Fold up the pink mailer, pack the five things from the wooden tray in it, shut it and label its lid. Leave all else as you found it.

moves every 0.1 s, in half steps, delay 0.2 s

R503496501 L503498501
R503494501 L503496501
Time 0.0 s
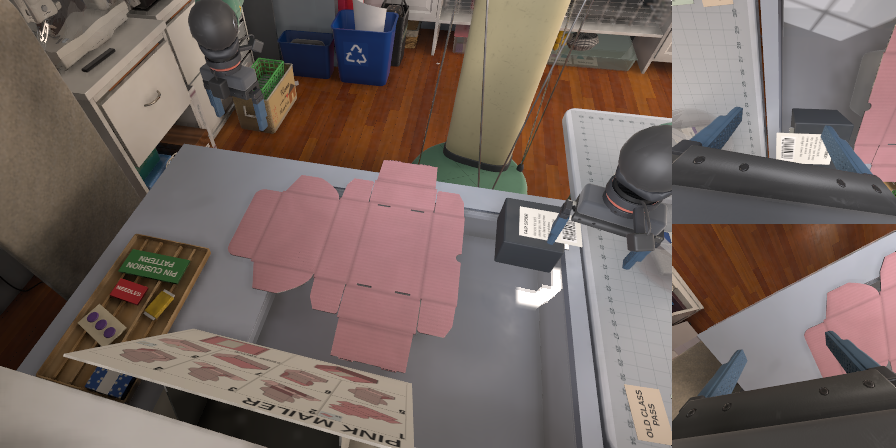C552 R442644436500600500590500456110e440593564 L606654348500600500411500546110e707629417

Re502512485 Le489506493
Re500518486 Le487514491
Re499522484 Le486518490
Re499526484 L501496502e485520488
Re499530484 Le487526487
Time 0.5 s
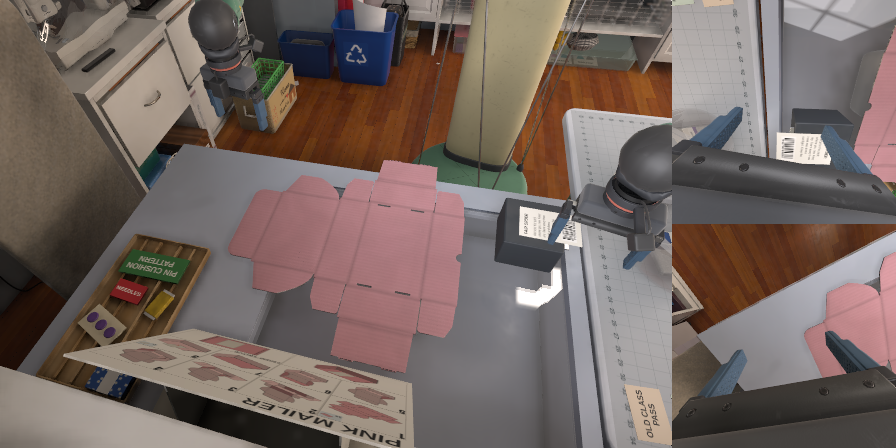C552 R442644436500600500590500456110e439595563 L606654348500600500411500546110e707632416

Re497532483 Le486528485
Re498532482 Le486528485
Re498532482 Le484528486
Re499530484 Le485526488
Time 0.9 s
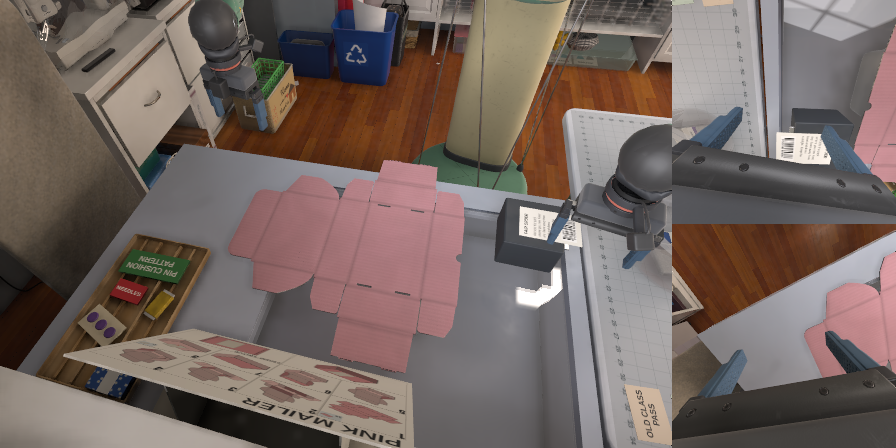C552 R442644436500600500590500456110e438601563 L606654348500600500411500546110e706638414

Re499530484 Le485528491
R506508494 L505502492500500500500
hold
hold
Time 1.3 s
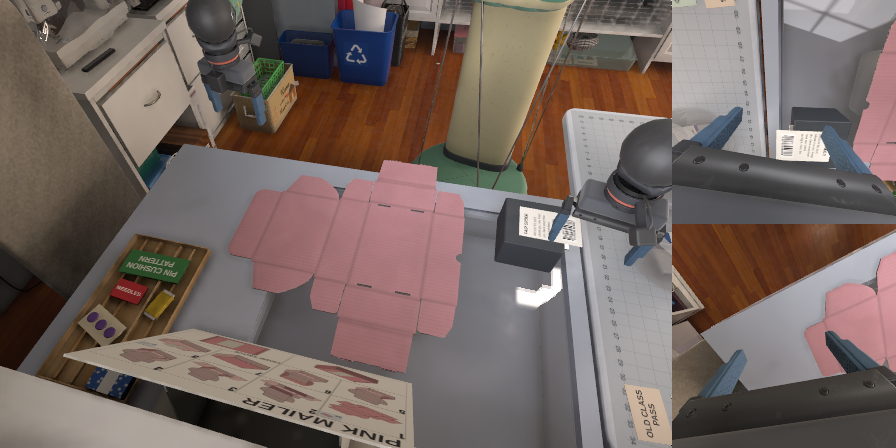C552 R442641436500600500590500456110e438602562 L606653348500600499411501546110e706639413

hold
hold
L503498501e496492493
Le503482486
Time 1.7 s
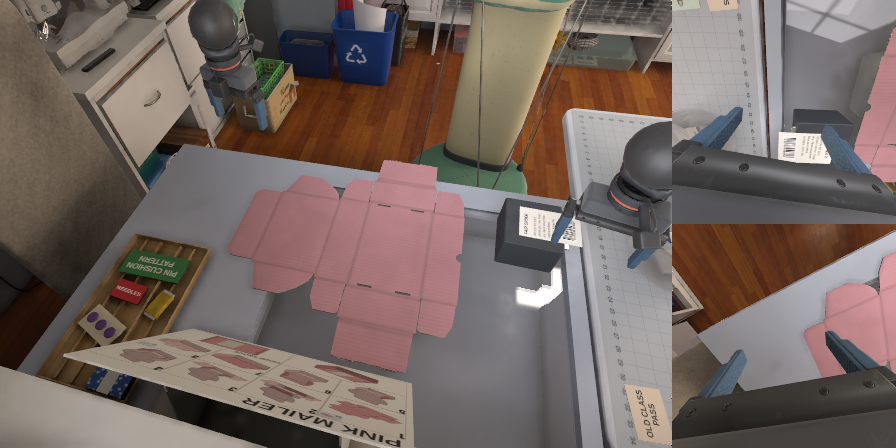C552 R442644436500600500590500456110e438602562 L606653347500600499411501546110e706638413

Le507476484
hold
R501494506
hold
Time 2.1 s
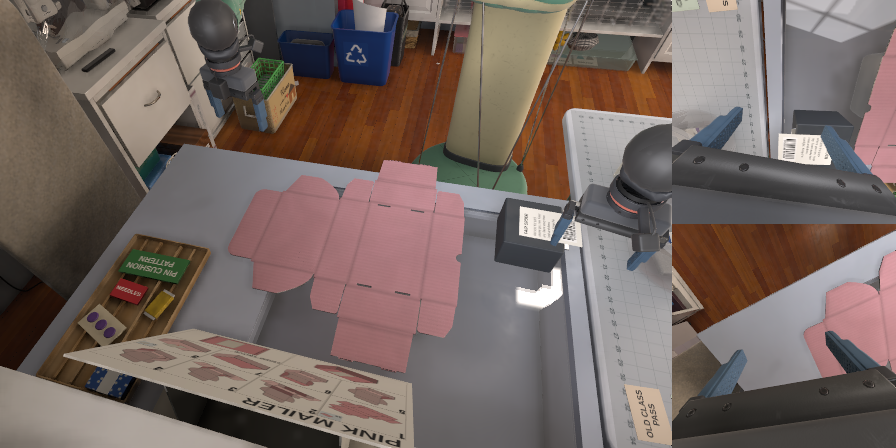C552 R442644435500600500590500456110e438602563 L606653347501600499411501546110e709635411

hold
hold
L503498501e496490490
Le511468479
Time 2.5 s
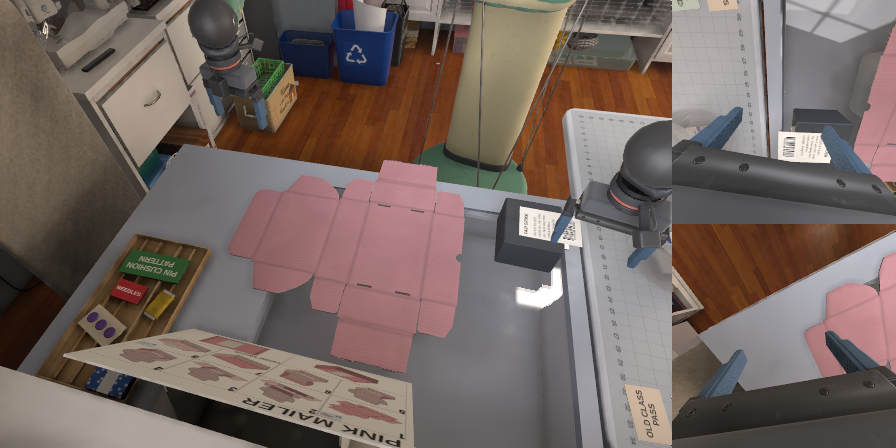C552 R442643436500600500590500456110e438602563 L606652347500600499411501546110e709635411

L503496501e520450471
Le520444468
Le519442469
Le515444472
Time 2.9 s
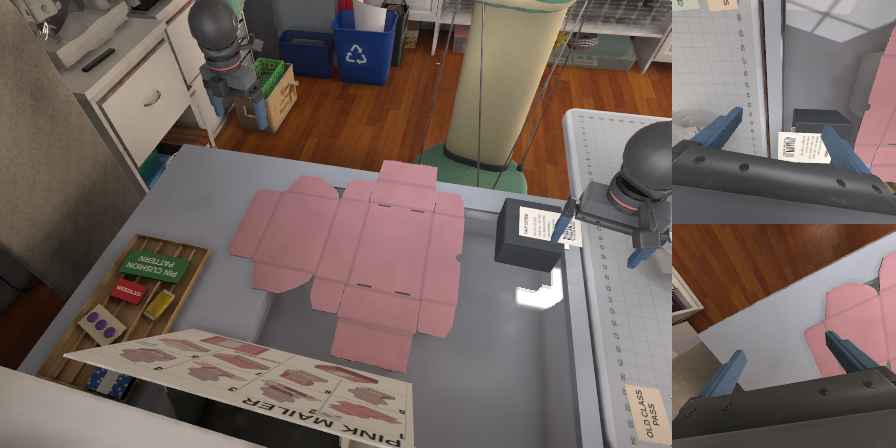C552 R442643436500600500590500456110e438602563 L606652347501600499411501546110e714625406

Le514444473
Le509446473
Le507444474
Le504446476
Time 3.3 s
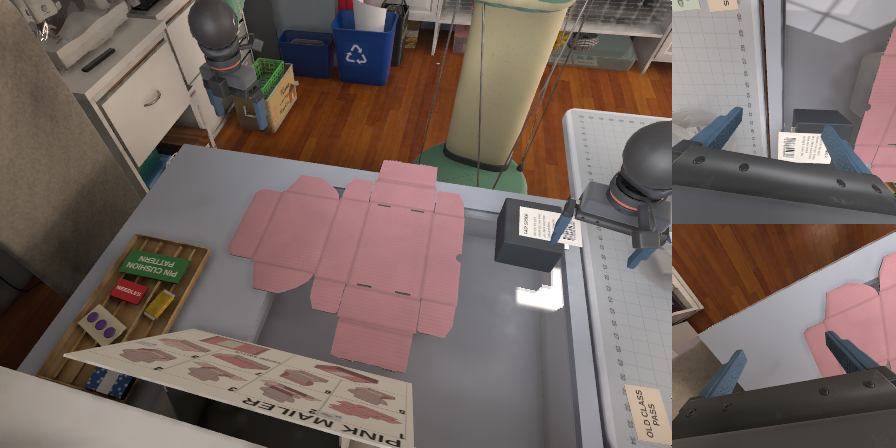C552 R442644436500600500590500456110e438602563 L606653347501600499411501546110e719612401

Le501450478
Le498448478
Le496448479
Le494450480
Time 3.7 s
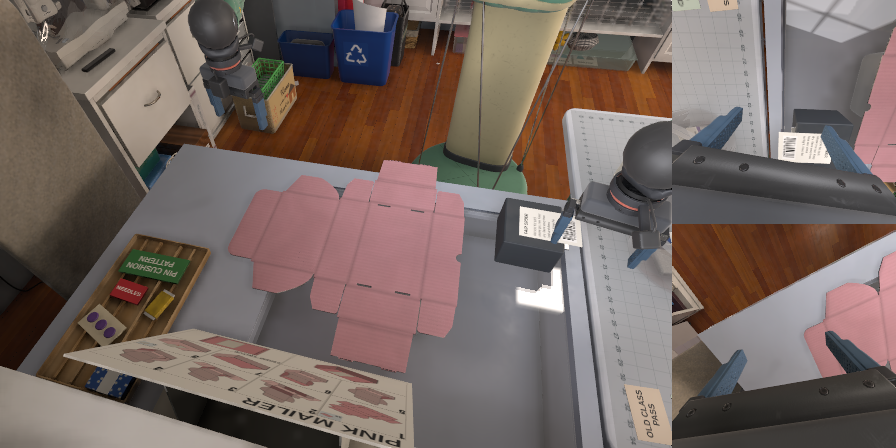C552 R442643436500600500590500456110e438602563 L606652347501600499411501546110e722600396

Le493452481
Le490450480
Le488450481
Le487450482
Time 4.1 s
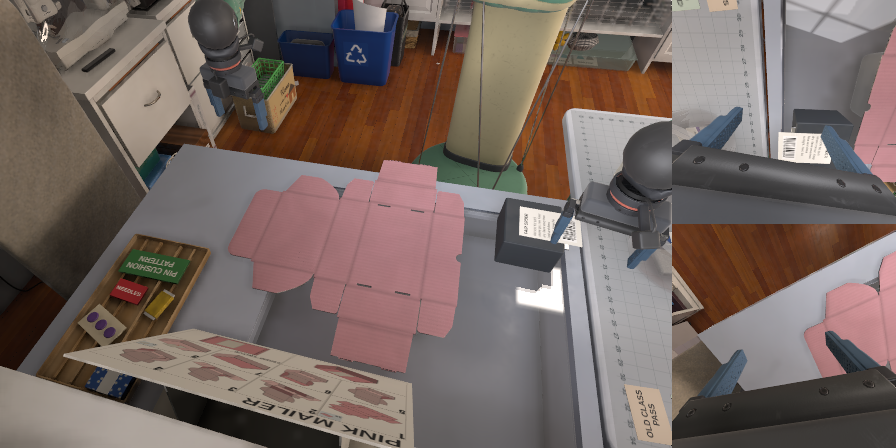C552 R442644436500600500590500456110e438602563 L606653347500600499411501546110e724587393

Le485452483
Le483454485
Le478452483
Le479452485
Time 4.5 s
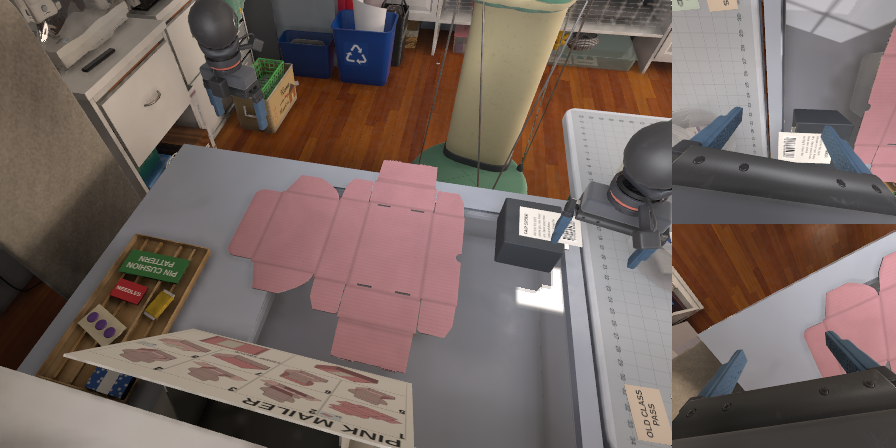C552 R442644436500600500590500456110e438602563 L606652347500600499411501546110e723576390

Le480452487
Le474450485
Le475450487
Le474452488
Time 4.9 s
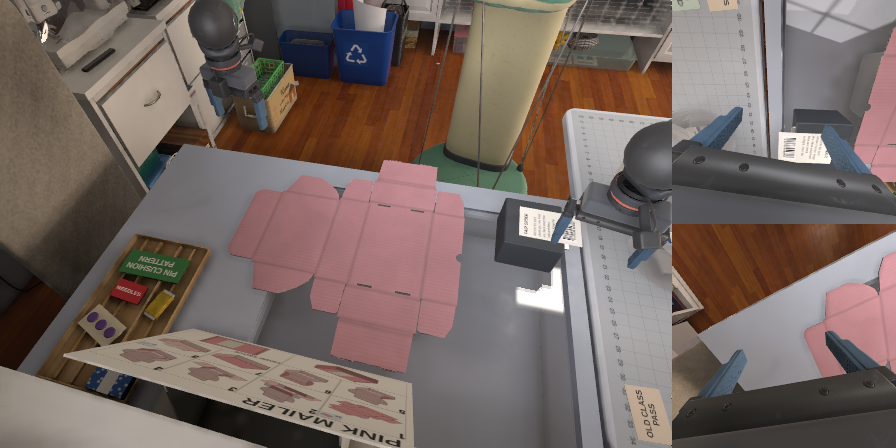C552 R442644436500600500590500456110e438602563 L606653347500600499411501546110e721564388

Le468450487
Re504506483 Le466452488
Le462450488
Le460450489
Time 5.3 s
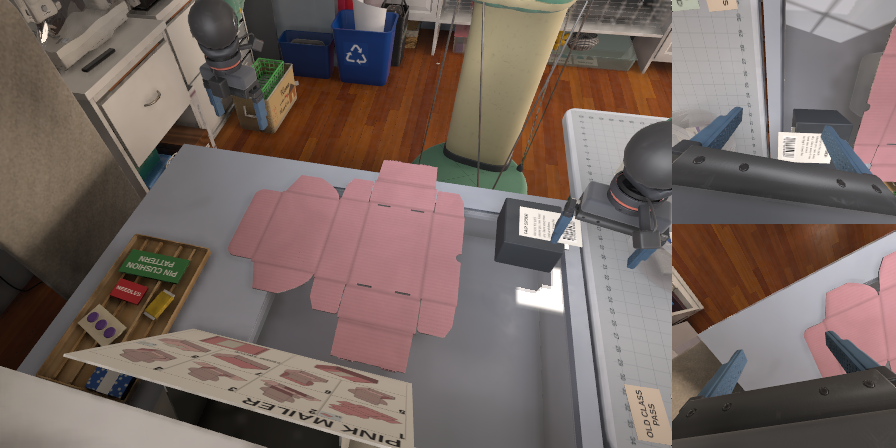C552 R442644436500600500590500456110e438602563 L606653347500600499411501546110e718552386

Le461454491
hold
hold
hold
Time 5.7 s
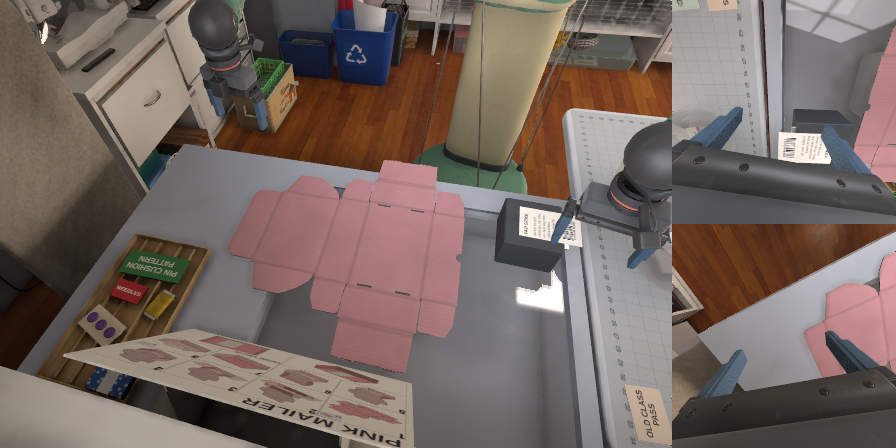C552 R442644436500600500590500456110e438602563 L606652347500600499411501546110e713541385

hold
B501499500
B503493503
B506484508
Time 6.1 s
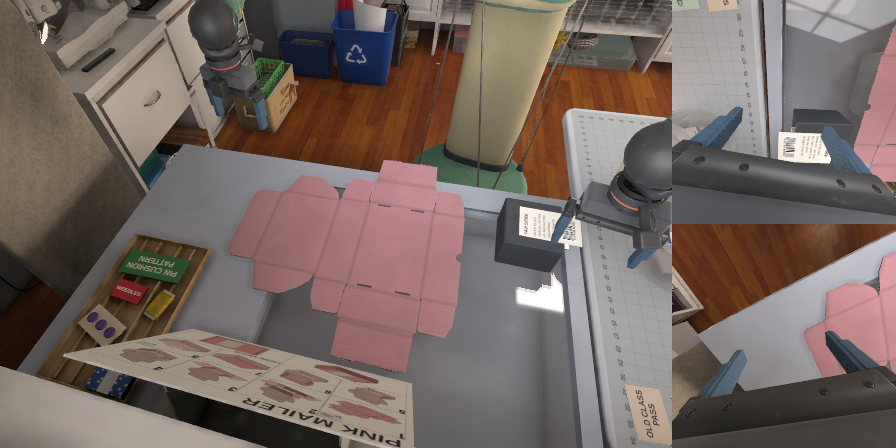C552 R442643436500600500590500456110e438602563 L606652347500600499411501546110e713542385

B511475513
B515466516
B518458519
B521452523
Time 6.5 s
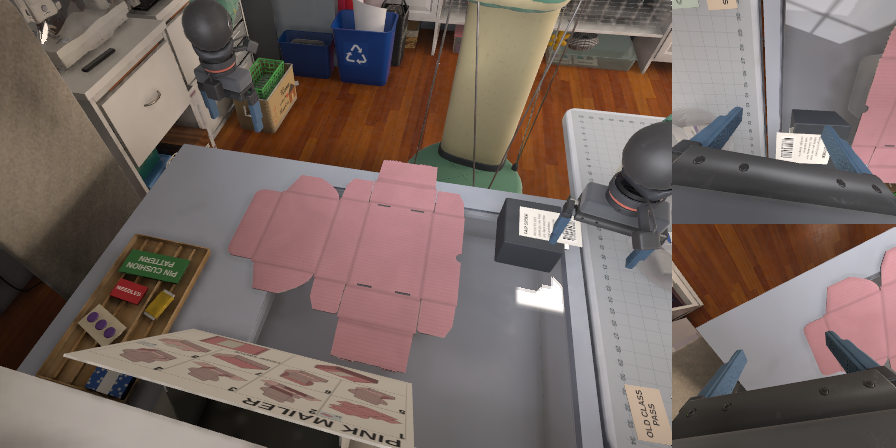C552 R437643431500600500591500458110e426602557 L604652347500600499410500543110e707542389

B523448525
B524445527
B524446526
B524446525
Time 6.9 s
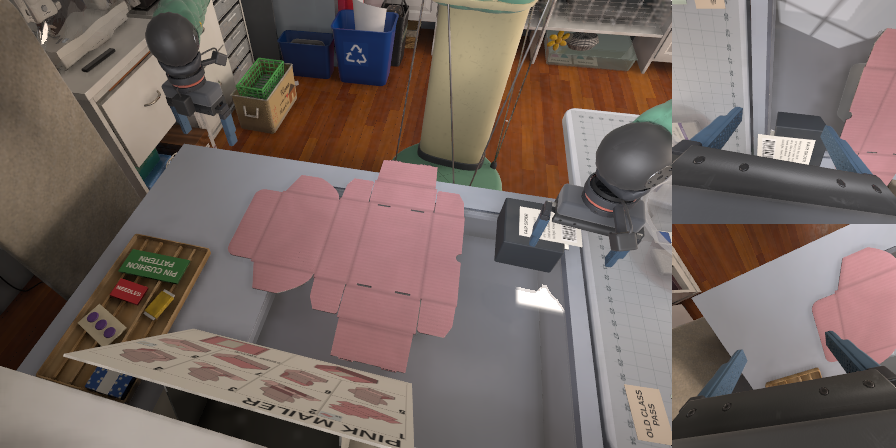C552 R422643419500600500594500465110e403602543 L595652347500600499407501537110e696542397

B522450524
B520454522
B517461518
B514469515
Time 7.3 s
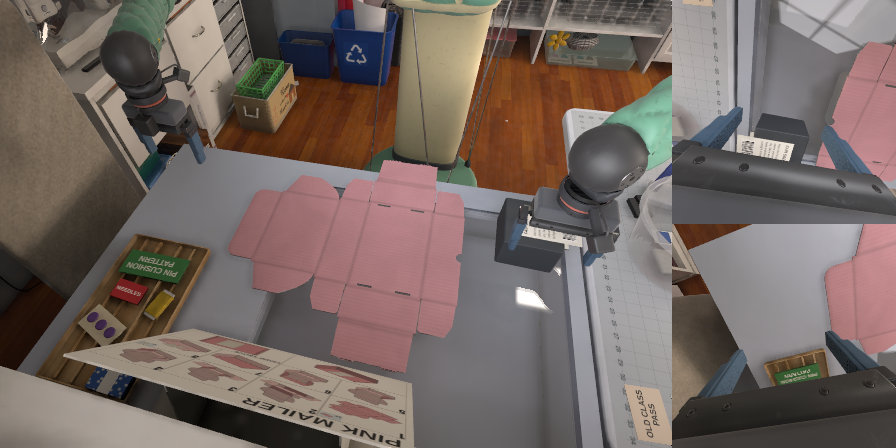C552 R408644405501600500596499472110e380602528 L586652347501600499405501530110e684542404

B509479510
B505488506
hold
hold
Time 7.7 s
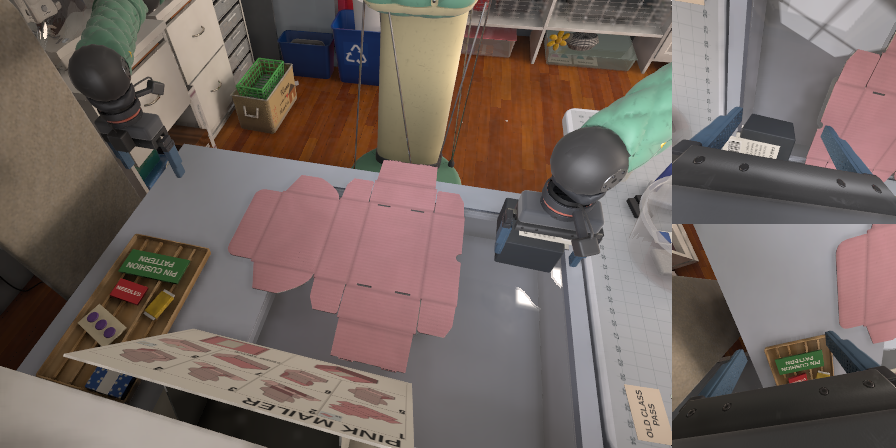C552 R402644397500600500597500476110e370602520 L581652346501600499403501526110e679542407

hold
hold
hold
R503498501
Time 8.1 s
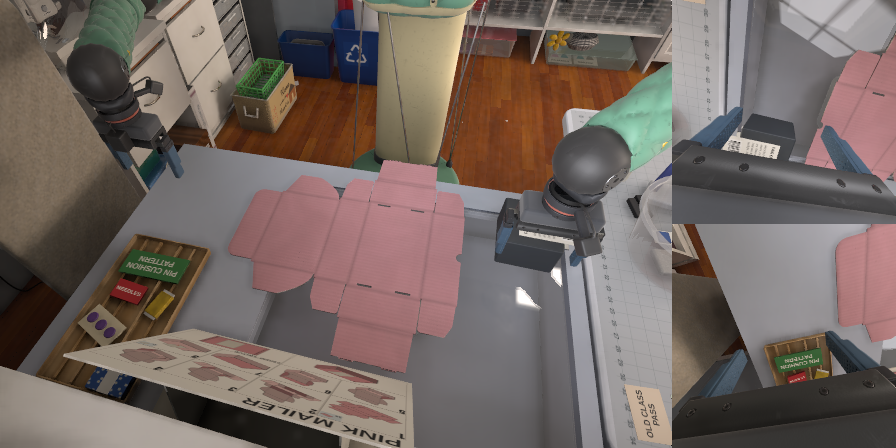C552 R402643397500600500597500476110e370602520 L582652346500600499403500526110e678542406

R508496499499500498500
R516496497497502497500
R525496493495504493500e506502481
R537496491495506491500e505498479
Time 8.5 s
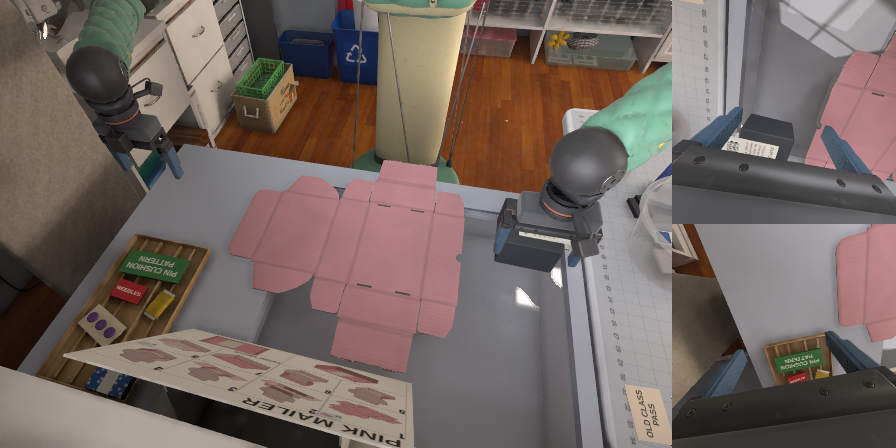C552 R403644397501600500597499476110e371602520 L581652346501600499403501526110e678542406

R544496486493508487500e506500476
R555498482492508484500e506500476
R565496481493510479500e506500476
R574492482494514477500e508502476
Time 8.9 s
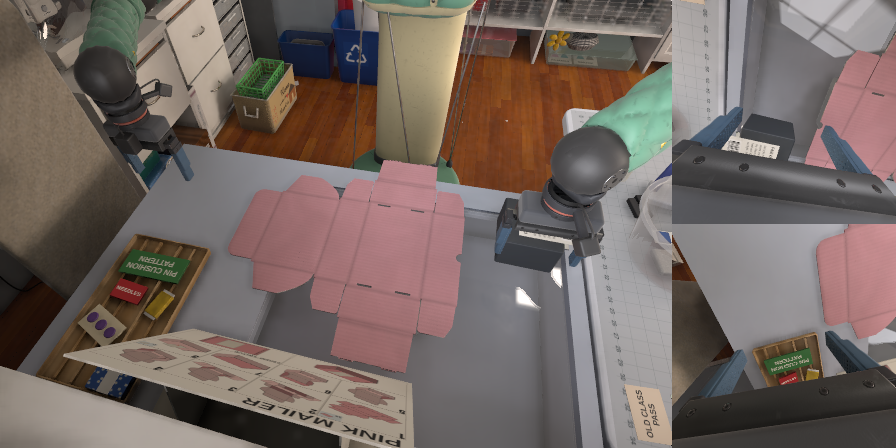C552 R411644394509599495595490471110e371601518 L582652346500600499403501526110e678542406

R587490482492516473500e508500474
R595486481493518469500e508498474
R600484482496520465500e507496472
R608478483499524462500e508496469
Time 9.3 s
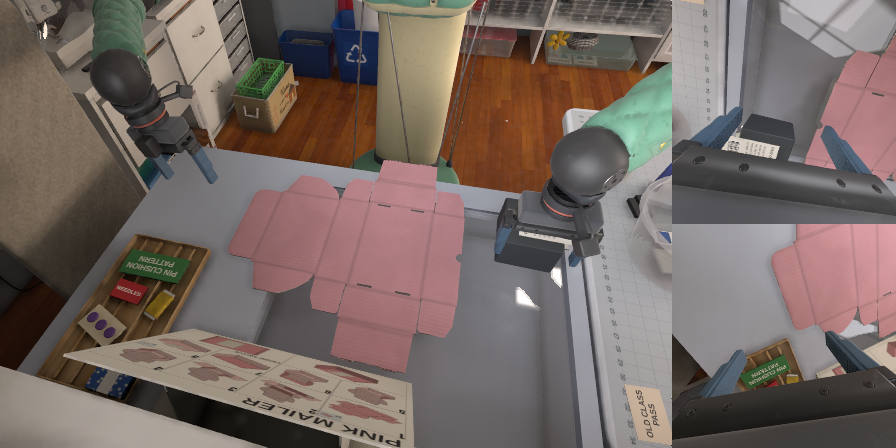C552 R428643389526596489588471462110e371599516 L582652346500600499403501526110e678542406

R612472486502526459500e508496469
R617468488507528453500e508494469
R617462490510532452500e508492469
R616456493516534450500e506490470
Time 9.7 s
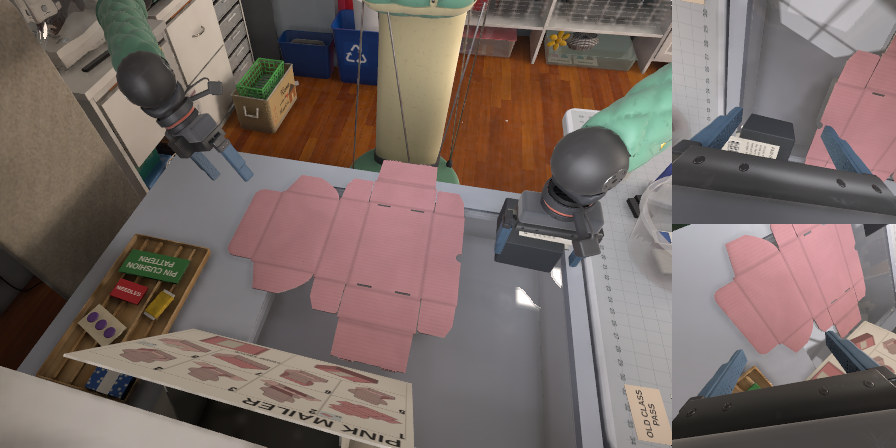C552 R451638386551585483567449447110e371596511 L582652346500600499403501526110e678542406

R614450493521536446500e508490468
R609448495527536444500e509490467
R604444495534540441500e509488467
R595442494541542441500e509486467
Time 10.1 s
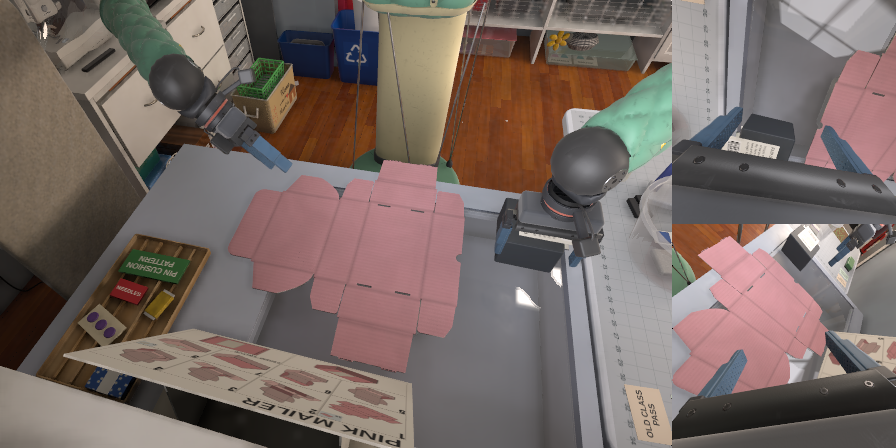C552 R476629384574564477529440425110e372593507 L582652346500600499403501526110e678542406

R585446493547542441500e509488467
R575450490551542439500e509486467
R563456486555544440500e510488469
R549464483562544442500e510486469
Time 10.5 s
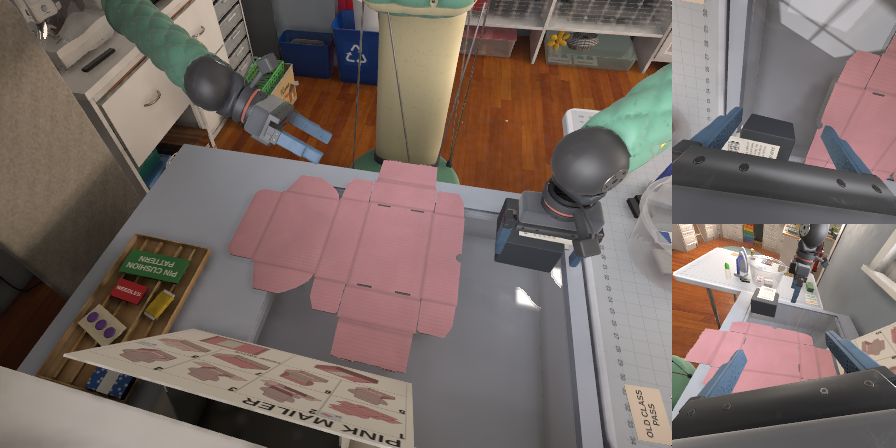C552 R495618382587537468480467408110e372587502 L582653346500600499403501526110e678542406

R536478483565546443500e509486471
R525490481567548444500e511486471
R513504483570548445500
R503520484570550447500
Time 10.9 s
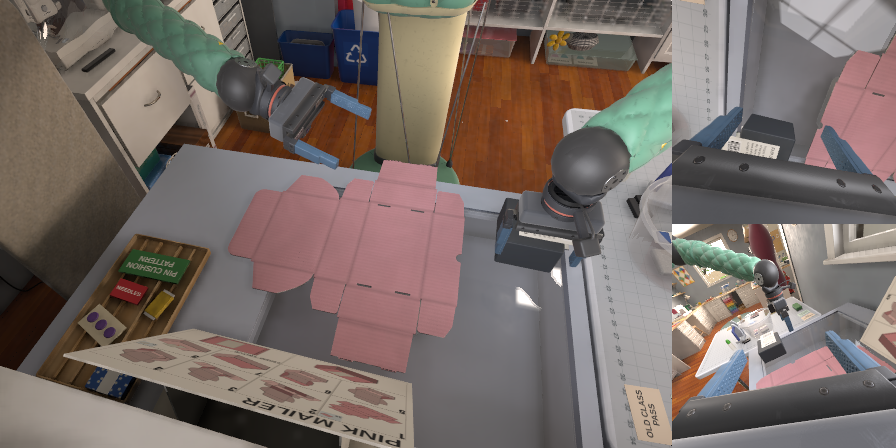C552 R505613379585519450447528420110e373581497 L582653346500600499403501526110e678542406

R493534487570552452500
R489542493569552454500
R493540498566550459500
R505532502560546466500
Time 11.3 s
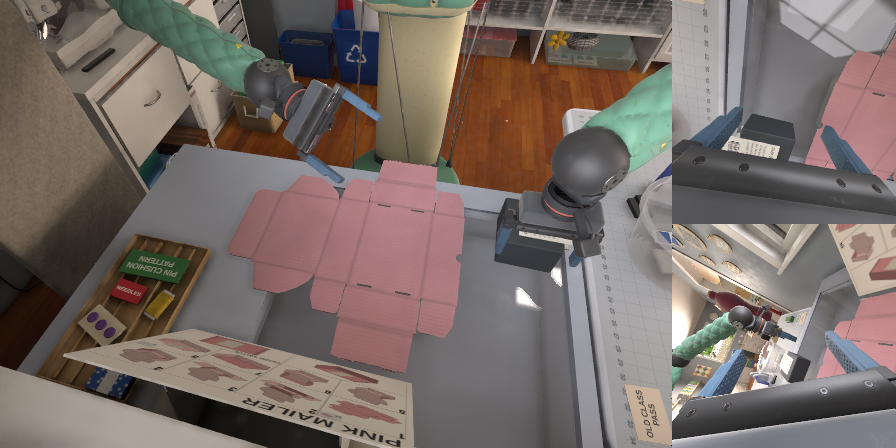C552 R505619375569522431448581473110e374577493 L582652346500600499403501526110e678542406

R515524505552540473500
R521524512550536478500
R523526522547532483500
R519528529546530486500
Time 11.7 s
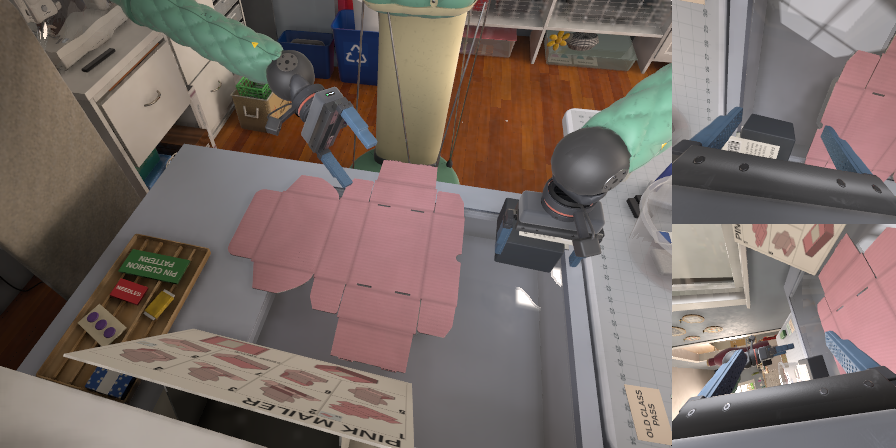C552 R507627376551540424470591528110e378572484 L582652346500600499403501526110e678542406

R520532539547530490500
R519532546547528494500
R515532554545526497500
R513530559544524499500
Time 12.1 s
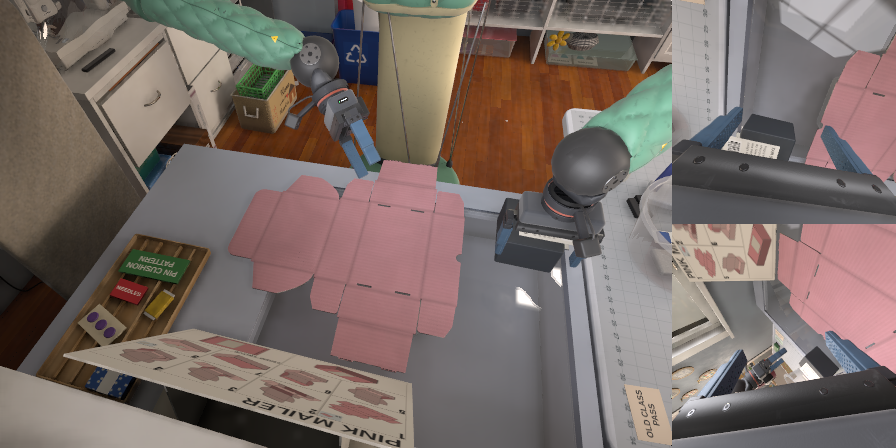C552 R512634383539562432489577563110e383567476 L582653346500600499403501526110e678542406

R510528564543524502500e526472461
R509526567542522504500
R507520568540520505500
R504516571539518507500e520482472
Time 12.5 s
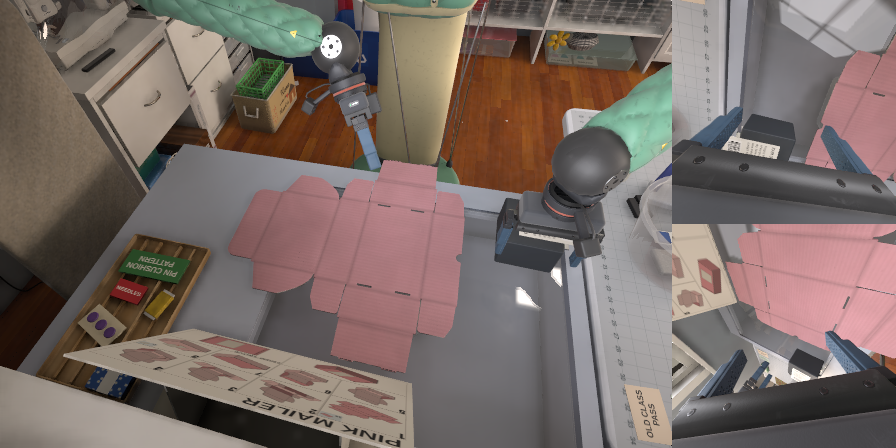C552 R515641396527581449503552585110e387562470 L582652346500600499403500526110e678542406

R501512568535516509500e522476471
R499508564531514510500
R499504562529512511500
R498500560527510511500
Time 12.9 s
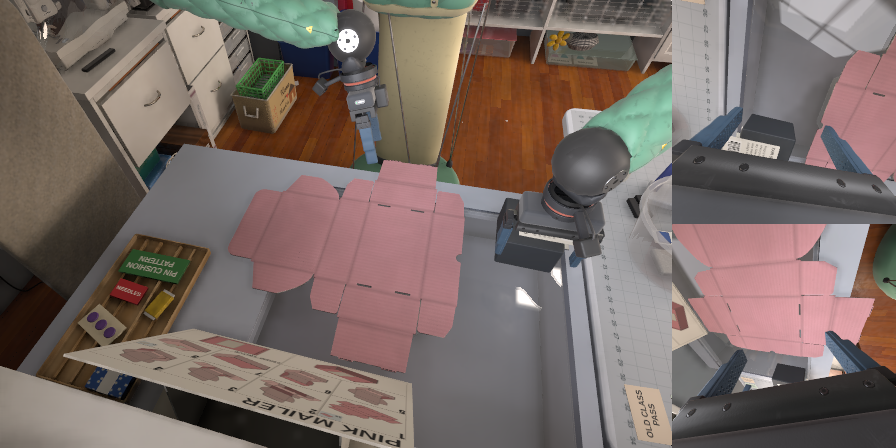C552 R515644411517594470514528595110e391558465 L582653346500600499403500526110e678542406

R496500554523508511500e515490482
R496498548520508510500e515488484 Le487504492
R496496542518508508500e514490485
R496496536515506507500e511494488
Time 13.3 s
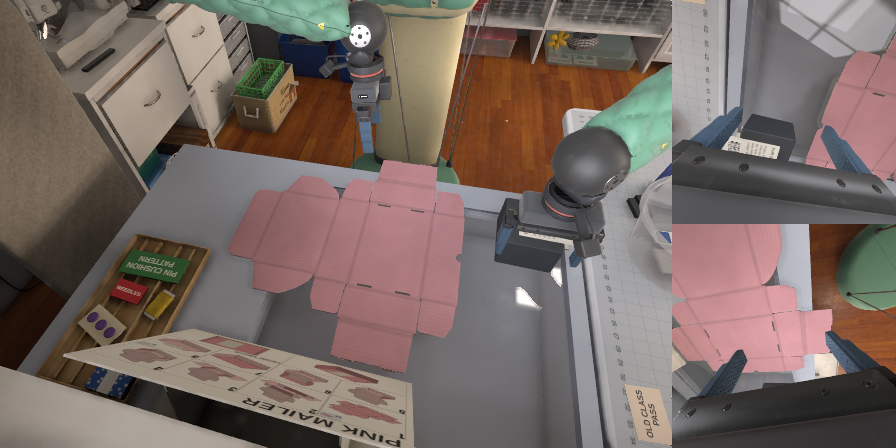C552 R515645423507599488519511598110e394555461 L582652346500600499403500526110e678541406

R496494529513504506500
R496496525508502506500
R498496518505502502500
hold
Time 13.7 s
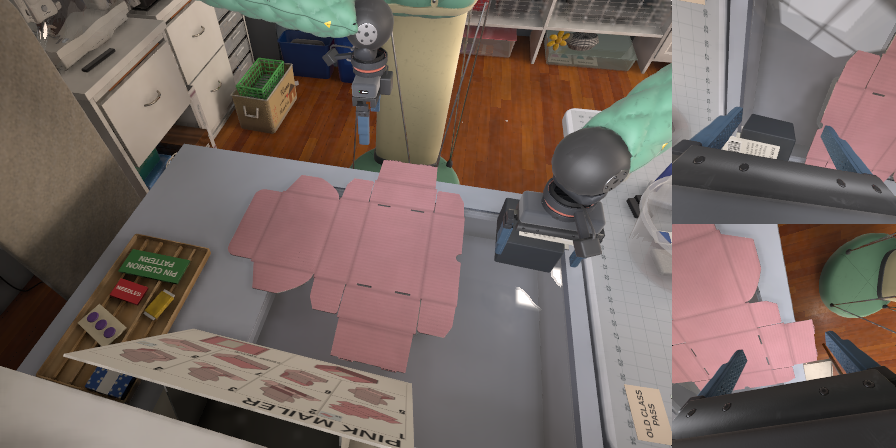C552 R514644430501600498523502597110e396553459 L582653346500600499403500526110e678541406

R499498504503500501500
R499498503
hold
hold
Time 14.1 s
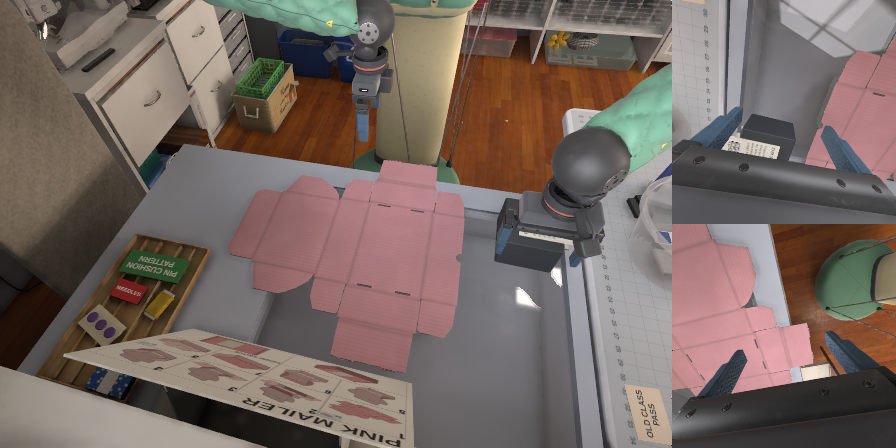C552 R514644432500600501524499597110e396553459 L582652346500600499403501526110e678541406

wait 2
R498496505
hold
R498496505
hold
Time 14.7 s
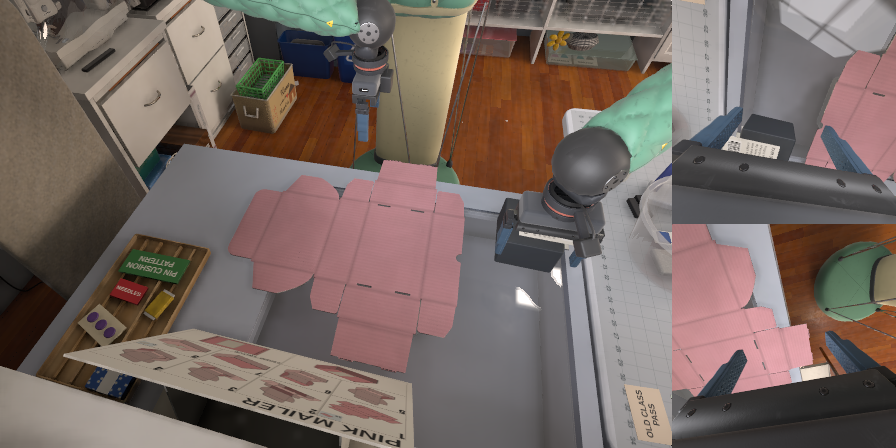C552 R514644432500600501524499597110e396553459 L582653346500600499403500526110e678541406

hold
hold
R499504503500500500495 L481498500500508500495
R499510503500500500482 L459500498500518500482
R498520501 L423506493500532500500
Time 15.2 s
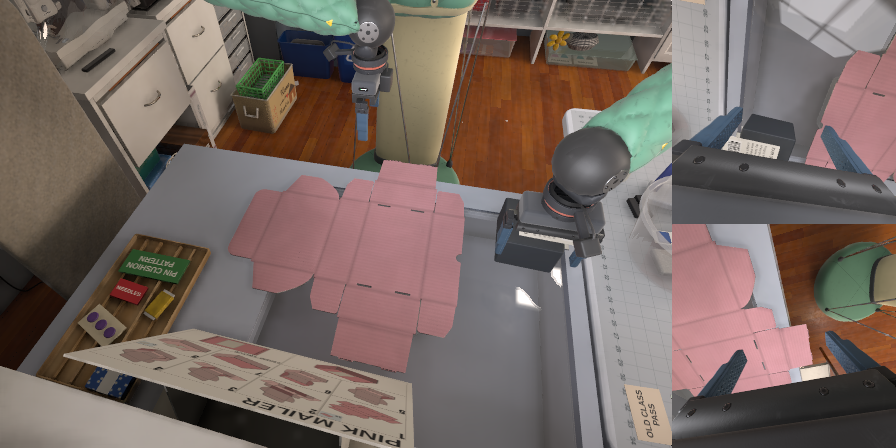C552 R514644432500600501524499597109e396553459 L581653346500600499404500528110e677541406

R498530501497500499485 L394510489500544500485e398518452
R499534503 L378510486499550498500
R499534503500500500486 L369506485499554498485
R501534502e510520492 L370508487500554500500e376532461
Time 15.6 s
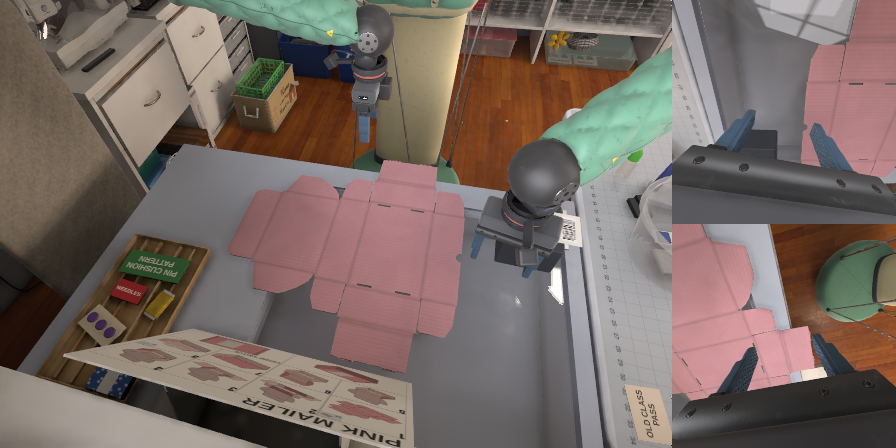C552 R513651432500600500524500597077e396558459 L560655342500600500417501556077e659544397

R501536502500500500485 L373512488501554502486e371534465
R501534502 L373512484498556501500e369538472
R501534504500500500486 L376514485498554501485e369546479
R501534502e502516495 L376512485500552500500e370548487
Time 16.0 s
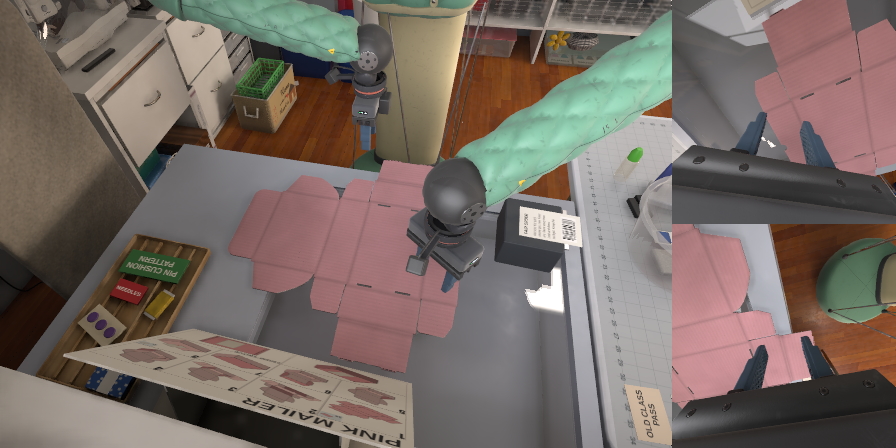C552 R513659432500600501524499597047e398562458 L531658338500600500447500585048e633549389

R501536502498500501485e506526498 L373514484500556500486e365552491
R499534503e504532501 L379516484498554501500e364554500
R501534504500500500490e504528501 L389520486498554501489e370556506
R501536504e506526498 L405534489499554503500e381568513
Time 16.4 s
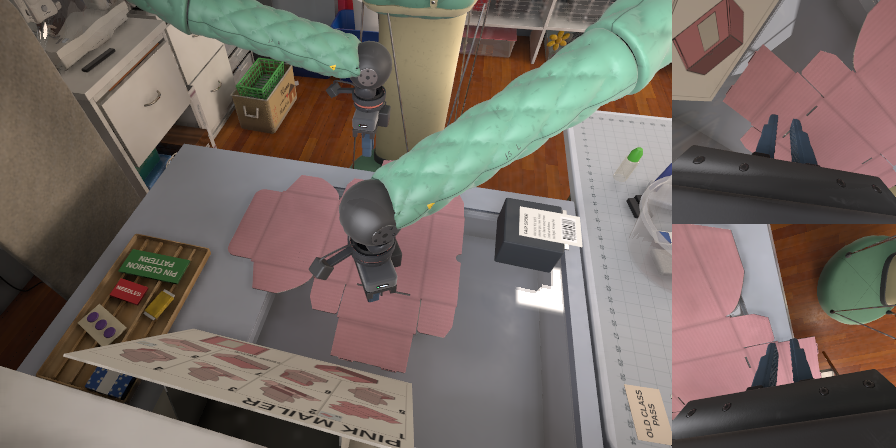C552 R513667432500600500524500597018e399567457 L503662333501600501485500599018e607557387

R503532503500500500494 L429544491499548503495e400568517
R505522502 L466548495498536501500
R504512501 L493540498498522501500
R503504501 L506522500498510501500
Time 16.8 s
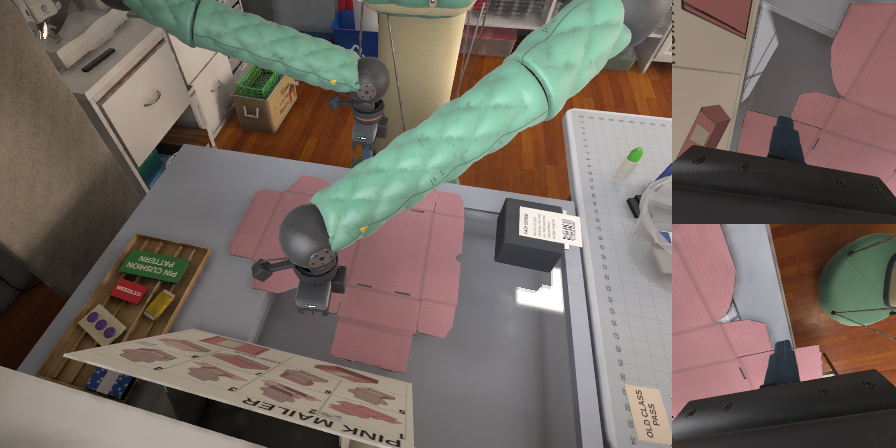C552 R513674432500600501524499597000e400571457 L486671331500600501521499598000e589567390

hold
hold
hold
hold
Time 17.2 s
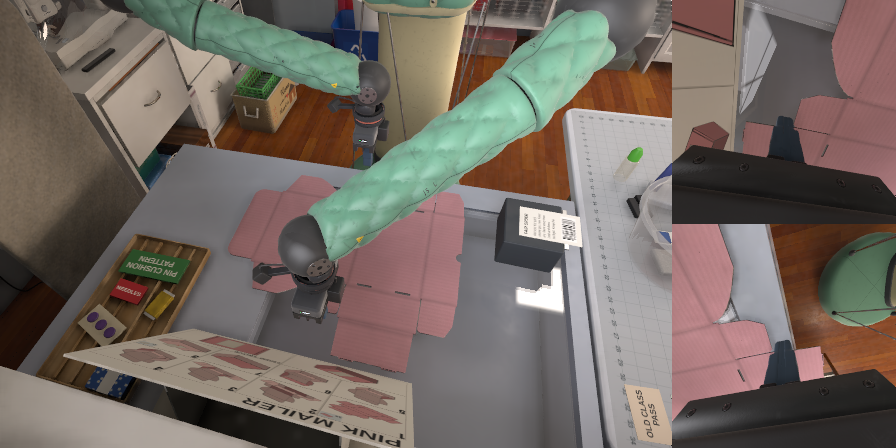C552 R513675432500600500524500597000e400572457 L487674330500600500525500597000e589569390

R504498501 L503496503
hold
R504498501
hold
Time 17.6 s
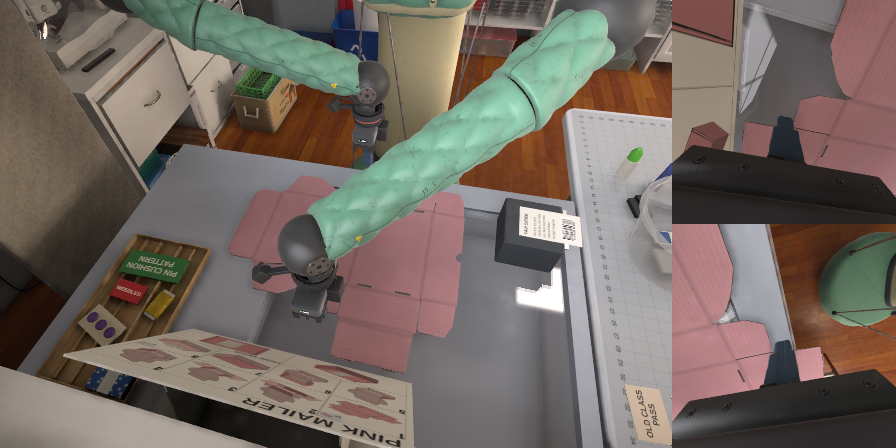C552 R513675432500600500524500597000e400572457 L486674331500600500525500597000e589569390

hold
hold
R497510497 L499508503
R494524494 L497522503
R494532494 L499532504
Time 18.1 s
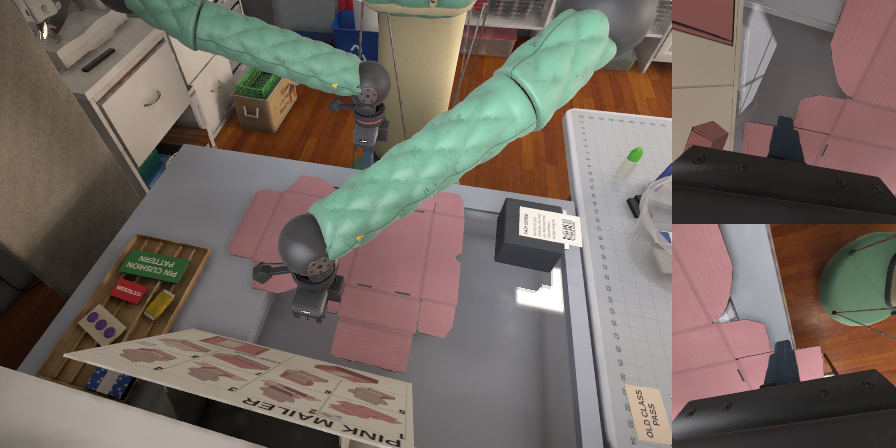C552 R513675432500600500524500597000e400572457 L487674331500600500525500597000e588569390

R498532494 L502532506
R501524496 L505522507
R501516497 L505514509
R501506496 L506506511
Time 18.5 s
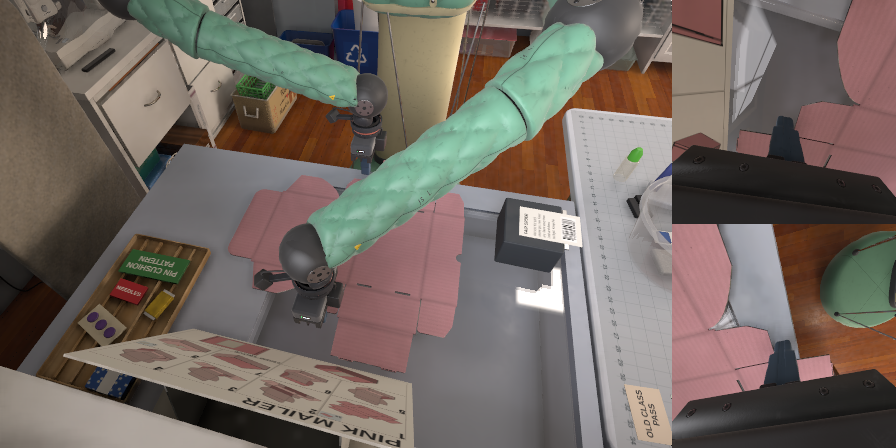C552 R512683430500600501524499597000e401577457 L486682331500600500525500597000e587574391

R499500492 L505500513e482512504
R499500490 L504496511
R499500490 L503496508
R499496492498500501500 L504494505
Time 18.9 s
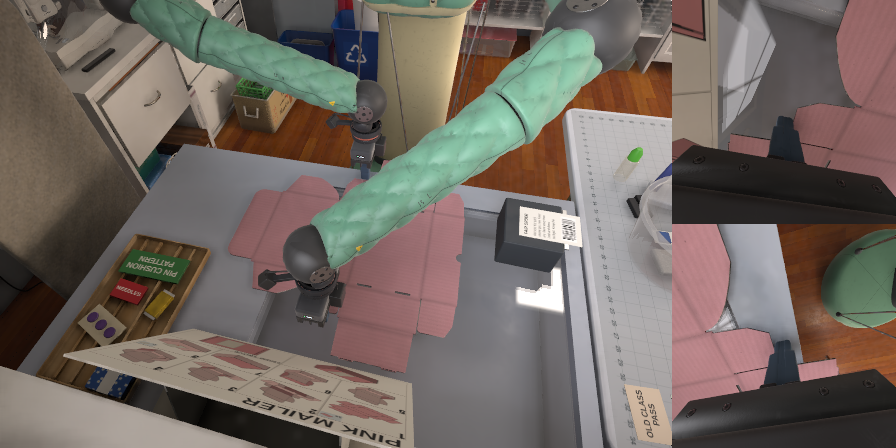C552 R512684429500600501524499597000e401577457 L487683334500600500525500597000e588574391

R500492494 L502490506
R501486496 L503486508
R501480496e501486496 L503480509
R501474496 L504476511
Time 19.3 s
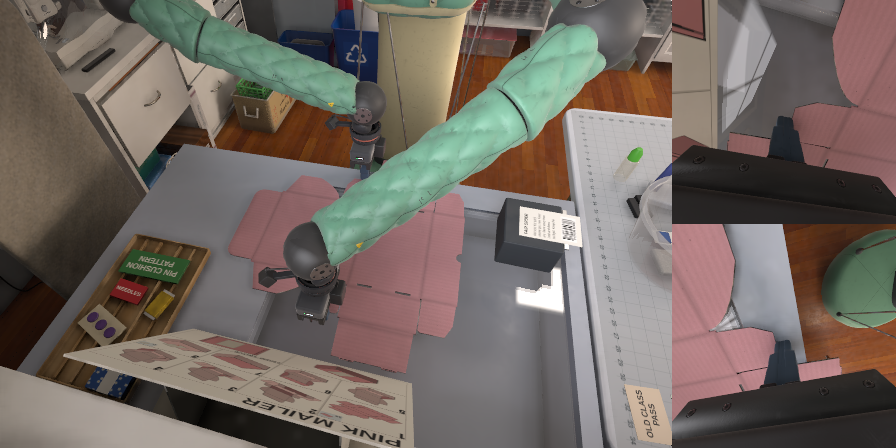C552 R512683428500600501523499597000e401576457 L487682333500600499525501597000e589573390

R500472494 L504474511
R499472490 L504474511
R498474488 L503474514
R498476488 L505476515
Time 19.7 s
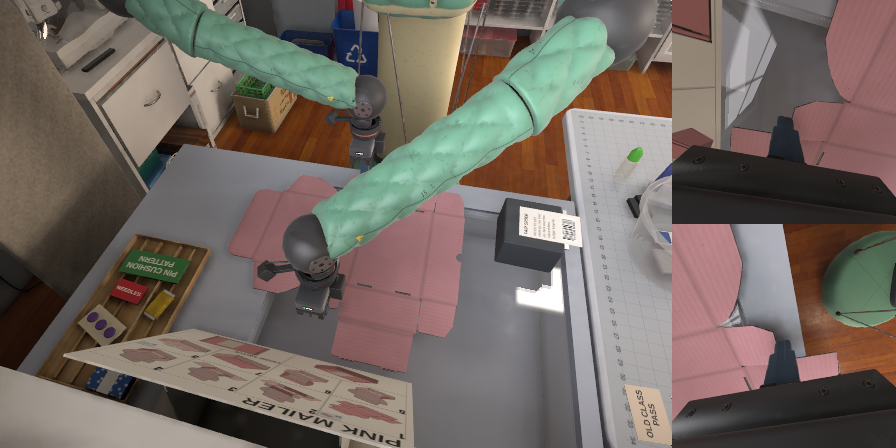C552 R511679427500600501524499597000e400573457 L487678335500600499525501597000e591569390

R499480490 L505480513
R503486503494500502500 L503488501508500499500
R506498517488500502500 L497498486514500497500e451532511
R507524521486500503500 L495522480513500495500
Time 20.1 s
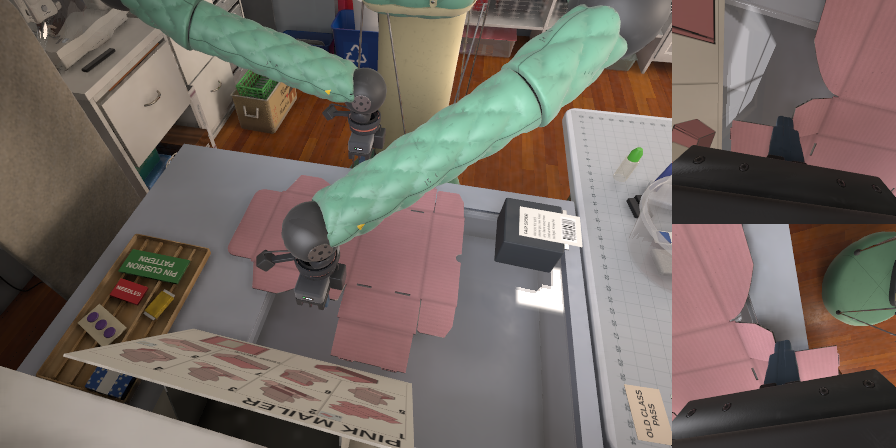C552 R511674426500600500524500597000e399570457 L487674336500600500525500597000e592568389

R506546517487500505500 L497542486511500496500
R503542508 L503540501508500499500
R501522497 L505514509504500501500
R501510497 L507494514509500497500
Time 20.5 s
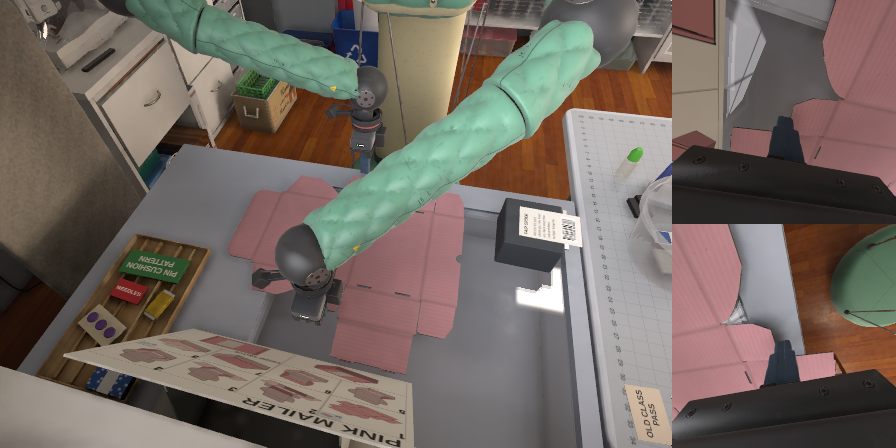C552 R512681429498600491523509597000e400576457 L486680333503599510525489596000e584576392

R502500499502500499500e507500495 L507484519521500493500
Re503496497 L506478521531500491500
R501498497 L506476523537500491500
L509476526535500492500
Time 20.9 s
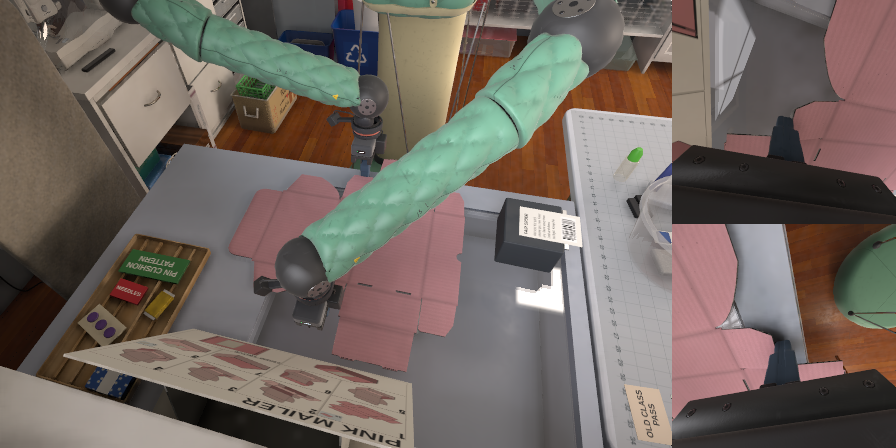C552 R512683428498600492524509597000e401576457 L487679335506597522524478594000e580578393

L509474531529500492500
L510478535517500494500
L513480536e500500500
L514480533e509494497
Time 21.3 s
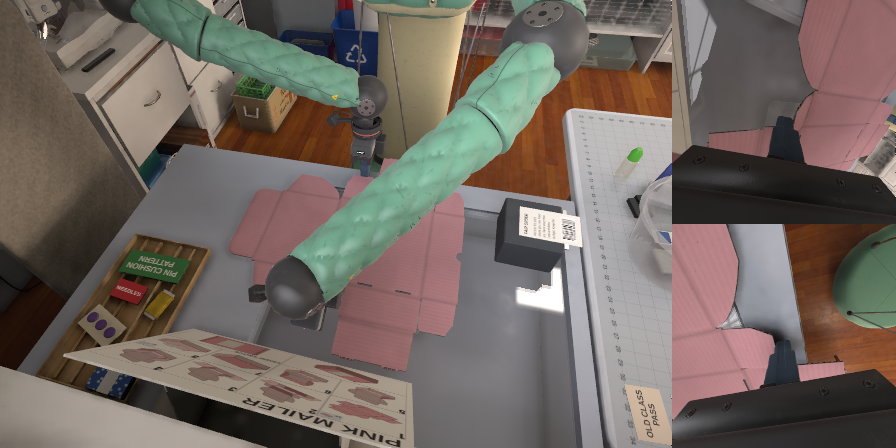C552 R511684428498600492524508597000e401576457 L488675340511589543522455587000e576581395

L512480534e509498497
L511484536e515500499
L514490540e514504497
L514494544e516506498
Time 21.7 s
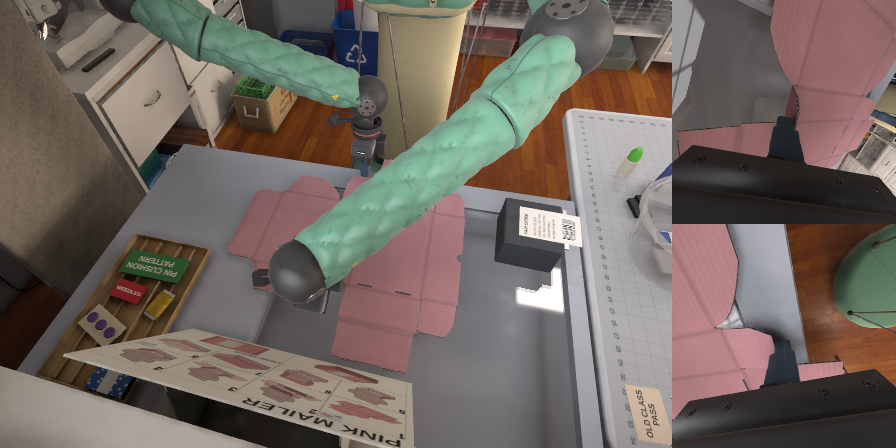C552 R512683428498600492524509597000e401577457 L490671347512589544522455586000e584576392

L515500548e519510500
L515514548e509518501
L515524541
L511530532
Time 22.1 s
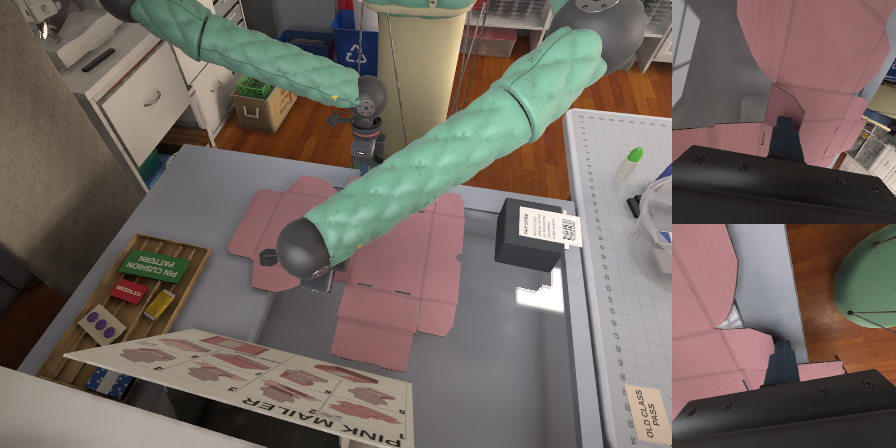C552 R511683428498600492524509597000e401576457 L492672357512589544522455586000e592575390

L508532523
L505528513
L505518507
L504510505
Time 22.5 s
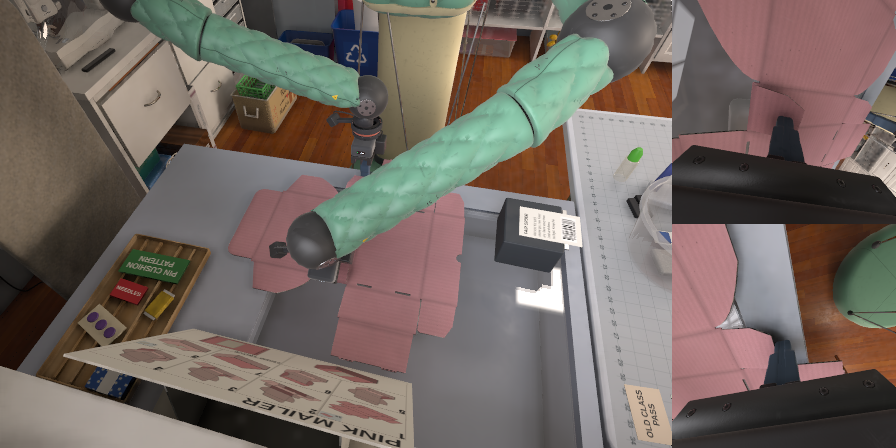C552 R512683428498600492524509597000e401576457 L494679363512589544522454586000e594580391

L503506503
hold
hold
R500496500498500501500
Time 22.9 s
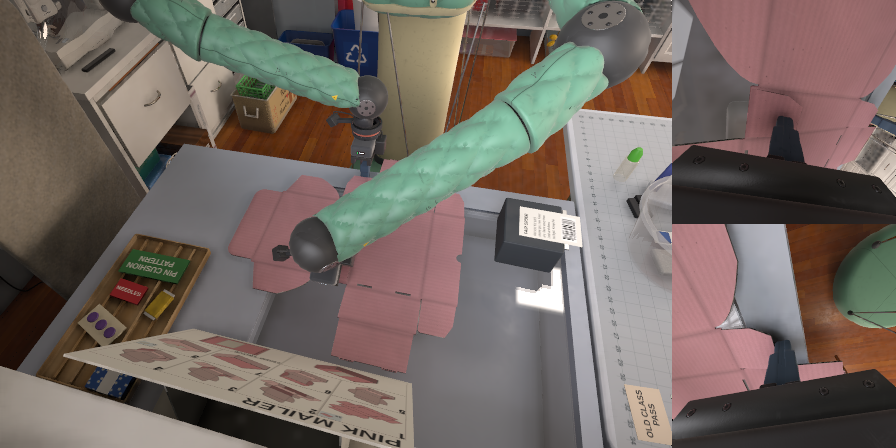C552 R512683428498600492524509597000e401576457 L494681364512589544522454586000e594581391

R499494498494500502500
R500486494487500505500
R500480489477500506500
R497476484467500510500
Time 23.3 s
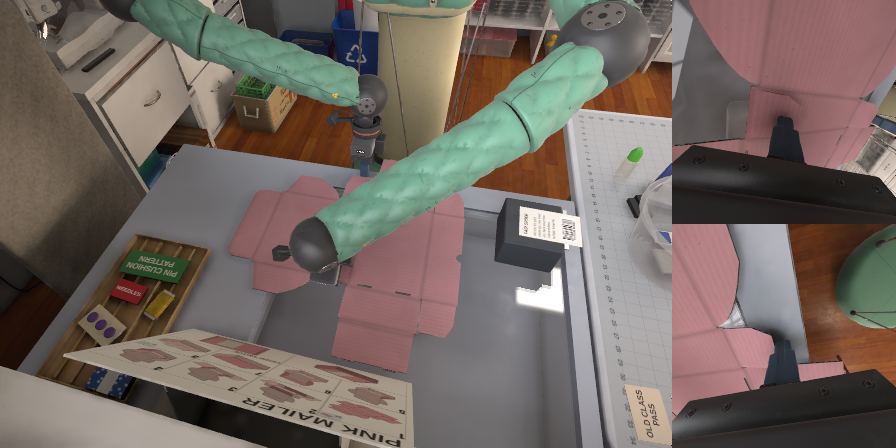C552 R511682427497599487523514596000e401576457 L494681363512589544522454586000e594581391

R496474482464500511500
R494472479465500510500e502496495
R494472479473500508500
R495474474485500505500
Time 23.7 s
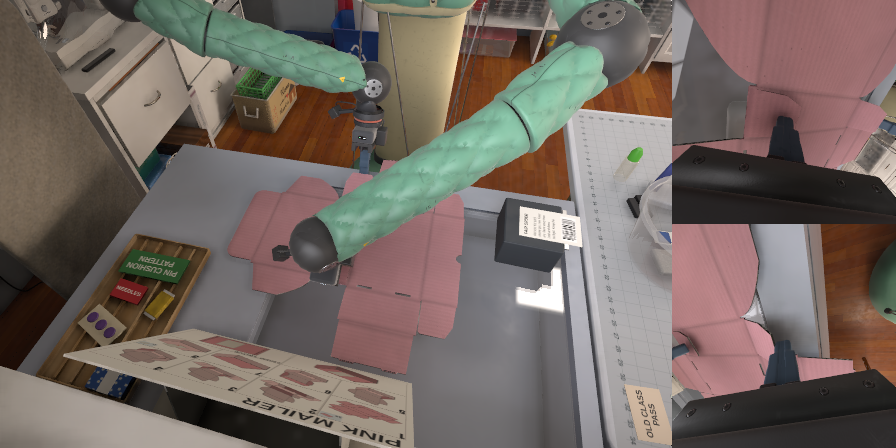C552 R510677423491592462522539590000e401576457 L494681363512589544522454586000e594581391

R494480470
R493482469498500501500
R493484469
R493486469
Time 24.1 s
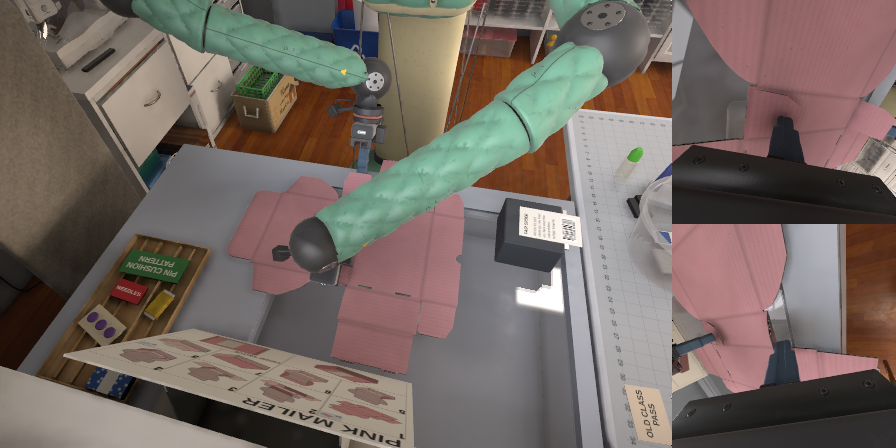C552 R508673417489589456521545587000e401573456 L494681363512589544522454586000e594581391

R492490465e501482496
R491496457
R490502453
R491514457
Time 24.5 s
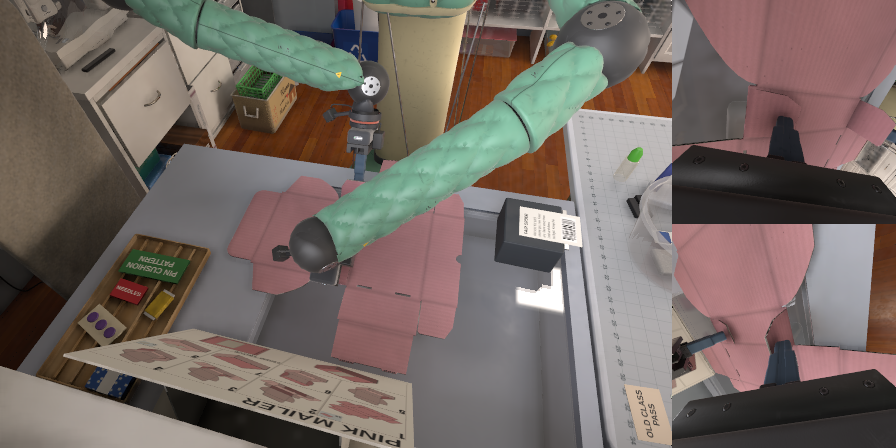C552 R506672408489589456521545587000e401570456 L494681363512589544522454586000e594581391

R490524461
R492532471
R496532482
R499526492e512514492
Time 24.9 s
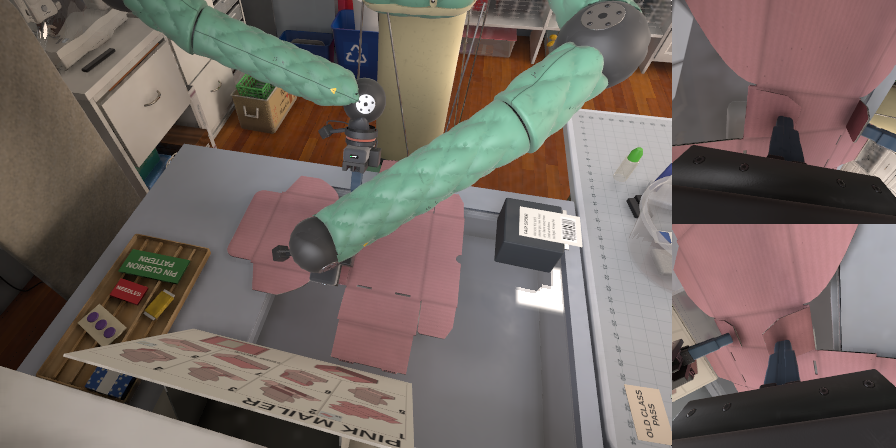C552 R504677400489589456521545587000e402572455 L494681363512589544522454586000e594581391

R501520496e510510492
R501512497
R503506501
R503502501
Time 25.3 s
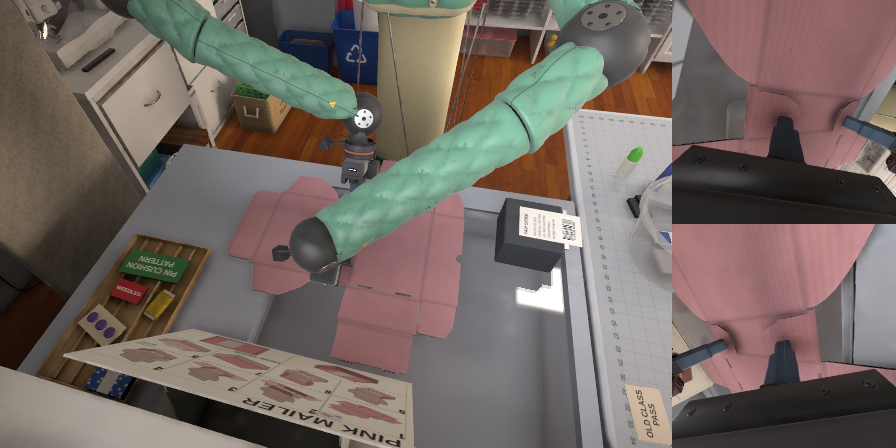C552 R503682398489589456521546587000e403574455 L494681363512589544522454586000e594581391

hold
R503502501
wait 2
L503482501e484500502
R503500501 L501464496e483488500
R503484503 L496450476
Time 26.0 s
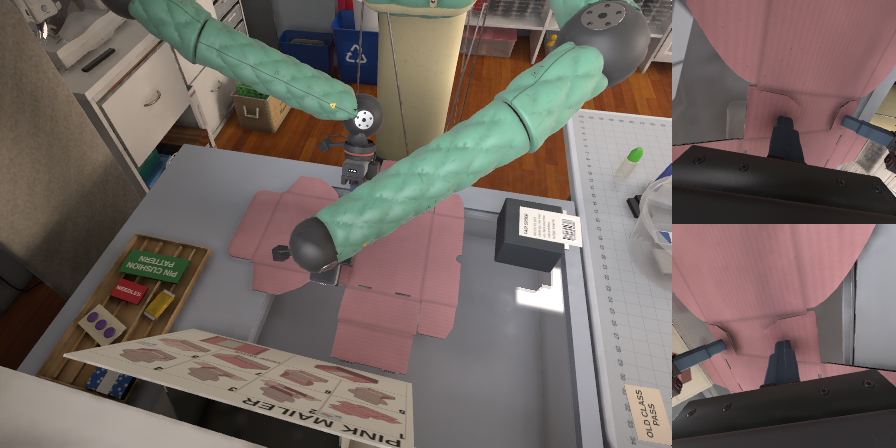C552 R503682398489589456521546587000e403574455 L494680363512589544522454586000e594580391

R505466509 L491446457
R509452526 L487456445494500502500
R514448546 L486472443489500504500e456496507
R518456557506500498500 L488482449480500505500
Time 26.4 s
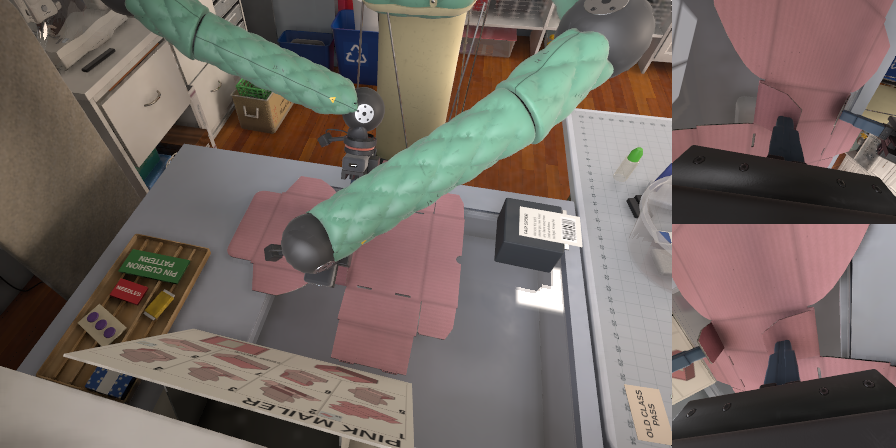C552 R504676400489589456521545587000e402571455 L492670355511590543522456587000e591575390

R519472559512500498500e494488502 L492482458475500507500
R517484553520500495500e498490501 L493466469473500508500
R514486546525500493500e498484501 L495448474473500508516
R512466538527500492500e491474505 L499460498475500507500
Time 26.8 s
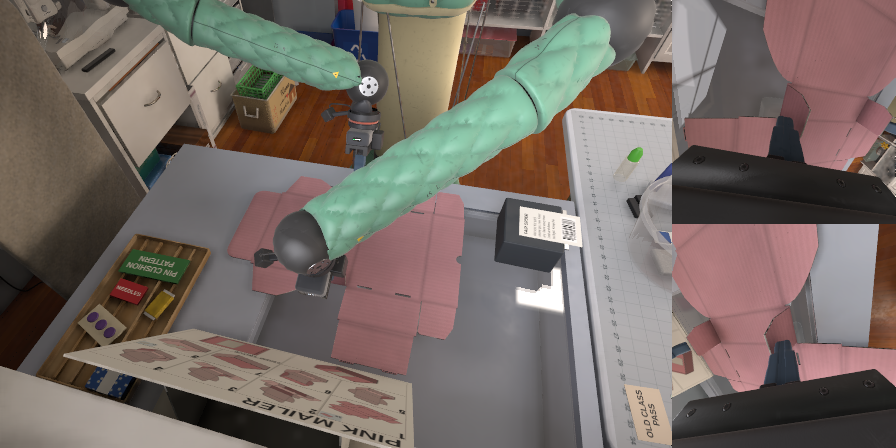C552 R507669412491593463521538590000e400568456 L490666345507596528524471593000e591569389

R509450526527500492527e493468505 L504484524477500506536
R501464496529500492500 L509498537479500505500
R490484465531500493540 L510496539479500507508
R485498459529500492530 L509500531483500506500
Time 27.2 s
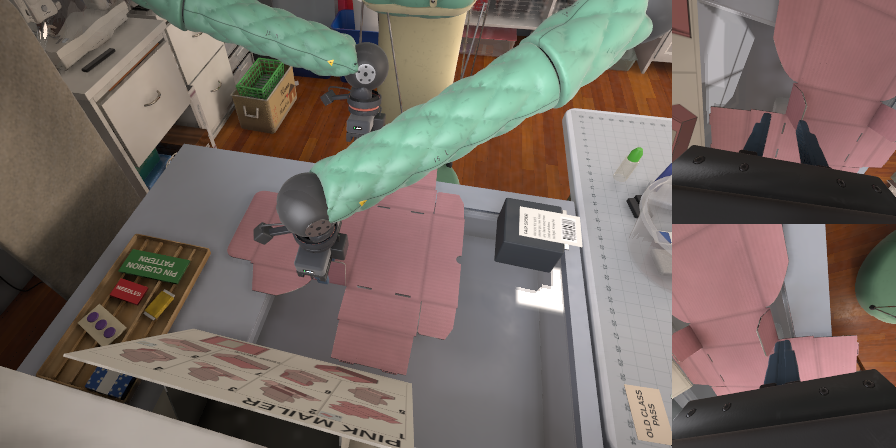C552 R508662417496599483523517596014e398561457 L490660348503600509525490596036e599560388

R490500465523500494500 L507500521489500504500
R493498481 L504496511
R500496494504500499500
L501496504
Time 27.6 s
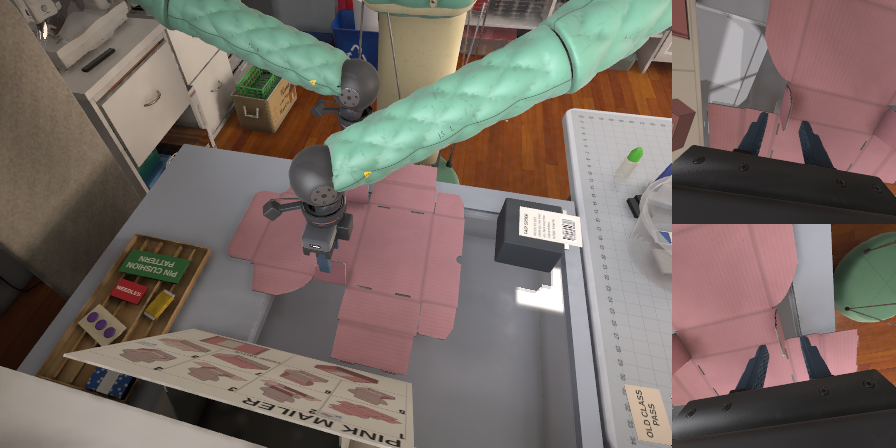C552 R506662409500600500523500597044e398560457 L491661353500600500525500597044e604557387

hold
R503502501 L503502501
R501520497 L501520497e480520503
R499540496499500503494 L501542496500500500494
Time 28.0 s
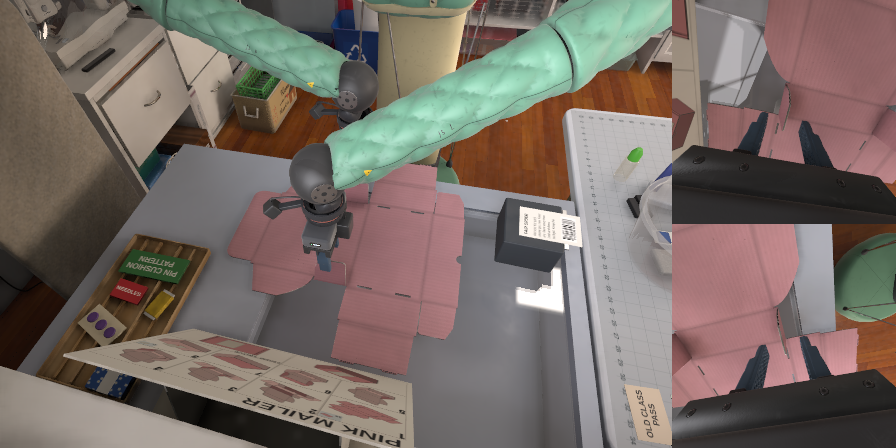C552 R506662409501600500523500597044e398561457 L491661353500600500525499597044e604557387

R499556498 L501556496
R502560499500500500488e514540491 L502560499498500501482
R503550501e514532491 L503548501
R503534501498500501474 L501532504500500500474
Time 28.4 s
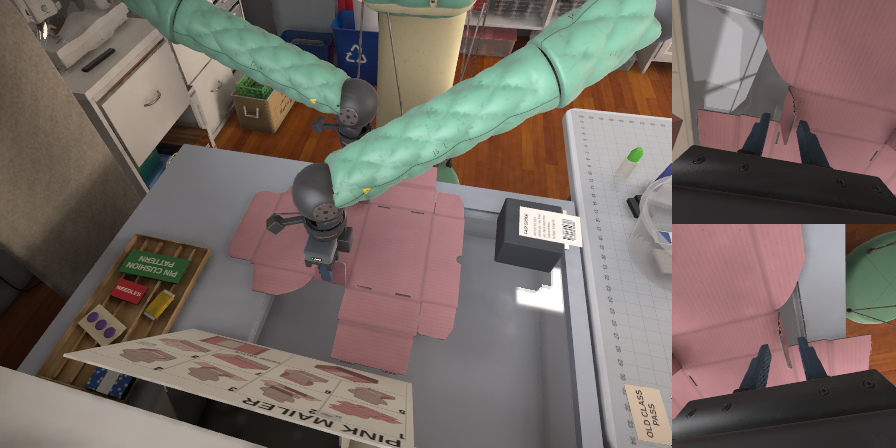C552 R506674408500600500523500597026e401567456 L491673352500600500525499597026e601564388

R503514503 L501514504500500500500
R501502502
hold
hold
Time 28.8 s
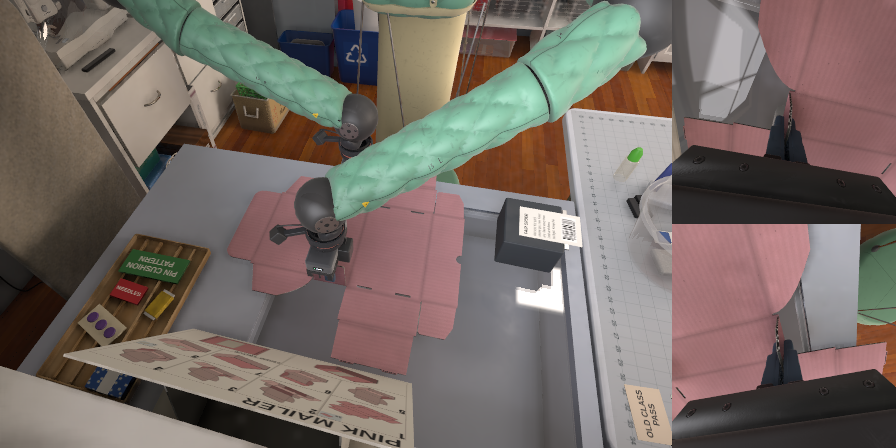C552 R506678408500600500523500597002e401569455 L491677352500600500525500597002e600566388

R503496501 L503496501
R501488502 L503488503
R496474508500494500500 L508474506500494500500
R493460515500488500500 L519458512500488500500e512484498
R486450526500478500500 L531450523500478500500e527474497
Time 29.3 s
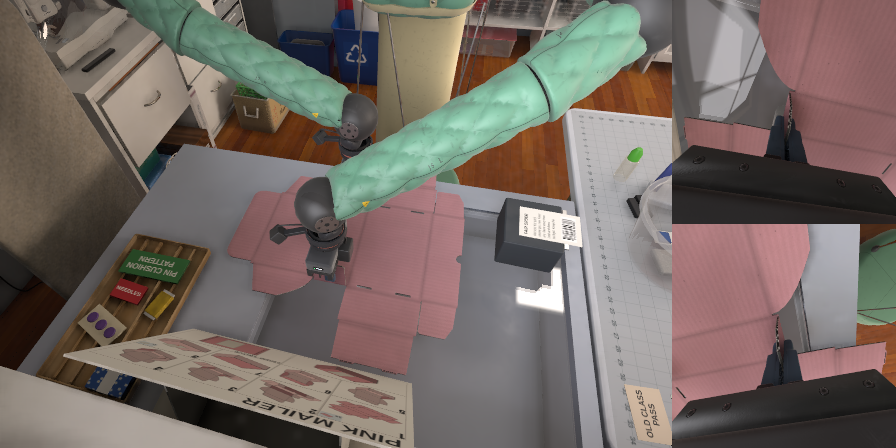C552 R505677409500600500522500597002e400568456 L491676352500600500524500597002e601565388

R476450534500466500500 L545450531501466502500e537472495
R467468539498456501500 L554468538503458501500
R460486536498450501500e469480532 L559488541503450501500
R454496527500450500500e471480532 L555498542503450501500
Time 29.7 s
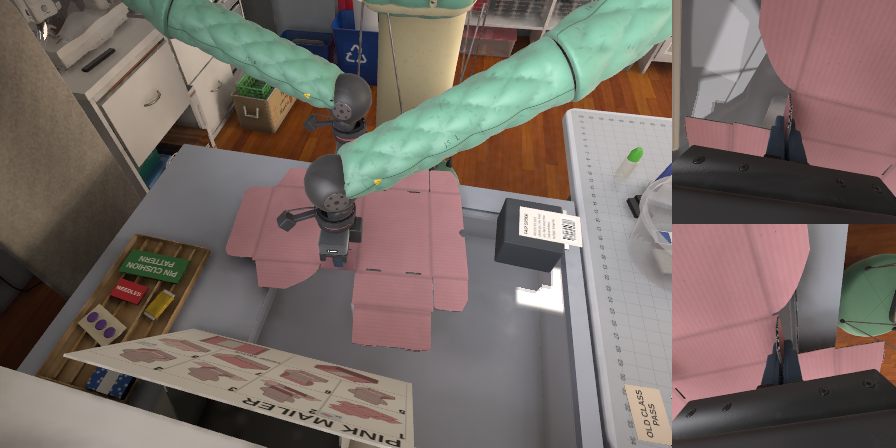C552 R501668415499600500501500600002e394561461 L498667357500600499503501600002e611556387

R450498516499450498500e470480534 L552498539503450501500
R446498502499450498500 L542500536503450501500
R442496491500450500500 L535496532503450501500
R437496478500448500500 L525496529502450499500
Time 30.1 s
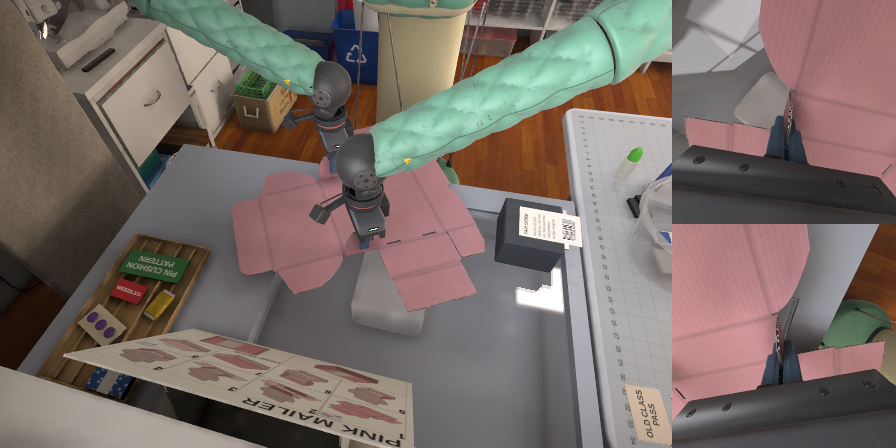C552 R489667420500600500462500593002e387556469 L510666365500600500464500593002e621554388

R433496467500450500500 L514496527500450500500e504506499
R428496452500450500500 L504498522500448500500e496504499
R427496443498450501500 L494496519501450502500
R426496435498450501500e499492503 L485496516501452502500
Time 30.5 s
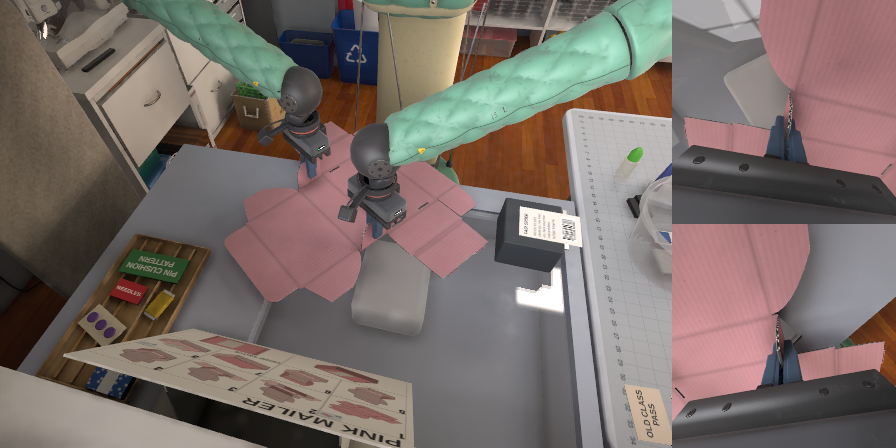C552 R474667414500600500429499571002e382552475 L515666372500600500430501572002e625553388

R430500434500454500500e501500497 L479500514501454502500
R440518439500462500500e508514487 L478518510501460502500
R452538449498468501500e513528478 L479538507500468500500
R469542466498480501500e516528473 L486544507500480500500
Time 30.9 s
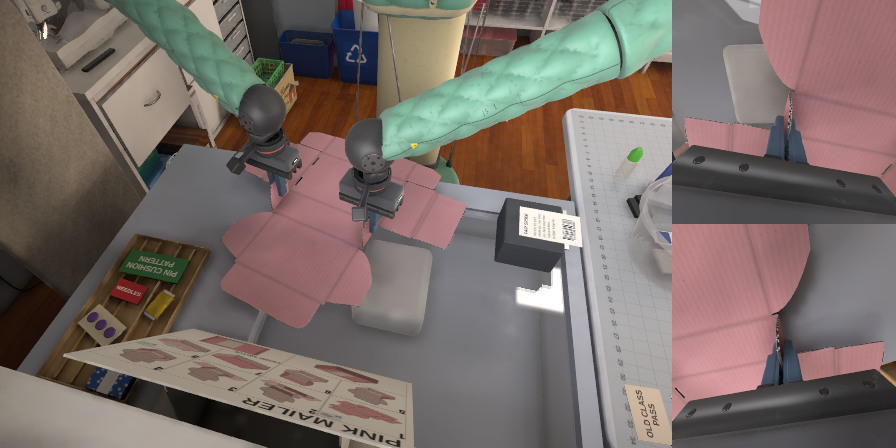C552 R458668399500600500408500539002e382551477 L511667375500600500409500541002e621555388

R483538481498488501500e516530479 L494538506500488500500
R492520490 L499522504
R499510498 L501510504
L503502503
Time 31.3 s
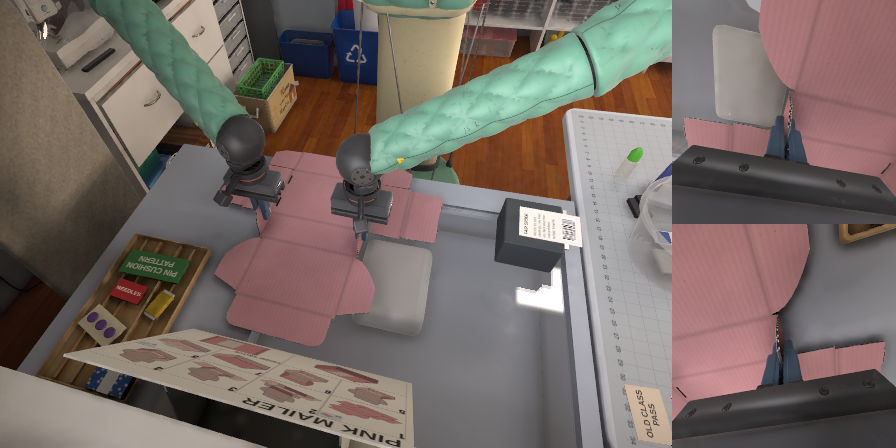C552 R451677392501600500403500525002e383555474 L508676376500600500404500527002e618561388

R501500502
hold
hold
R501502502501500502522 L501500502500500500522
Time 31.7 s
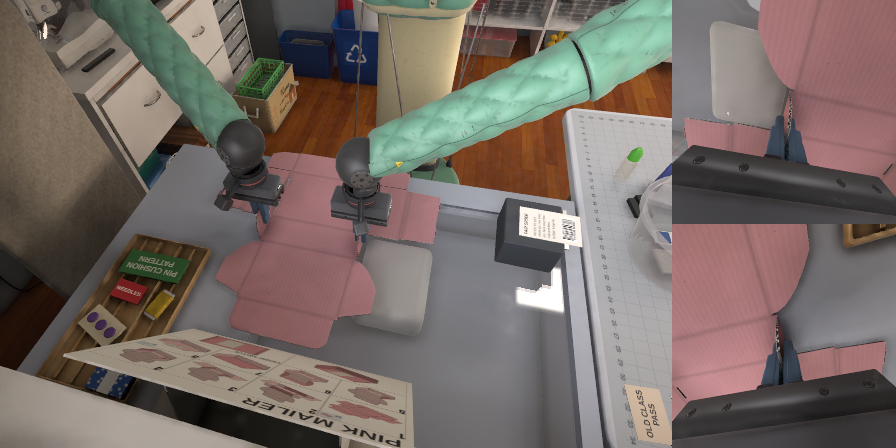C552 R451678392500600500403500525002e383555474 L508677376500600500404500527002e617561388

hold
hold
hold
R503486501 L503488501
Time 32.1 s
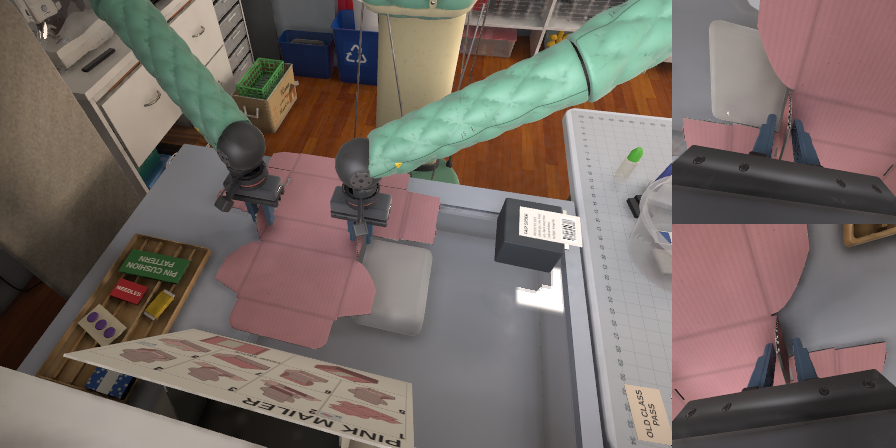C552 R451679392500600500403500525024e384556474 L508678376500600500404500527024e617562388

R503472501 L503472501
R503450501 L503450501e496482499
R503426501500500500505 L503428501e502464499
R503420501 L503422501500500500503e504466499
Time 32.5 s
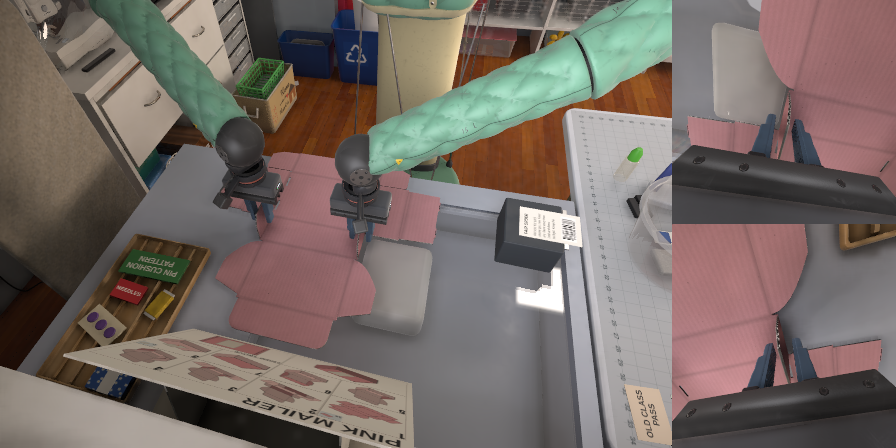C552 R451673392500600500403500525024e383552475 L508672376500600500404500527024e618558388

R501432504500500500500e502492499 L503434503e503478501
R500454523500500500493e490492514 L517454517500500500494e510484503
R494484561e480496533 L540482547e530494502
R490502597500500500485e469502551 L563500575500500500492e546502505
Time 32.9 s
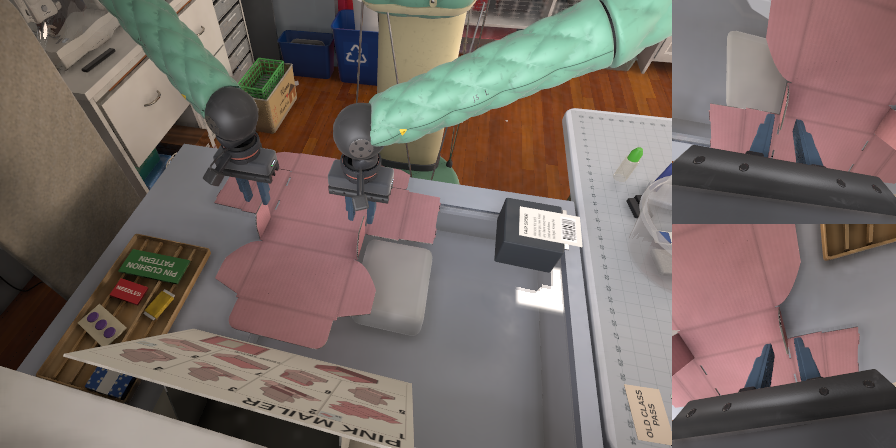C552 R451659393500600500403500525029e380546480 L509659377500600500404500527022e622549388

R488508615e462510567 L576508590e556508508
R486508622500500500496e461512575 L580508594500500500496e560506508
R487508624e458538589 L581508596e555506510
R487512619e461546593 L580512593e555508510
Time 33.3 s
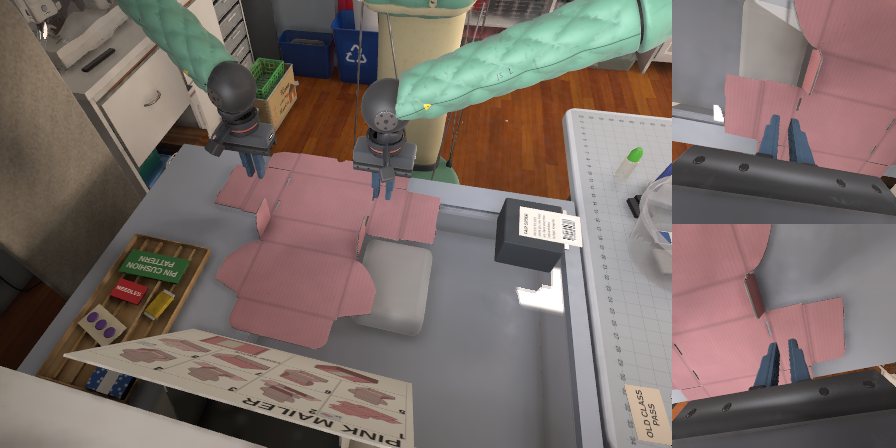C552 R448661417500600499403500525010e370546497 L524660396500600499404500527010e635548390

R486518615e470534583 L577518590e553516511
R489526600502500499490 L570528577502498499490e544524510
R492542579e485542554 L554542562e525534504
R495548551e492546532 L536548540e507536502
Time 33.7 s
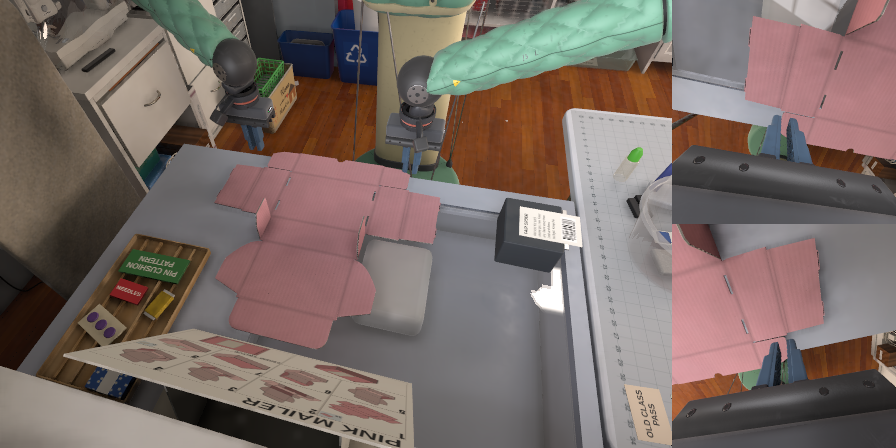C552 R444665441500600499403500525000e362553517 L540664415499600499404500526000e648550393

R498546524500498500500 L517544517
R502532506 L506532504
R503512501 L503514501
hold
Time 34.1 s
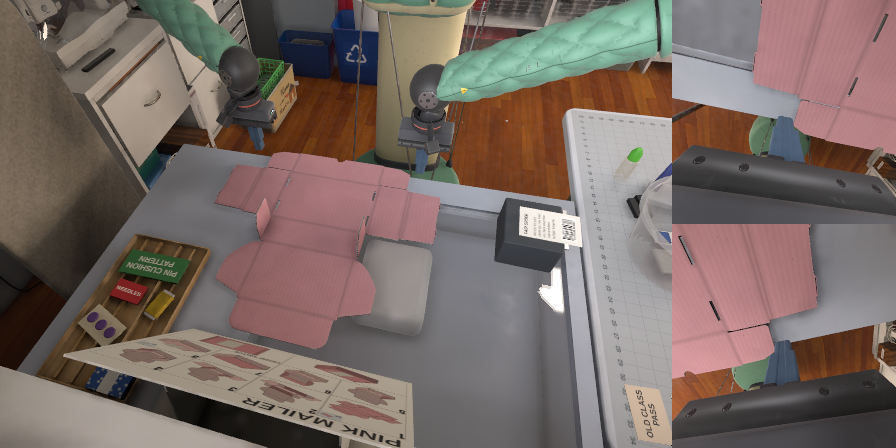C552 R443675448500600500403500524000e361560522 L544674420500600500403500526000e649557393

hold
hold
hold
R503512497 L500512500
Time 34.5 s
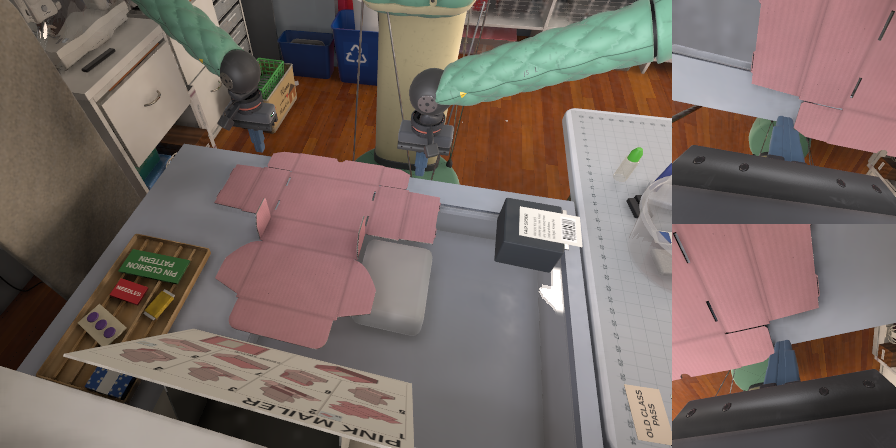C552 R443675448500600500403500524000e361561522 L544674421500600500403500526000e649557393

R505526496 L499526503
R507532495 L497534503
R508530497 L495532504
R509524501 L495524504e477516495
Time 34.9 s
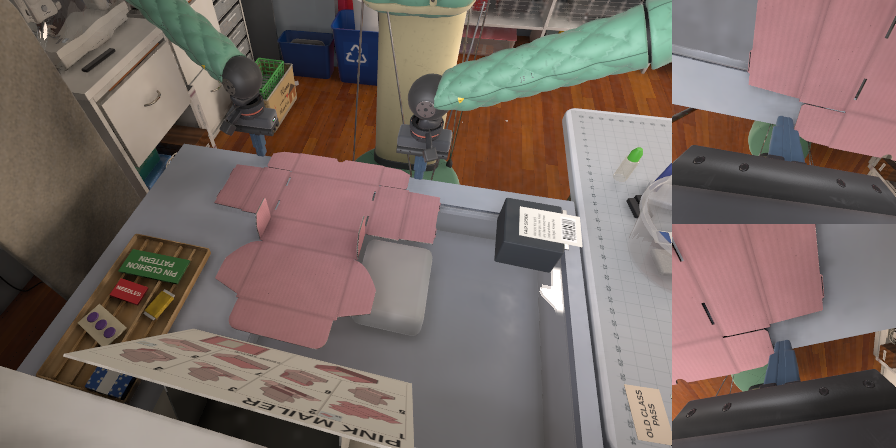C552 R444680447500600500403500524000e362563519 L543679421500600500403500526000e647561393

R507516502 L498518505e482510496
R508506499 L496508506e486508496
R512500498 L493502505e484510497
R514500497 L492500503
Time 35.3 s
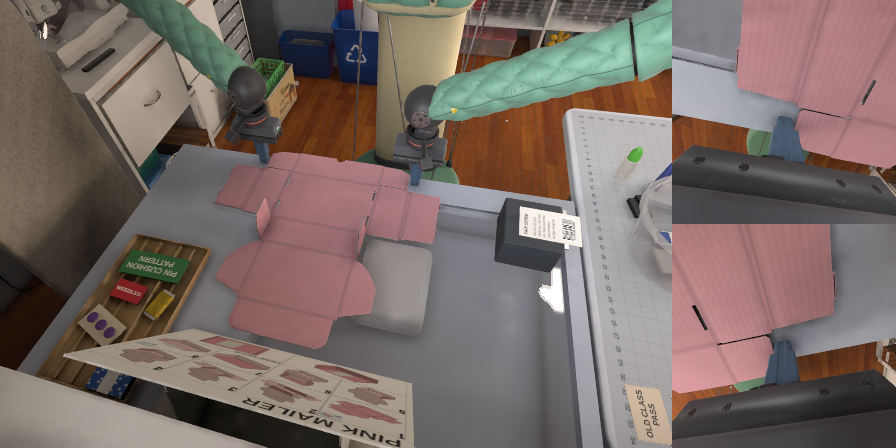C552 R445684447500600500403500524000e363565517 L542683421500600500403500526000e644563392

R510500499 L494498502
R508496499 L497494503
R506492500 L497490503
R506486500 L497484503
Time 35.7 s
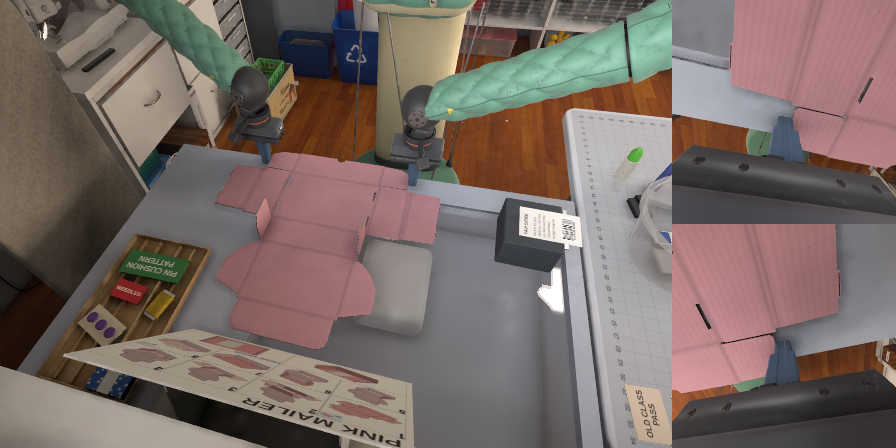C552 R446684447500600500403500524000e363565515 L541683421501600500403501526000e643563392

R508480499 L497480503
R510476499 L495478504
R511474500500500500500e502488489 L493476505
R511472500 L491474505
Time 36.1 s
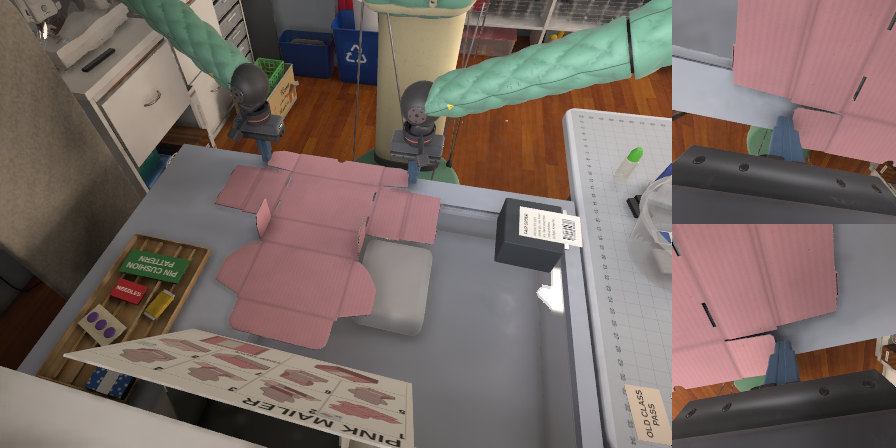C552 R447681446500600500403500524000e363564516 L540680421501600500403501526000e643561392

R513474500 L489474506
R515476499 L489476506
R512478498499500498500 L491478503
R500486500497500491500 L504488501504500511500
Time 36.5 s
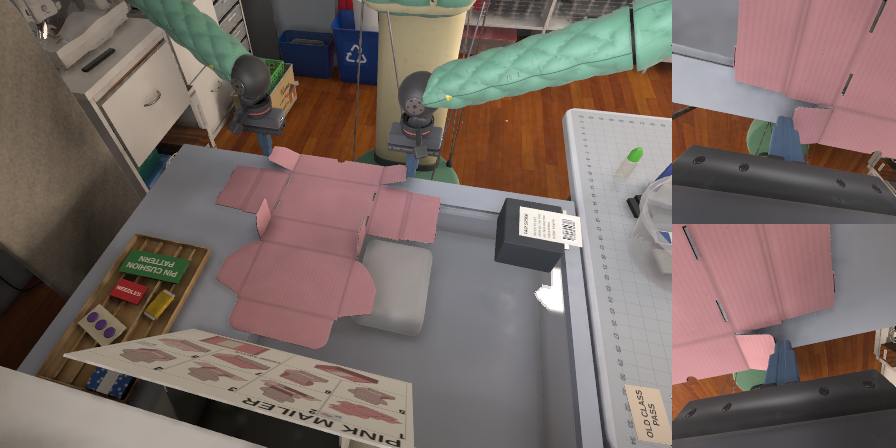C552 R449676446499600500403499525000e363562515 L539675422501600500404501526000e642559391

R485498505493500481500 L518500496506500521500
R482522509492500473500 L524524496508500527500e581530524
R487540505492500471500 L520542497508500527500e564540524
R496538501492500473500 L508542499502500512500
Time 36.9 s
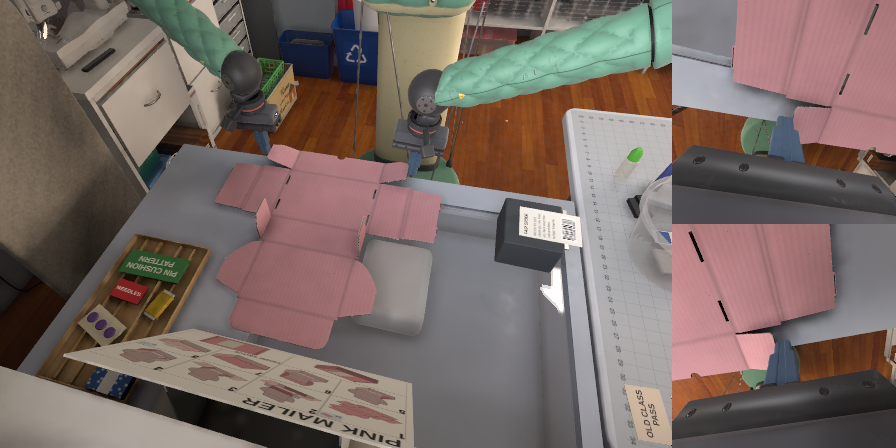C552 R446677447512599497404512524000e361562525 L541676421488599503404487526000e654561395

R508522497491500476500 L496526501499500496500
R514500497492500477500 L491510503497500492500
R516486498494500479500 L495504504498500494500
R523476498494500479500
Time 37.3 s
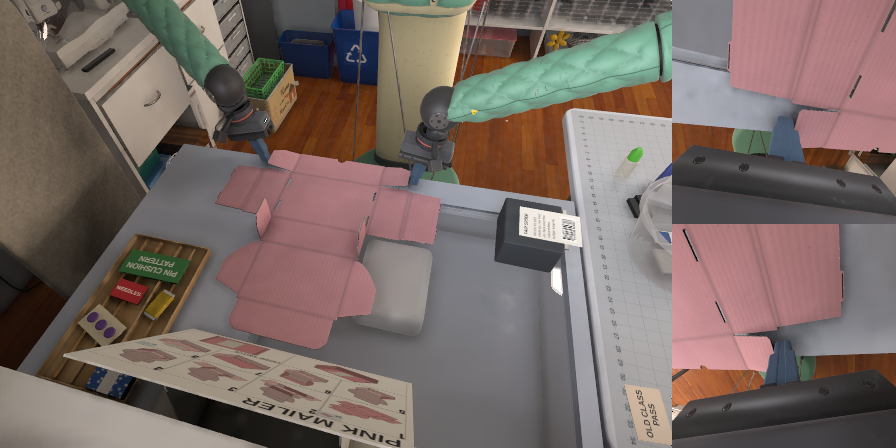C552 R447683446530595491408532523000e359566532 L541683421485599504405485526000e654566395

R525470498493500481500
R528470496496500489500
R530472494498500494500e501494480 L499498503
R531476491
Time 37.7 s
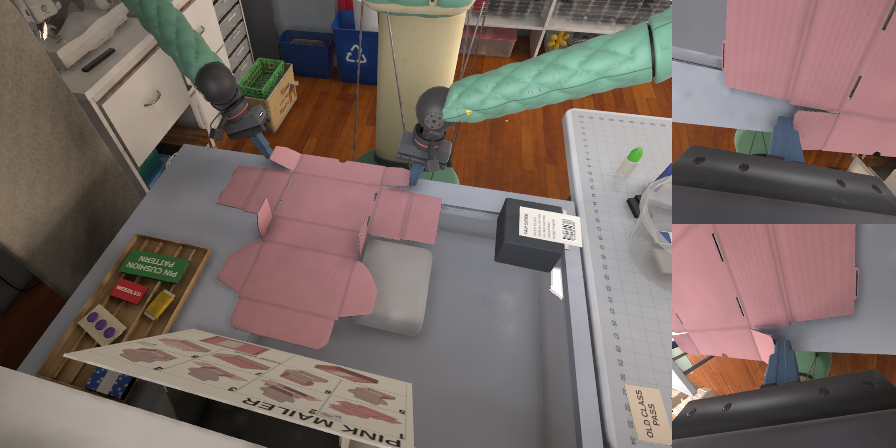C552 R451677445542590488413544522000e359565536 L541683422487599504404486526000e653566395

R533482492
R536482494
R534482494
R535486492
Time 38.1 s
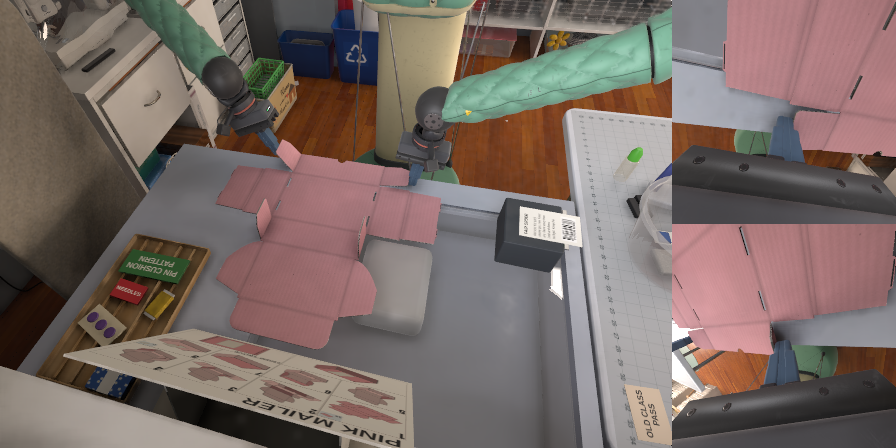C552 R458673443543589488413545522000e359564532 L540683421487599504404486526000e653566395

R541488490
R545496490
R549504489e511506443
R549514489
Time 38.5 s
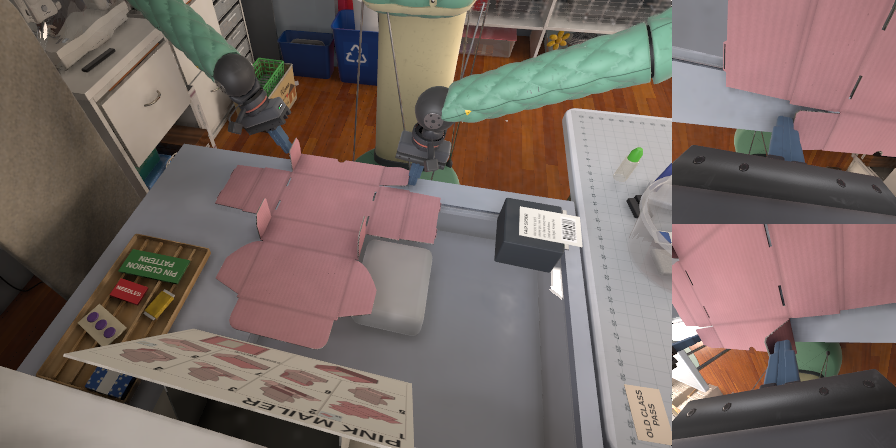C552 R466672441543589488413545522000e361565525 L540683422487599504404486526000e653566395

R543524489
R531530493
R522530496499500498500
R514524497
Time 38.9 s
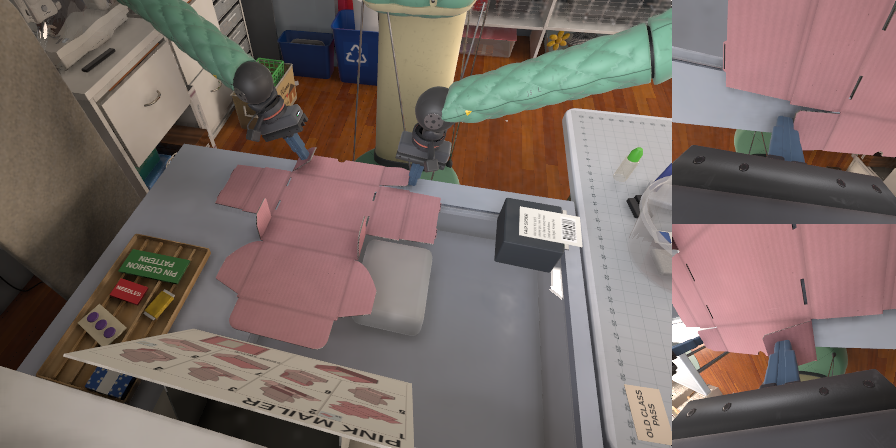C552 R474677439543589488413545522000e364569514 L541683422487599504404486526000e653566395

R509520501
R504512501
R503506501
R503504501
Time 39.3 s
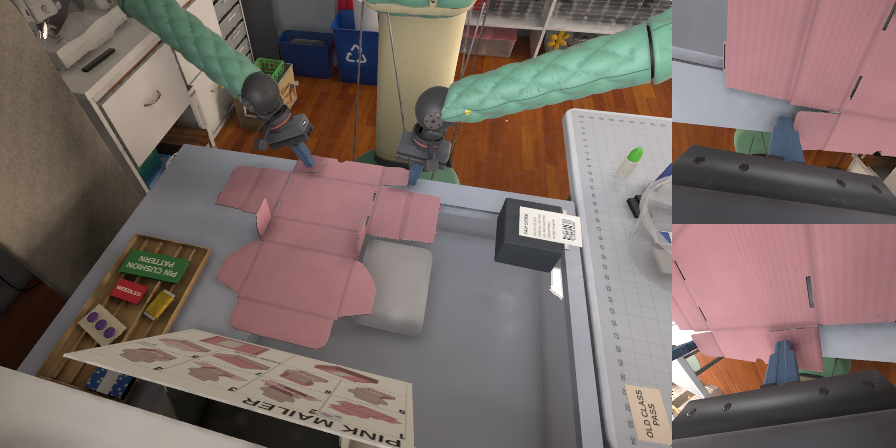C552 R476682438544589488414546522000e365572512 L540683422487599504404486526000e653566395

hold
hold
L504496499503500508500
L506492498506500517500
L500486500508500529500
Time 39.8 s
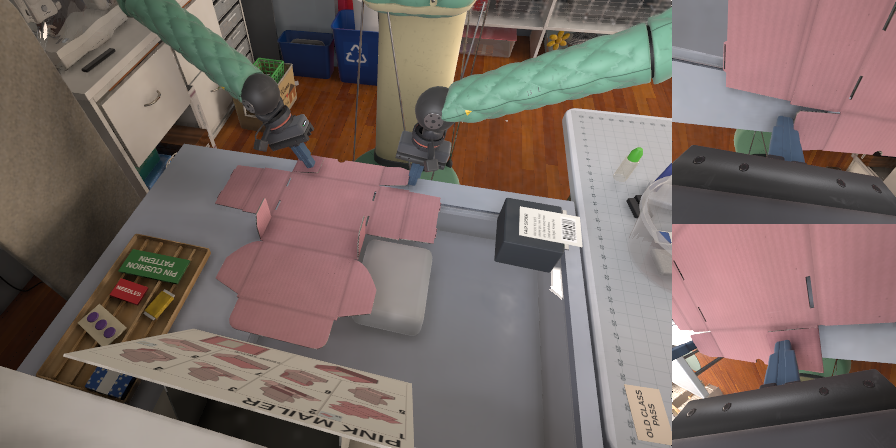C552 R476682438544589488414546522000e365572512 L540683422486599504405485526000e655566396

L489480504509500537500e565518528
L485476505510500533500e546512522
L482474509506500523500e521506512
L476472509503500514500
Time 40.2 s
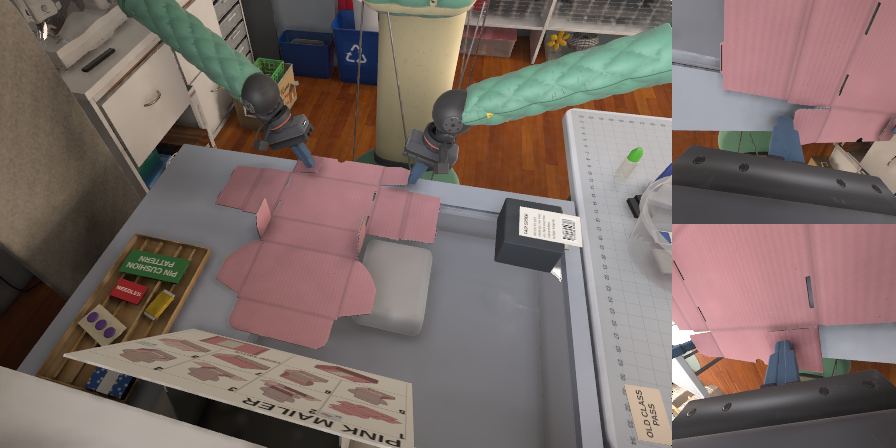C552 R476682438544589488414545522000e365572512 L540680421465593510410463525000e668569401

L472472510503500508500
L470476511
L468480511
L470482511
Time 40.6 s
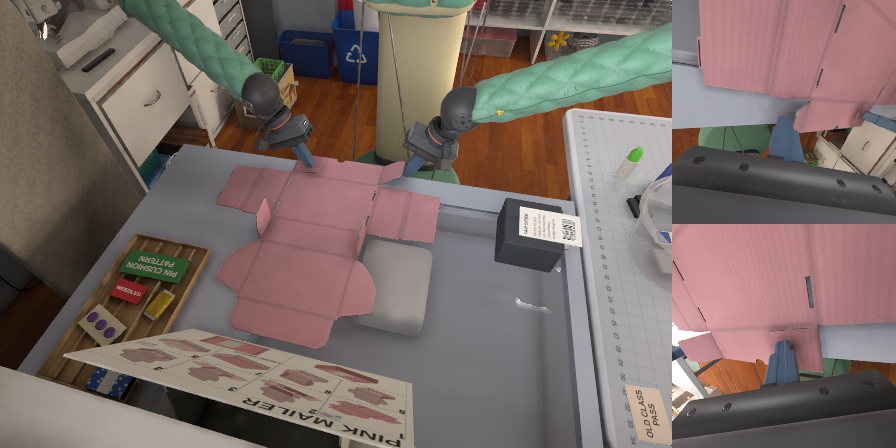C552 R476682438544589488414545522000e365572512 L535675423456589512414455523000e668569401

L470484511
L468486511
L464488513e456502484
L459496515e449506482
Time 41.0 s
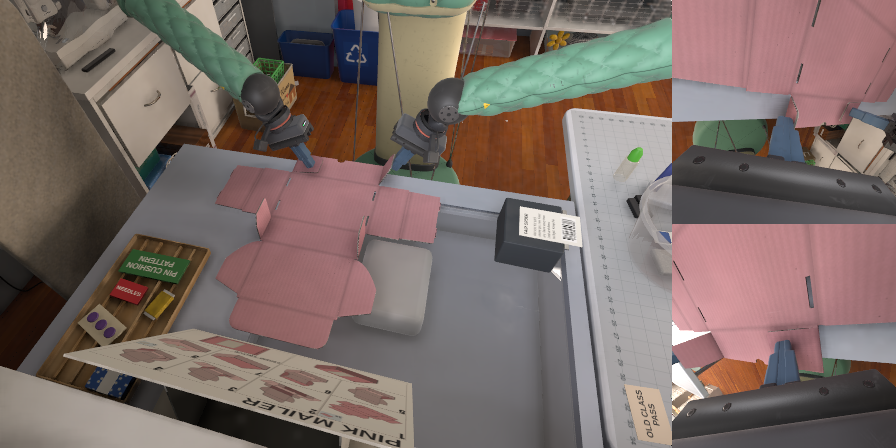C552 R476682438544589488414545522000e365572512 L528672425457589512414455523000e662569398

L455502516e447512483
L457514515
L460526514
L474534511
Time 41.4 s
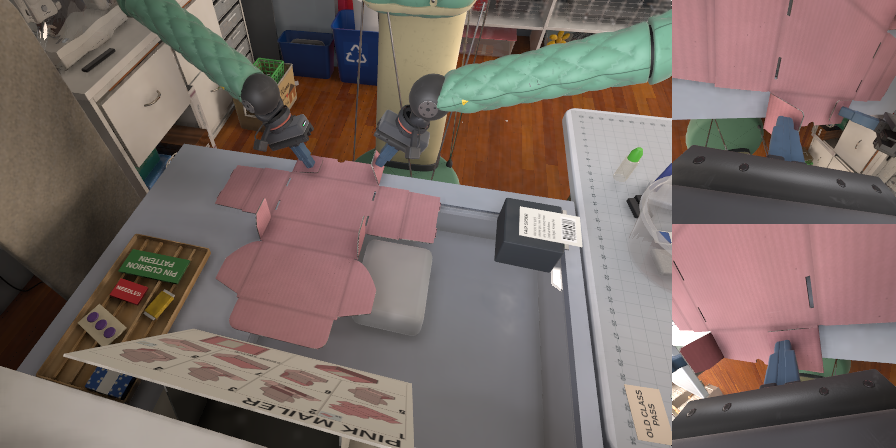C552 R476682438544589488414546522000e365572512 L518672427457589512414455523000e651572395

L484532508
L491526505
L497518503
L499512503e489506498
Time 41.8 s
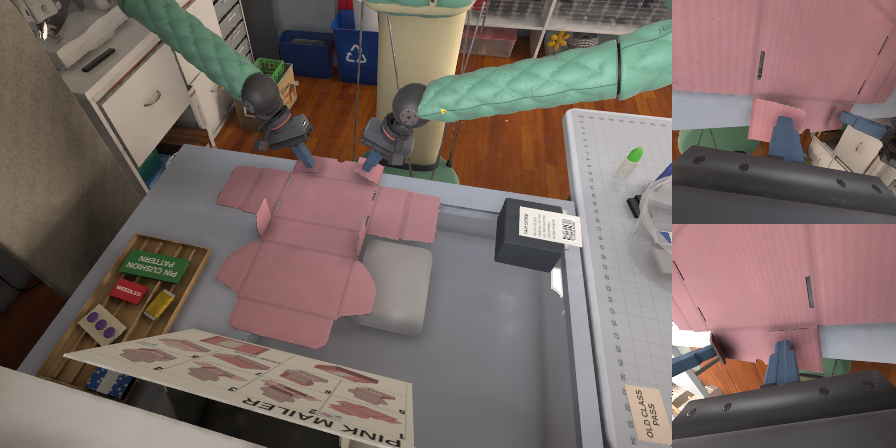C552 R476682438544589488414546522000e365572512 L512679429457589512414455523000e646578394

L501508502e489502498
Le490498497
hold
hold
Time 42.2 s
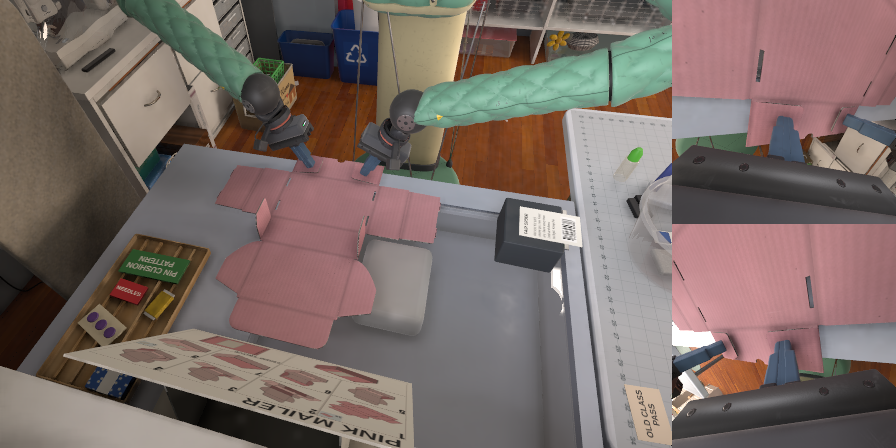C552 R476682438544589488414545522000e365572512 L511681429456589512414455523000e645579394

hold
R503486501
R499468503 L503500501
R481452507 L504484501
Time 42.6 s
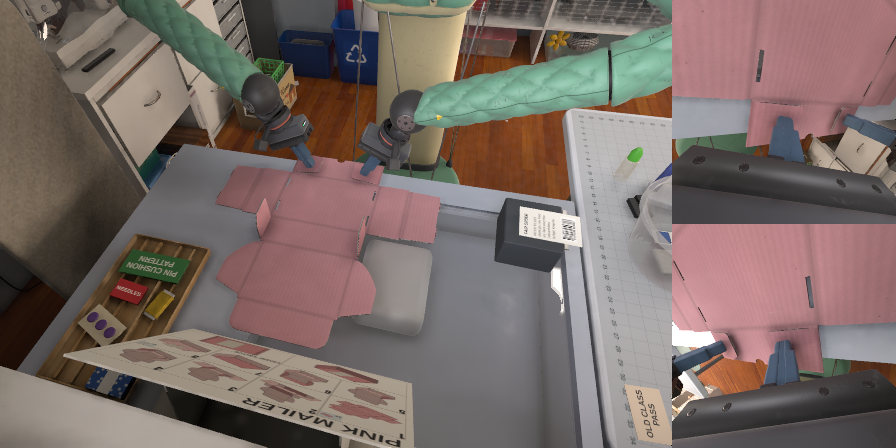C552 R476681438544589488414545522000e365571512 L511681429456589512414455523000e645579394

R460446514501500502500e486466539 L510466499
R450458520502500506500e487468541 L526452495
R445474519502500512500e491476533 L545448490
R448484516505500520500 L559458486498500494500
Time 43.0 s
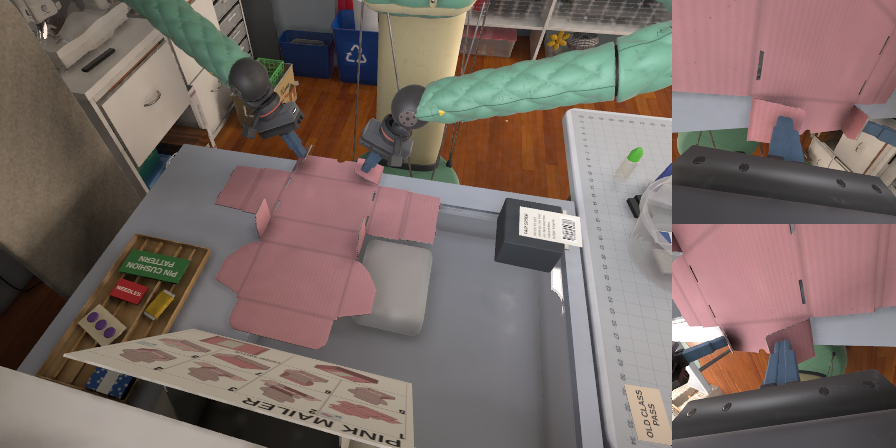C552 R468671440542590488413544522000e362565521 L514675428456589512414455523000e648575394

R460486512509500524500 L560474485496500489500
R465468510509500526500 L554486485496500482500e508460499
R472450506509500524514 L545488488494500477500
R480458480516498515508 L535466492492500473500
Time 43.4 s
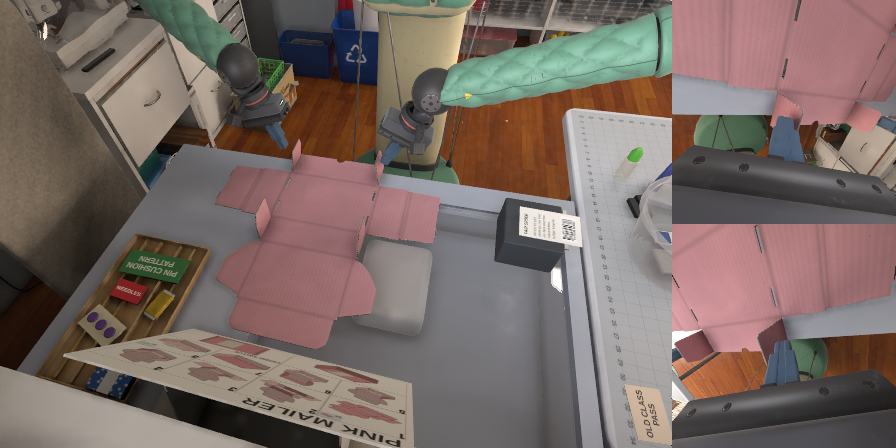C552 R458667443527596492407528524000e361560525 L526669425463592510411462524000e657565396

R491478450527496505513 L528448494489500474514
R494486430534496499500 L509456497476498487508e462454488
R495486419535496498514 L489472498460496500513
R494484417537496497500e545494382 L477478502447496506500
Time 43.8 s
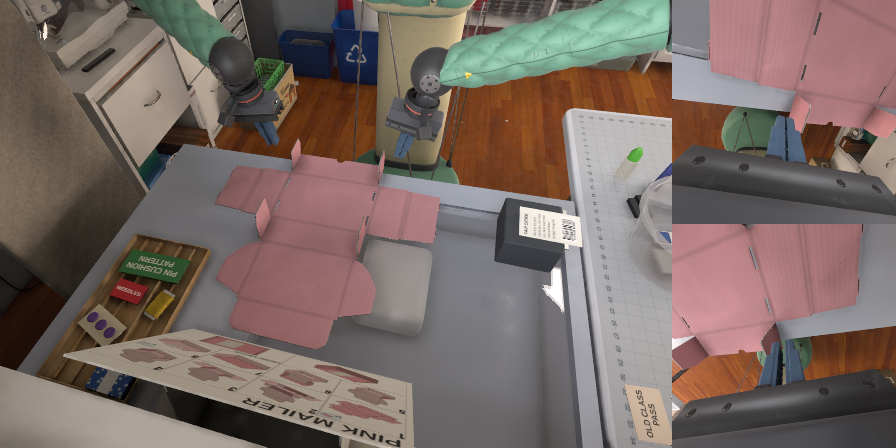C552 R455661434521597510405518526007e364556511 L531661424478598500406479526014e652554394

R492484418537496497508 L476478504441496508516
R493486420536496500500 L479486506441494508500
R495492421536496500507e566514383 L482496509439494509508e419558487
R495500421536496500500e575520382 L486508509439494509500e406566491
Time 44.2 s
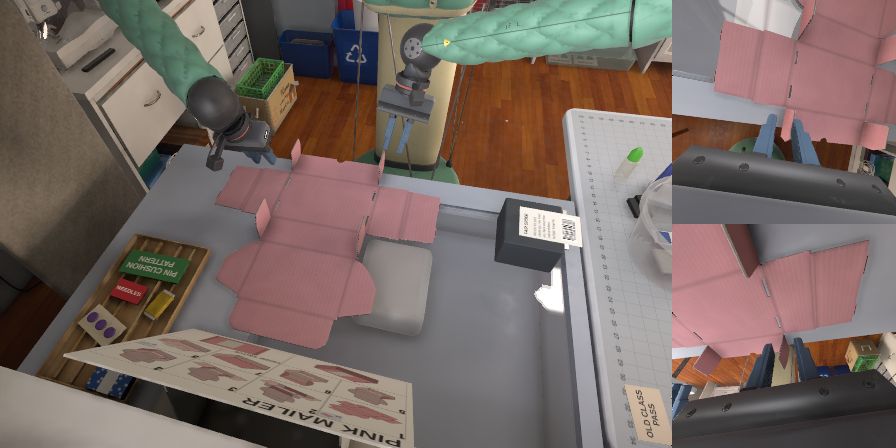C552 R453658415522590538404512527028e374556488 L526657423475588460405487530022e640559391

R496504418536496500507e583532381 L488514508438492510507e396570495
R498510422536496500500e589542387 L491516510439492507500e392574500
R498512429532496499500e591546398 L491514512443492506503e400572506
R498508448523496500500 L494510513457494505500e441574513
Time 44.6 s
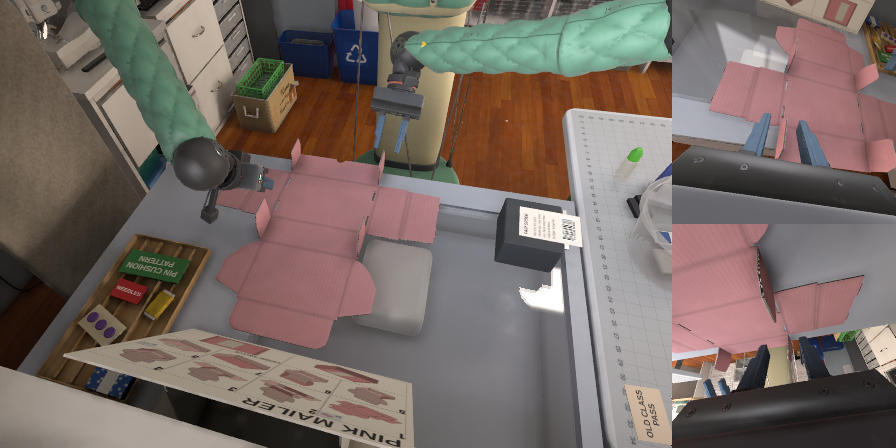C552 R452659397521576562404505527042e391560465 L523660425474560424404496529037e619574389

R499504468515498501500 L498506511472496504500e483564512
R500500487 Le501538510
R502498499501500502505
R501498504501500502500 L500498500498500501500
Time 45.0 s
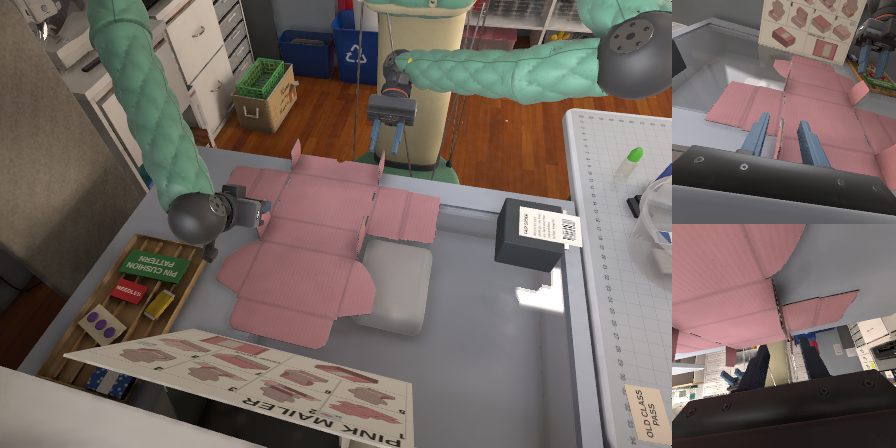C552 R451660388520567571403502526042e401565455 L522662427476541412404500527040e610587391

hold
R500500500500500500497
L503498501
hold
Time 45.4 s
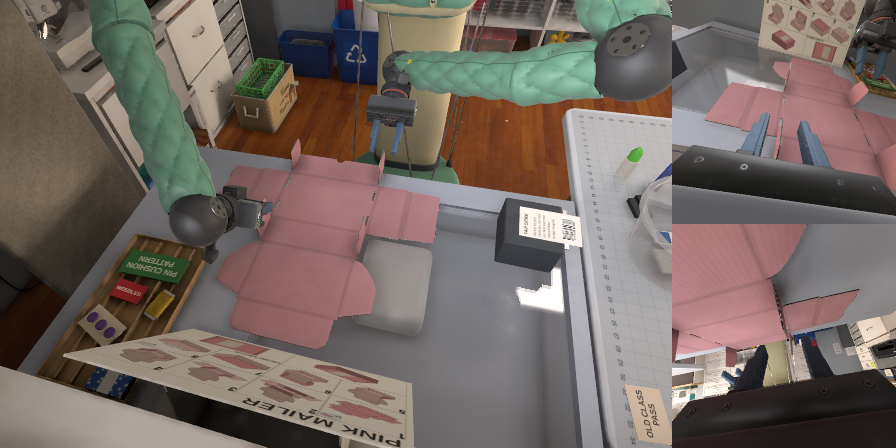C552 R451661389520567572403502526047e401565455 L522662426476541412404500527040e610587391

hold
hold
R501518504501498502500 L501522502494500500500e521544512
R501544504501498502492 L501546504488500502494e539588526
R503562503 L503562503489500504500e549602536
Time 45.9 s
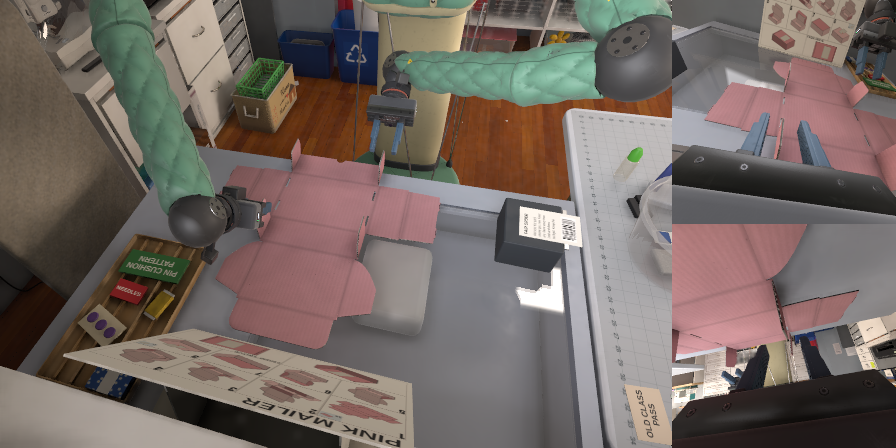C552 R451662389519567572403501525044e402566454 L522664427476539411404500526040e612591392

R503562501498500501486 L504562501491500503482e550596539
R501552504 L503548501492500503500e544578535
R501534504500500500478 L503534503494500502478e538558529
R501514502 L503514501e525528517
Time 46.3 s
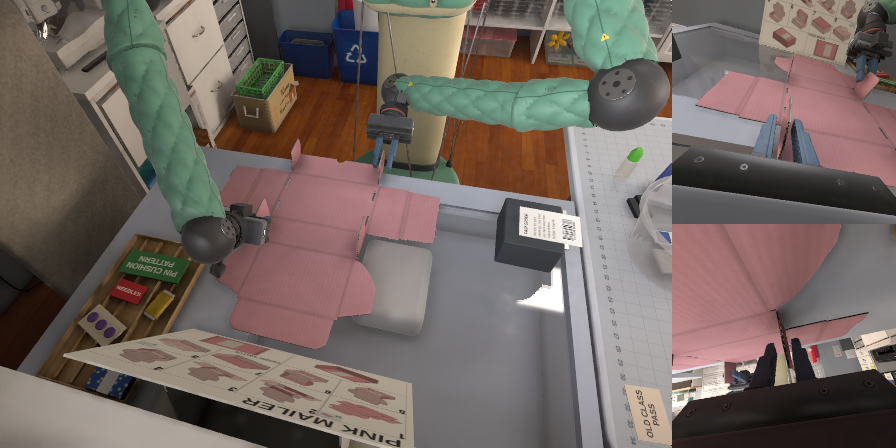C552 R451676389519567572403501525022e405574453 L522677427476532409403500526022e621611400

R503504501
L503506501
hold
hold
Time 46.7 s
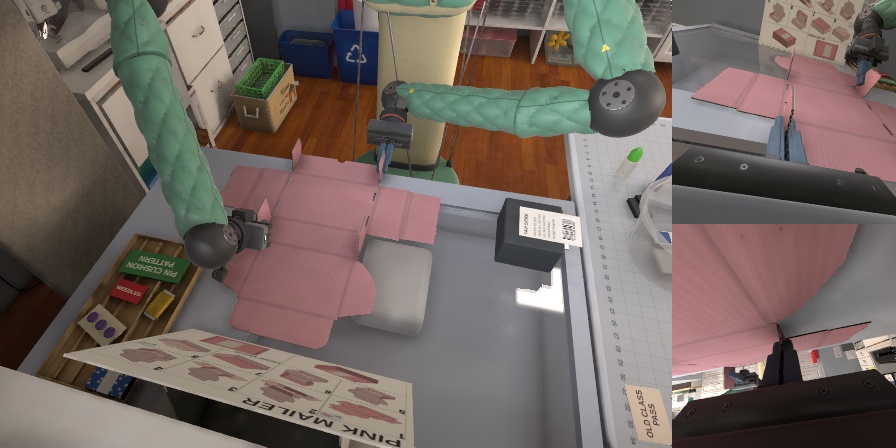C552 R451677389519567572403501525002e406575452 L522678427475530408403500526002e624615403

hold
L503504501509500497500e518504504
R503502501498500501500 L502502499519500493500e538510510
R503500503491500503500 L501498496533500490500e555508512
R503498503482500504500 L501496491546500486500
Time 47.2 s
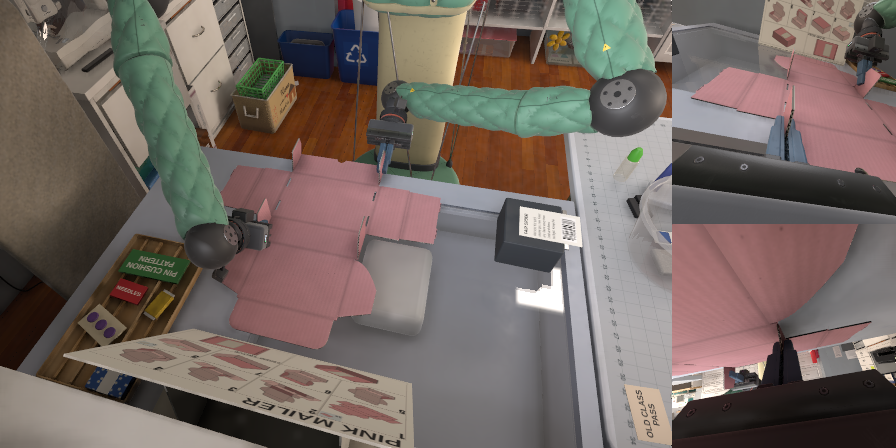C552 R451677389519567572403501525002e406575452 L522678426475534409403500526002e627616404

R505492507467500510500 L500494487558500484500e550464491
R504488511453500512500 L498492484567498480500e544454486
R504484518442498516500 L496492482571498479500e545468495
R507484521436498517500 L496494482570498481500e535474496
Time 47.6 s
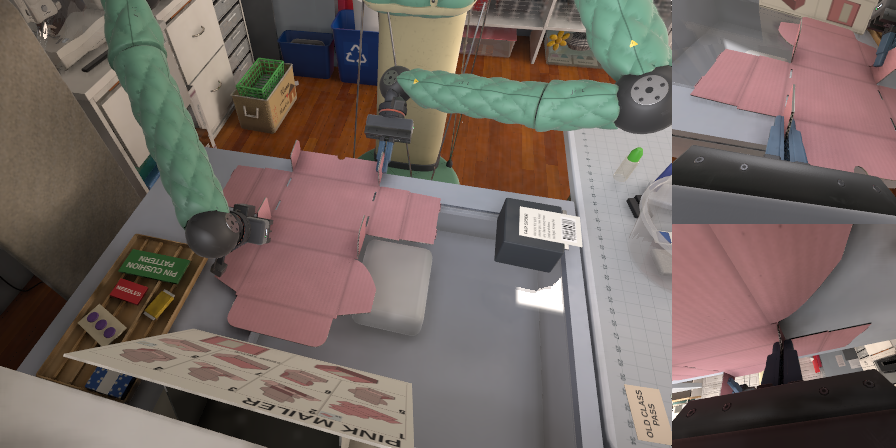C552 R451676390515579559403500525003e397567459 L522676424480567428404501527003e638610403

R509484524432498518500 L497496480572498481500
R508484527432498518500 L495498479569498480500
R509488526436498516500e463464551 L495502479562496482500e494492496
R509492526443496514500e477472536 L495504480552496486500e485494495
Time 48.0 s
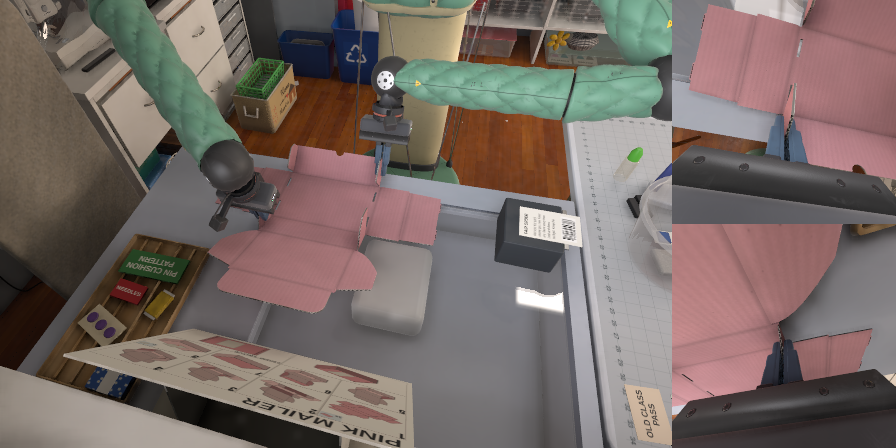C552 R452673393502599514403498526003e383555474 L521674421493596474404501528003e643604401

R512496528448496514500 L498506482546496486500
R512500528452496513500 L496508482542498487500
R512504528452496513500 L497508484540498488500
R511508526452496513500 L496508489533498490500
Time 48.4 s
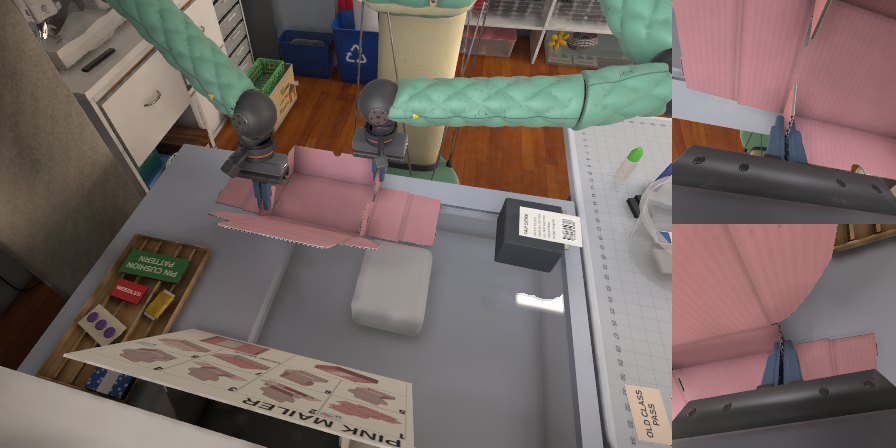C552 R453671397490594469403498526002e376553484 L520674417504599516404500527002e640604401

R511510524452498515500 L497508491525498493500
R512510521460498512500 L497506492518498496500
R510510516471498508500 L499506496509498497500
R508512512480498505500 L499504498504500499500
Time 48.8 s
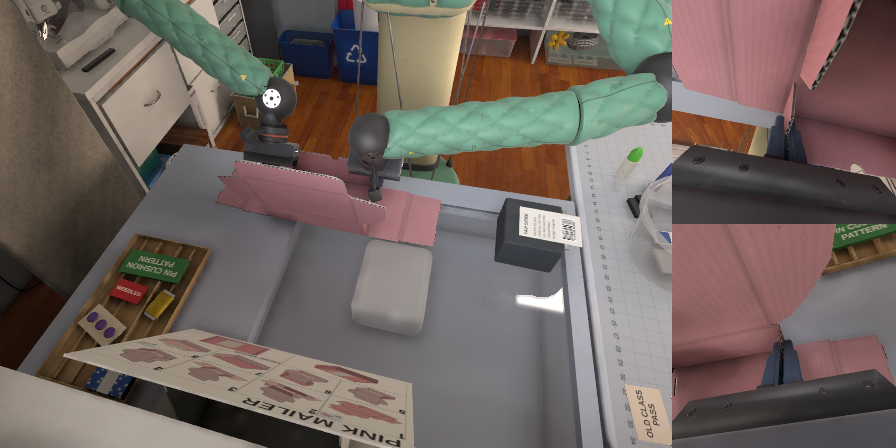C552 R454672402481574435403498526002e373567493 L519675414511591541404500526002e636607401

R507516508491498503500
R506516504496498501500
hold
hold
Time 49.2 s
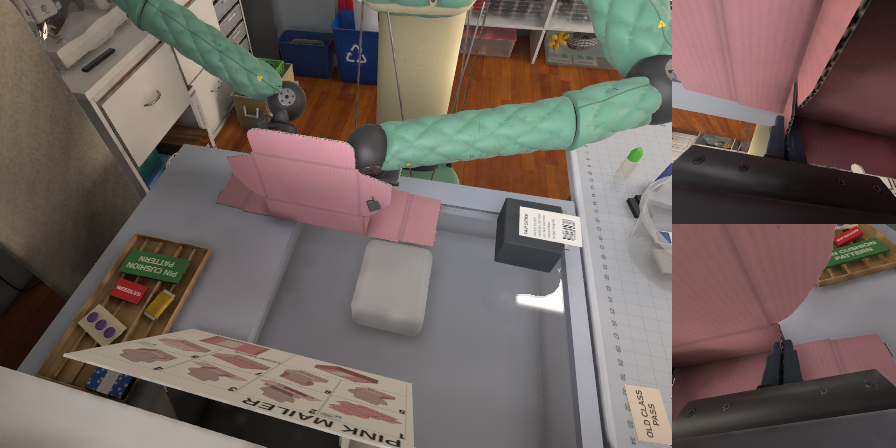C552 R455672404479562425403498526002e372572495 L519675414512589544404500527002e635607401

L499504498500498500520
hold
hold
hold
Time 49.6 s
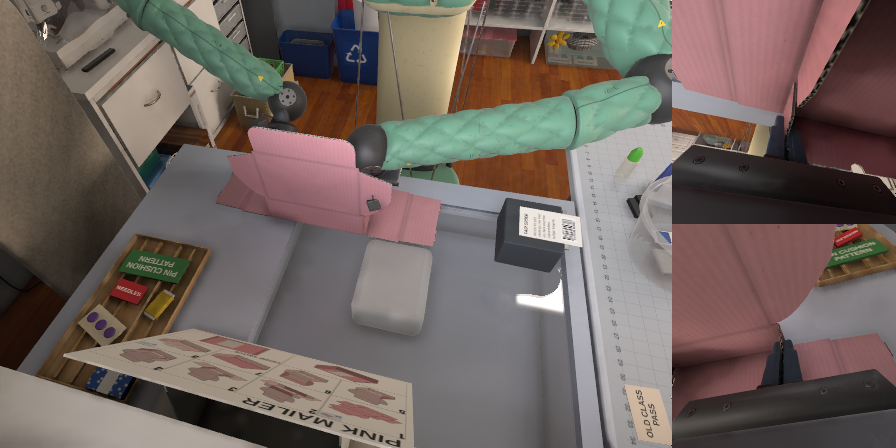C552 R455672404479562425403498526002e372573495 L519676413512589545403500526018e635608401

L503492501496500501500
L504484499492502503500
L504472494489504504500e501476491
L502458493481504507503
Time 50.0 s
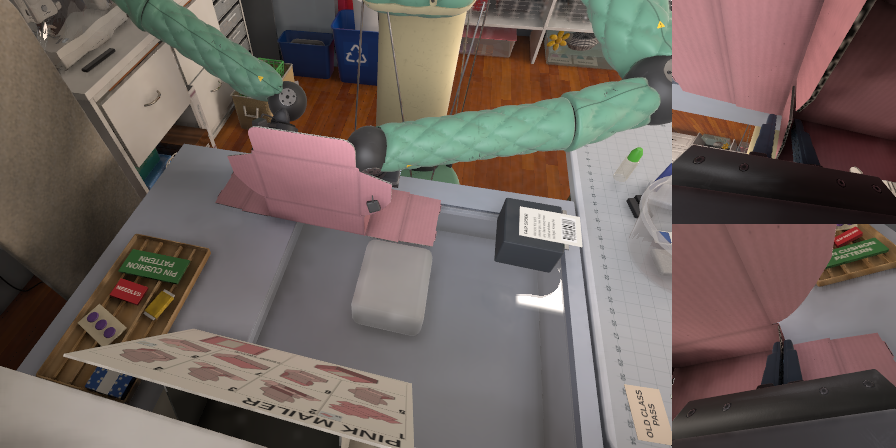C552 R455672404479562425403498526002e372572495 L519675413512590543403500526022e636607401

L501448496475502507494
L503442503471500508500
L511444502474500509490
L544456486481500513500
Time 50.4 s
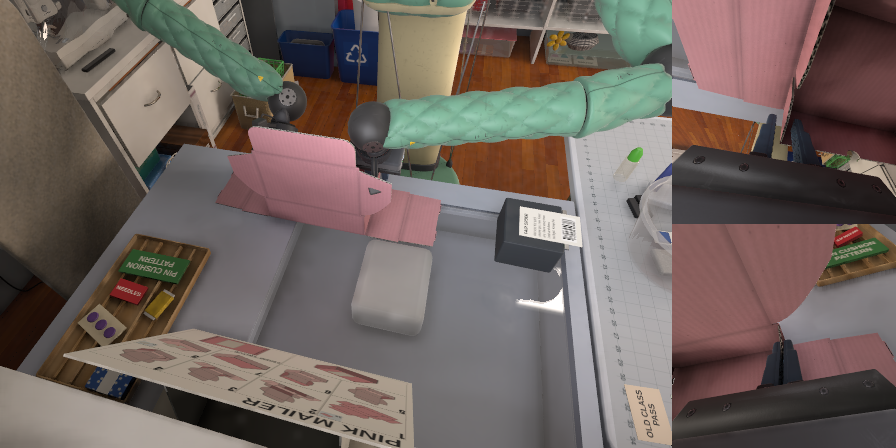C552 R455672404479562425403498526002e372572495 L519666412509596528404500528024e639599398

L577478466490498514496
L597492451495498517500e618480532
L604502442494498519500e624480543
L601516437494498519500e616492552
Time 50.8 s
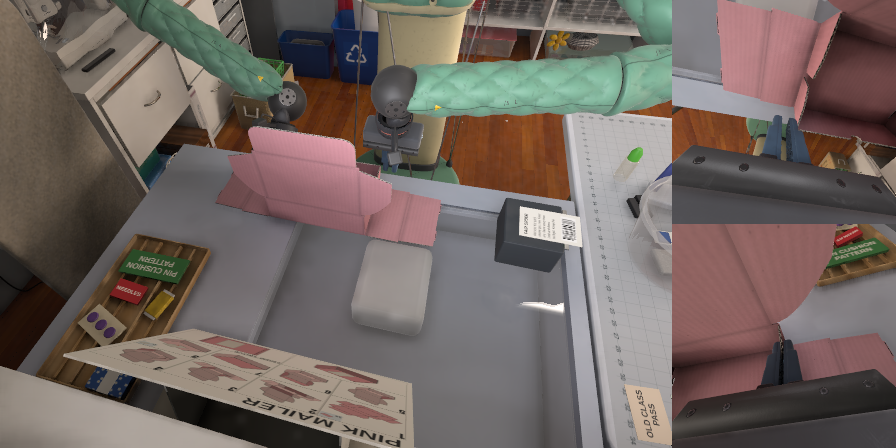C552 R455672404479563425403498526002e372572495 L530659408499599515404495528008e659594403

L592528435493498517492e600500554
L580542438492498518500e581502550
L564552447493498517500
L534548471496500512500
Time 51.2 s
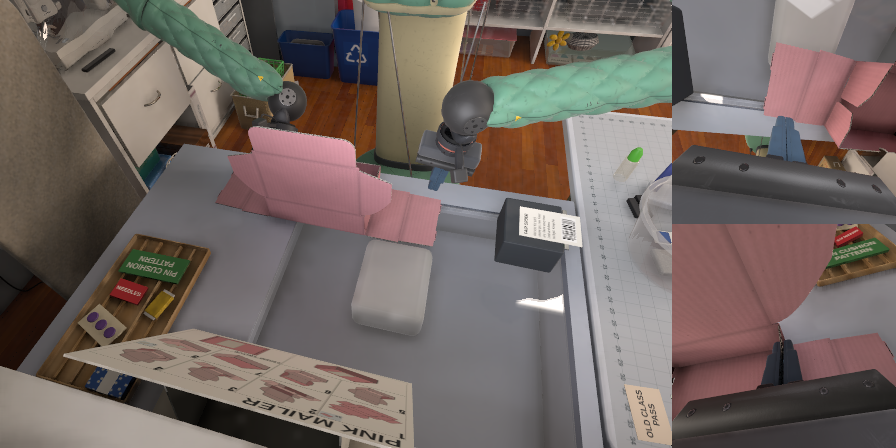C552 R455672404479563425403498526002e372572495 L552664394485598510405483527000e683592415

L510538492496500506500
L500520500497500503500
hold
hold
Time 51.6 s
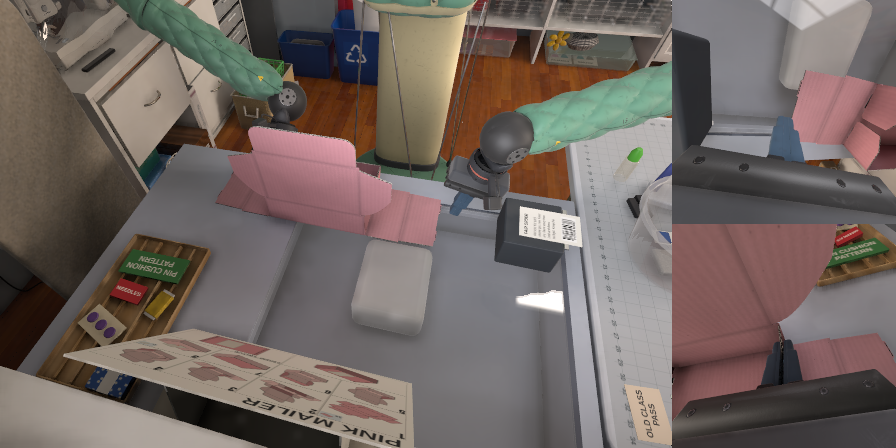C552 R455672404479563425403498526002e372572495 L558674388477597507407476527000e688595420

hold
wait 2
L498498501
L496498501
hold
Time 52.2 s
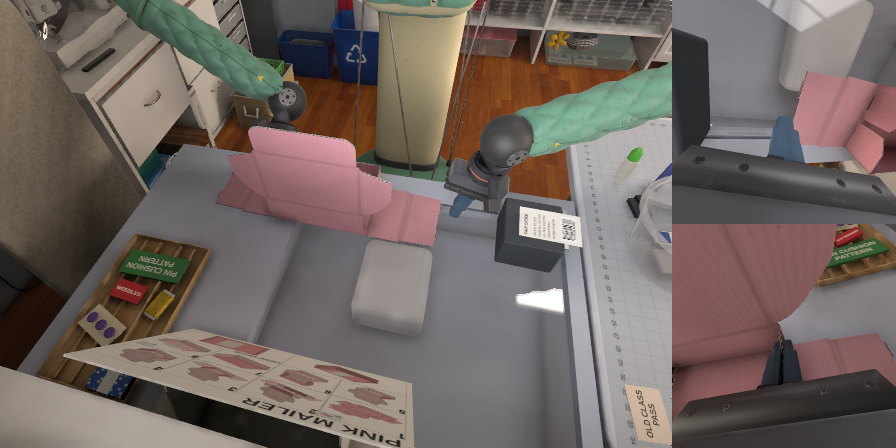C552 R455672404479563425403498526002e372572495 L558674388477597507407476527000e688595420

hold
L501500502
R503514501499498496500 L496512501
R501514502498498494500 L492524503
R499514503497498492500 L495528504
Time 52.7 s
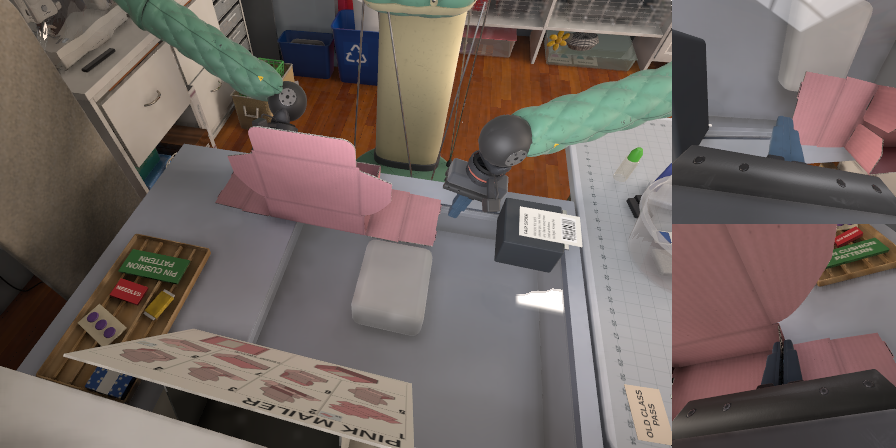C552 R455672404479563425403498526002e372573495 L558675388477597507407476527000e687596420

R499514503497498491500e499506504 L499530503
L499522503
L496512501
L491508503503500508500
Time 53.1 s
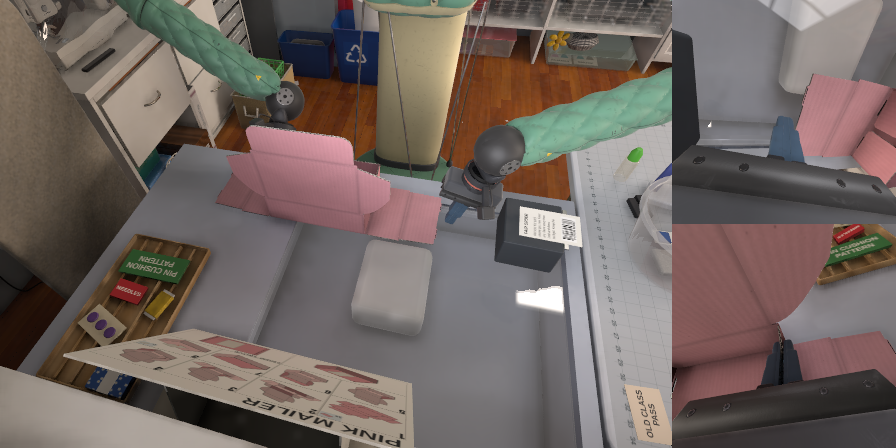C552 R455672404482562424403503526002e371572497 L557681389477597507407476527000e686598420

L487506505505500513500
L487504507
L486498507499500504500
L481482507502500506500
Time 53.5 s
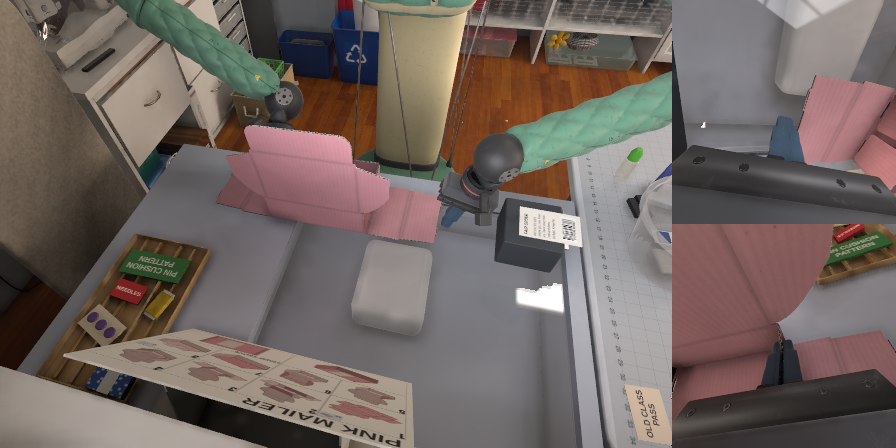C552 R455672404482562424403503526002e371572497 L555683389471595509408470527000e686600421

R503514501500498500500 L483464506503500508500e495492493
R503514501501498502500 L481450507501500508500e499484492
R504514501501498504500 L474442509501500510500
R503514501501498502500 L465438510500500511500
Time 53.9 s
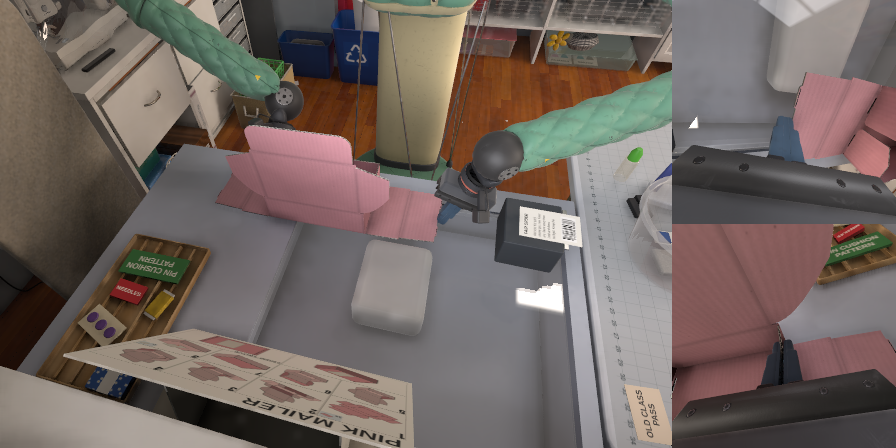C552 R455672404481563424403501526002e372572496 L552679390467594510410466526000e686598420

R503514503501498502500 L457436511498500511500
R503514503501498502500 L451440511493500511500
L446442511489500510500
L446450509483500510500
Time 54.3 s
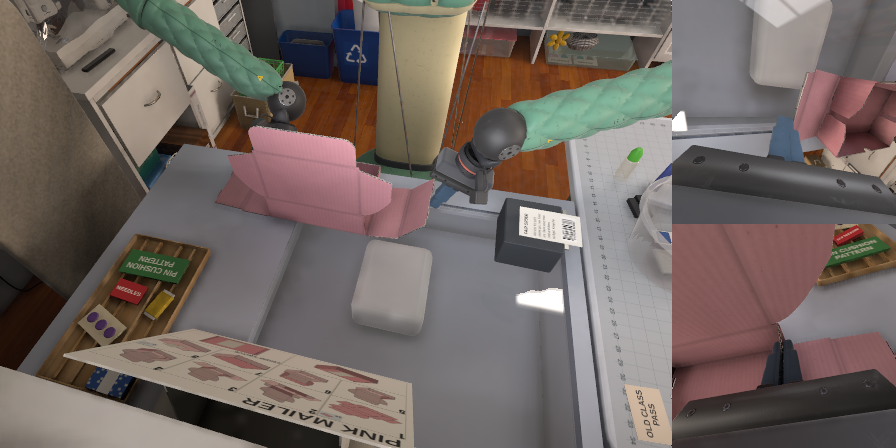C552 R455672404479563425403499526002e372572495 L545666392461592509412460527000e685597418

L443460506478502514500e473504484
L442472504473502520500
L441482502473504526500
L441498502476508534500
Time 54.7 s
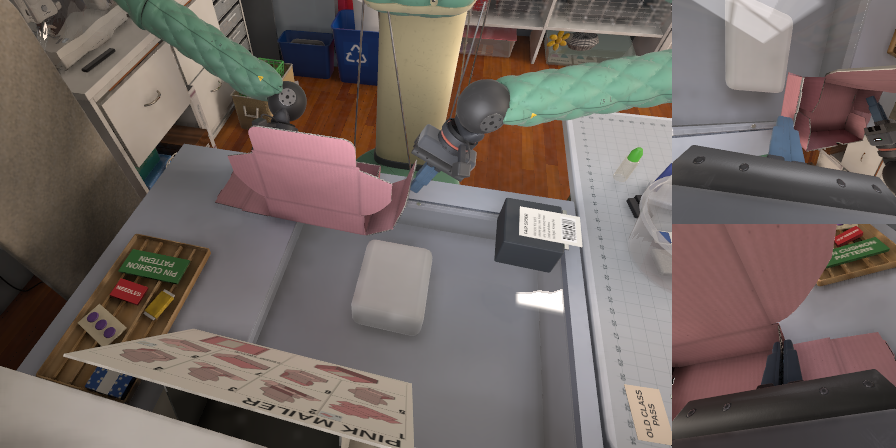C552 R455672404479563425403498526002e372572494 L533656393452588496417456534000e681598416

L445512500476512540500
L452518502481514541500
L463516503486512533524
L471514508491506516500
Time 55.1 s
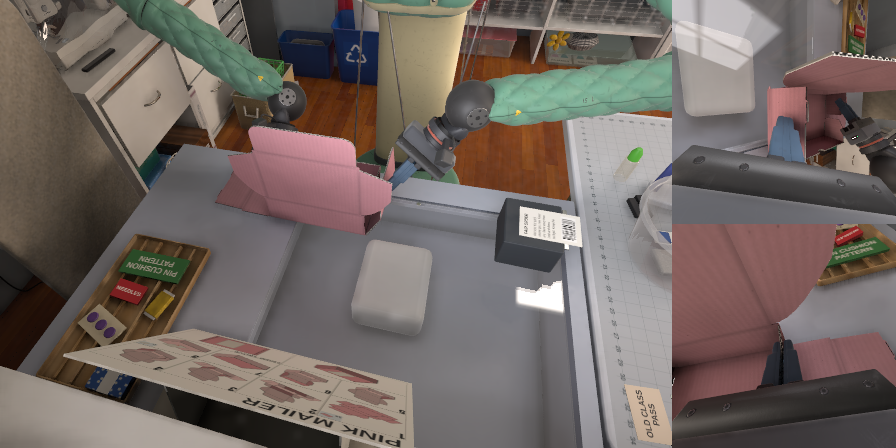C552 R455672404479563425403498526002e372572494 L520657392431571485432444548000e681607420

L476514515496498499540e473524497
L478520516498496494537e471526496
L480526516498496494521e471526496
L485528512495490485500
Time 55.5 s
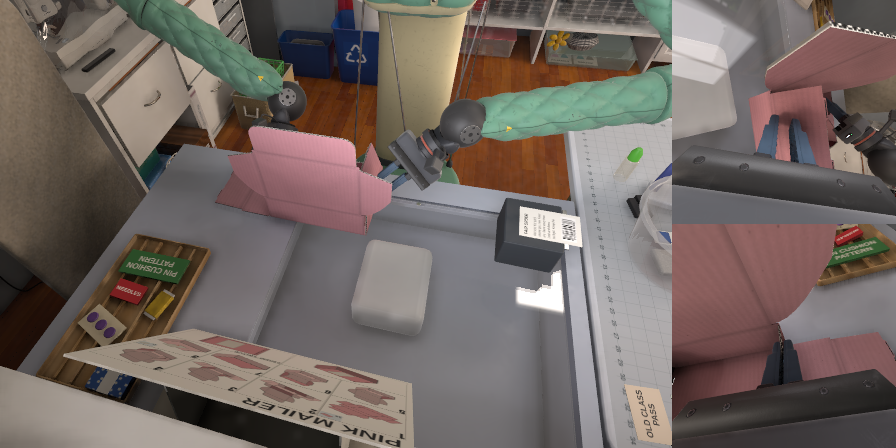C552 R455672404479563425403498525002e372572494 L514661394425564484438442553037e677613421

L488528508491482469500
L491526503486474456500
L492522496484470448500
L495522493484472450500e396508459
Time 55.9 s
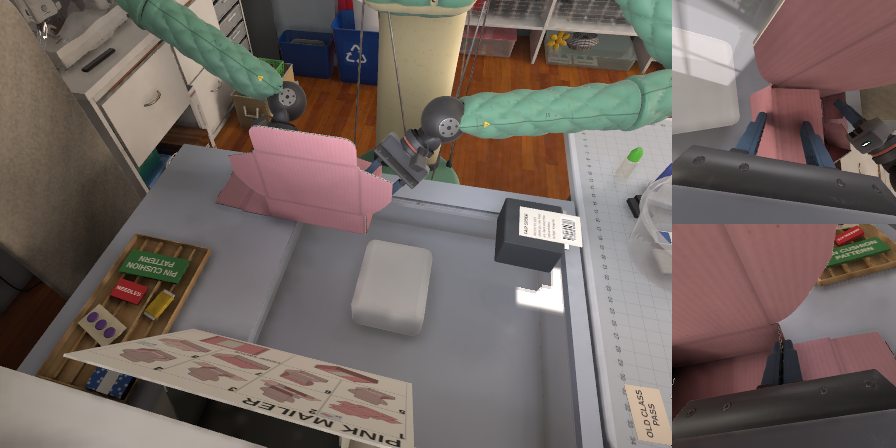C552 R455672404479563425403498525002e372572494 L511666396438574474425455549048e666620418

L498524494486474456494e402504465
L503528497488476462500e412508474
L508530497490480467488
L509528497495488480500
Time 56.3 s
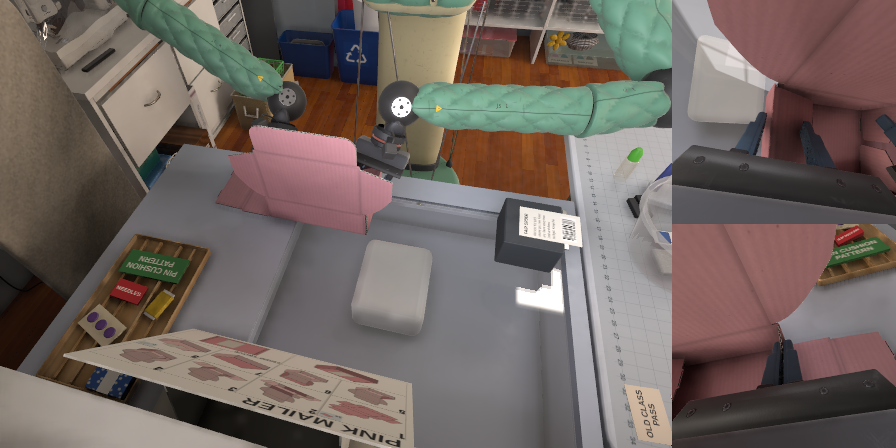C552 R455672404479563425403499525002e372572494 L509671395472586456407488535048e647621411

L508532497499496492495
L508526499
L508518499500500500481
L514510497
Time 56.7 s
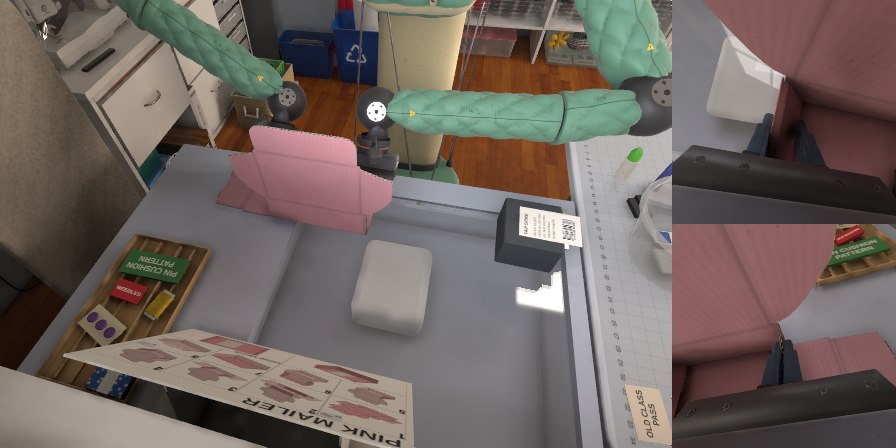C552 R455672404479563425403499525002e372572494 L511677395486587452404500528031e642624411

L518508496500500500490
L516508497499500496490
L514508497500500494490
L512508498500500494490
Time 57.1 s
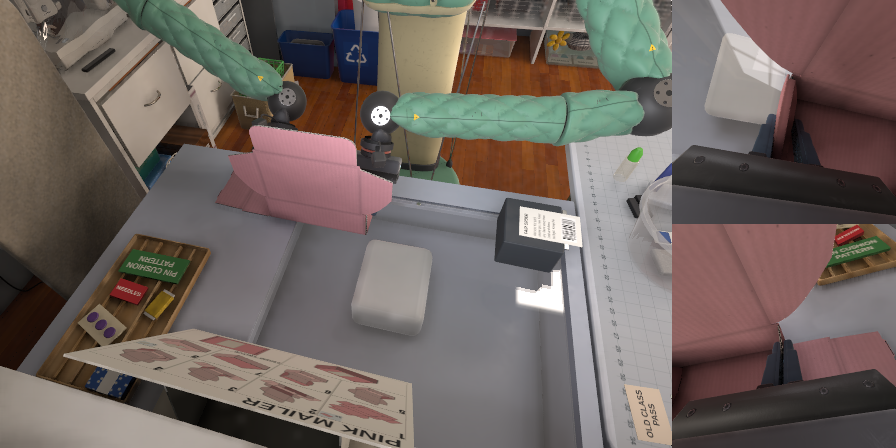C552 R455672404479563425403499525002e372572494 L512678394483586452404497528021e645624412

L510508499500500494490
L510508499500500494491
L508510499498500494491
L508510499498500494492
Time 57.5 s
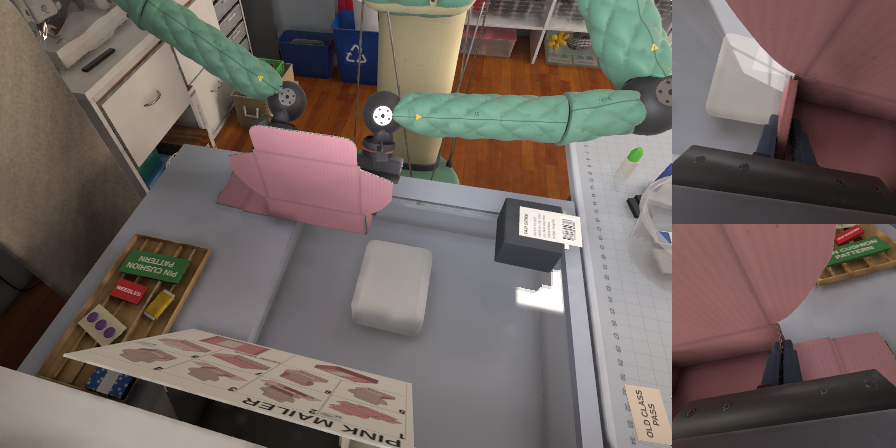C552 R455672404479563425403499525002e372572494 L512677394484586452404497528016e645624412

L504508501501500496494
hold
hold
L503508501
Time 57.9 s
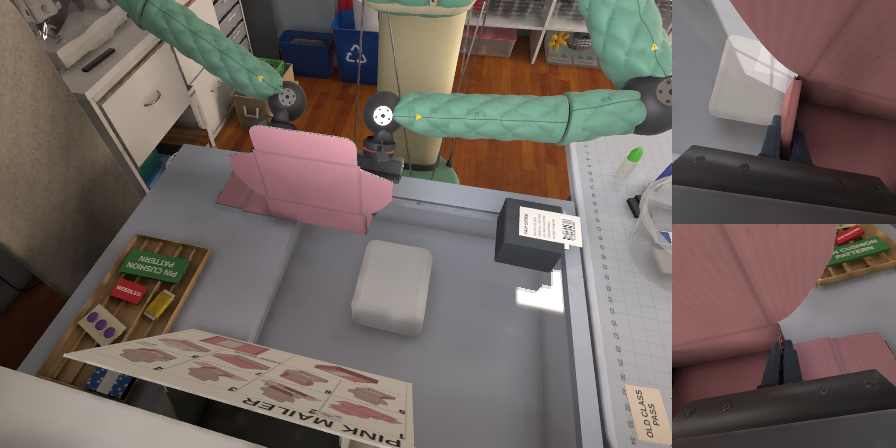C552 R455672404479563425403498525002e372572494 L513678394486586452404500528009e645624412

L503508501502502499504
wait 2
L503514501
L503522501e496502501
L503528501
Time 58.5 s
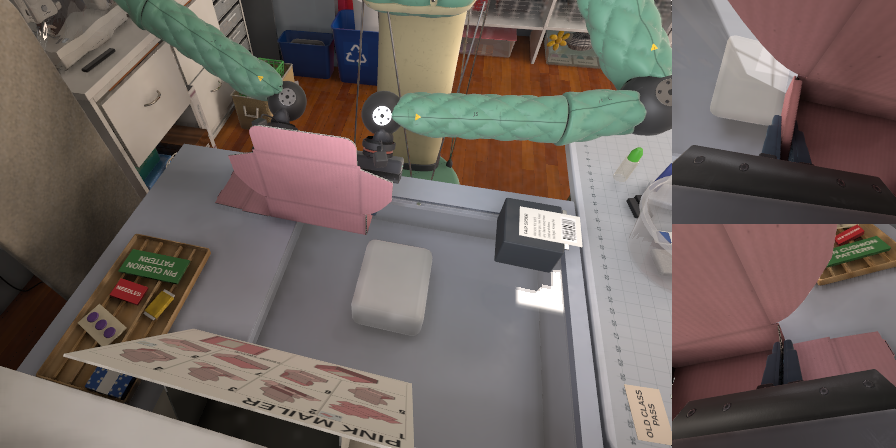C552 R455672404479563425403499525002e372572494 L513678394486586451404500528009e645624412

L503532501
L503532501
L502530499
L502526499
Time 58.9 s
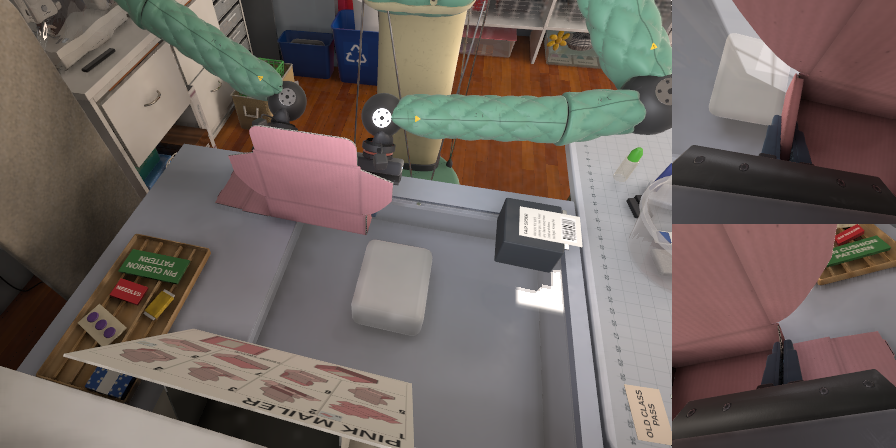C552 R455673404479563425403498525002e373572494 L513680394486586452404500528009e644624412

L502522499
hold
hold
R500504500498500501524 L502512499
R499496503 L501504502
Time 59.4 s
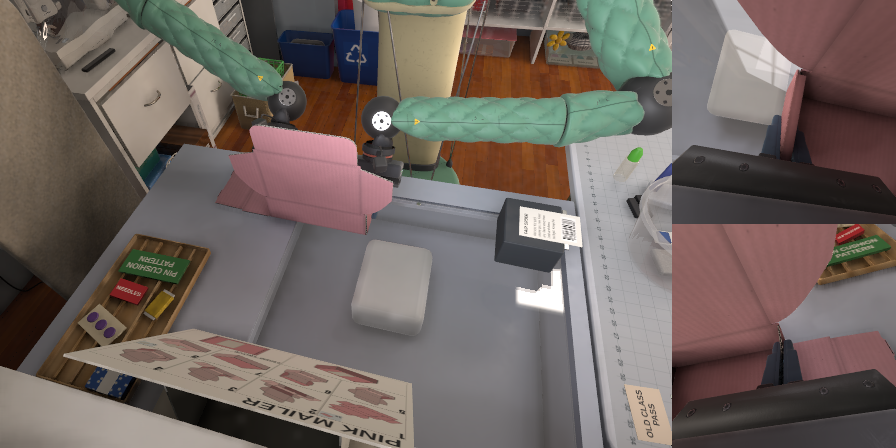C552 R455673404480563425403499525002e373572494 L513681394486587453404500528009e644624412

R500484506 L501502502
R505466513498500501500
R511444524
R512432534
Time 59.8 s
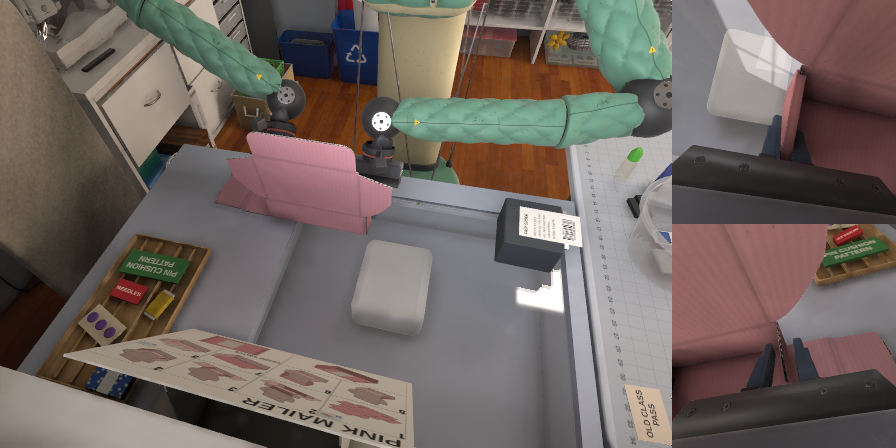C552 R455670405480564426403499525026e371570496 L513681394486587453404500528009e645624412

R508430535e490466519
R502442529499502498500 L503502501498500501500
R490466527500516477503
R476494528503534454495
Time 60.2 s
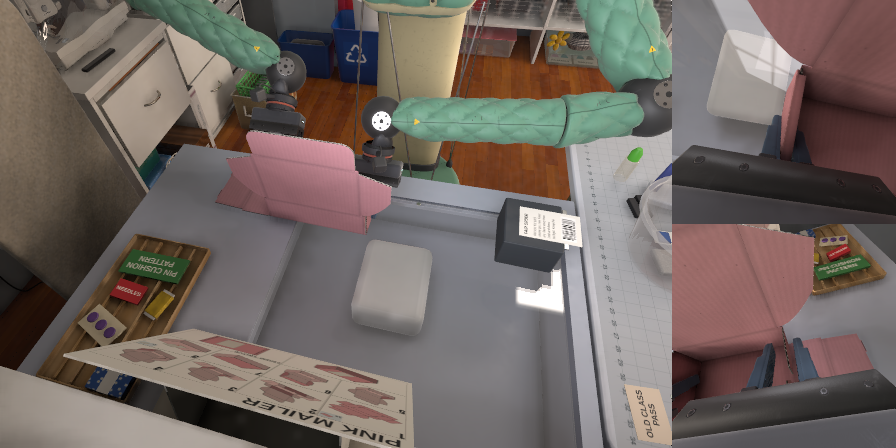C552 R456656412480563425403499526026e368563502 L513681394486587453404500528009e645624412

R466504531504546441500
R465504534504552435490
R467502537506558434500e481508577
R467502537509560435497e484498569
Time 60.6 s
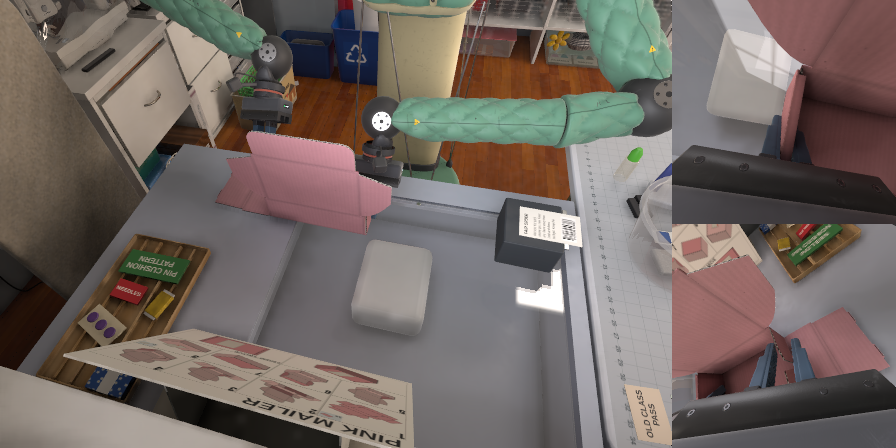C552 R450656418485573433424535555019e362566519 L513681394486587453404500528009e645624412

R466504535512562438500
R463506532513564440500
R460508525514566444500
R460512519517566447495
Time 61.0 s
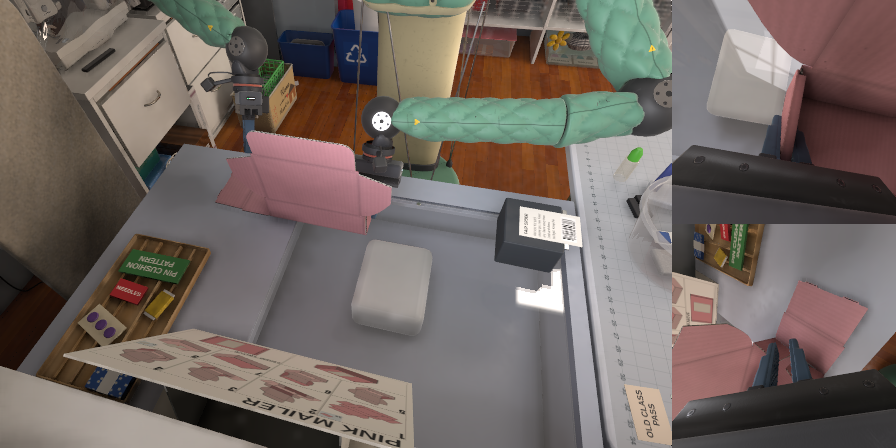C552 R442657426494584445480553583016e359566535 L513681394486587453404500528009e645624412

R461514510518568449500
R460518506521572452500e499496509
R457518505524572455500
R456516503525574457497
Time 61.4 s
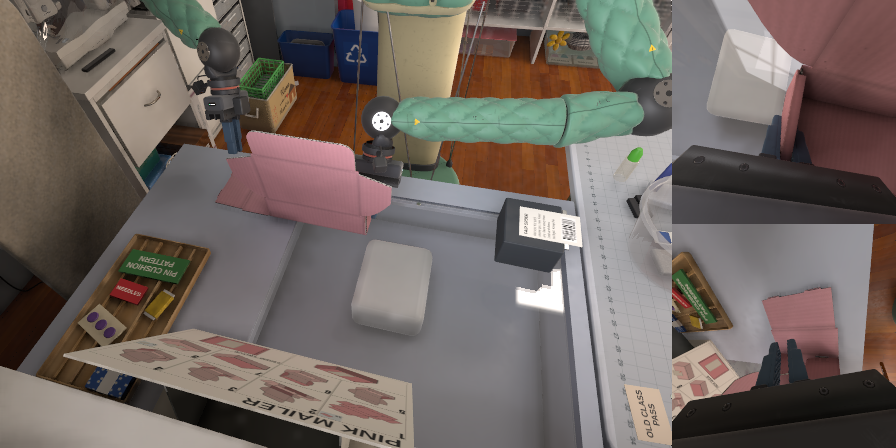C552 R434660428503591459543536583011e358565543 L513681394486587453404500528009e645624413

R457518505526574461500
R458518502528574465500
R463522503531576468500e501506480
R470524506532576472494e503508473
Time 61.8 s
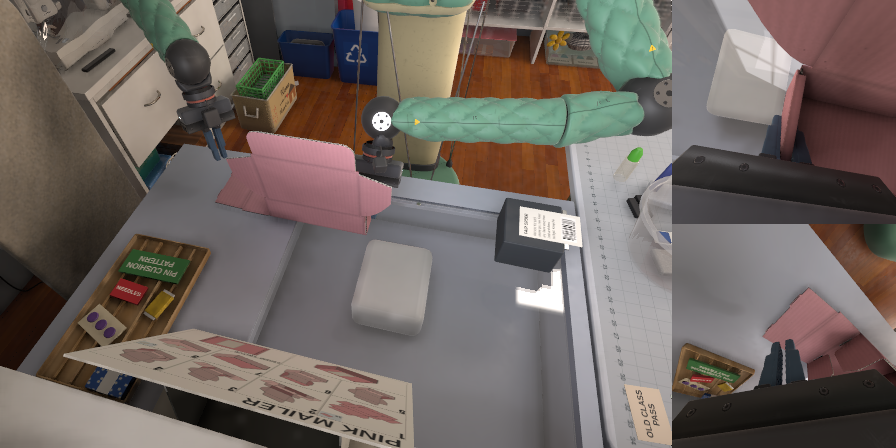C552 R424664428513596474588501548006e358566545 L513681394486587453404500528009e645624413

R480528505534574475500e503510467
R491534505531568480500
R498528505525550487500
R501518504516534492500
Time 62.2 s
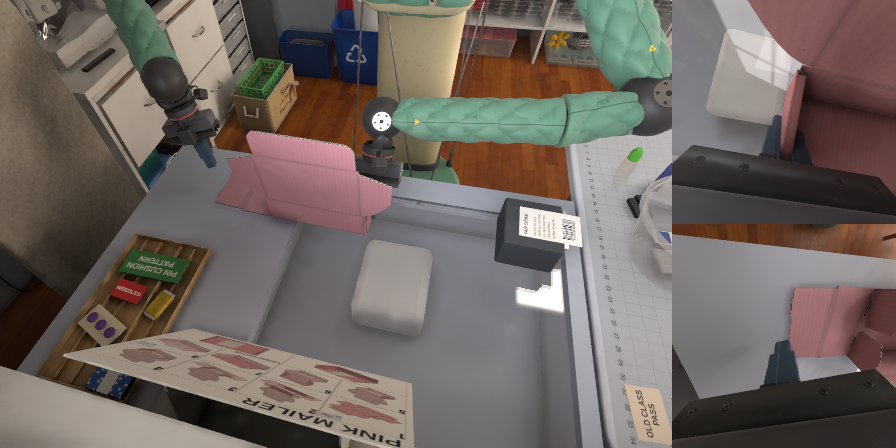C552 R419671428521597489597478491000e359567540 L513681394486587453404500528009e645624412

R503506501508516497500
hold
hold
R506510500 L503502501499500503500
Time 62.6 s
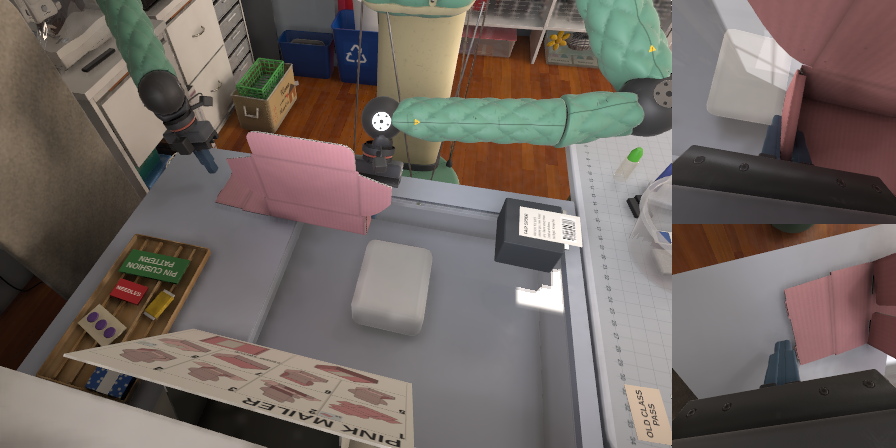C552 R418674428523597493594476474000e359569538 L513681394486587453404500528009e645624412

R508524497500498500500 L503502501500500506500
R506530498 L502500499499500509500
R503528501 L502500499499500509500
R504520501 L502500499498500507500
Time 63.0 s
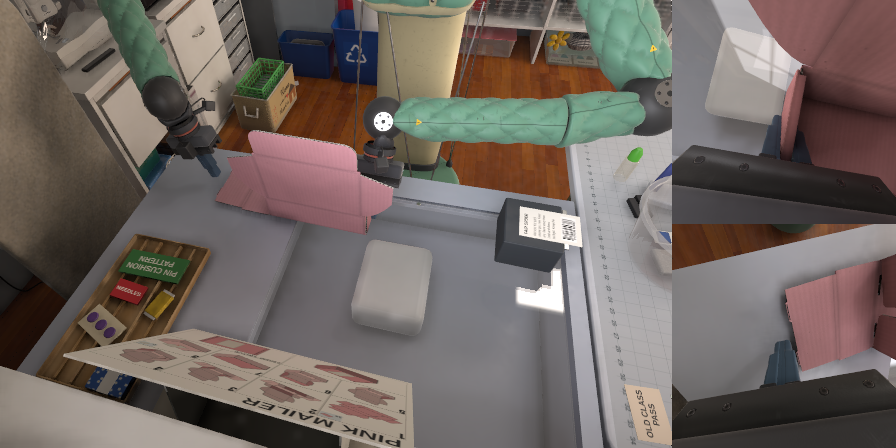C552 R419679427523597494594476475000e359571536 L513681394484587454404497528009e647625413

R506512500
R510508499497500492500
R515504499495500487500
R516502497497500491500
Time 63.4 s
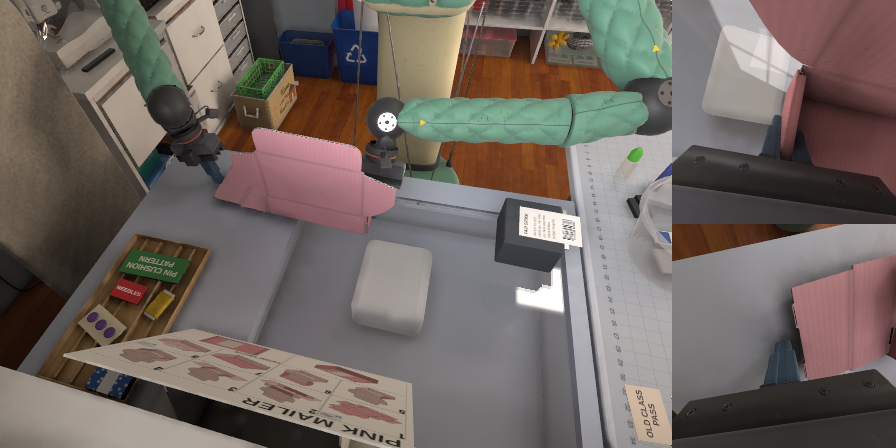C552 R420683427526596493593473475000e360573535 L513681394482587454404495528009e648625414

R518498496
R520484495499500496500e502500487 L502502499498500501500
R518466496497500492500e499490496
R520450497497500491500 L501502502497500497500
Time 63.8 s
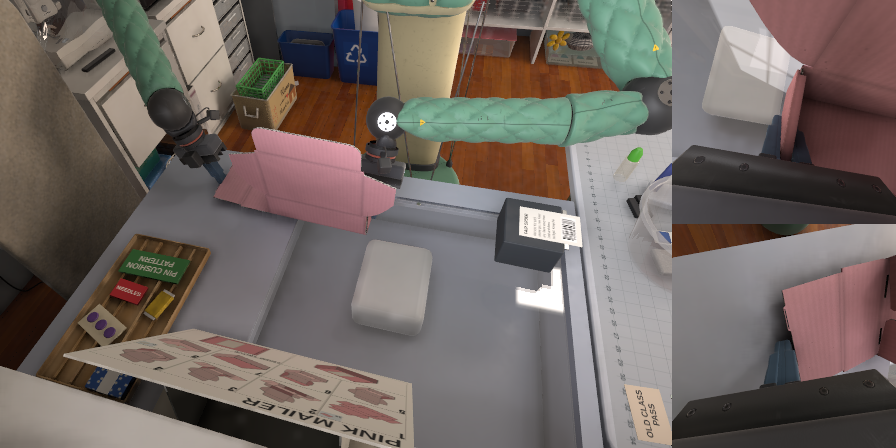C552 R424682426531595492592468476000e360573535 L513681394482587454404495528009e647625414

R528442496495500491500 L501502502496500495500
R535436492493500492500 L498502501497500497500e483496493
R540434486491500493500 L500502500497500497500
R545434482490498495500
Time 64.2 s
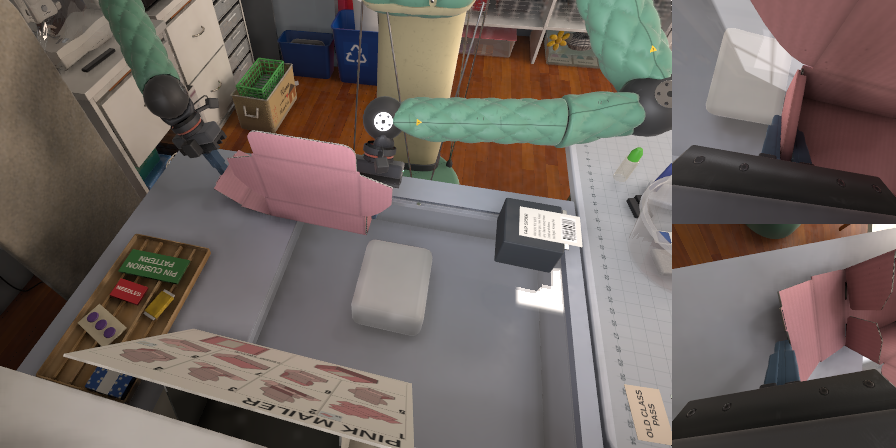C552 R428671425536592488589462477000e359570538 L513681394486587453404499528009e646624413

R550440478487498498500
R551450476479500501500
R552458473473500501500
R552470473468498499500
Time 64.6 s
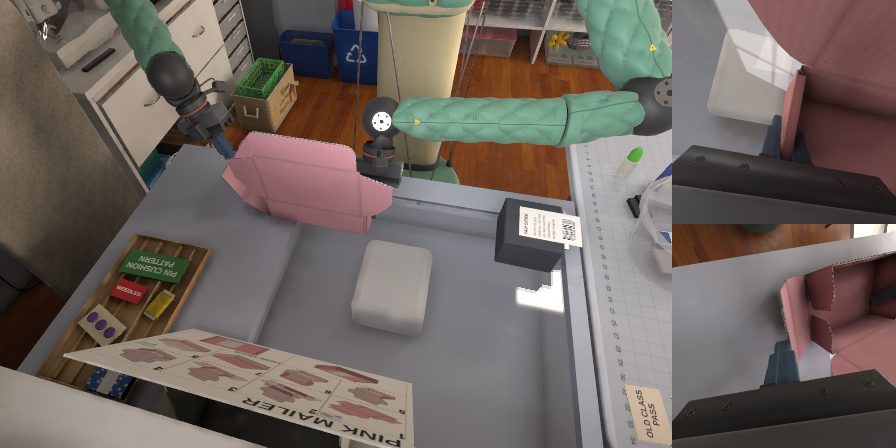C552 R438658421538590478589458482000e359568538 L513681394487587453404500527009e645624412

R553482470464496494500e502512493
R552498469459492485500e504520492
R551508469458486479500e504526492
R543514476464486477500e505530490
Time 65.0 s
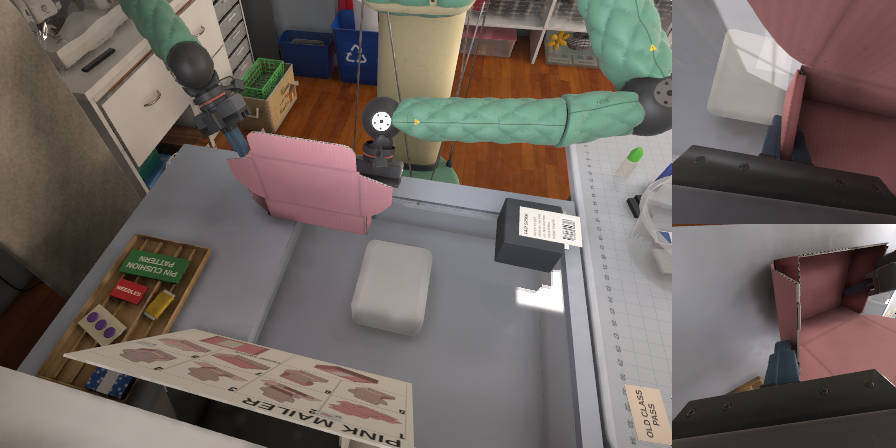C552 R449655414544579457587450497000e359570538 L513681394487587453404500528009e645624412

R534514482470488481524
R528514490483494493500
R532514499497502503540
R531518504502504506537
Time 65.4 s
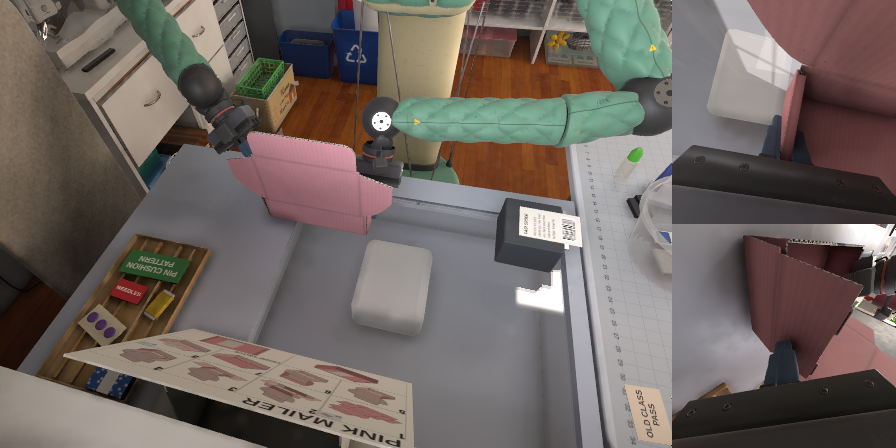C552 R456658410557563446579441515005e360575537 L513681394487587453404500528009e645624412

R527522505501502504522
R522524503504506511500
R517520500507512521500e511540477
R512518498510516528500e514546474
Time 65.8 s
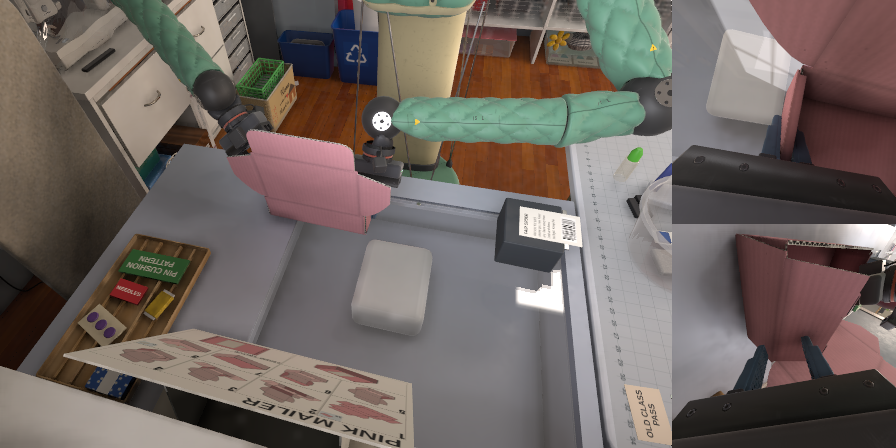C552 R461663410551566445583445512048e361579533 L513681394486587453404500529009e645624412

R509520497512522538500e518546455 L502502499498498501500
R506520492513530548500e526546429
R504522492513530548503
R500528494514526544494
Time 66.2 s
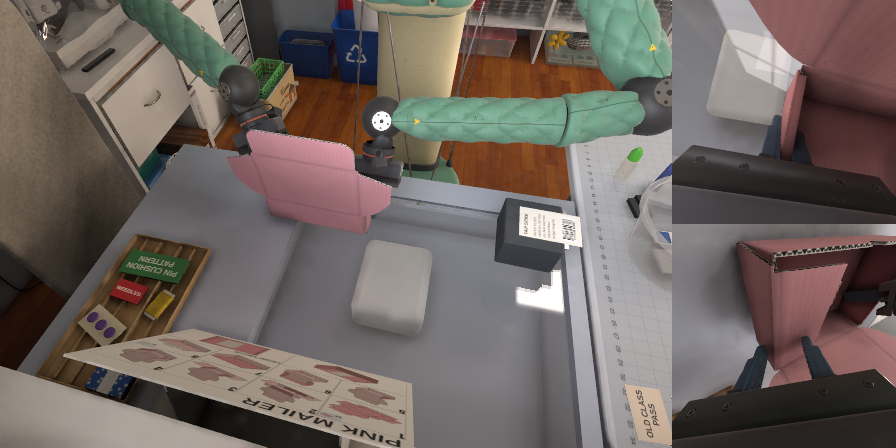C552 R463667409523580445595469494048e365588526 L513681394486587452404500528009e645624412

R496536495512524538500
R493534498510520533485
R494528502507512521500
R494528502503506509495
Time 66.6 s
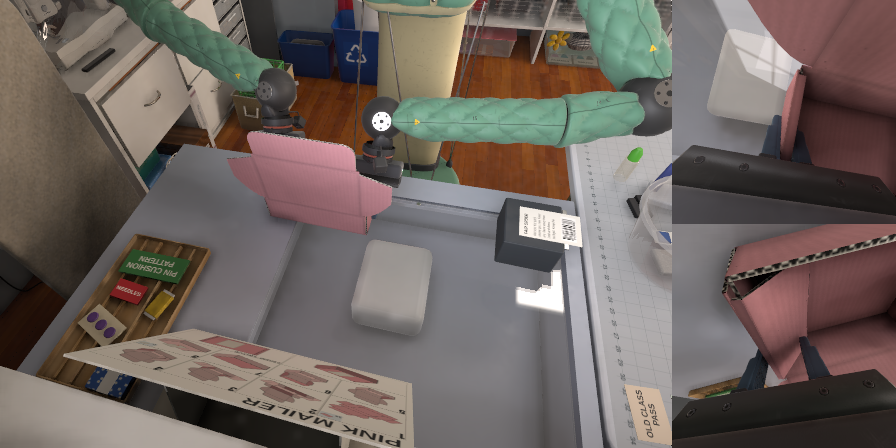C552 R462673408491586450597497476036e371596512 L513681394487587452404500528009e645624412

R492526503e506508492
R495520504500500500481
R489508506
R487506507500500500490
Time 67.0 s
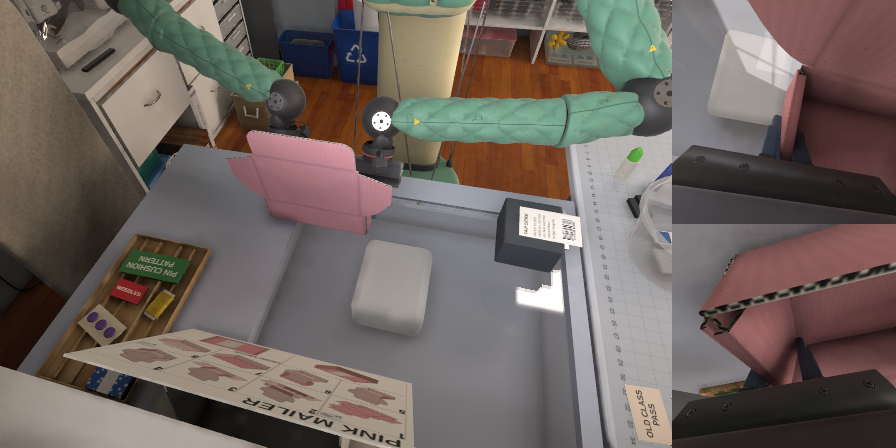C552 R461678408486586451597501474024e372597510 L513681394487587452404501528009e645624412

R489506506503500501490
R493506505503500503491
R495506504504500505491
R497506503502500506492
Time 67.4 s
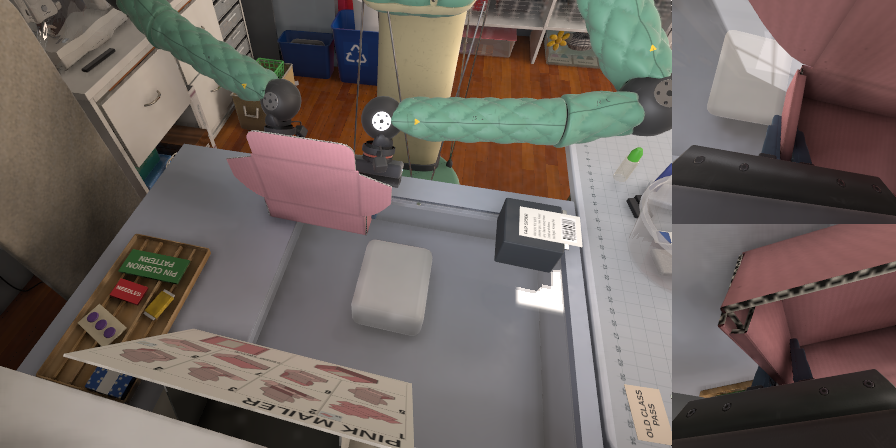C552 R460678408488586451597499474016e371597512 L513681394486587452404500528009e644624412

R501504502501500502495
hold
hold
R503510501
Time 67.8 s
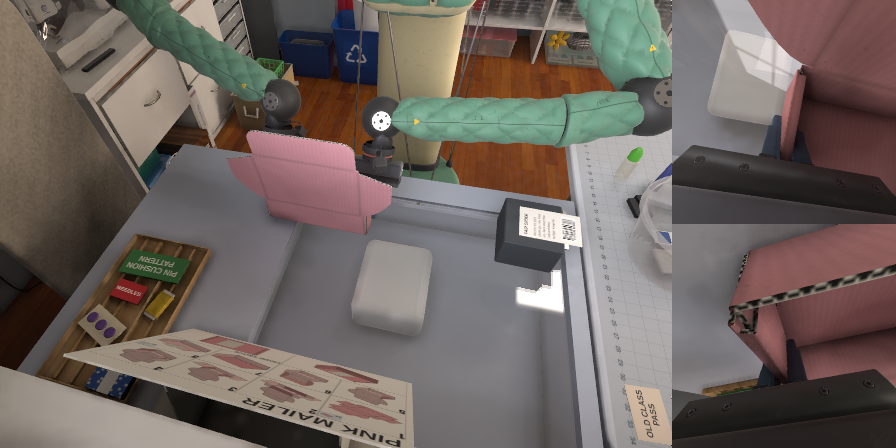C552 R459678409486586451597501474009e371597512 L513681394487587452404500528009e644624412

R503518501
R503524501
R503530501502500499504
R503532501
R503530501
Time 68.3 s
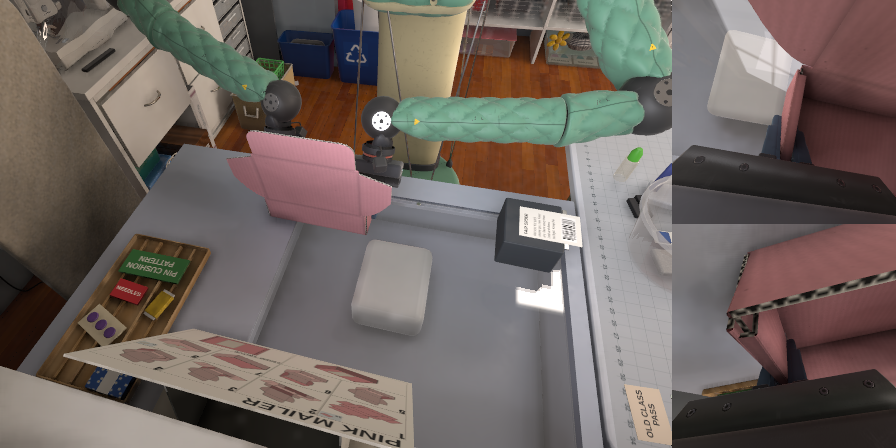C552 R459679409486586451597501474009e372598512 L513681394487587452404500528009e644624412

hold
hold
R502520499
hold
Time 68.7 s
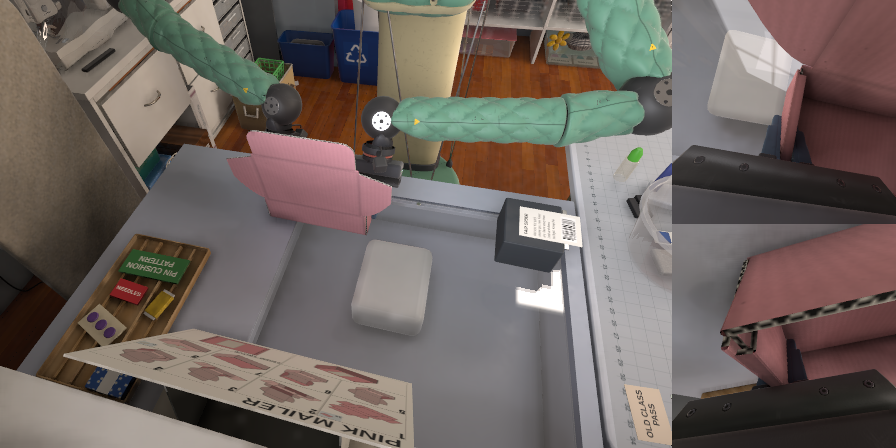C552 R459681409486587453597501474009e372598512 L513681394487587453404500528009e644624412

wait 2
R500506500 L501498502
R498492501 L501492502
R498482501e497490497 L501484502
R501476502e497486492 L503478501
R501480504 L503484503
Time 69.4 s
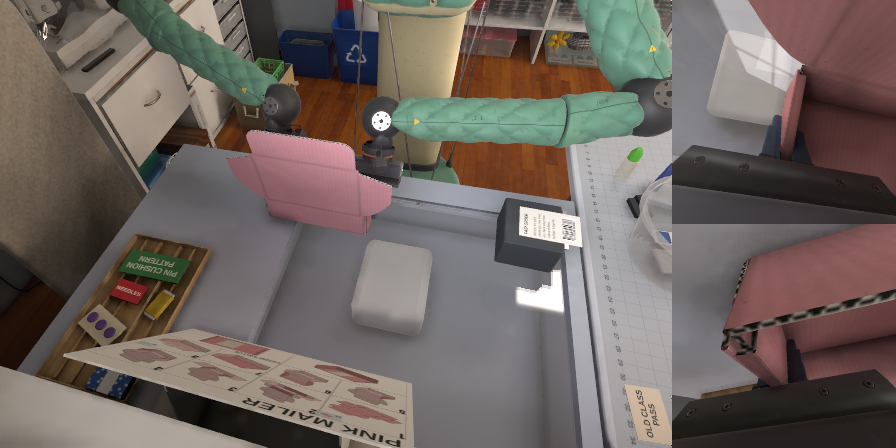C552 R458680408487587452597500474009e371597512 L513680394486587452404500528009e644624412

L503492503
hold
hold
hold
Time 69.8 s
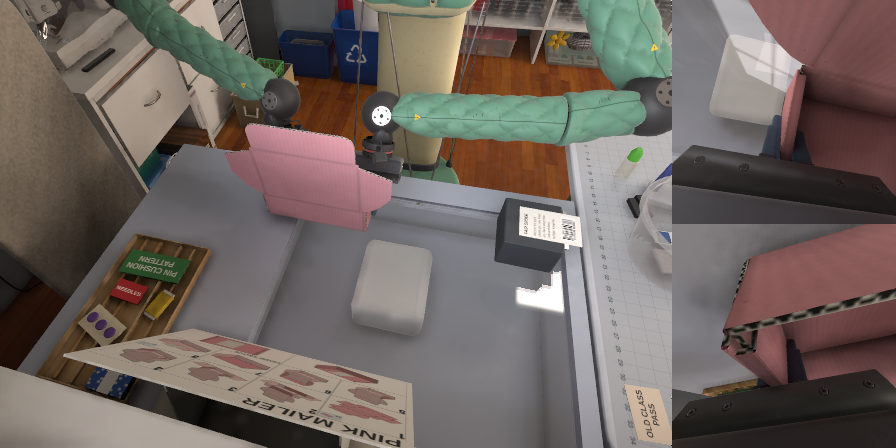C552 R459678409486587452597501474009e371596512 L513678394486587452404500528009e645623412

B504502500
B510507500
B516511500
B521515500
B526520500
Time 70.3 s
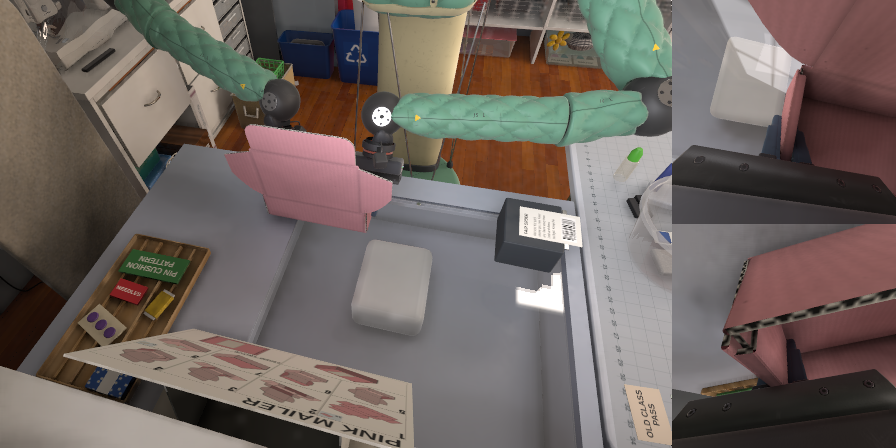C552 R459678406487587452597501474009e373596507 L514677391486587452404500528009e646623407

B530522500
B532523500
B531523501
B530522500
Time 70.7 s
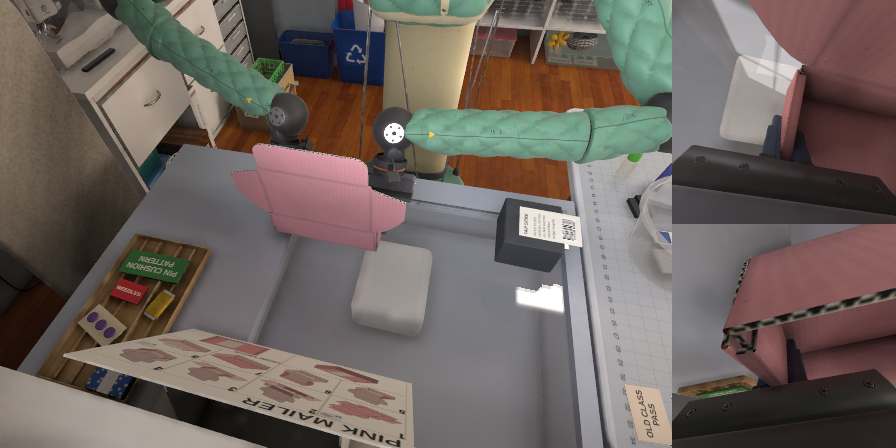C552 R465678391486587452597501474009e378596492 L519678377486587452404500528009e652623393

B528520500
B523517500
B518513501
B512509501
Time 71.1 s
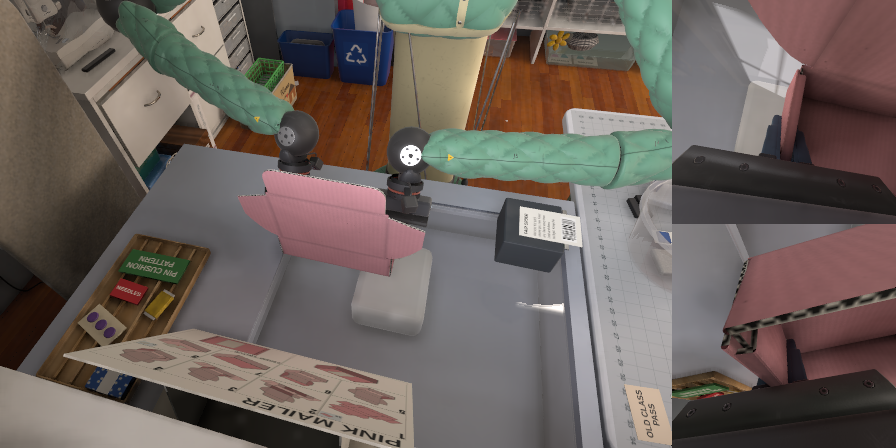C552 R471678377486587452597501474009e383596479 L525678362486587452404500528009e657623379

B506505500
hold
hold
hold
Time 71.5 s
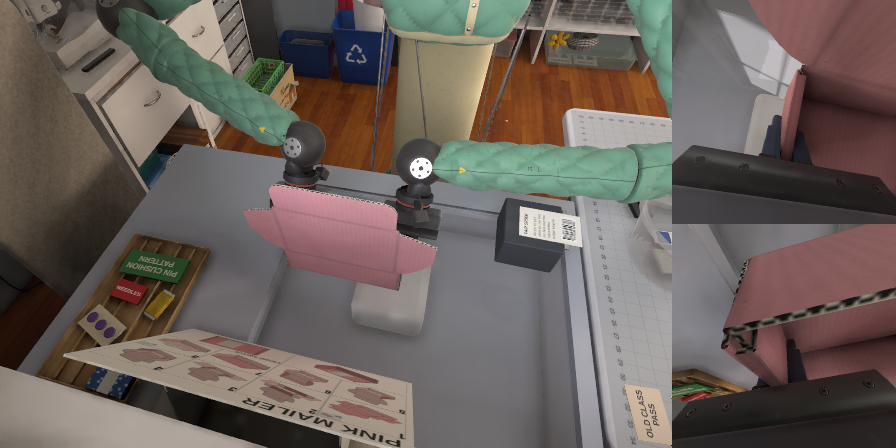C552 R473678372486587452597501474009e385596475 L527678357486587452404500528009e659623375

hold
hold
hold
hold
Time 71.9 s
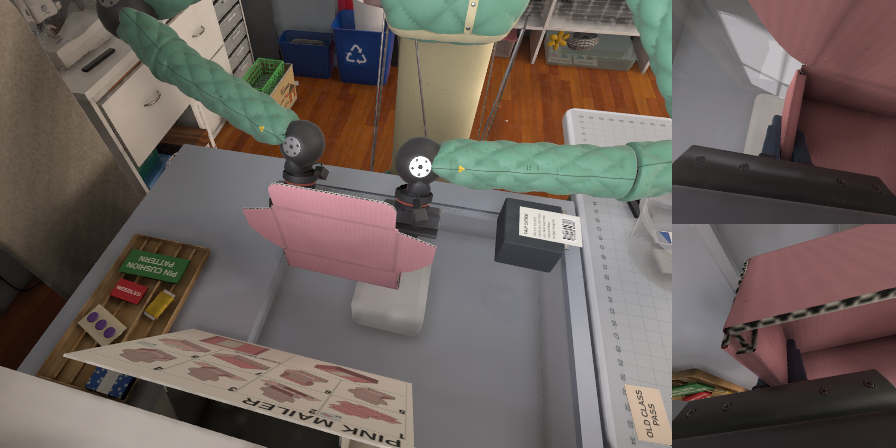C552 R473678372487587452597501474009e385596475 L527678357486587452404500528009e659623375

hold
R500506506 L501504508
R500514511 L502512512
R501514508 L501512510
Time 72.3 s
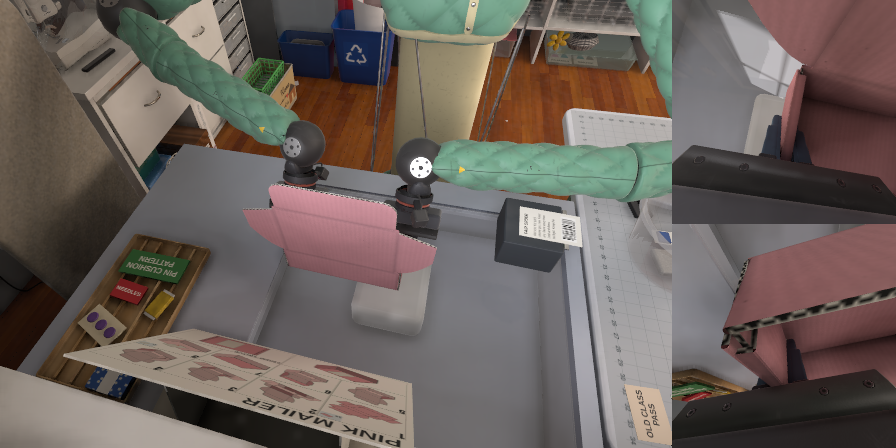C552 R473679372487587452597501474009e385596476 L527678358486587452404500528009e659623375

R501508504501502502515 L501508504500500500515
L503500501
R503494501 L503494501
R504486505498500501500 L502486506
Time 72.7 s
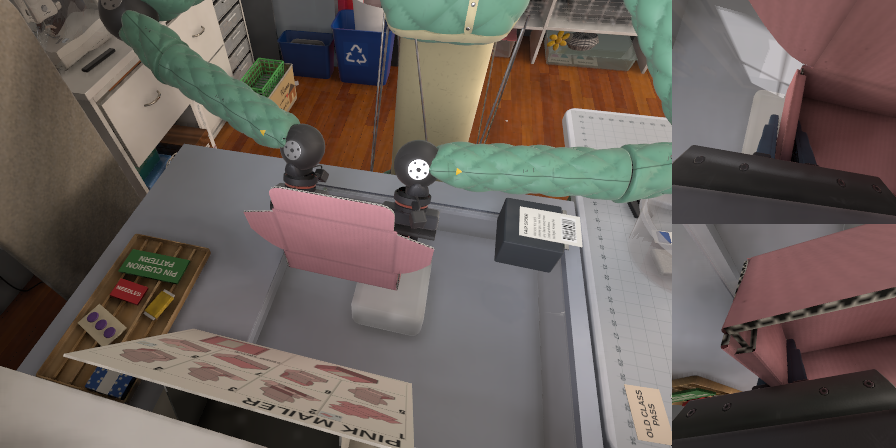C552 R472681373486587452597501474023e385597476 L527681359486587452404500527024e659625376

R506472511 L504472511
R505450515 L505450513e500482489
R505432515 L505432515e498474484
R507424514 L507424514e498474484
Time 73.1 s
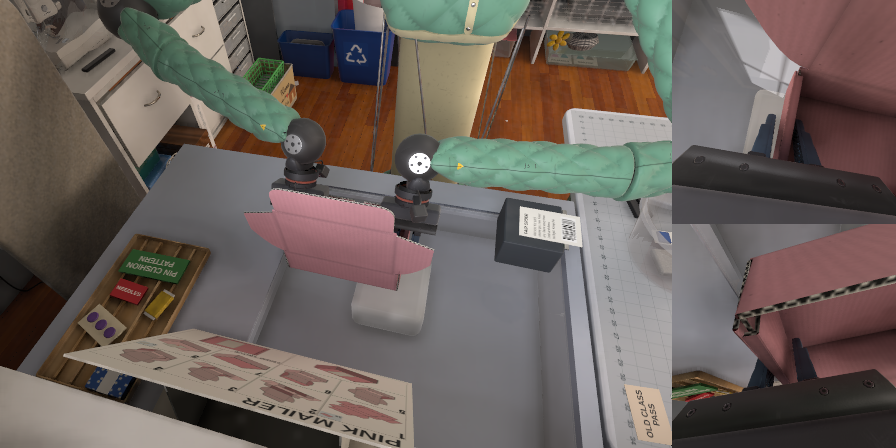C552 R473675375486586452597501474024e384595477 L527675361486587452404500528024e659623375

R507430514 L507432513e497480486
R504442511 L504442511e493482487
R496460508503496501507 L505458509502504499503
R461480499512476509500 L517468500506522492500
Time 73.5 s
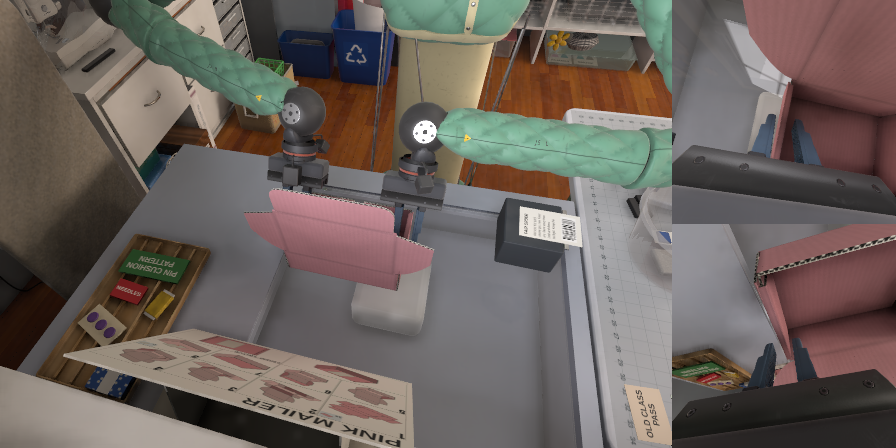C552 R474661378486586452597501474024e382589479 L528660364486587452404500528024e659618372

R423492491523454517516e481444524 L531470498511540483506
R402494488528442520500 L535468496513548483500
R395492486528436520509 L538466493513554483504
R393494487528434518500 L538466493514556485500
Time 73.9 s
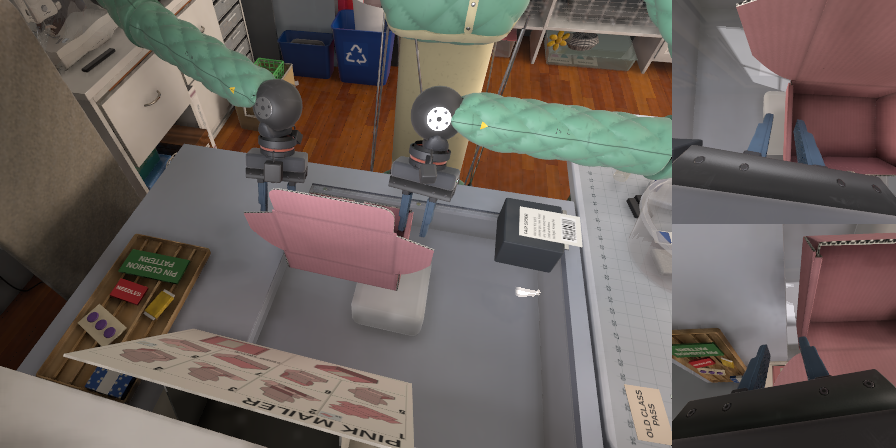C552 R460658376490591461599513504041e378578485 L533654363484591462414506551030e666608369

R395494484529434515500 L538466495514556486500e542438492
R397496484528432513510 L538466495515556488504
R400494487525434510500 L536466494514554491500
R398496487524434508509e500478487 L536466494513554493503
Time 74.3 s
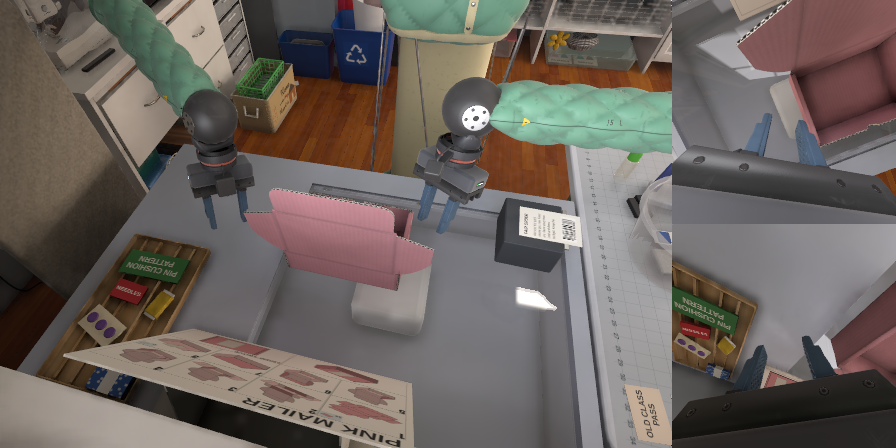C552 R436658373495597477582517555060e375570490 L541647361481596479444507583038e676595368

R397498486523434505500 L538464493513558495500
R396502482522434503500 L542464493514560497500
R395516484520440502503 L542462493513562500504
R401534484513454500500 L542462493514562504500
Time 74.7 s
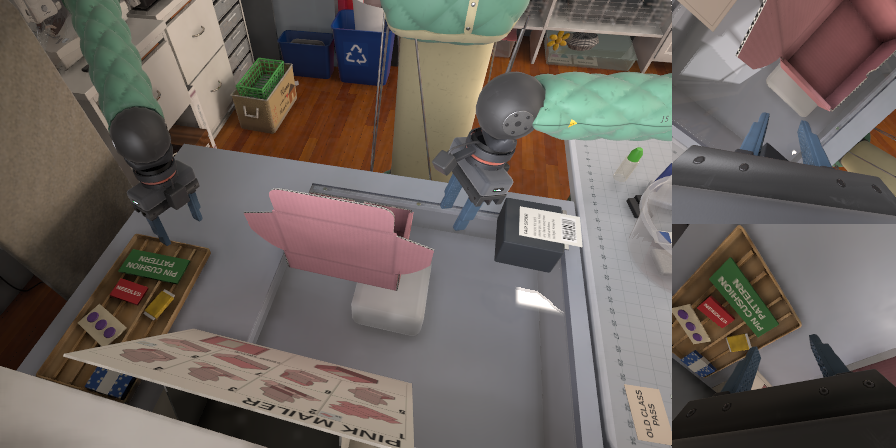C552 R412659370499600493544507590069e375566489 L549639359480598498485499599041e685586370

R417542487508472499500 L537466495512554504500
R447536493503488501500e509516467 L525476500508538504500
R473522497e507506472 L515486499505522502500
R491508499e505506479 L509494501e494496496
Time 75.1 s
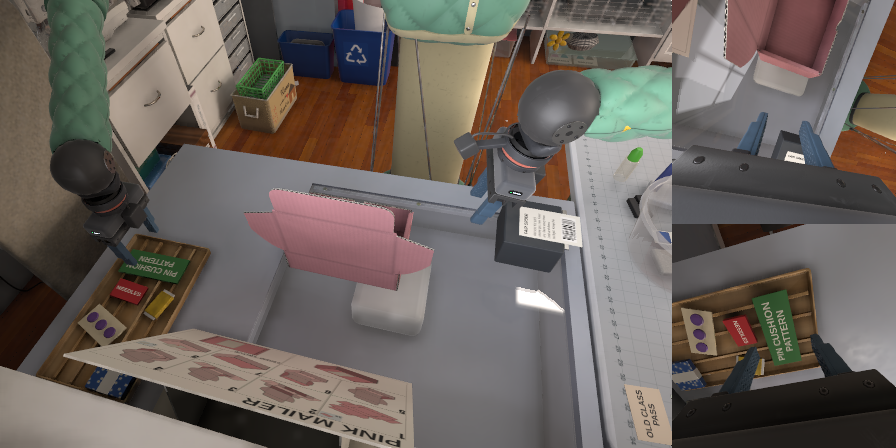C552 R394667367501600500522500598072e376569485 L555633357479597514524491597045e691581372

hold
hold
hold
hold
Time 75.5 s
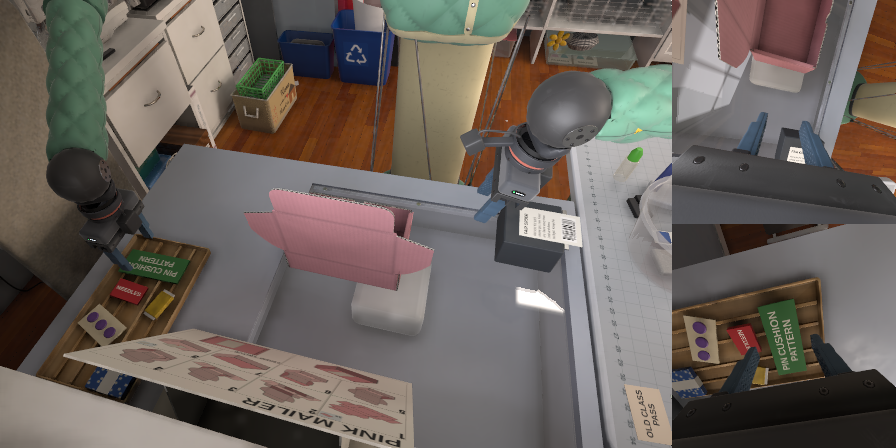C552 R393669366500600500522500598072e376569484 L556633357479597516528490596045e692580372

hold
R504494501 L504498501
L506498500
hold
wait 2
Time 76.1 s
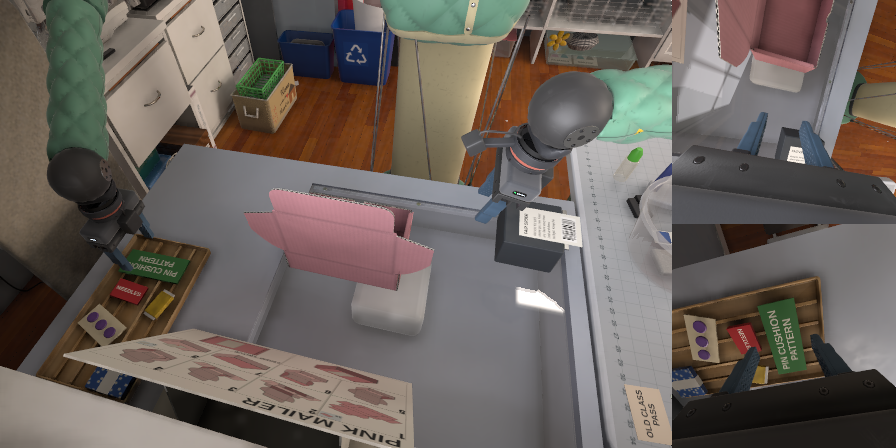C552 R393668366500600500522500598072e376569484 L557633357479597516527490596045e692580372

R508512499
R514528497
R518538498503500501500
R516540498
R512532498
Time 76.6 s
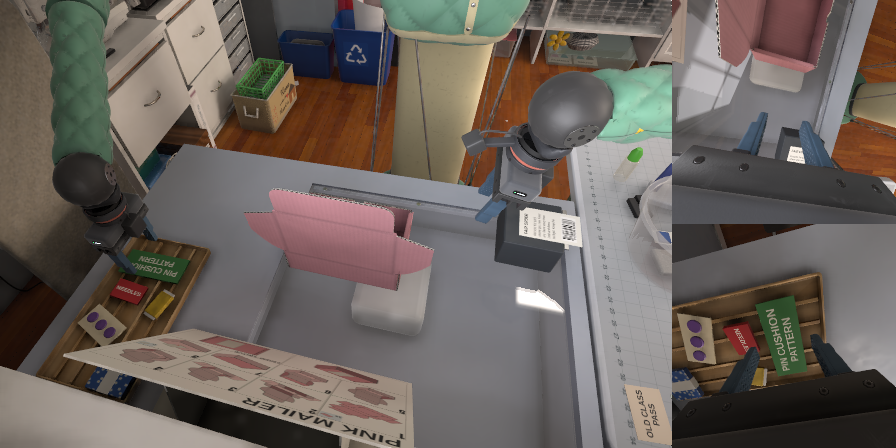C552 R395673366500600500522500598072e377571481 L556633357479597516527490596045e692580372

R504520501
R503512503
R503508503
hold
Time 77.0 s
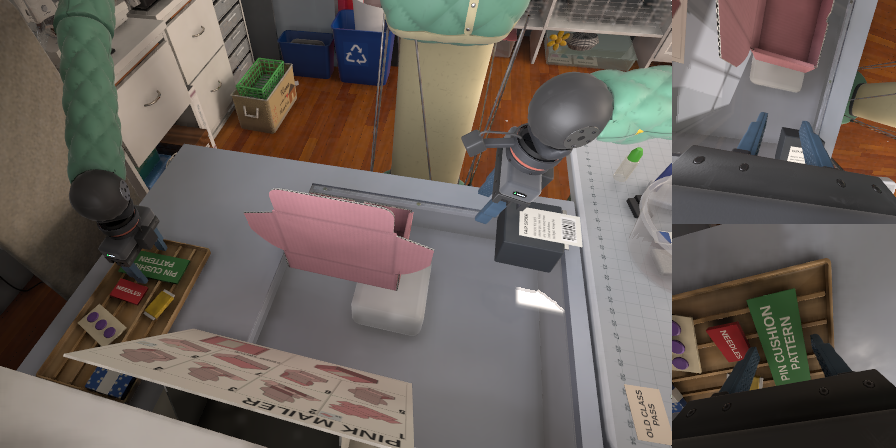C552 R396680365500600501522499598072e378574480 L556633357479597516528490596045e692580372

hold
R503496501498500501470
hold
R501496502500500500500
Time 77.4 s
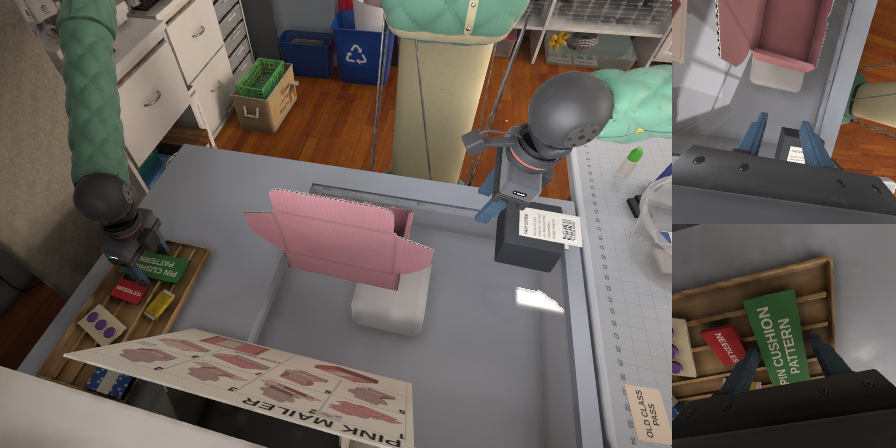C552 R397681365500600501522500598072e378574480 L556633357479597516527490596045e692580372

hold
hold
hold
R503482501
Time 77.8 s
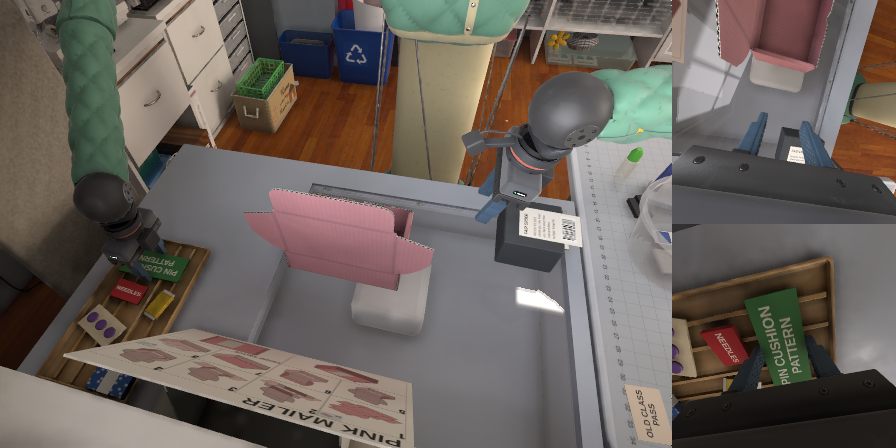C552 R397681365500600500522500598057e378574480 L556633357479597516527490596045e692580372

R505462502
R515434507e497480499
R529414515e494472508
R554408527e493472515
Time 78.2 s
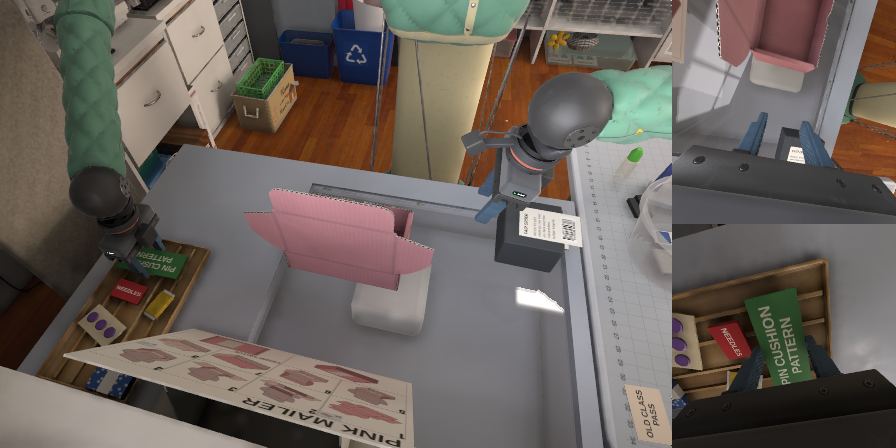C552 R398674366500600500522500598057e377571482 L556633357479597516527490596045e692580372

R578418540e493476517
R600440547502502499500e496486512
R616460552502504499500e499494503
R627476559e501500496
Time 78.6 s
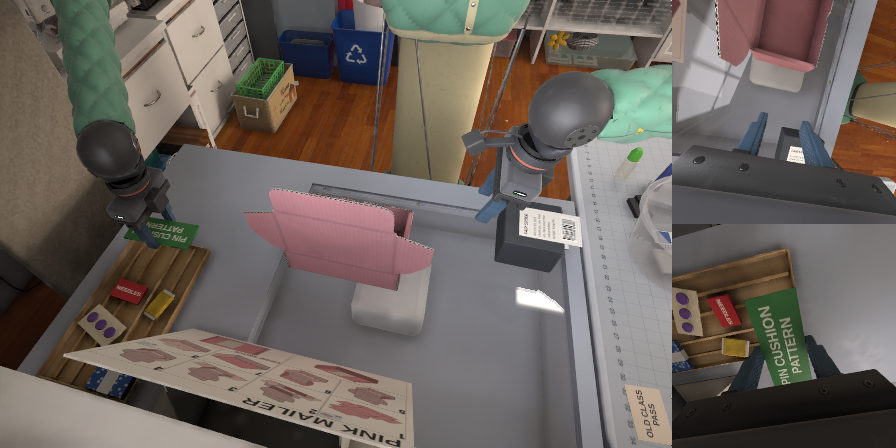C552 R413657374499600500523500597057e375565488 L557632357479597516527490596045e692580372

R630482560501504497500
R630484556
R631486545500502500500
R632494519e520516425
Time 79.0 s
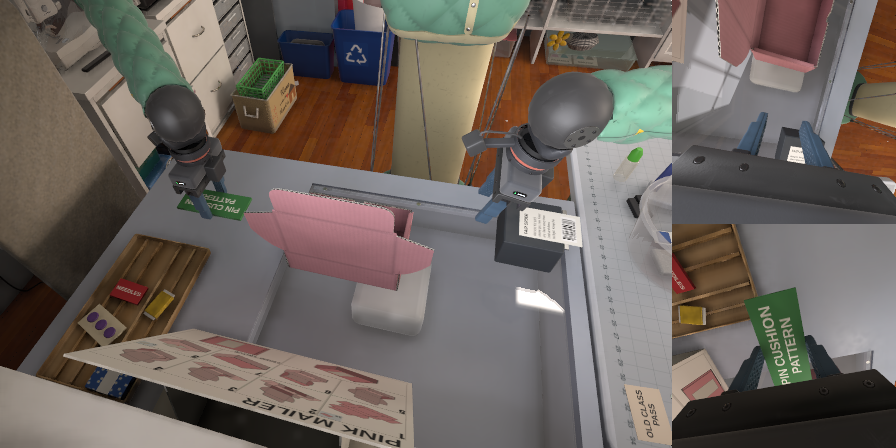C552 R441653386500600500525500597057e375565489 L556633357479597516527490596045e692580372

R635500492502502499500e529518396
R633506468e543524375
R631510458e551526369
R636508454e563530365
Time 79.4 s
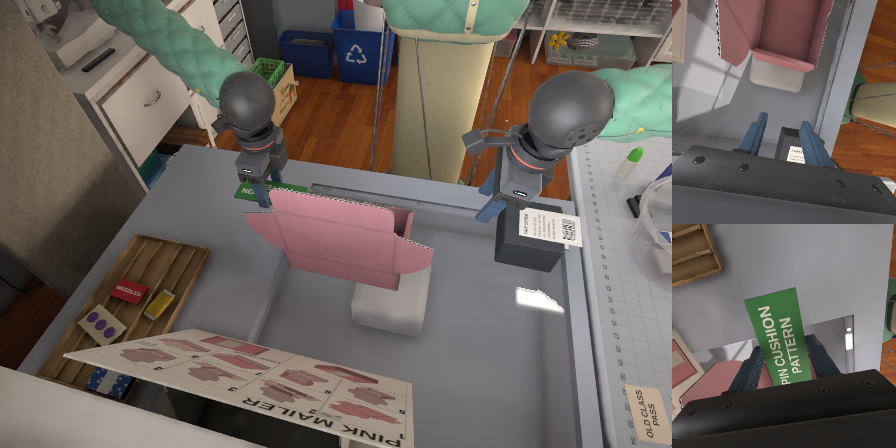C552 R469653386499600501527500596057e381569470 L557633357479597516527490596045e692580372

R631508456e568530374
R613506464e564530394
R582504475e550522425 L501496504
R543502489e529510458
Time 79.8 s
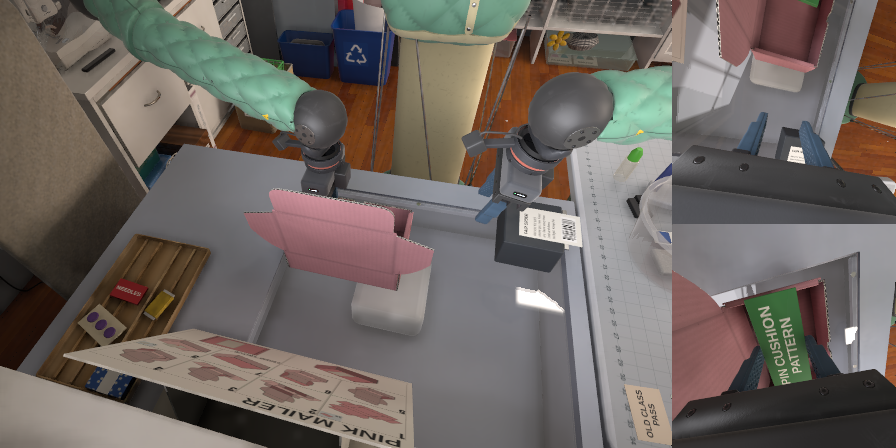C552 R497655377499600501527499596057e394574445 L557633357479597516528490596045e692580372

R514498497e513506483
hold
hold
hold
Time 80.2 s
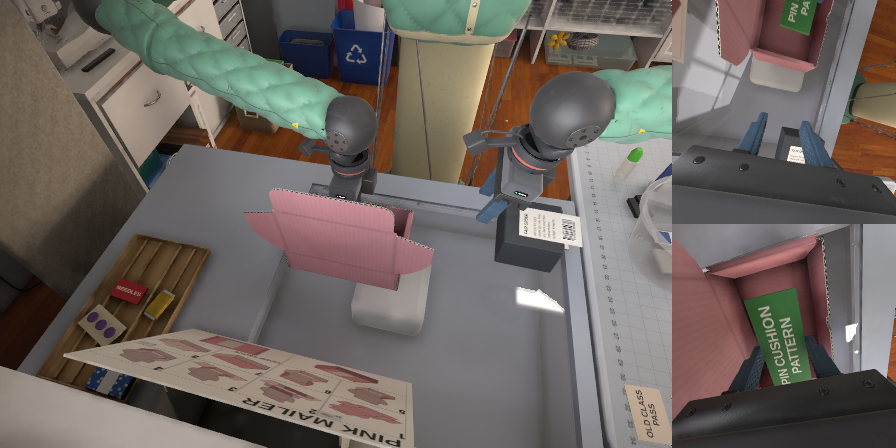C552 R503656375500600501527499596057e398575440 L557633357479597516528490596045e692580372

hold
R499498503
R497498503
hold
hold
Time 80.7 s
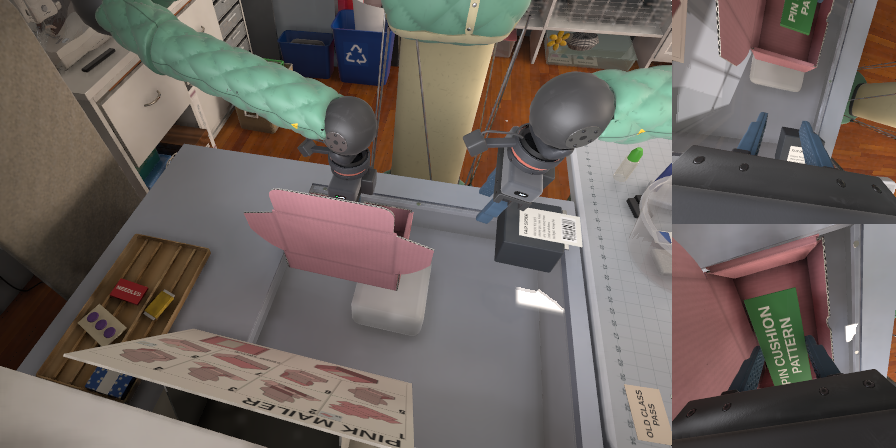C552 R502656375500600501527500596057e397575440 L557633357479597516527490596045e692580372

hold
R498518501
R497542497
R497562497
R497574499
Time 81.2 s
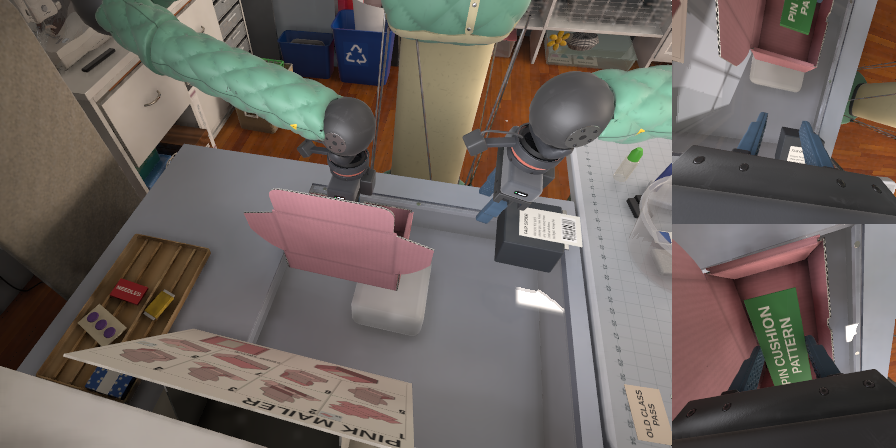C552 R502659375500600501526499596057e398578440 L557633357479597516528490596045e692580372

R497580499e516540492
R499572496e516534490
R499552498
R501532502
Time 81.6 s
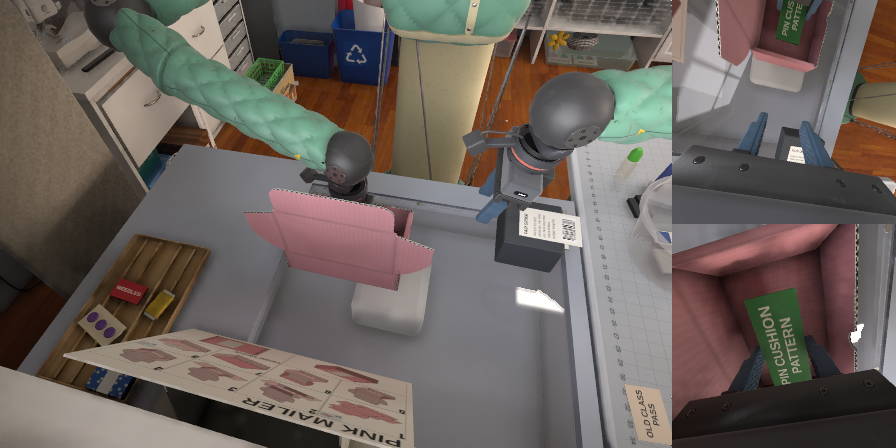C552 R501676374500600501527499596057e400585440 L557633357479597516527490596045e692580372

R501512502
R501504502498500501514
R501500502498500501513
hold
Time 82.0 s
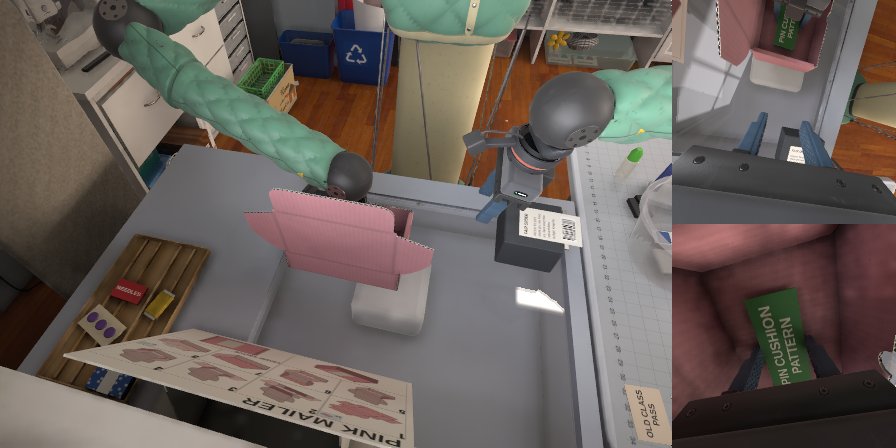C552 R501683373500600501527500596057e401588440 L557633357479597516528490596045e692580372

hold
hold
hold
R498486501
R499468503
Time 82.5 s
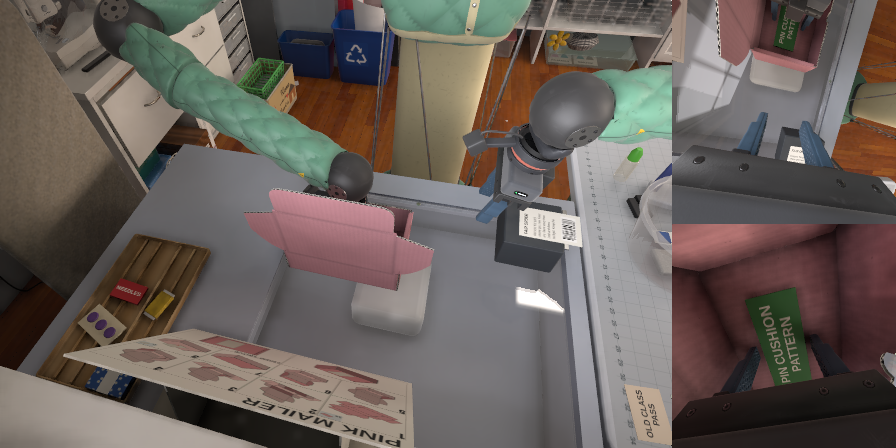C552 R501683373499600500527500596070e401588439 L557633357479597516527490596045e692580372

R501436504
R502404506e489456498
R501390508e489448498
R494392513e485450505
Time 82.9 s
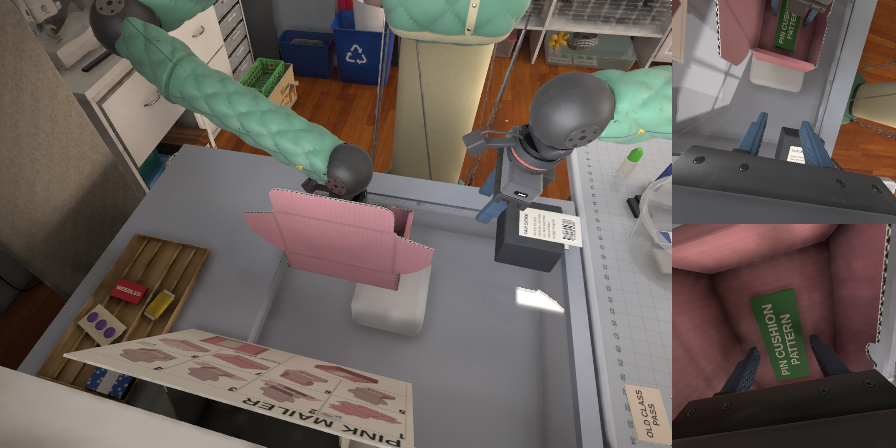C552 R501673374499600500526500596070e399582440 L557633357479597516528490596045e692580372

R459430523e468466537
R417470534e453478570
R385488545e442484599
R371490550e439480615
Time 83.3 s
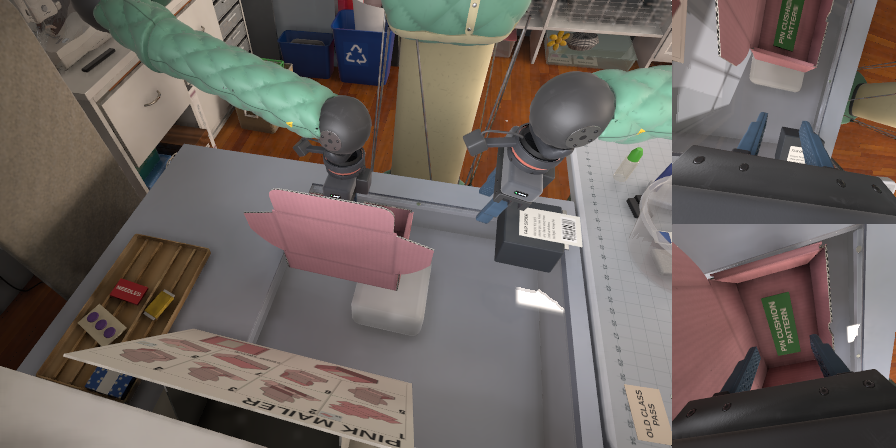C552 R495655377499600500527501596070e391573449 L557633357479596516528490596045e692580372

R369488551e446476617
R374488545e458480608
R375490525502502499500e469482592
R377492501502506499500e481486566
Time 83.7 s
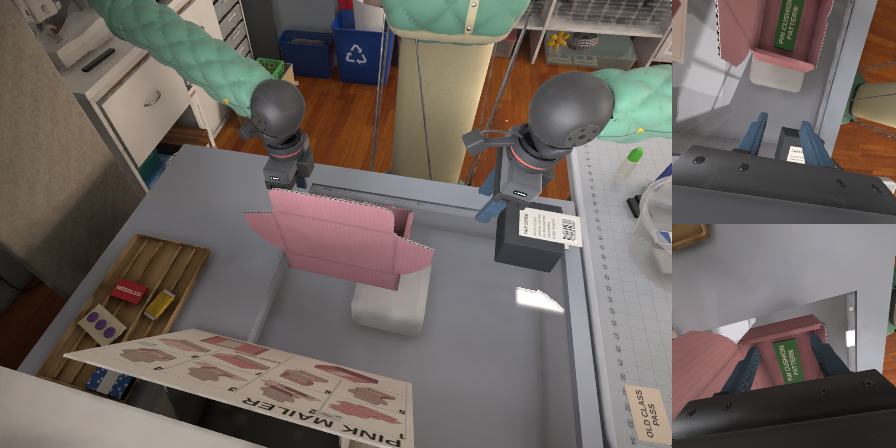C552 R468653387500600500526500596070e379568476 L556632357479597516527490596045e692580372

R385498469501510502500e493494528
R392502441501512502500e501500496
R394504421500514500500e507506472
R398504415498516501500e511504458
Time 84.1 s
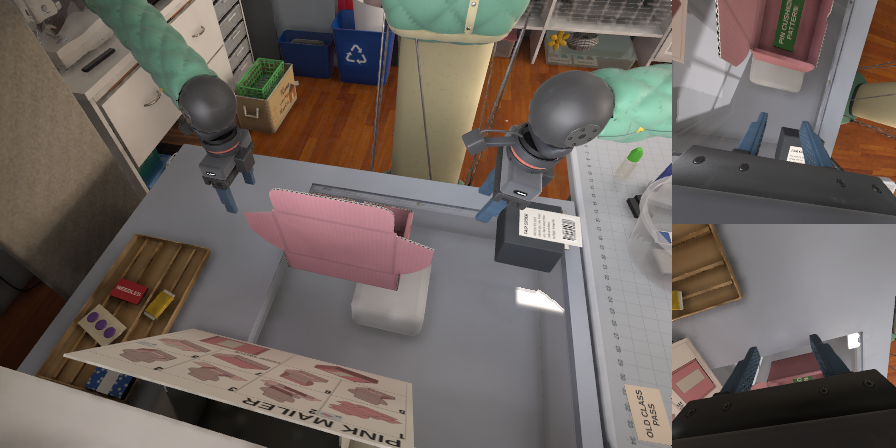C552 R441653383500600500531500595070e376565486 L557632357479597516527490596045e692580372

R398504411499518503500e515508446
R398502411499518503503e518512438
R398504411498516501500e522512431
R398508411499516503496e526514425
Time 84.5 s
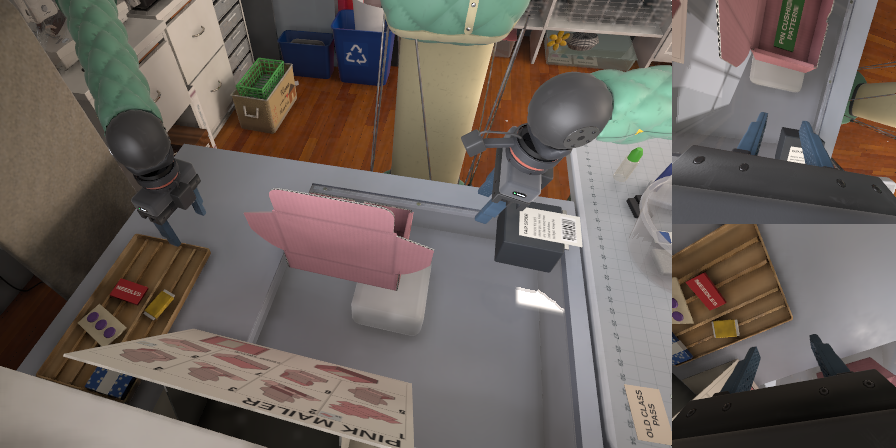C552 R418654364500600501543499590070e378566478 L556633357479597516528490596045e692580372

R400514415499516503500e532520416
R400524423499512503500e535526420
R404536439498508501500e536532423
R407544454499506503500e537536432
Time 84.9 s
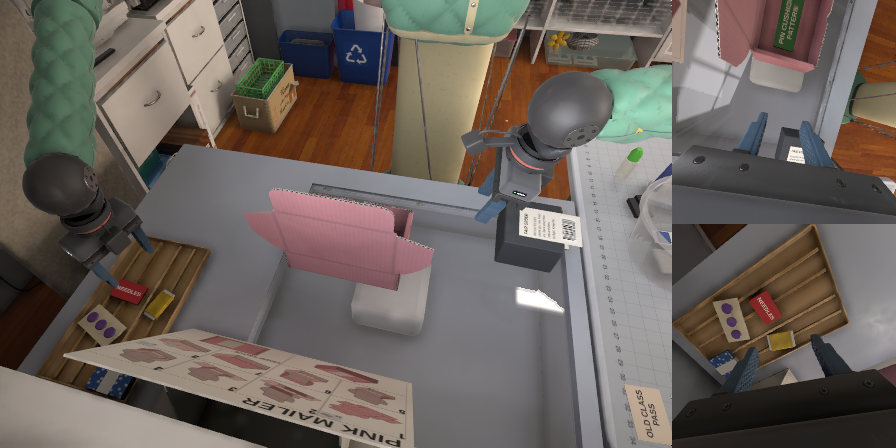C552 R395658345501600501553499585069e383569465 L556633357479597516528490596045e692580372

R430538472e533532444
R459528485
R483512493
hold
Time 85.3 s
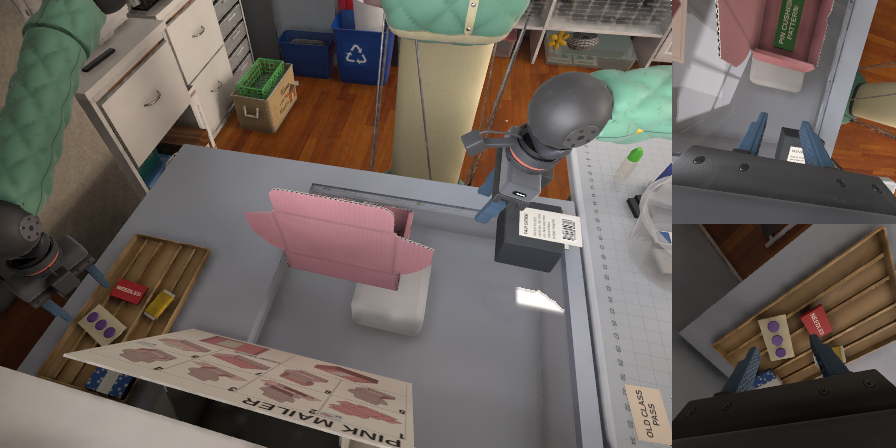C552 R377667336501600501556499583069e388574456 L556633357479597516528490596045e692580372

hold
hold
hold
hold
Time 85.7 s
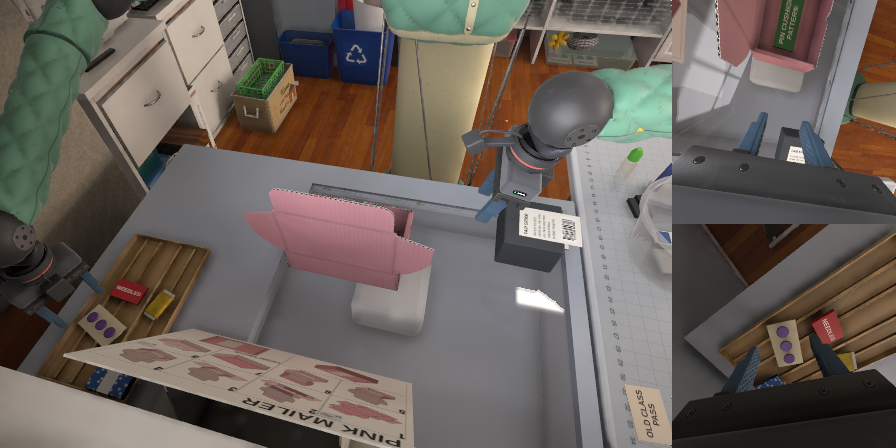C552 R376668335500600500556500583069e388574456 L557633357479597516527490596045e692580372

R504496501
hold
hold
hold
R513510493500500500496
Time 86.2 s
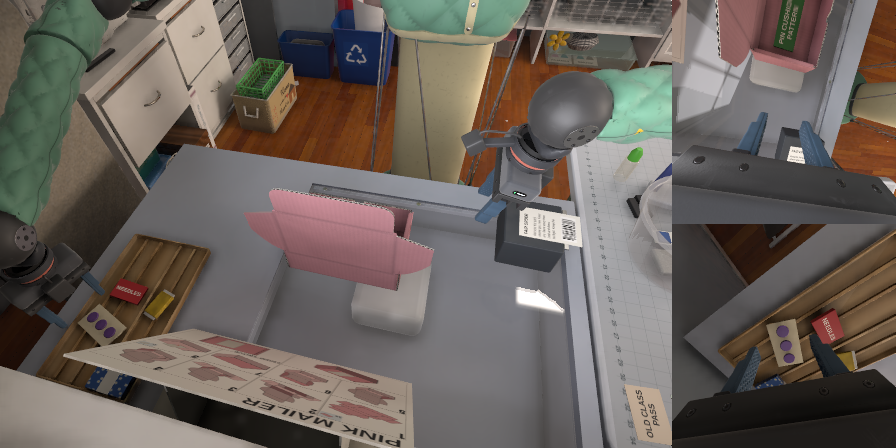C552 R376668335500600500556500583069e388574456 L556633357479597516527490596045e692580372

R520528484500502500500
R522538484
R516538490
R509530497
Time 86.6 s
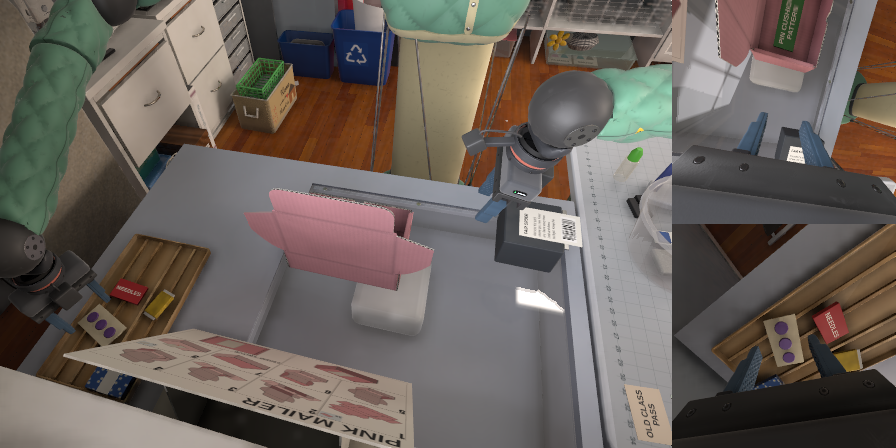C552 R379674332500600501557500582065e391578452 L556633357479597516527490596045e692580372

R506522500
R501510502
R501504502
R503500501
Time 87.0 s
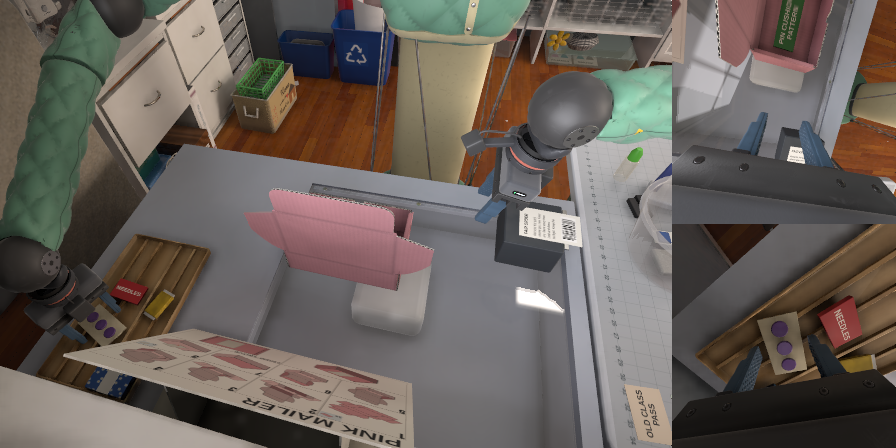C552 R380680332500600501557500582065e392581450 L556633357479597516528490596045e692580372

hold
R503496501500500500467
hold
hold
hold
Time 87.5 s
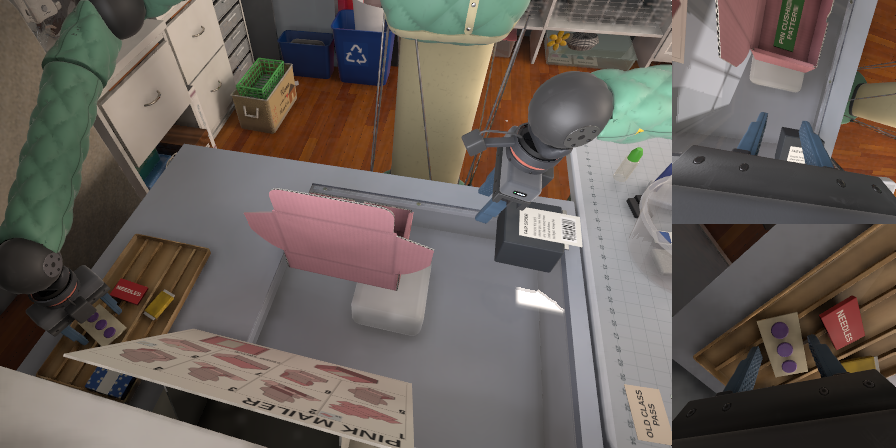C552 R380681331500600500557500582065e393581450 L556633357479597516527490596045e692580372

hold
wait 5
R501494504
hold
hold
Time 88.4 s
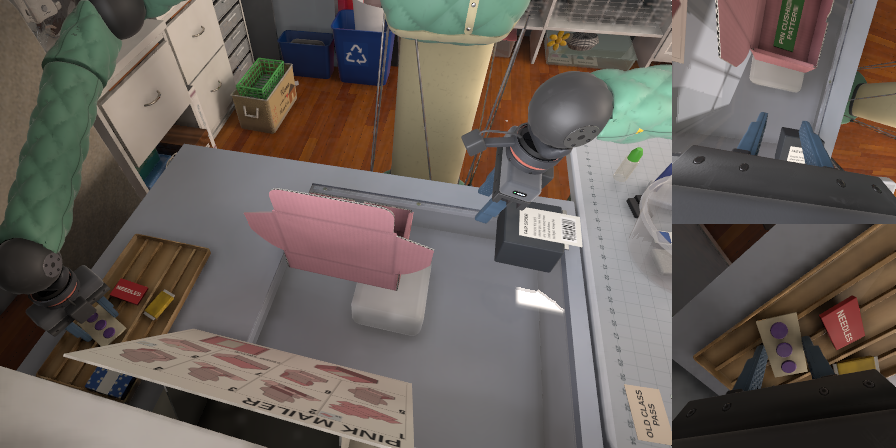C552 R380681332500600501557500582049e392581450 L556633357479597516527490596045e692580372

hold
R503482501e512498479
R505466502e507490483
R515440512e495480504
R530420525e484470521
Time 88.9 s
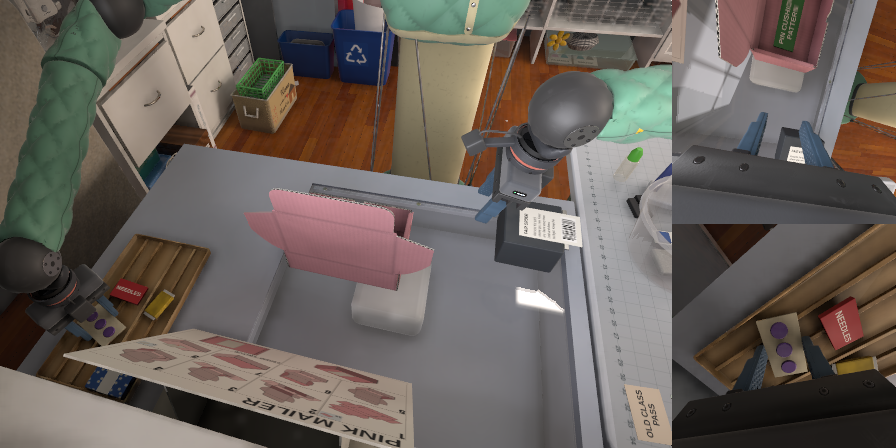C552 R380679332500600500557500582049e391579451 L556633357479597516527490596045e692580372

R551412541500498500500e477464536
R569420556499496498500e474468545
R584440568499492498500e475476549
R596458580502488499500
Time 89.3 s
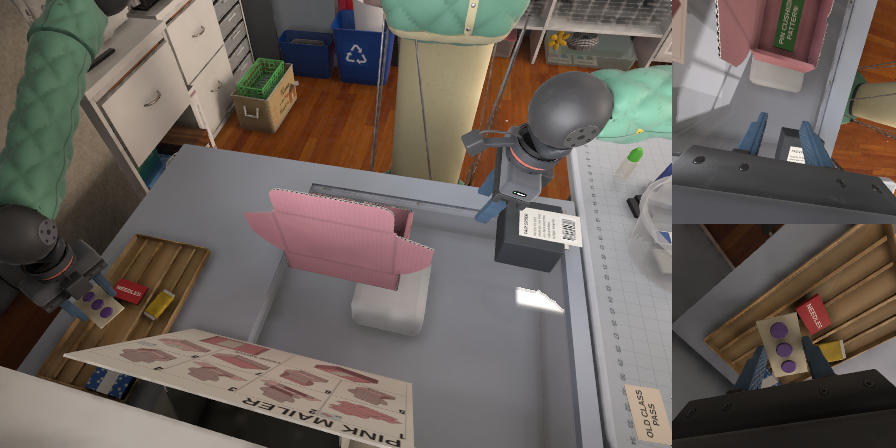C552 R388663338499600500556501583049e384570463 L556632357479597516528490596045e692580372

R604472584502486499500
R607484587502484499500
R611488592501482497500e488498538
R611486590501484497500e492494526
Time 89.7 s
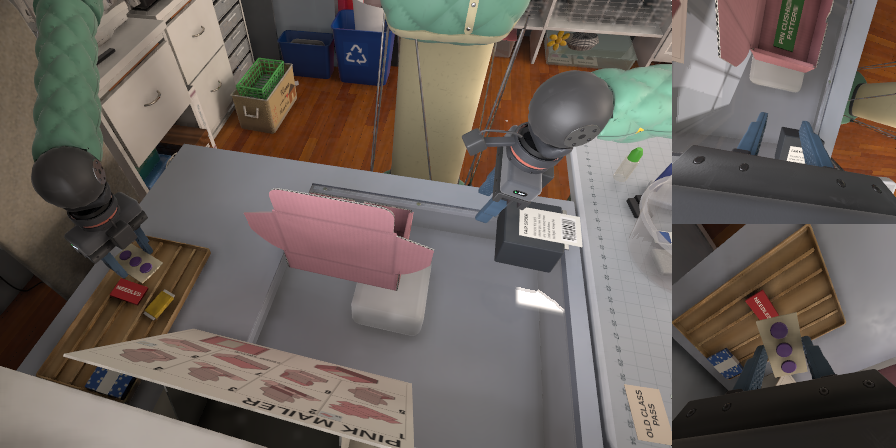C552 R408655356499600499548501588049e378566477 L557633357479597516527490596045e692580372

R613484591502484499500e493496524
R609486586502482499500e497504516
R614488581502482499500e499506504
R616490569502486499500e504506486
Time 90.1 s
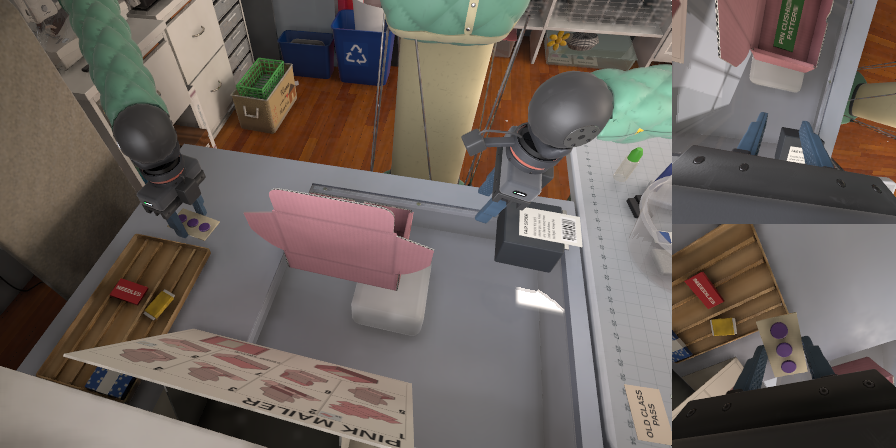C552 R431652376499600499537501593049e376565486 L557633357479597516527490596045e692580372

R620496544502490499500e511514458
R628498518501492497500e521516427
R629504488e535522394
R630506467500498500500e545524376
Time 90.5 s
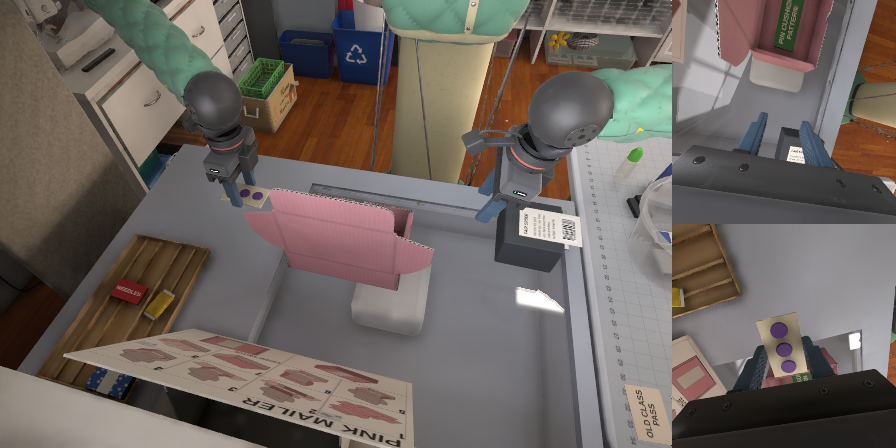C552 R456651388500600500528501596049e377566479 L557632357479597516527490596045e692580372

R636508458e558528365
R631506458e565526371
R631506458
R627506457
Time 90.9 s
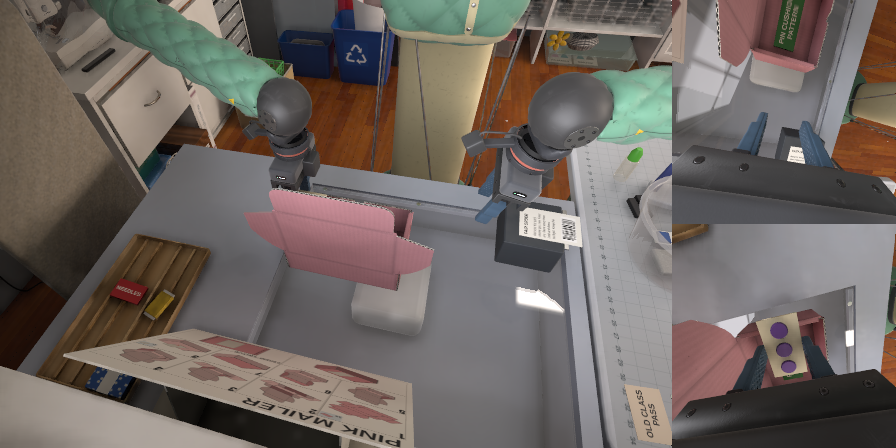C552 R484653381500600500526500596049e389571453 L556633357479597516528490596045e692580372

R608504464
R576504475e554518432
R543502489e531508461
R512498498
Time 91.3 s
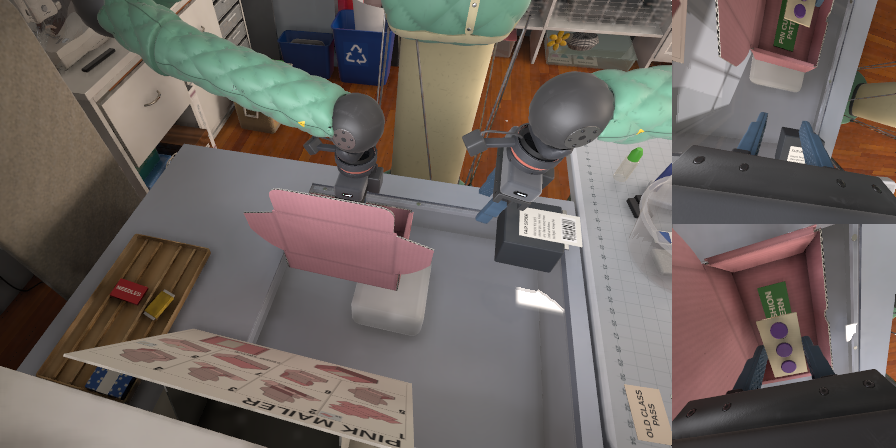C552 R510655373500600500526500596049e403576433 L557633357479597516528490596045e692580372

hold
hold
hold
hold
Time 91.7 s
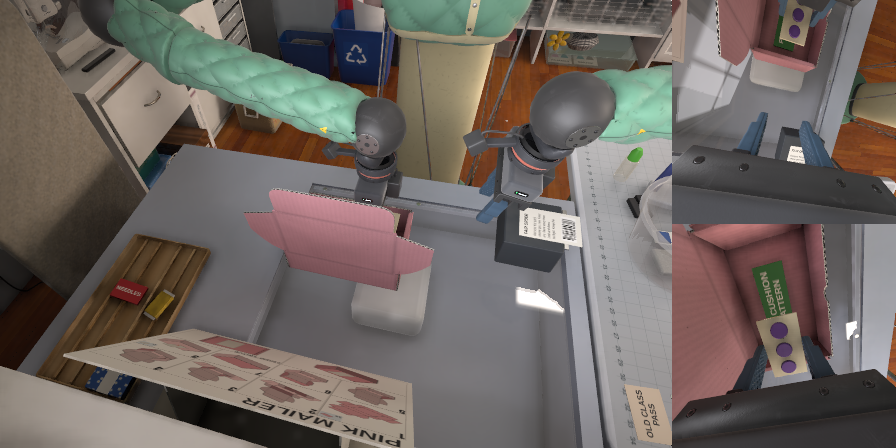C552 R513655372500600500526500596049e404576432 L557633357479597516528490596045e692580372

R498498501
R496500501
hold
hold
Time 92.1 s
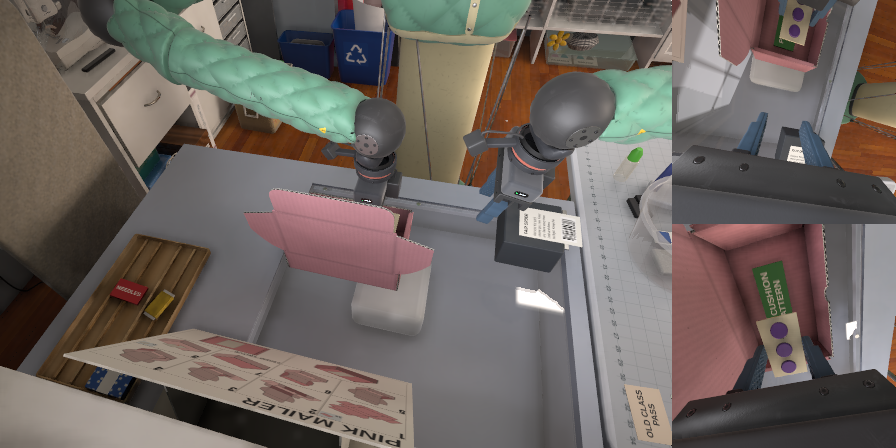C552 R513655371500600500526500596049e404576432 L557633357479596516527490596045e692580372

hold
R498518501
R497542499
R497562499
R497570499
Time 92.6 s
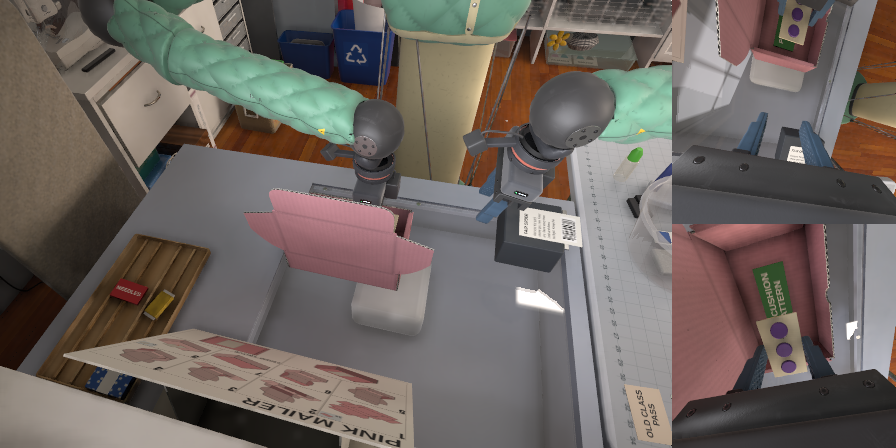C552 R512659371500600500526500596049e405579432 L557633357479597516528490596045e692580372

R497574499e517540494
R499566498e518534491
R500548500e514526493
R498530501
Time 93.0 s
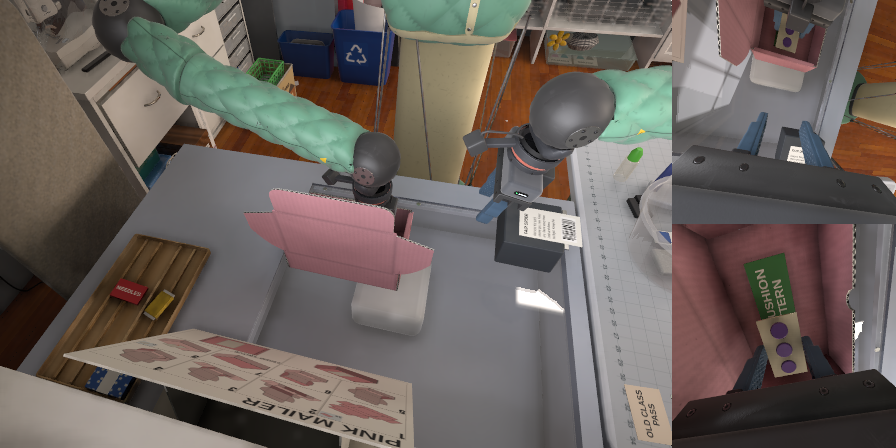C552 R512674370500600500526500596049e407586432 L557633357479597516528490596045e692580372

R498514501
R499508503500500500515
R499500503500500500513
hold
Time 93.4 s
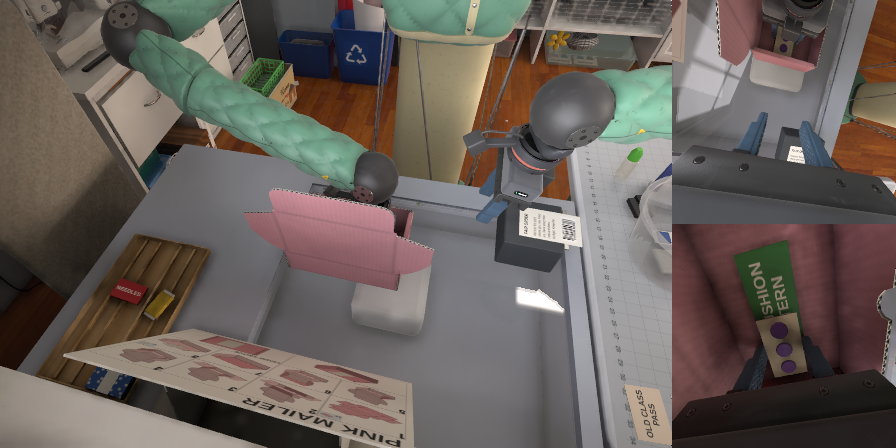C552 R512681370500600500526500596049e408589432 L557633357479597516528490596045e692580372

hold
R501498502
hold
hold
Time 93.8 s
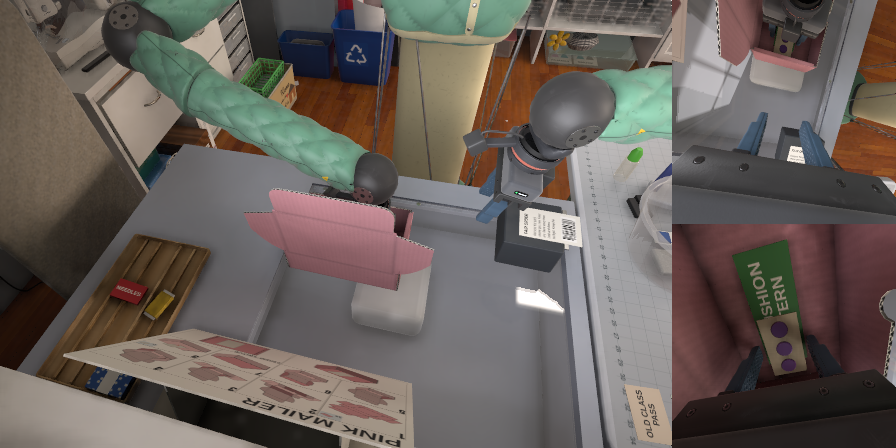C552 R512681370500600500526500597062e408589432 L557633357479597516528490596045e692580372

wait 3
R498486501
R499470503
R501438504
R502410506
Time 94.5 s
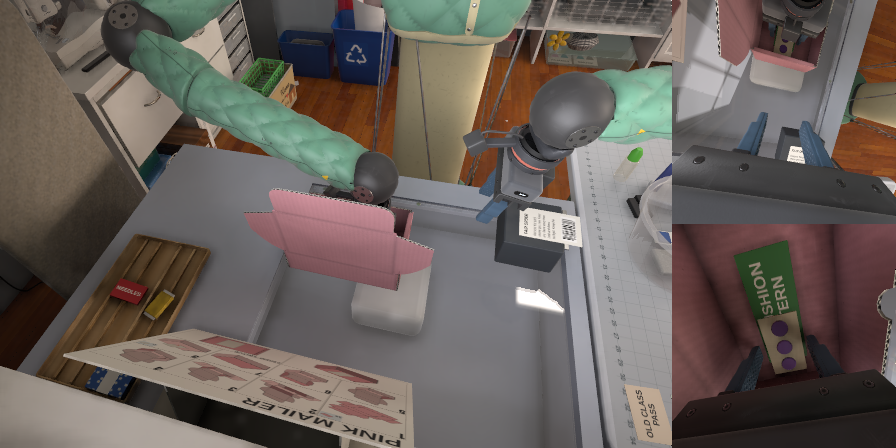C552 R512678370500600500526500596062e407587432 L557633357479597516528490596045e692580372

R501396508e489452498
R496402512e487450500
R461434520
R418474531
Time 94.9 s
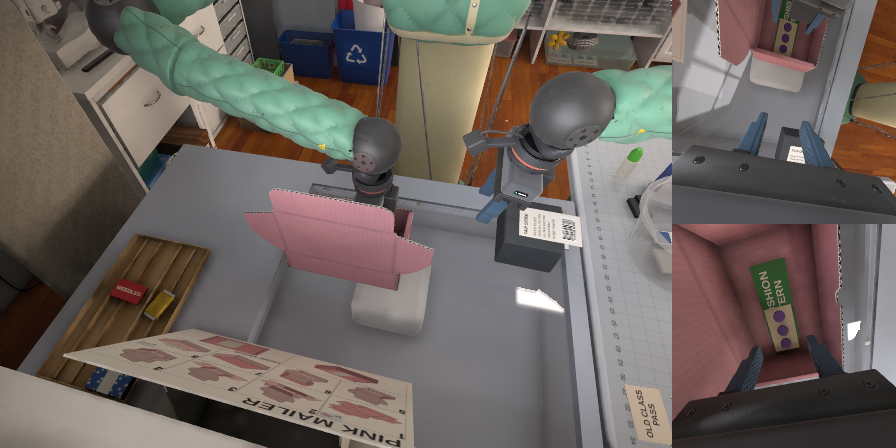C552 R512658371500600499526501597062e404577432 L557633357479597516528490596045e692580372

R387490540
R371492548e432480607
R373492549e440476606
R377490548e447480608
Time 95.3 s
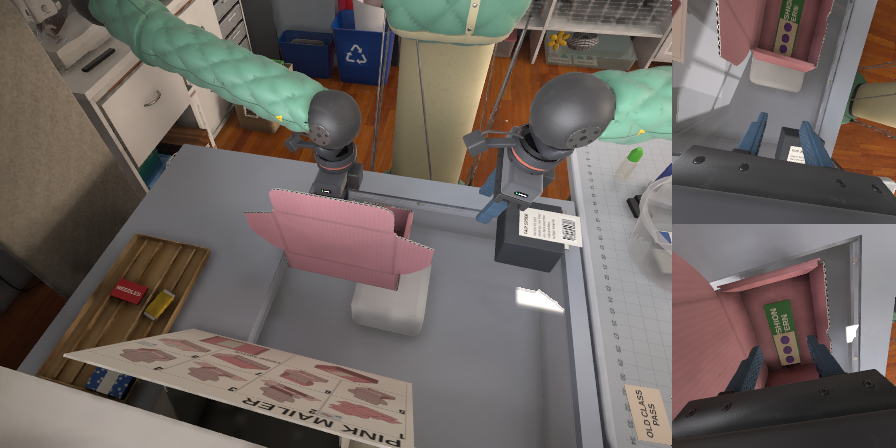C552 R489654379500600500526500596062e389572452 L557633357479597516528490596045e692580372

R374490545500502500500e453482612
R377490537500506500503e464484602
R381488517498520501500e474484583
R389486493496536501508
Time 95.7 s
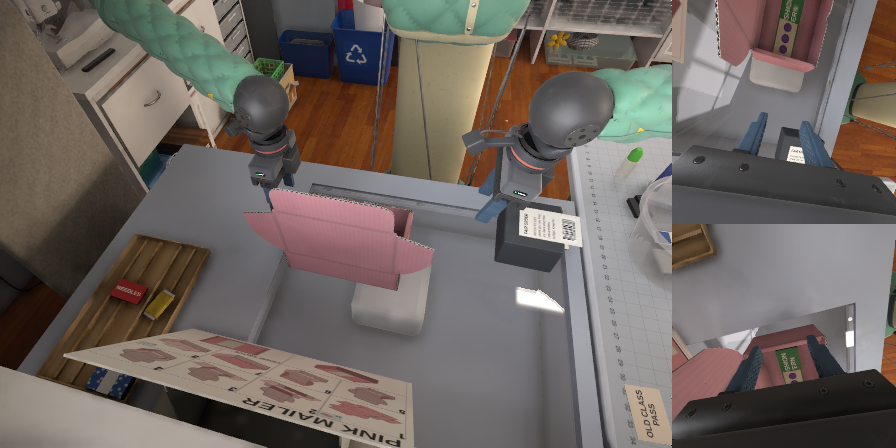C552 R461652388500600499528500596063e378567478 L557632357479597516527490596045e692580372

R396488458492556501500
R405490434489574500505
R405488419487584500500
R410488415487586498506e506502470
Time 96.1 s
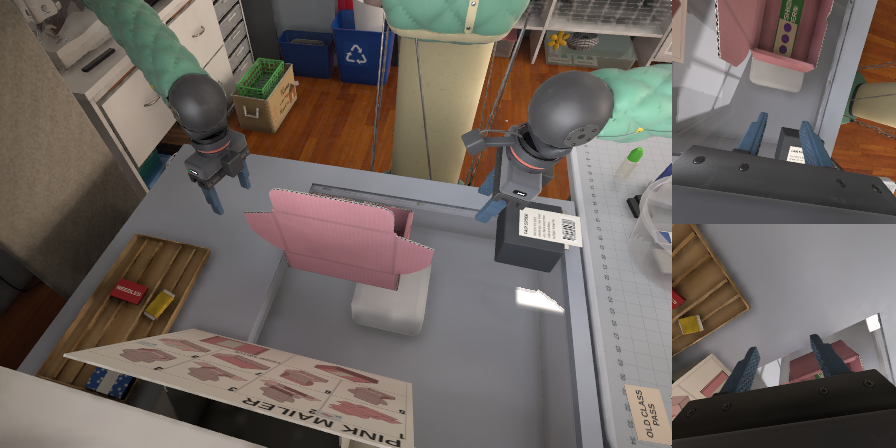C552 R438651379500600494564505577076e375566488 L556633357479597516527490596045e692580372

R414488414483588495500e508504468
R414488412483588493506e509510465
R415490409484584491500e513514453
R420496405485574493500e517516441
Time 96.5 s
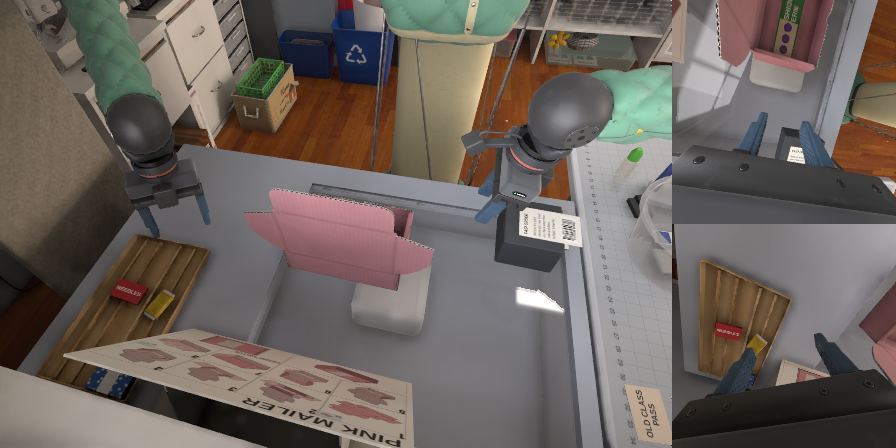C552 R418649360497599485598506521088e376566485 L556633357479597516528490596045e692580372

R434506398487554494500e525518421
R446516390492536496500
R457528386496518499500
R466540380
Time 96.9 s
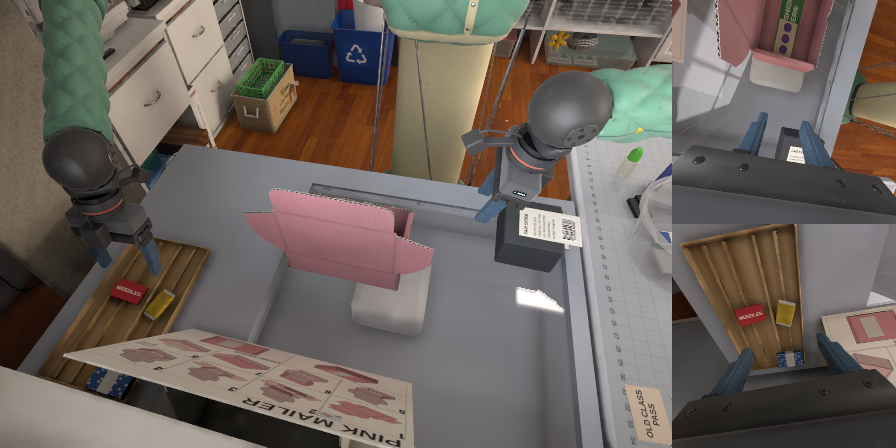C552 R402651337495598479598500478088e380569471 L556633357479597516527490596045e692580372

R473550395e562540382
R480558414e563540397
R489552446e551538422
R499538475e537532449
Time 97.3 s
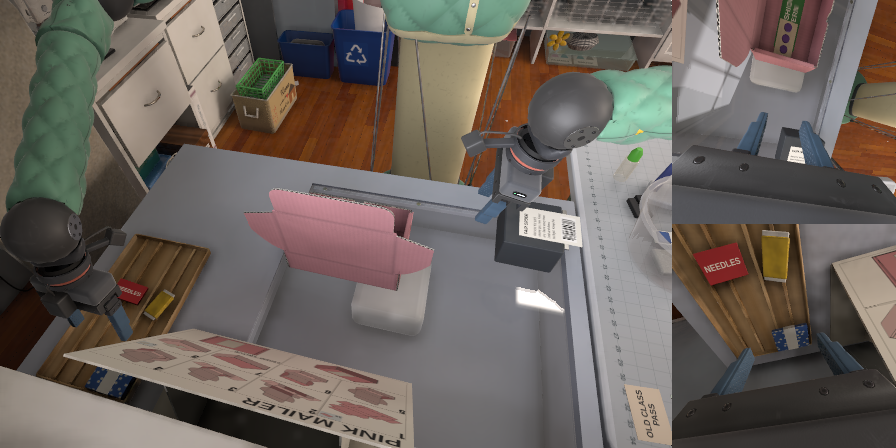C552 R395662314495598479597500475088e391577450 L556633357479597516528490596045e692580372

R501518491
R504504499498500501500
hold
hold
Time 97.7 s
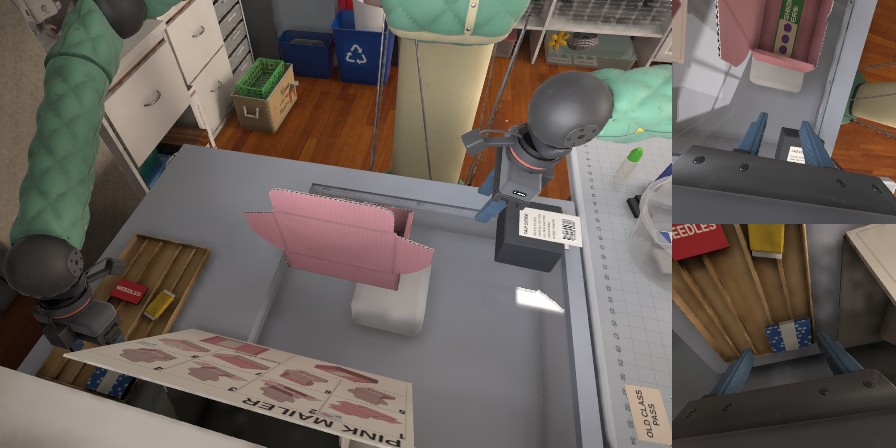C552 R394668310494597478597500475088e394580446 L556632357479597516528490596045e692580372

hold
hold
R504494501
hold
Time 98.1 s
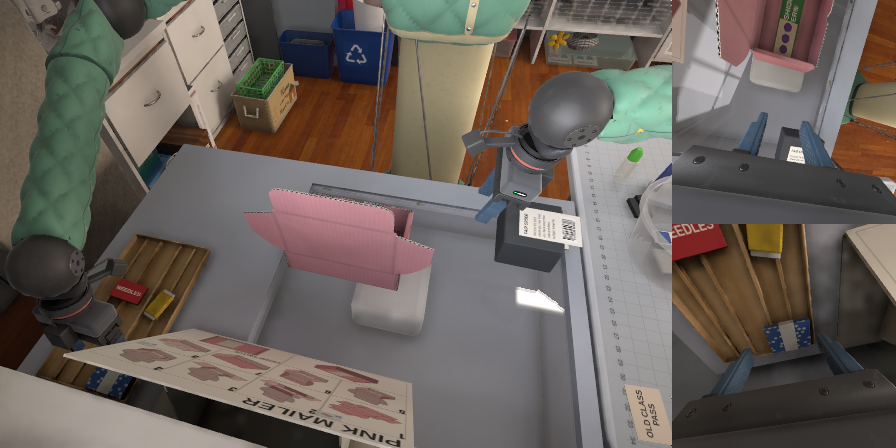C552 R395668310494597478597500475088e395580446 L557633357479597516527490596045e692580372

R505494502
hold
hold
hold
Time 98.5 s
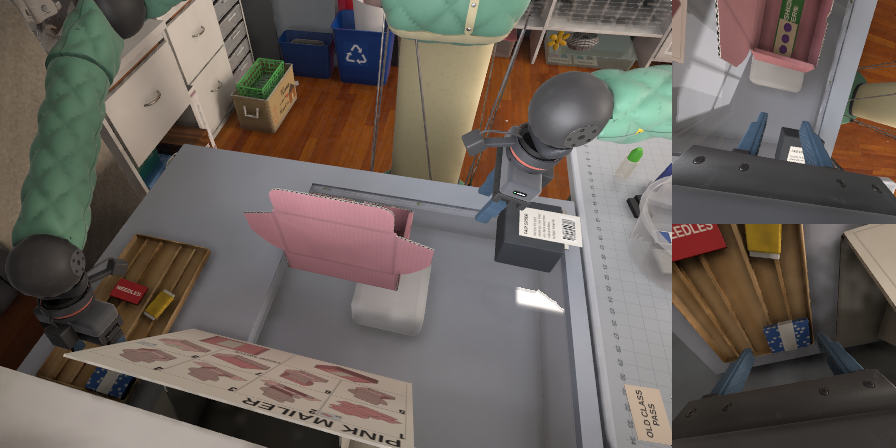C552 R395668310494597478597500475088e395580446 L556633357479597516527490596045e692580372

R502510495502500499500
R502524487506500498500
R501534485
R499536485
R500528494
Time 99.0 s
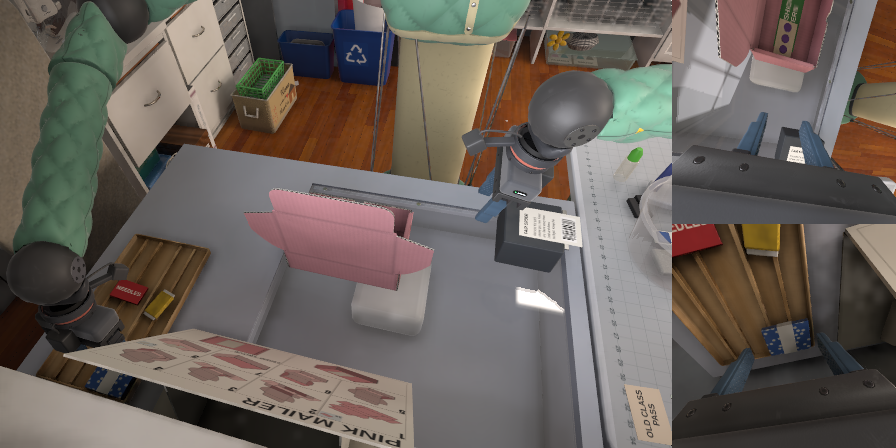C552 R395672308495598480597500475088e398583442 L556633357479597516527490596045e692580372

R500516500
R493506505
R487500507
R487500507
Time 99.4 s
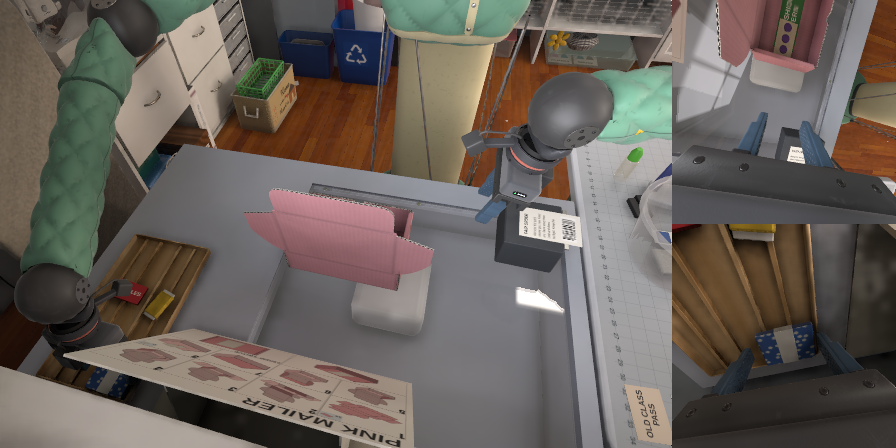C552 R394678306495598481597500475088e400586440 L556633357479597516528490596045e692580372

R493502505
R499502503
R501502502
hold
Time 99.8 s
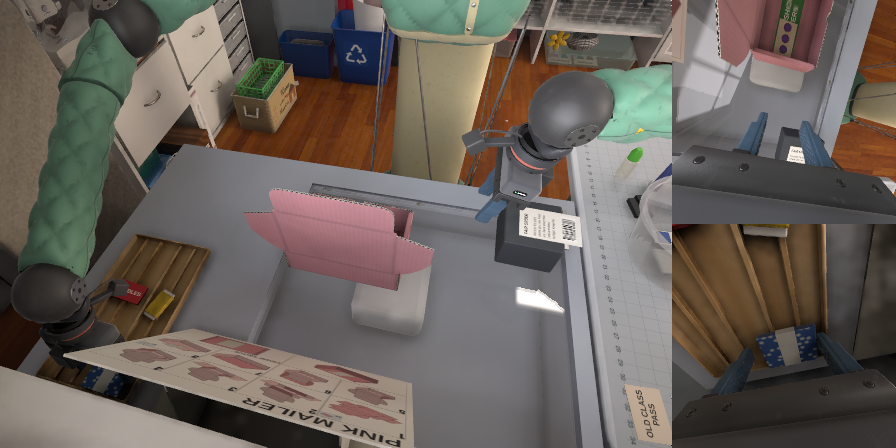C552 R392680307495598481597500475088e400586440 L557633357479597516527490596045e692580372

hold
R503496503501500502471
hold
R503496501500500500500
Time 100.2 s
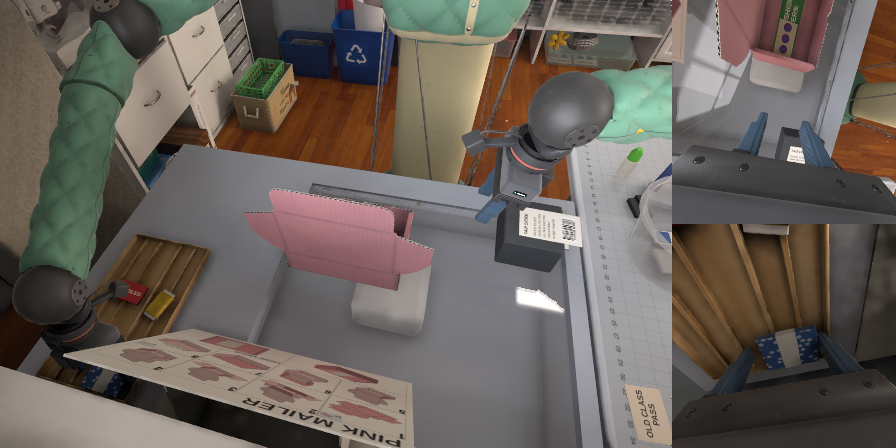C552 R392680307495598481597500475088e400586440 L556633357479597516527490596045e692580372

hold
hold
hold
R503482501e514498480
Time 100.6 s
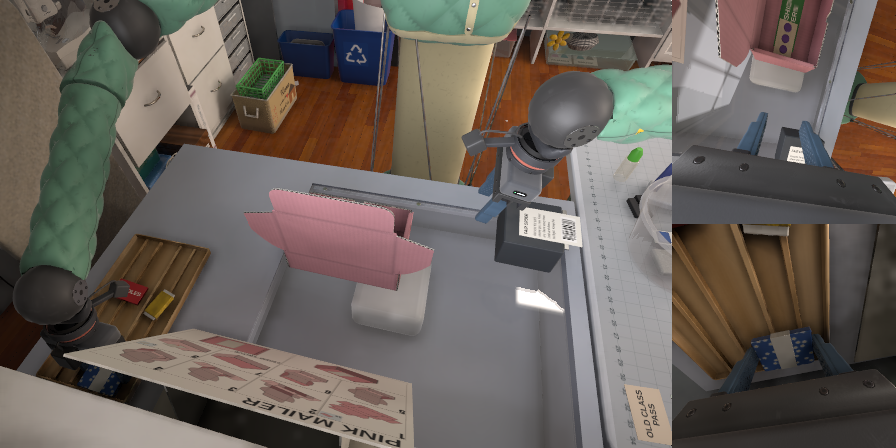C552 R392680307495598481597500475074e400587440 L556633357479597516527490596045e692580372

R504466505e507488483
R510440518
R518420534
R533414558500494500500
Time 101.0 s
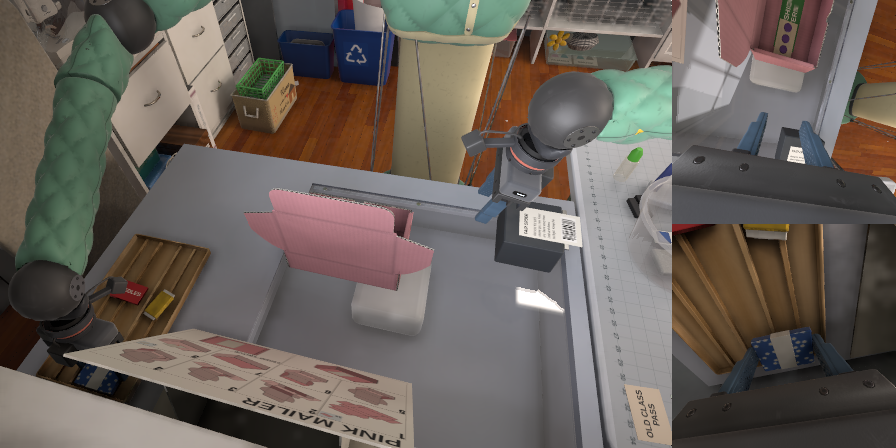C552 R392674308495598481597500475074e397582443 L556633357479597516528490596045e692580372

R547418579502486499500e459466559
R558436596504472501500e461468563
R565454604506458500500e466480565
R571470617508444499500e467484573
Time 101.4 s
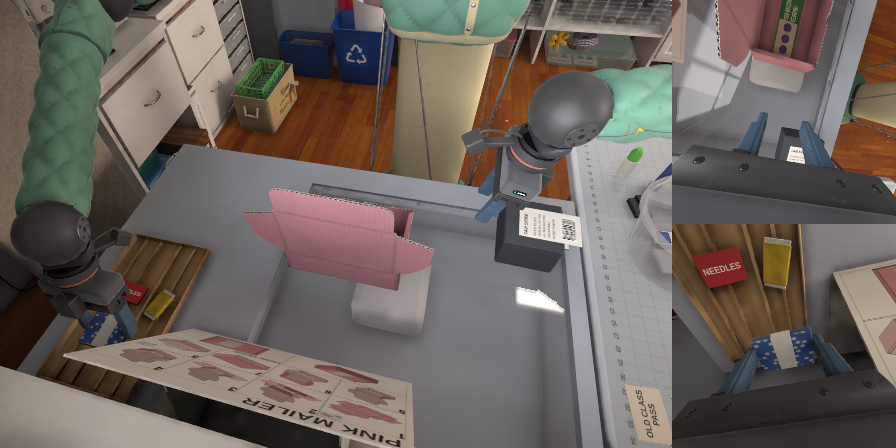C552 R401658324496598480599501486074e386573459 L557632357479597516527490596045e692580372

R573480621508436497500e472488569
R575484626506430498500e475494573
R573484623506432498500e480496569
R578484623504430499500e483494565
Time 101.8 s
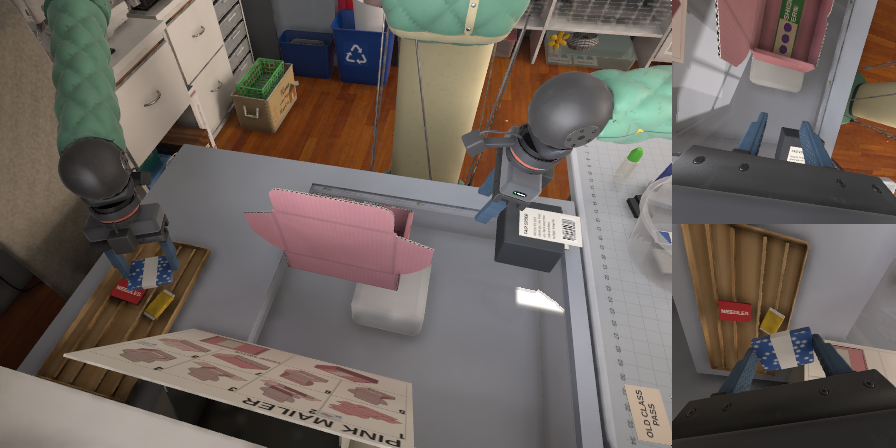C552 R416653351504599484595501531074e378569478 L556633357479597516527490596045e692580372

R580486622501428497500e485490565
R578486623501430496500e487494566
R574486620500432494500e490496563
R578490606498436494500e495496544
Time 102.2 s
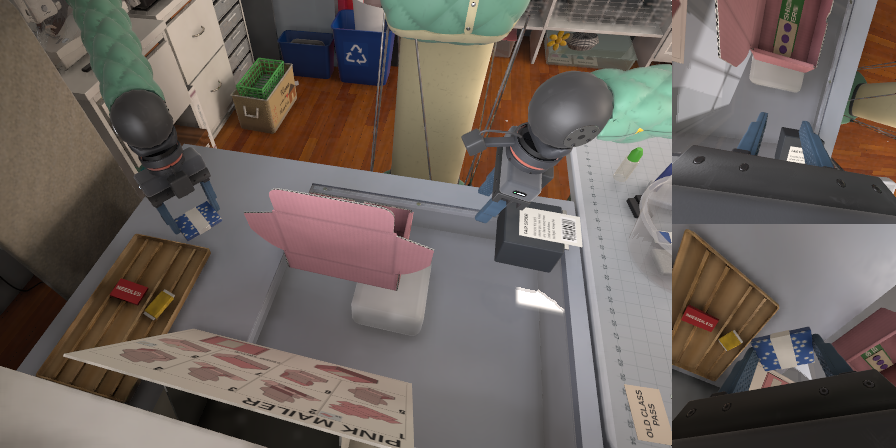C552 R432650378511599489567500574074e374566496 L556633357479597516527490596045e692580372

R586494588498442494500e497498522
R598500548499458496500
R606506505499474498500
R615514470499486498500
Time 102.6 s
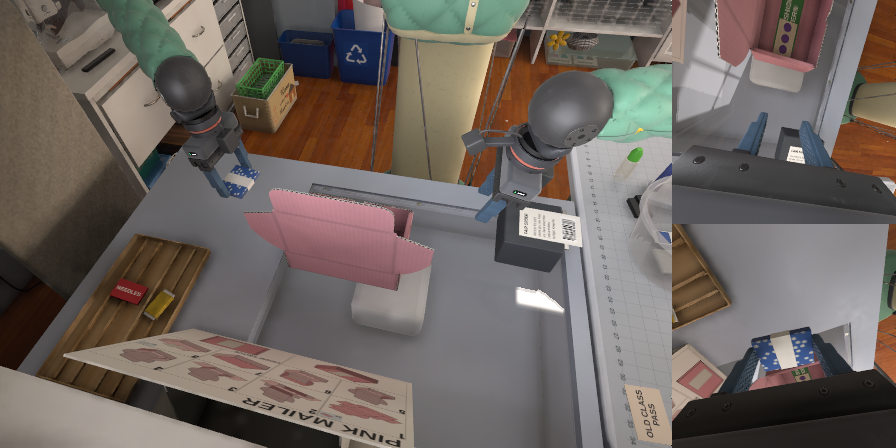C552 R449649396518598493532501595074e373566503 L557632357479597516527490596045e692580372

R617516448e527530374
R621514440e538530361
R619512441500500500500e547532362
R599510450
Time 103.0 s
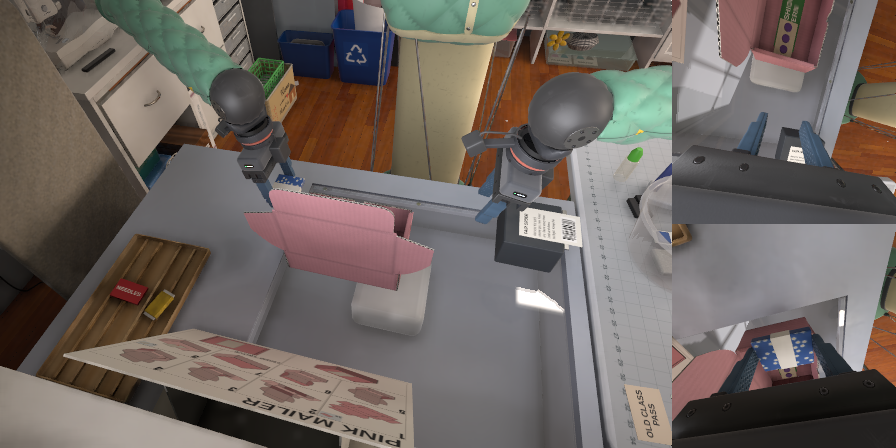C552 R475653387519598495526500596074e378572478 L556633357479597516528490596045e692580372

R576506462
R540502481
hold
hold
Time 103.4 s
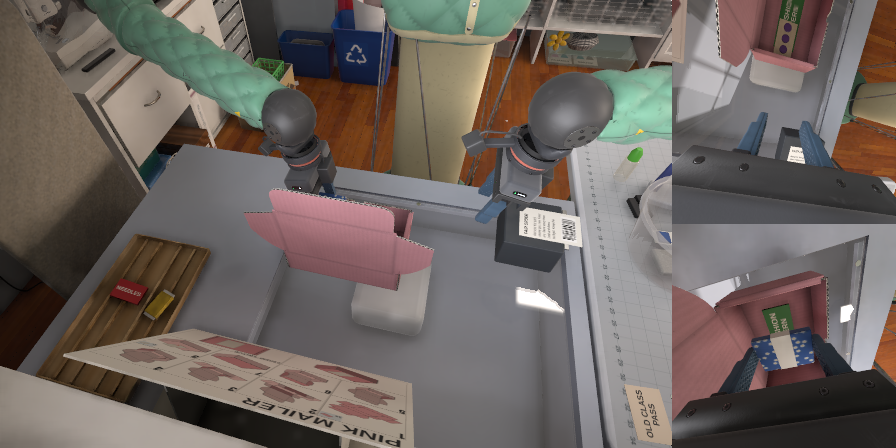C552 R491655378519598495526500596074e386576461 L557633357479597516528490596045e692580372

hold
hold
R500498500
R500498500
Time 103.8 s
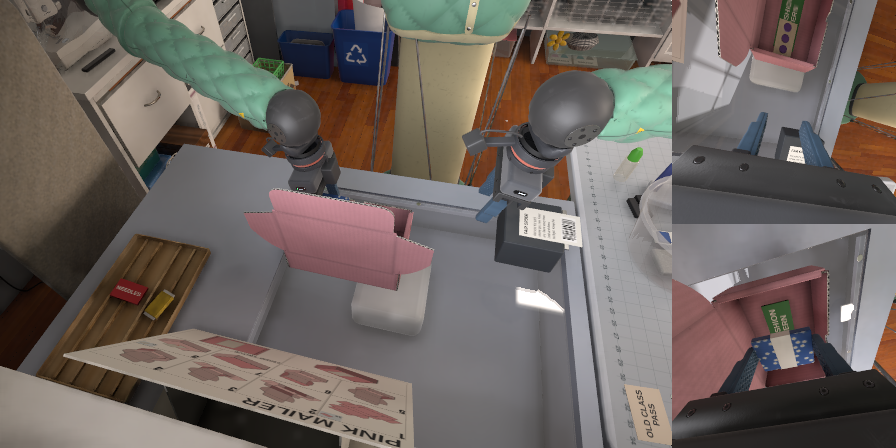C552 R491655378520598495526500596074e386576461 L557633357479597516527490596045e692580372

R498498501
hold
R501498502
hold
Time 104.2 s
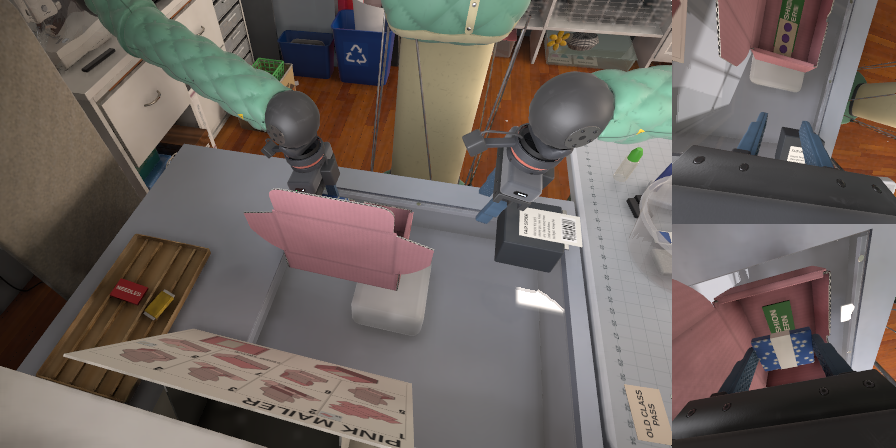C552 R491655378520598495526500596074e386576461 L557633357479597516527490596045e692580372

hold
R500518500
R499542498
R499560498
R499566496e514530485
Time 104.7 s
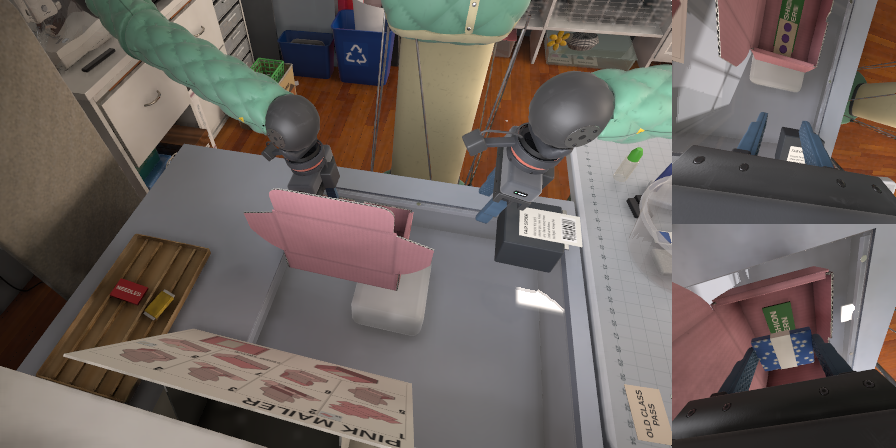C552 R491660378520598495526500596074e386579461 L557633357479597516527490596045e692580372

R499572498e515528482
R499564498
R500550500
R500528500
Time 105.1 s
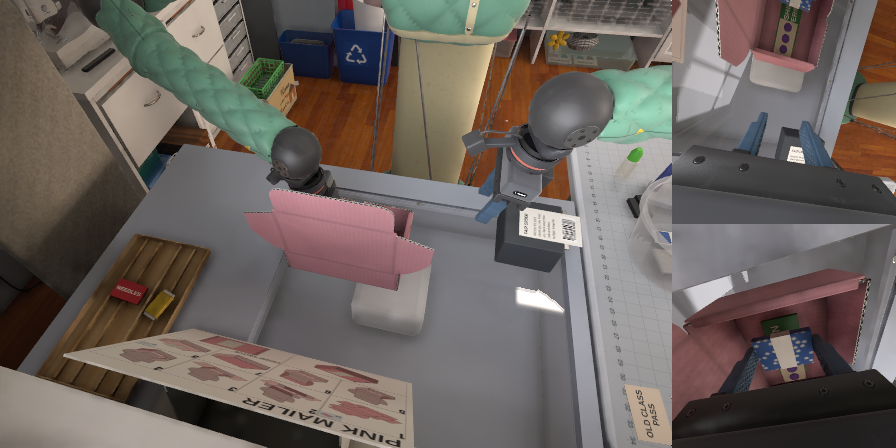C552 R491676377520598495526500597074e389585459 L557633357479597516528490596045e692580372

R503514501
R503506503500500500514
R501500502500500500513
hold
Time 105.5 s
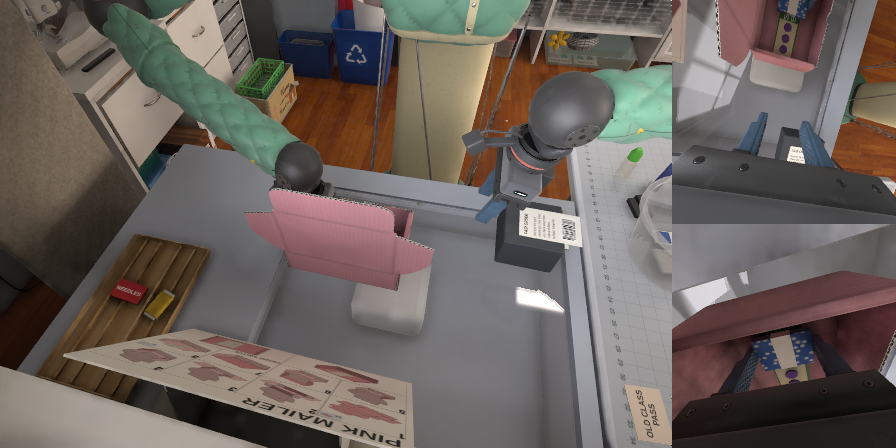C552 R491681377520598495526500597074e389587459 L557633357479597516528490596045e692580372

hold
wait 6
R501496504
hold
hold
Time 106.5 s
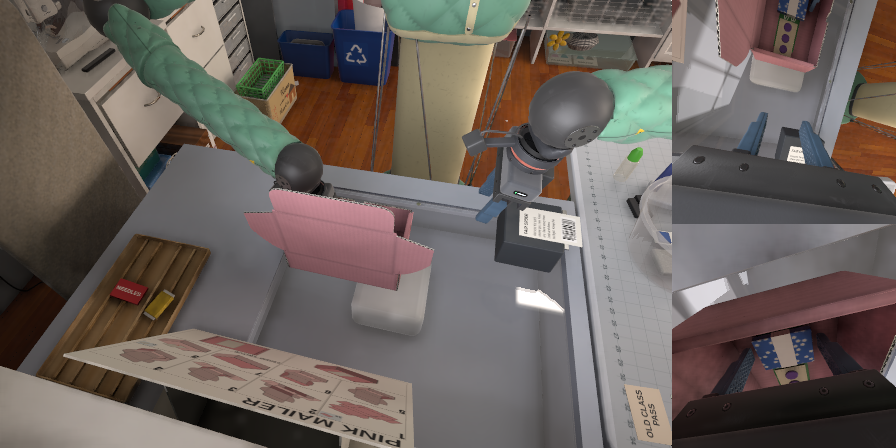C552 R491681377520598495526500597087e389587459 L557633357479597516527490596045e692580372

R503498501
hold
R501496502
R501486502
R501470502
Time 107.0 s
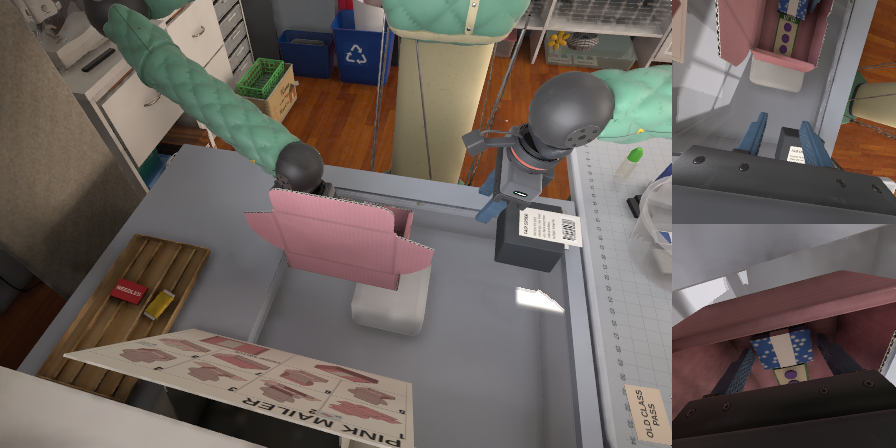C552 R491681377520598495526500596087e389587459 L557633357479597516527490596045e692580372

R501438502
R502410506
R501398508e491456499
R496404512e489456504
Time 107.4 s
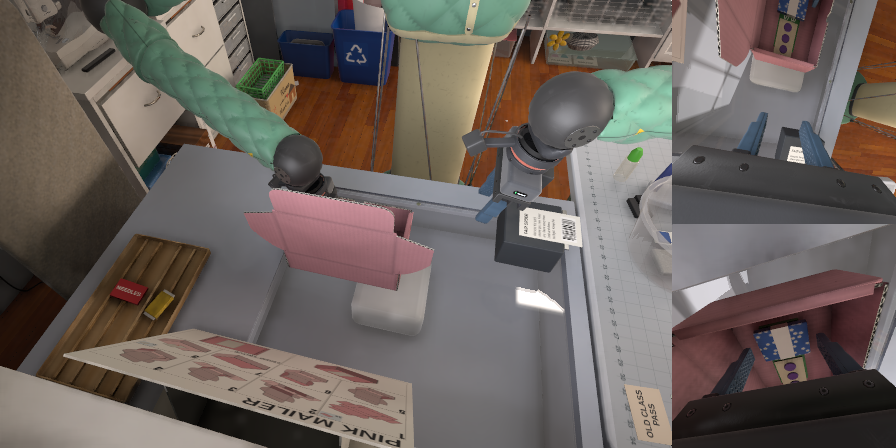C552 R491671377520598495526500596087e387582460 L557633357479597516528490596045e692580372

R459434523e477466538
R415470536e465476576
R385482545e460474601
R373484548500500500503
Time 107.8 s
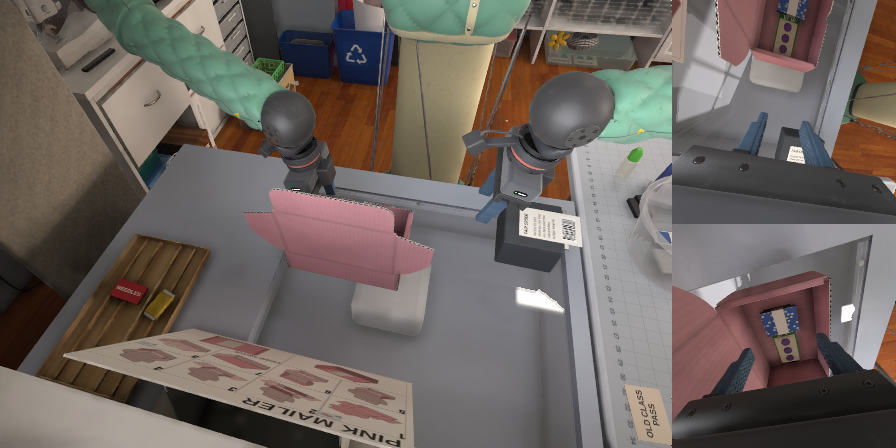C552 R484654381519598495526500596087e381573471 L557633357479596516528490596045e692580372

R372486533501498502500
R377490512501498504492
R379496481503498508500e494488525
R382504455502496512481e500488489
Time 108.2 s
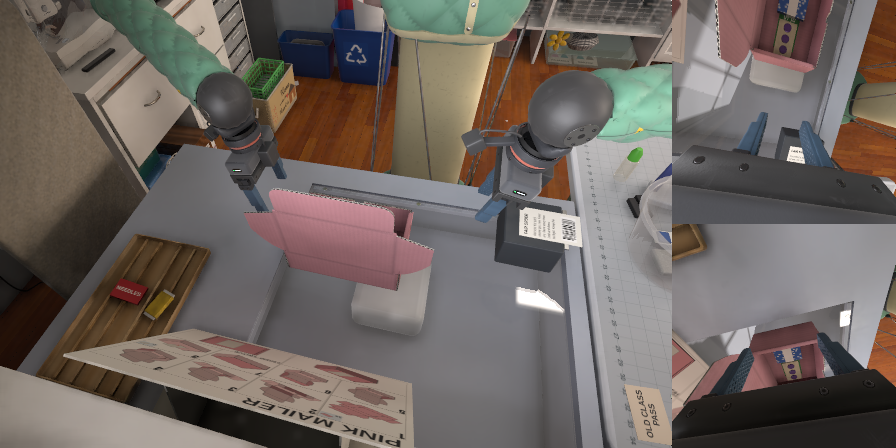C552 R456652388519598495525500597090e374568493 L556632357479597516527490596045e692580372

R384506435502496512500
R380508424503496514494
R382508423503494514500
R384508424503494514493
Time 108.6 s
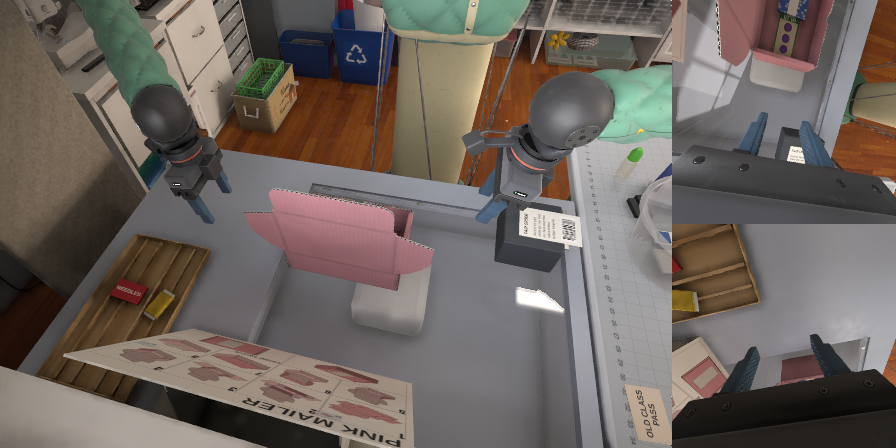C552 R430653377512599497523500597064e375567490 L557633357479597516527490596045e692580372

R382514425502494512500e519508428
R387522432502496512500e520510431
R391536445501498510500e521518435
R400550457500498506500
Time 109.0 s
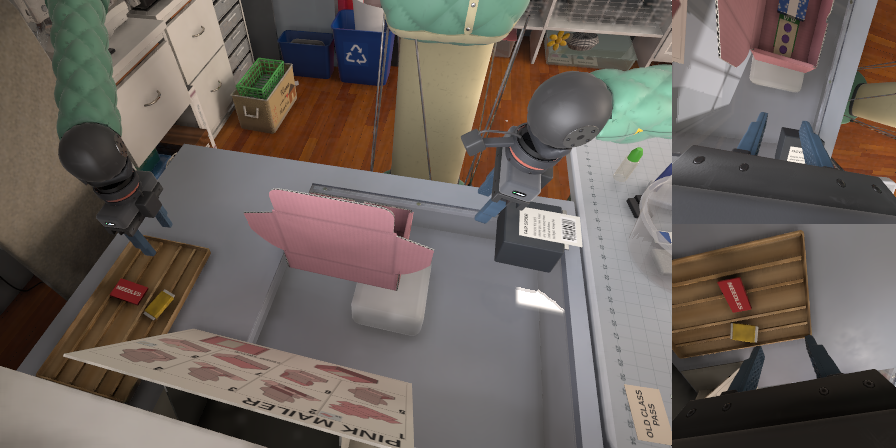C552 R403657360504600500518499598058e378568479 L556633357479597516528490596045e692580372

R427546473
R455532488499500504503
R482514496
hold
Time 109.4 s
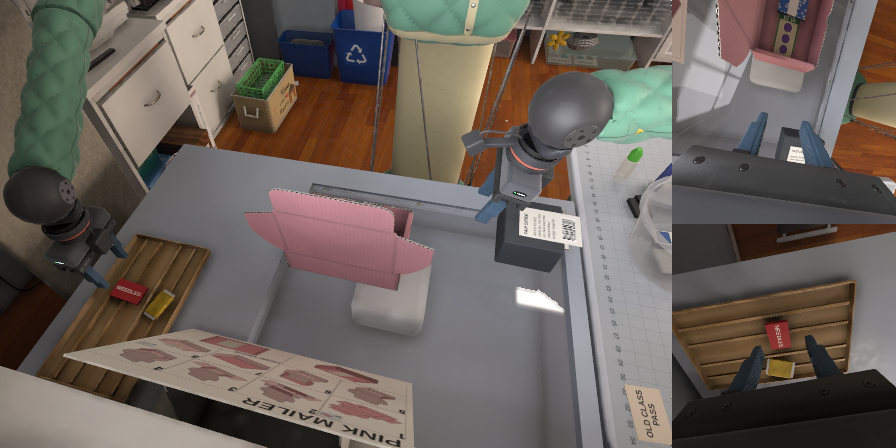C552 R384667352501600501517499598058e381572472 L556633357479597516528490596045e692580372

R504496501498500501500
R504496501498500501495
R503498501
hold
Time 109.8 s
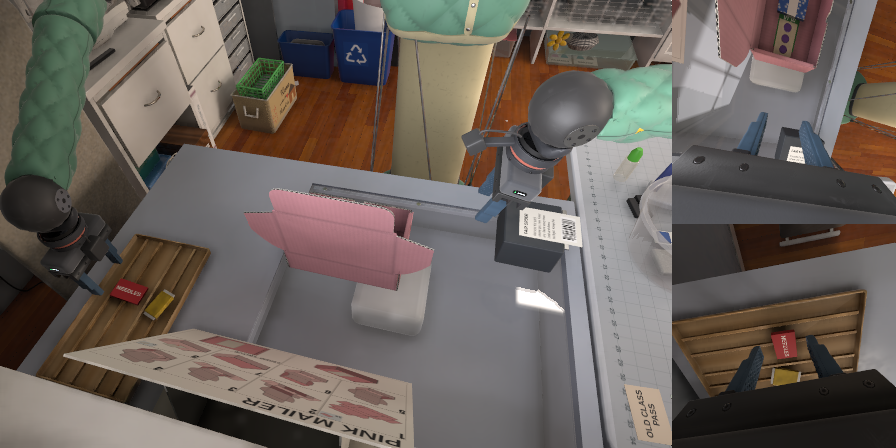C552 R383668351500600500517500598061e381572472 L557633357479597516527490596045e692580372

hold
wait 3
R503494501
hold
hold
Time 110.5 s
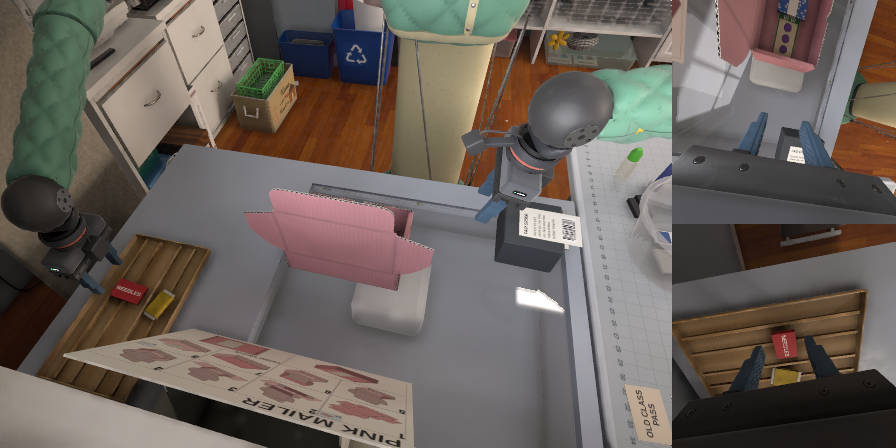C552 R383668351500600500517500598056e381572472 L556633357479597516527490596045e692580372

hold
R514512497500508500504
R523528494500516500500
R523536492500512500500
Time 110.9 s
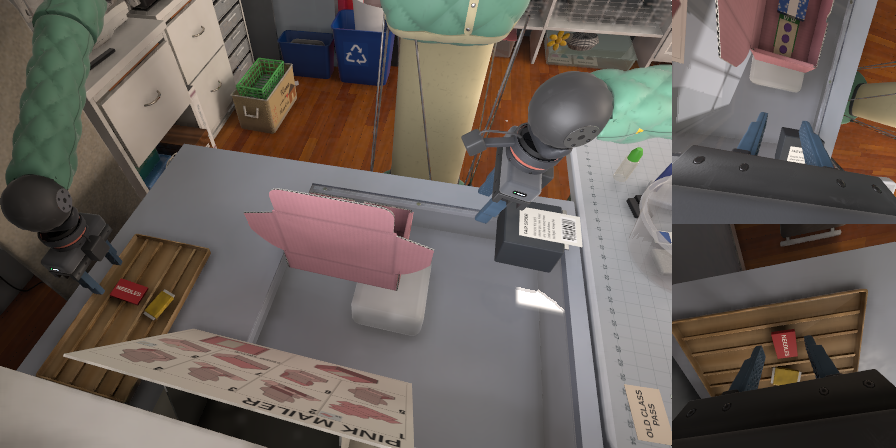C552 R384669351500600500520500598056e381573471 L556633357479597516527490596045e692580372

R519538493500504500497
R512532498e516518467
R503520503
R501510504
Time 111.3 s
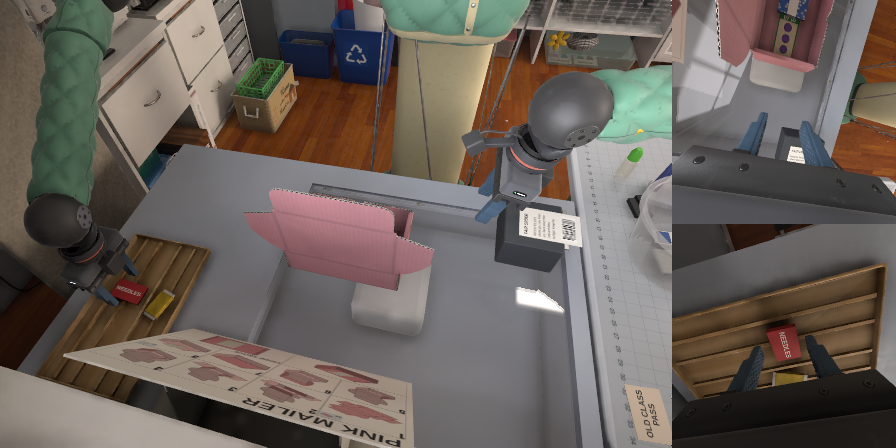C552 R387678349500600500525499597056e383577468 L556633357479597516527490596045e692580372

R503508501
hold
R504498501
R503496501500500500467
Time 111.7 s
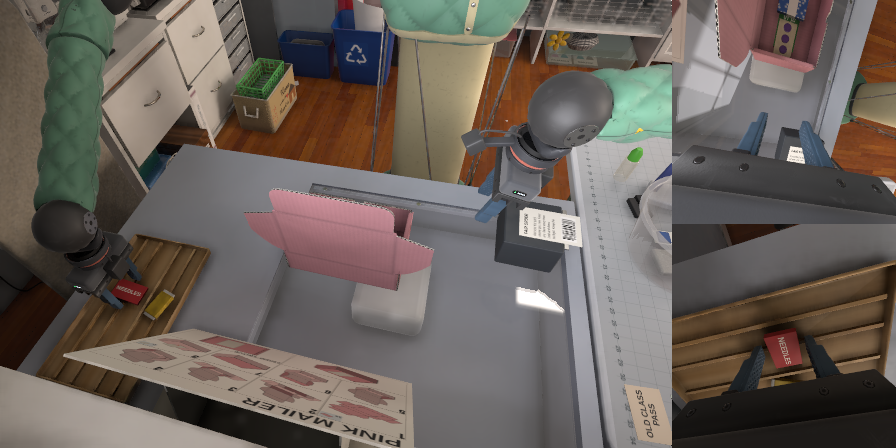C552 R387681350500600500525500597056e383578467 L556633357479597516528490596045e692580372

hold
hold
hold
hold
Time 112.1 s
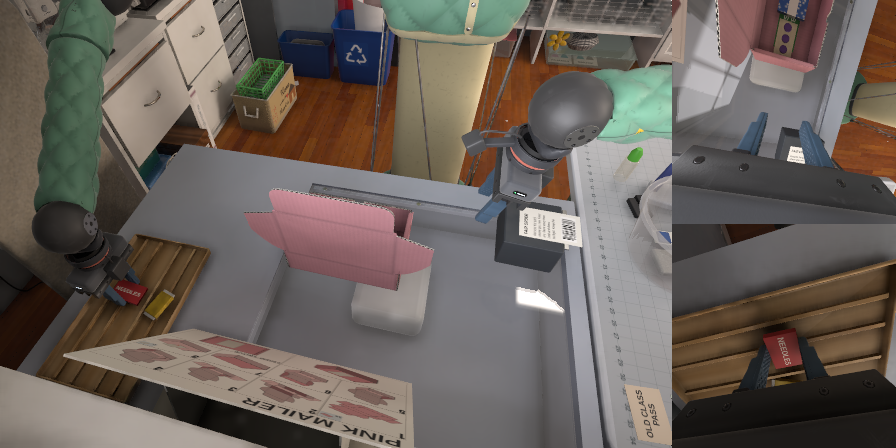C552 R387681349500600500525500597039e383578467 L556633357479597516527490596045e692580372

hold
R503482501
R505464502
R514438510
R528418520
R551412535e487468524
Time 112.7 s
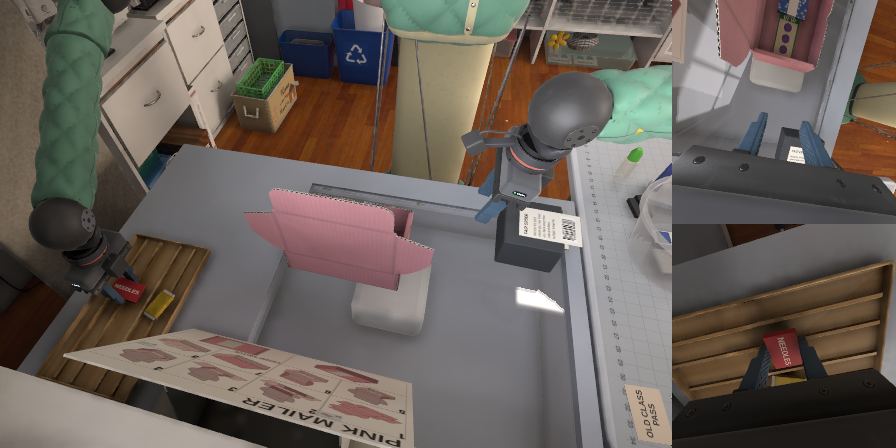C552 R388676350500600500525500597039e382575469 L556633357479597516528490596045e692580372

R572420547e487468528
R589438560e489478527
R603460568
R610474571
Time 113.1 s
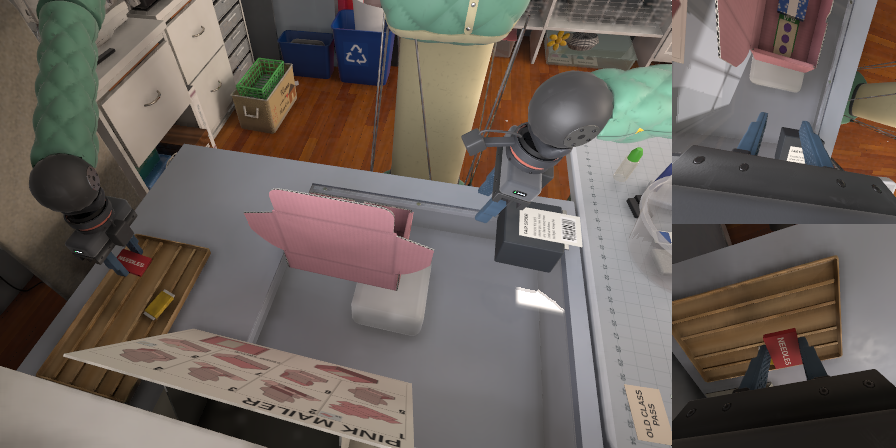C552 R400658358500600499525501597039e377567480 L557633357479597516527490596045e692580372

R616482576
R617488577502502499500
R620488576e499498503
R623488571
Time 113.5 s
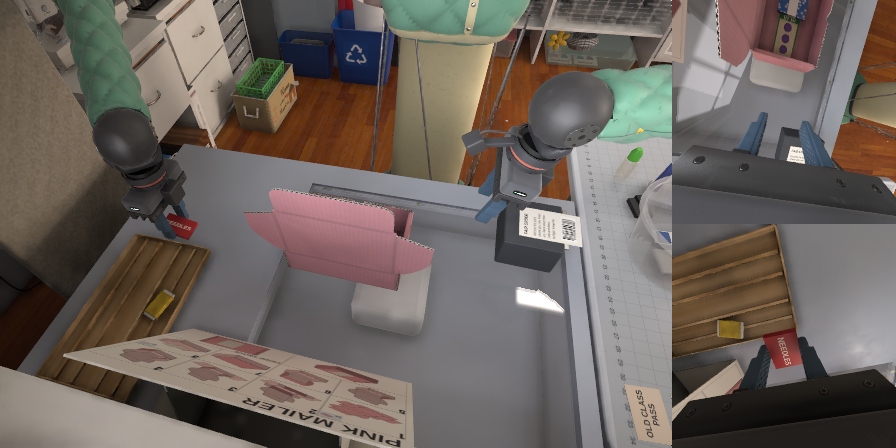C552 R423653374500600500525500597039e375567488 L556633357479597516527490596045e692580372

R622488556
R625494534
R626498508
R627502482e534520392
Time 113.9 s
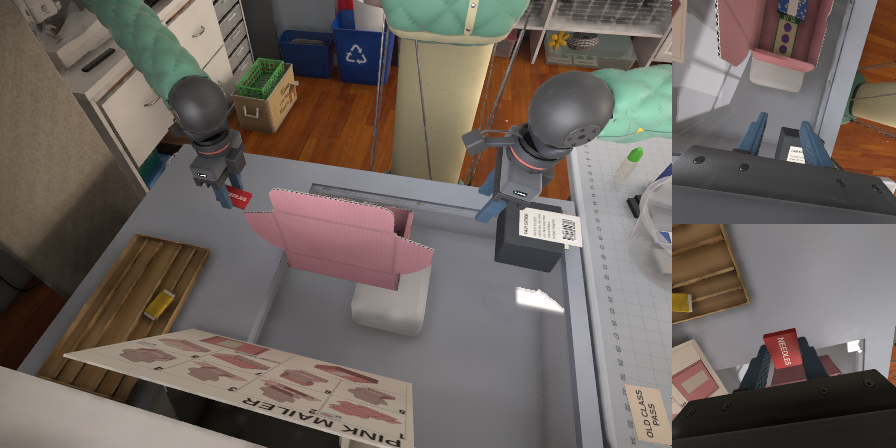C552 R450651388499600500526500597039e376567484 L557632357479597516527490596045e692580372

R632506464e546522373
R629504456e555524372
R631506458e563530374
R633506457e572532375
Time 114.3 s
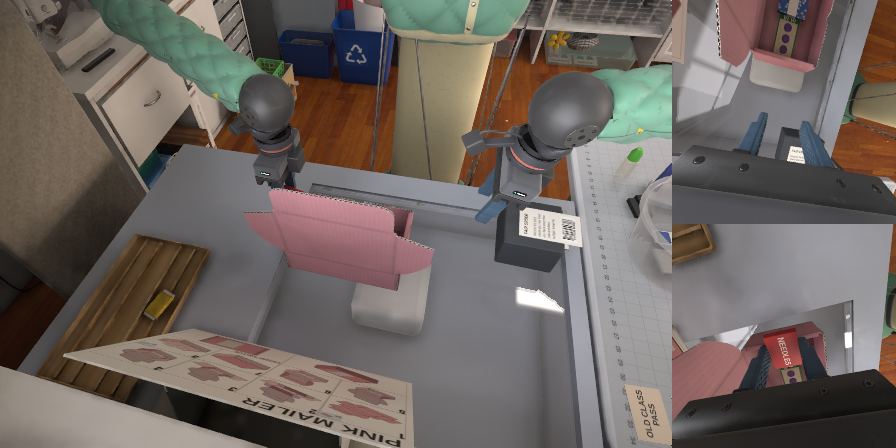C552 R477653384500600501526499597039e385572460 L556633357479597516528490596045e692580372

R626506460e577530383
R609504466e570524403
R578502474e554518432
R542500487
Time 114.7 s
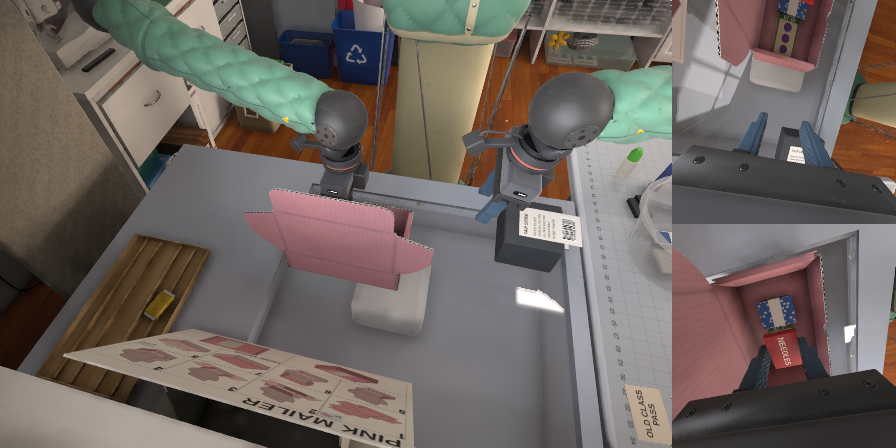C552 R505654374500600501526499597039e401577436 L557633357479597516528490596045e692580372

hold
hold
hold
R499498503
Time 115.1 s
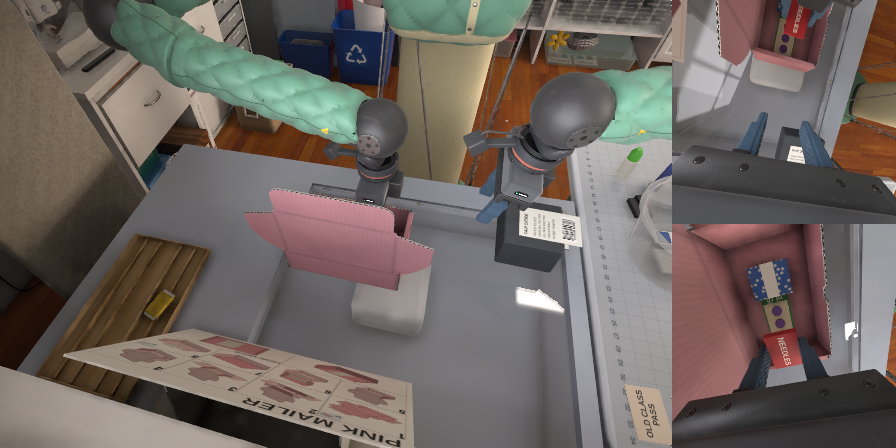C552 R513655372500600501526500597039e405578432 L557633357479596516528490596045e692580372

hold
R499500503
R497500503
hold
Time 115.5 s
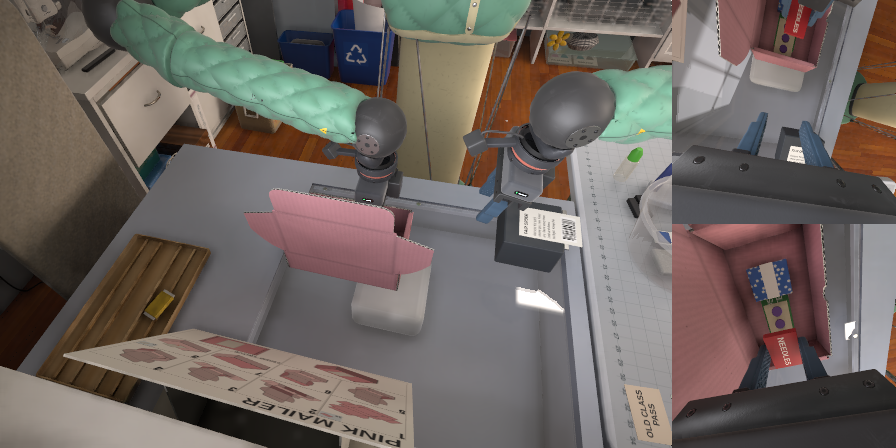C552 R513655372500600501526499597039e405578432 L557633357479597516527490596045e692580372

R499498503
hold
hold
R498520501
R496544499
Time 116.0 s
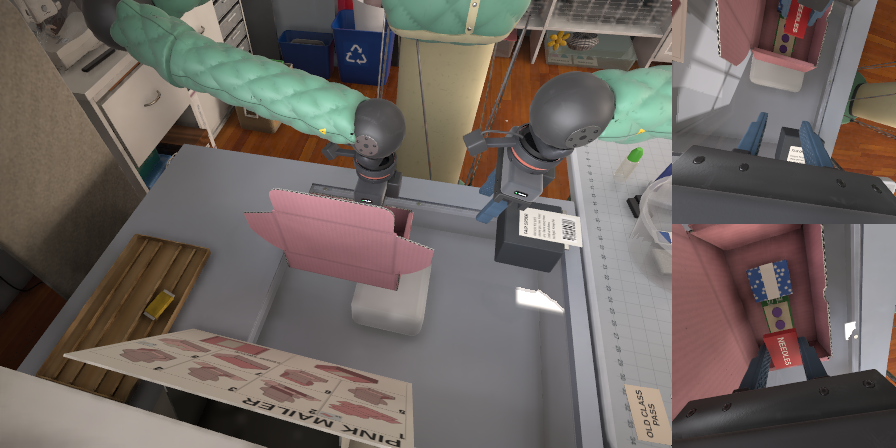C552 R513655372500600501526500597039e404578432 L557633357479597516528490596045e692580372

R496558499
R497562497
R497564499e513532495
R497560499e513530495
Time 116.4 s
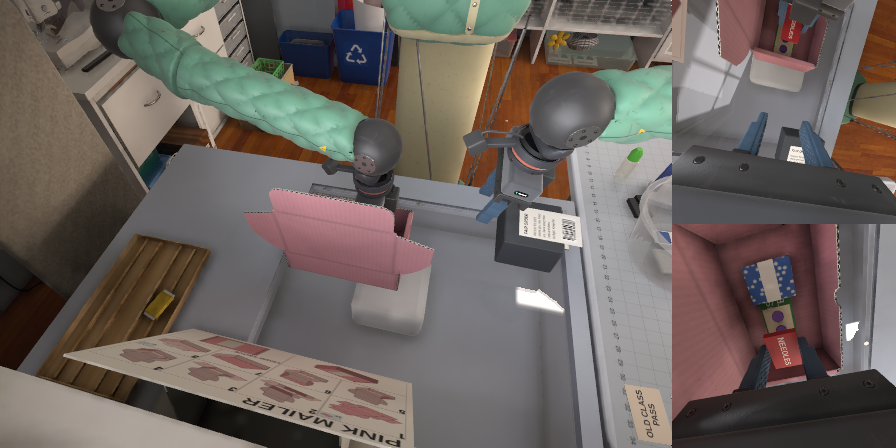C552 R512668371500600501526499597039e406585433 L557633357479597516527490596045e692580372

R498544501e511526496
R501528502e508518497
R500514500
R498506501498500501514
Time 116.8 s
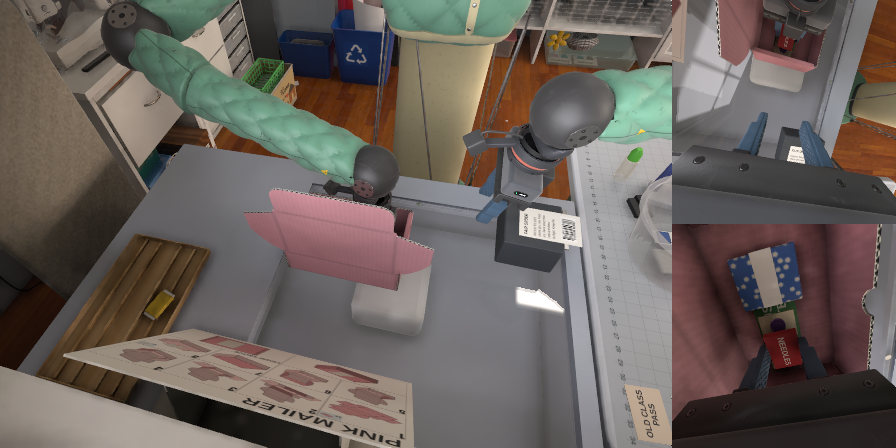C552 R512678371500600501526499597039e407589433 L557633357479597516528490596045e692580372

R499502503
hold
hold
hold
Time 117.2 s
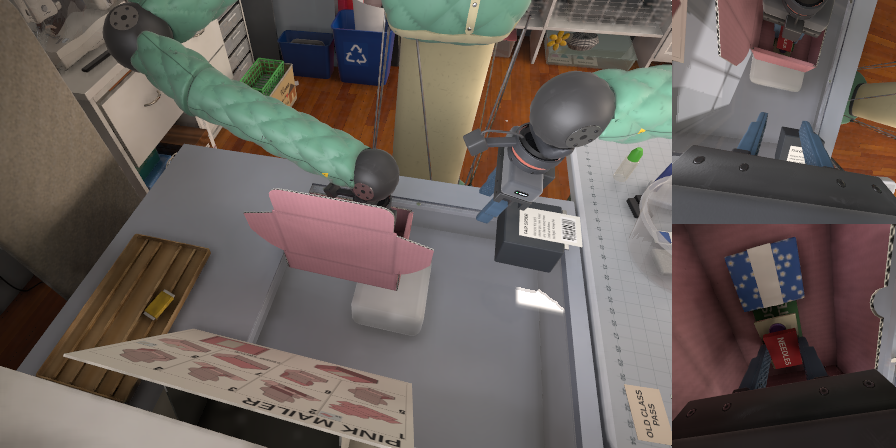C552 R512679371500600500526500597053e407590433 L557633357479597516527490596045e692580372

hold
hold
hold
R499486503
R499472503
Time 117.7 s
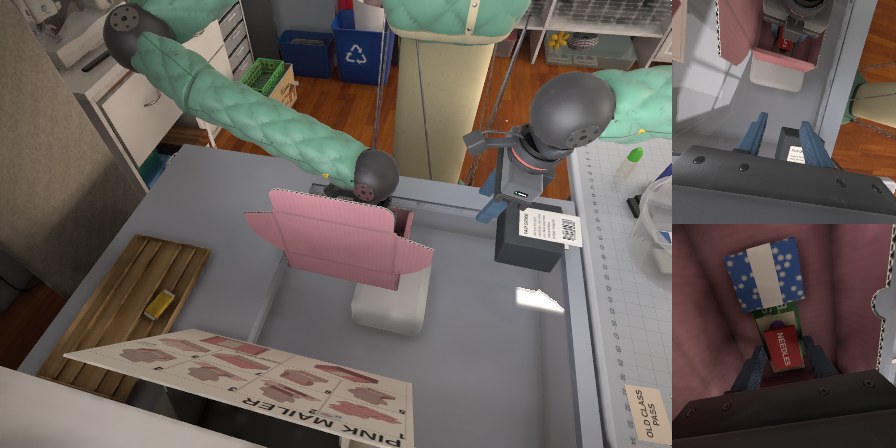C552 R512679371500600500526500597053e408590432 L557633357479597516528490596045e692580372

R499444503
R499416504
R503404508e492456494
R496408512e487456500
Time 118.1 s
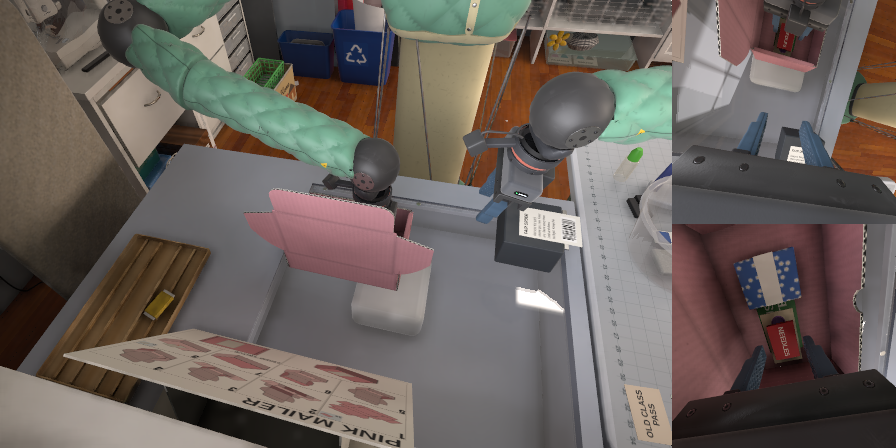C552 R512668371500600500526500597053e406585433 L557633357479597516528490596045e692580372

R459438521e468468530
R418476533e449484565
R390490543e438482588
R379490547e434478602
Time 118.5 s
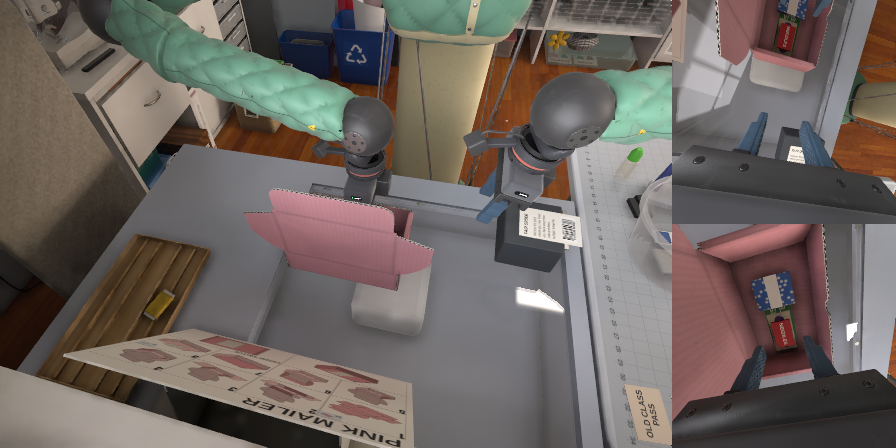C552 R503655375499600500526501597053e397577441 L557633357479596516528490596045e692580372

R373488549e439476609
R373488549
R377488543500502500500
R379490536502506499500
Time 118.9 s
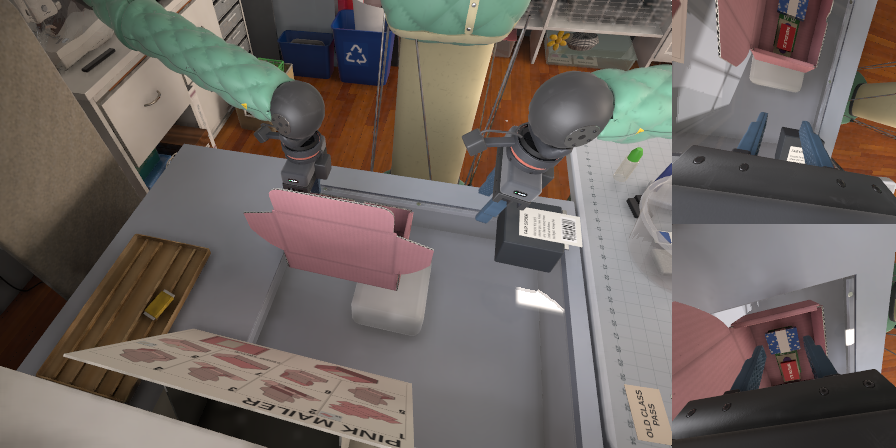C552 R476653385500600500526500597053e383571466 L557632357479597516527490596045e692580372

R392492519503520501500
R404496500501536502500e486486545
R420500473500556500500
R438504450500574500500
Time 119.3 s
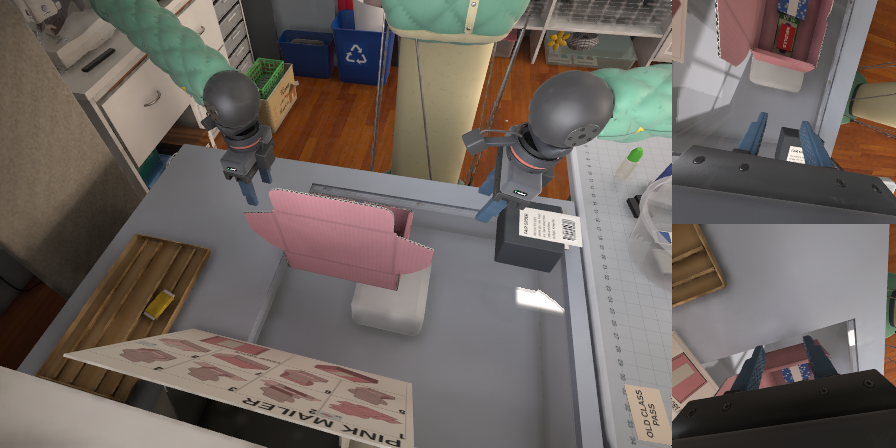C552 R451652389500600500540500592053e376567485 L557633357479597516527490596045e692580372

R448508438501584502500
R451506433499588503500e512514457
R449506433499590503500e514512455
R451506435500588500500e515512452
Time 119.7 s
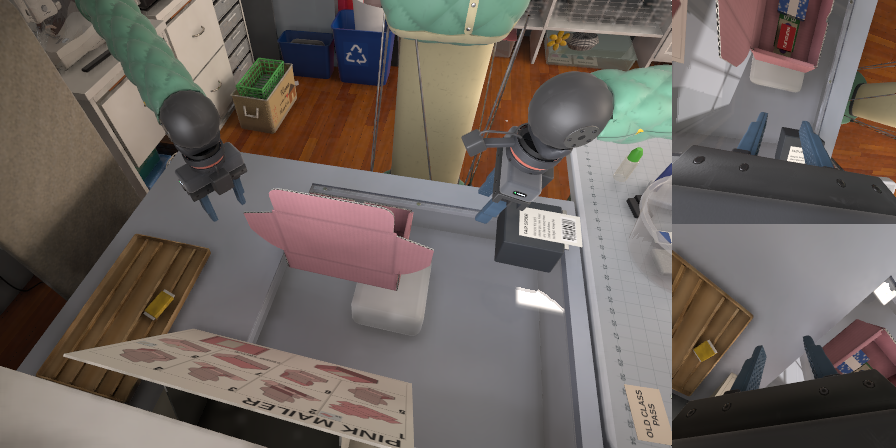C552 R439654375500600500586500551053e377569482 L556633357479597516527490596045e692580372

R453506434500588500500e517514447
R450508431498590501500e519516446
R447514436499582503500
R441520442499572503500
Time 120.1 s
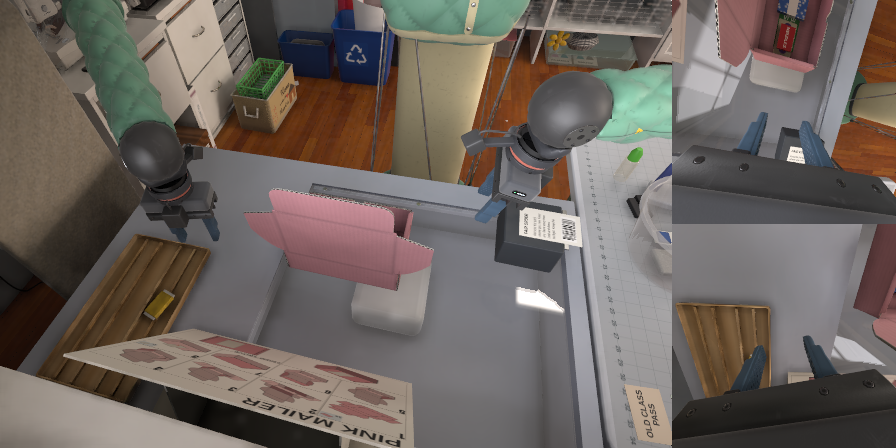C552 R427656359501600500599499486053e380571474 L556633357479597516528490596045e692580372

R435534453498554501500
R430544463498536501500
R444540480
R461530491498504501500e512516474
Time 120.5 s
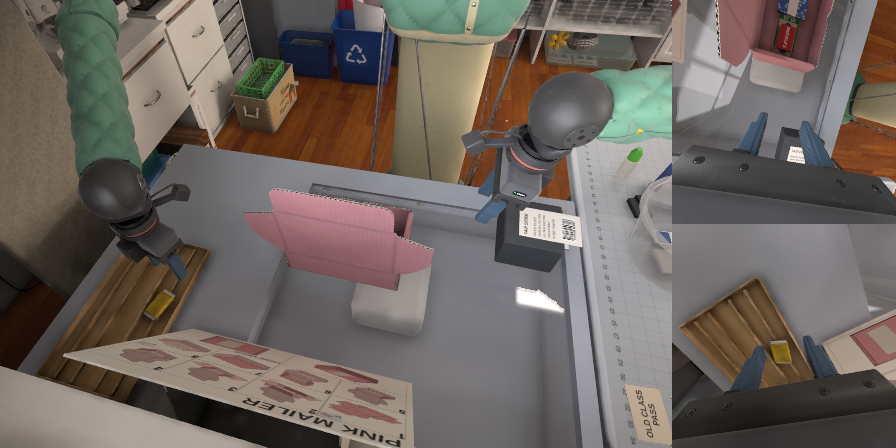C552 R413664347501600500584500446053e383576468 L556633357479597516528490596045e692580372

R485514499
R498500501
hold
hold
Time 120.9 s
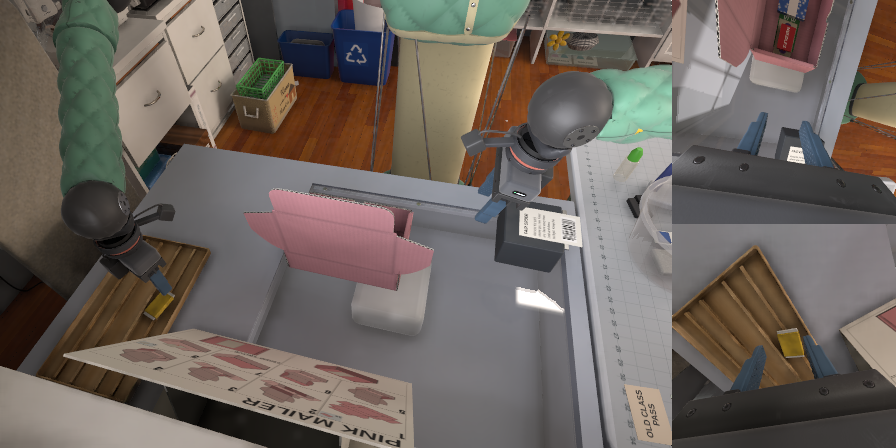C552 R407669346501600500583499445053e383577467 L556633357479597516527490596045e692580372

hold
hold
R503496501
R504494501
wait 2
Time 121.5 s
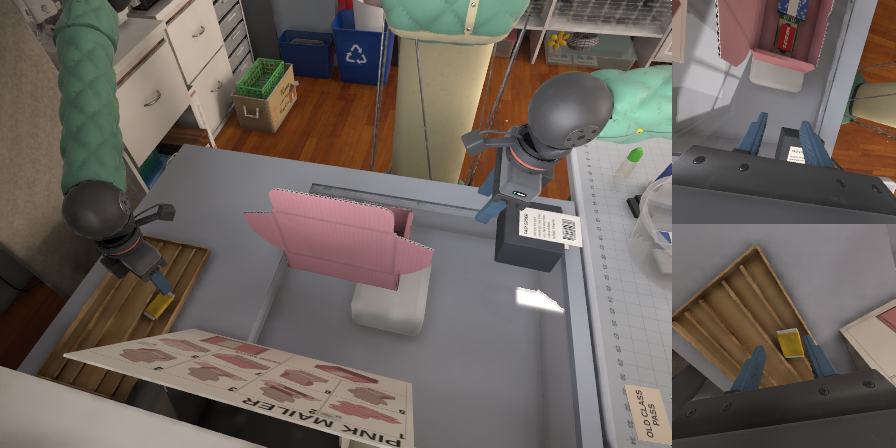C552 R407669345501600500583499445053e383577467 L556633357479597516527490596045e692580372

hold
R500496500501486502504
R500496500501470502505
R499496496500446500500
R494496496500424500505e509502478
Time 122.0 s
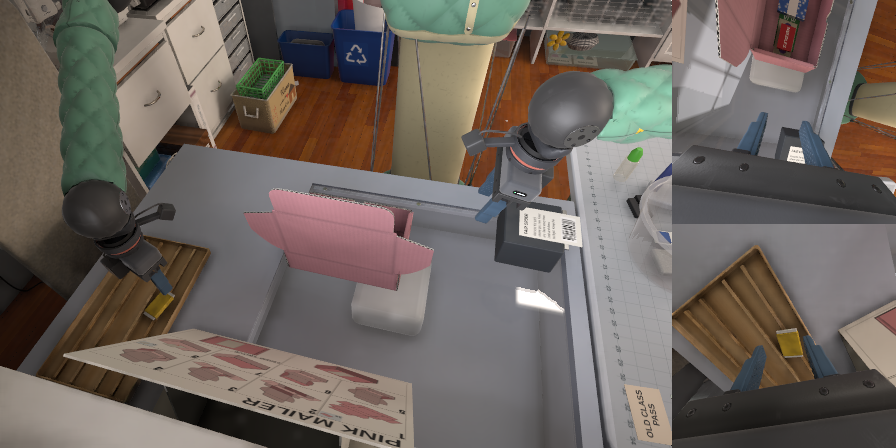C552 R407669345500600500587500451056e383577466 L556633357479597516527490596045e692580372

R492496494500412500500
R492494494500408500504
R494494494500406500500e511504477
R494494494500406500505e510496475
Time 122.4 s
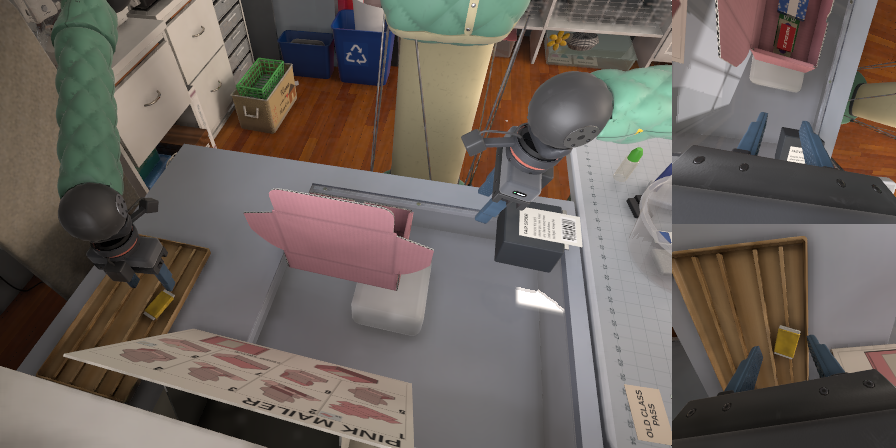C552 R406669344500600500600500506067e384576465 L556633357479597516527490596045e692580372

R494494496500410500500
R493498498501416502500
R495496498498438501500
R497496499500460500500
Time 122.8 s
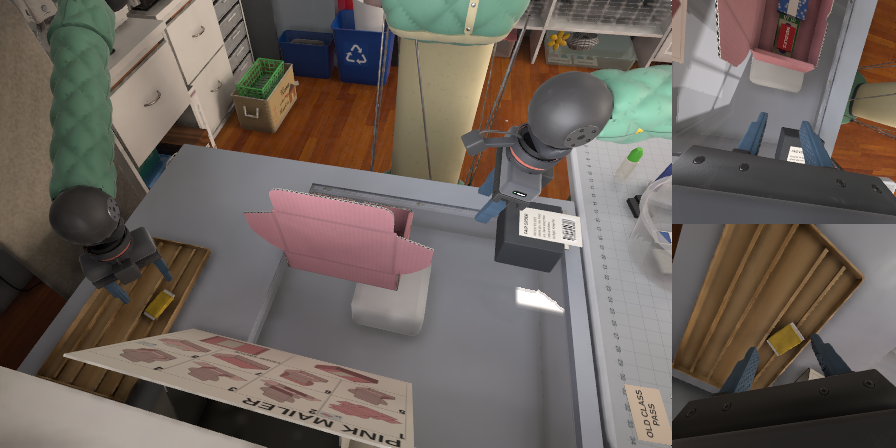C552 R404668344500600500572499569072e384575464 L556633357479597516527490596045e692580372

R500496500501482502500
R502496499500494500504
R503496501
hold
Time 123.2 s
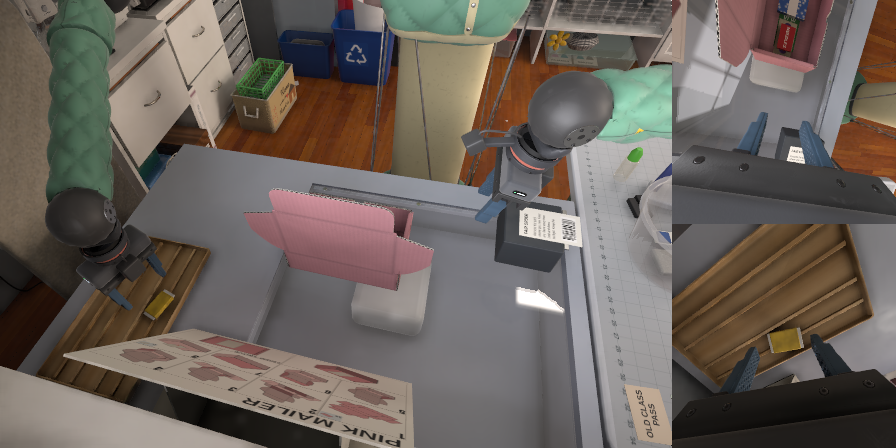C552 R403668343500600500552500586072e384575463 L556633357479597516528490596045e692580372

R503496501499500503497
hold
R503496501500500500500
hold
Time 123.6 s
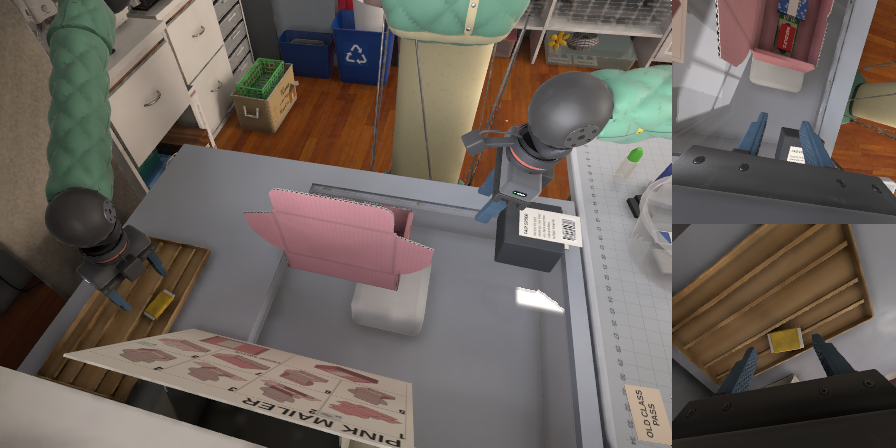C552 R403668343499600500552500586073e384575464 L556633357479597516527490596045e692580372

hold
R511512496
R519528489e520516461
R522538486
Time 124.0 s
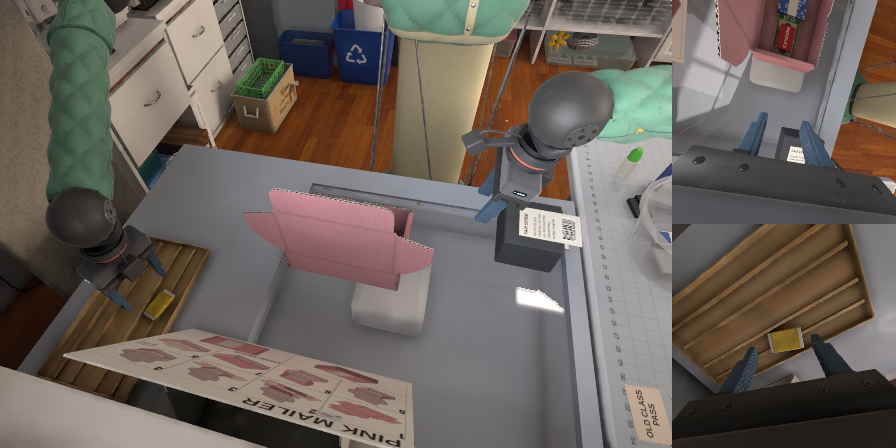C552 R403669343500600500552500585073e385576463 L556633357479597516527490596045e692580372

R519538487
R511532496
R504520501
R501512504
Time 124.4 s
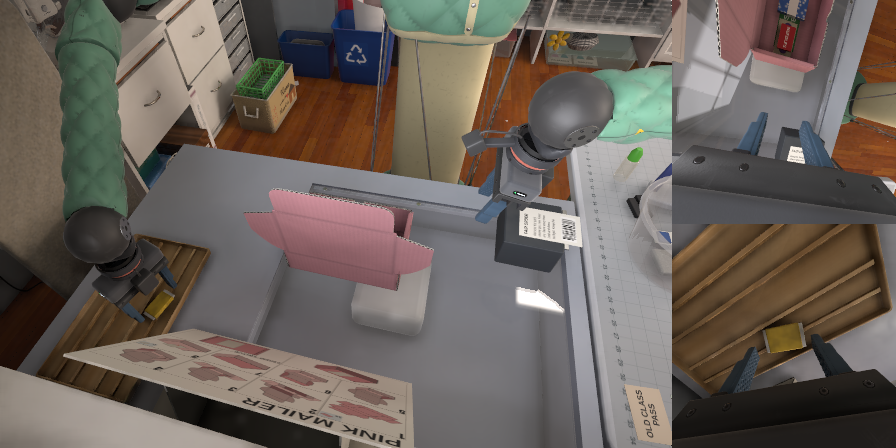C552 R407678340500600500552500586073e388580458 L556633357479597516527490596045e692580372

R501508504
hold
hold
R502496499500500500469
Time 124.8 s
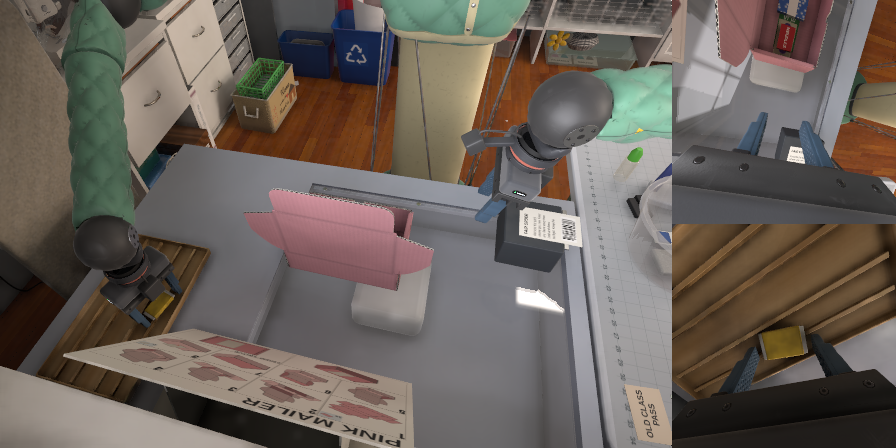C552 R407681341500600500552500586073e388581458 L556632357479597516528490596045e692580372

hold
hold
hold
hold
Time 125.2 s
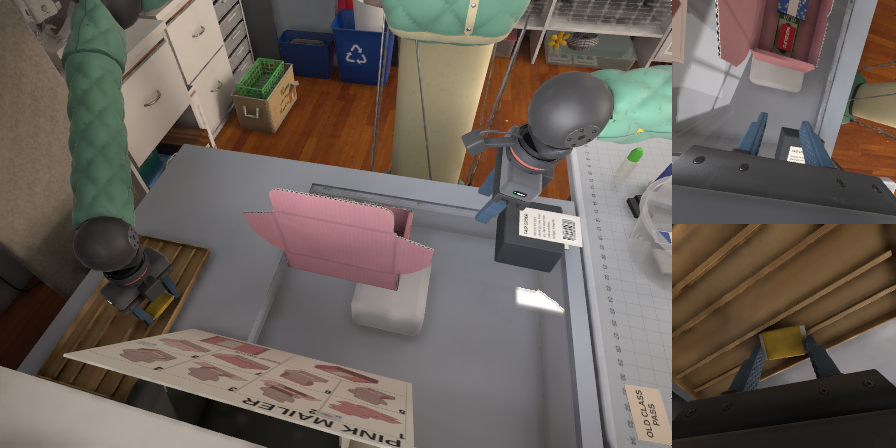C552 R407681340500600500552500586049e388581458 L556633357479597516527490596045e692580372

hold
hold
R503498501500500500504
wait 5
R503484501
R503466503
R511436513
R522414526e488466513
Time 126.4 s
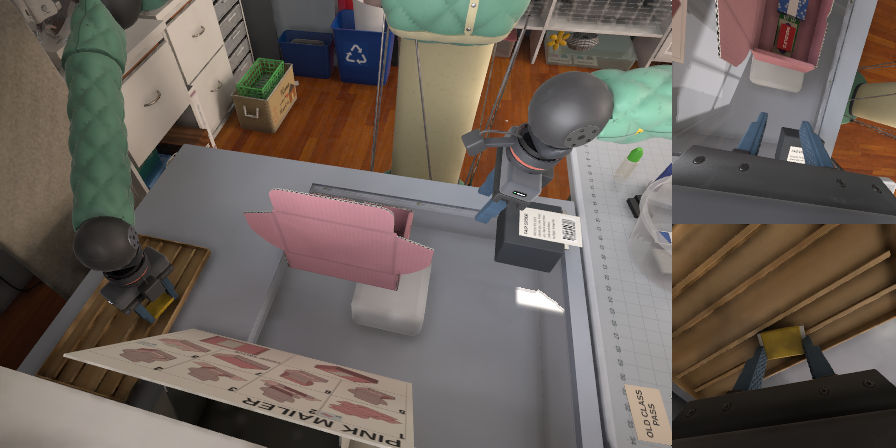C552 R408679340500600500552500586049e388580459 L556633357479597516527490596045e692580372

R541408545500498500500
R556418563500494500500
R571442579502490499500
R584460593502486499500e483486542
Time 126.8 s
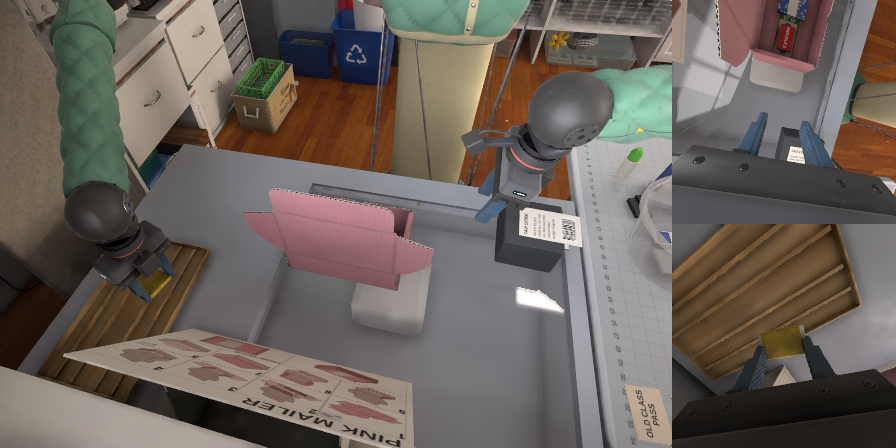C552 R414662348500600499551501586049e382572468 L556633357479597516528490596045e692580372

R591474601502482499500e485488541
R592478603502480499500e487494541
R597482606502480499500e491496533
R599486601502480499500
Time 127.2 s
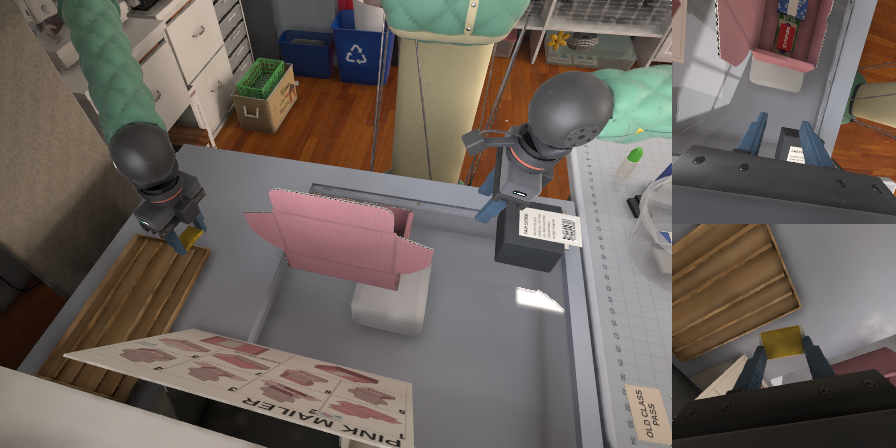C552 R431654368499600500541501591049e377568480 L556633357479597516527490596045e692580372

R603492576502484499500
R607498545502488499500
R620504508502492499500
R624506479e538524391
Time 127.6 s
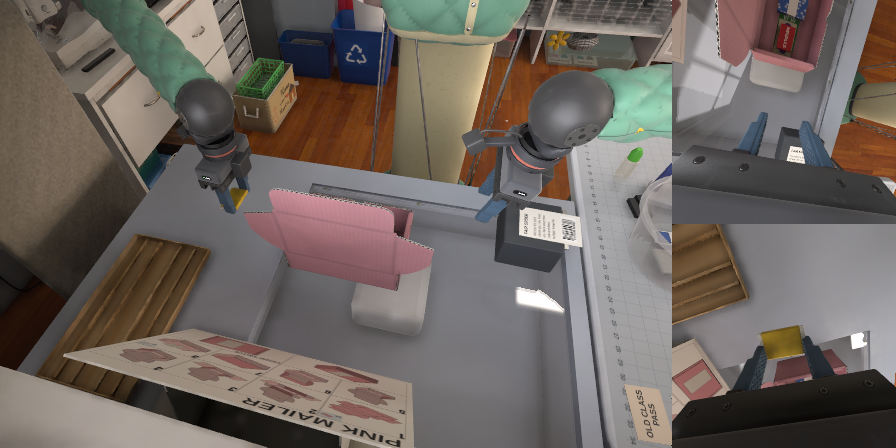C552 R452652387499600500529500596049e377569482 L557632357479597516527490596045e692580372

R631510462e549526374
R626512455e556528376
R607510462e552528396
R580504474e545524423
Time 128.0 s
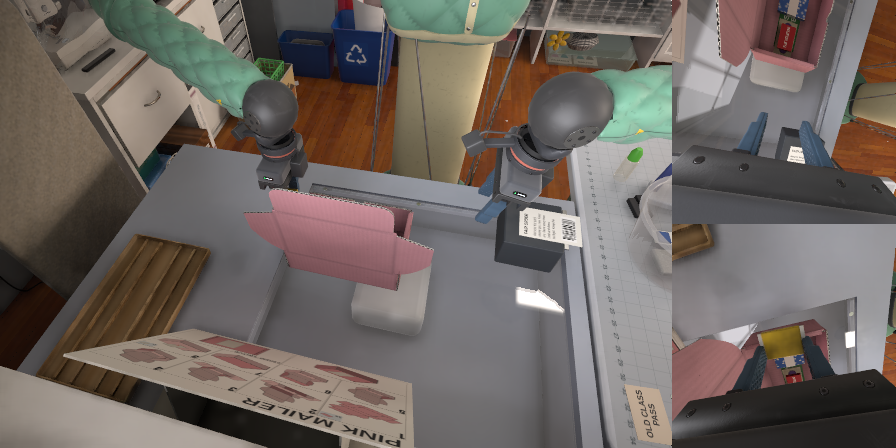C552 R479654382499600501527499596049e386574459 L556633357479597516528490596045e692580372

R543502489e525512457
Re512506481
hold
R499498503
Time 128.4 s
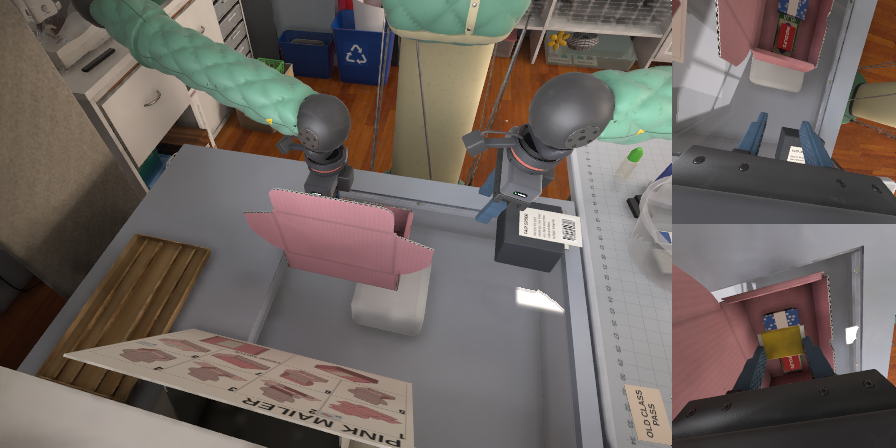C552 R493656377499600500527500596049e392576449 L557633357479597516528490596045e692580372

hold
hold
hold
R499498503
hold
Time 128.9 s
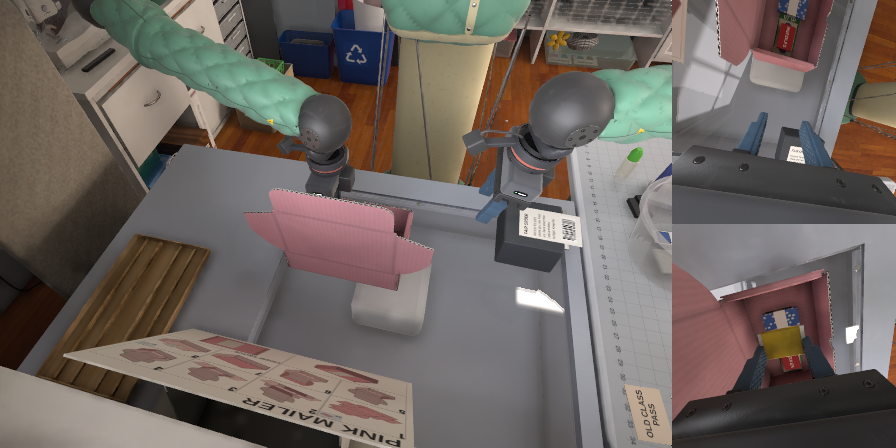C552 R493656377500600500527500596049e392576449 L557633357479597516527490596045e692580372

hold
hold
R500518500
R500540500
R500554500
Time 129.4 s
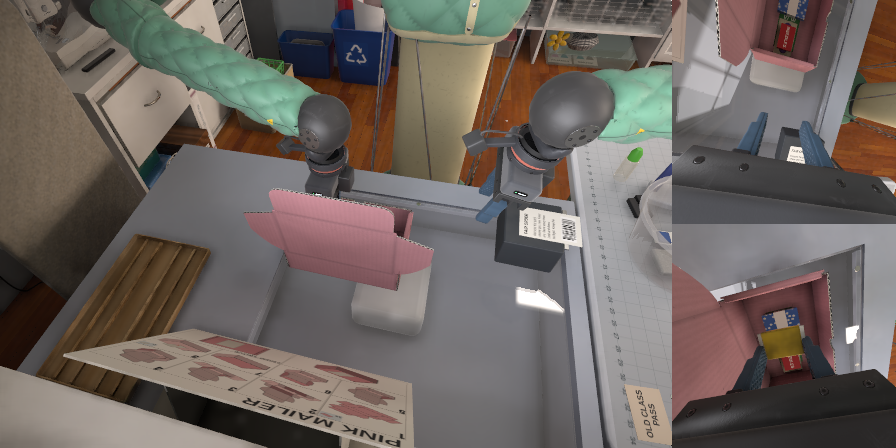C552 R493657377500600500527500596049e392577449 L557633357479597516527490596045e692580372

R499558498
R499560498
R501556497e513526489
R502542499
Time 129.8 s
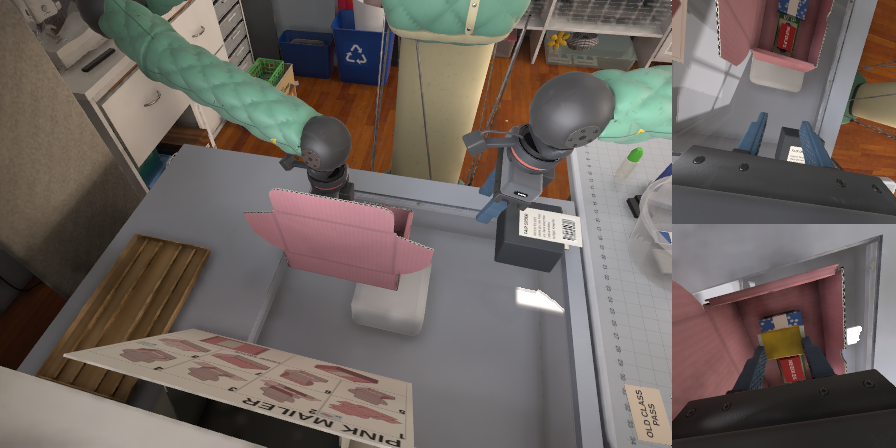C552 R492669376500600501527499596049e394584448 L557633357479597516527490596045e692580372

R501526502
R501514504
R501506502500500500514
R501500502500500500513
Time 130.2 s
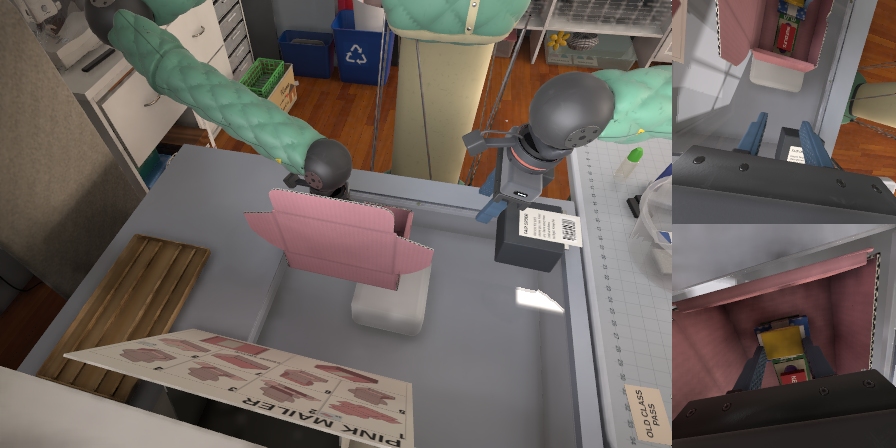C552 R493678376500600501527500596049e395587448 L557633357479597516528490596045e692580372

R501498502
hold
hold
hold
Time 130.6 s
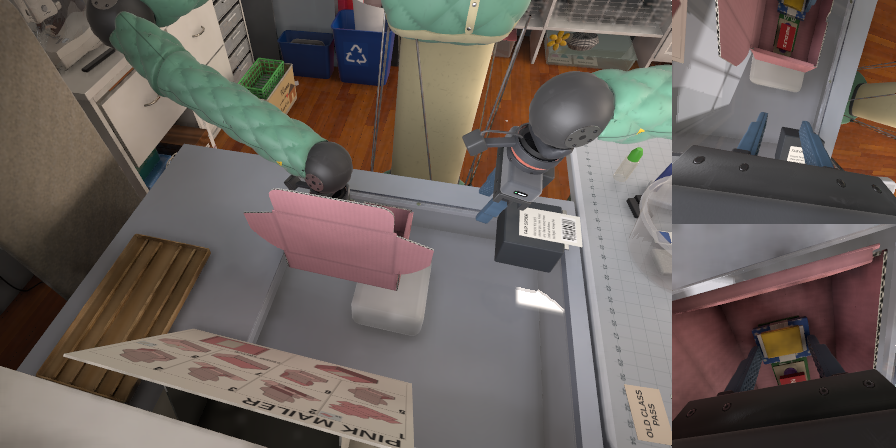C552 R493679376500600501527500596062e395587448 L557633357479597516527490596045e692580372

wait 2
R500486500 L496496499
R501470502 L490496495
R501444504 L479496488498498501500
R501424508 L471494483
R501408508e489460500 L467492478
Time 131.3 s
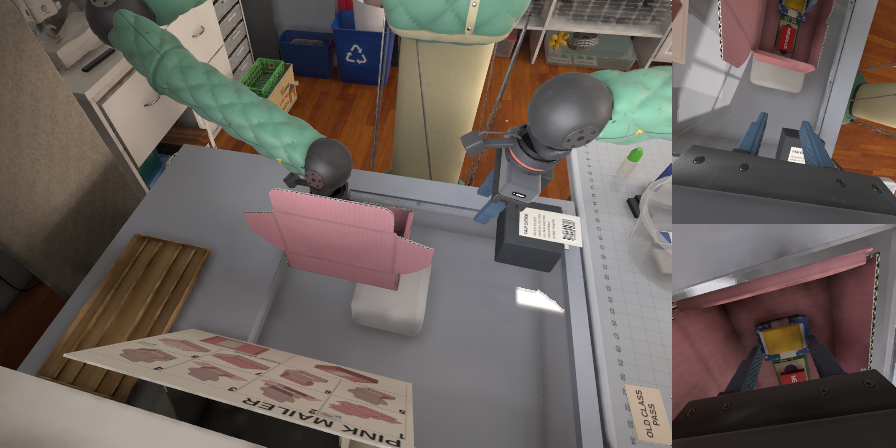C552 R493674376500600501527500596062e395584448 L555632356479597516527490596045e690580371

R497410510499500498497e489460504 L467494480498498501500
R472416506500500494500e476460528 L465494479498496501500
R440428504500500489493 L465494480
R418426504500502487500 L465494480497498499500
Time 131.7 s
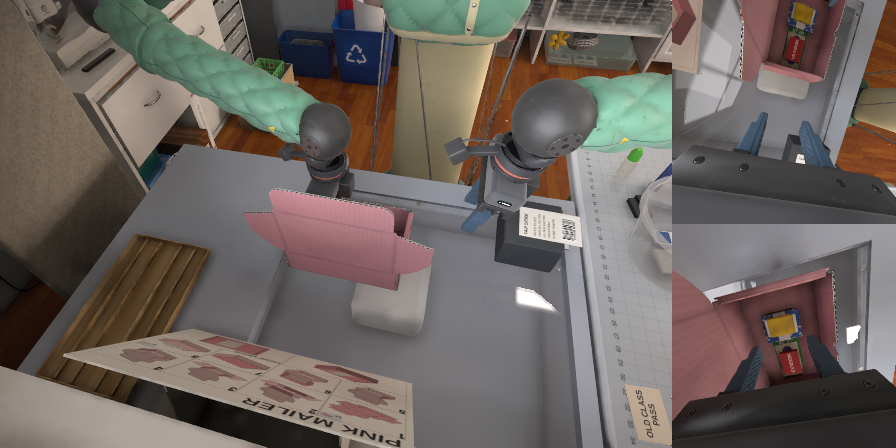C552 R492656377501600500526500596061e390575452 L548632351478597514526491596045e682581367

R410420502499502485496 L464492481497498499500
R413424495498502484500 L465492479498496501500
R419434482500502483496 L467494480
R435452459501502485500e491484518 L471496478498498501500
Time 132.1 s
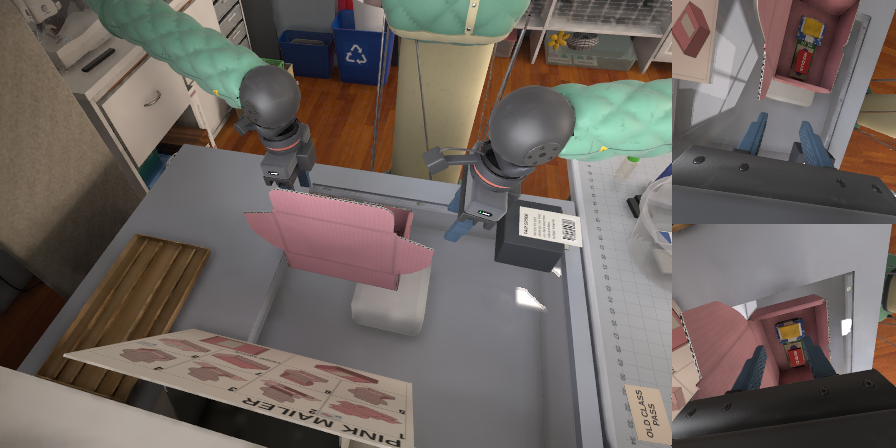C552 R474639377511599499527498596051e380568471 L540631346479597513524492597045e675581363

R448468442499502485500 L472494480498498501500
R468484446499502490500 L481496483
R486496460500502494500 L488496491
R497498480
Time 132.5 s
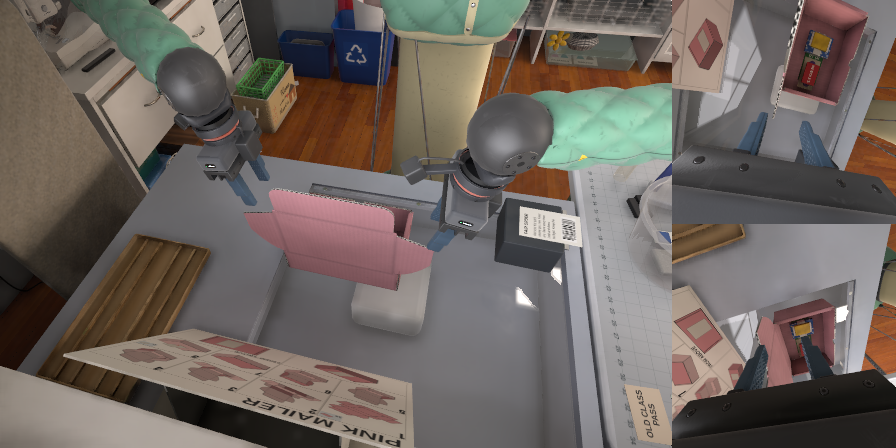C552 R460630367523597499528494596047e379565473 L533630341478597512522493597045e668581361

R502498495500500500503
hold
hold
R501498502498500501496
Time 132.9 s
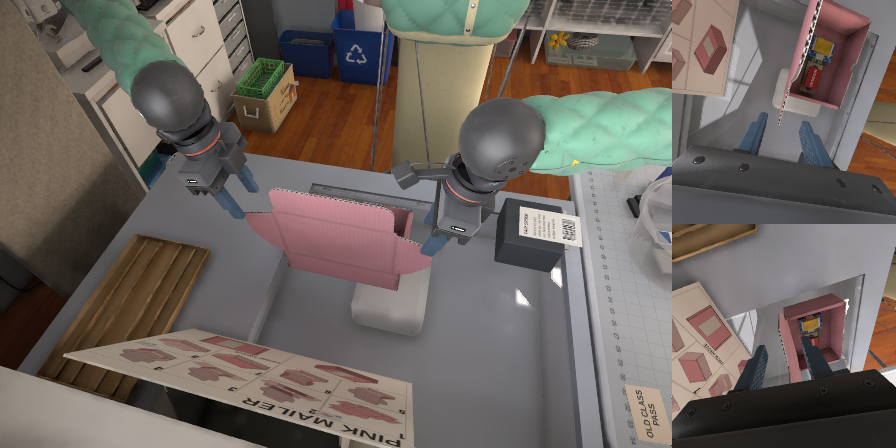C552 R458630363525597499529493596047e380566472 L532630340478597512522493597045e668581361

L500498500
R503496501
hold
hold
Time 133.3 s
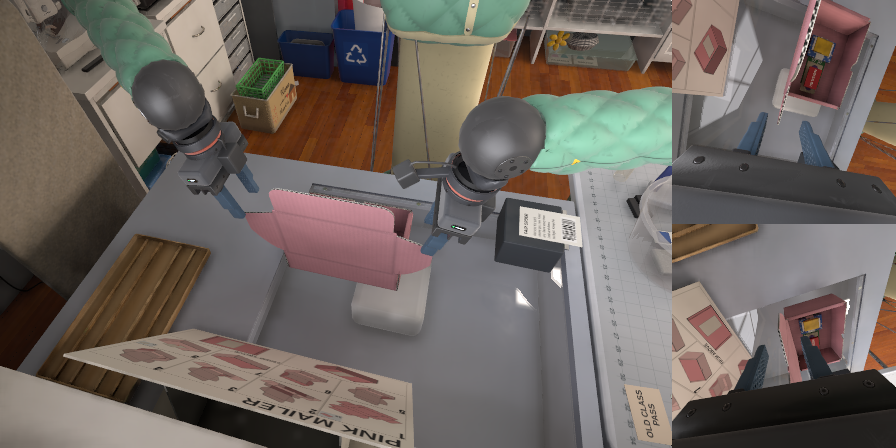C552 R458631363525597499529494596046e380566472 L532630340478597512522493597045e667581361

hold
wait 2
R505496502
hold
hold
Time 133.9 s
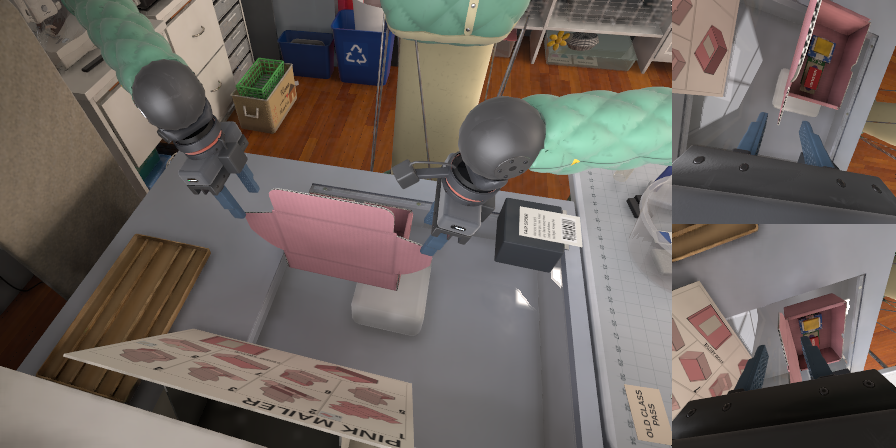C552 R459630363525597499529494596046e380566472 L532630340478597512522493597045e667581361

hold
R504514499504498499496 L498514501502504499497
R507530495506498498486 L493530498504508501487e475514496
R511538496 L489540500504506501500
R513536500503500501483 L491538503502502499478
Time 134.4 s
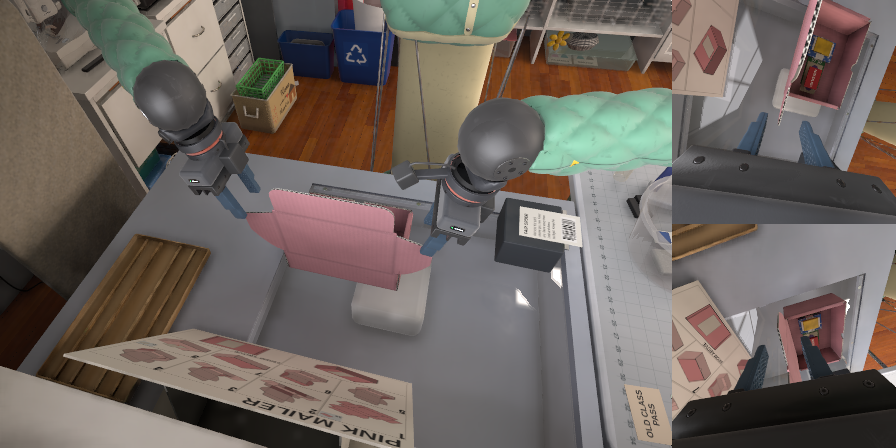C552 R459633363526597501528492596046e381568470 L531632340479597513524492597045e666582360

R511530502 L496530508
R507514502498500501478 L500516506498500501478
R505504502 L502506506
hold
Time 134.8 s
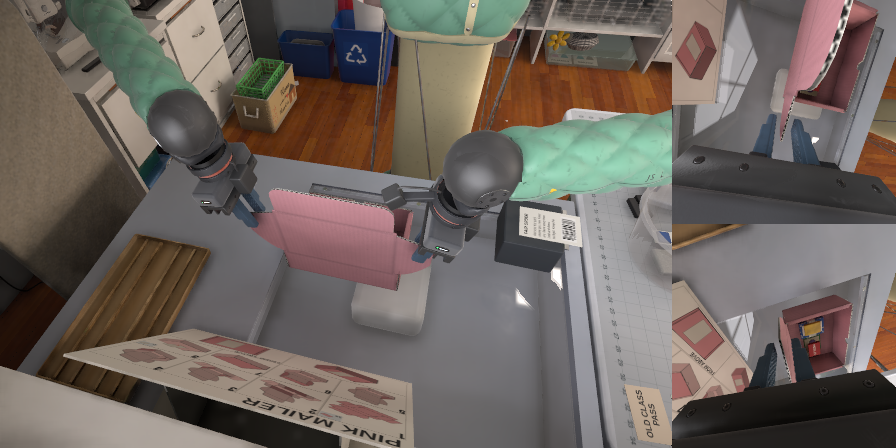C552 R461641362525597503528490596012e382570468 L529640340479597515526490596012e664585361

hold
R503498501500502500500 L502500499500498500500
R506498504501514502500 L502500506500484500500
R508498510501532502500e500498500 L504500511499466498500
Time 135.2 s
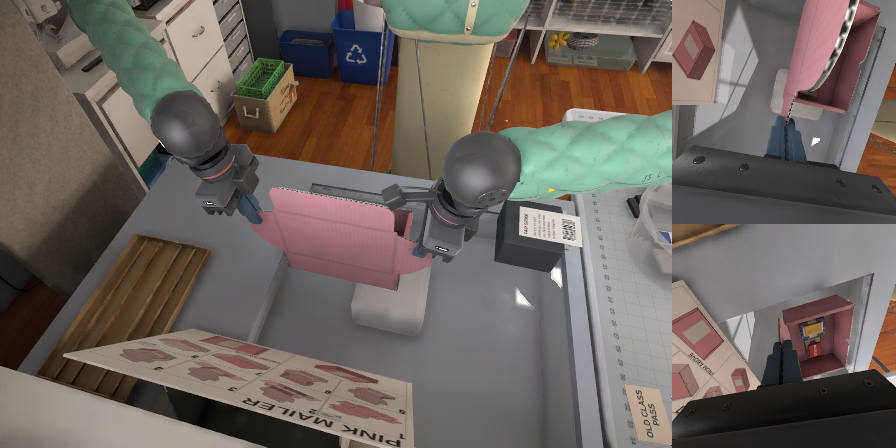C552 R461641363525597502528491596002e382570468 L529640341479597515526491596002e664586361

R513498519499556504500e495494510 L504498522497444497500
R519498525498578507500 L502498529494424496500
R525498527496584508500 L498500535492416496500e491546510
R528500524494582506500 L493500534493416498500e481556511
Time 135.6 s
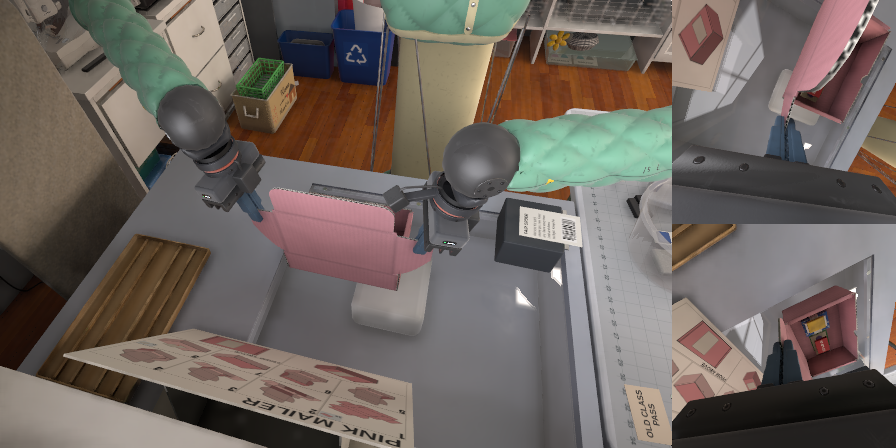C552 R463641365522597494556492582002e380569473 L530640344478597506495492600002e667586362

R530502523494582506500e504538501 L489500536491418499500
R530504519492580503500e511548490 L486502533490420501500
R531506516488580502500 L484504531489420504500
R535506515486582503500 L484506531487420507500e451534498
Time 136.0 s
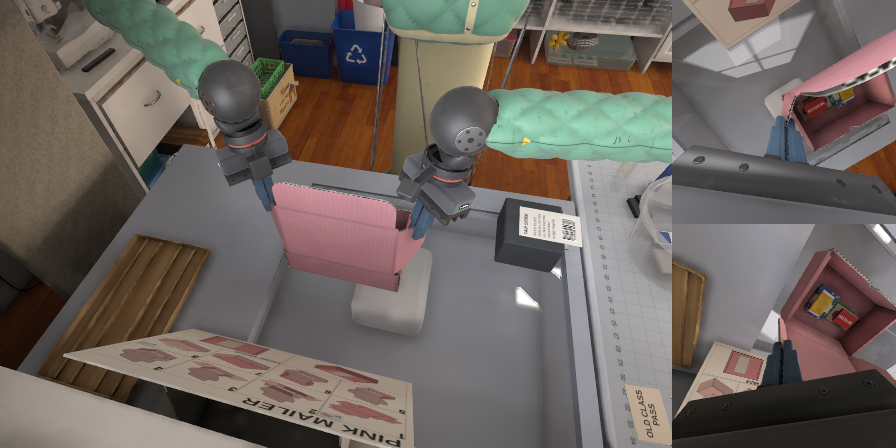C552 R468641369508597479594499534002e380574475 L529640351482597486437499578002e663595363

R534508513485578501500 L483508529488422508500e447528495
R531510515480566498500 L487510528483434512500e451532500
R527516522468548501500 L494516532474452516500e471538508
R521522531460526506500 L502524535464474519500e490538514
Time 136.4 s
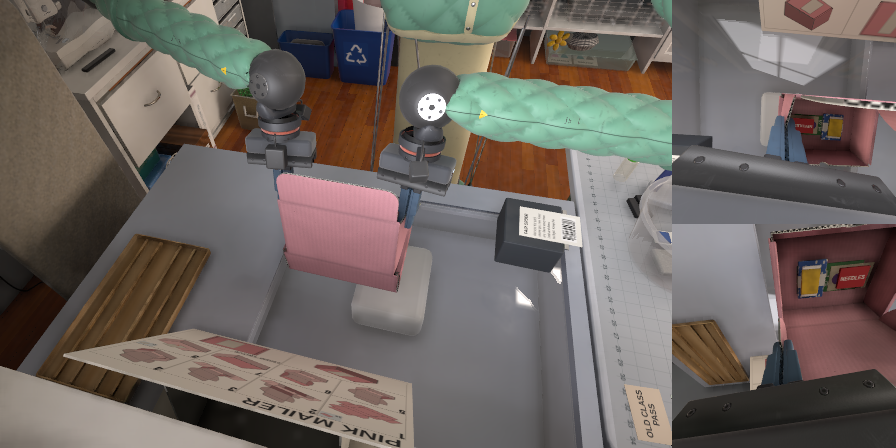C552 R474642371490594467597501474002e383580470 L525641358490594466404500528002e653601362

R517530536453510512500 L509530537455490518500e502538516
R515536537448504516500 L511536536449496518500e504538518
R512538534448500516500 L511538532448498516500e502540518
R510540528450500516500 L512540528450500516500e502550525
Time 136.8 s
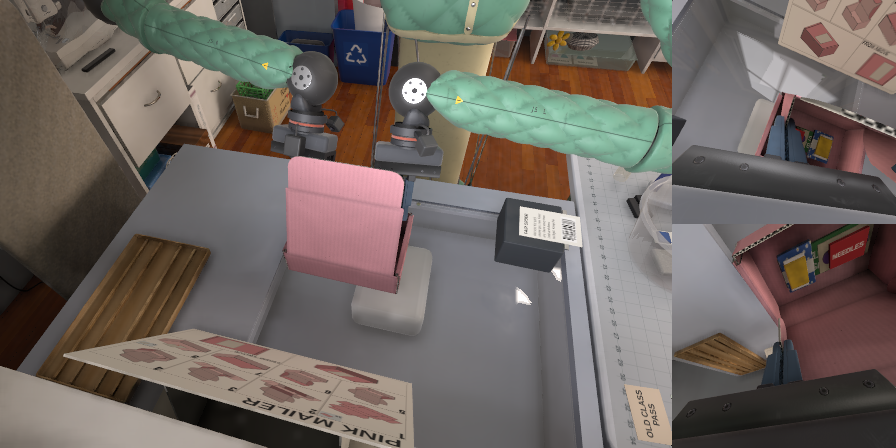C552 R478647378478577440591494459002e383590477 L525647365486577438401493513002e652609366

R508540523452500515500 L508540523452500515500e499556528
R507536519456500513500 L507536519456500513500e493546524
R505528515465500510500 L505528515464500511500e491532516
R505520509475500507500 L505520509475500509500e493520511
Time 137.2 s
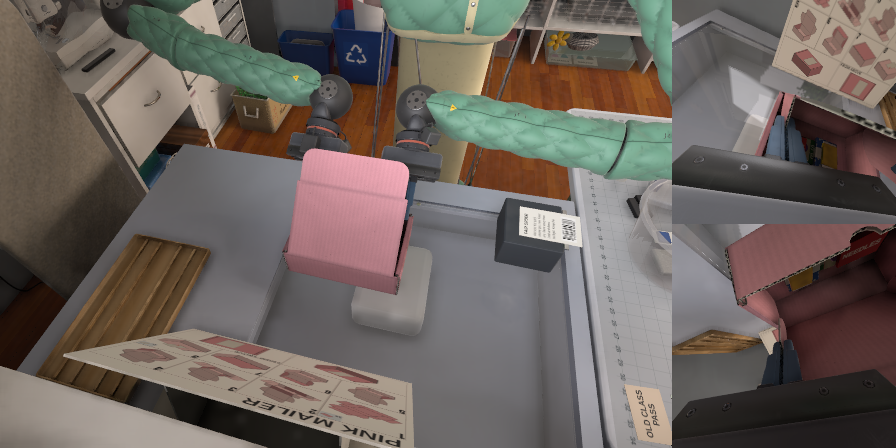C552 R479656383472547417592489462002e385602483 L527656371479548415402487517002e652619371

R505514507485500505500 L504512505485500505500e494512506
R503506503492500503500 L503504501491500503500
L503500501
hold
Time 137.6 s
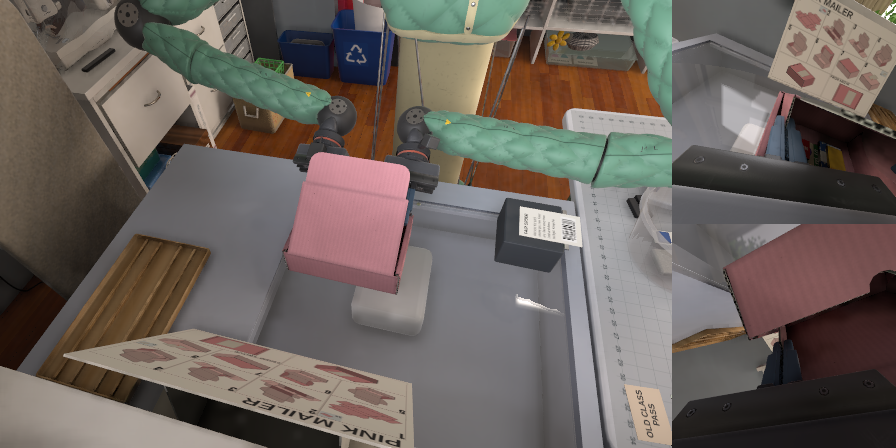C552 R480660385470532410593487464002e387607485 L527661372477532408403486519002e652622372

hold
R501498502501498504522
R499498504503496508500
R503494516502496506500
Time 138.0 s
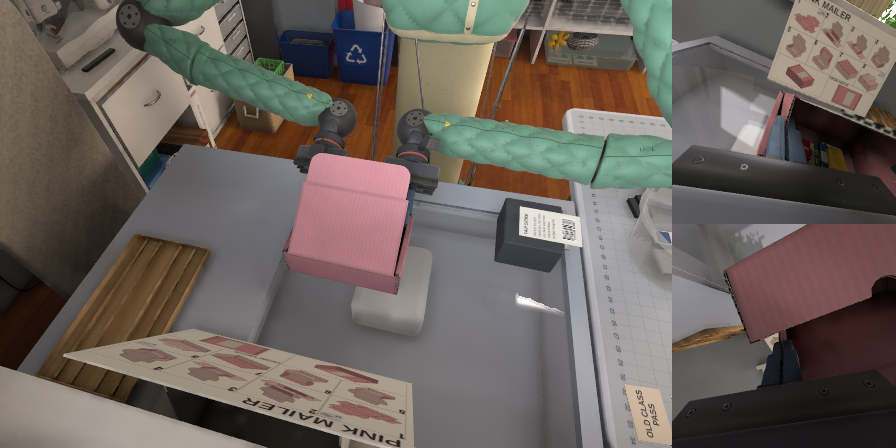C552 R480660385470531410593488465002e386607485 L527661372477531408403486519002e652622372

R510488528
R517482541
R519480546501500502500
R509486533504494505500e493486509
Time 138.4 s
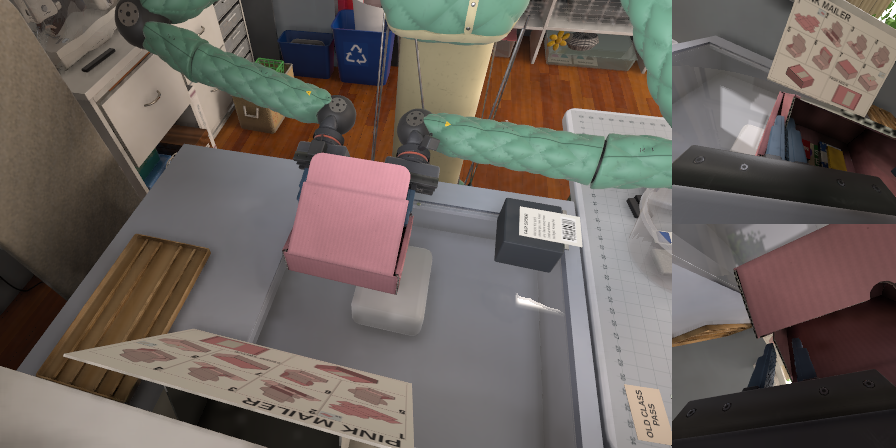C552 R481659389471531410594491467024e386607488 L527661372477531408403486519002e652622372

R497492516510488509503
R489496506517478517500
R491498505523470522505
R491496505523464524500
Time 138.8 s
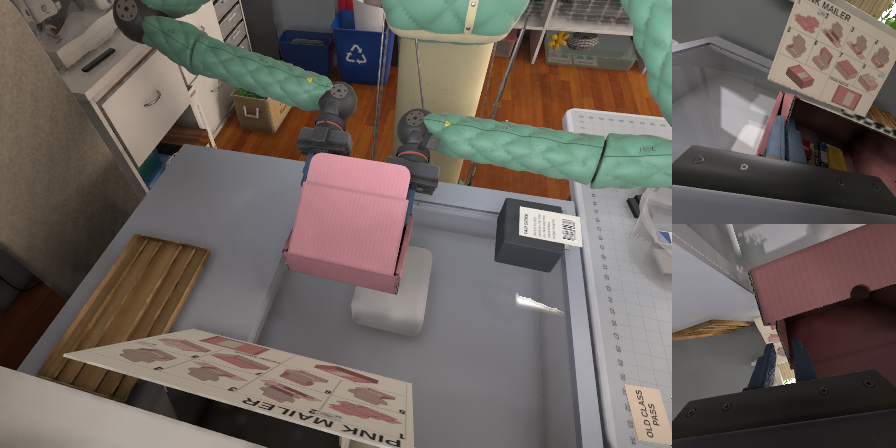C552 R481657395475534409596498473024e382601492 L527661372477531408403486519002e652622372

R492496507522462526500
R490496508522460526500e477432531
R492496507519458525503e479432531
R492496507517456524500e482438534
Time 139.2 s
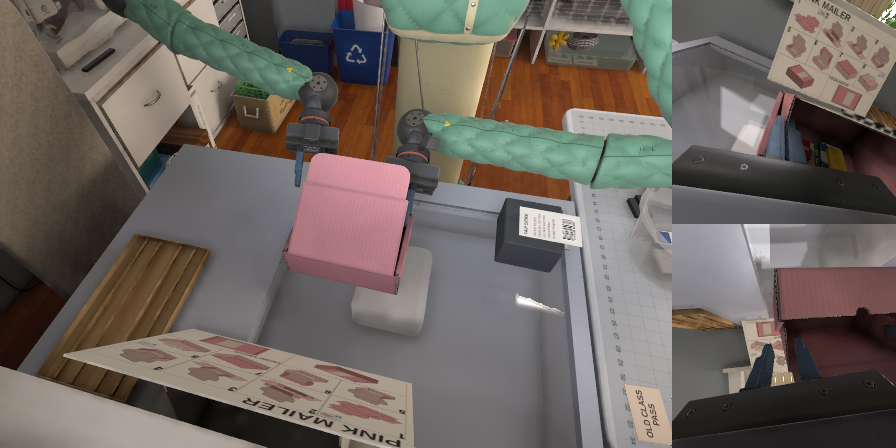C552 R479657396492546412598519501029e377587499 L527661372477531408403486519002e652622372

R493498509514456522500e487448534
R491496510514454522500e489446534
R491496510512454523503e490448527
R491494510510452522500
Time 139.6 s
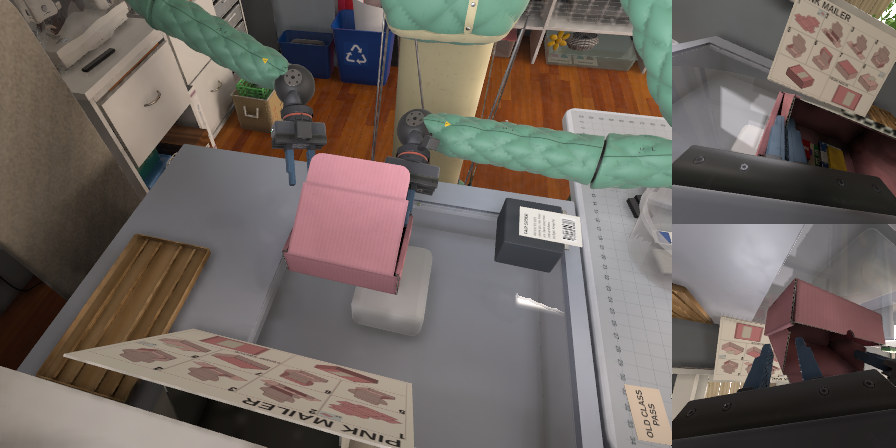C552 R477657398511557418587535535032e373575507 L527661372477531408403486519002e652622372

R491496510509452518500
R491494510506458506500
R493494509505464496504
R496492508499472492500
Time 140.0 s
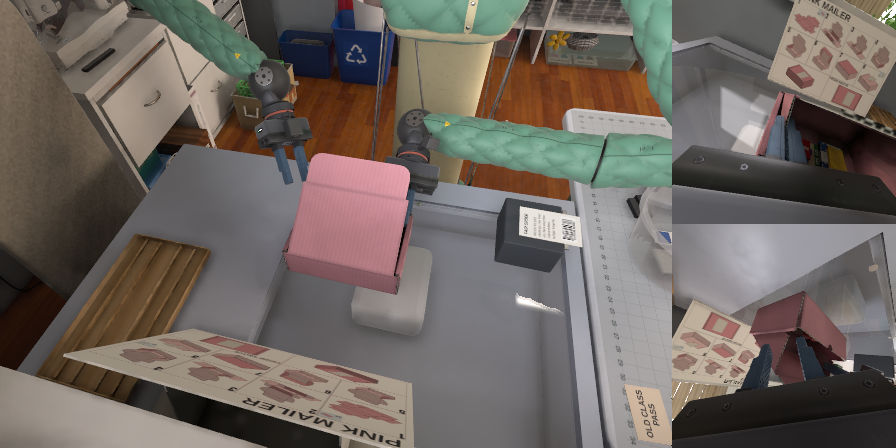C552 R474657400529565430563542565035e372565514 L527661372477531408403486519002e652622372

R499492504493474492500
R504494505491474493500
R503494503489476493500
R503494503489476493500
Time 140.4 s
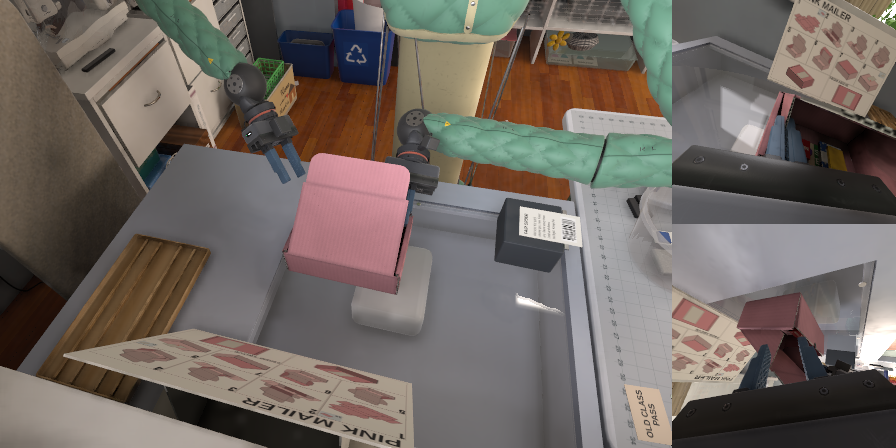C552 R473656402547561437550541576039e372560517 L527661372477531408403486519002e652622372

R502492506486472490504
R499488504476462487500e501460455
R497486510471452483503e501488466
R496486514465446479500e501514468 Le498504501
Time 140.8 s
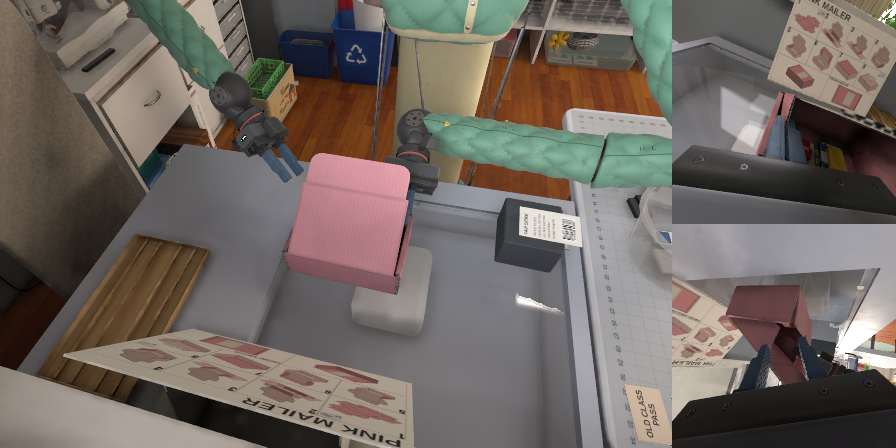C552 R473654402564551442537546581039e371553512 L527661372477531408403486519002e652622372

R495484517457444475500e503528454 Le499502503
R497478510453446470500
R503476503450448467500
R511472490453458468500 L503498501
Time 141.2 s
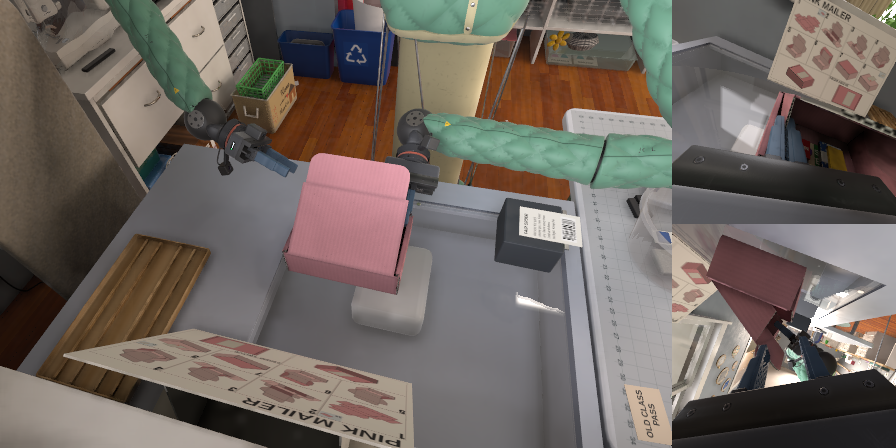C552 R471652405590523463514565575042e372557504 L527661372477531408403486519002e652622373

R518468479459466468505
R523468470470476475500
R527472467481486483500e515536442
R520480478491494493500e509528471
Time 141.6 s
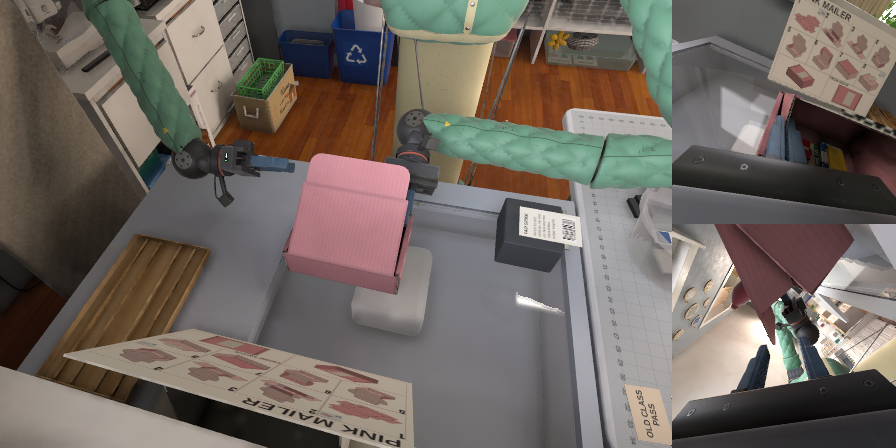C552 R472647402599492489512583554042e375564487 L527661372477531408403486519002e652622372

R509490495497498497497e506514481
Re505506483
R503498501
hold
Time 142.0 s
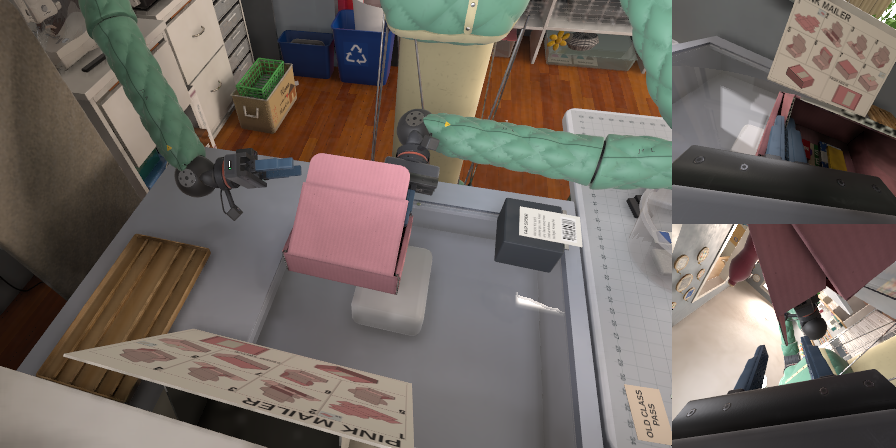C552 R475644398599486494515586549044e376567484 L527661372477531408403486519002e652622373

hold
R518496498e504518492
R534494494500500500492e506530492
R542492493
R541490496500500500480
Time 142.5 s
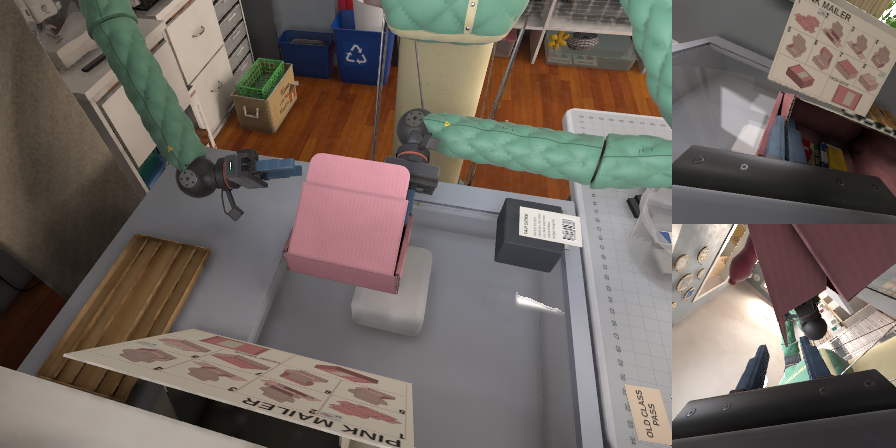C552 R478644397599486494515586550044e376570484 L527661372477531408403486519002e652622372

R534492499
R522494501
R511496502
hold
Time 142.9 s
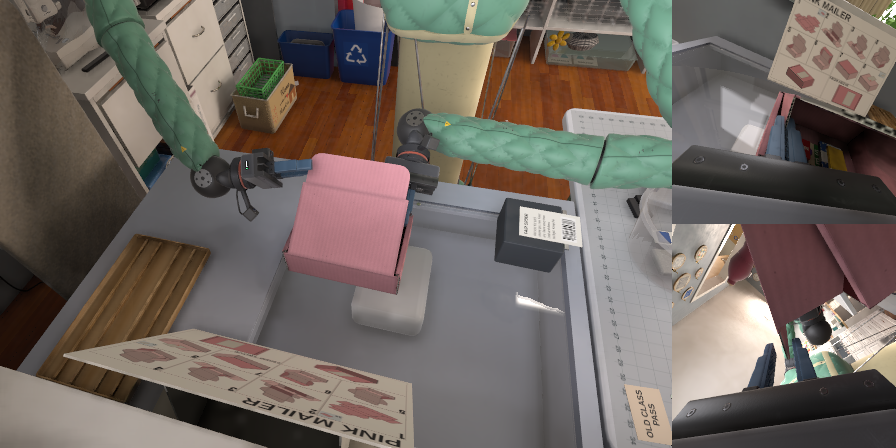C552 R485643396599486494515586550024e377571482 L527661372477531408403486519002e652622372

R503498501
R503498501501500502476
hold
hold
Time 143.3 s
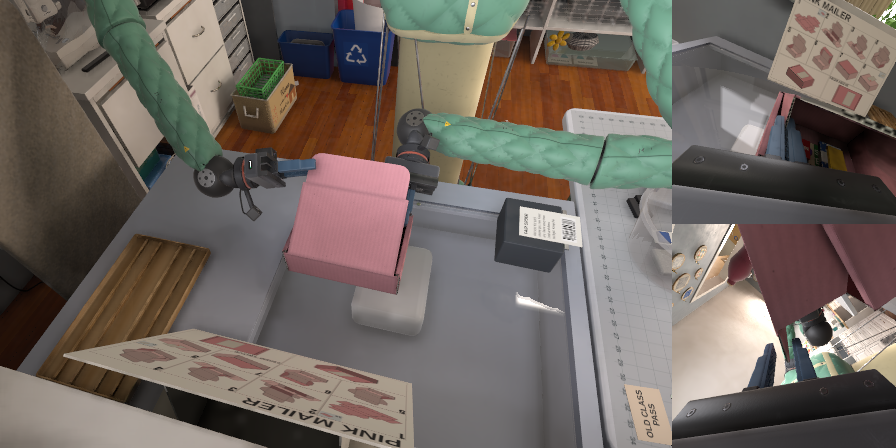C552 R486643396599486494515586550024e377571482 L527661372477531408403486519002e652622373

hold
hold
hold
hold
hold
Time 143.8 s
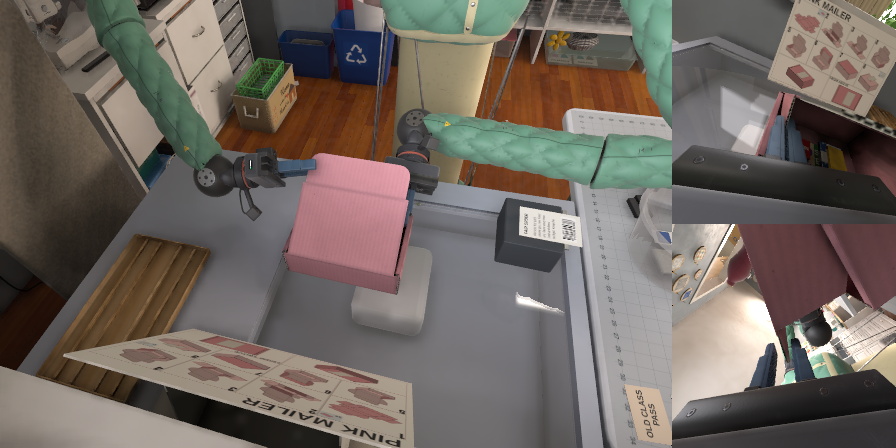C552 R486643396599487494514585550002e377571482 L527661372477531408403486519002e652622373

hold
hold
L504498499499502496522
L508498497497504492500
R503496501498500501500 L509494507496504495500e500488494
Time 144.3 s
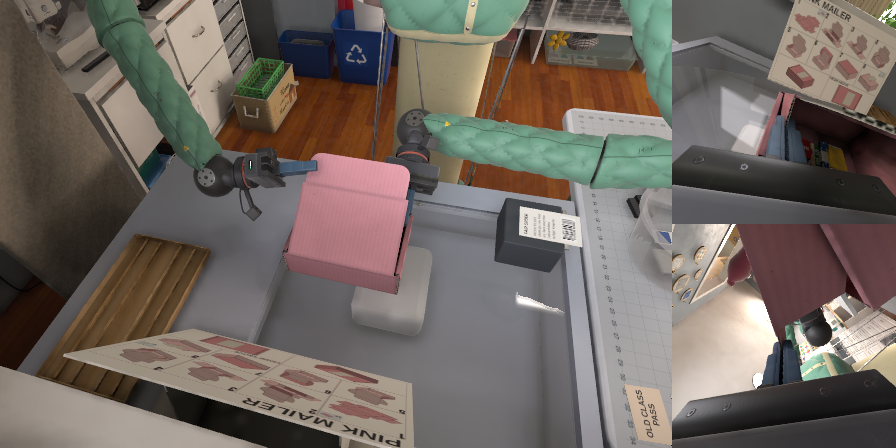C552 R486643396599487494515585550002e377571482 L527661372477531408403487520002e652622372

L509488526e494496496
L512482545e492506501
L519480548503500501497e501508504
L539478514517506500500e553478500
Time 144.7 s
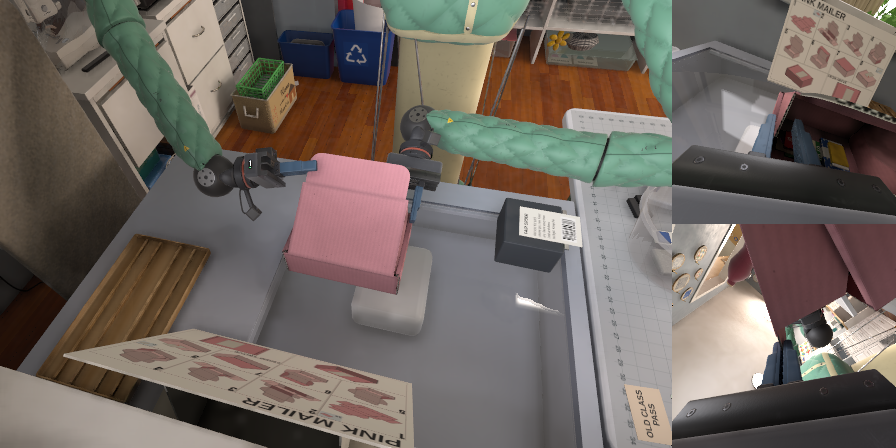C552 R486643396599487494515586549002e377571482 L529659377476531408403490522024e652621372

L561476474534512499494e610440499
L575472454544516499500e639412504
L573468449551518499496e642394507
L548460449551518499500e610392504
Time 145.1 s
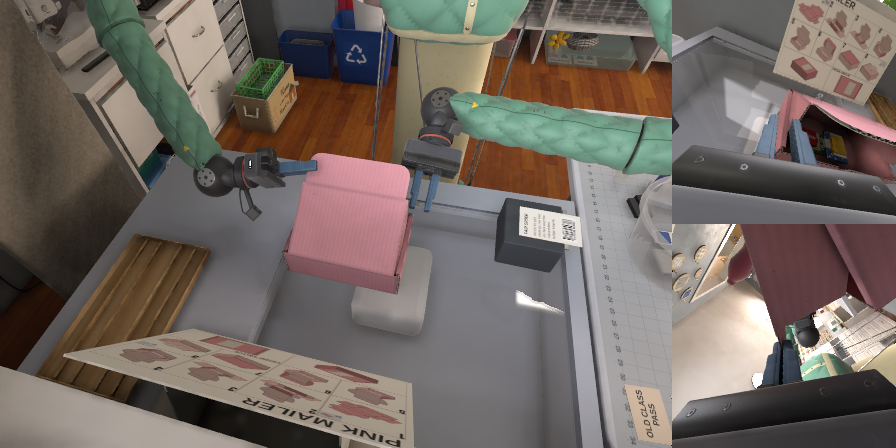C552 R486642396599486494515586549002e377571482 L541654374470550419405485526018e672610373

L516450450552518498496e573394495
L479450454554518498500e522404479
L449456459554518498500
L425474469554516498500
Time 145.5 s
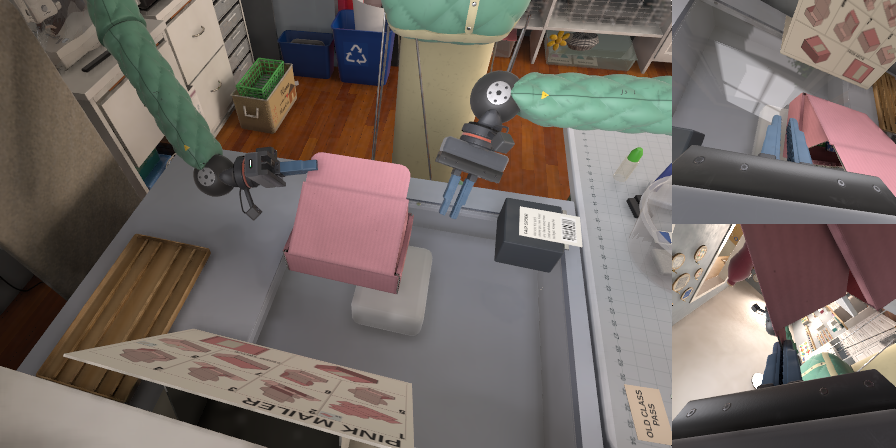C552 R486642396599487494515586549002e377571483 L545645363461577449408474531010e688588372

L409490482554516498497
L398510494554516496500e397496456
L394520501552516496495e384510460
L410526509544514497500e397524473
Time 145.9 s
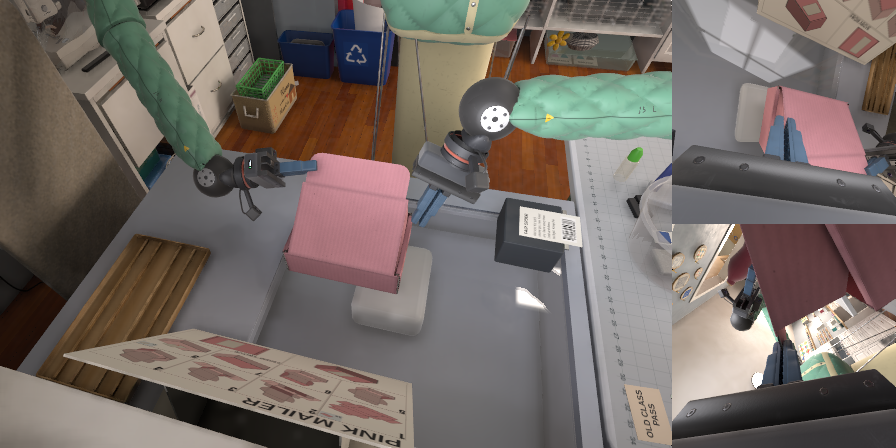C552 R486643396599486494515586549002e377571482 L526644358459591488411464529004e672582363

L431530514535512496500
L457528517525508498500
L479526518515504499500
L496522514
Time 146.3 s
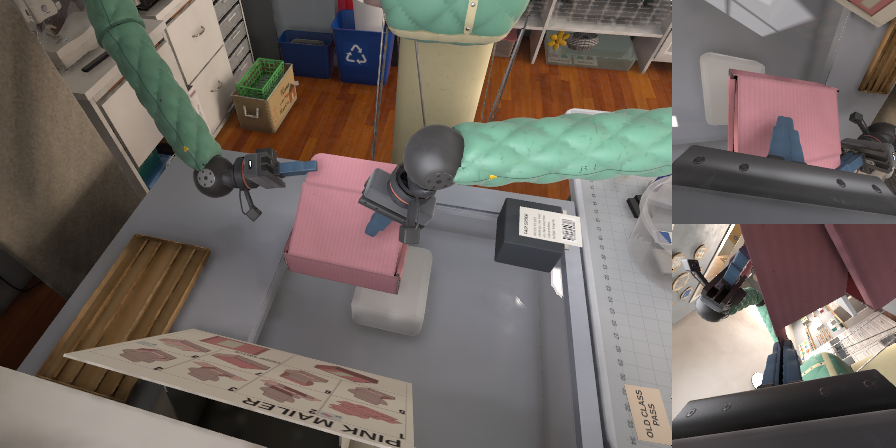C552 R486643396599486494515586549002e377571482 L509650360462591517413458526000e655587359

L502514512
R503498503496500501500 L503508508
R501500504491500503500 L503506508
R502506506472500510500 L504504505
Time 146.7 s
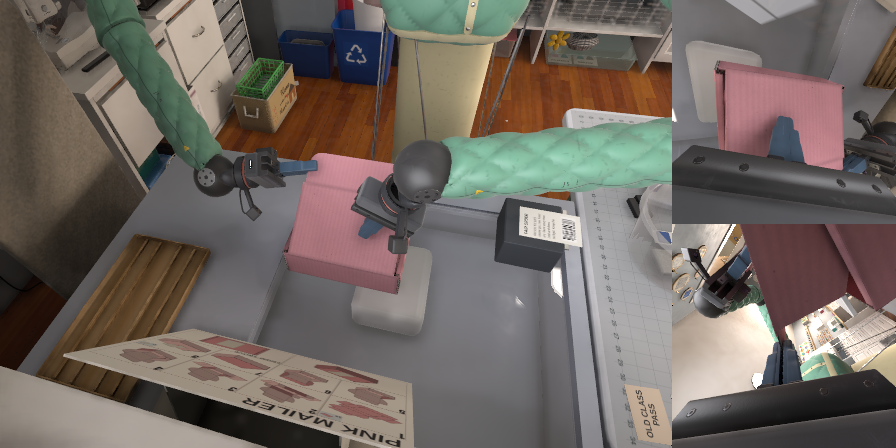C552 R486643396599487494514586548002e377571483 L508654362462590520413458525000e654590359

R505510507452500515500
R504516505433500522500e501506497 L503498501
R503520503420500526500e501508502
R501522497412500527500e499510509 L503496501
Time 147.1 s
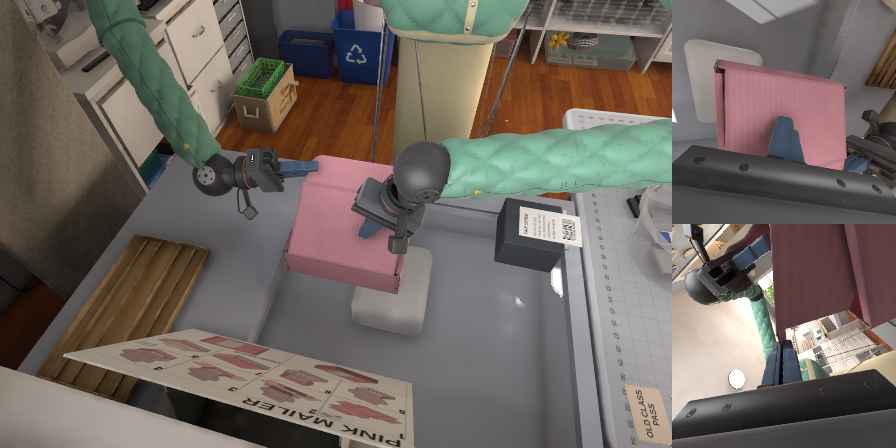C552 R486646397600495498505598518002e377572484 L509655362462590520413458525000e654590359

R500522494408500528500e498512513
R498518488408502528500e499514515 L501496502
R497516486411502525500e499514515 L501498502
R497516484417502523500
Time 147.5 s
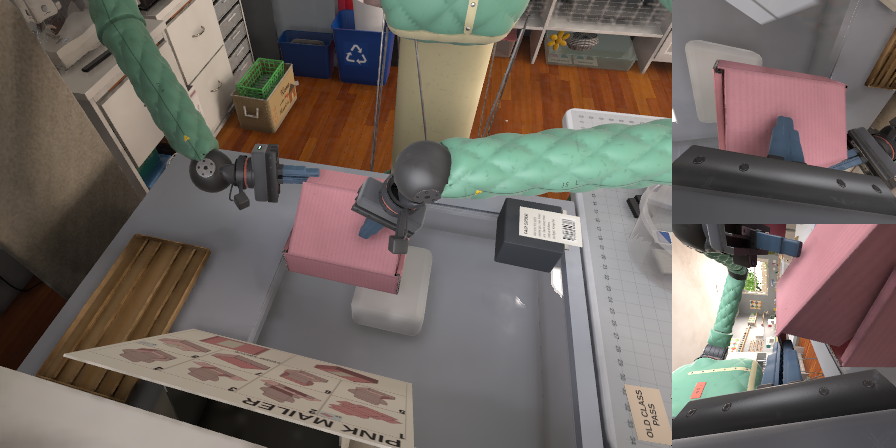C552 R486651395599513496487587453002e376574488 L509655362462590519413458525000e654590359

R497516486425502522500 L503500503
R498512488438502518500 L504502505
R499508492456502514500
R501502496475500509500
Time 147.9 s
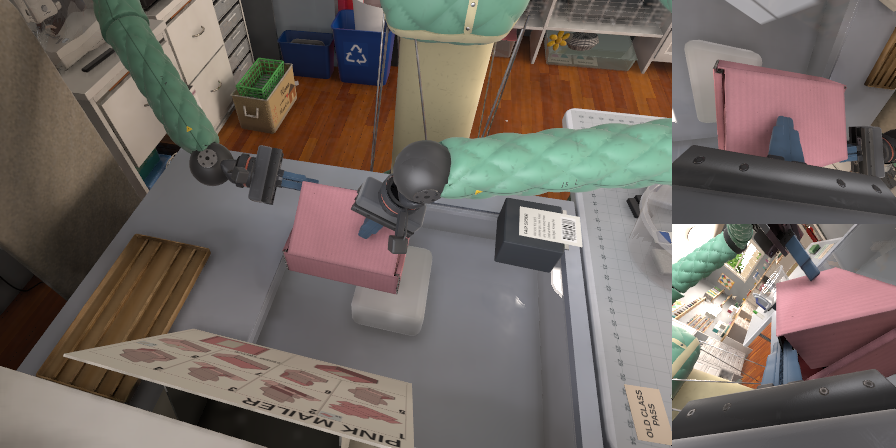C552 R484655391596523485476546414002e376577494 L509655363462590519413458525000e654590359

R500498500489500504500
hold
R503496501496502499500
hold
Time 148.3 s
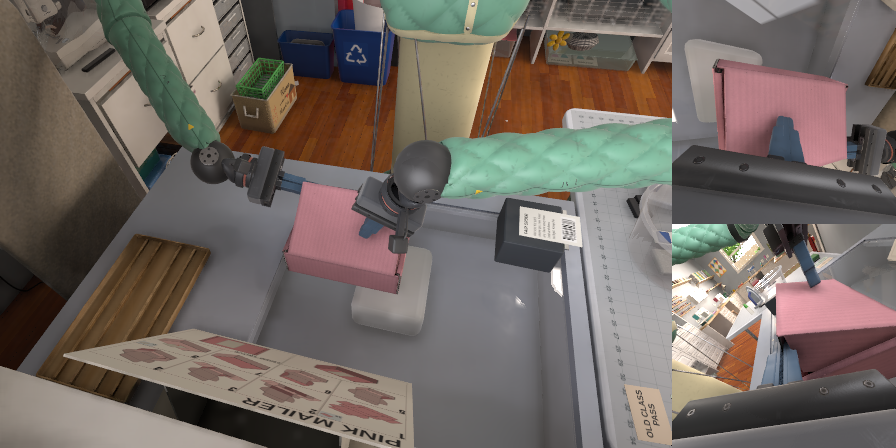C552 R484656390595525483475536410002e376578495 L509655363462590520413458525000e654590359

hold
R500500500492500501500 L503502501
R500506500488500502500e503508490 L503504501
R502510499484502503500 L503506501
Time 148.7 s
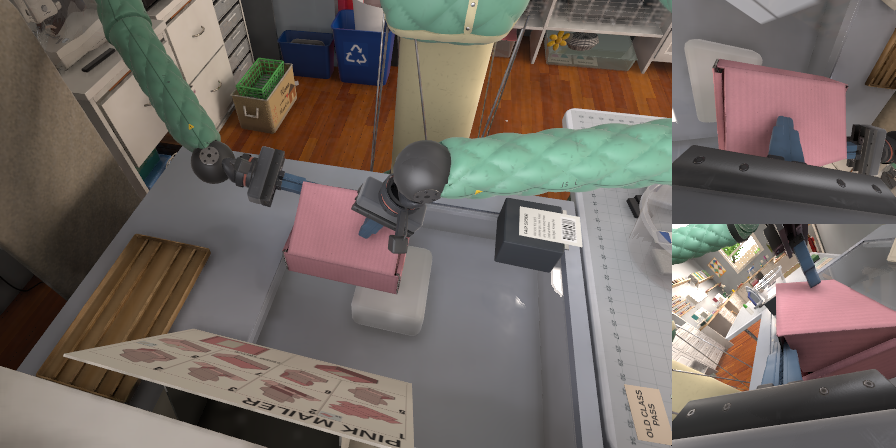C552 R484656390595525483475534409002e376579495 L509655363462590520413458525000e654590359

R502510499483502506500 L502506499
R501512502485502505500 L503508503
R501512504487500505500 L504508505
R502512506488500502500 L505508507
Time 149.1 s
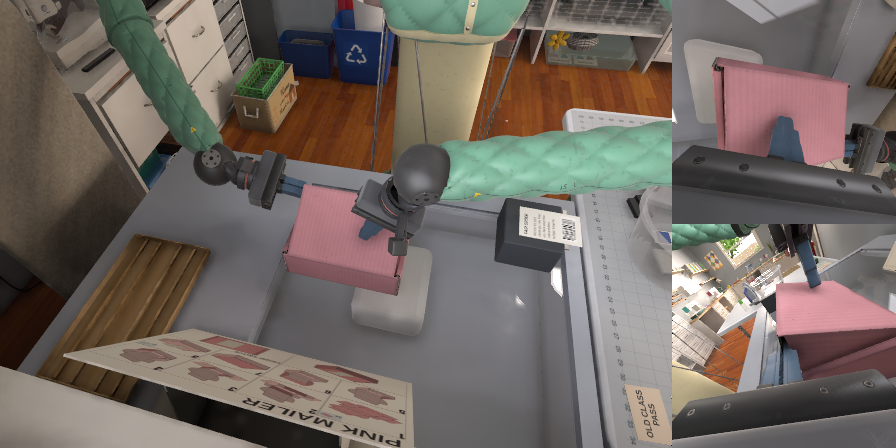C552 R484659390595525480473524407002e376580495 L509657363462590520413458525000e654591359

R503508508490502501500 L505506507
R503506509 L505504509
R503504509 L505502509
hold
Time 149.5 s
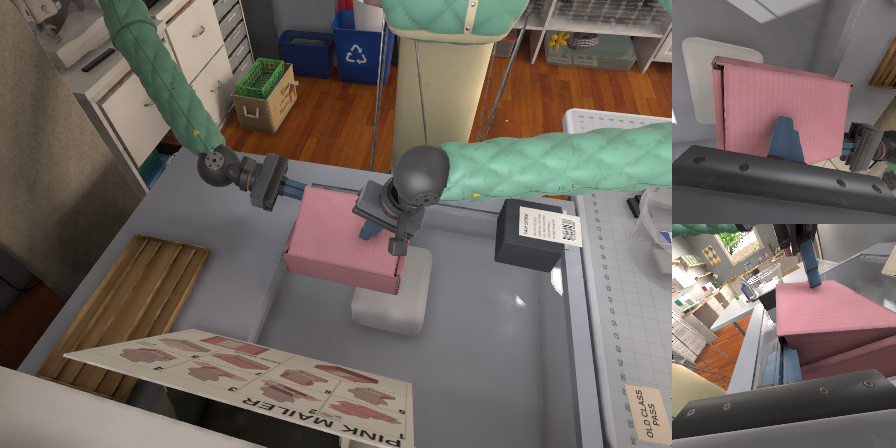C552 R484662391594525478473519406002e376582497 L509658364462590520413458525000e654592360

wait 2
R501496504498500501522
R500496506
R491494512
R476492517
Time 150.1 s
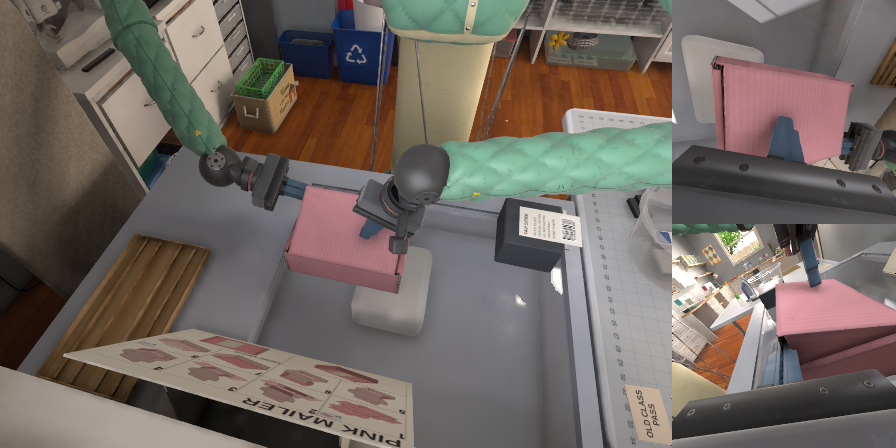C552 R485663392594525478473519406002e376582497 L509658365462590520413458525000e654592360

R457490522 L503500501
R442488523e493480528 L503504503
R440478521 L504508505
R445466518 L504514505
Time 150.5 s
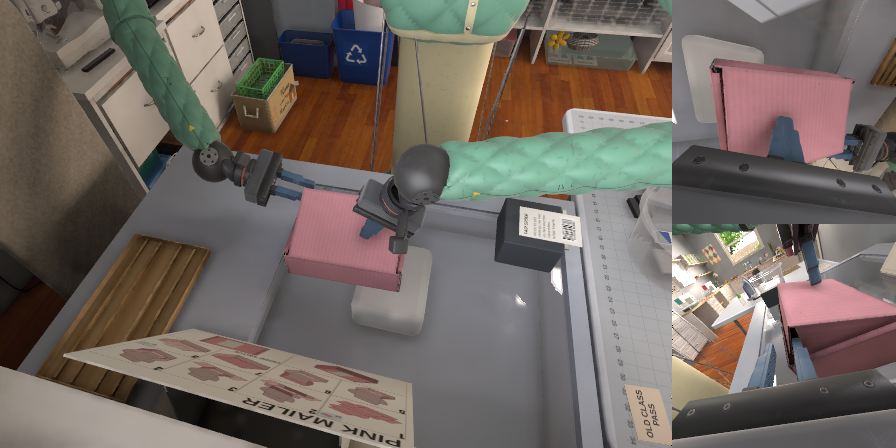C552 R477661396594525478473518405024e374579504 L509658365462590520413458525000e654592360

R454454514 L505522507e487510500
R465446510 L505528509
R481450507 L504518505
R489460506 L505516502
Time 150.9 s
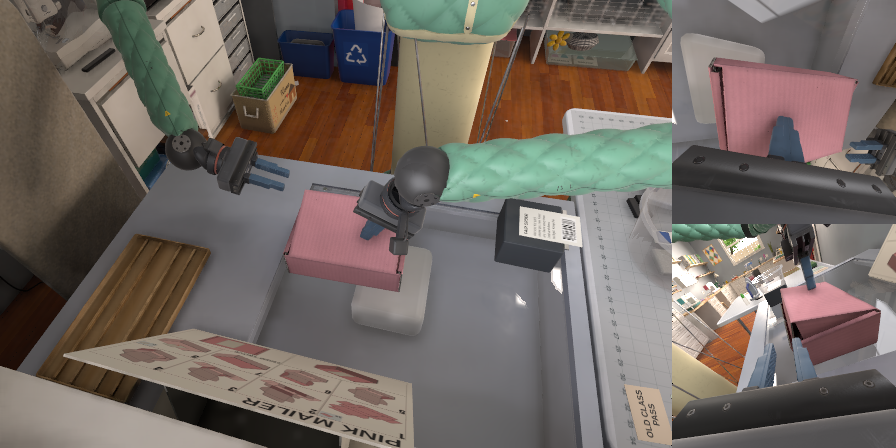C552 R465654399594525478473518405024e373573513 L510662366462590520413458525000e654594360

R497478503 L503512501
L503510501
hold
hold
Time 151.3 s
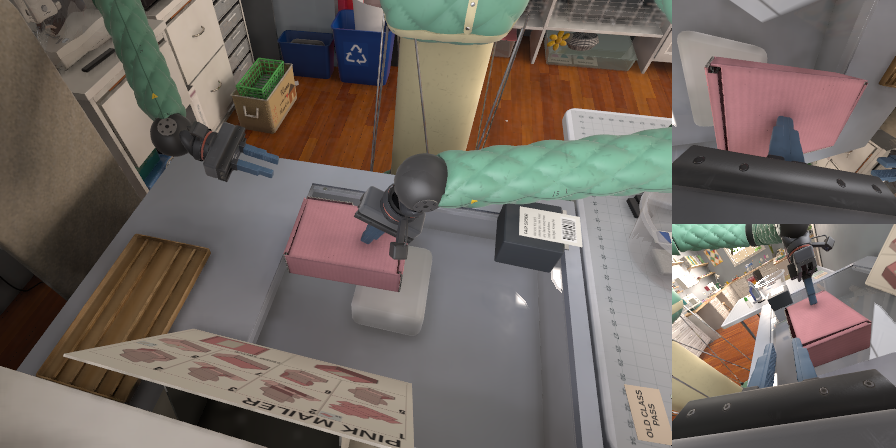C552 R463647400594525478473518405024e372570516 L510664366462590520413458525000e654595361

R503496501
hold
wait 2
R506496494501500508503 L504492505
R513494483501498521491 L505480509
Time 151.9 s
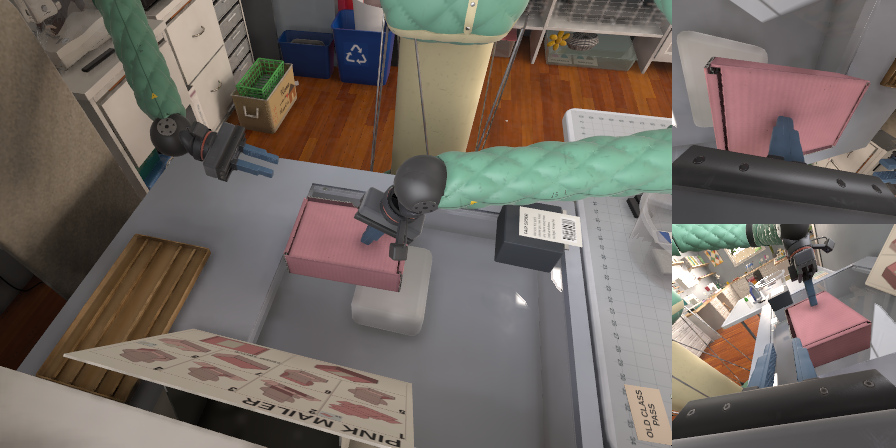C552 R463647400594525478473518405024e372570516 L510665366462590520413458525000e654595361

R523492470500496536500 L505456509
R528490458500494549482e499468437 L511436507503504501514
R529486451501492557500 L546442498510516503506
R530484447502492561500 L585454489518530504508
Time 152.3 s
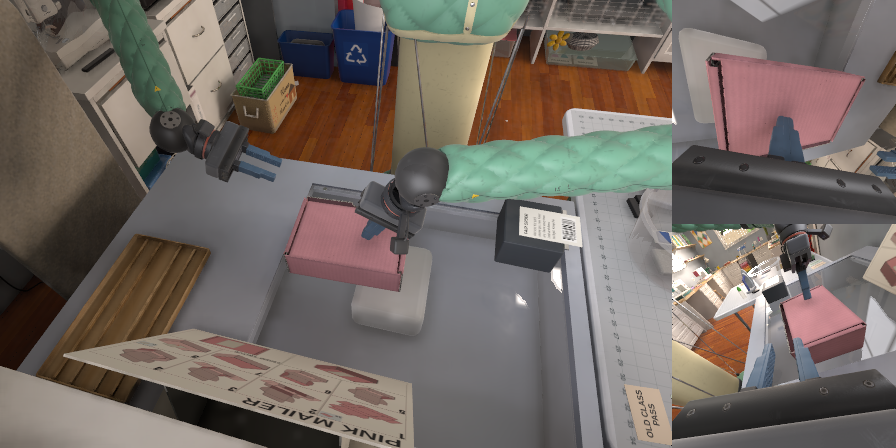C552 R466647395588543480472513405015e372566509 L510659367462590520413458525000e656592360

R529486450502492559500 L617460482525540506500e578492521
R525484451503490556492 L635456480529548509504e581494526
R514486463503492544500 L639456478531550515500e576500530
R507490478502496529500 L637458479533548516504e564508530
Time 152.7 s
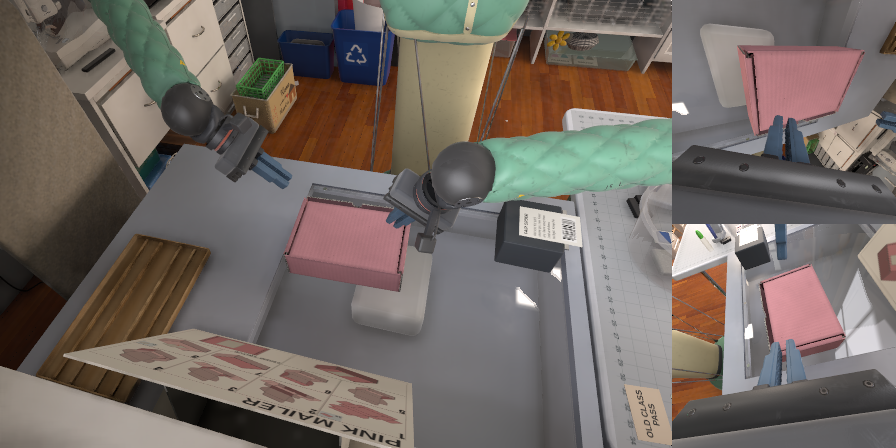C552 R472644383563576485475502403000e374554489 L530649364466584541423450539010e674589365

R504494492501498515500 L638464481534546518500e555510529
L643470479535546520504e548510527
L646480475536544523500e539516526
L648492475538542525503e532520525
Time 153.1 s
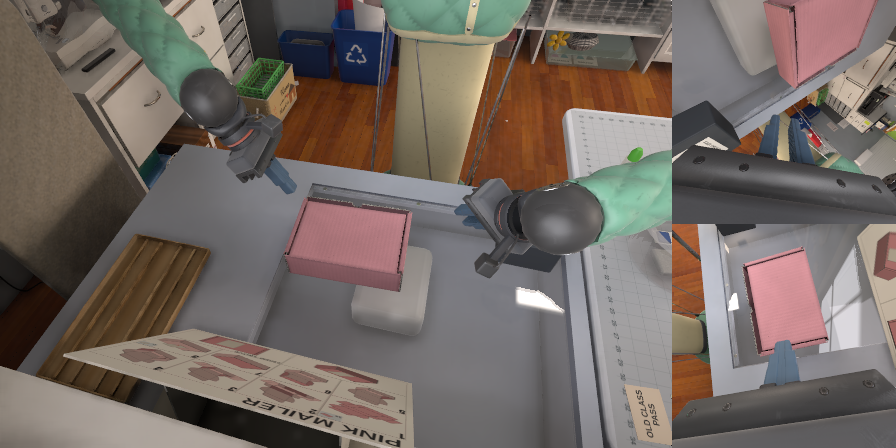C552 R473642379548587488478499402000e376550482 L559641359475567570446430548018e689589373

L647500473539538526500e523524522
L643504473539536526504e515522518
L608506481531526521500e501508504
L566510489522518515500e488476483
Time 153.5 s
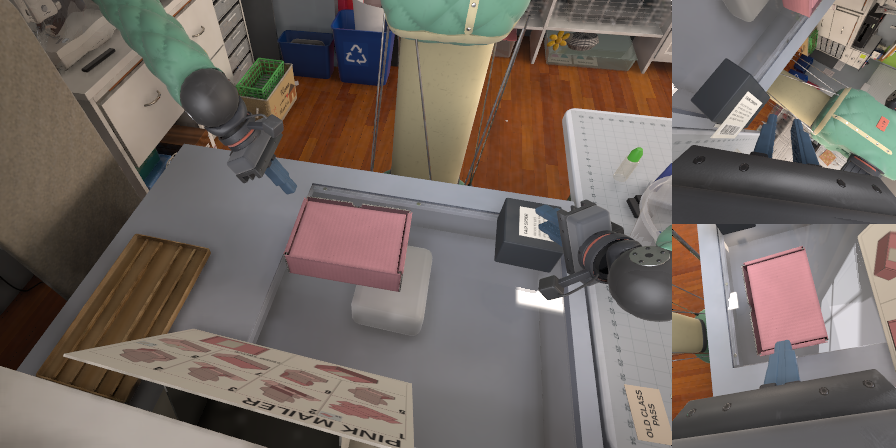C552 R474642378548587488478499402000e376550481 L591640354488541590475411538025e698592379

L542510493517514511500e478442468
L538508493514512510500e468420458
L540508492514512510500e459412455
L528518496514510510500e443434454
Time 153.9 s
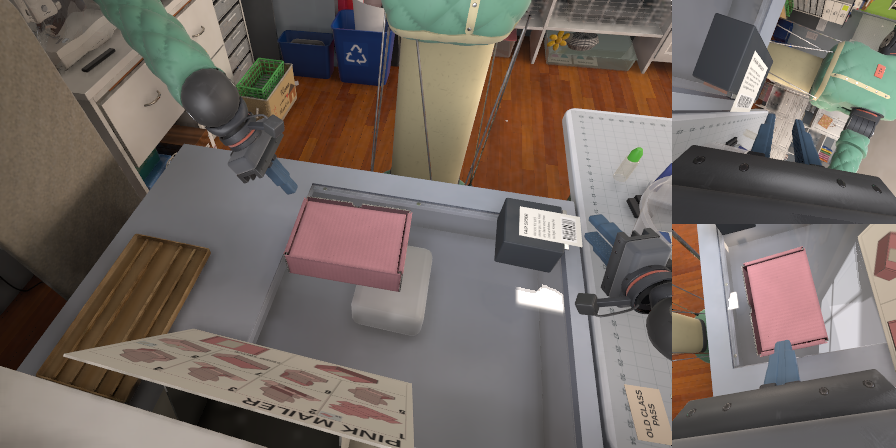C552 R474642378548587488478499402000e376550481 L605643351496524597491403524025e697580375

L515530499512510511500e431456455
L506526500506506506500e444480467
L503510501
hold
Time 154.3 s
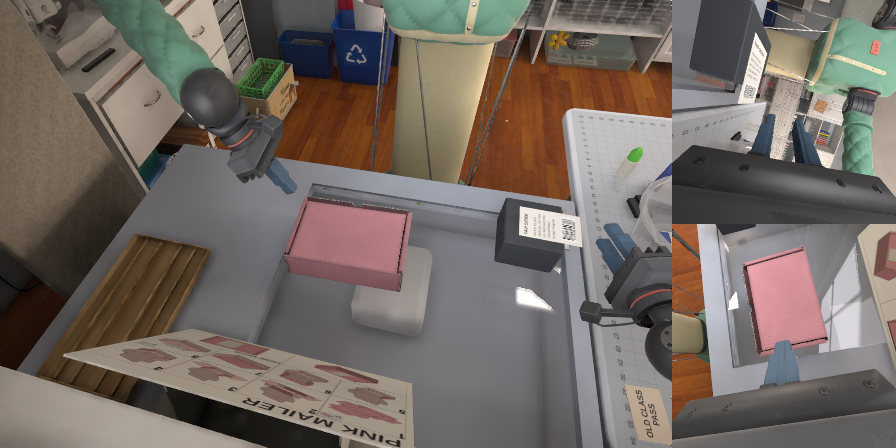C552 R474642378548587488478499402000e376550481 L610648350502514599500401514025e688568367

hold
hold
hold
hold
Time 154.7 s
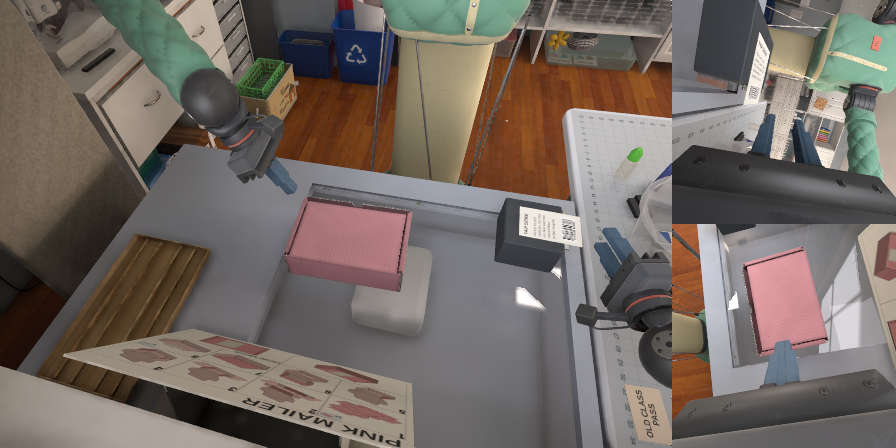C552 R474642379548587488478499402000e376550481 L610649350502514599500401514025e687568367

R499498503 L499498503
R499498503
R501498502
hold
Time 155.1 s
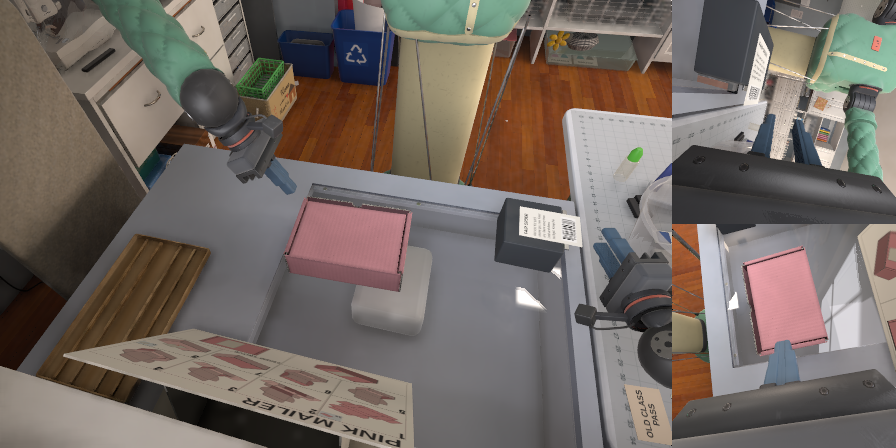C552 R473642378548587488478499402000e376550482 L609649350502514599500401514025e687568367

hold
L503520501500504500500e470516487
L503542503500506500500e460526484
L501560510e459538485
L502564518500502500500e467542491
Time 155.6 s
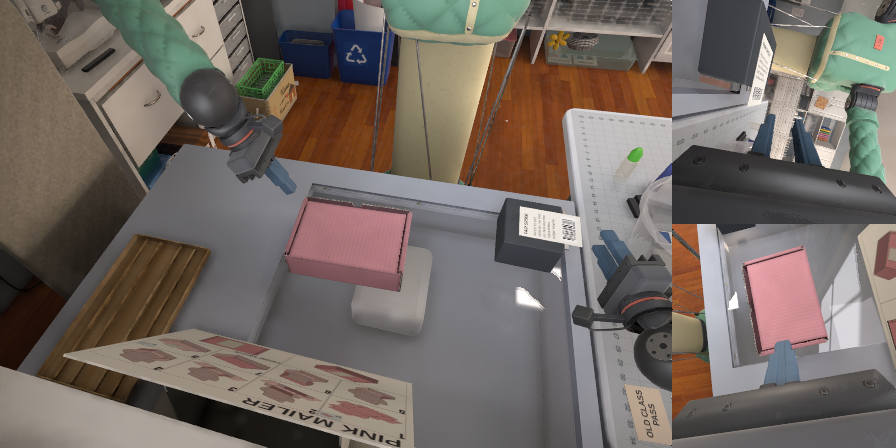C552 R473642379548587488478499402000e376550481 L610653351504514599501401514025e685570366

L504554528e477538495
L504532535e492526501
L504516541e499516503
L503508539e501510502
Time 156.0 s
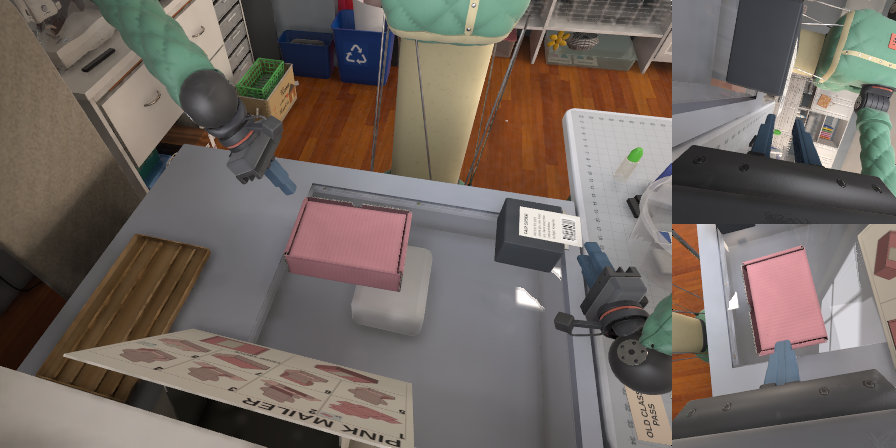C552 R473642378548587488478499402000e376550481 L610665356505514599501401514025e683576366

L502502529
L502500518
L501498508
L501498504
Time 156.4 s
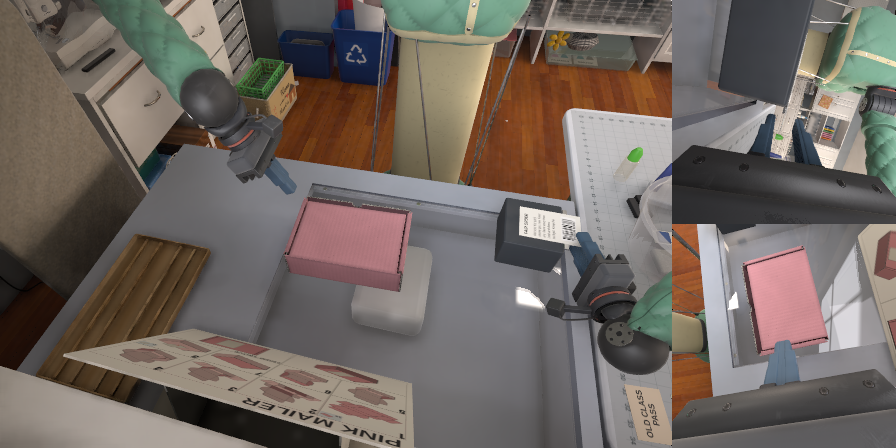C552 R473642379548587488478499402000e376550481 L610666362505514599501401514025e685576367

hold
L503498501500500500475
hold
hold
hold
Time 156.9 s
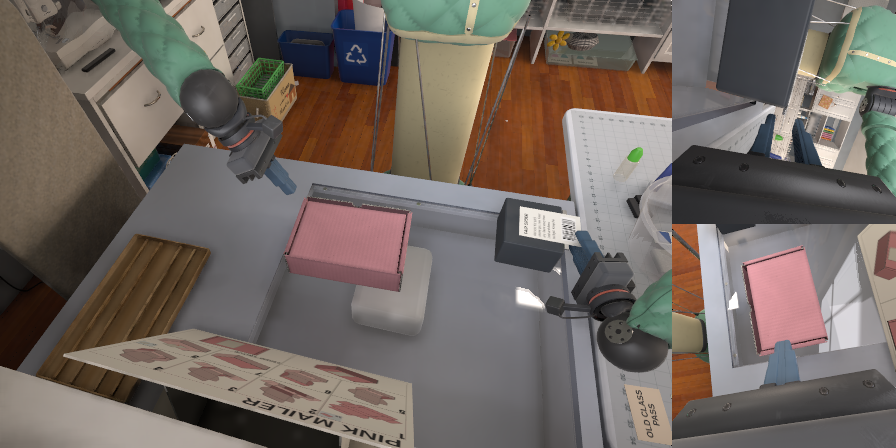C552 R473642378548587488478499402000e376550481 L610666362505514599501401514022e686576368

L501498502
hold
hold
hold
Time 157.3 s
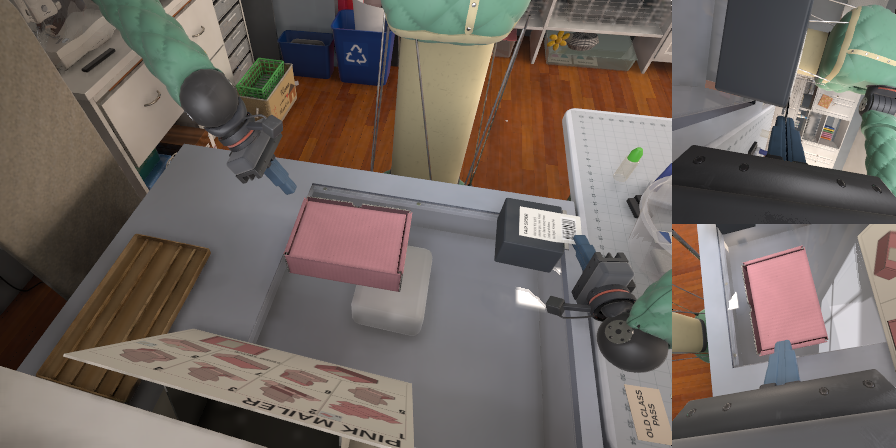C552 R473642378548587488478499402000e376550481 L610666362505514599501401514000e686576368

R503498501 L501492502
R502500499 L501482502
R503500497 L501464502
R505502496 L496448501498496501500e506476500
R505502496 L477434506492484494500e518462504
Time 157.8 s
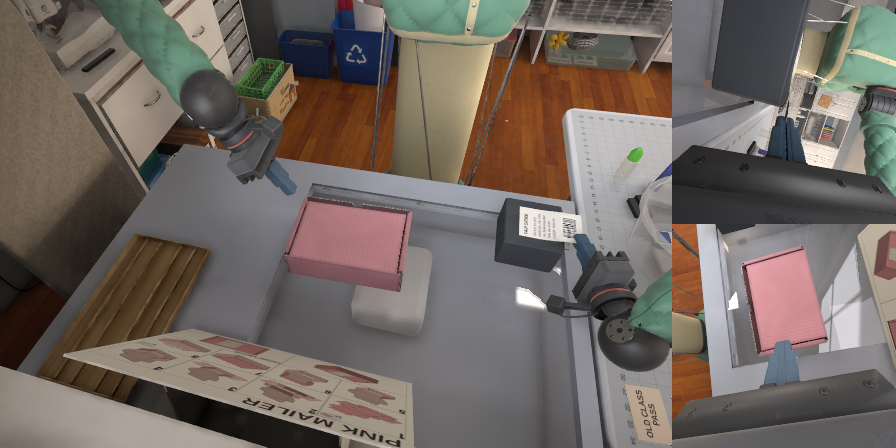C552 R473643378548587488478499402000e376550481 L610664362505514599501401514000e687574368

R505504496 L452430513483470489500e532456512
R505506496 L416440521479458488500e539482520
R505504496 L390454524478452487500e533506520
R504506494 L375474530480450486500e523524517
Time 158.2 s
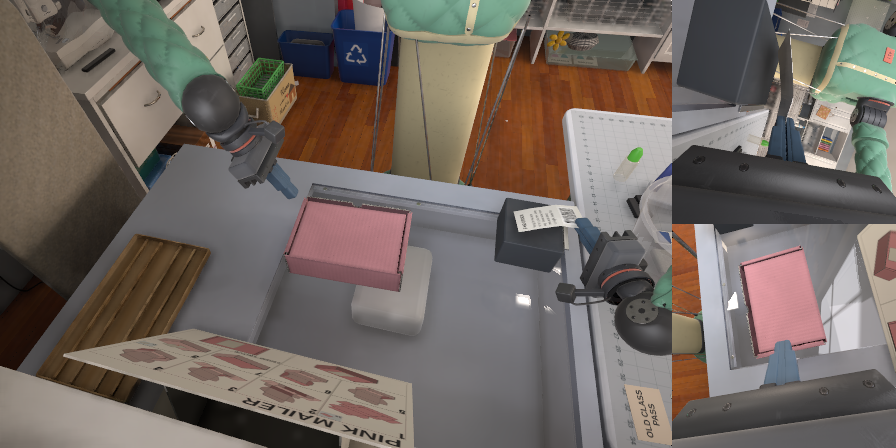C552 R474644377549587488478499402000e377550478 L602650364491523597493403522000e696566372

R504504492 L368484530481448488500e506518506
R504506492 L363488527481444488500e494500496
R504506494 L363488526483444489500e489508493
R505504496 L364488525485444493500e485520493
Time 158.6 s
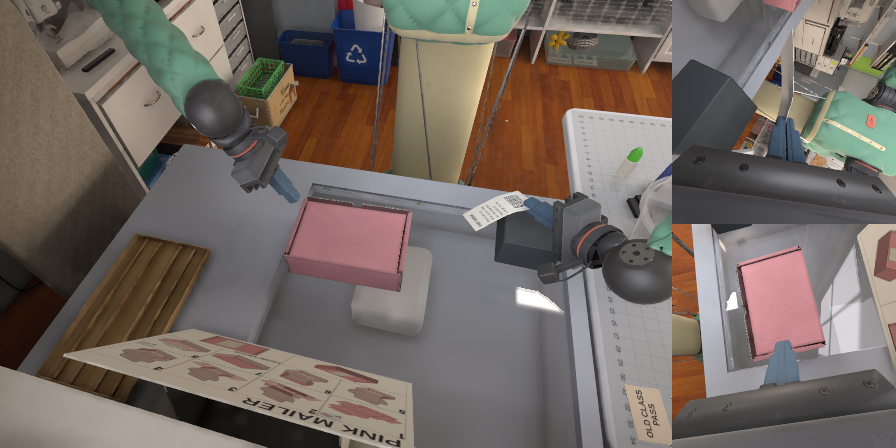C552 R475646375548587488478499402000e378551476 L575645369460539583473409530000e699567374

R505504496 L365488527485442495500e469512484
R504504494 L369486525488444496500e453484470
R504504494 L368484523490444495500e429458455
R502504495 L388494519490450497500e412440450
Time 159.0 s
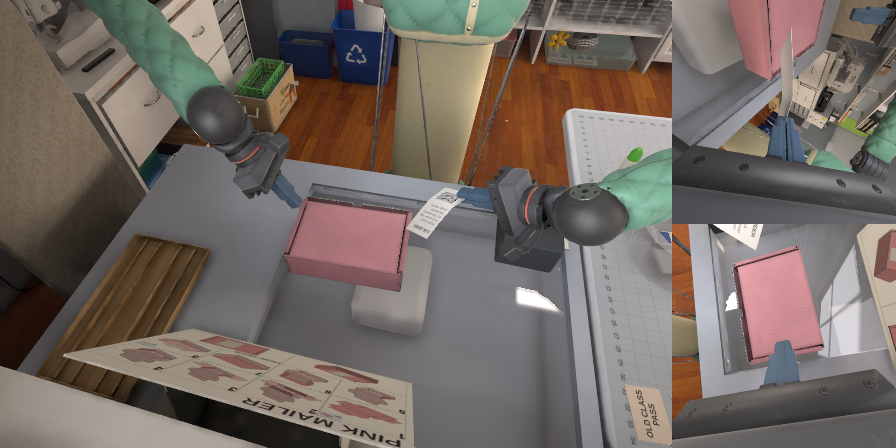C552 R476648373548587488478499402000e379552474 L546643375434551556455414525000e693566370

R503502497 L399502519492454501500
R505502496 L411510517492458503500
R506502498 L421518515494460502500
R504500499 L428524513494462502500e334414463
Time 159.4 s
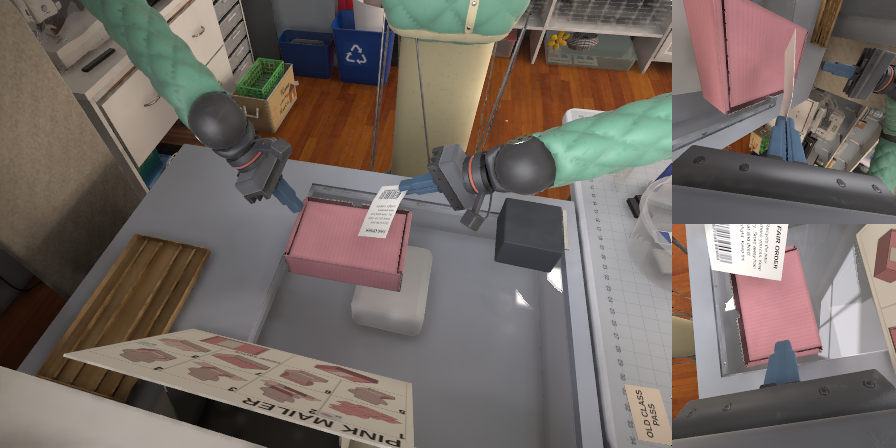C552 R476649372549587488478499402000e379552472 L522642378420554527447416512000e671548359

R504500499 L434528513494466502500e347450476
R506500498 L450528509494472502500
L470516506496482501500
R506496500 L489508504498490501500
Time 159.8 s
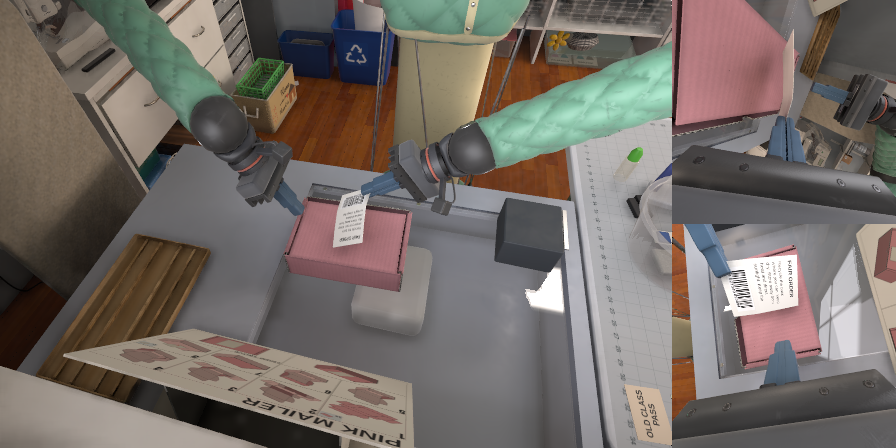C552 R477650371549587488478499402000e380553471 L506648381416553503447416501000e640533353

hold
hold
hold
hold
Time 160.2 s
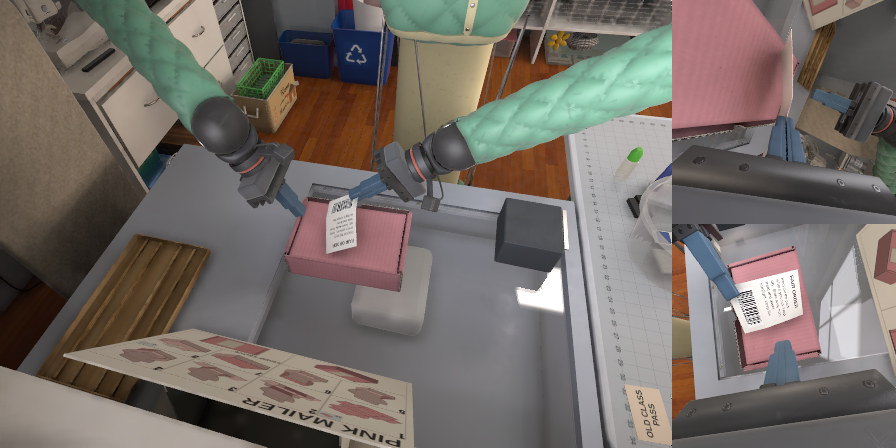C552 R477650371548587488478499402000e380552471 L503650381415553497447415498000e635532353

L492492507
L482486510
L476488509
R503498501 L479496505
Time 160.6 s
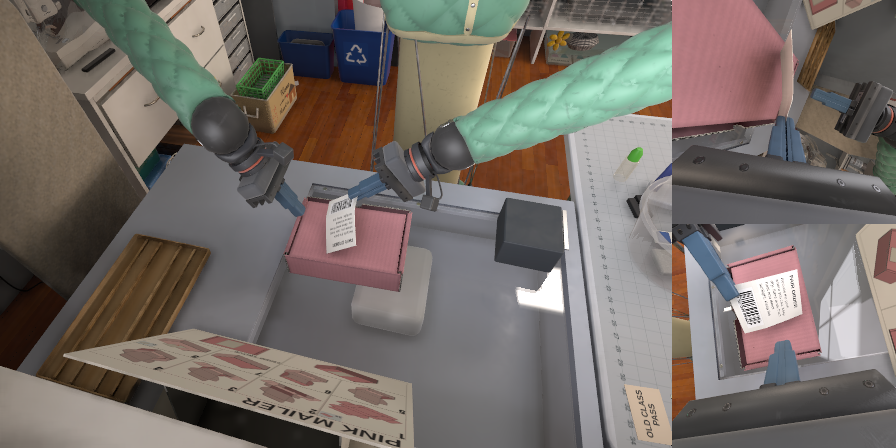C552 R477650371549587488478499402000e380553471 L502649382415553497447415498000e632531353

R508500504 L492512503
R514504504500498500500e506502481 L509528501
R522512501e511506471 L519536500
R528518496e511510466 L521534499
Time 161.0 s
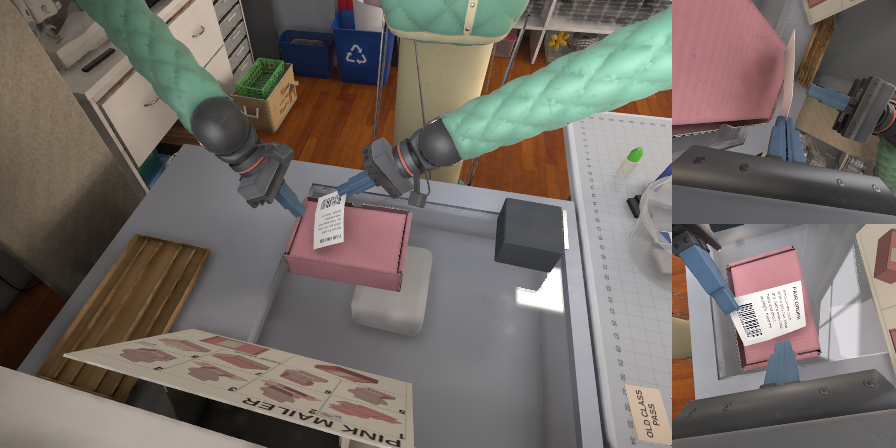C552 R478650371549587488479499402000e380552470 L498651383415553497447415498000e629534352

R532520495 L518532502
R532518495 L515528501
R530522496 L513524502
R528520494 L509516501
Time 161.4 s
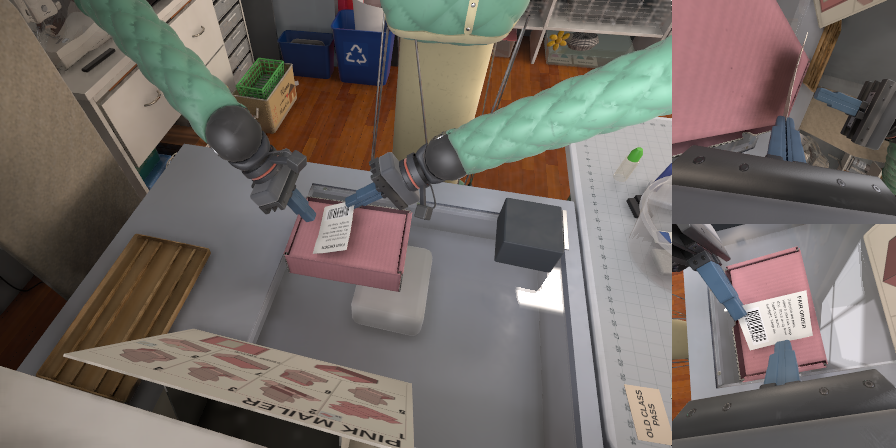C552 R483655370549587489479499402000e383554464 L502659382415553497447415498000e632541352

R522516496 L507506502
R519512500 L505502502
R511506500
L501498502
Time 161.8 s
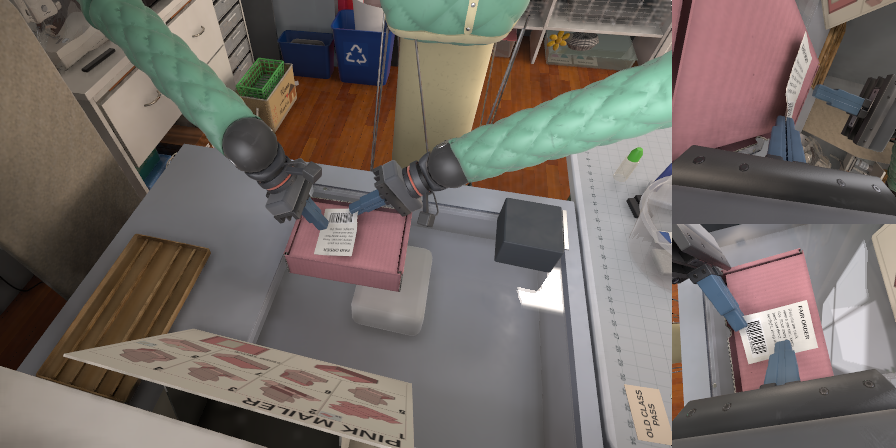C552 R489660369549587489479499402000e385556459 L503662382415553497447415498000e633544351

hold
hold
hold
hold
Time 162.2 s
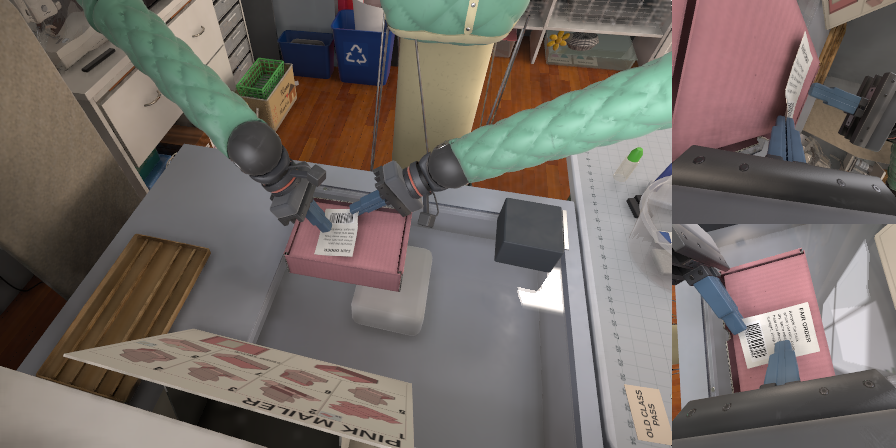C552 R489660369549587489479499402000e385556458 L503662382415553497447415498000e633544351

R504496501 L503496501
L505496502
hold
hold
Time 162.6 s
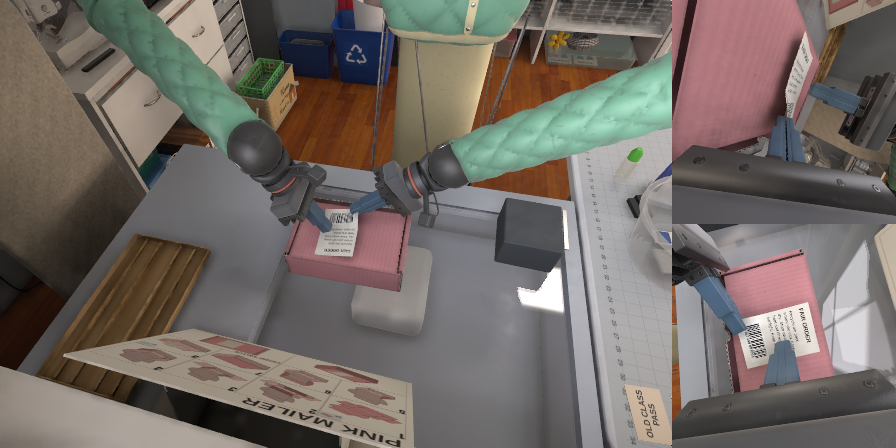C552 R489660369549587489479499402000e385556458 L504662382415553497447415498000e633544351

hold
R503508501
R501518502
R501518502
R503512501e507508485
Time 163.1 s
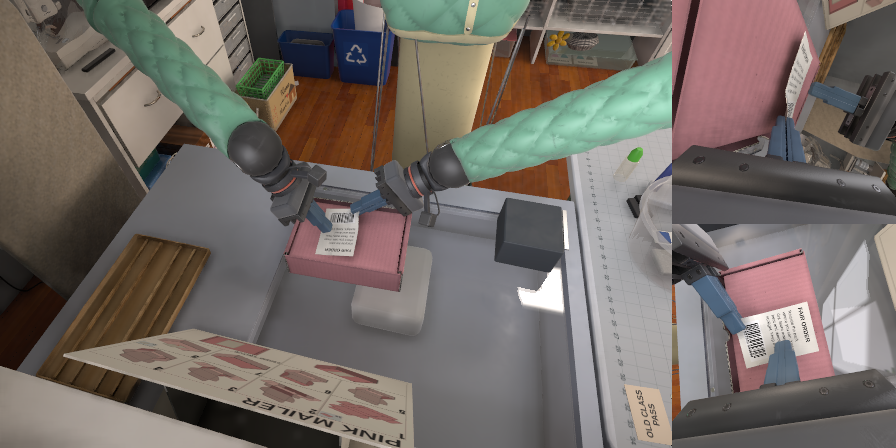C552 R489662369549587489479499402000e385557458 L504662382415553497447415498000e633544351

R503510503
R503508503 L503496501500500500514
R503506501 L501494502500500500512
R503504501
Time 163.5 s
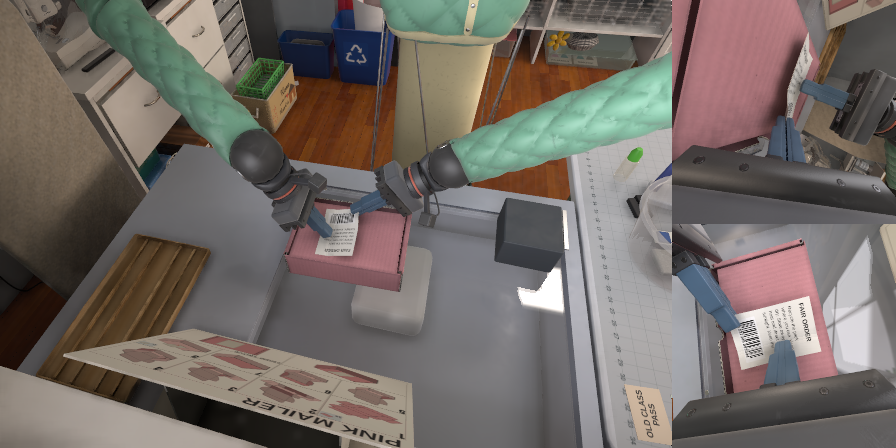C552 R489665369549586488479499402000e386558457 L504662382415553497447415498000e633544351

hold
hold
L504496501
L507496502
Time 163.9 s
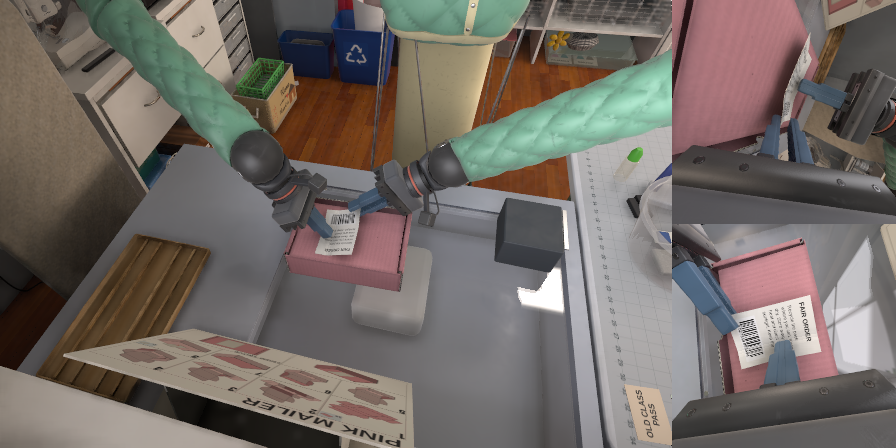C552 R489665369549586488479499402000e386558457 L504662382415553497447415498012e633544351

L511498502
L516498503
L526496501
L539490501
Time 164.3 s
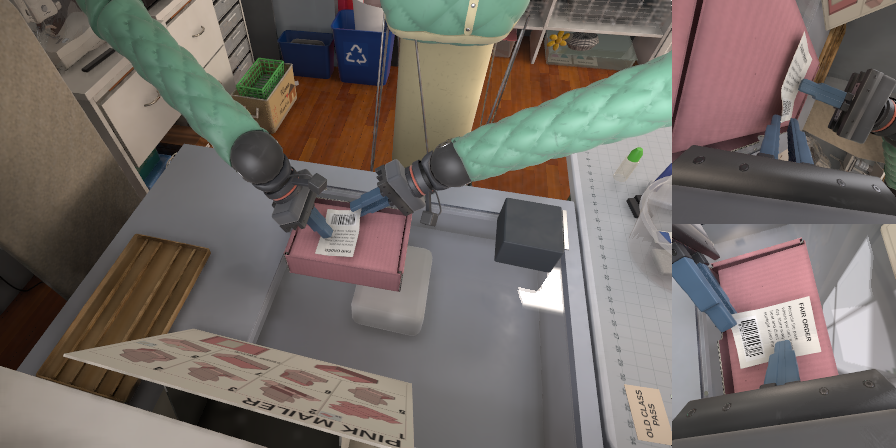C552 R489665369549586489479499402000e386558457 L505662382415553497447415498012e635544352

L549480502
L554470504500500500518
L558452503
L558440503500500500528
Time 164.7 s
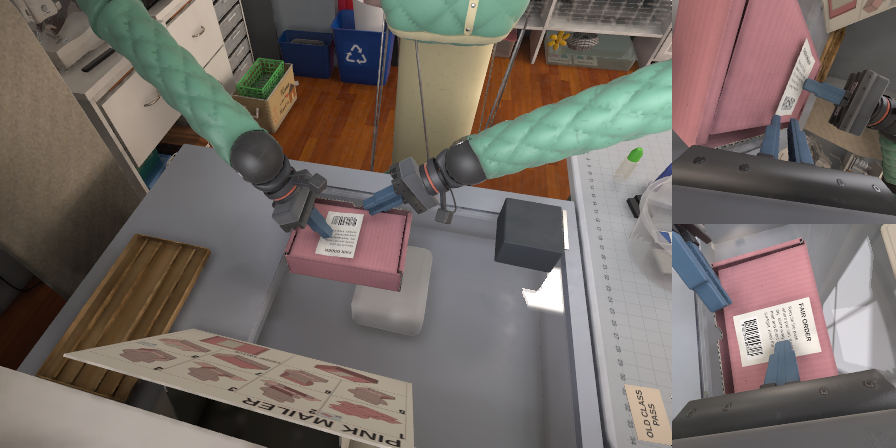C552 R489665369549586489479499402000e386558457 L514659383415553497447415498012e646541353

L550432503
L537438504
L520460503
hold
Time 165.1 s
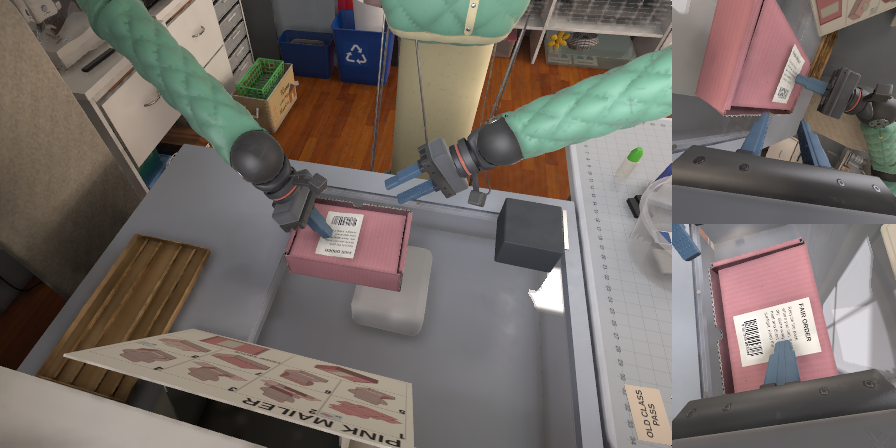C552 R489665369549586488479499402000e386558457 L525647383415553497447415498040e659529358

hold
hold
R503492501
R506484498
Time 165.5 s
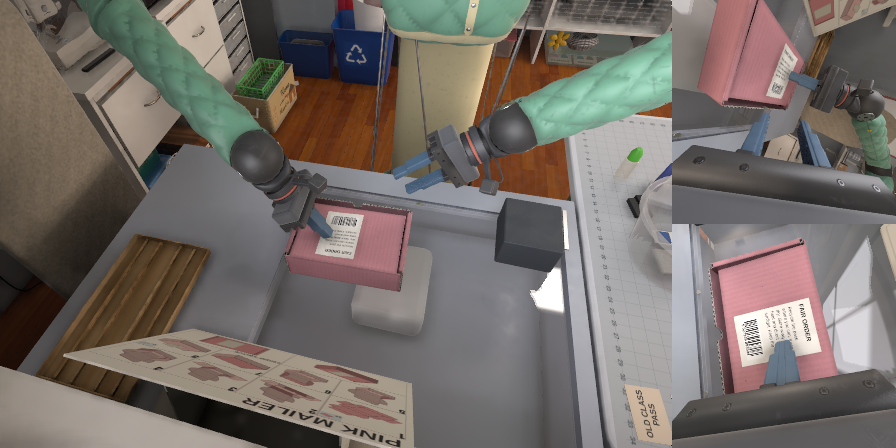C552 R489665369549586488479499402000e386558457 L527644383416553497447415498040e660527358

R517482475
R524488455
R520502465
R508514487
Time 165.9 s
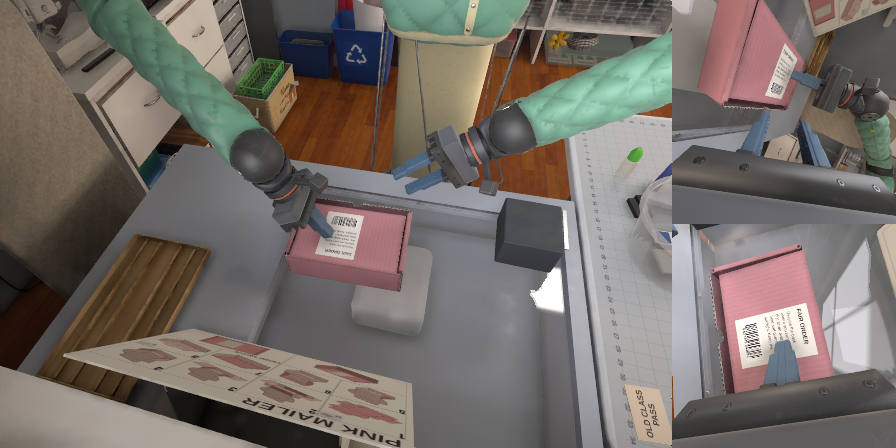C552 R491663365549586489479499402000e388558452 L527644383416553497447415498040e660527359

R500512500
R499504504
R501496504
R503488509
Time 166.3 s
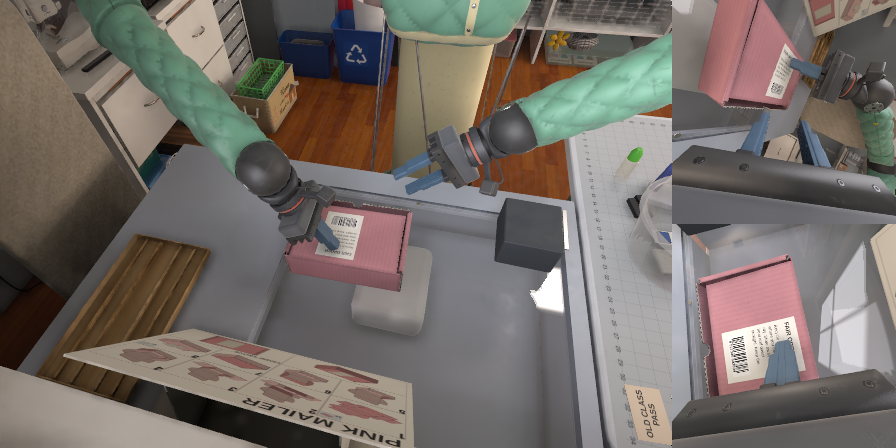C552 R493665361549586489479499402000e389559451 L527644383415553497447415498040e660527358

R511484536e498492505
R516488562e491486516
R513500548e496500508
R507512519
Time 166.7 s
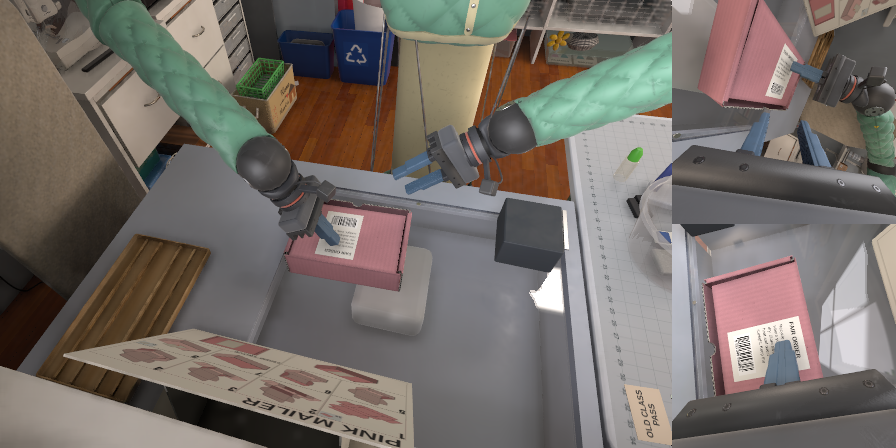C552 R494663367549587488479499402000e387556454 L527644383415553497447415498040e660527358

R503514503
R502510499
R503496501
R505488507
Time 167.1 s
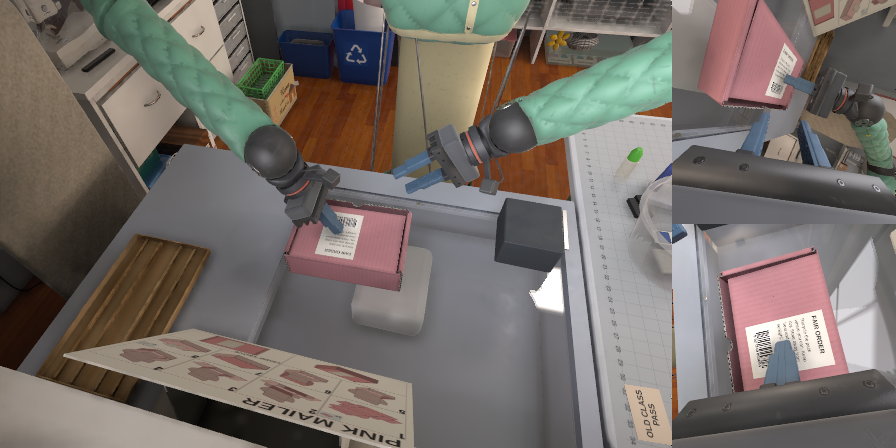C552 R495665371549587488479499402000e387557454 L527644383415553497447415498040e660527358

R513484536
R518488564
R513502548
R507514519
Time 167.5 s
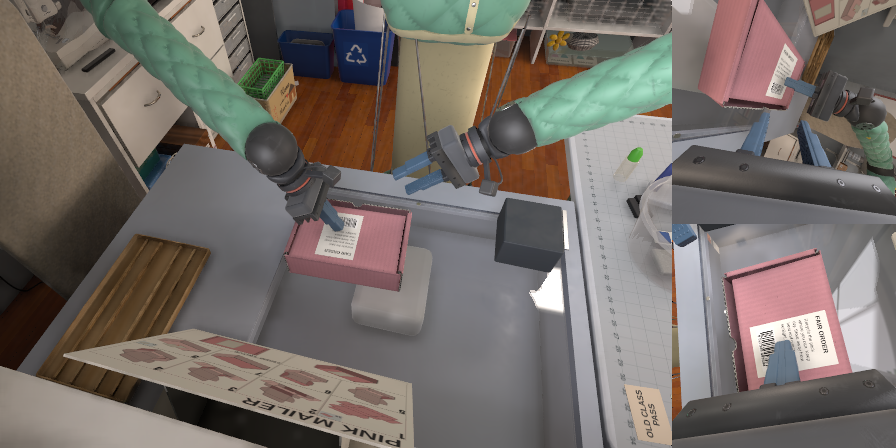C552 R496664376549587489479499402000e385556458 L527644383415553497447415498040e660527358

R503514501
hold
R501496502
R501490502e505494490
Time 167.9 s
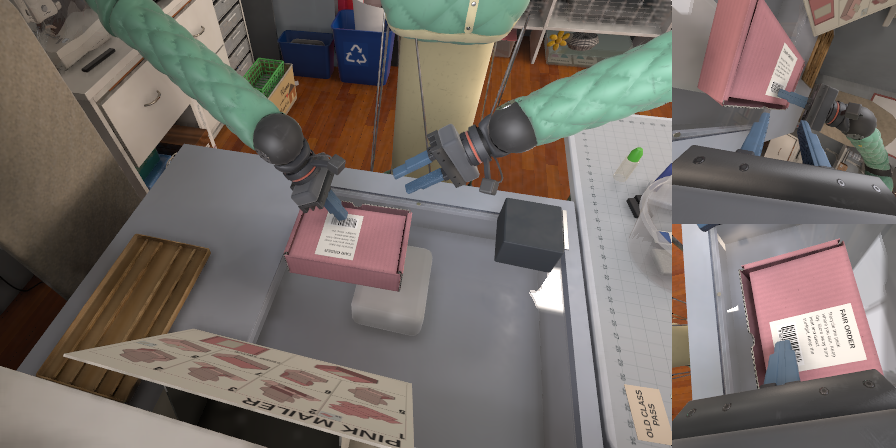C552 R497665380549586488479499402000e385558458 L527644383415553497447415498040e660527358

R503488501e505496490
Re504504492
hold
hold
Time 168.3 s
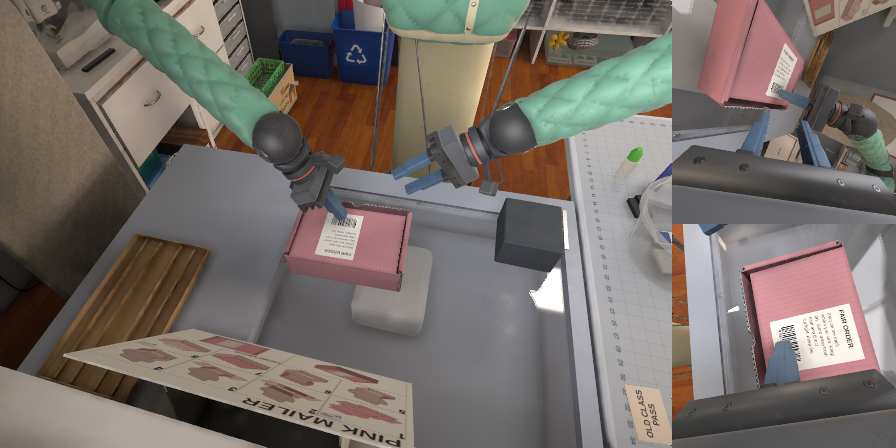C552 R497664380549587489479499402000e385557458 L527644383415553497447415498040e660527358

R497482503 L506496500500500500505
R487464505500500500514 L512492498500500500507
R467444508500500500509 L523488498
R446434511500500500531 L528486496499500503506
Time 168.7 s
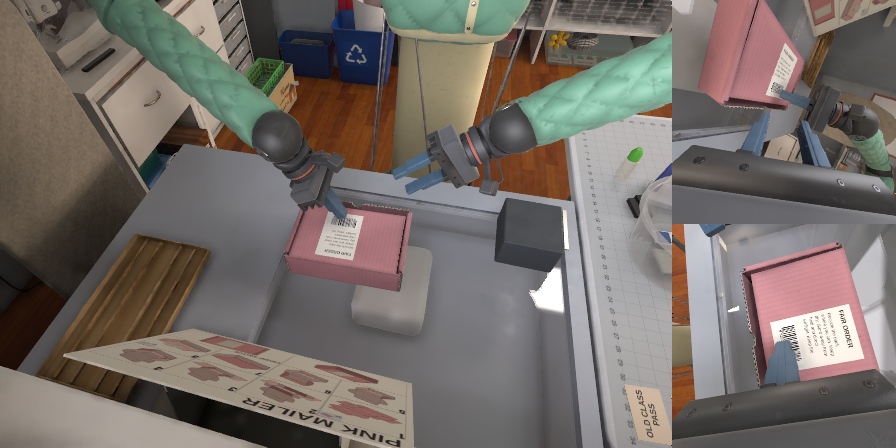C552 R496662380549587489479499402000e384555461 L527644383416553497447416498047e661527359

R426432507e477476566 L531484493
R412436504500500500540e479478567 L533484492500500500505
R408444503503500501537 L533486492
R412452504503500501523 L530488494
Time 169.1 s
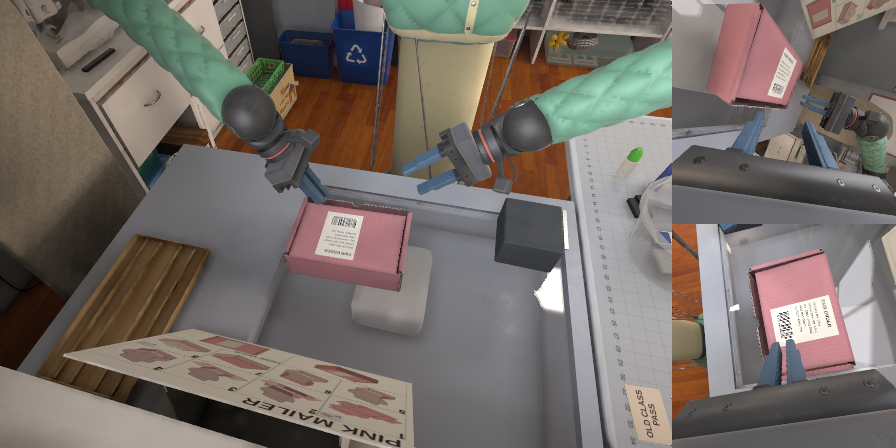C552 R482648381549586488479498402026e377550478 L533641382415553497447415498058e671526362

R433464503 L522490496
R460476501 L515492499
R483486500 L508496499
L506498500500500500505
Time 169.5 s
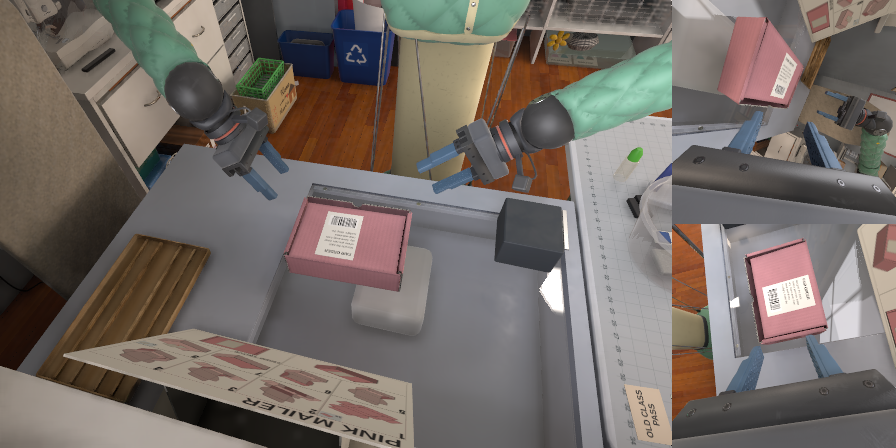C552 R465640381549587489479499402060e374549490 L539639381415553497447415498058e678526365

hold
hold
L501496502
L501496502500500500497
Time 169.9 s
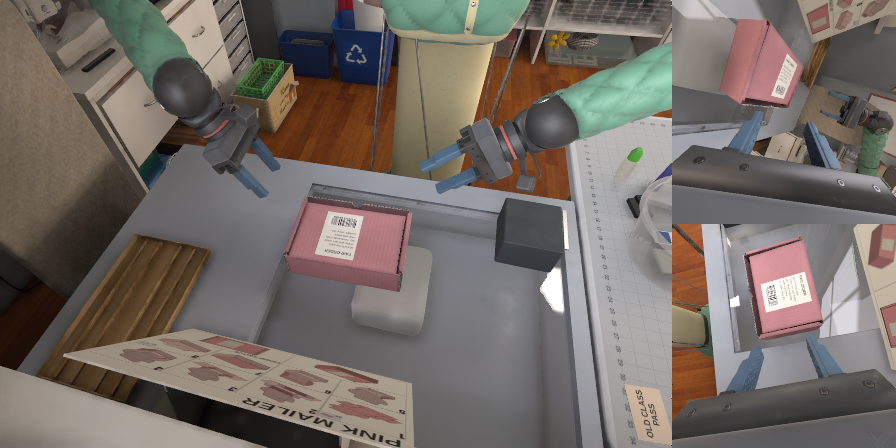C552 R464639381549587489479499402060e374549490 L539639380415553497447415498063e678526365

hold
hold
hold
hold
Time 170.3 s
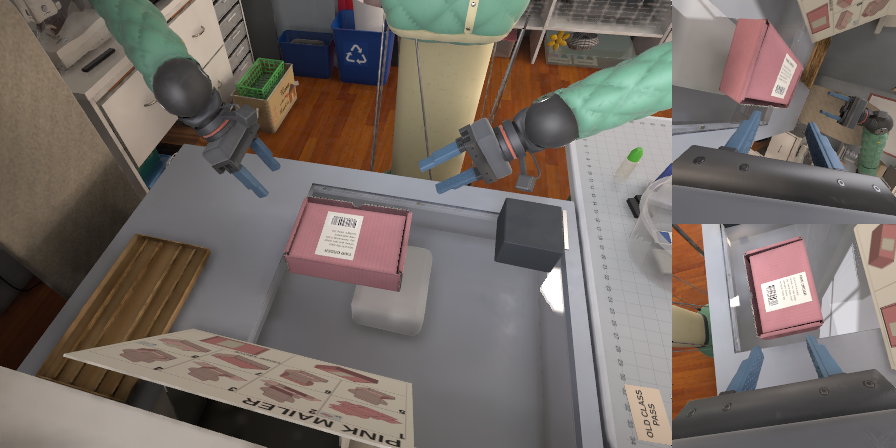C552 R464639381549587489479499402060e374549490 L539639380415553497447415498060e678526365

hold
hold
hold
hold
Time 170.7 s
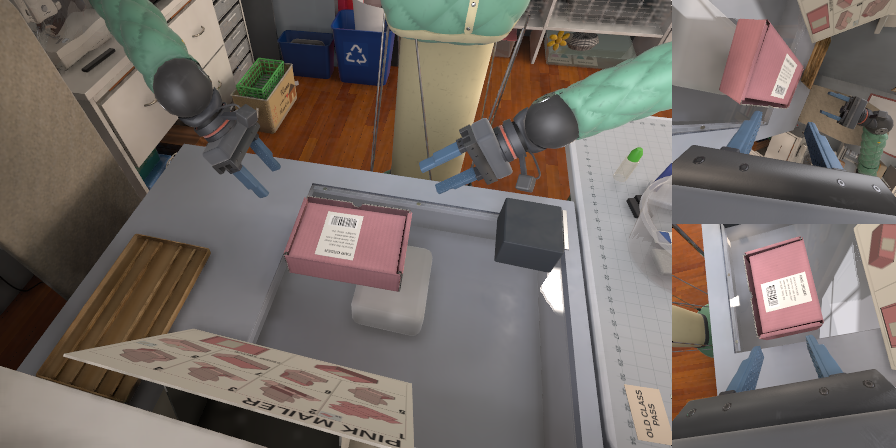C552 R464639381549587489479499402060e374549490 L539639380415553497447415498060e678526365

hold
hold
hold
hold
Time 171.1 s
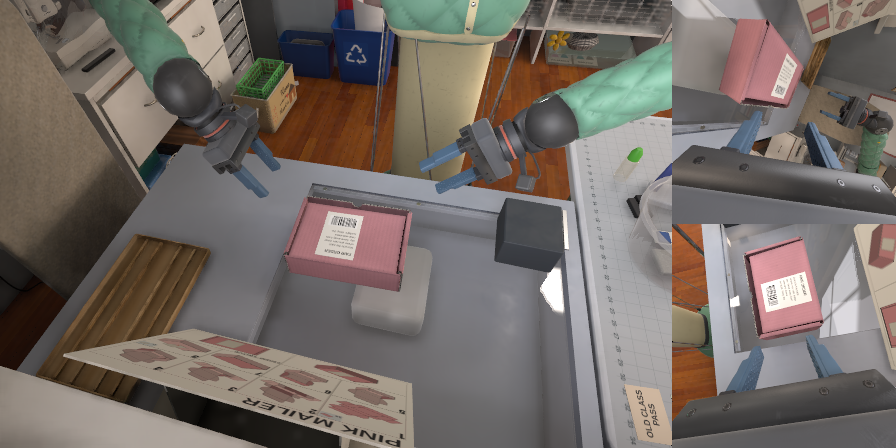C552 R464639381549587489479499402060e374549490 L539639380415553497447415498060e678526365

done
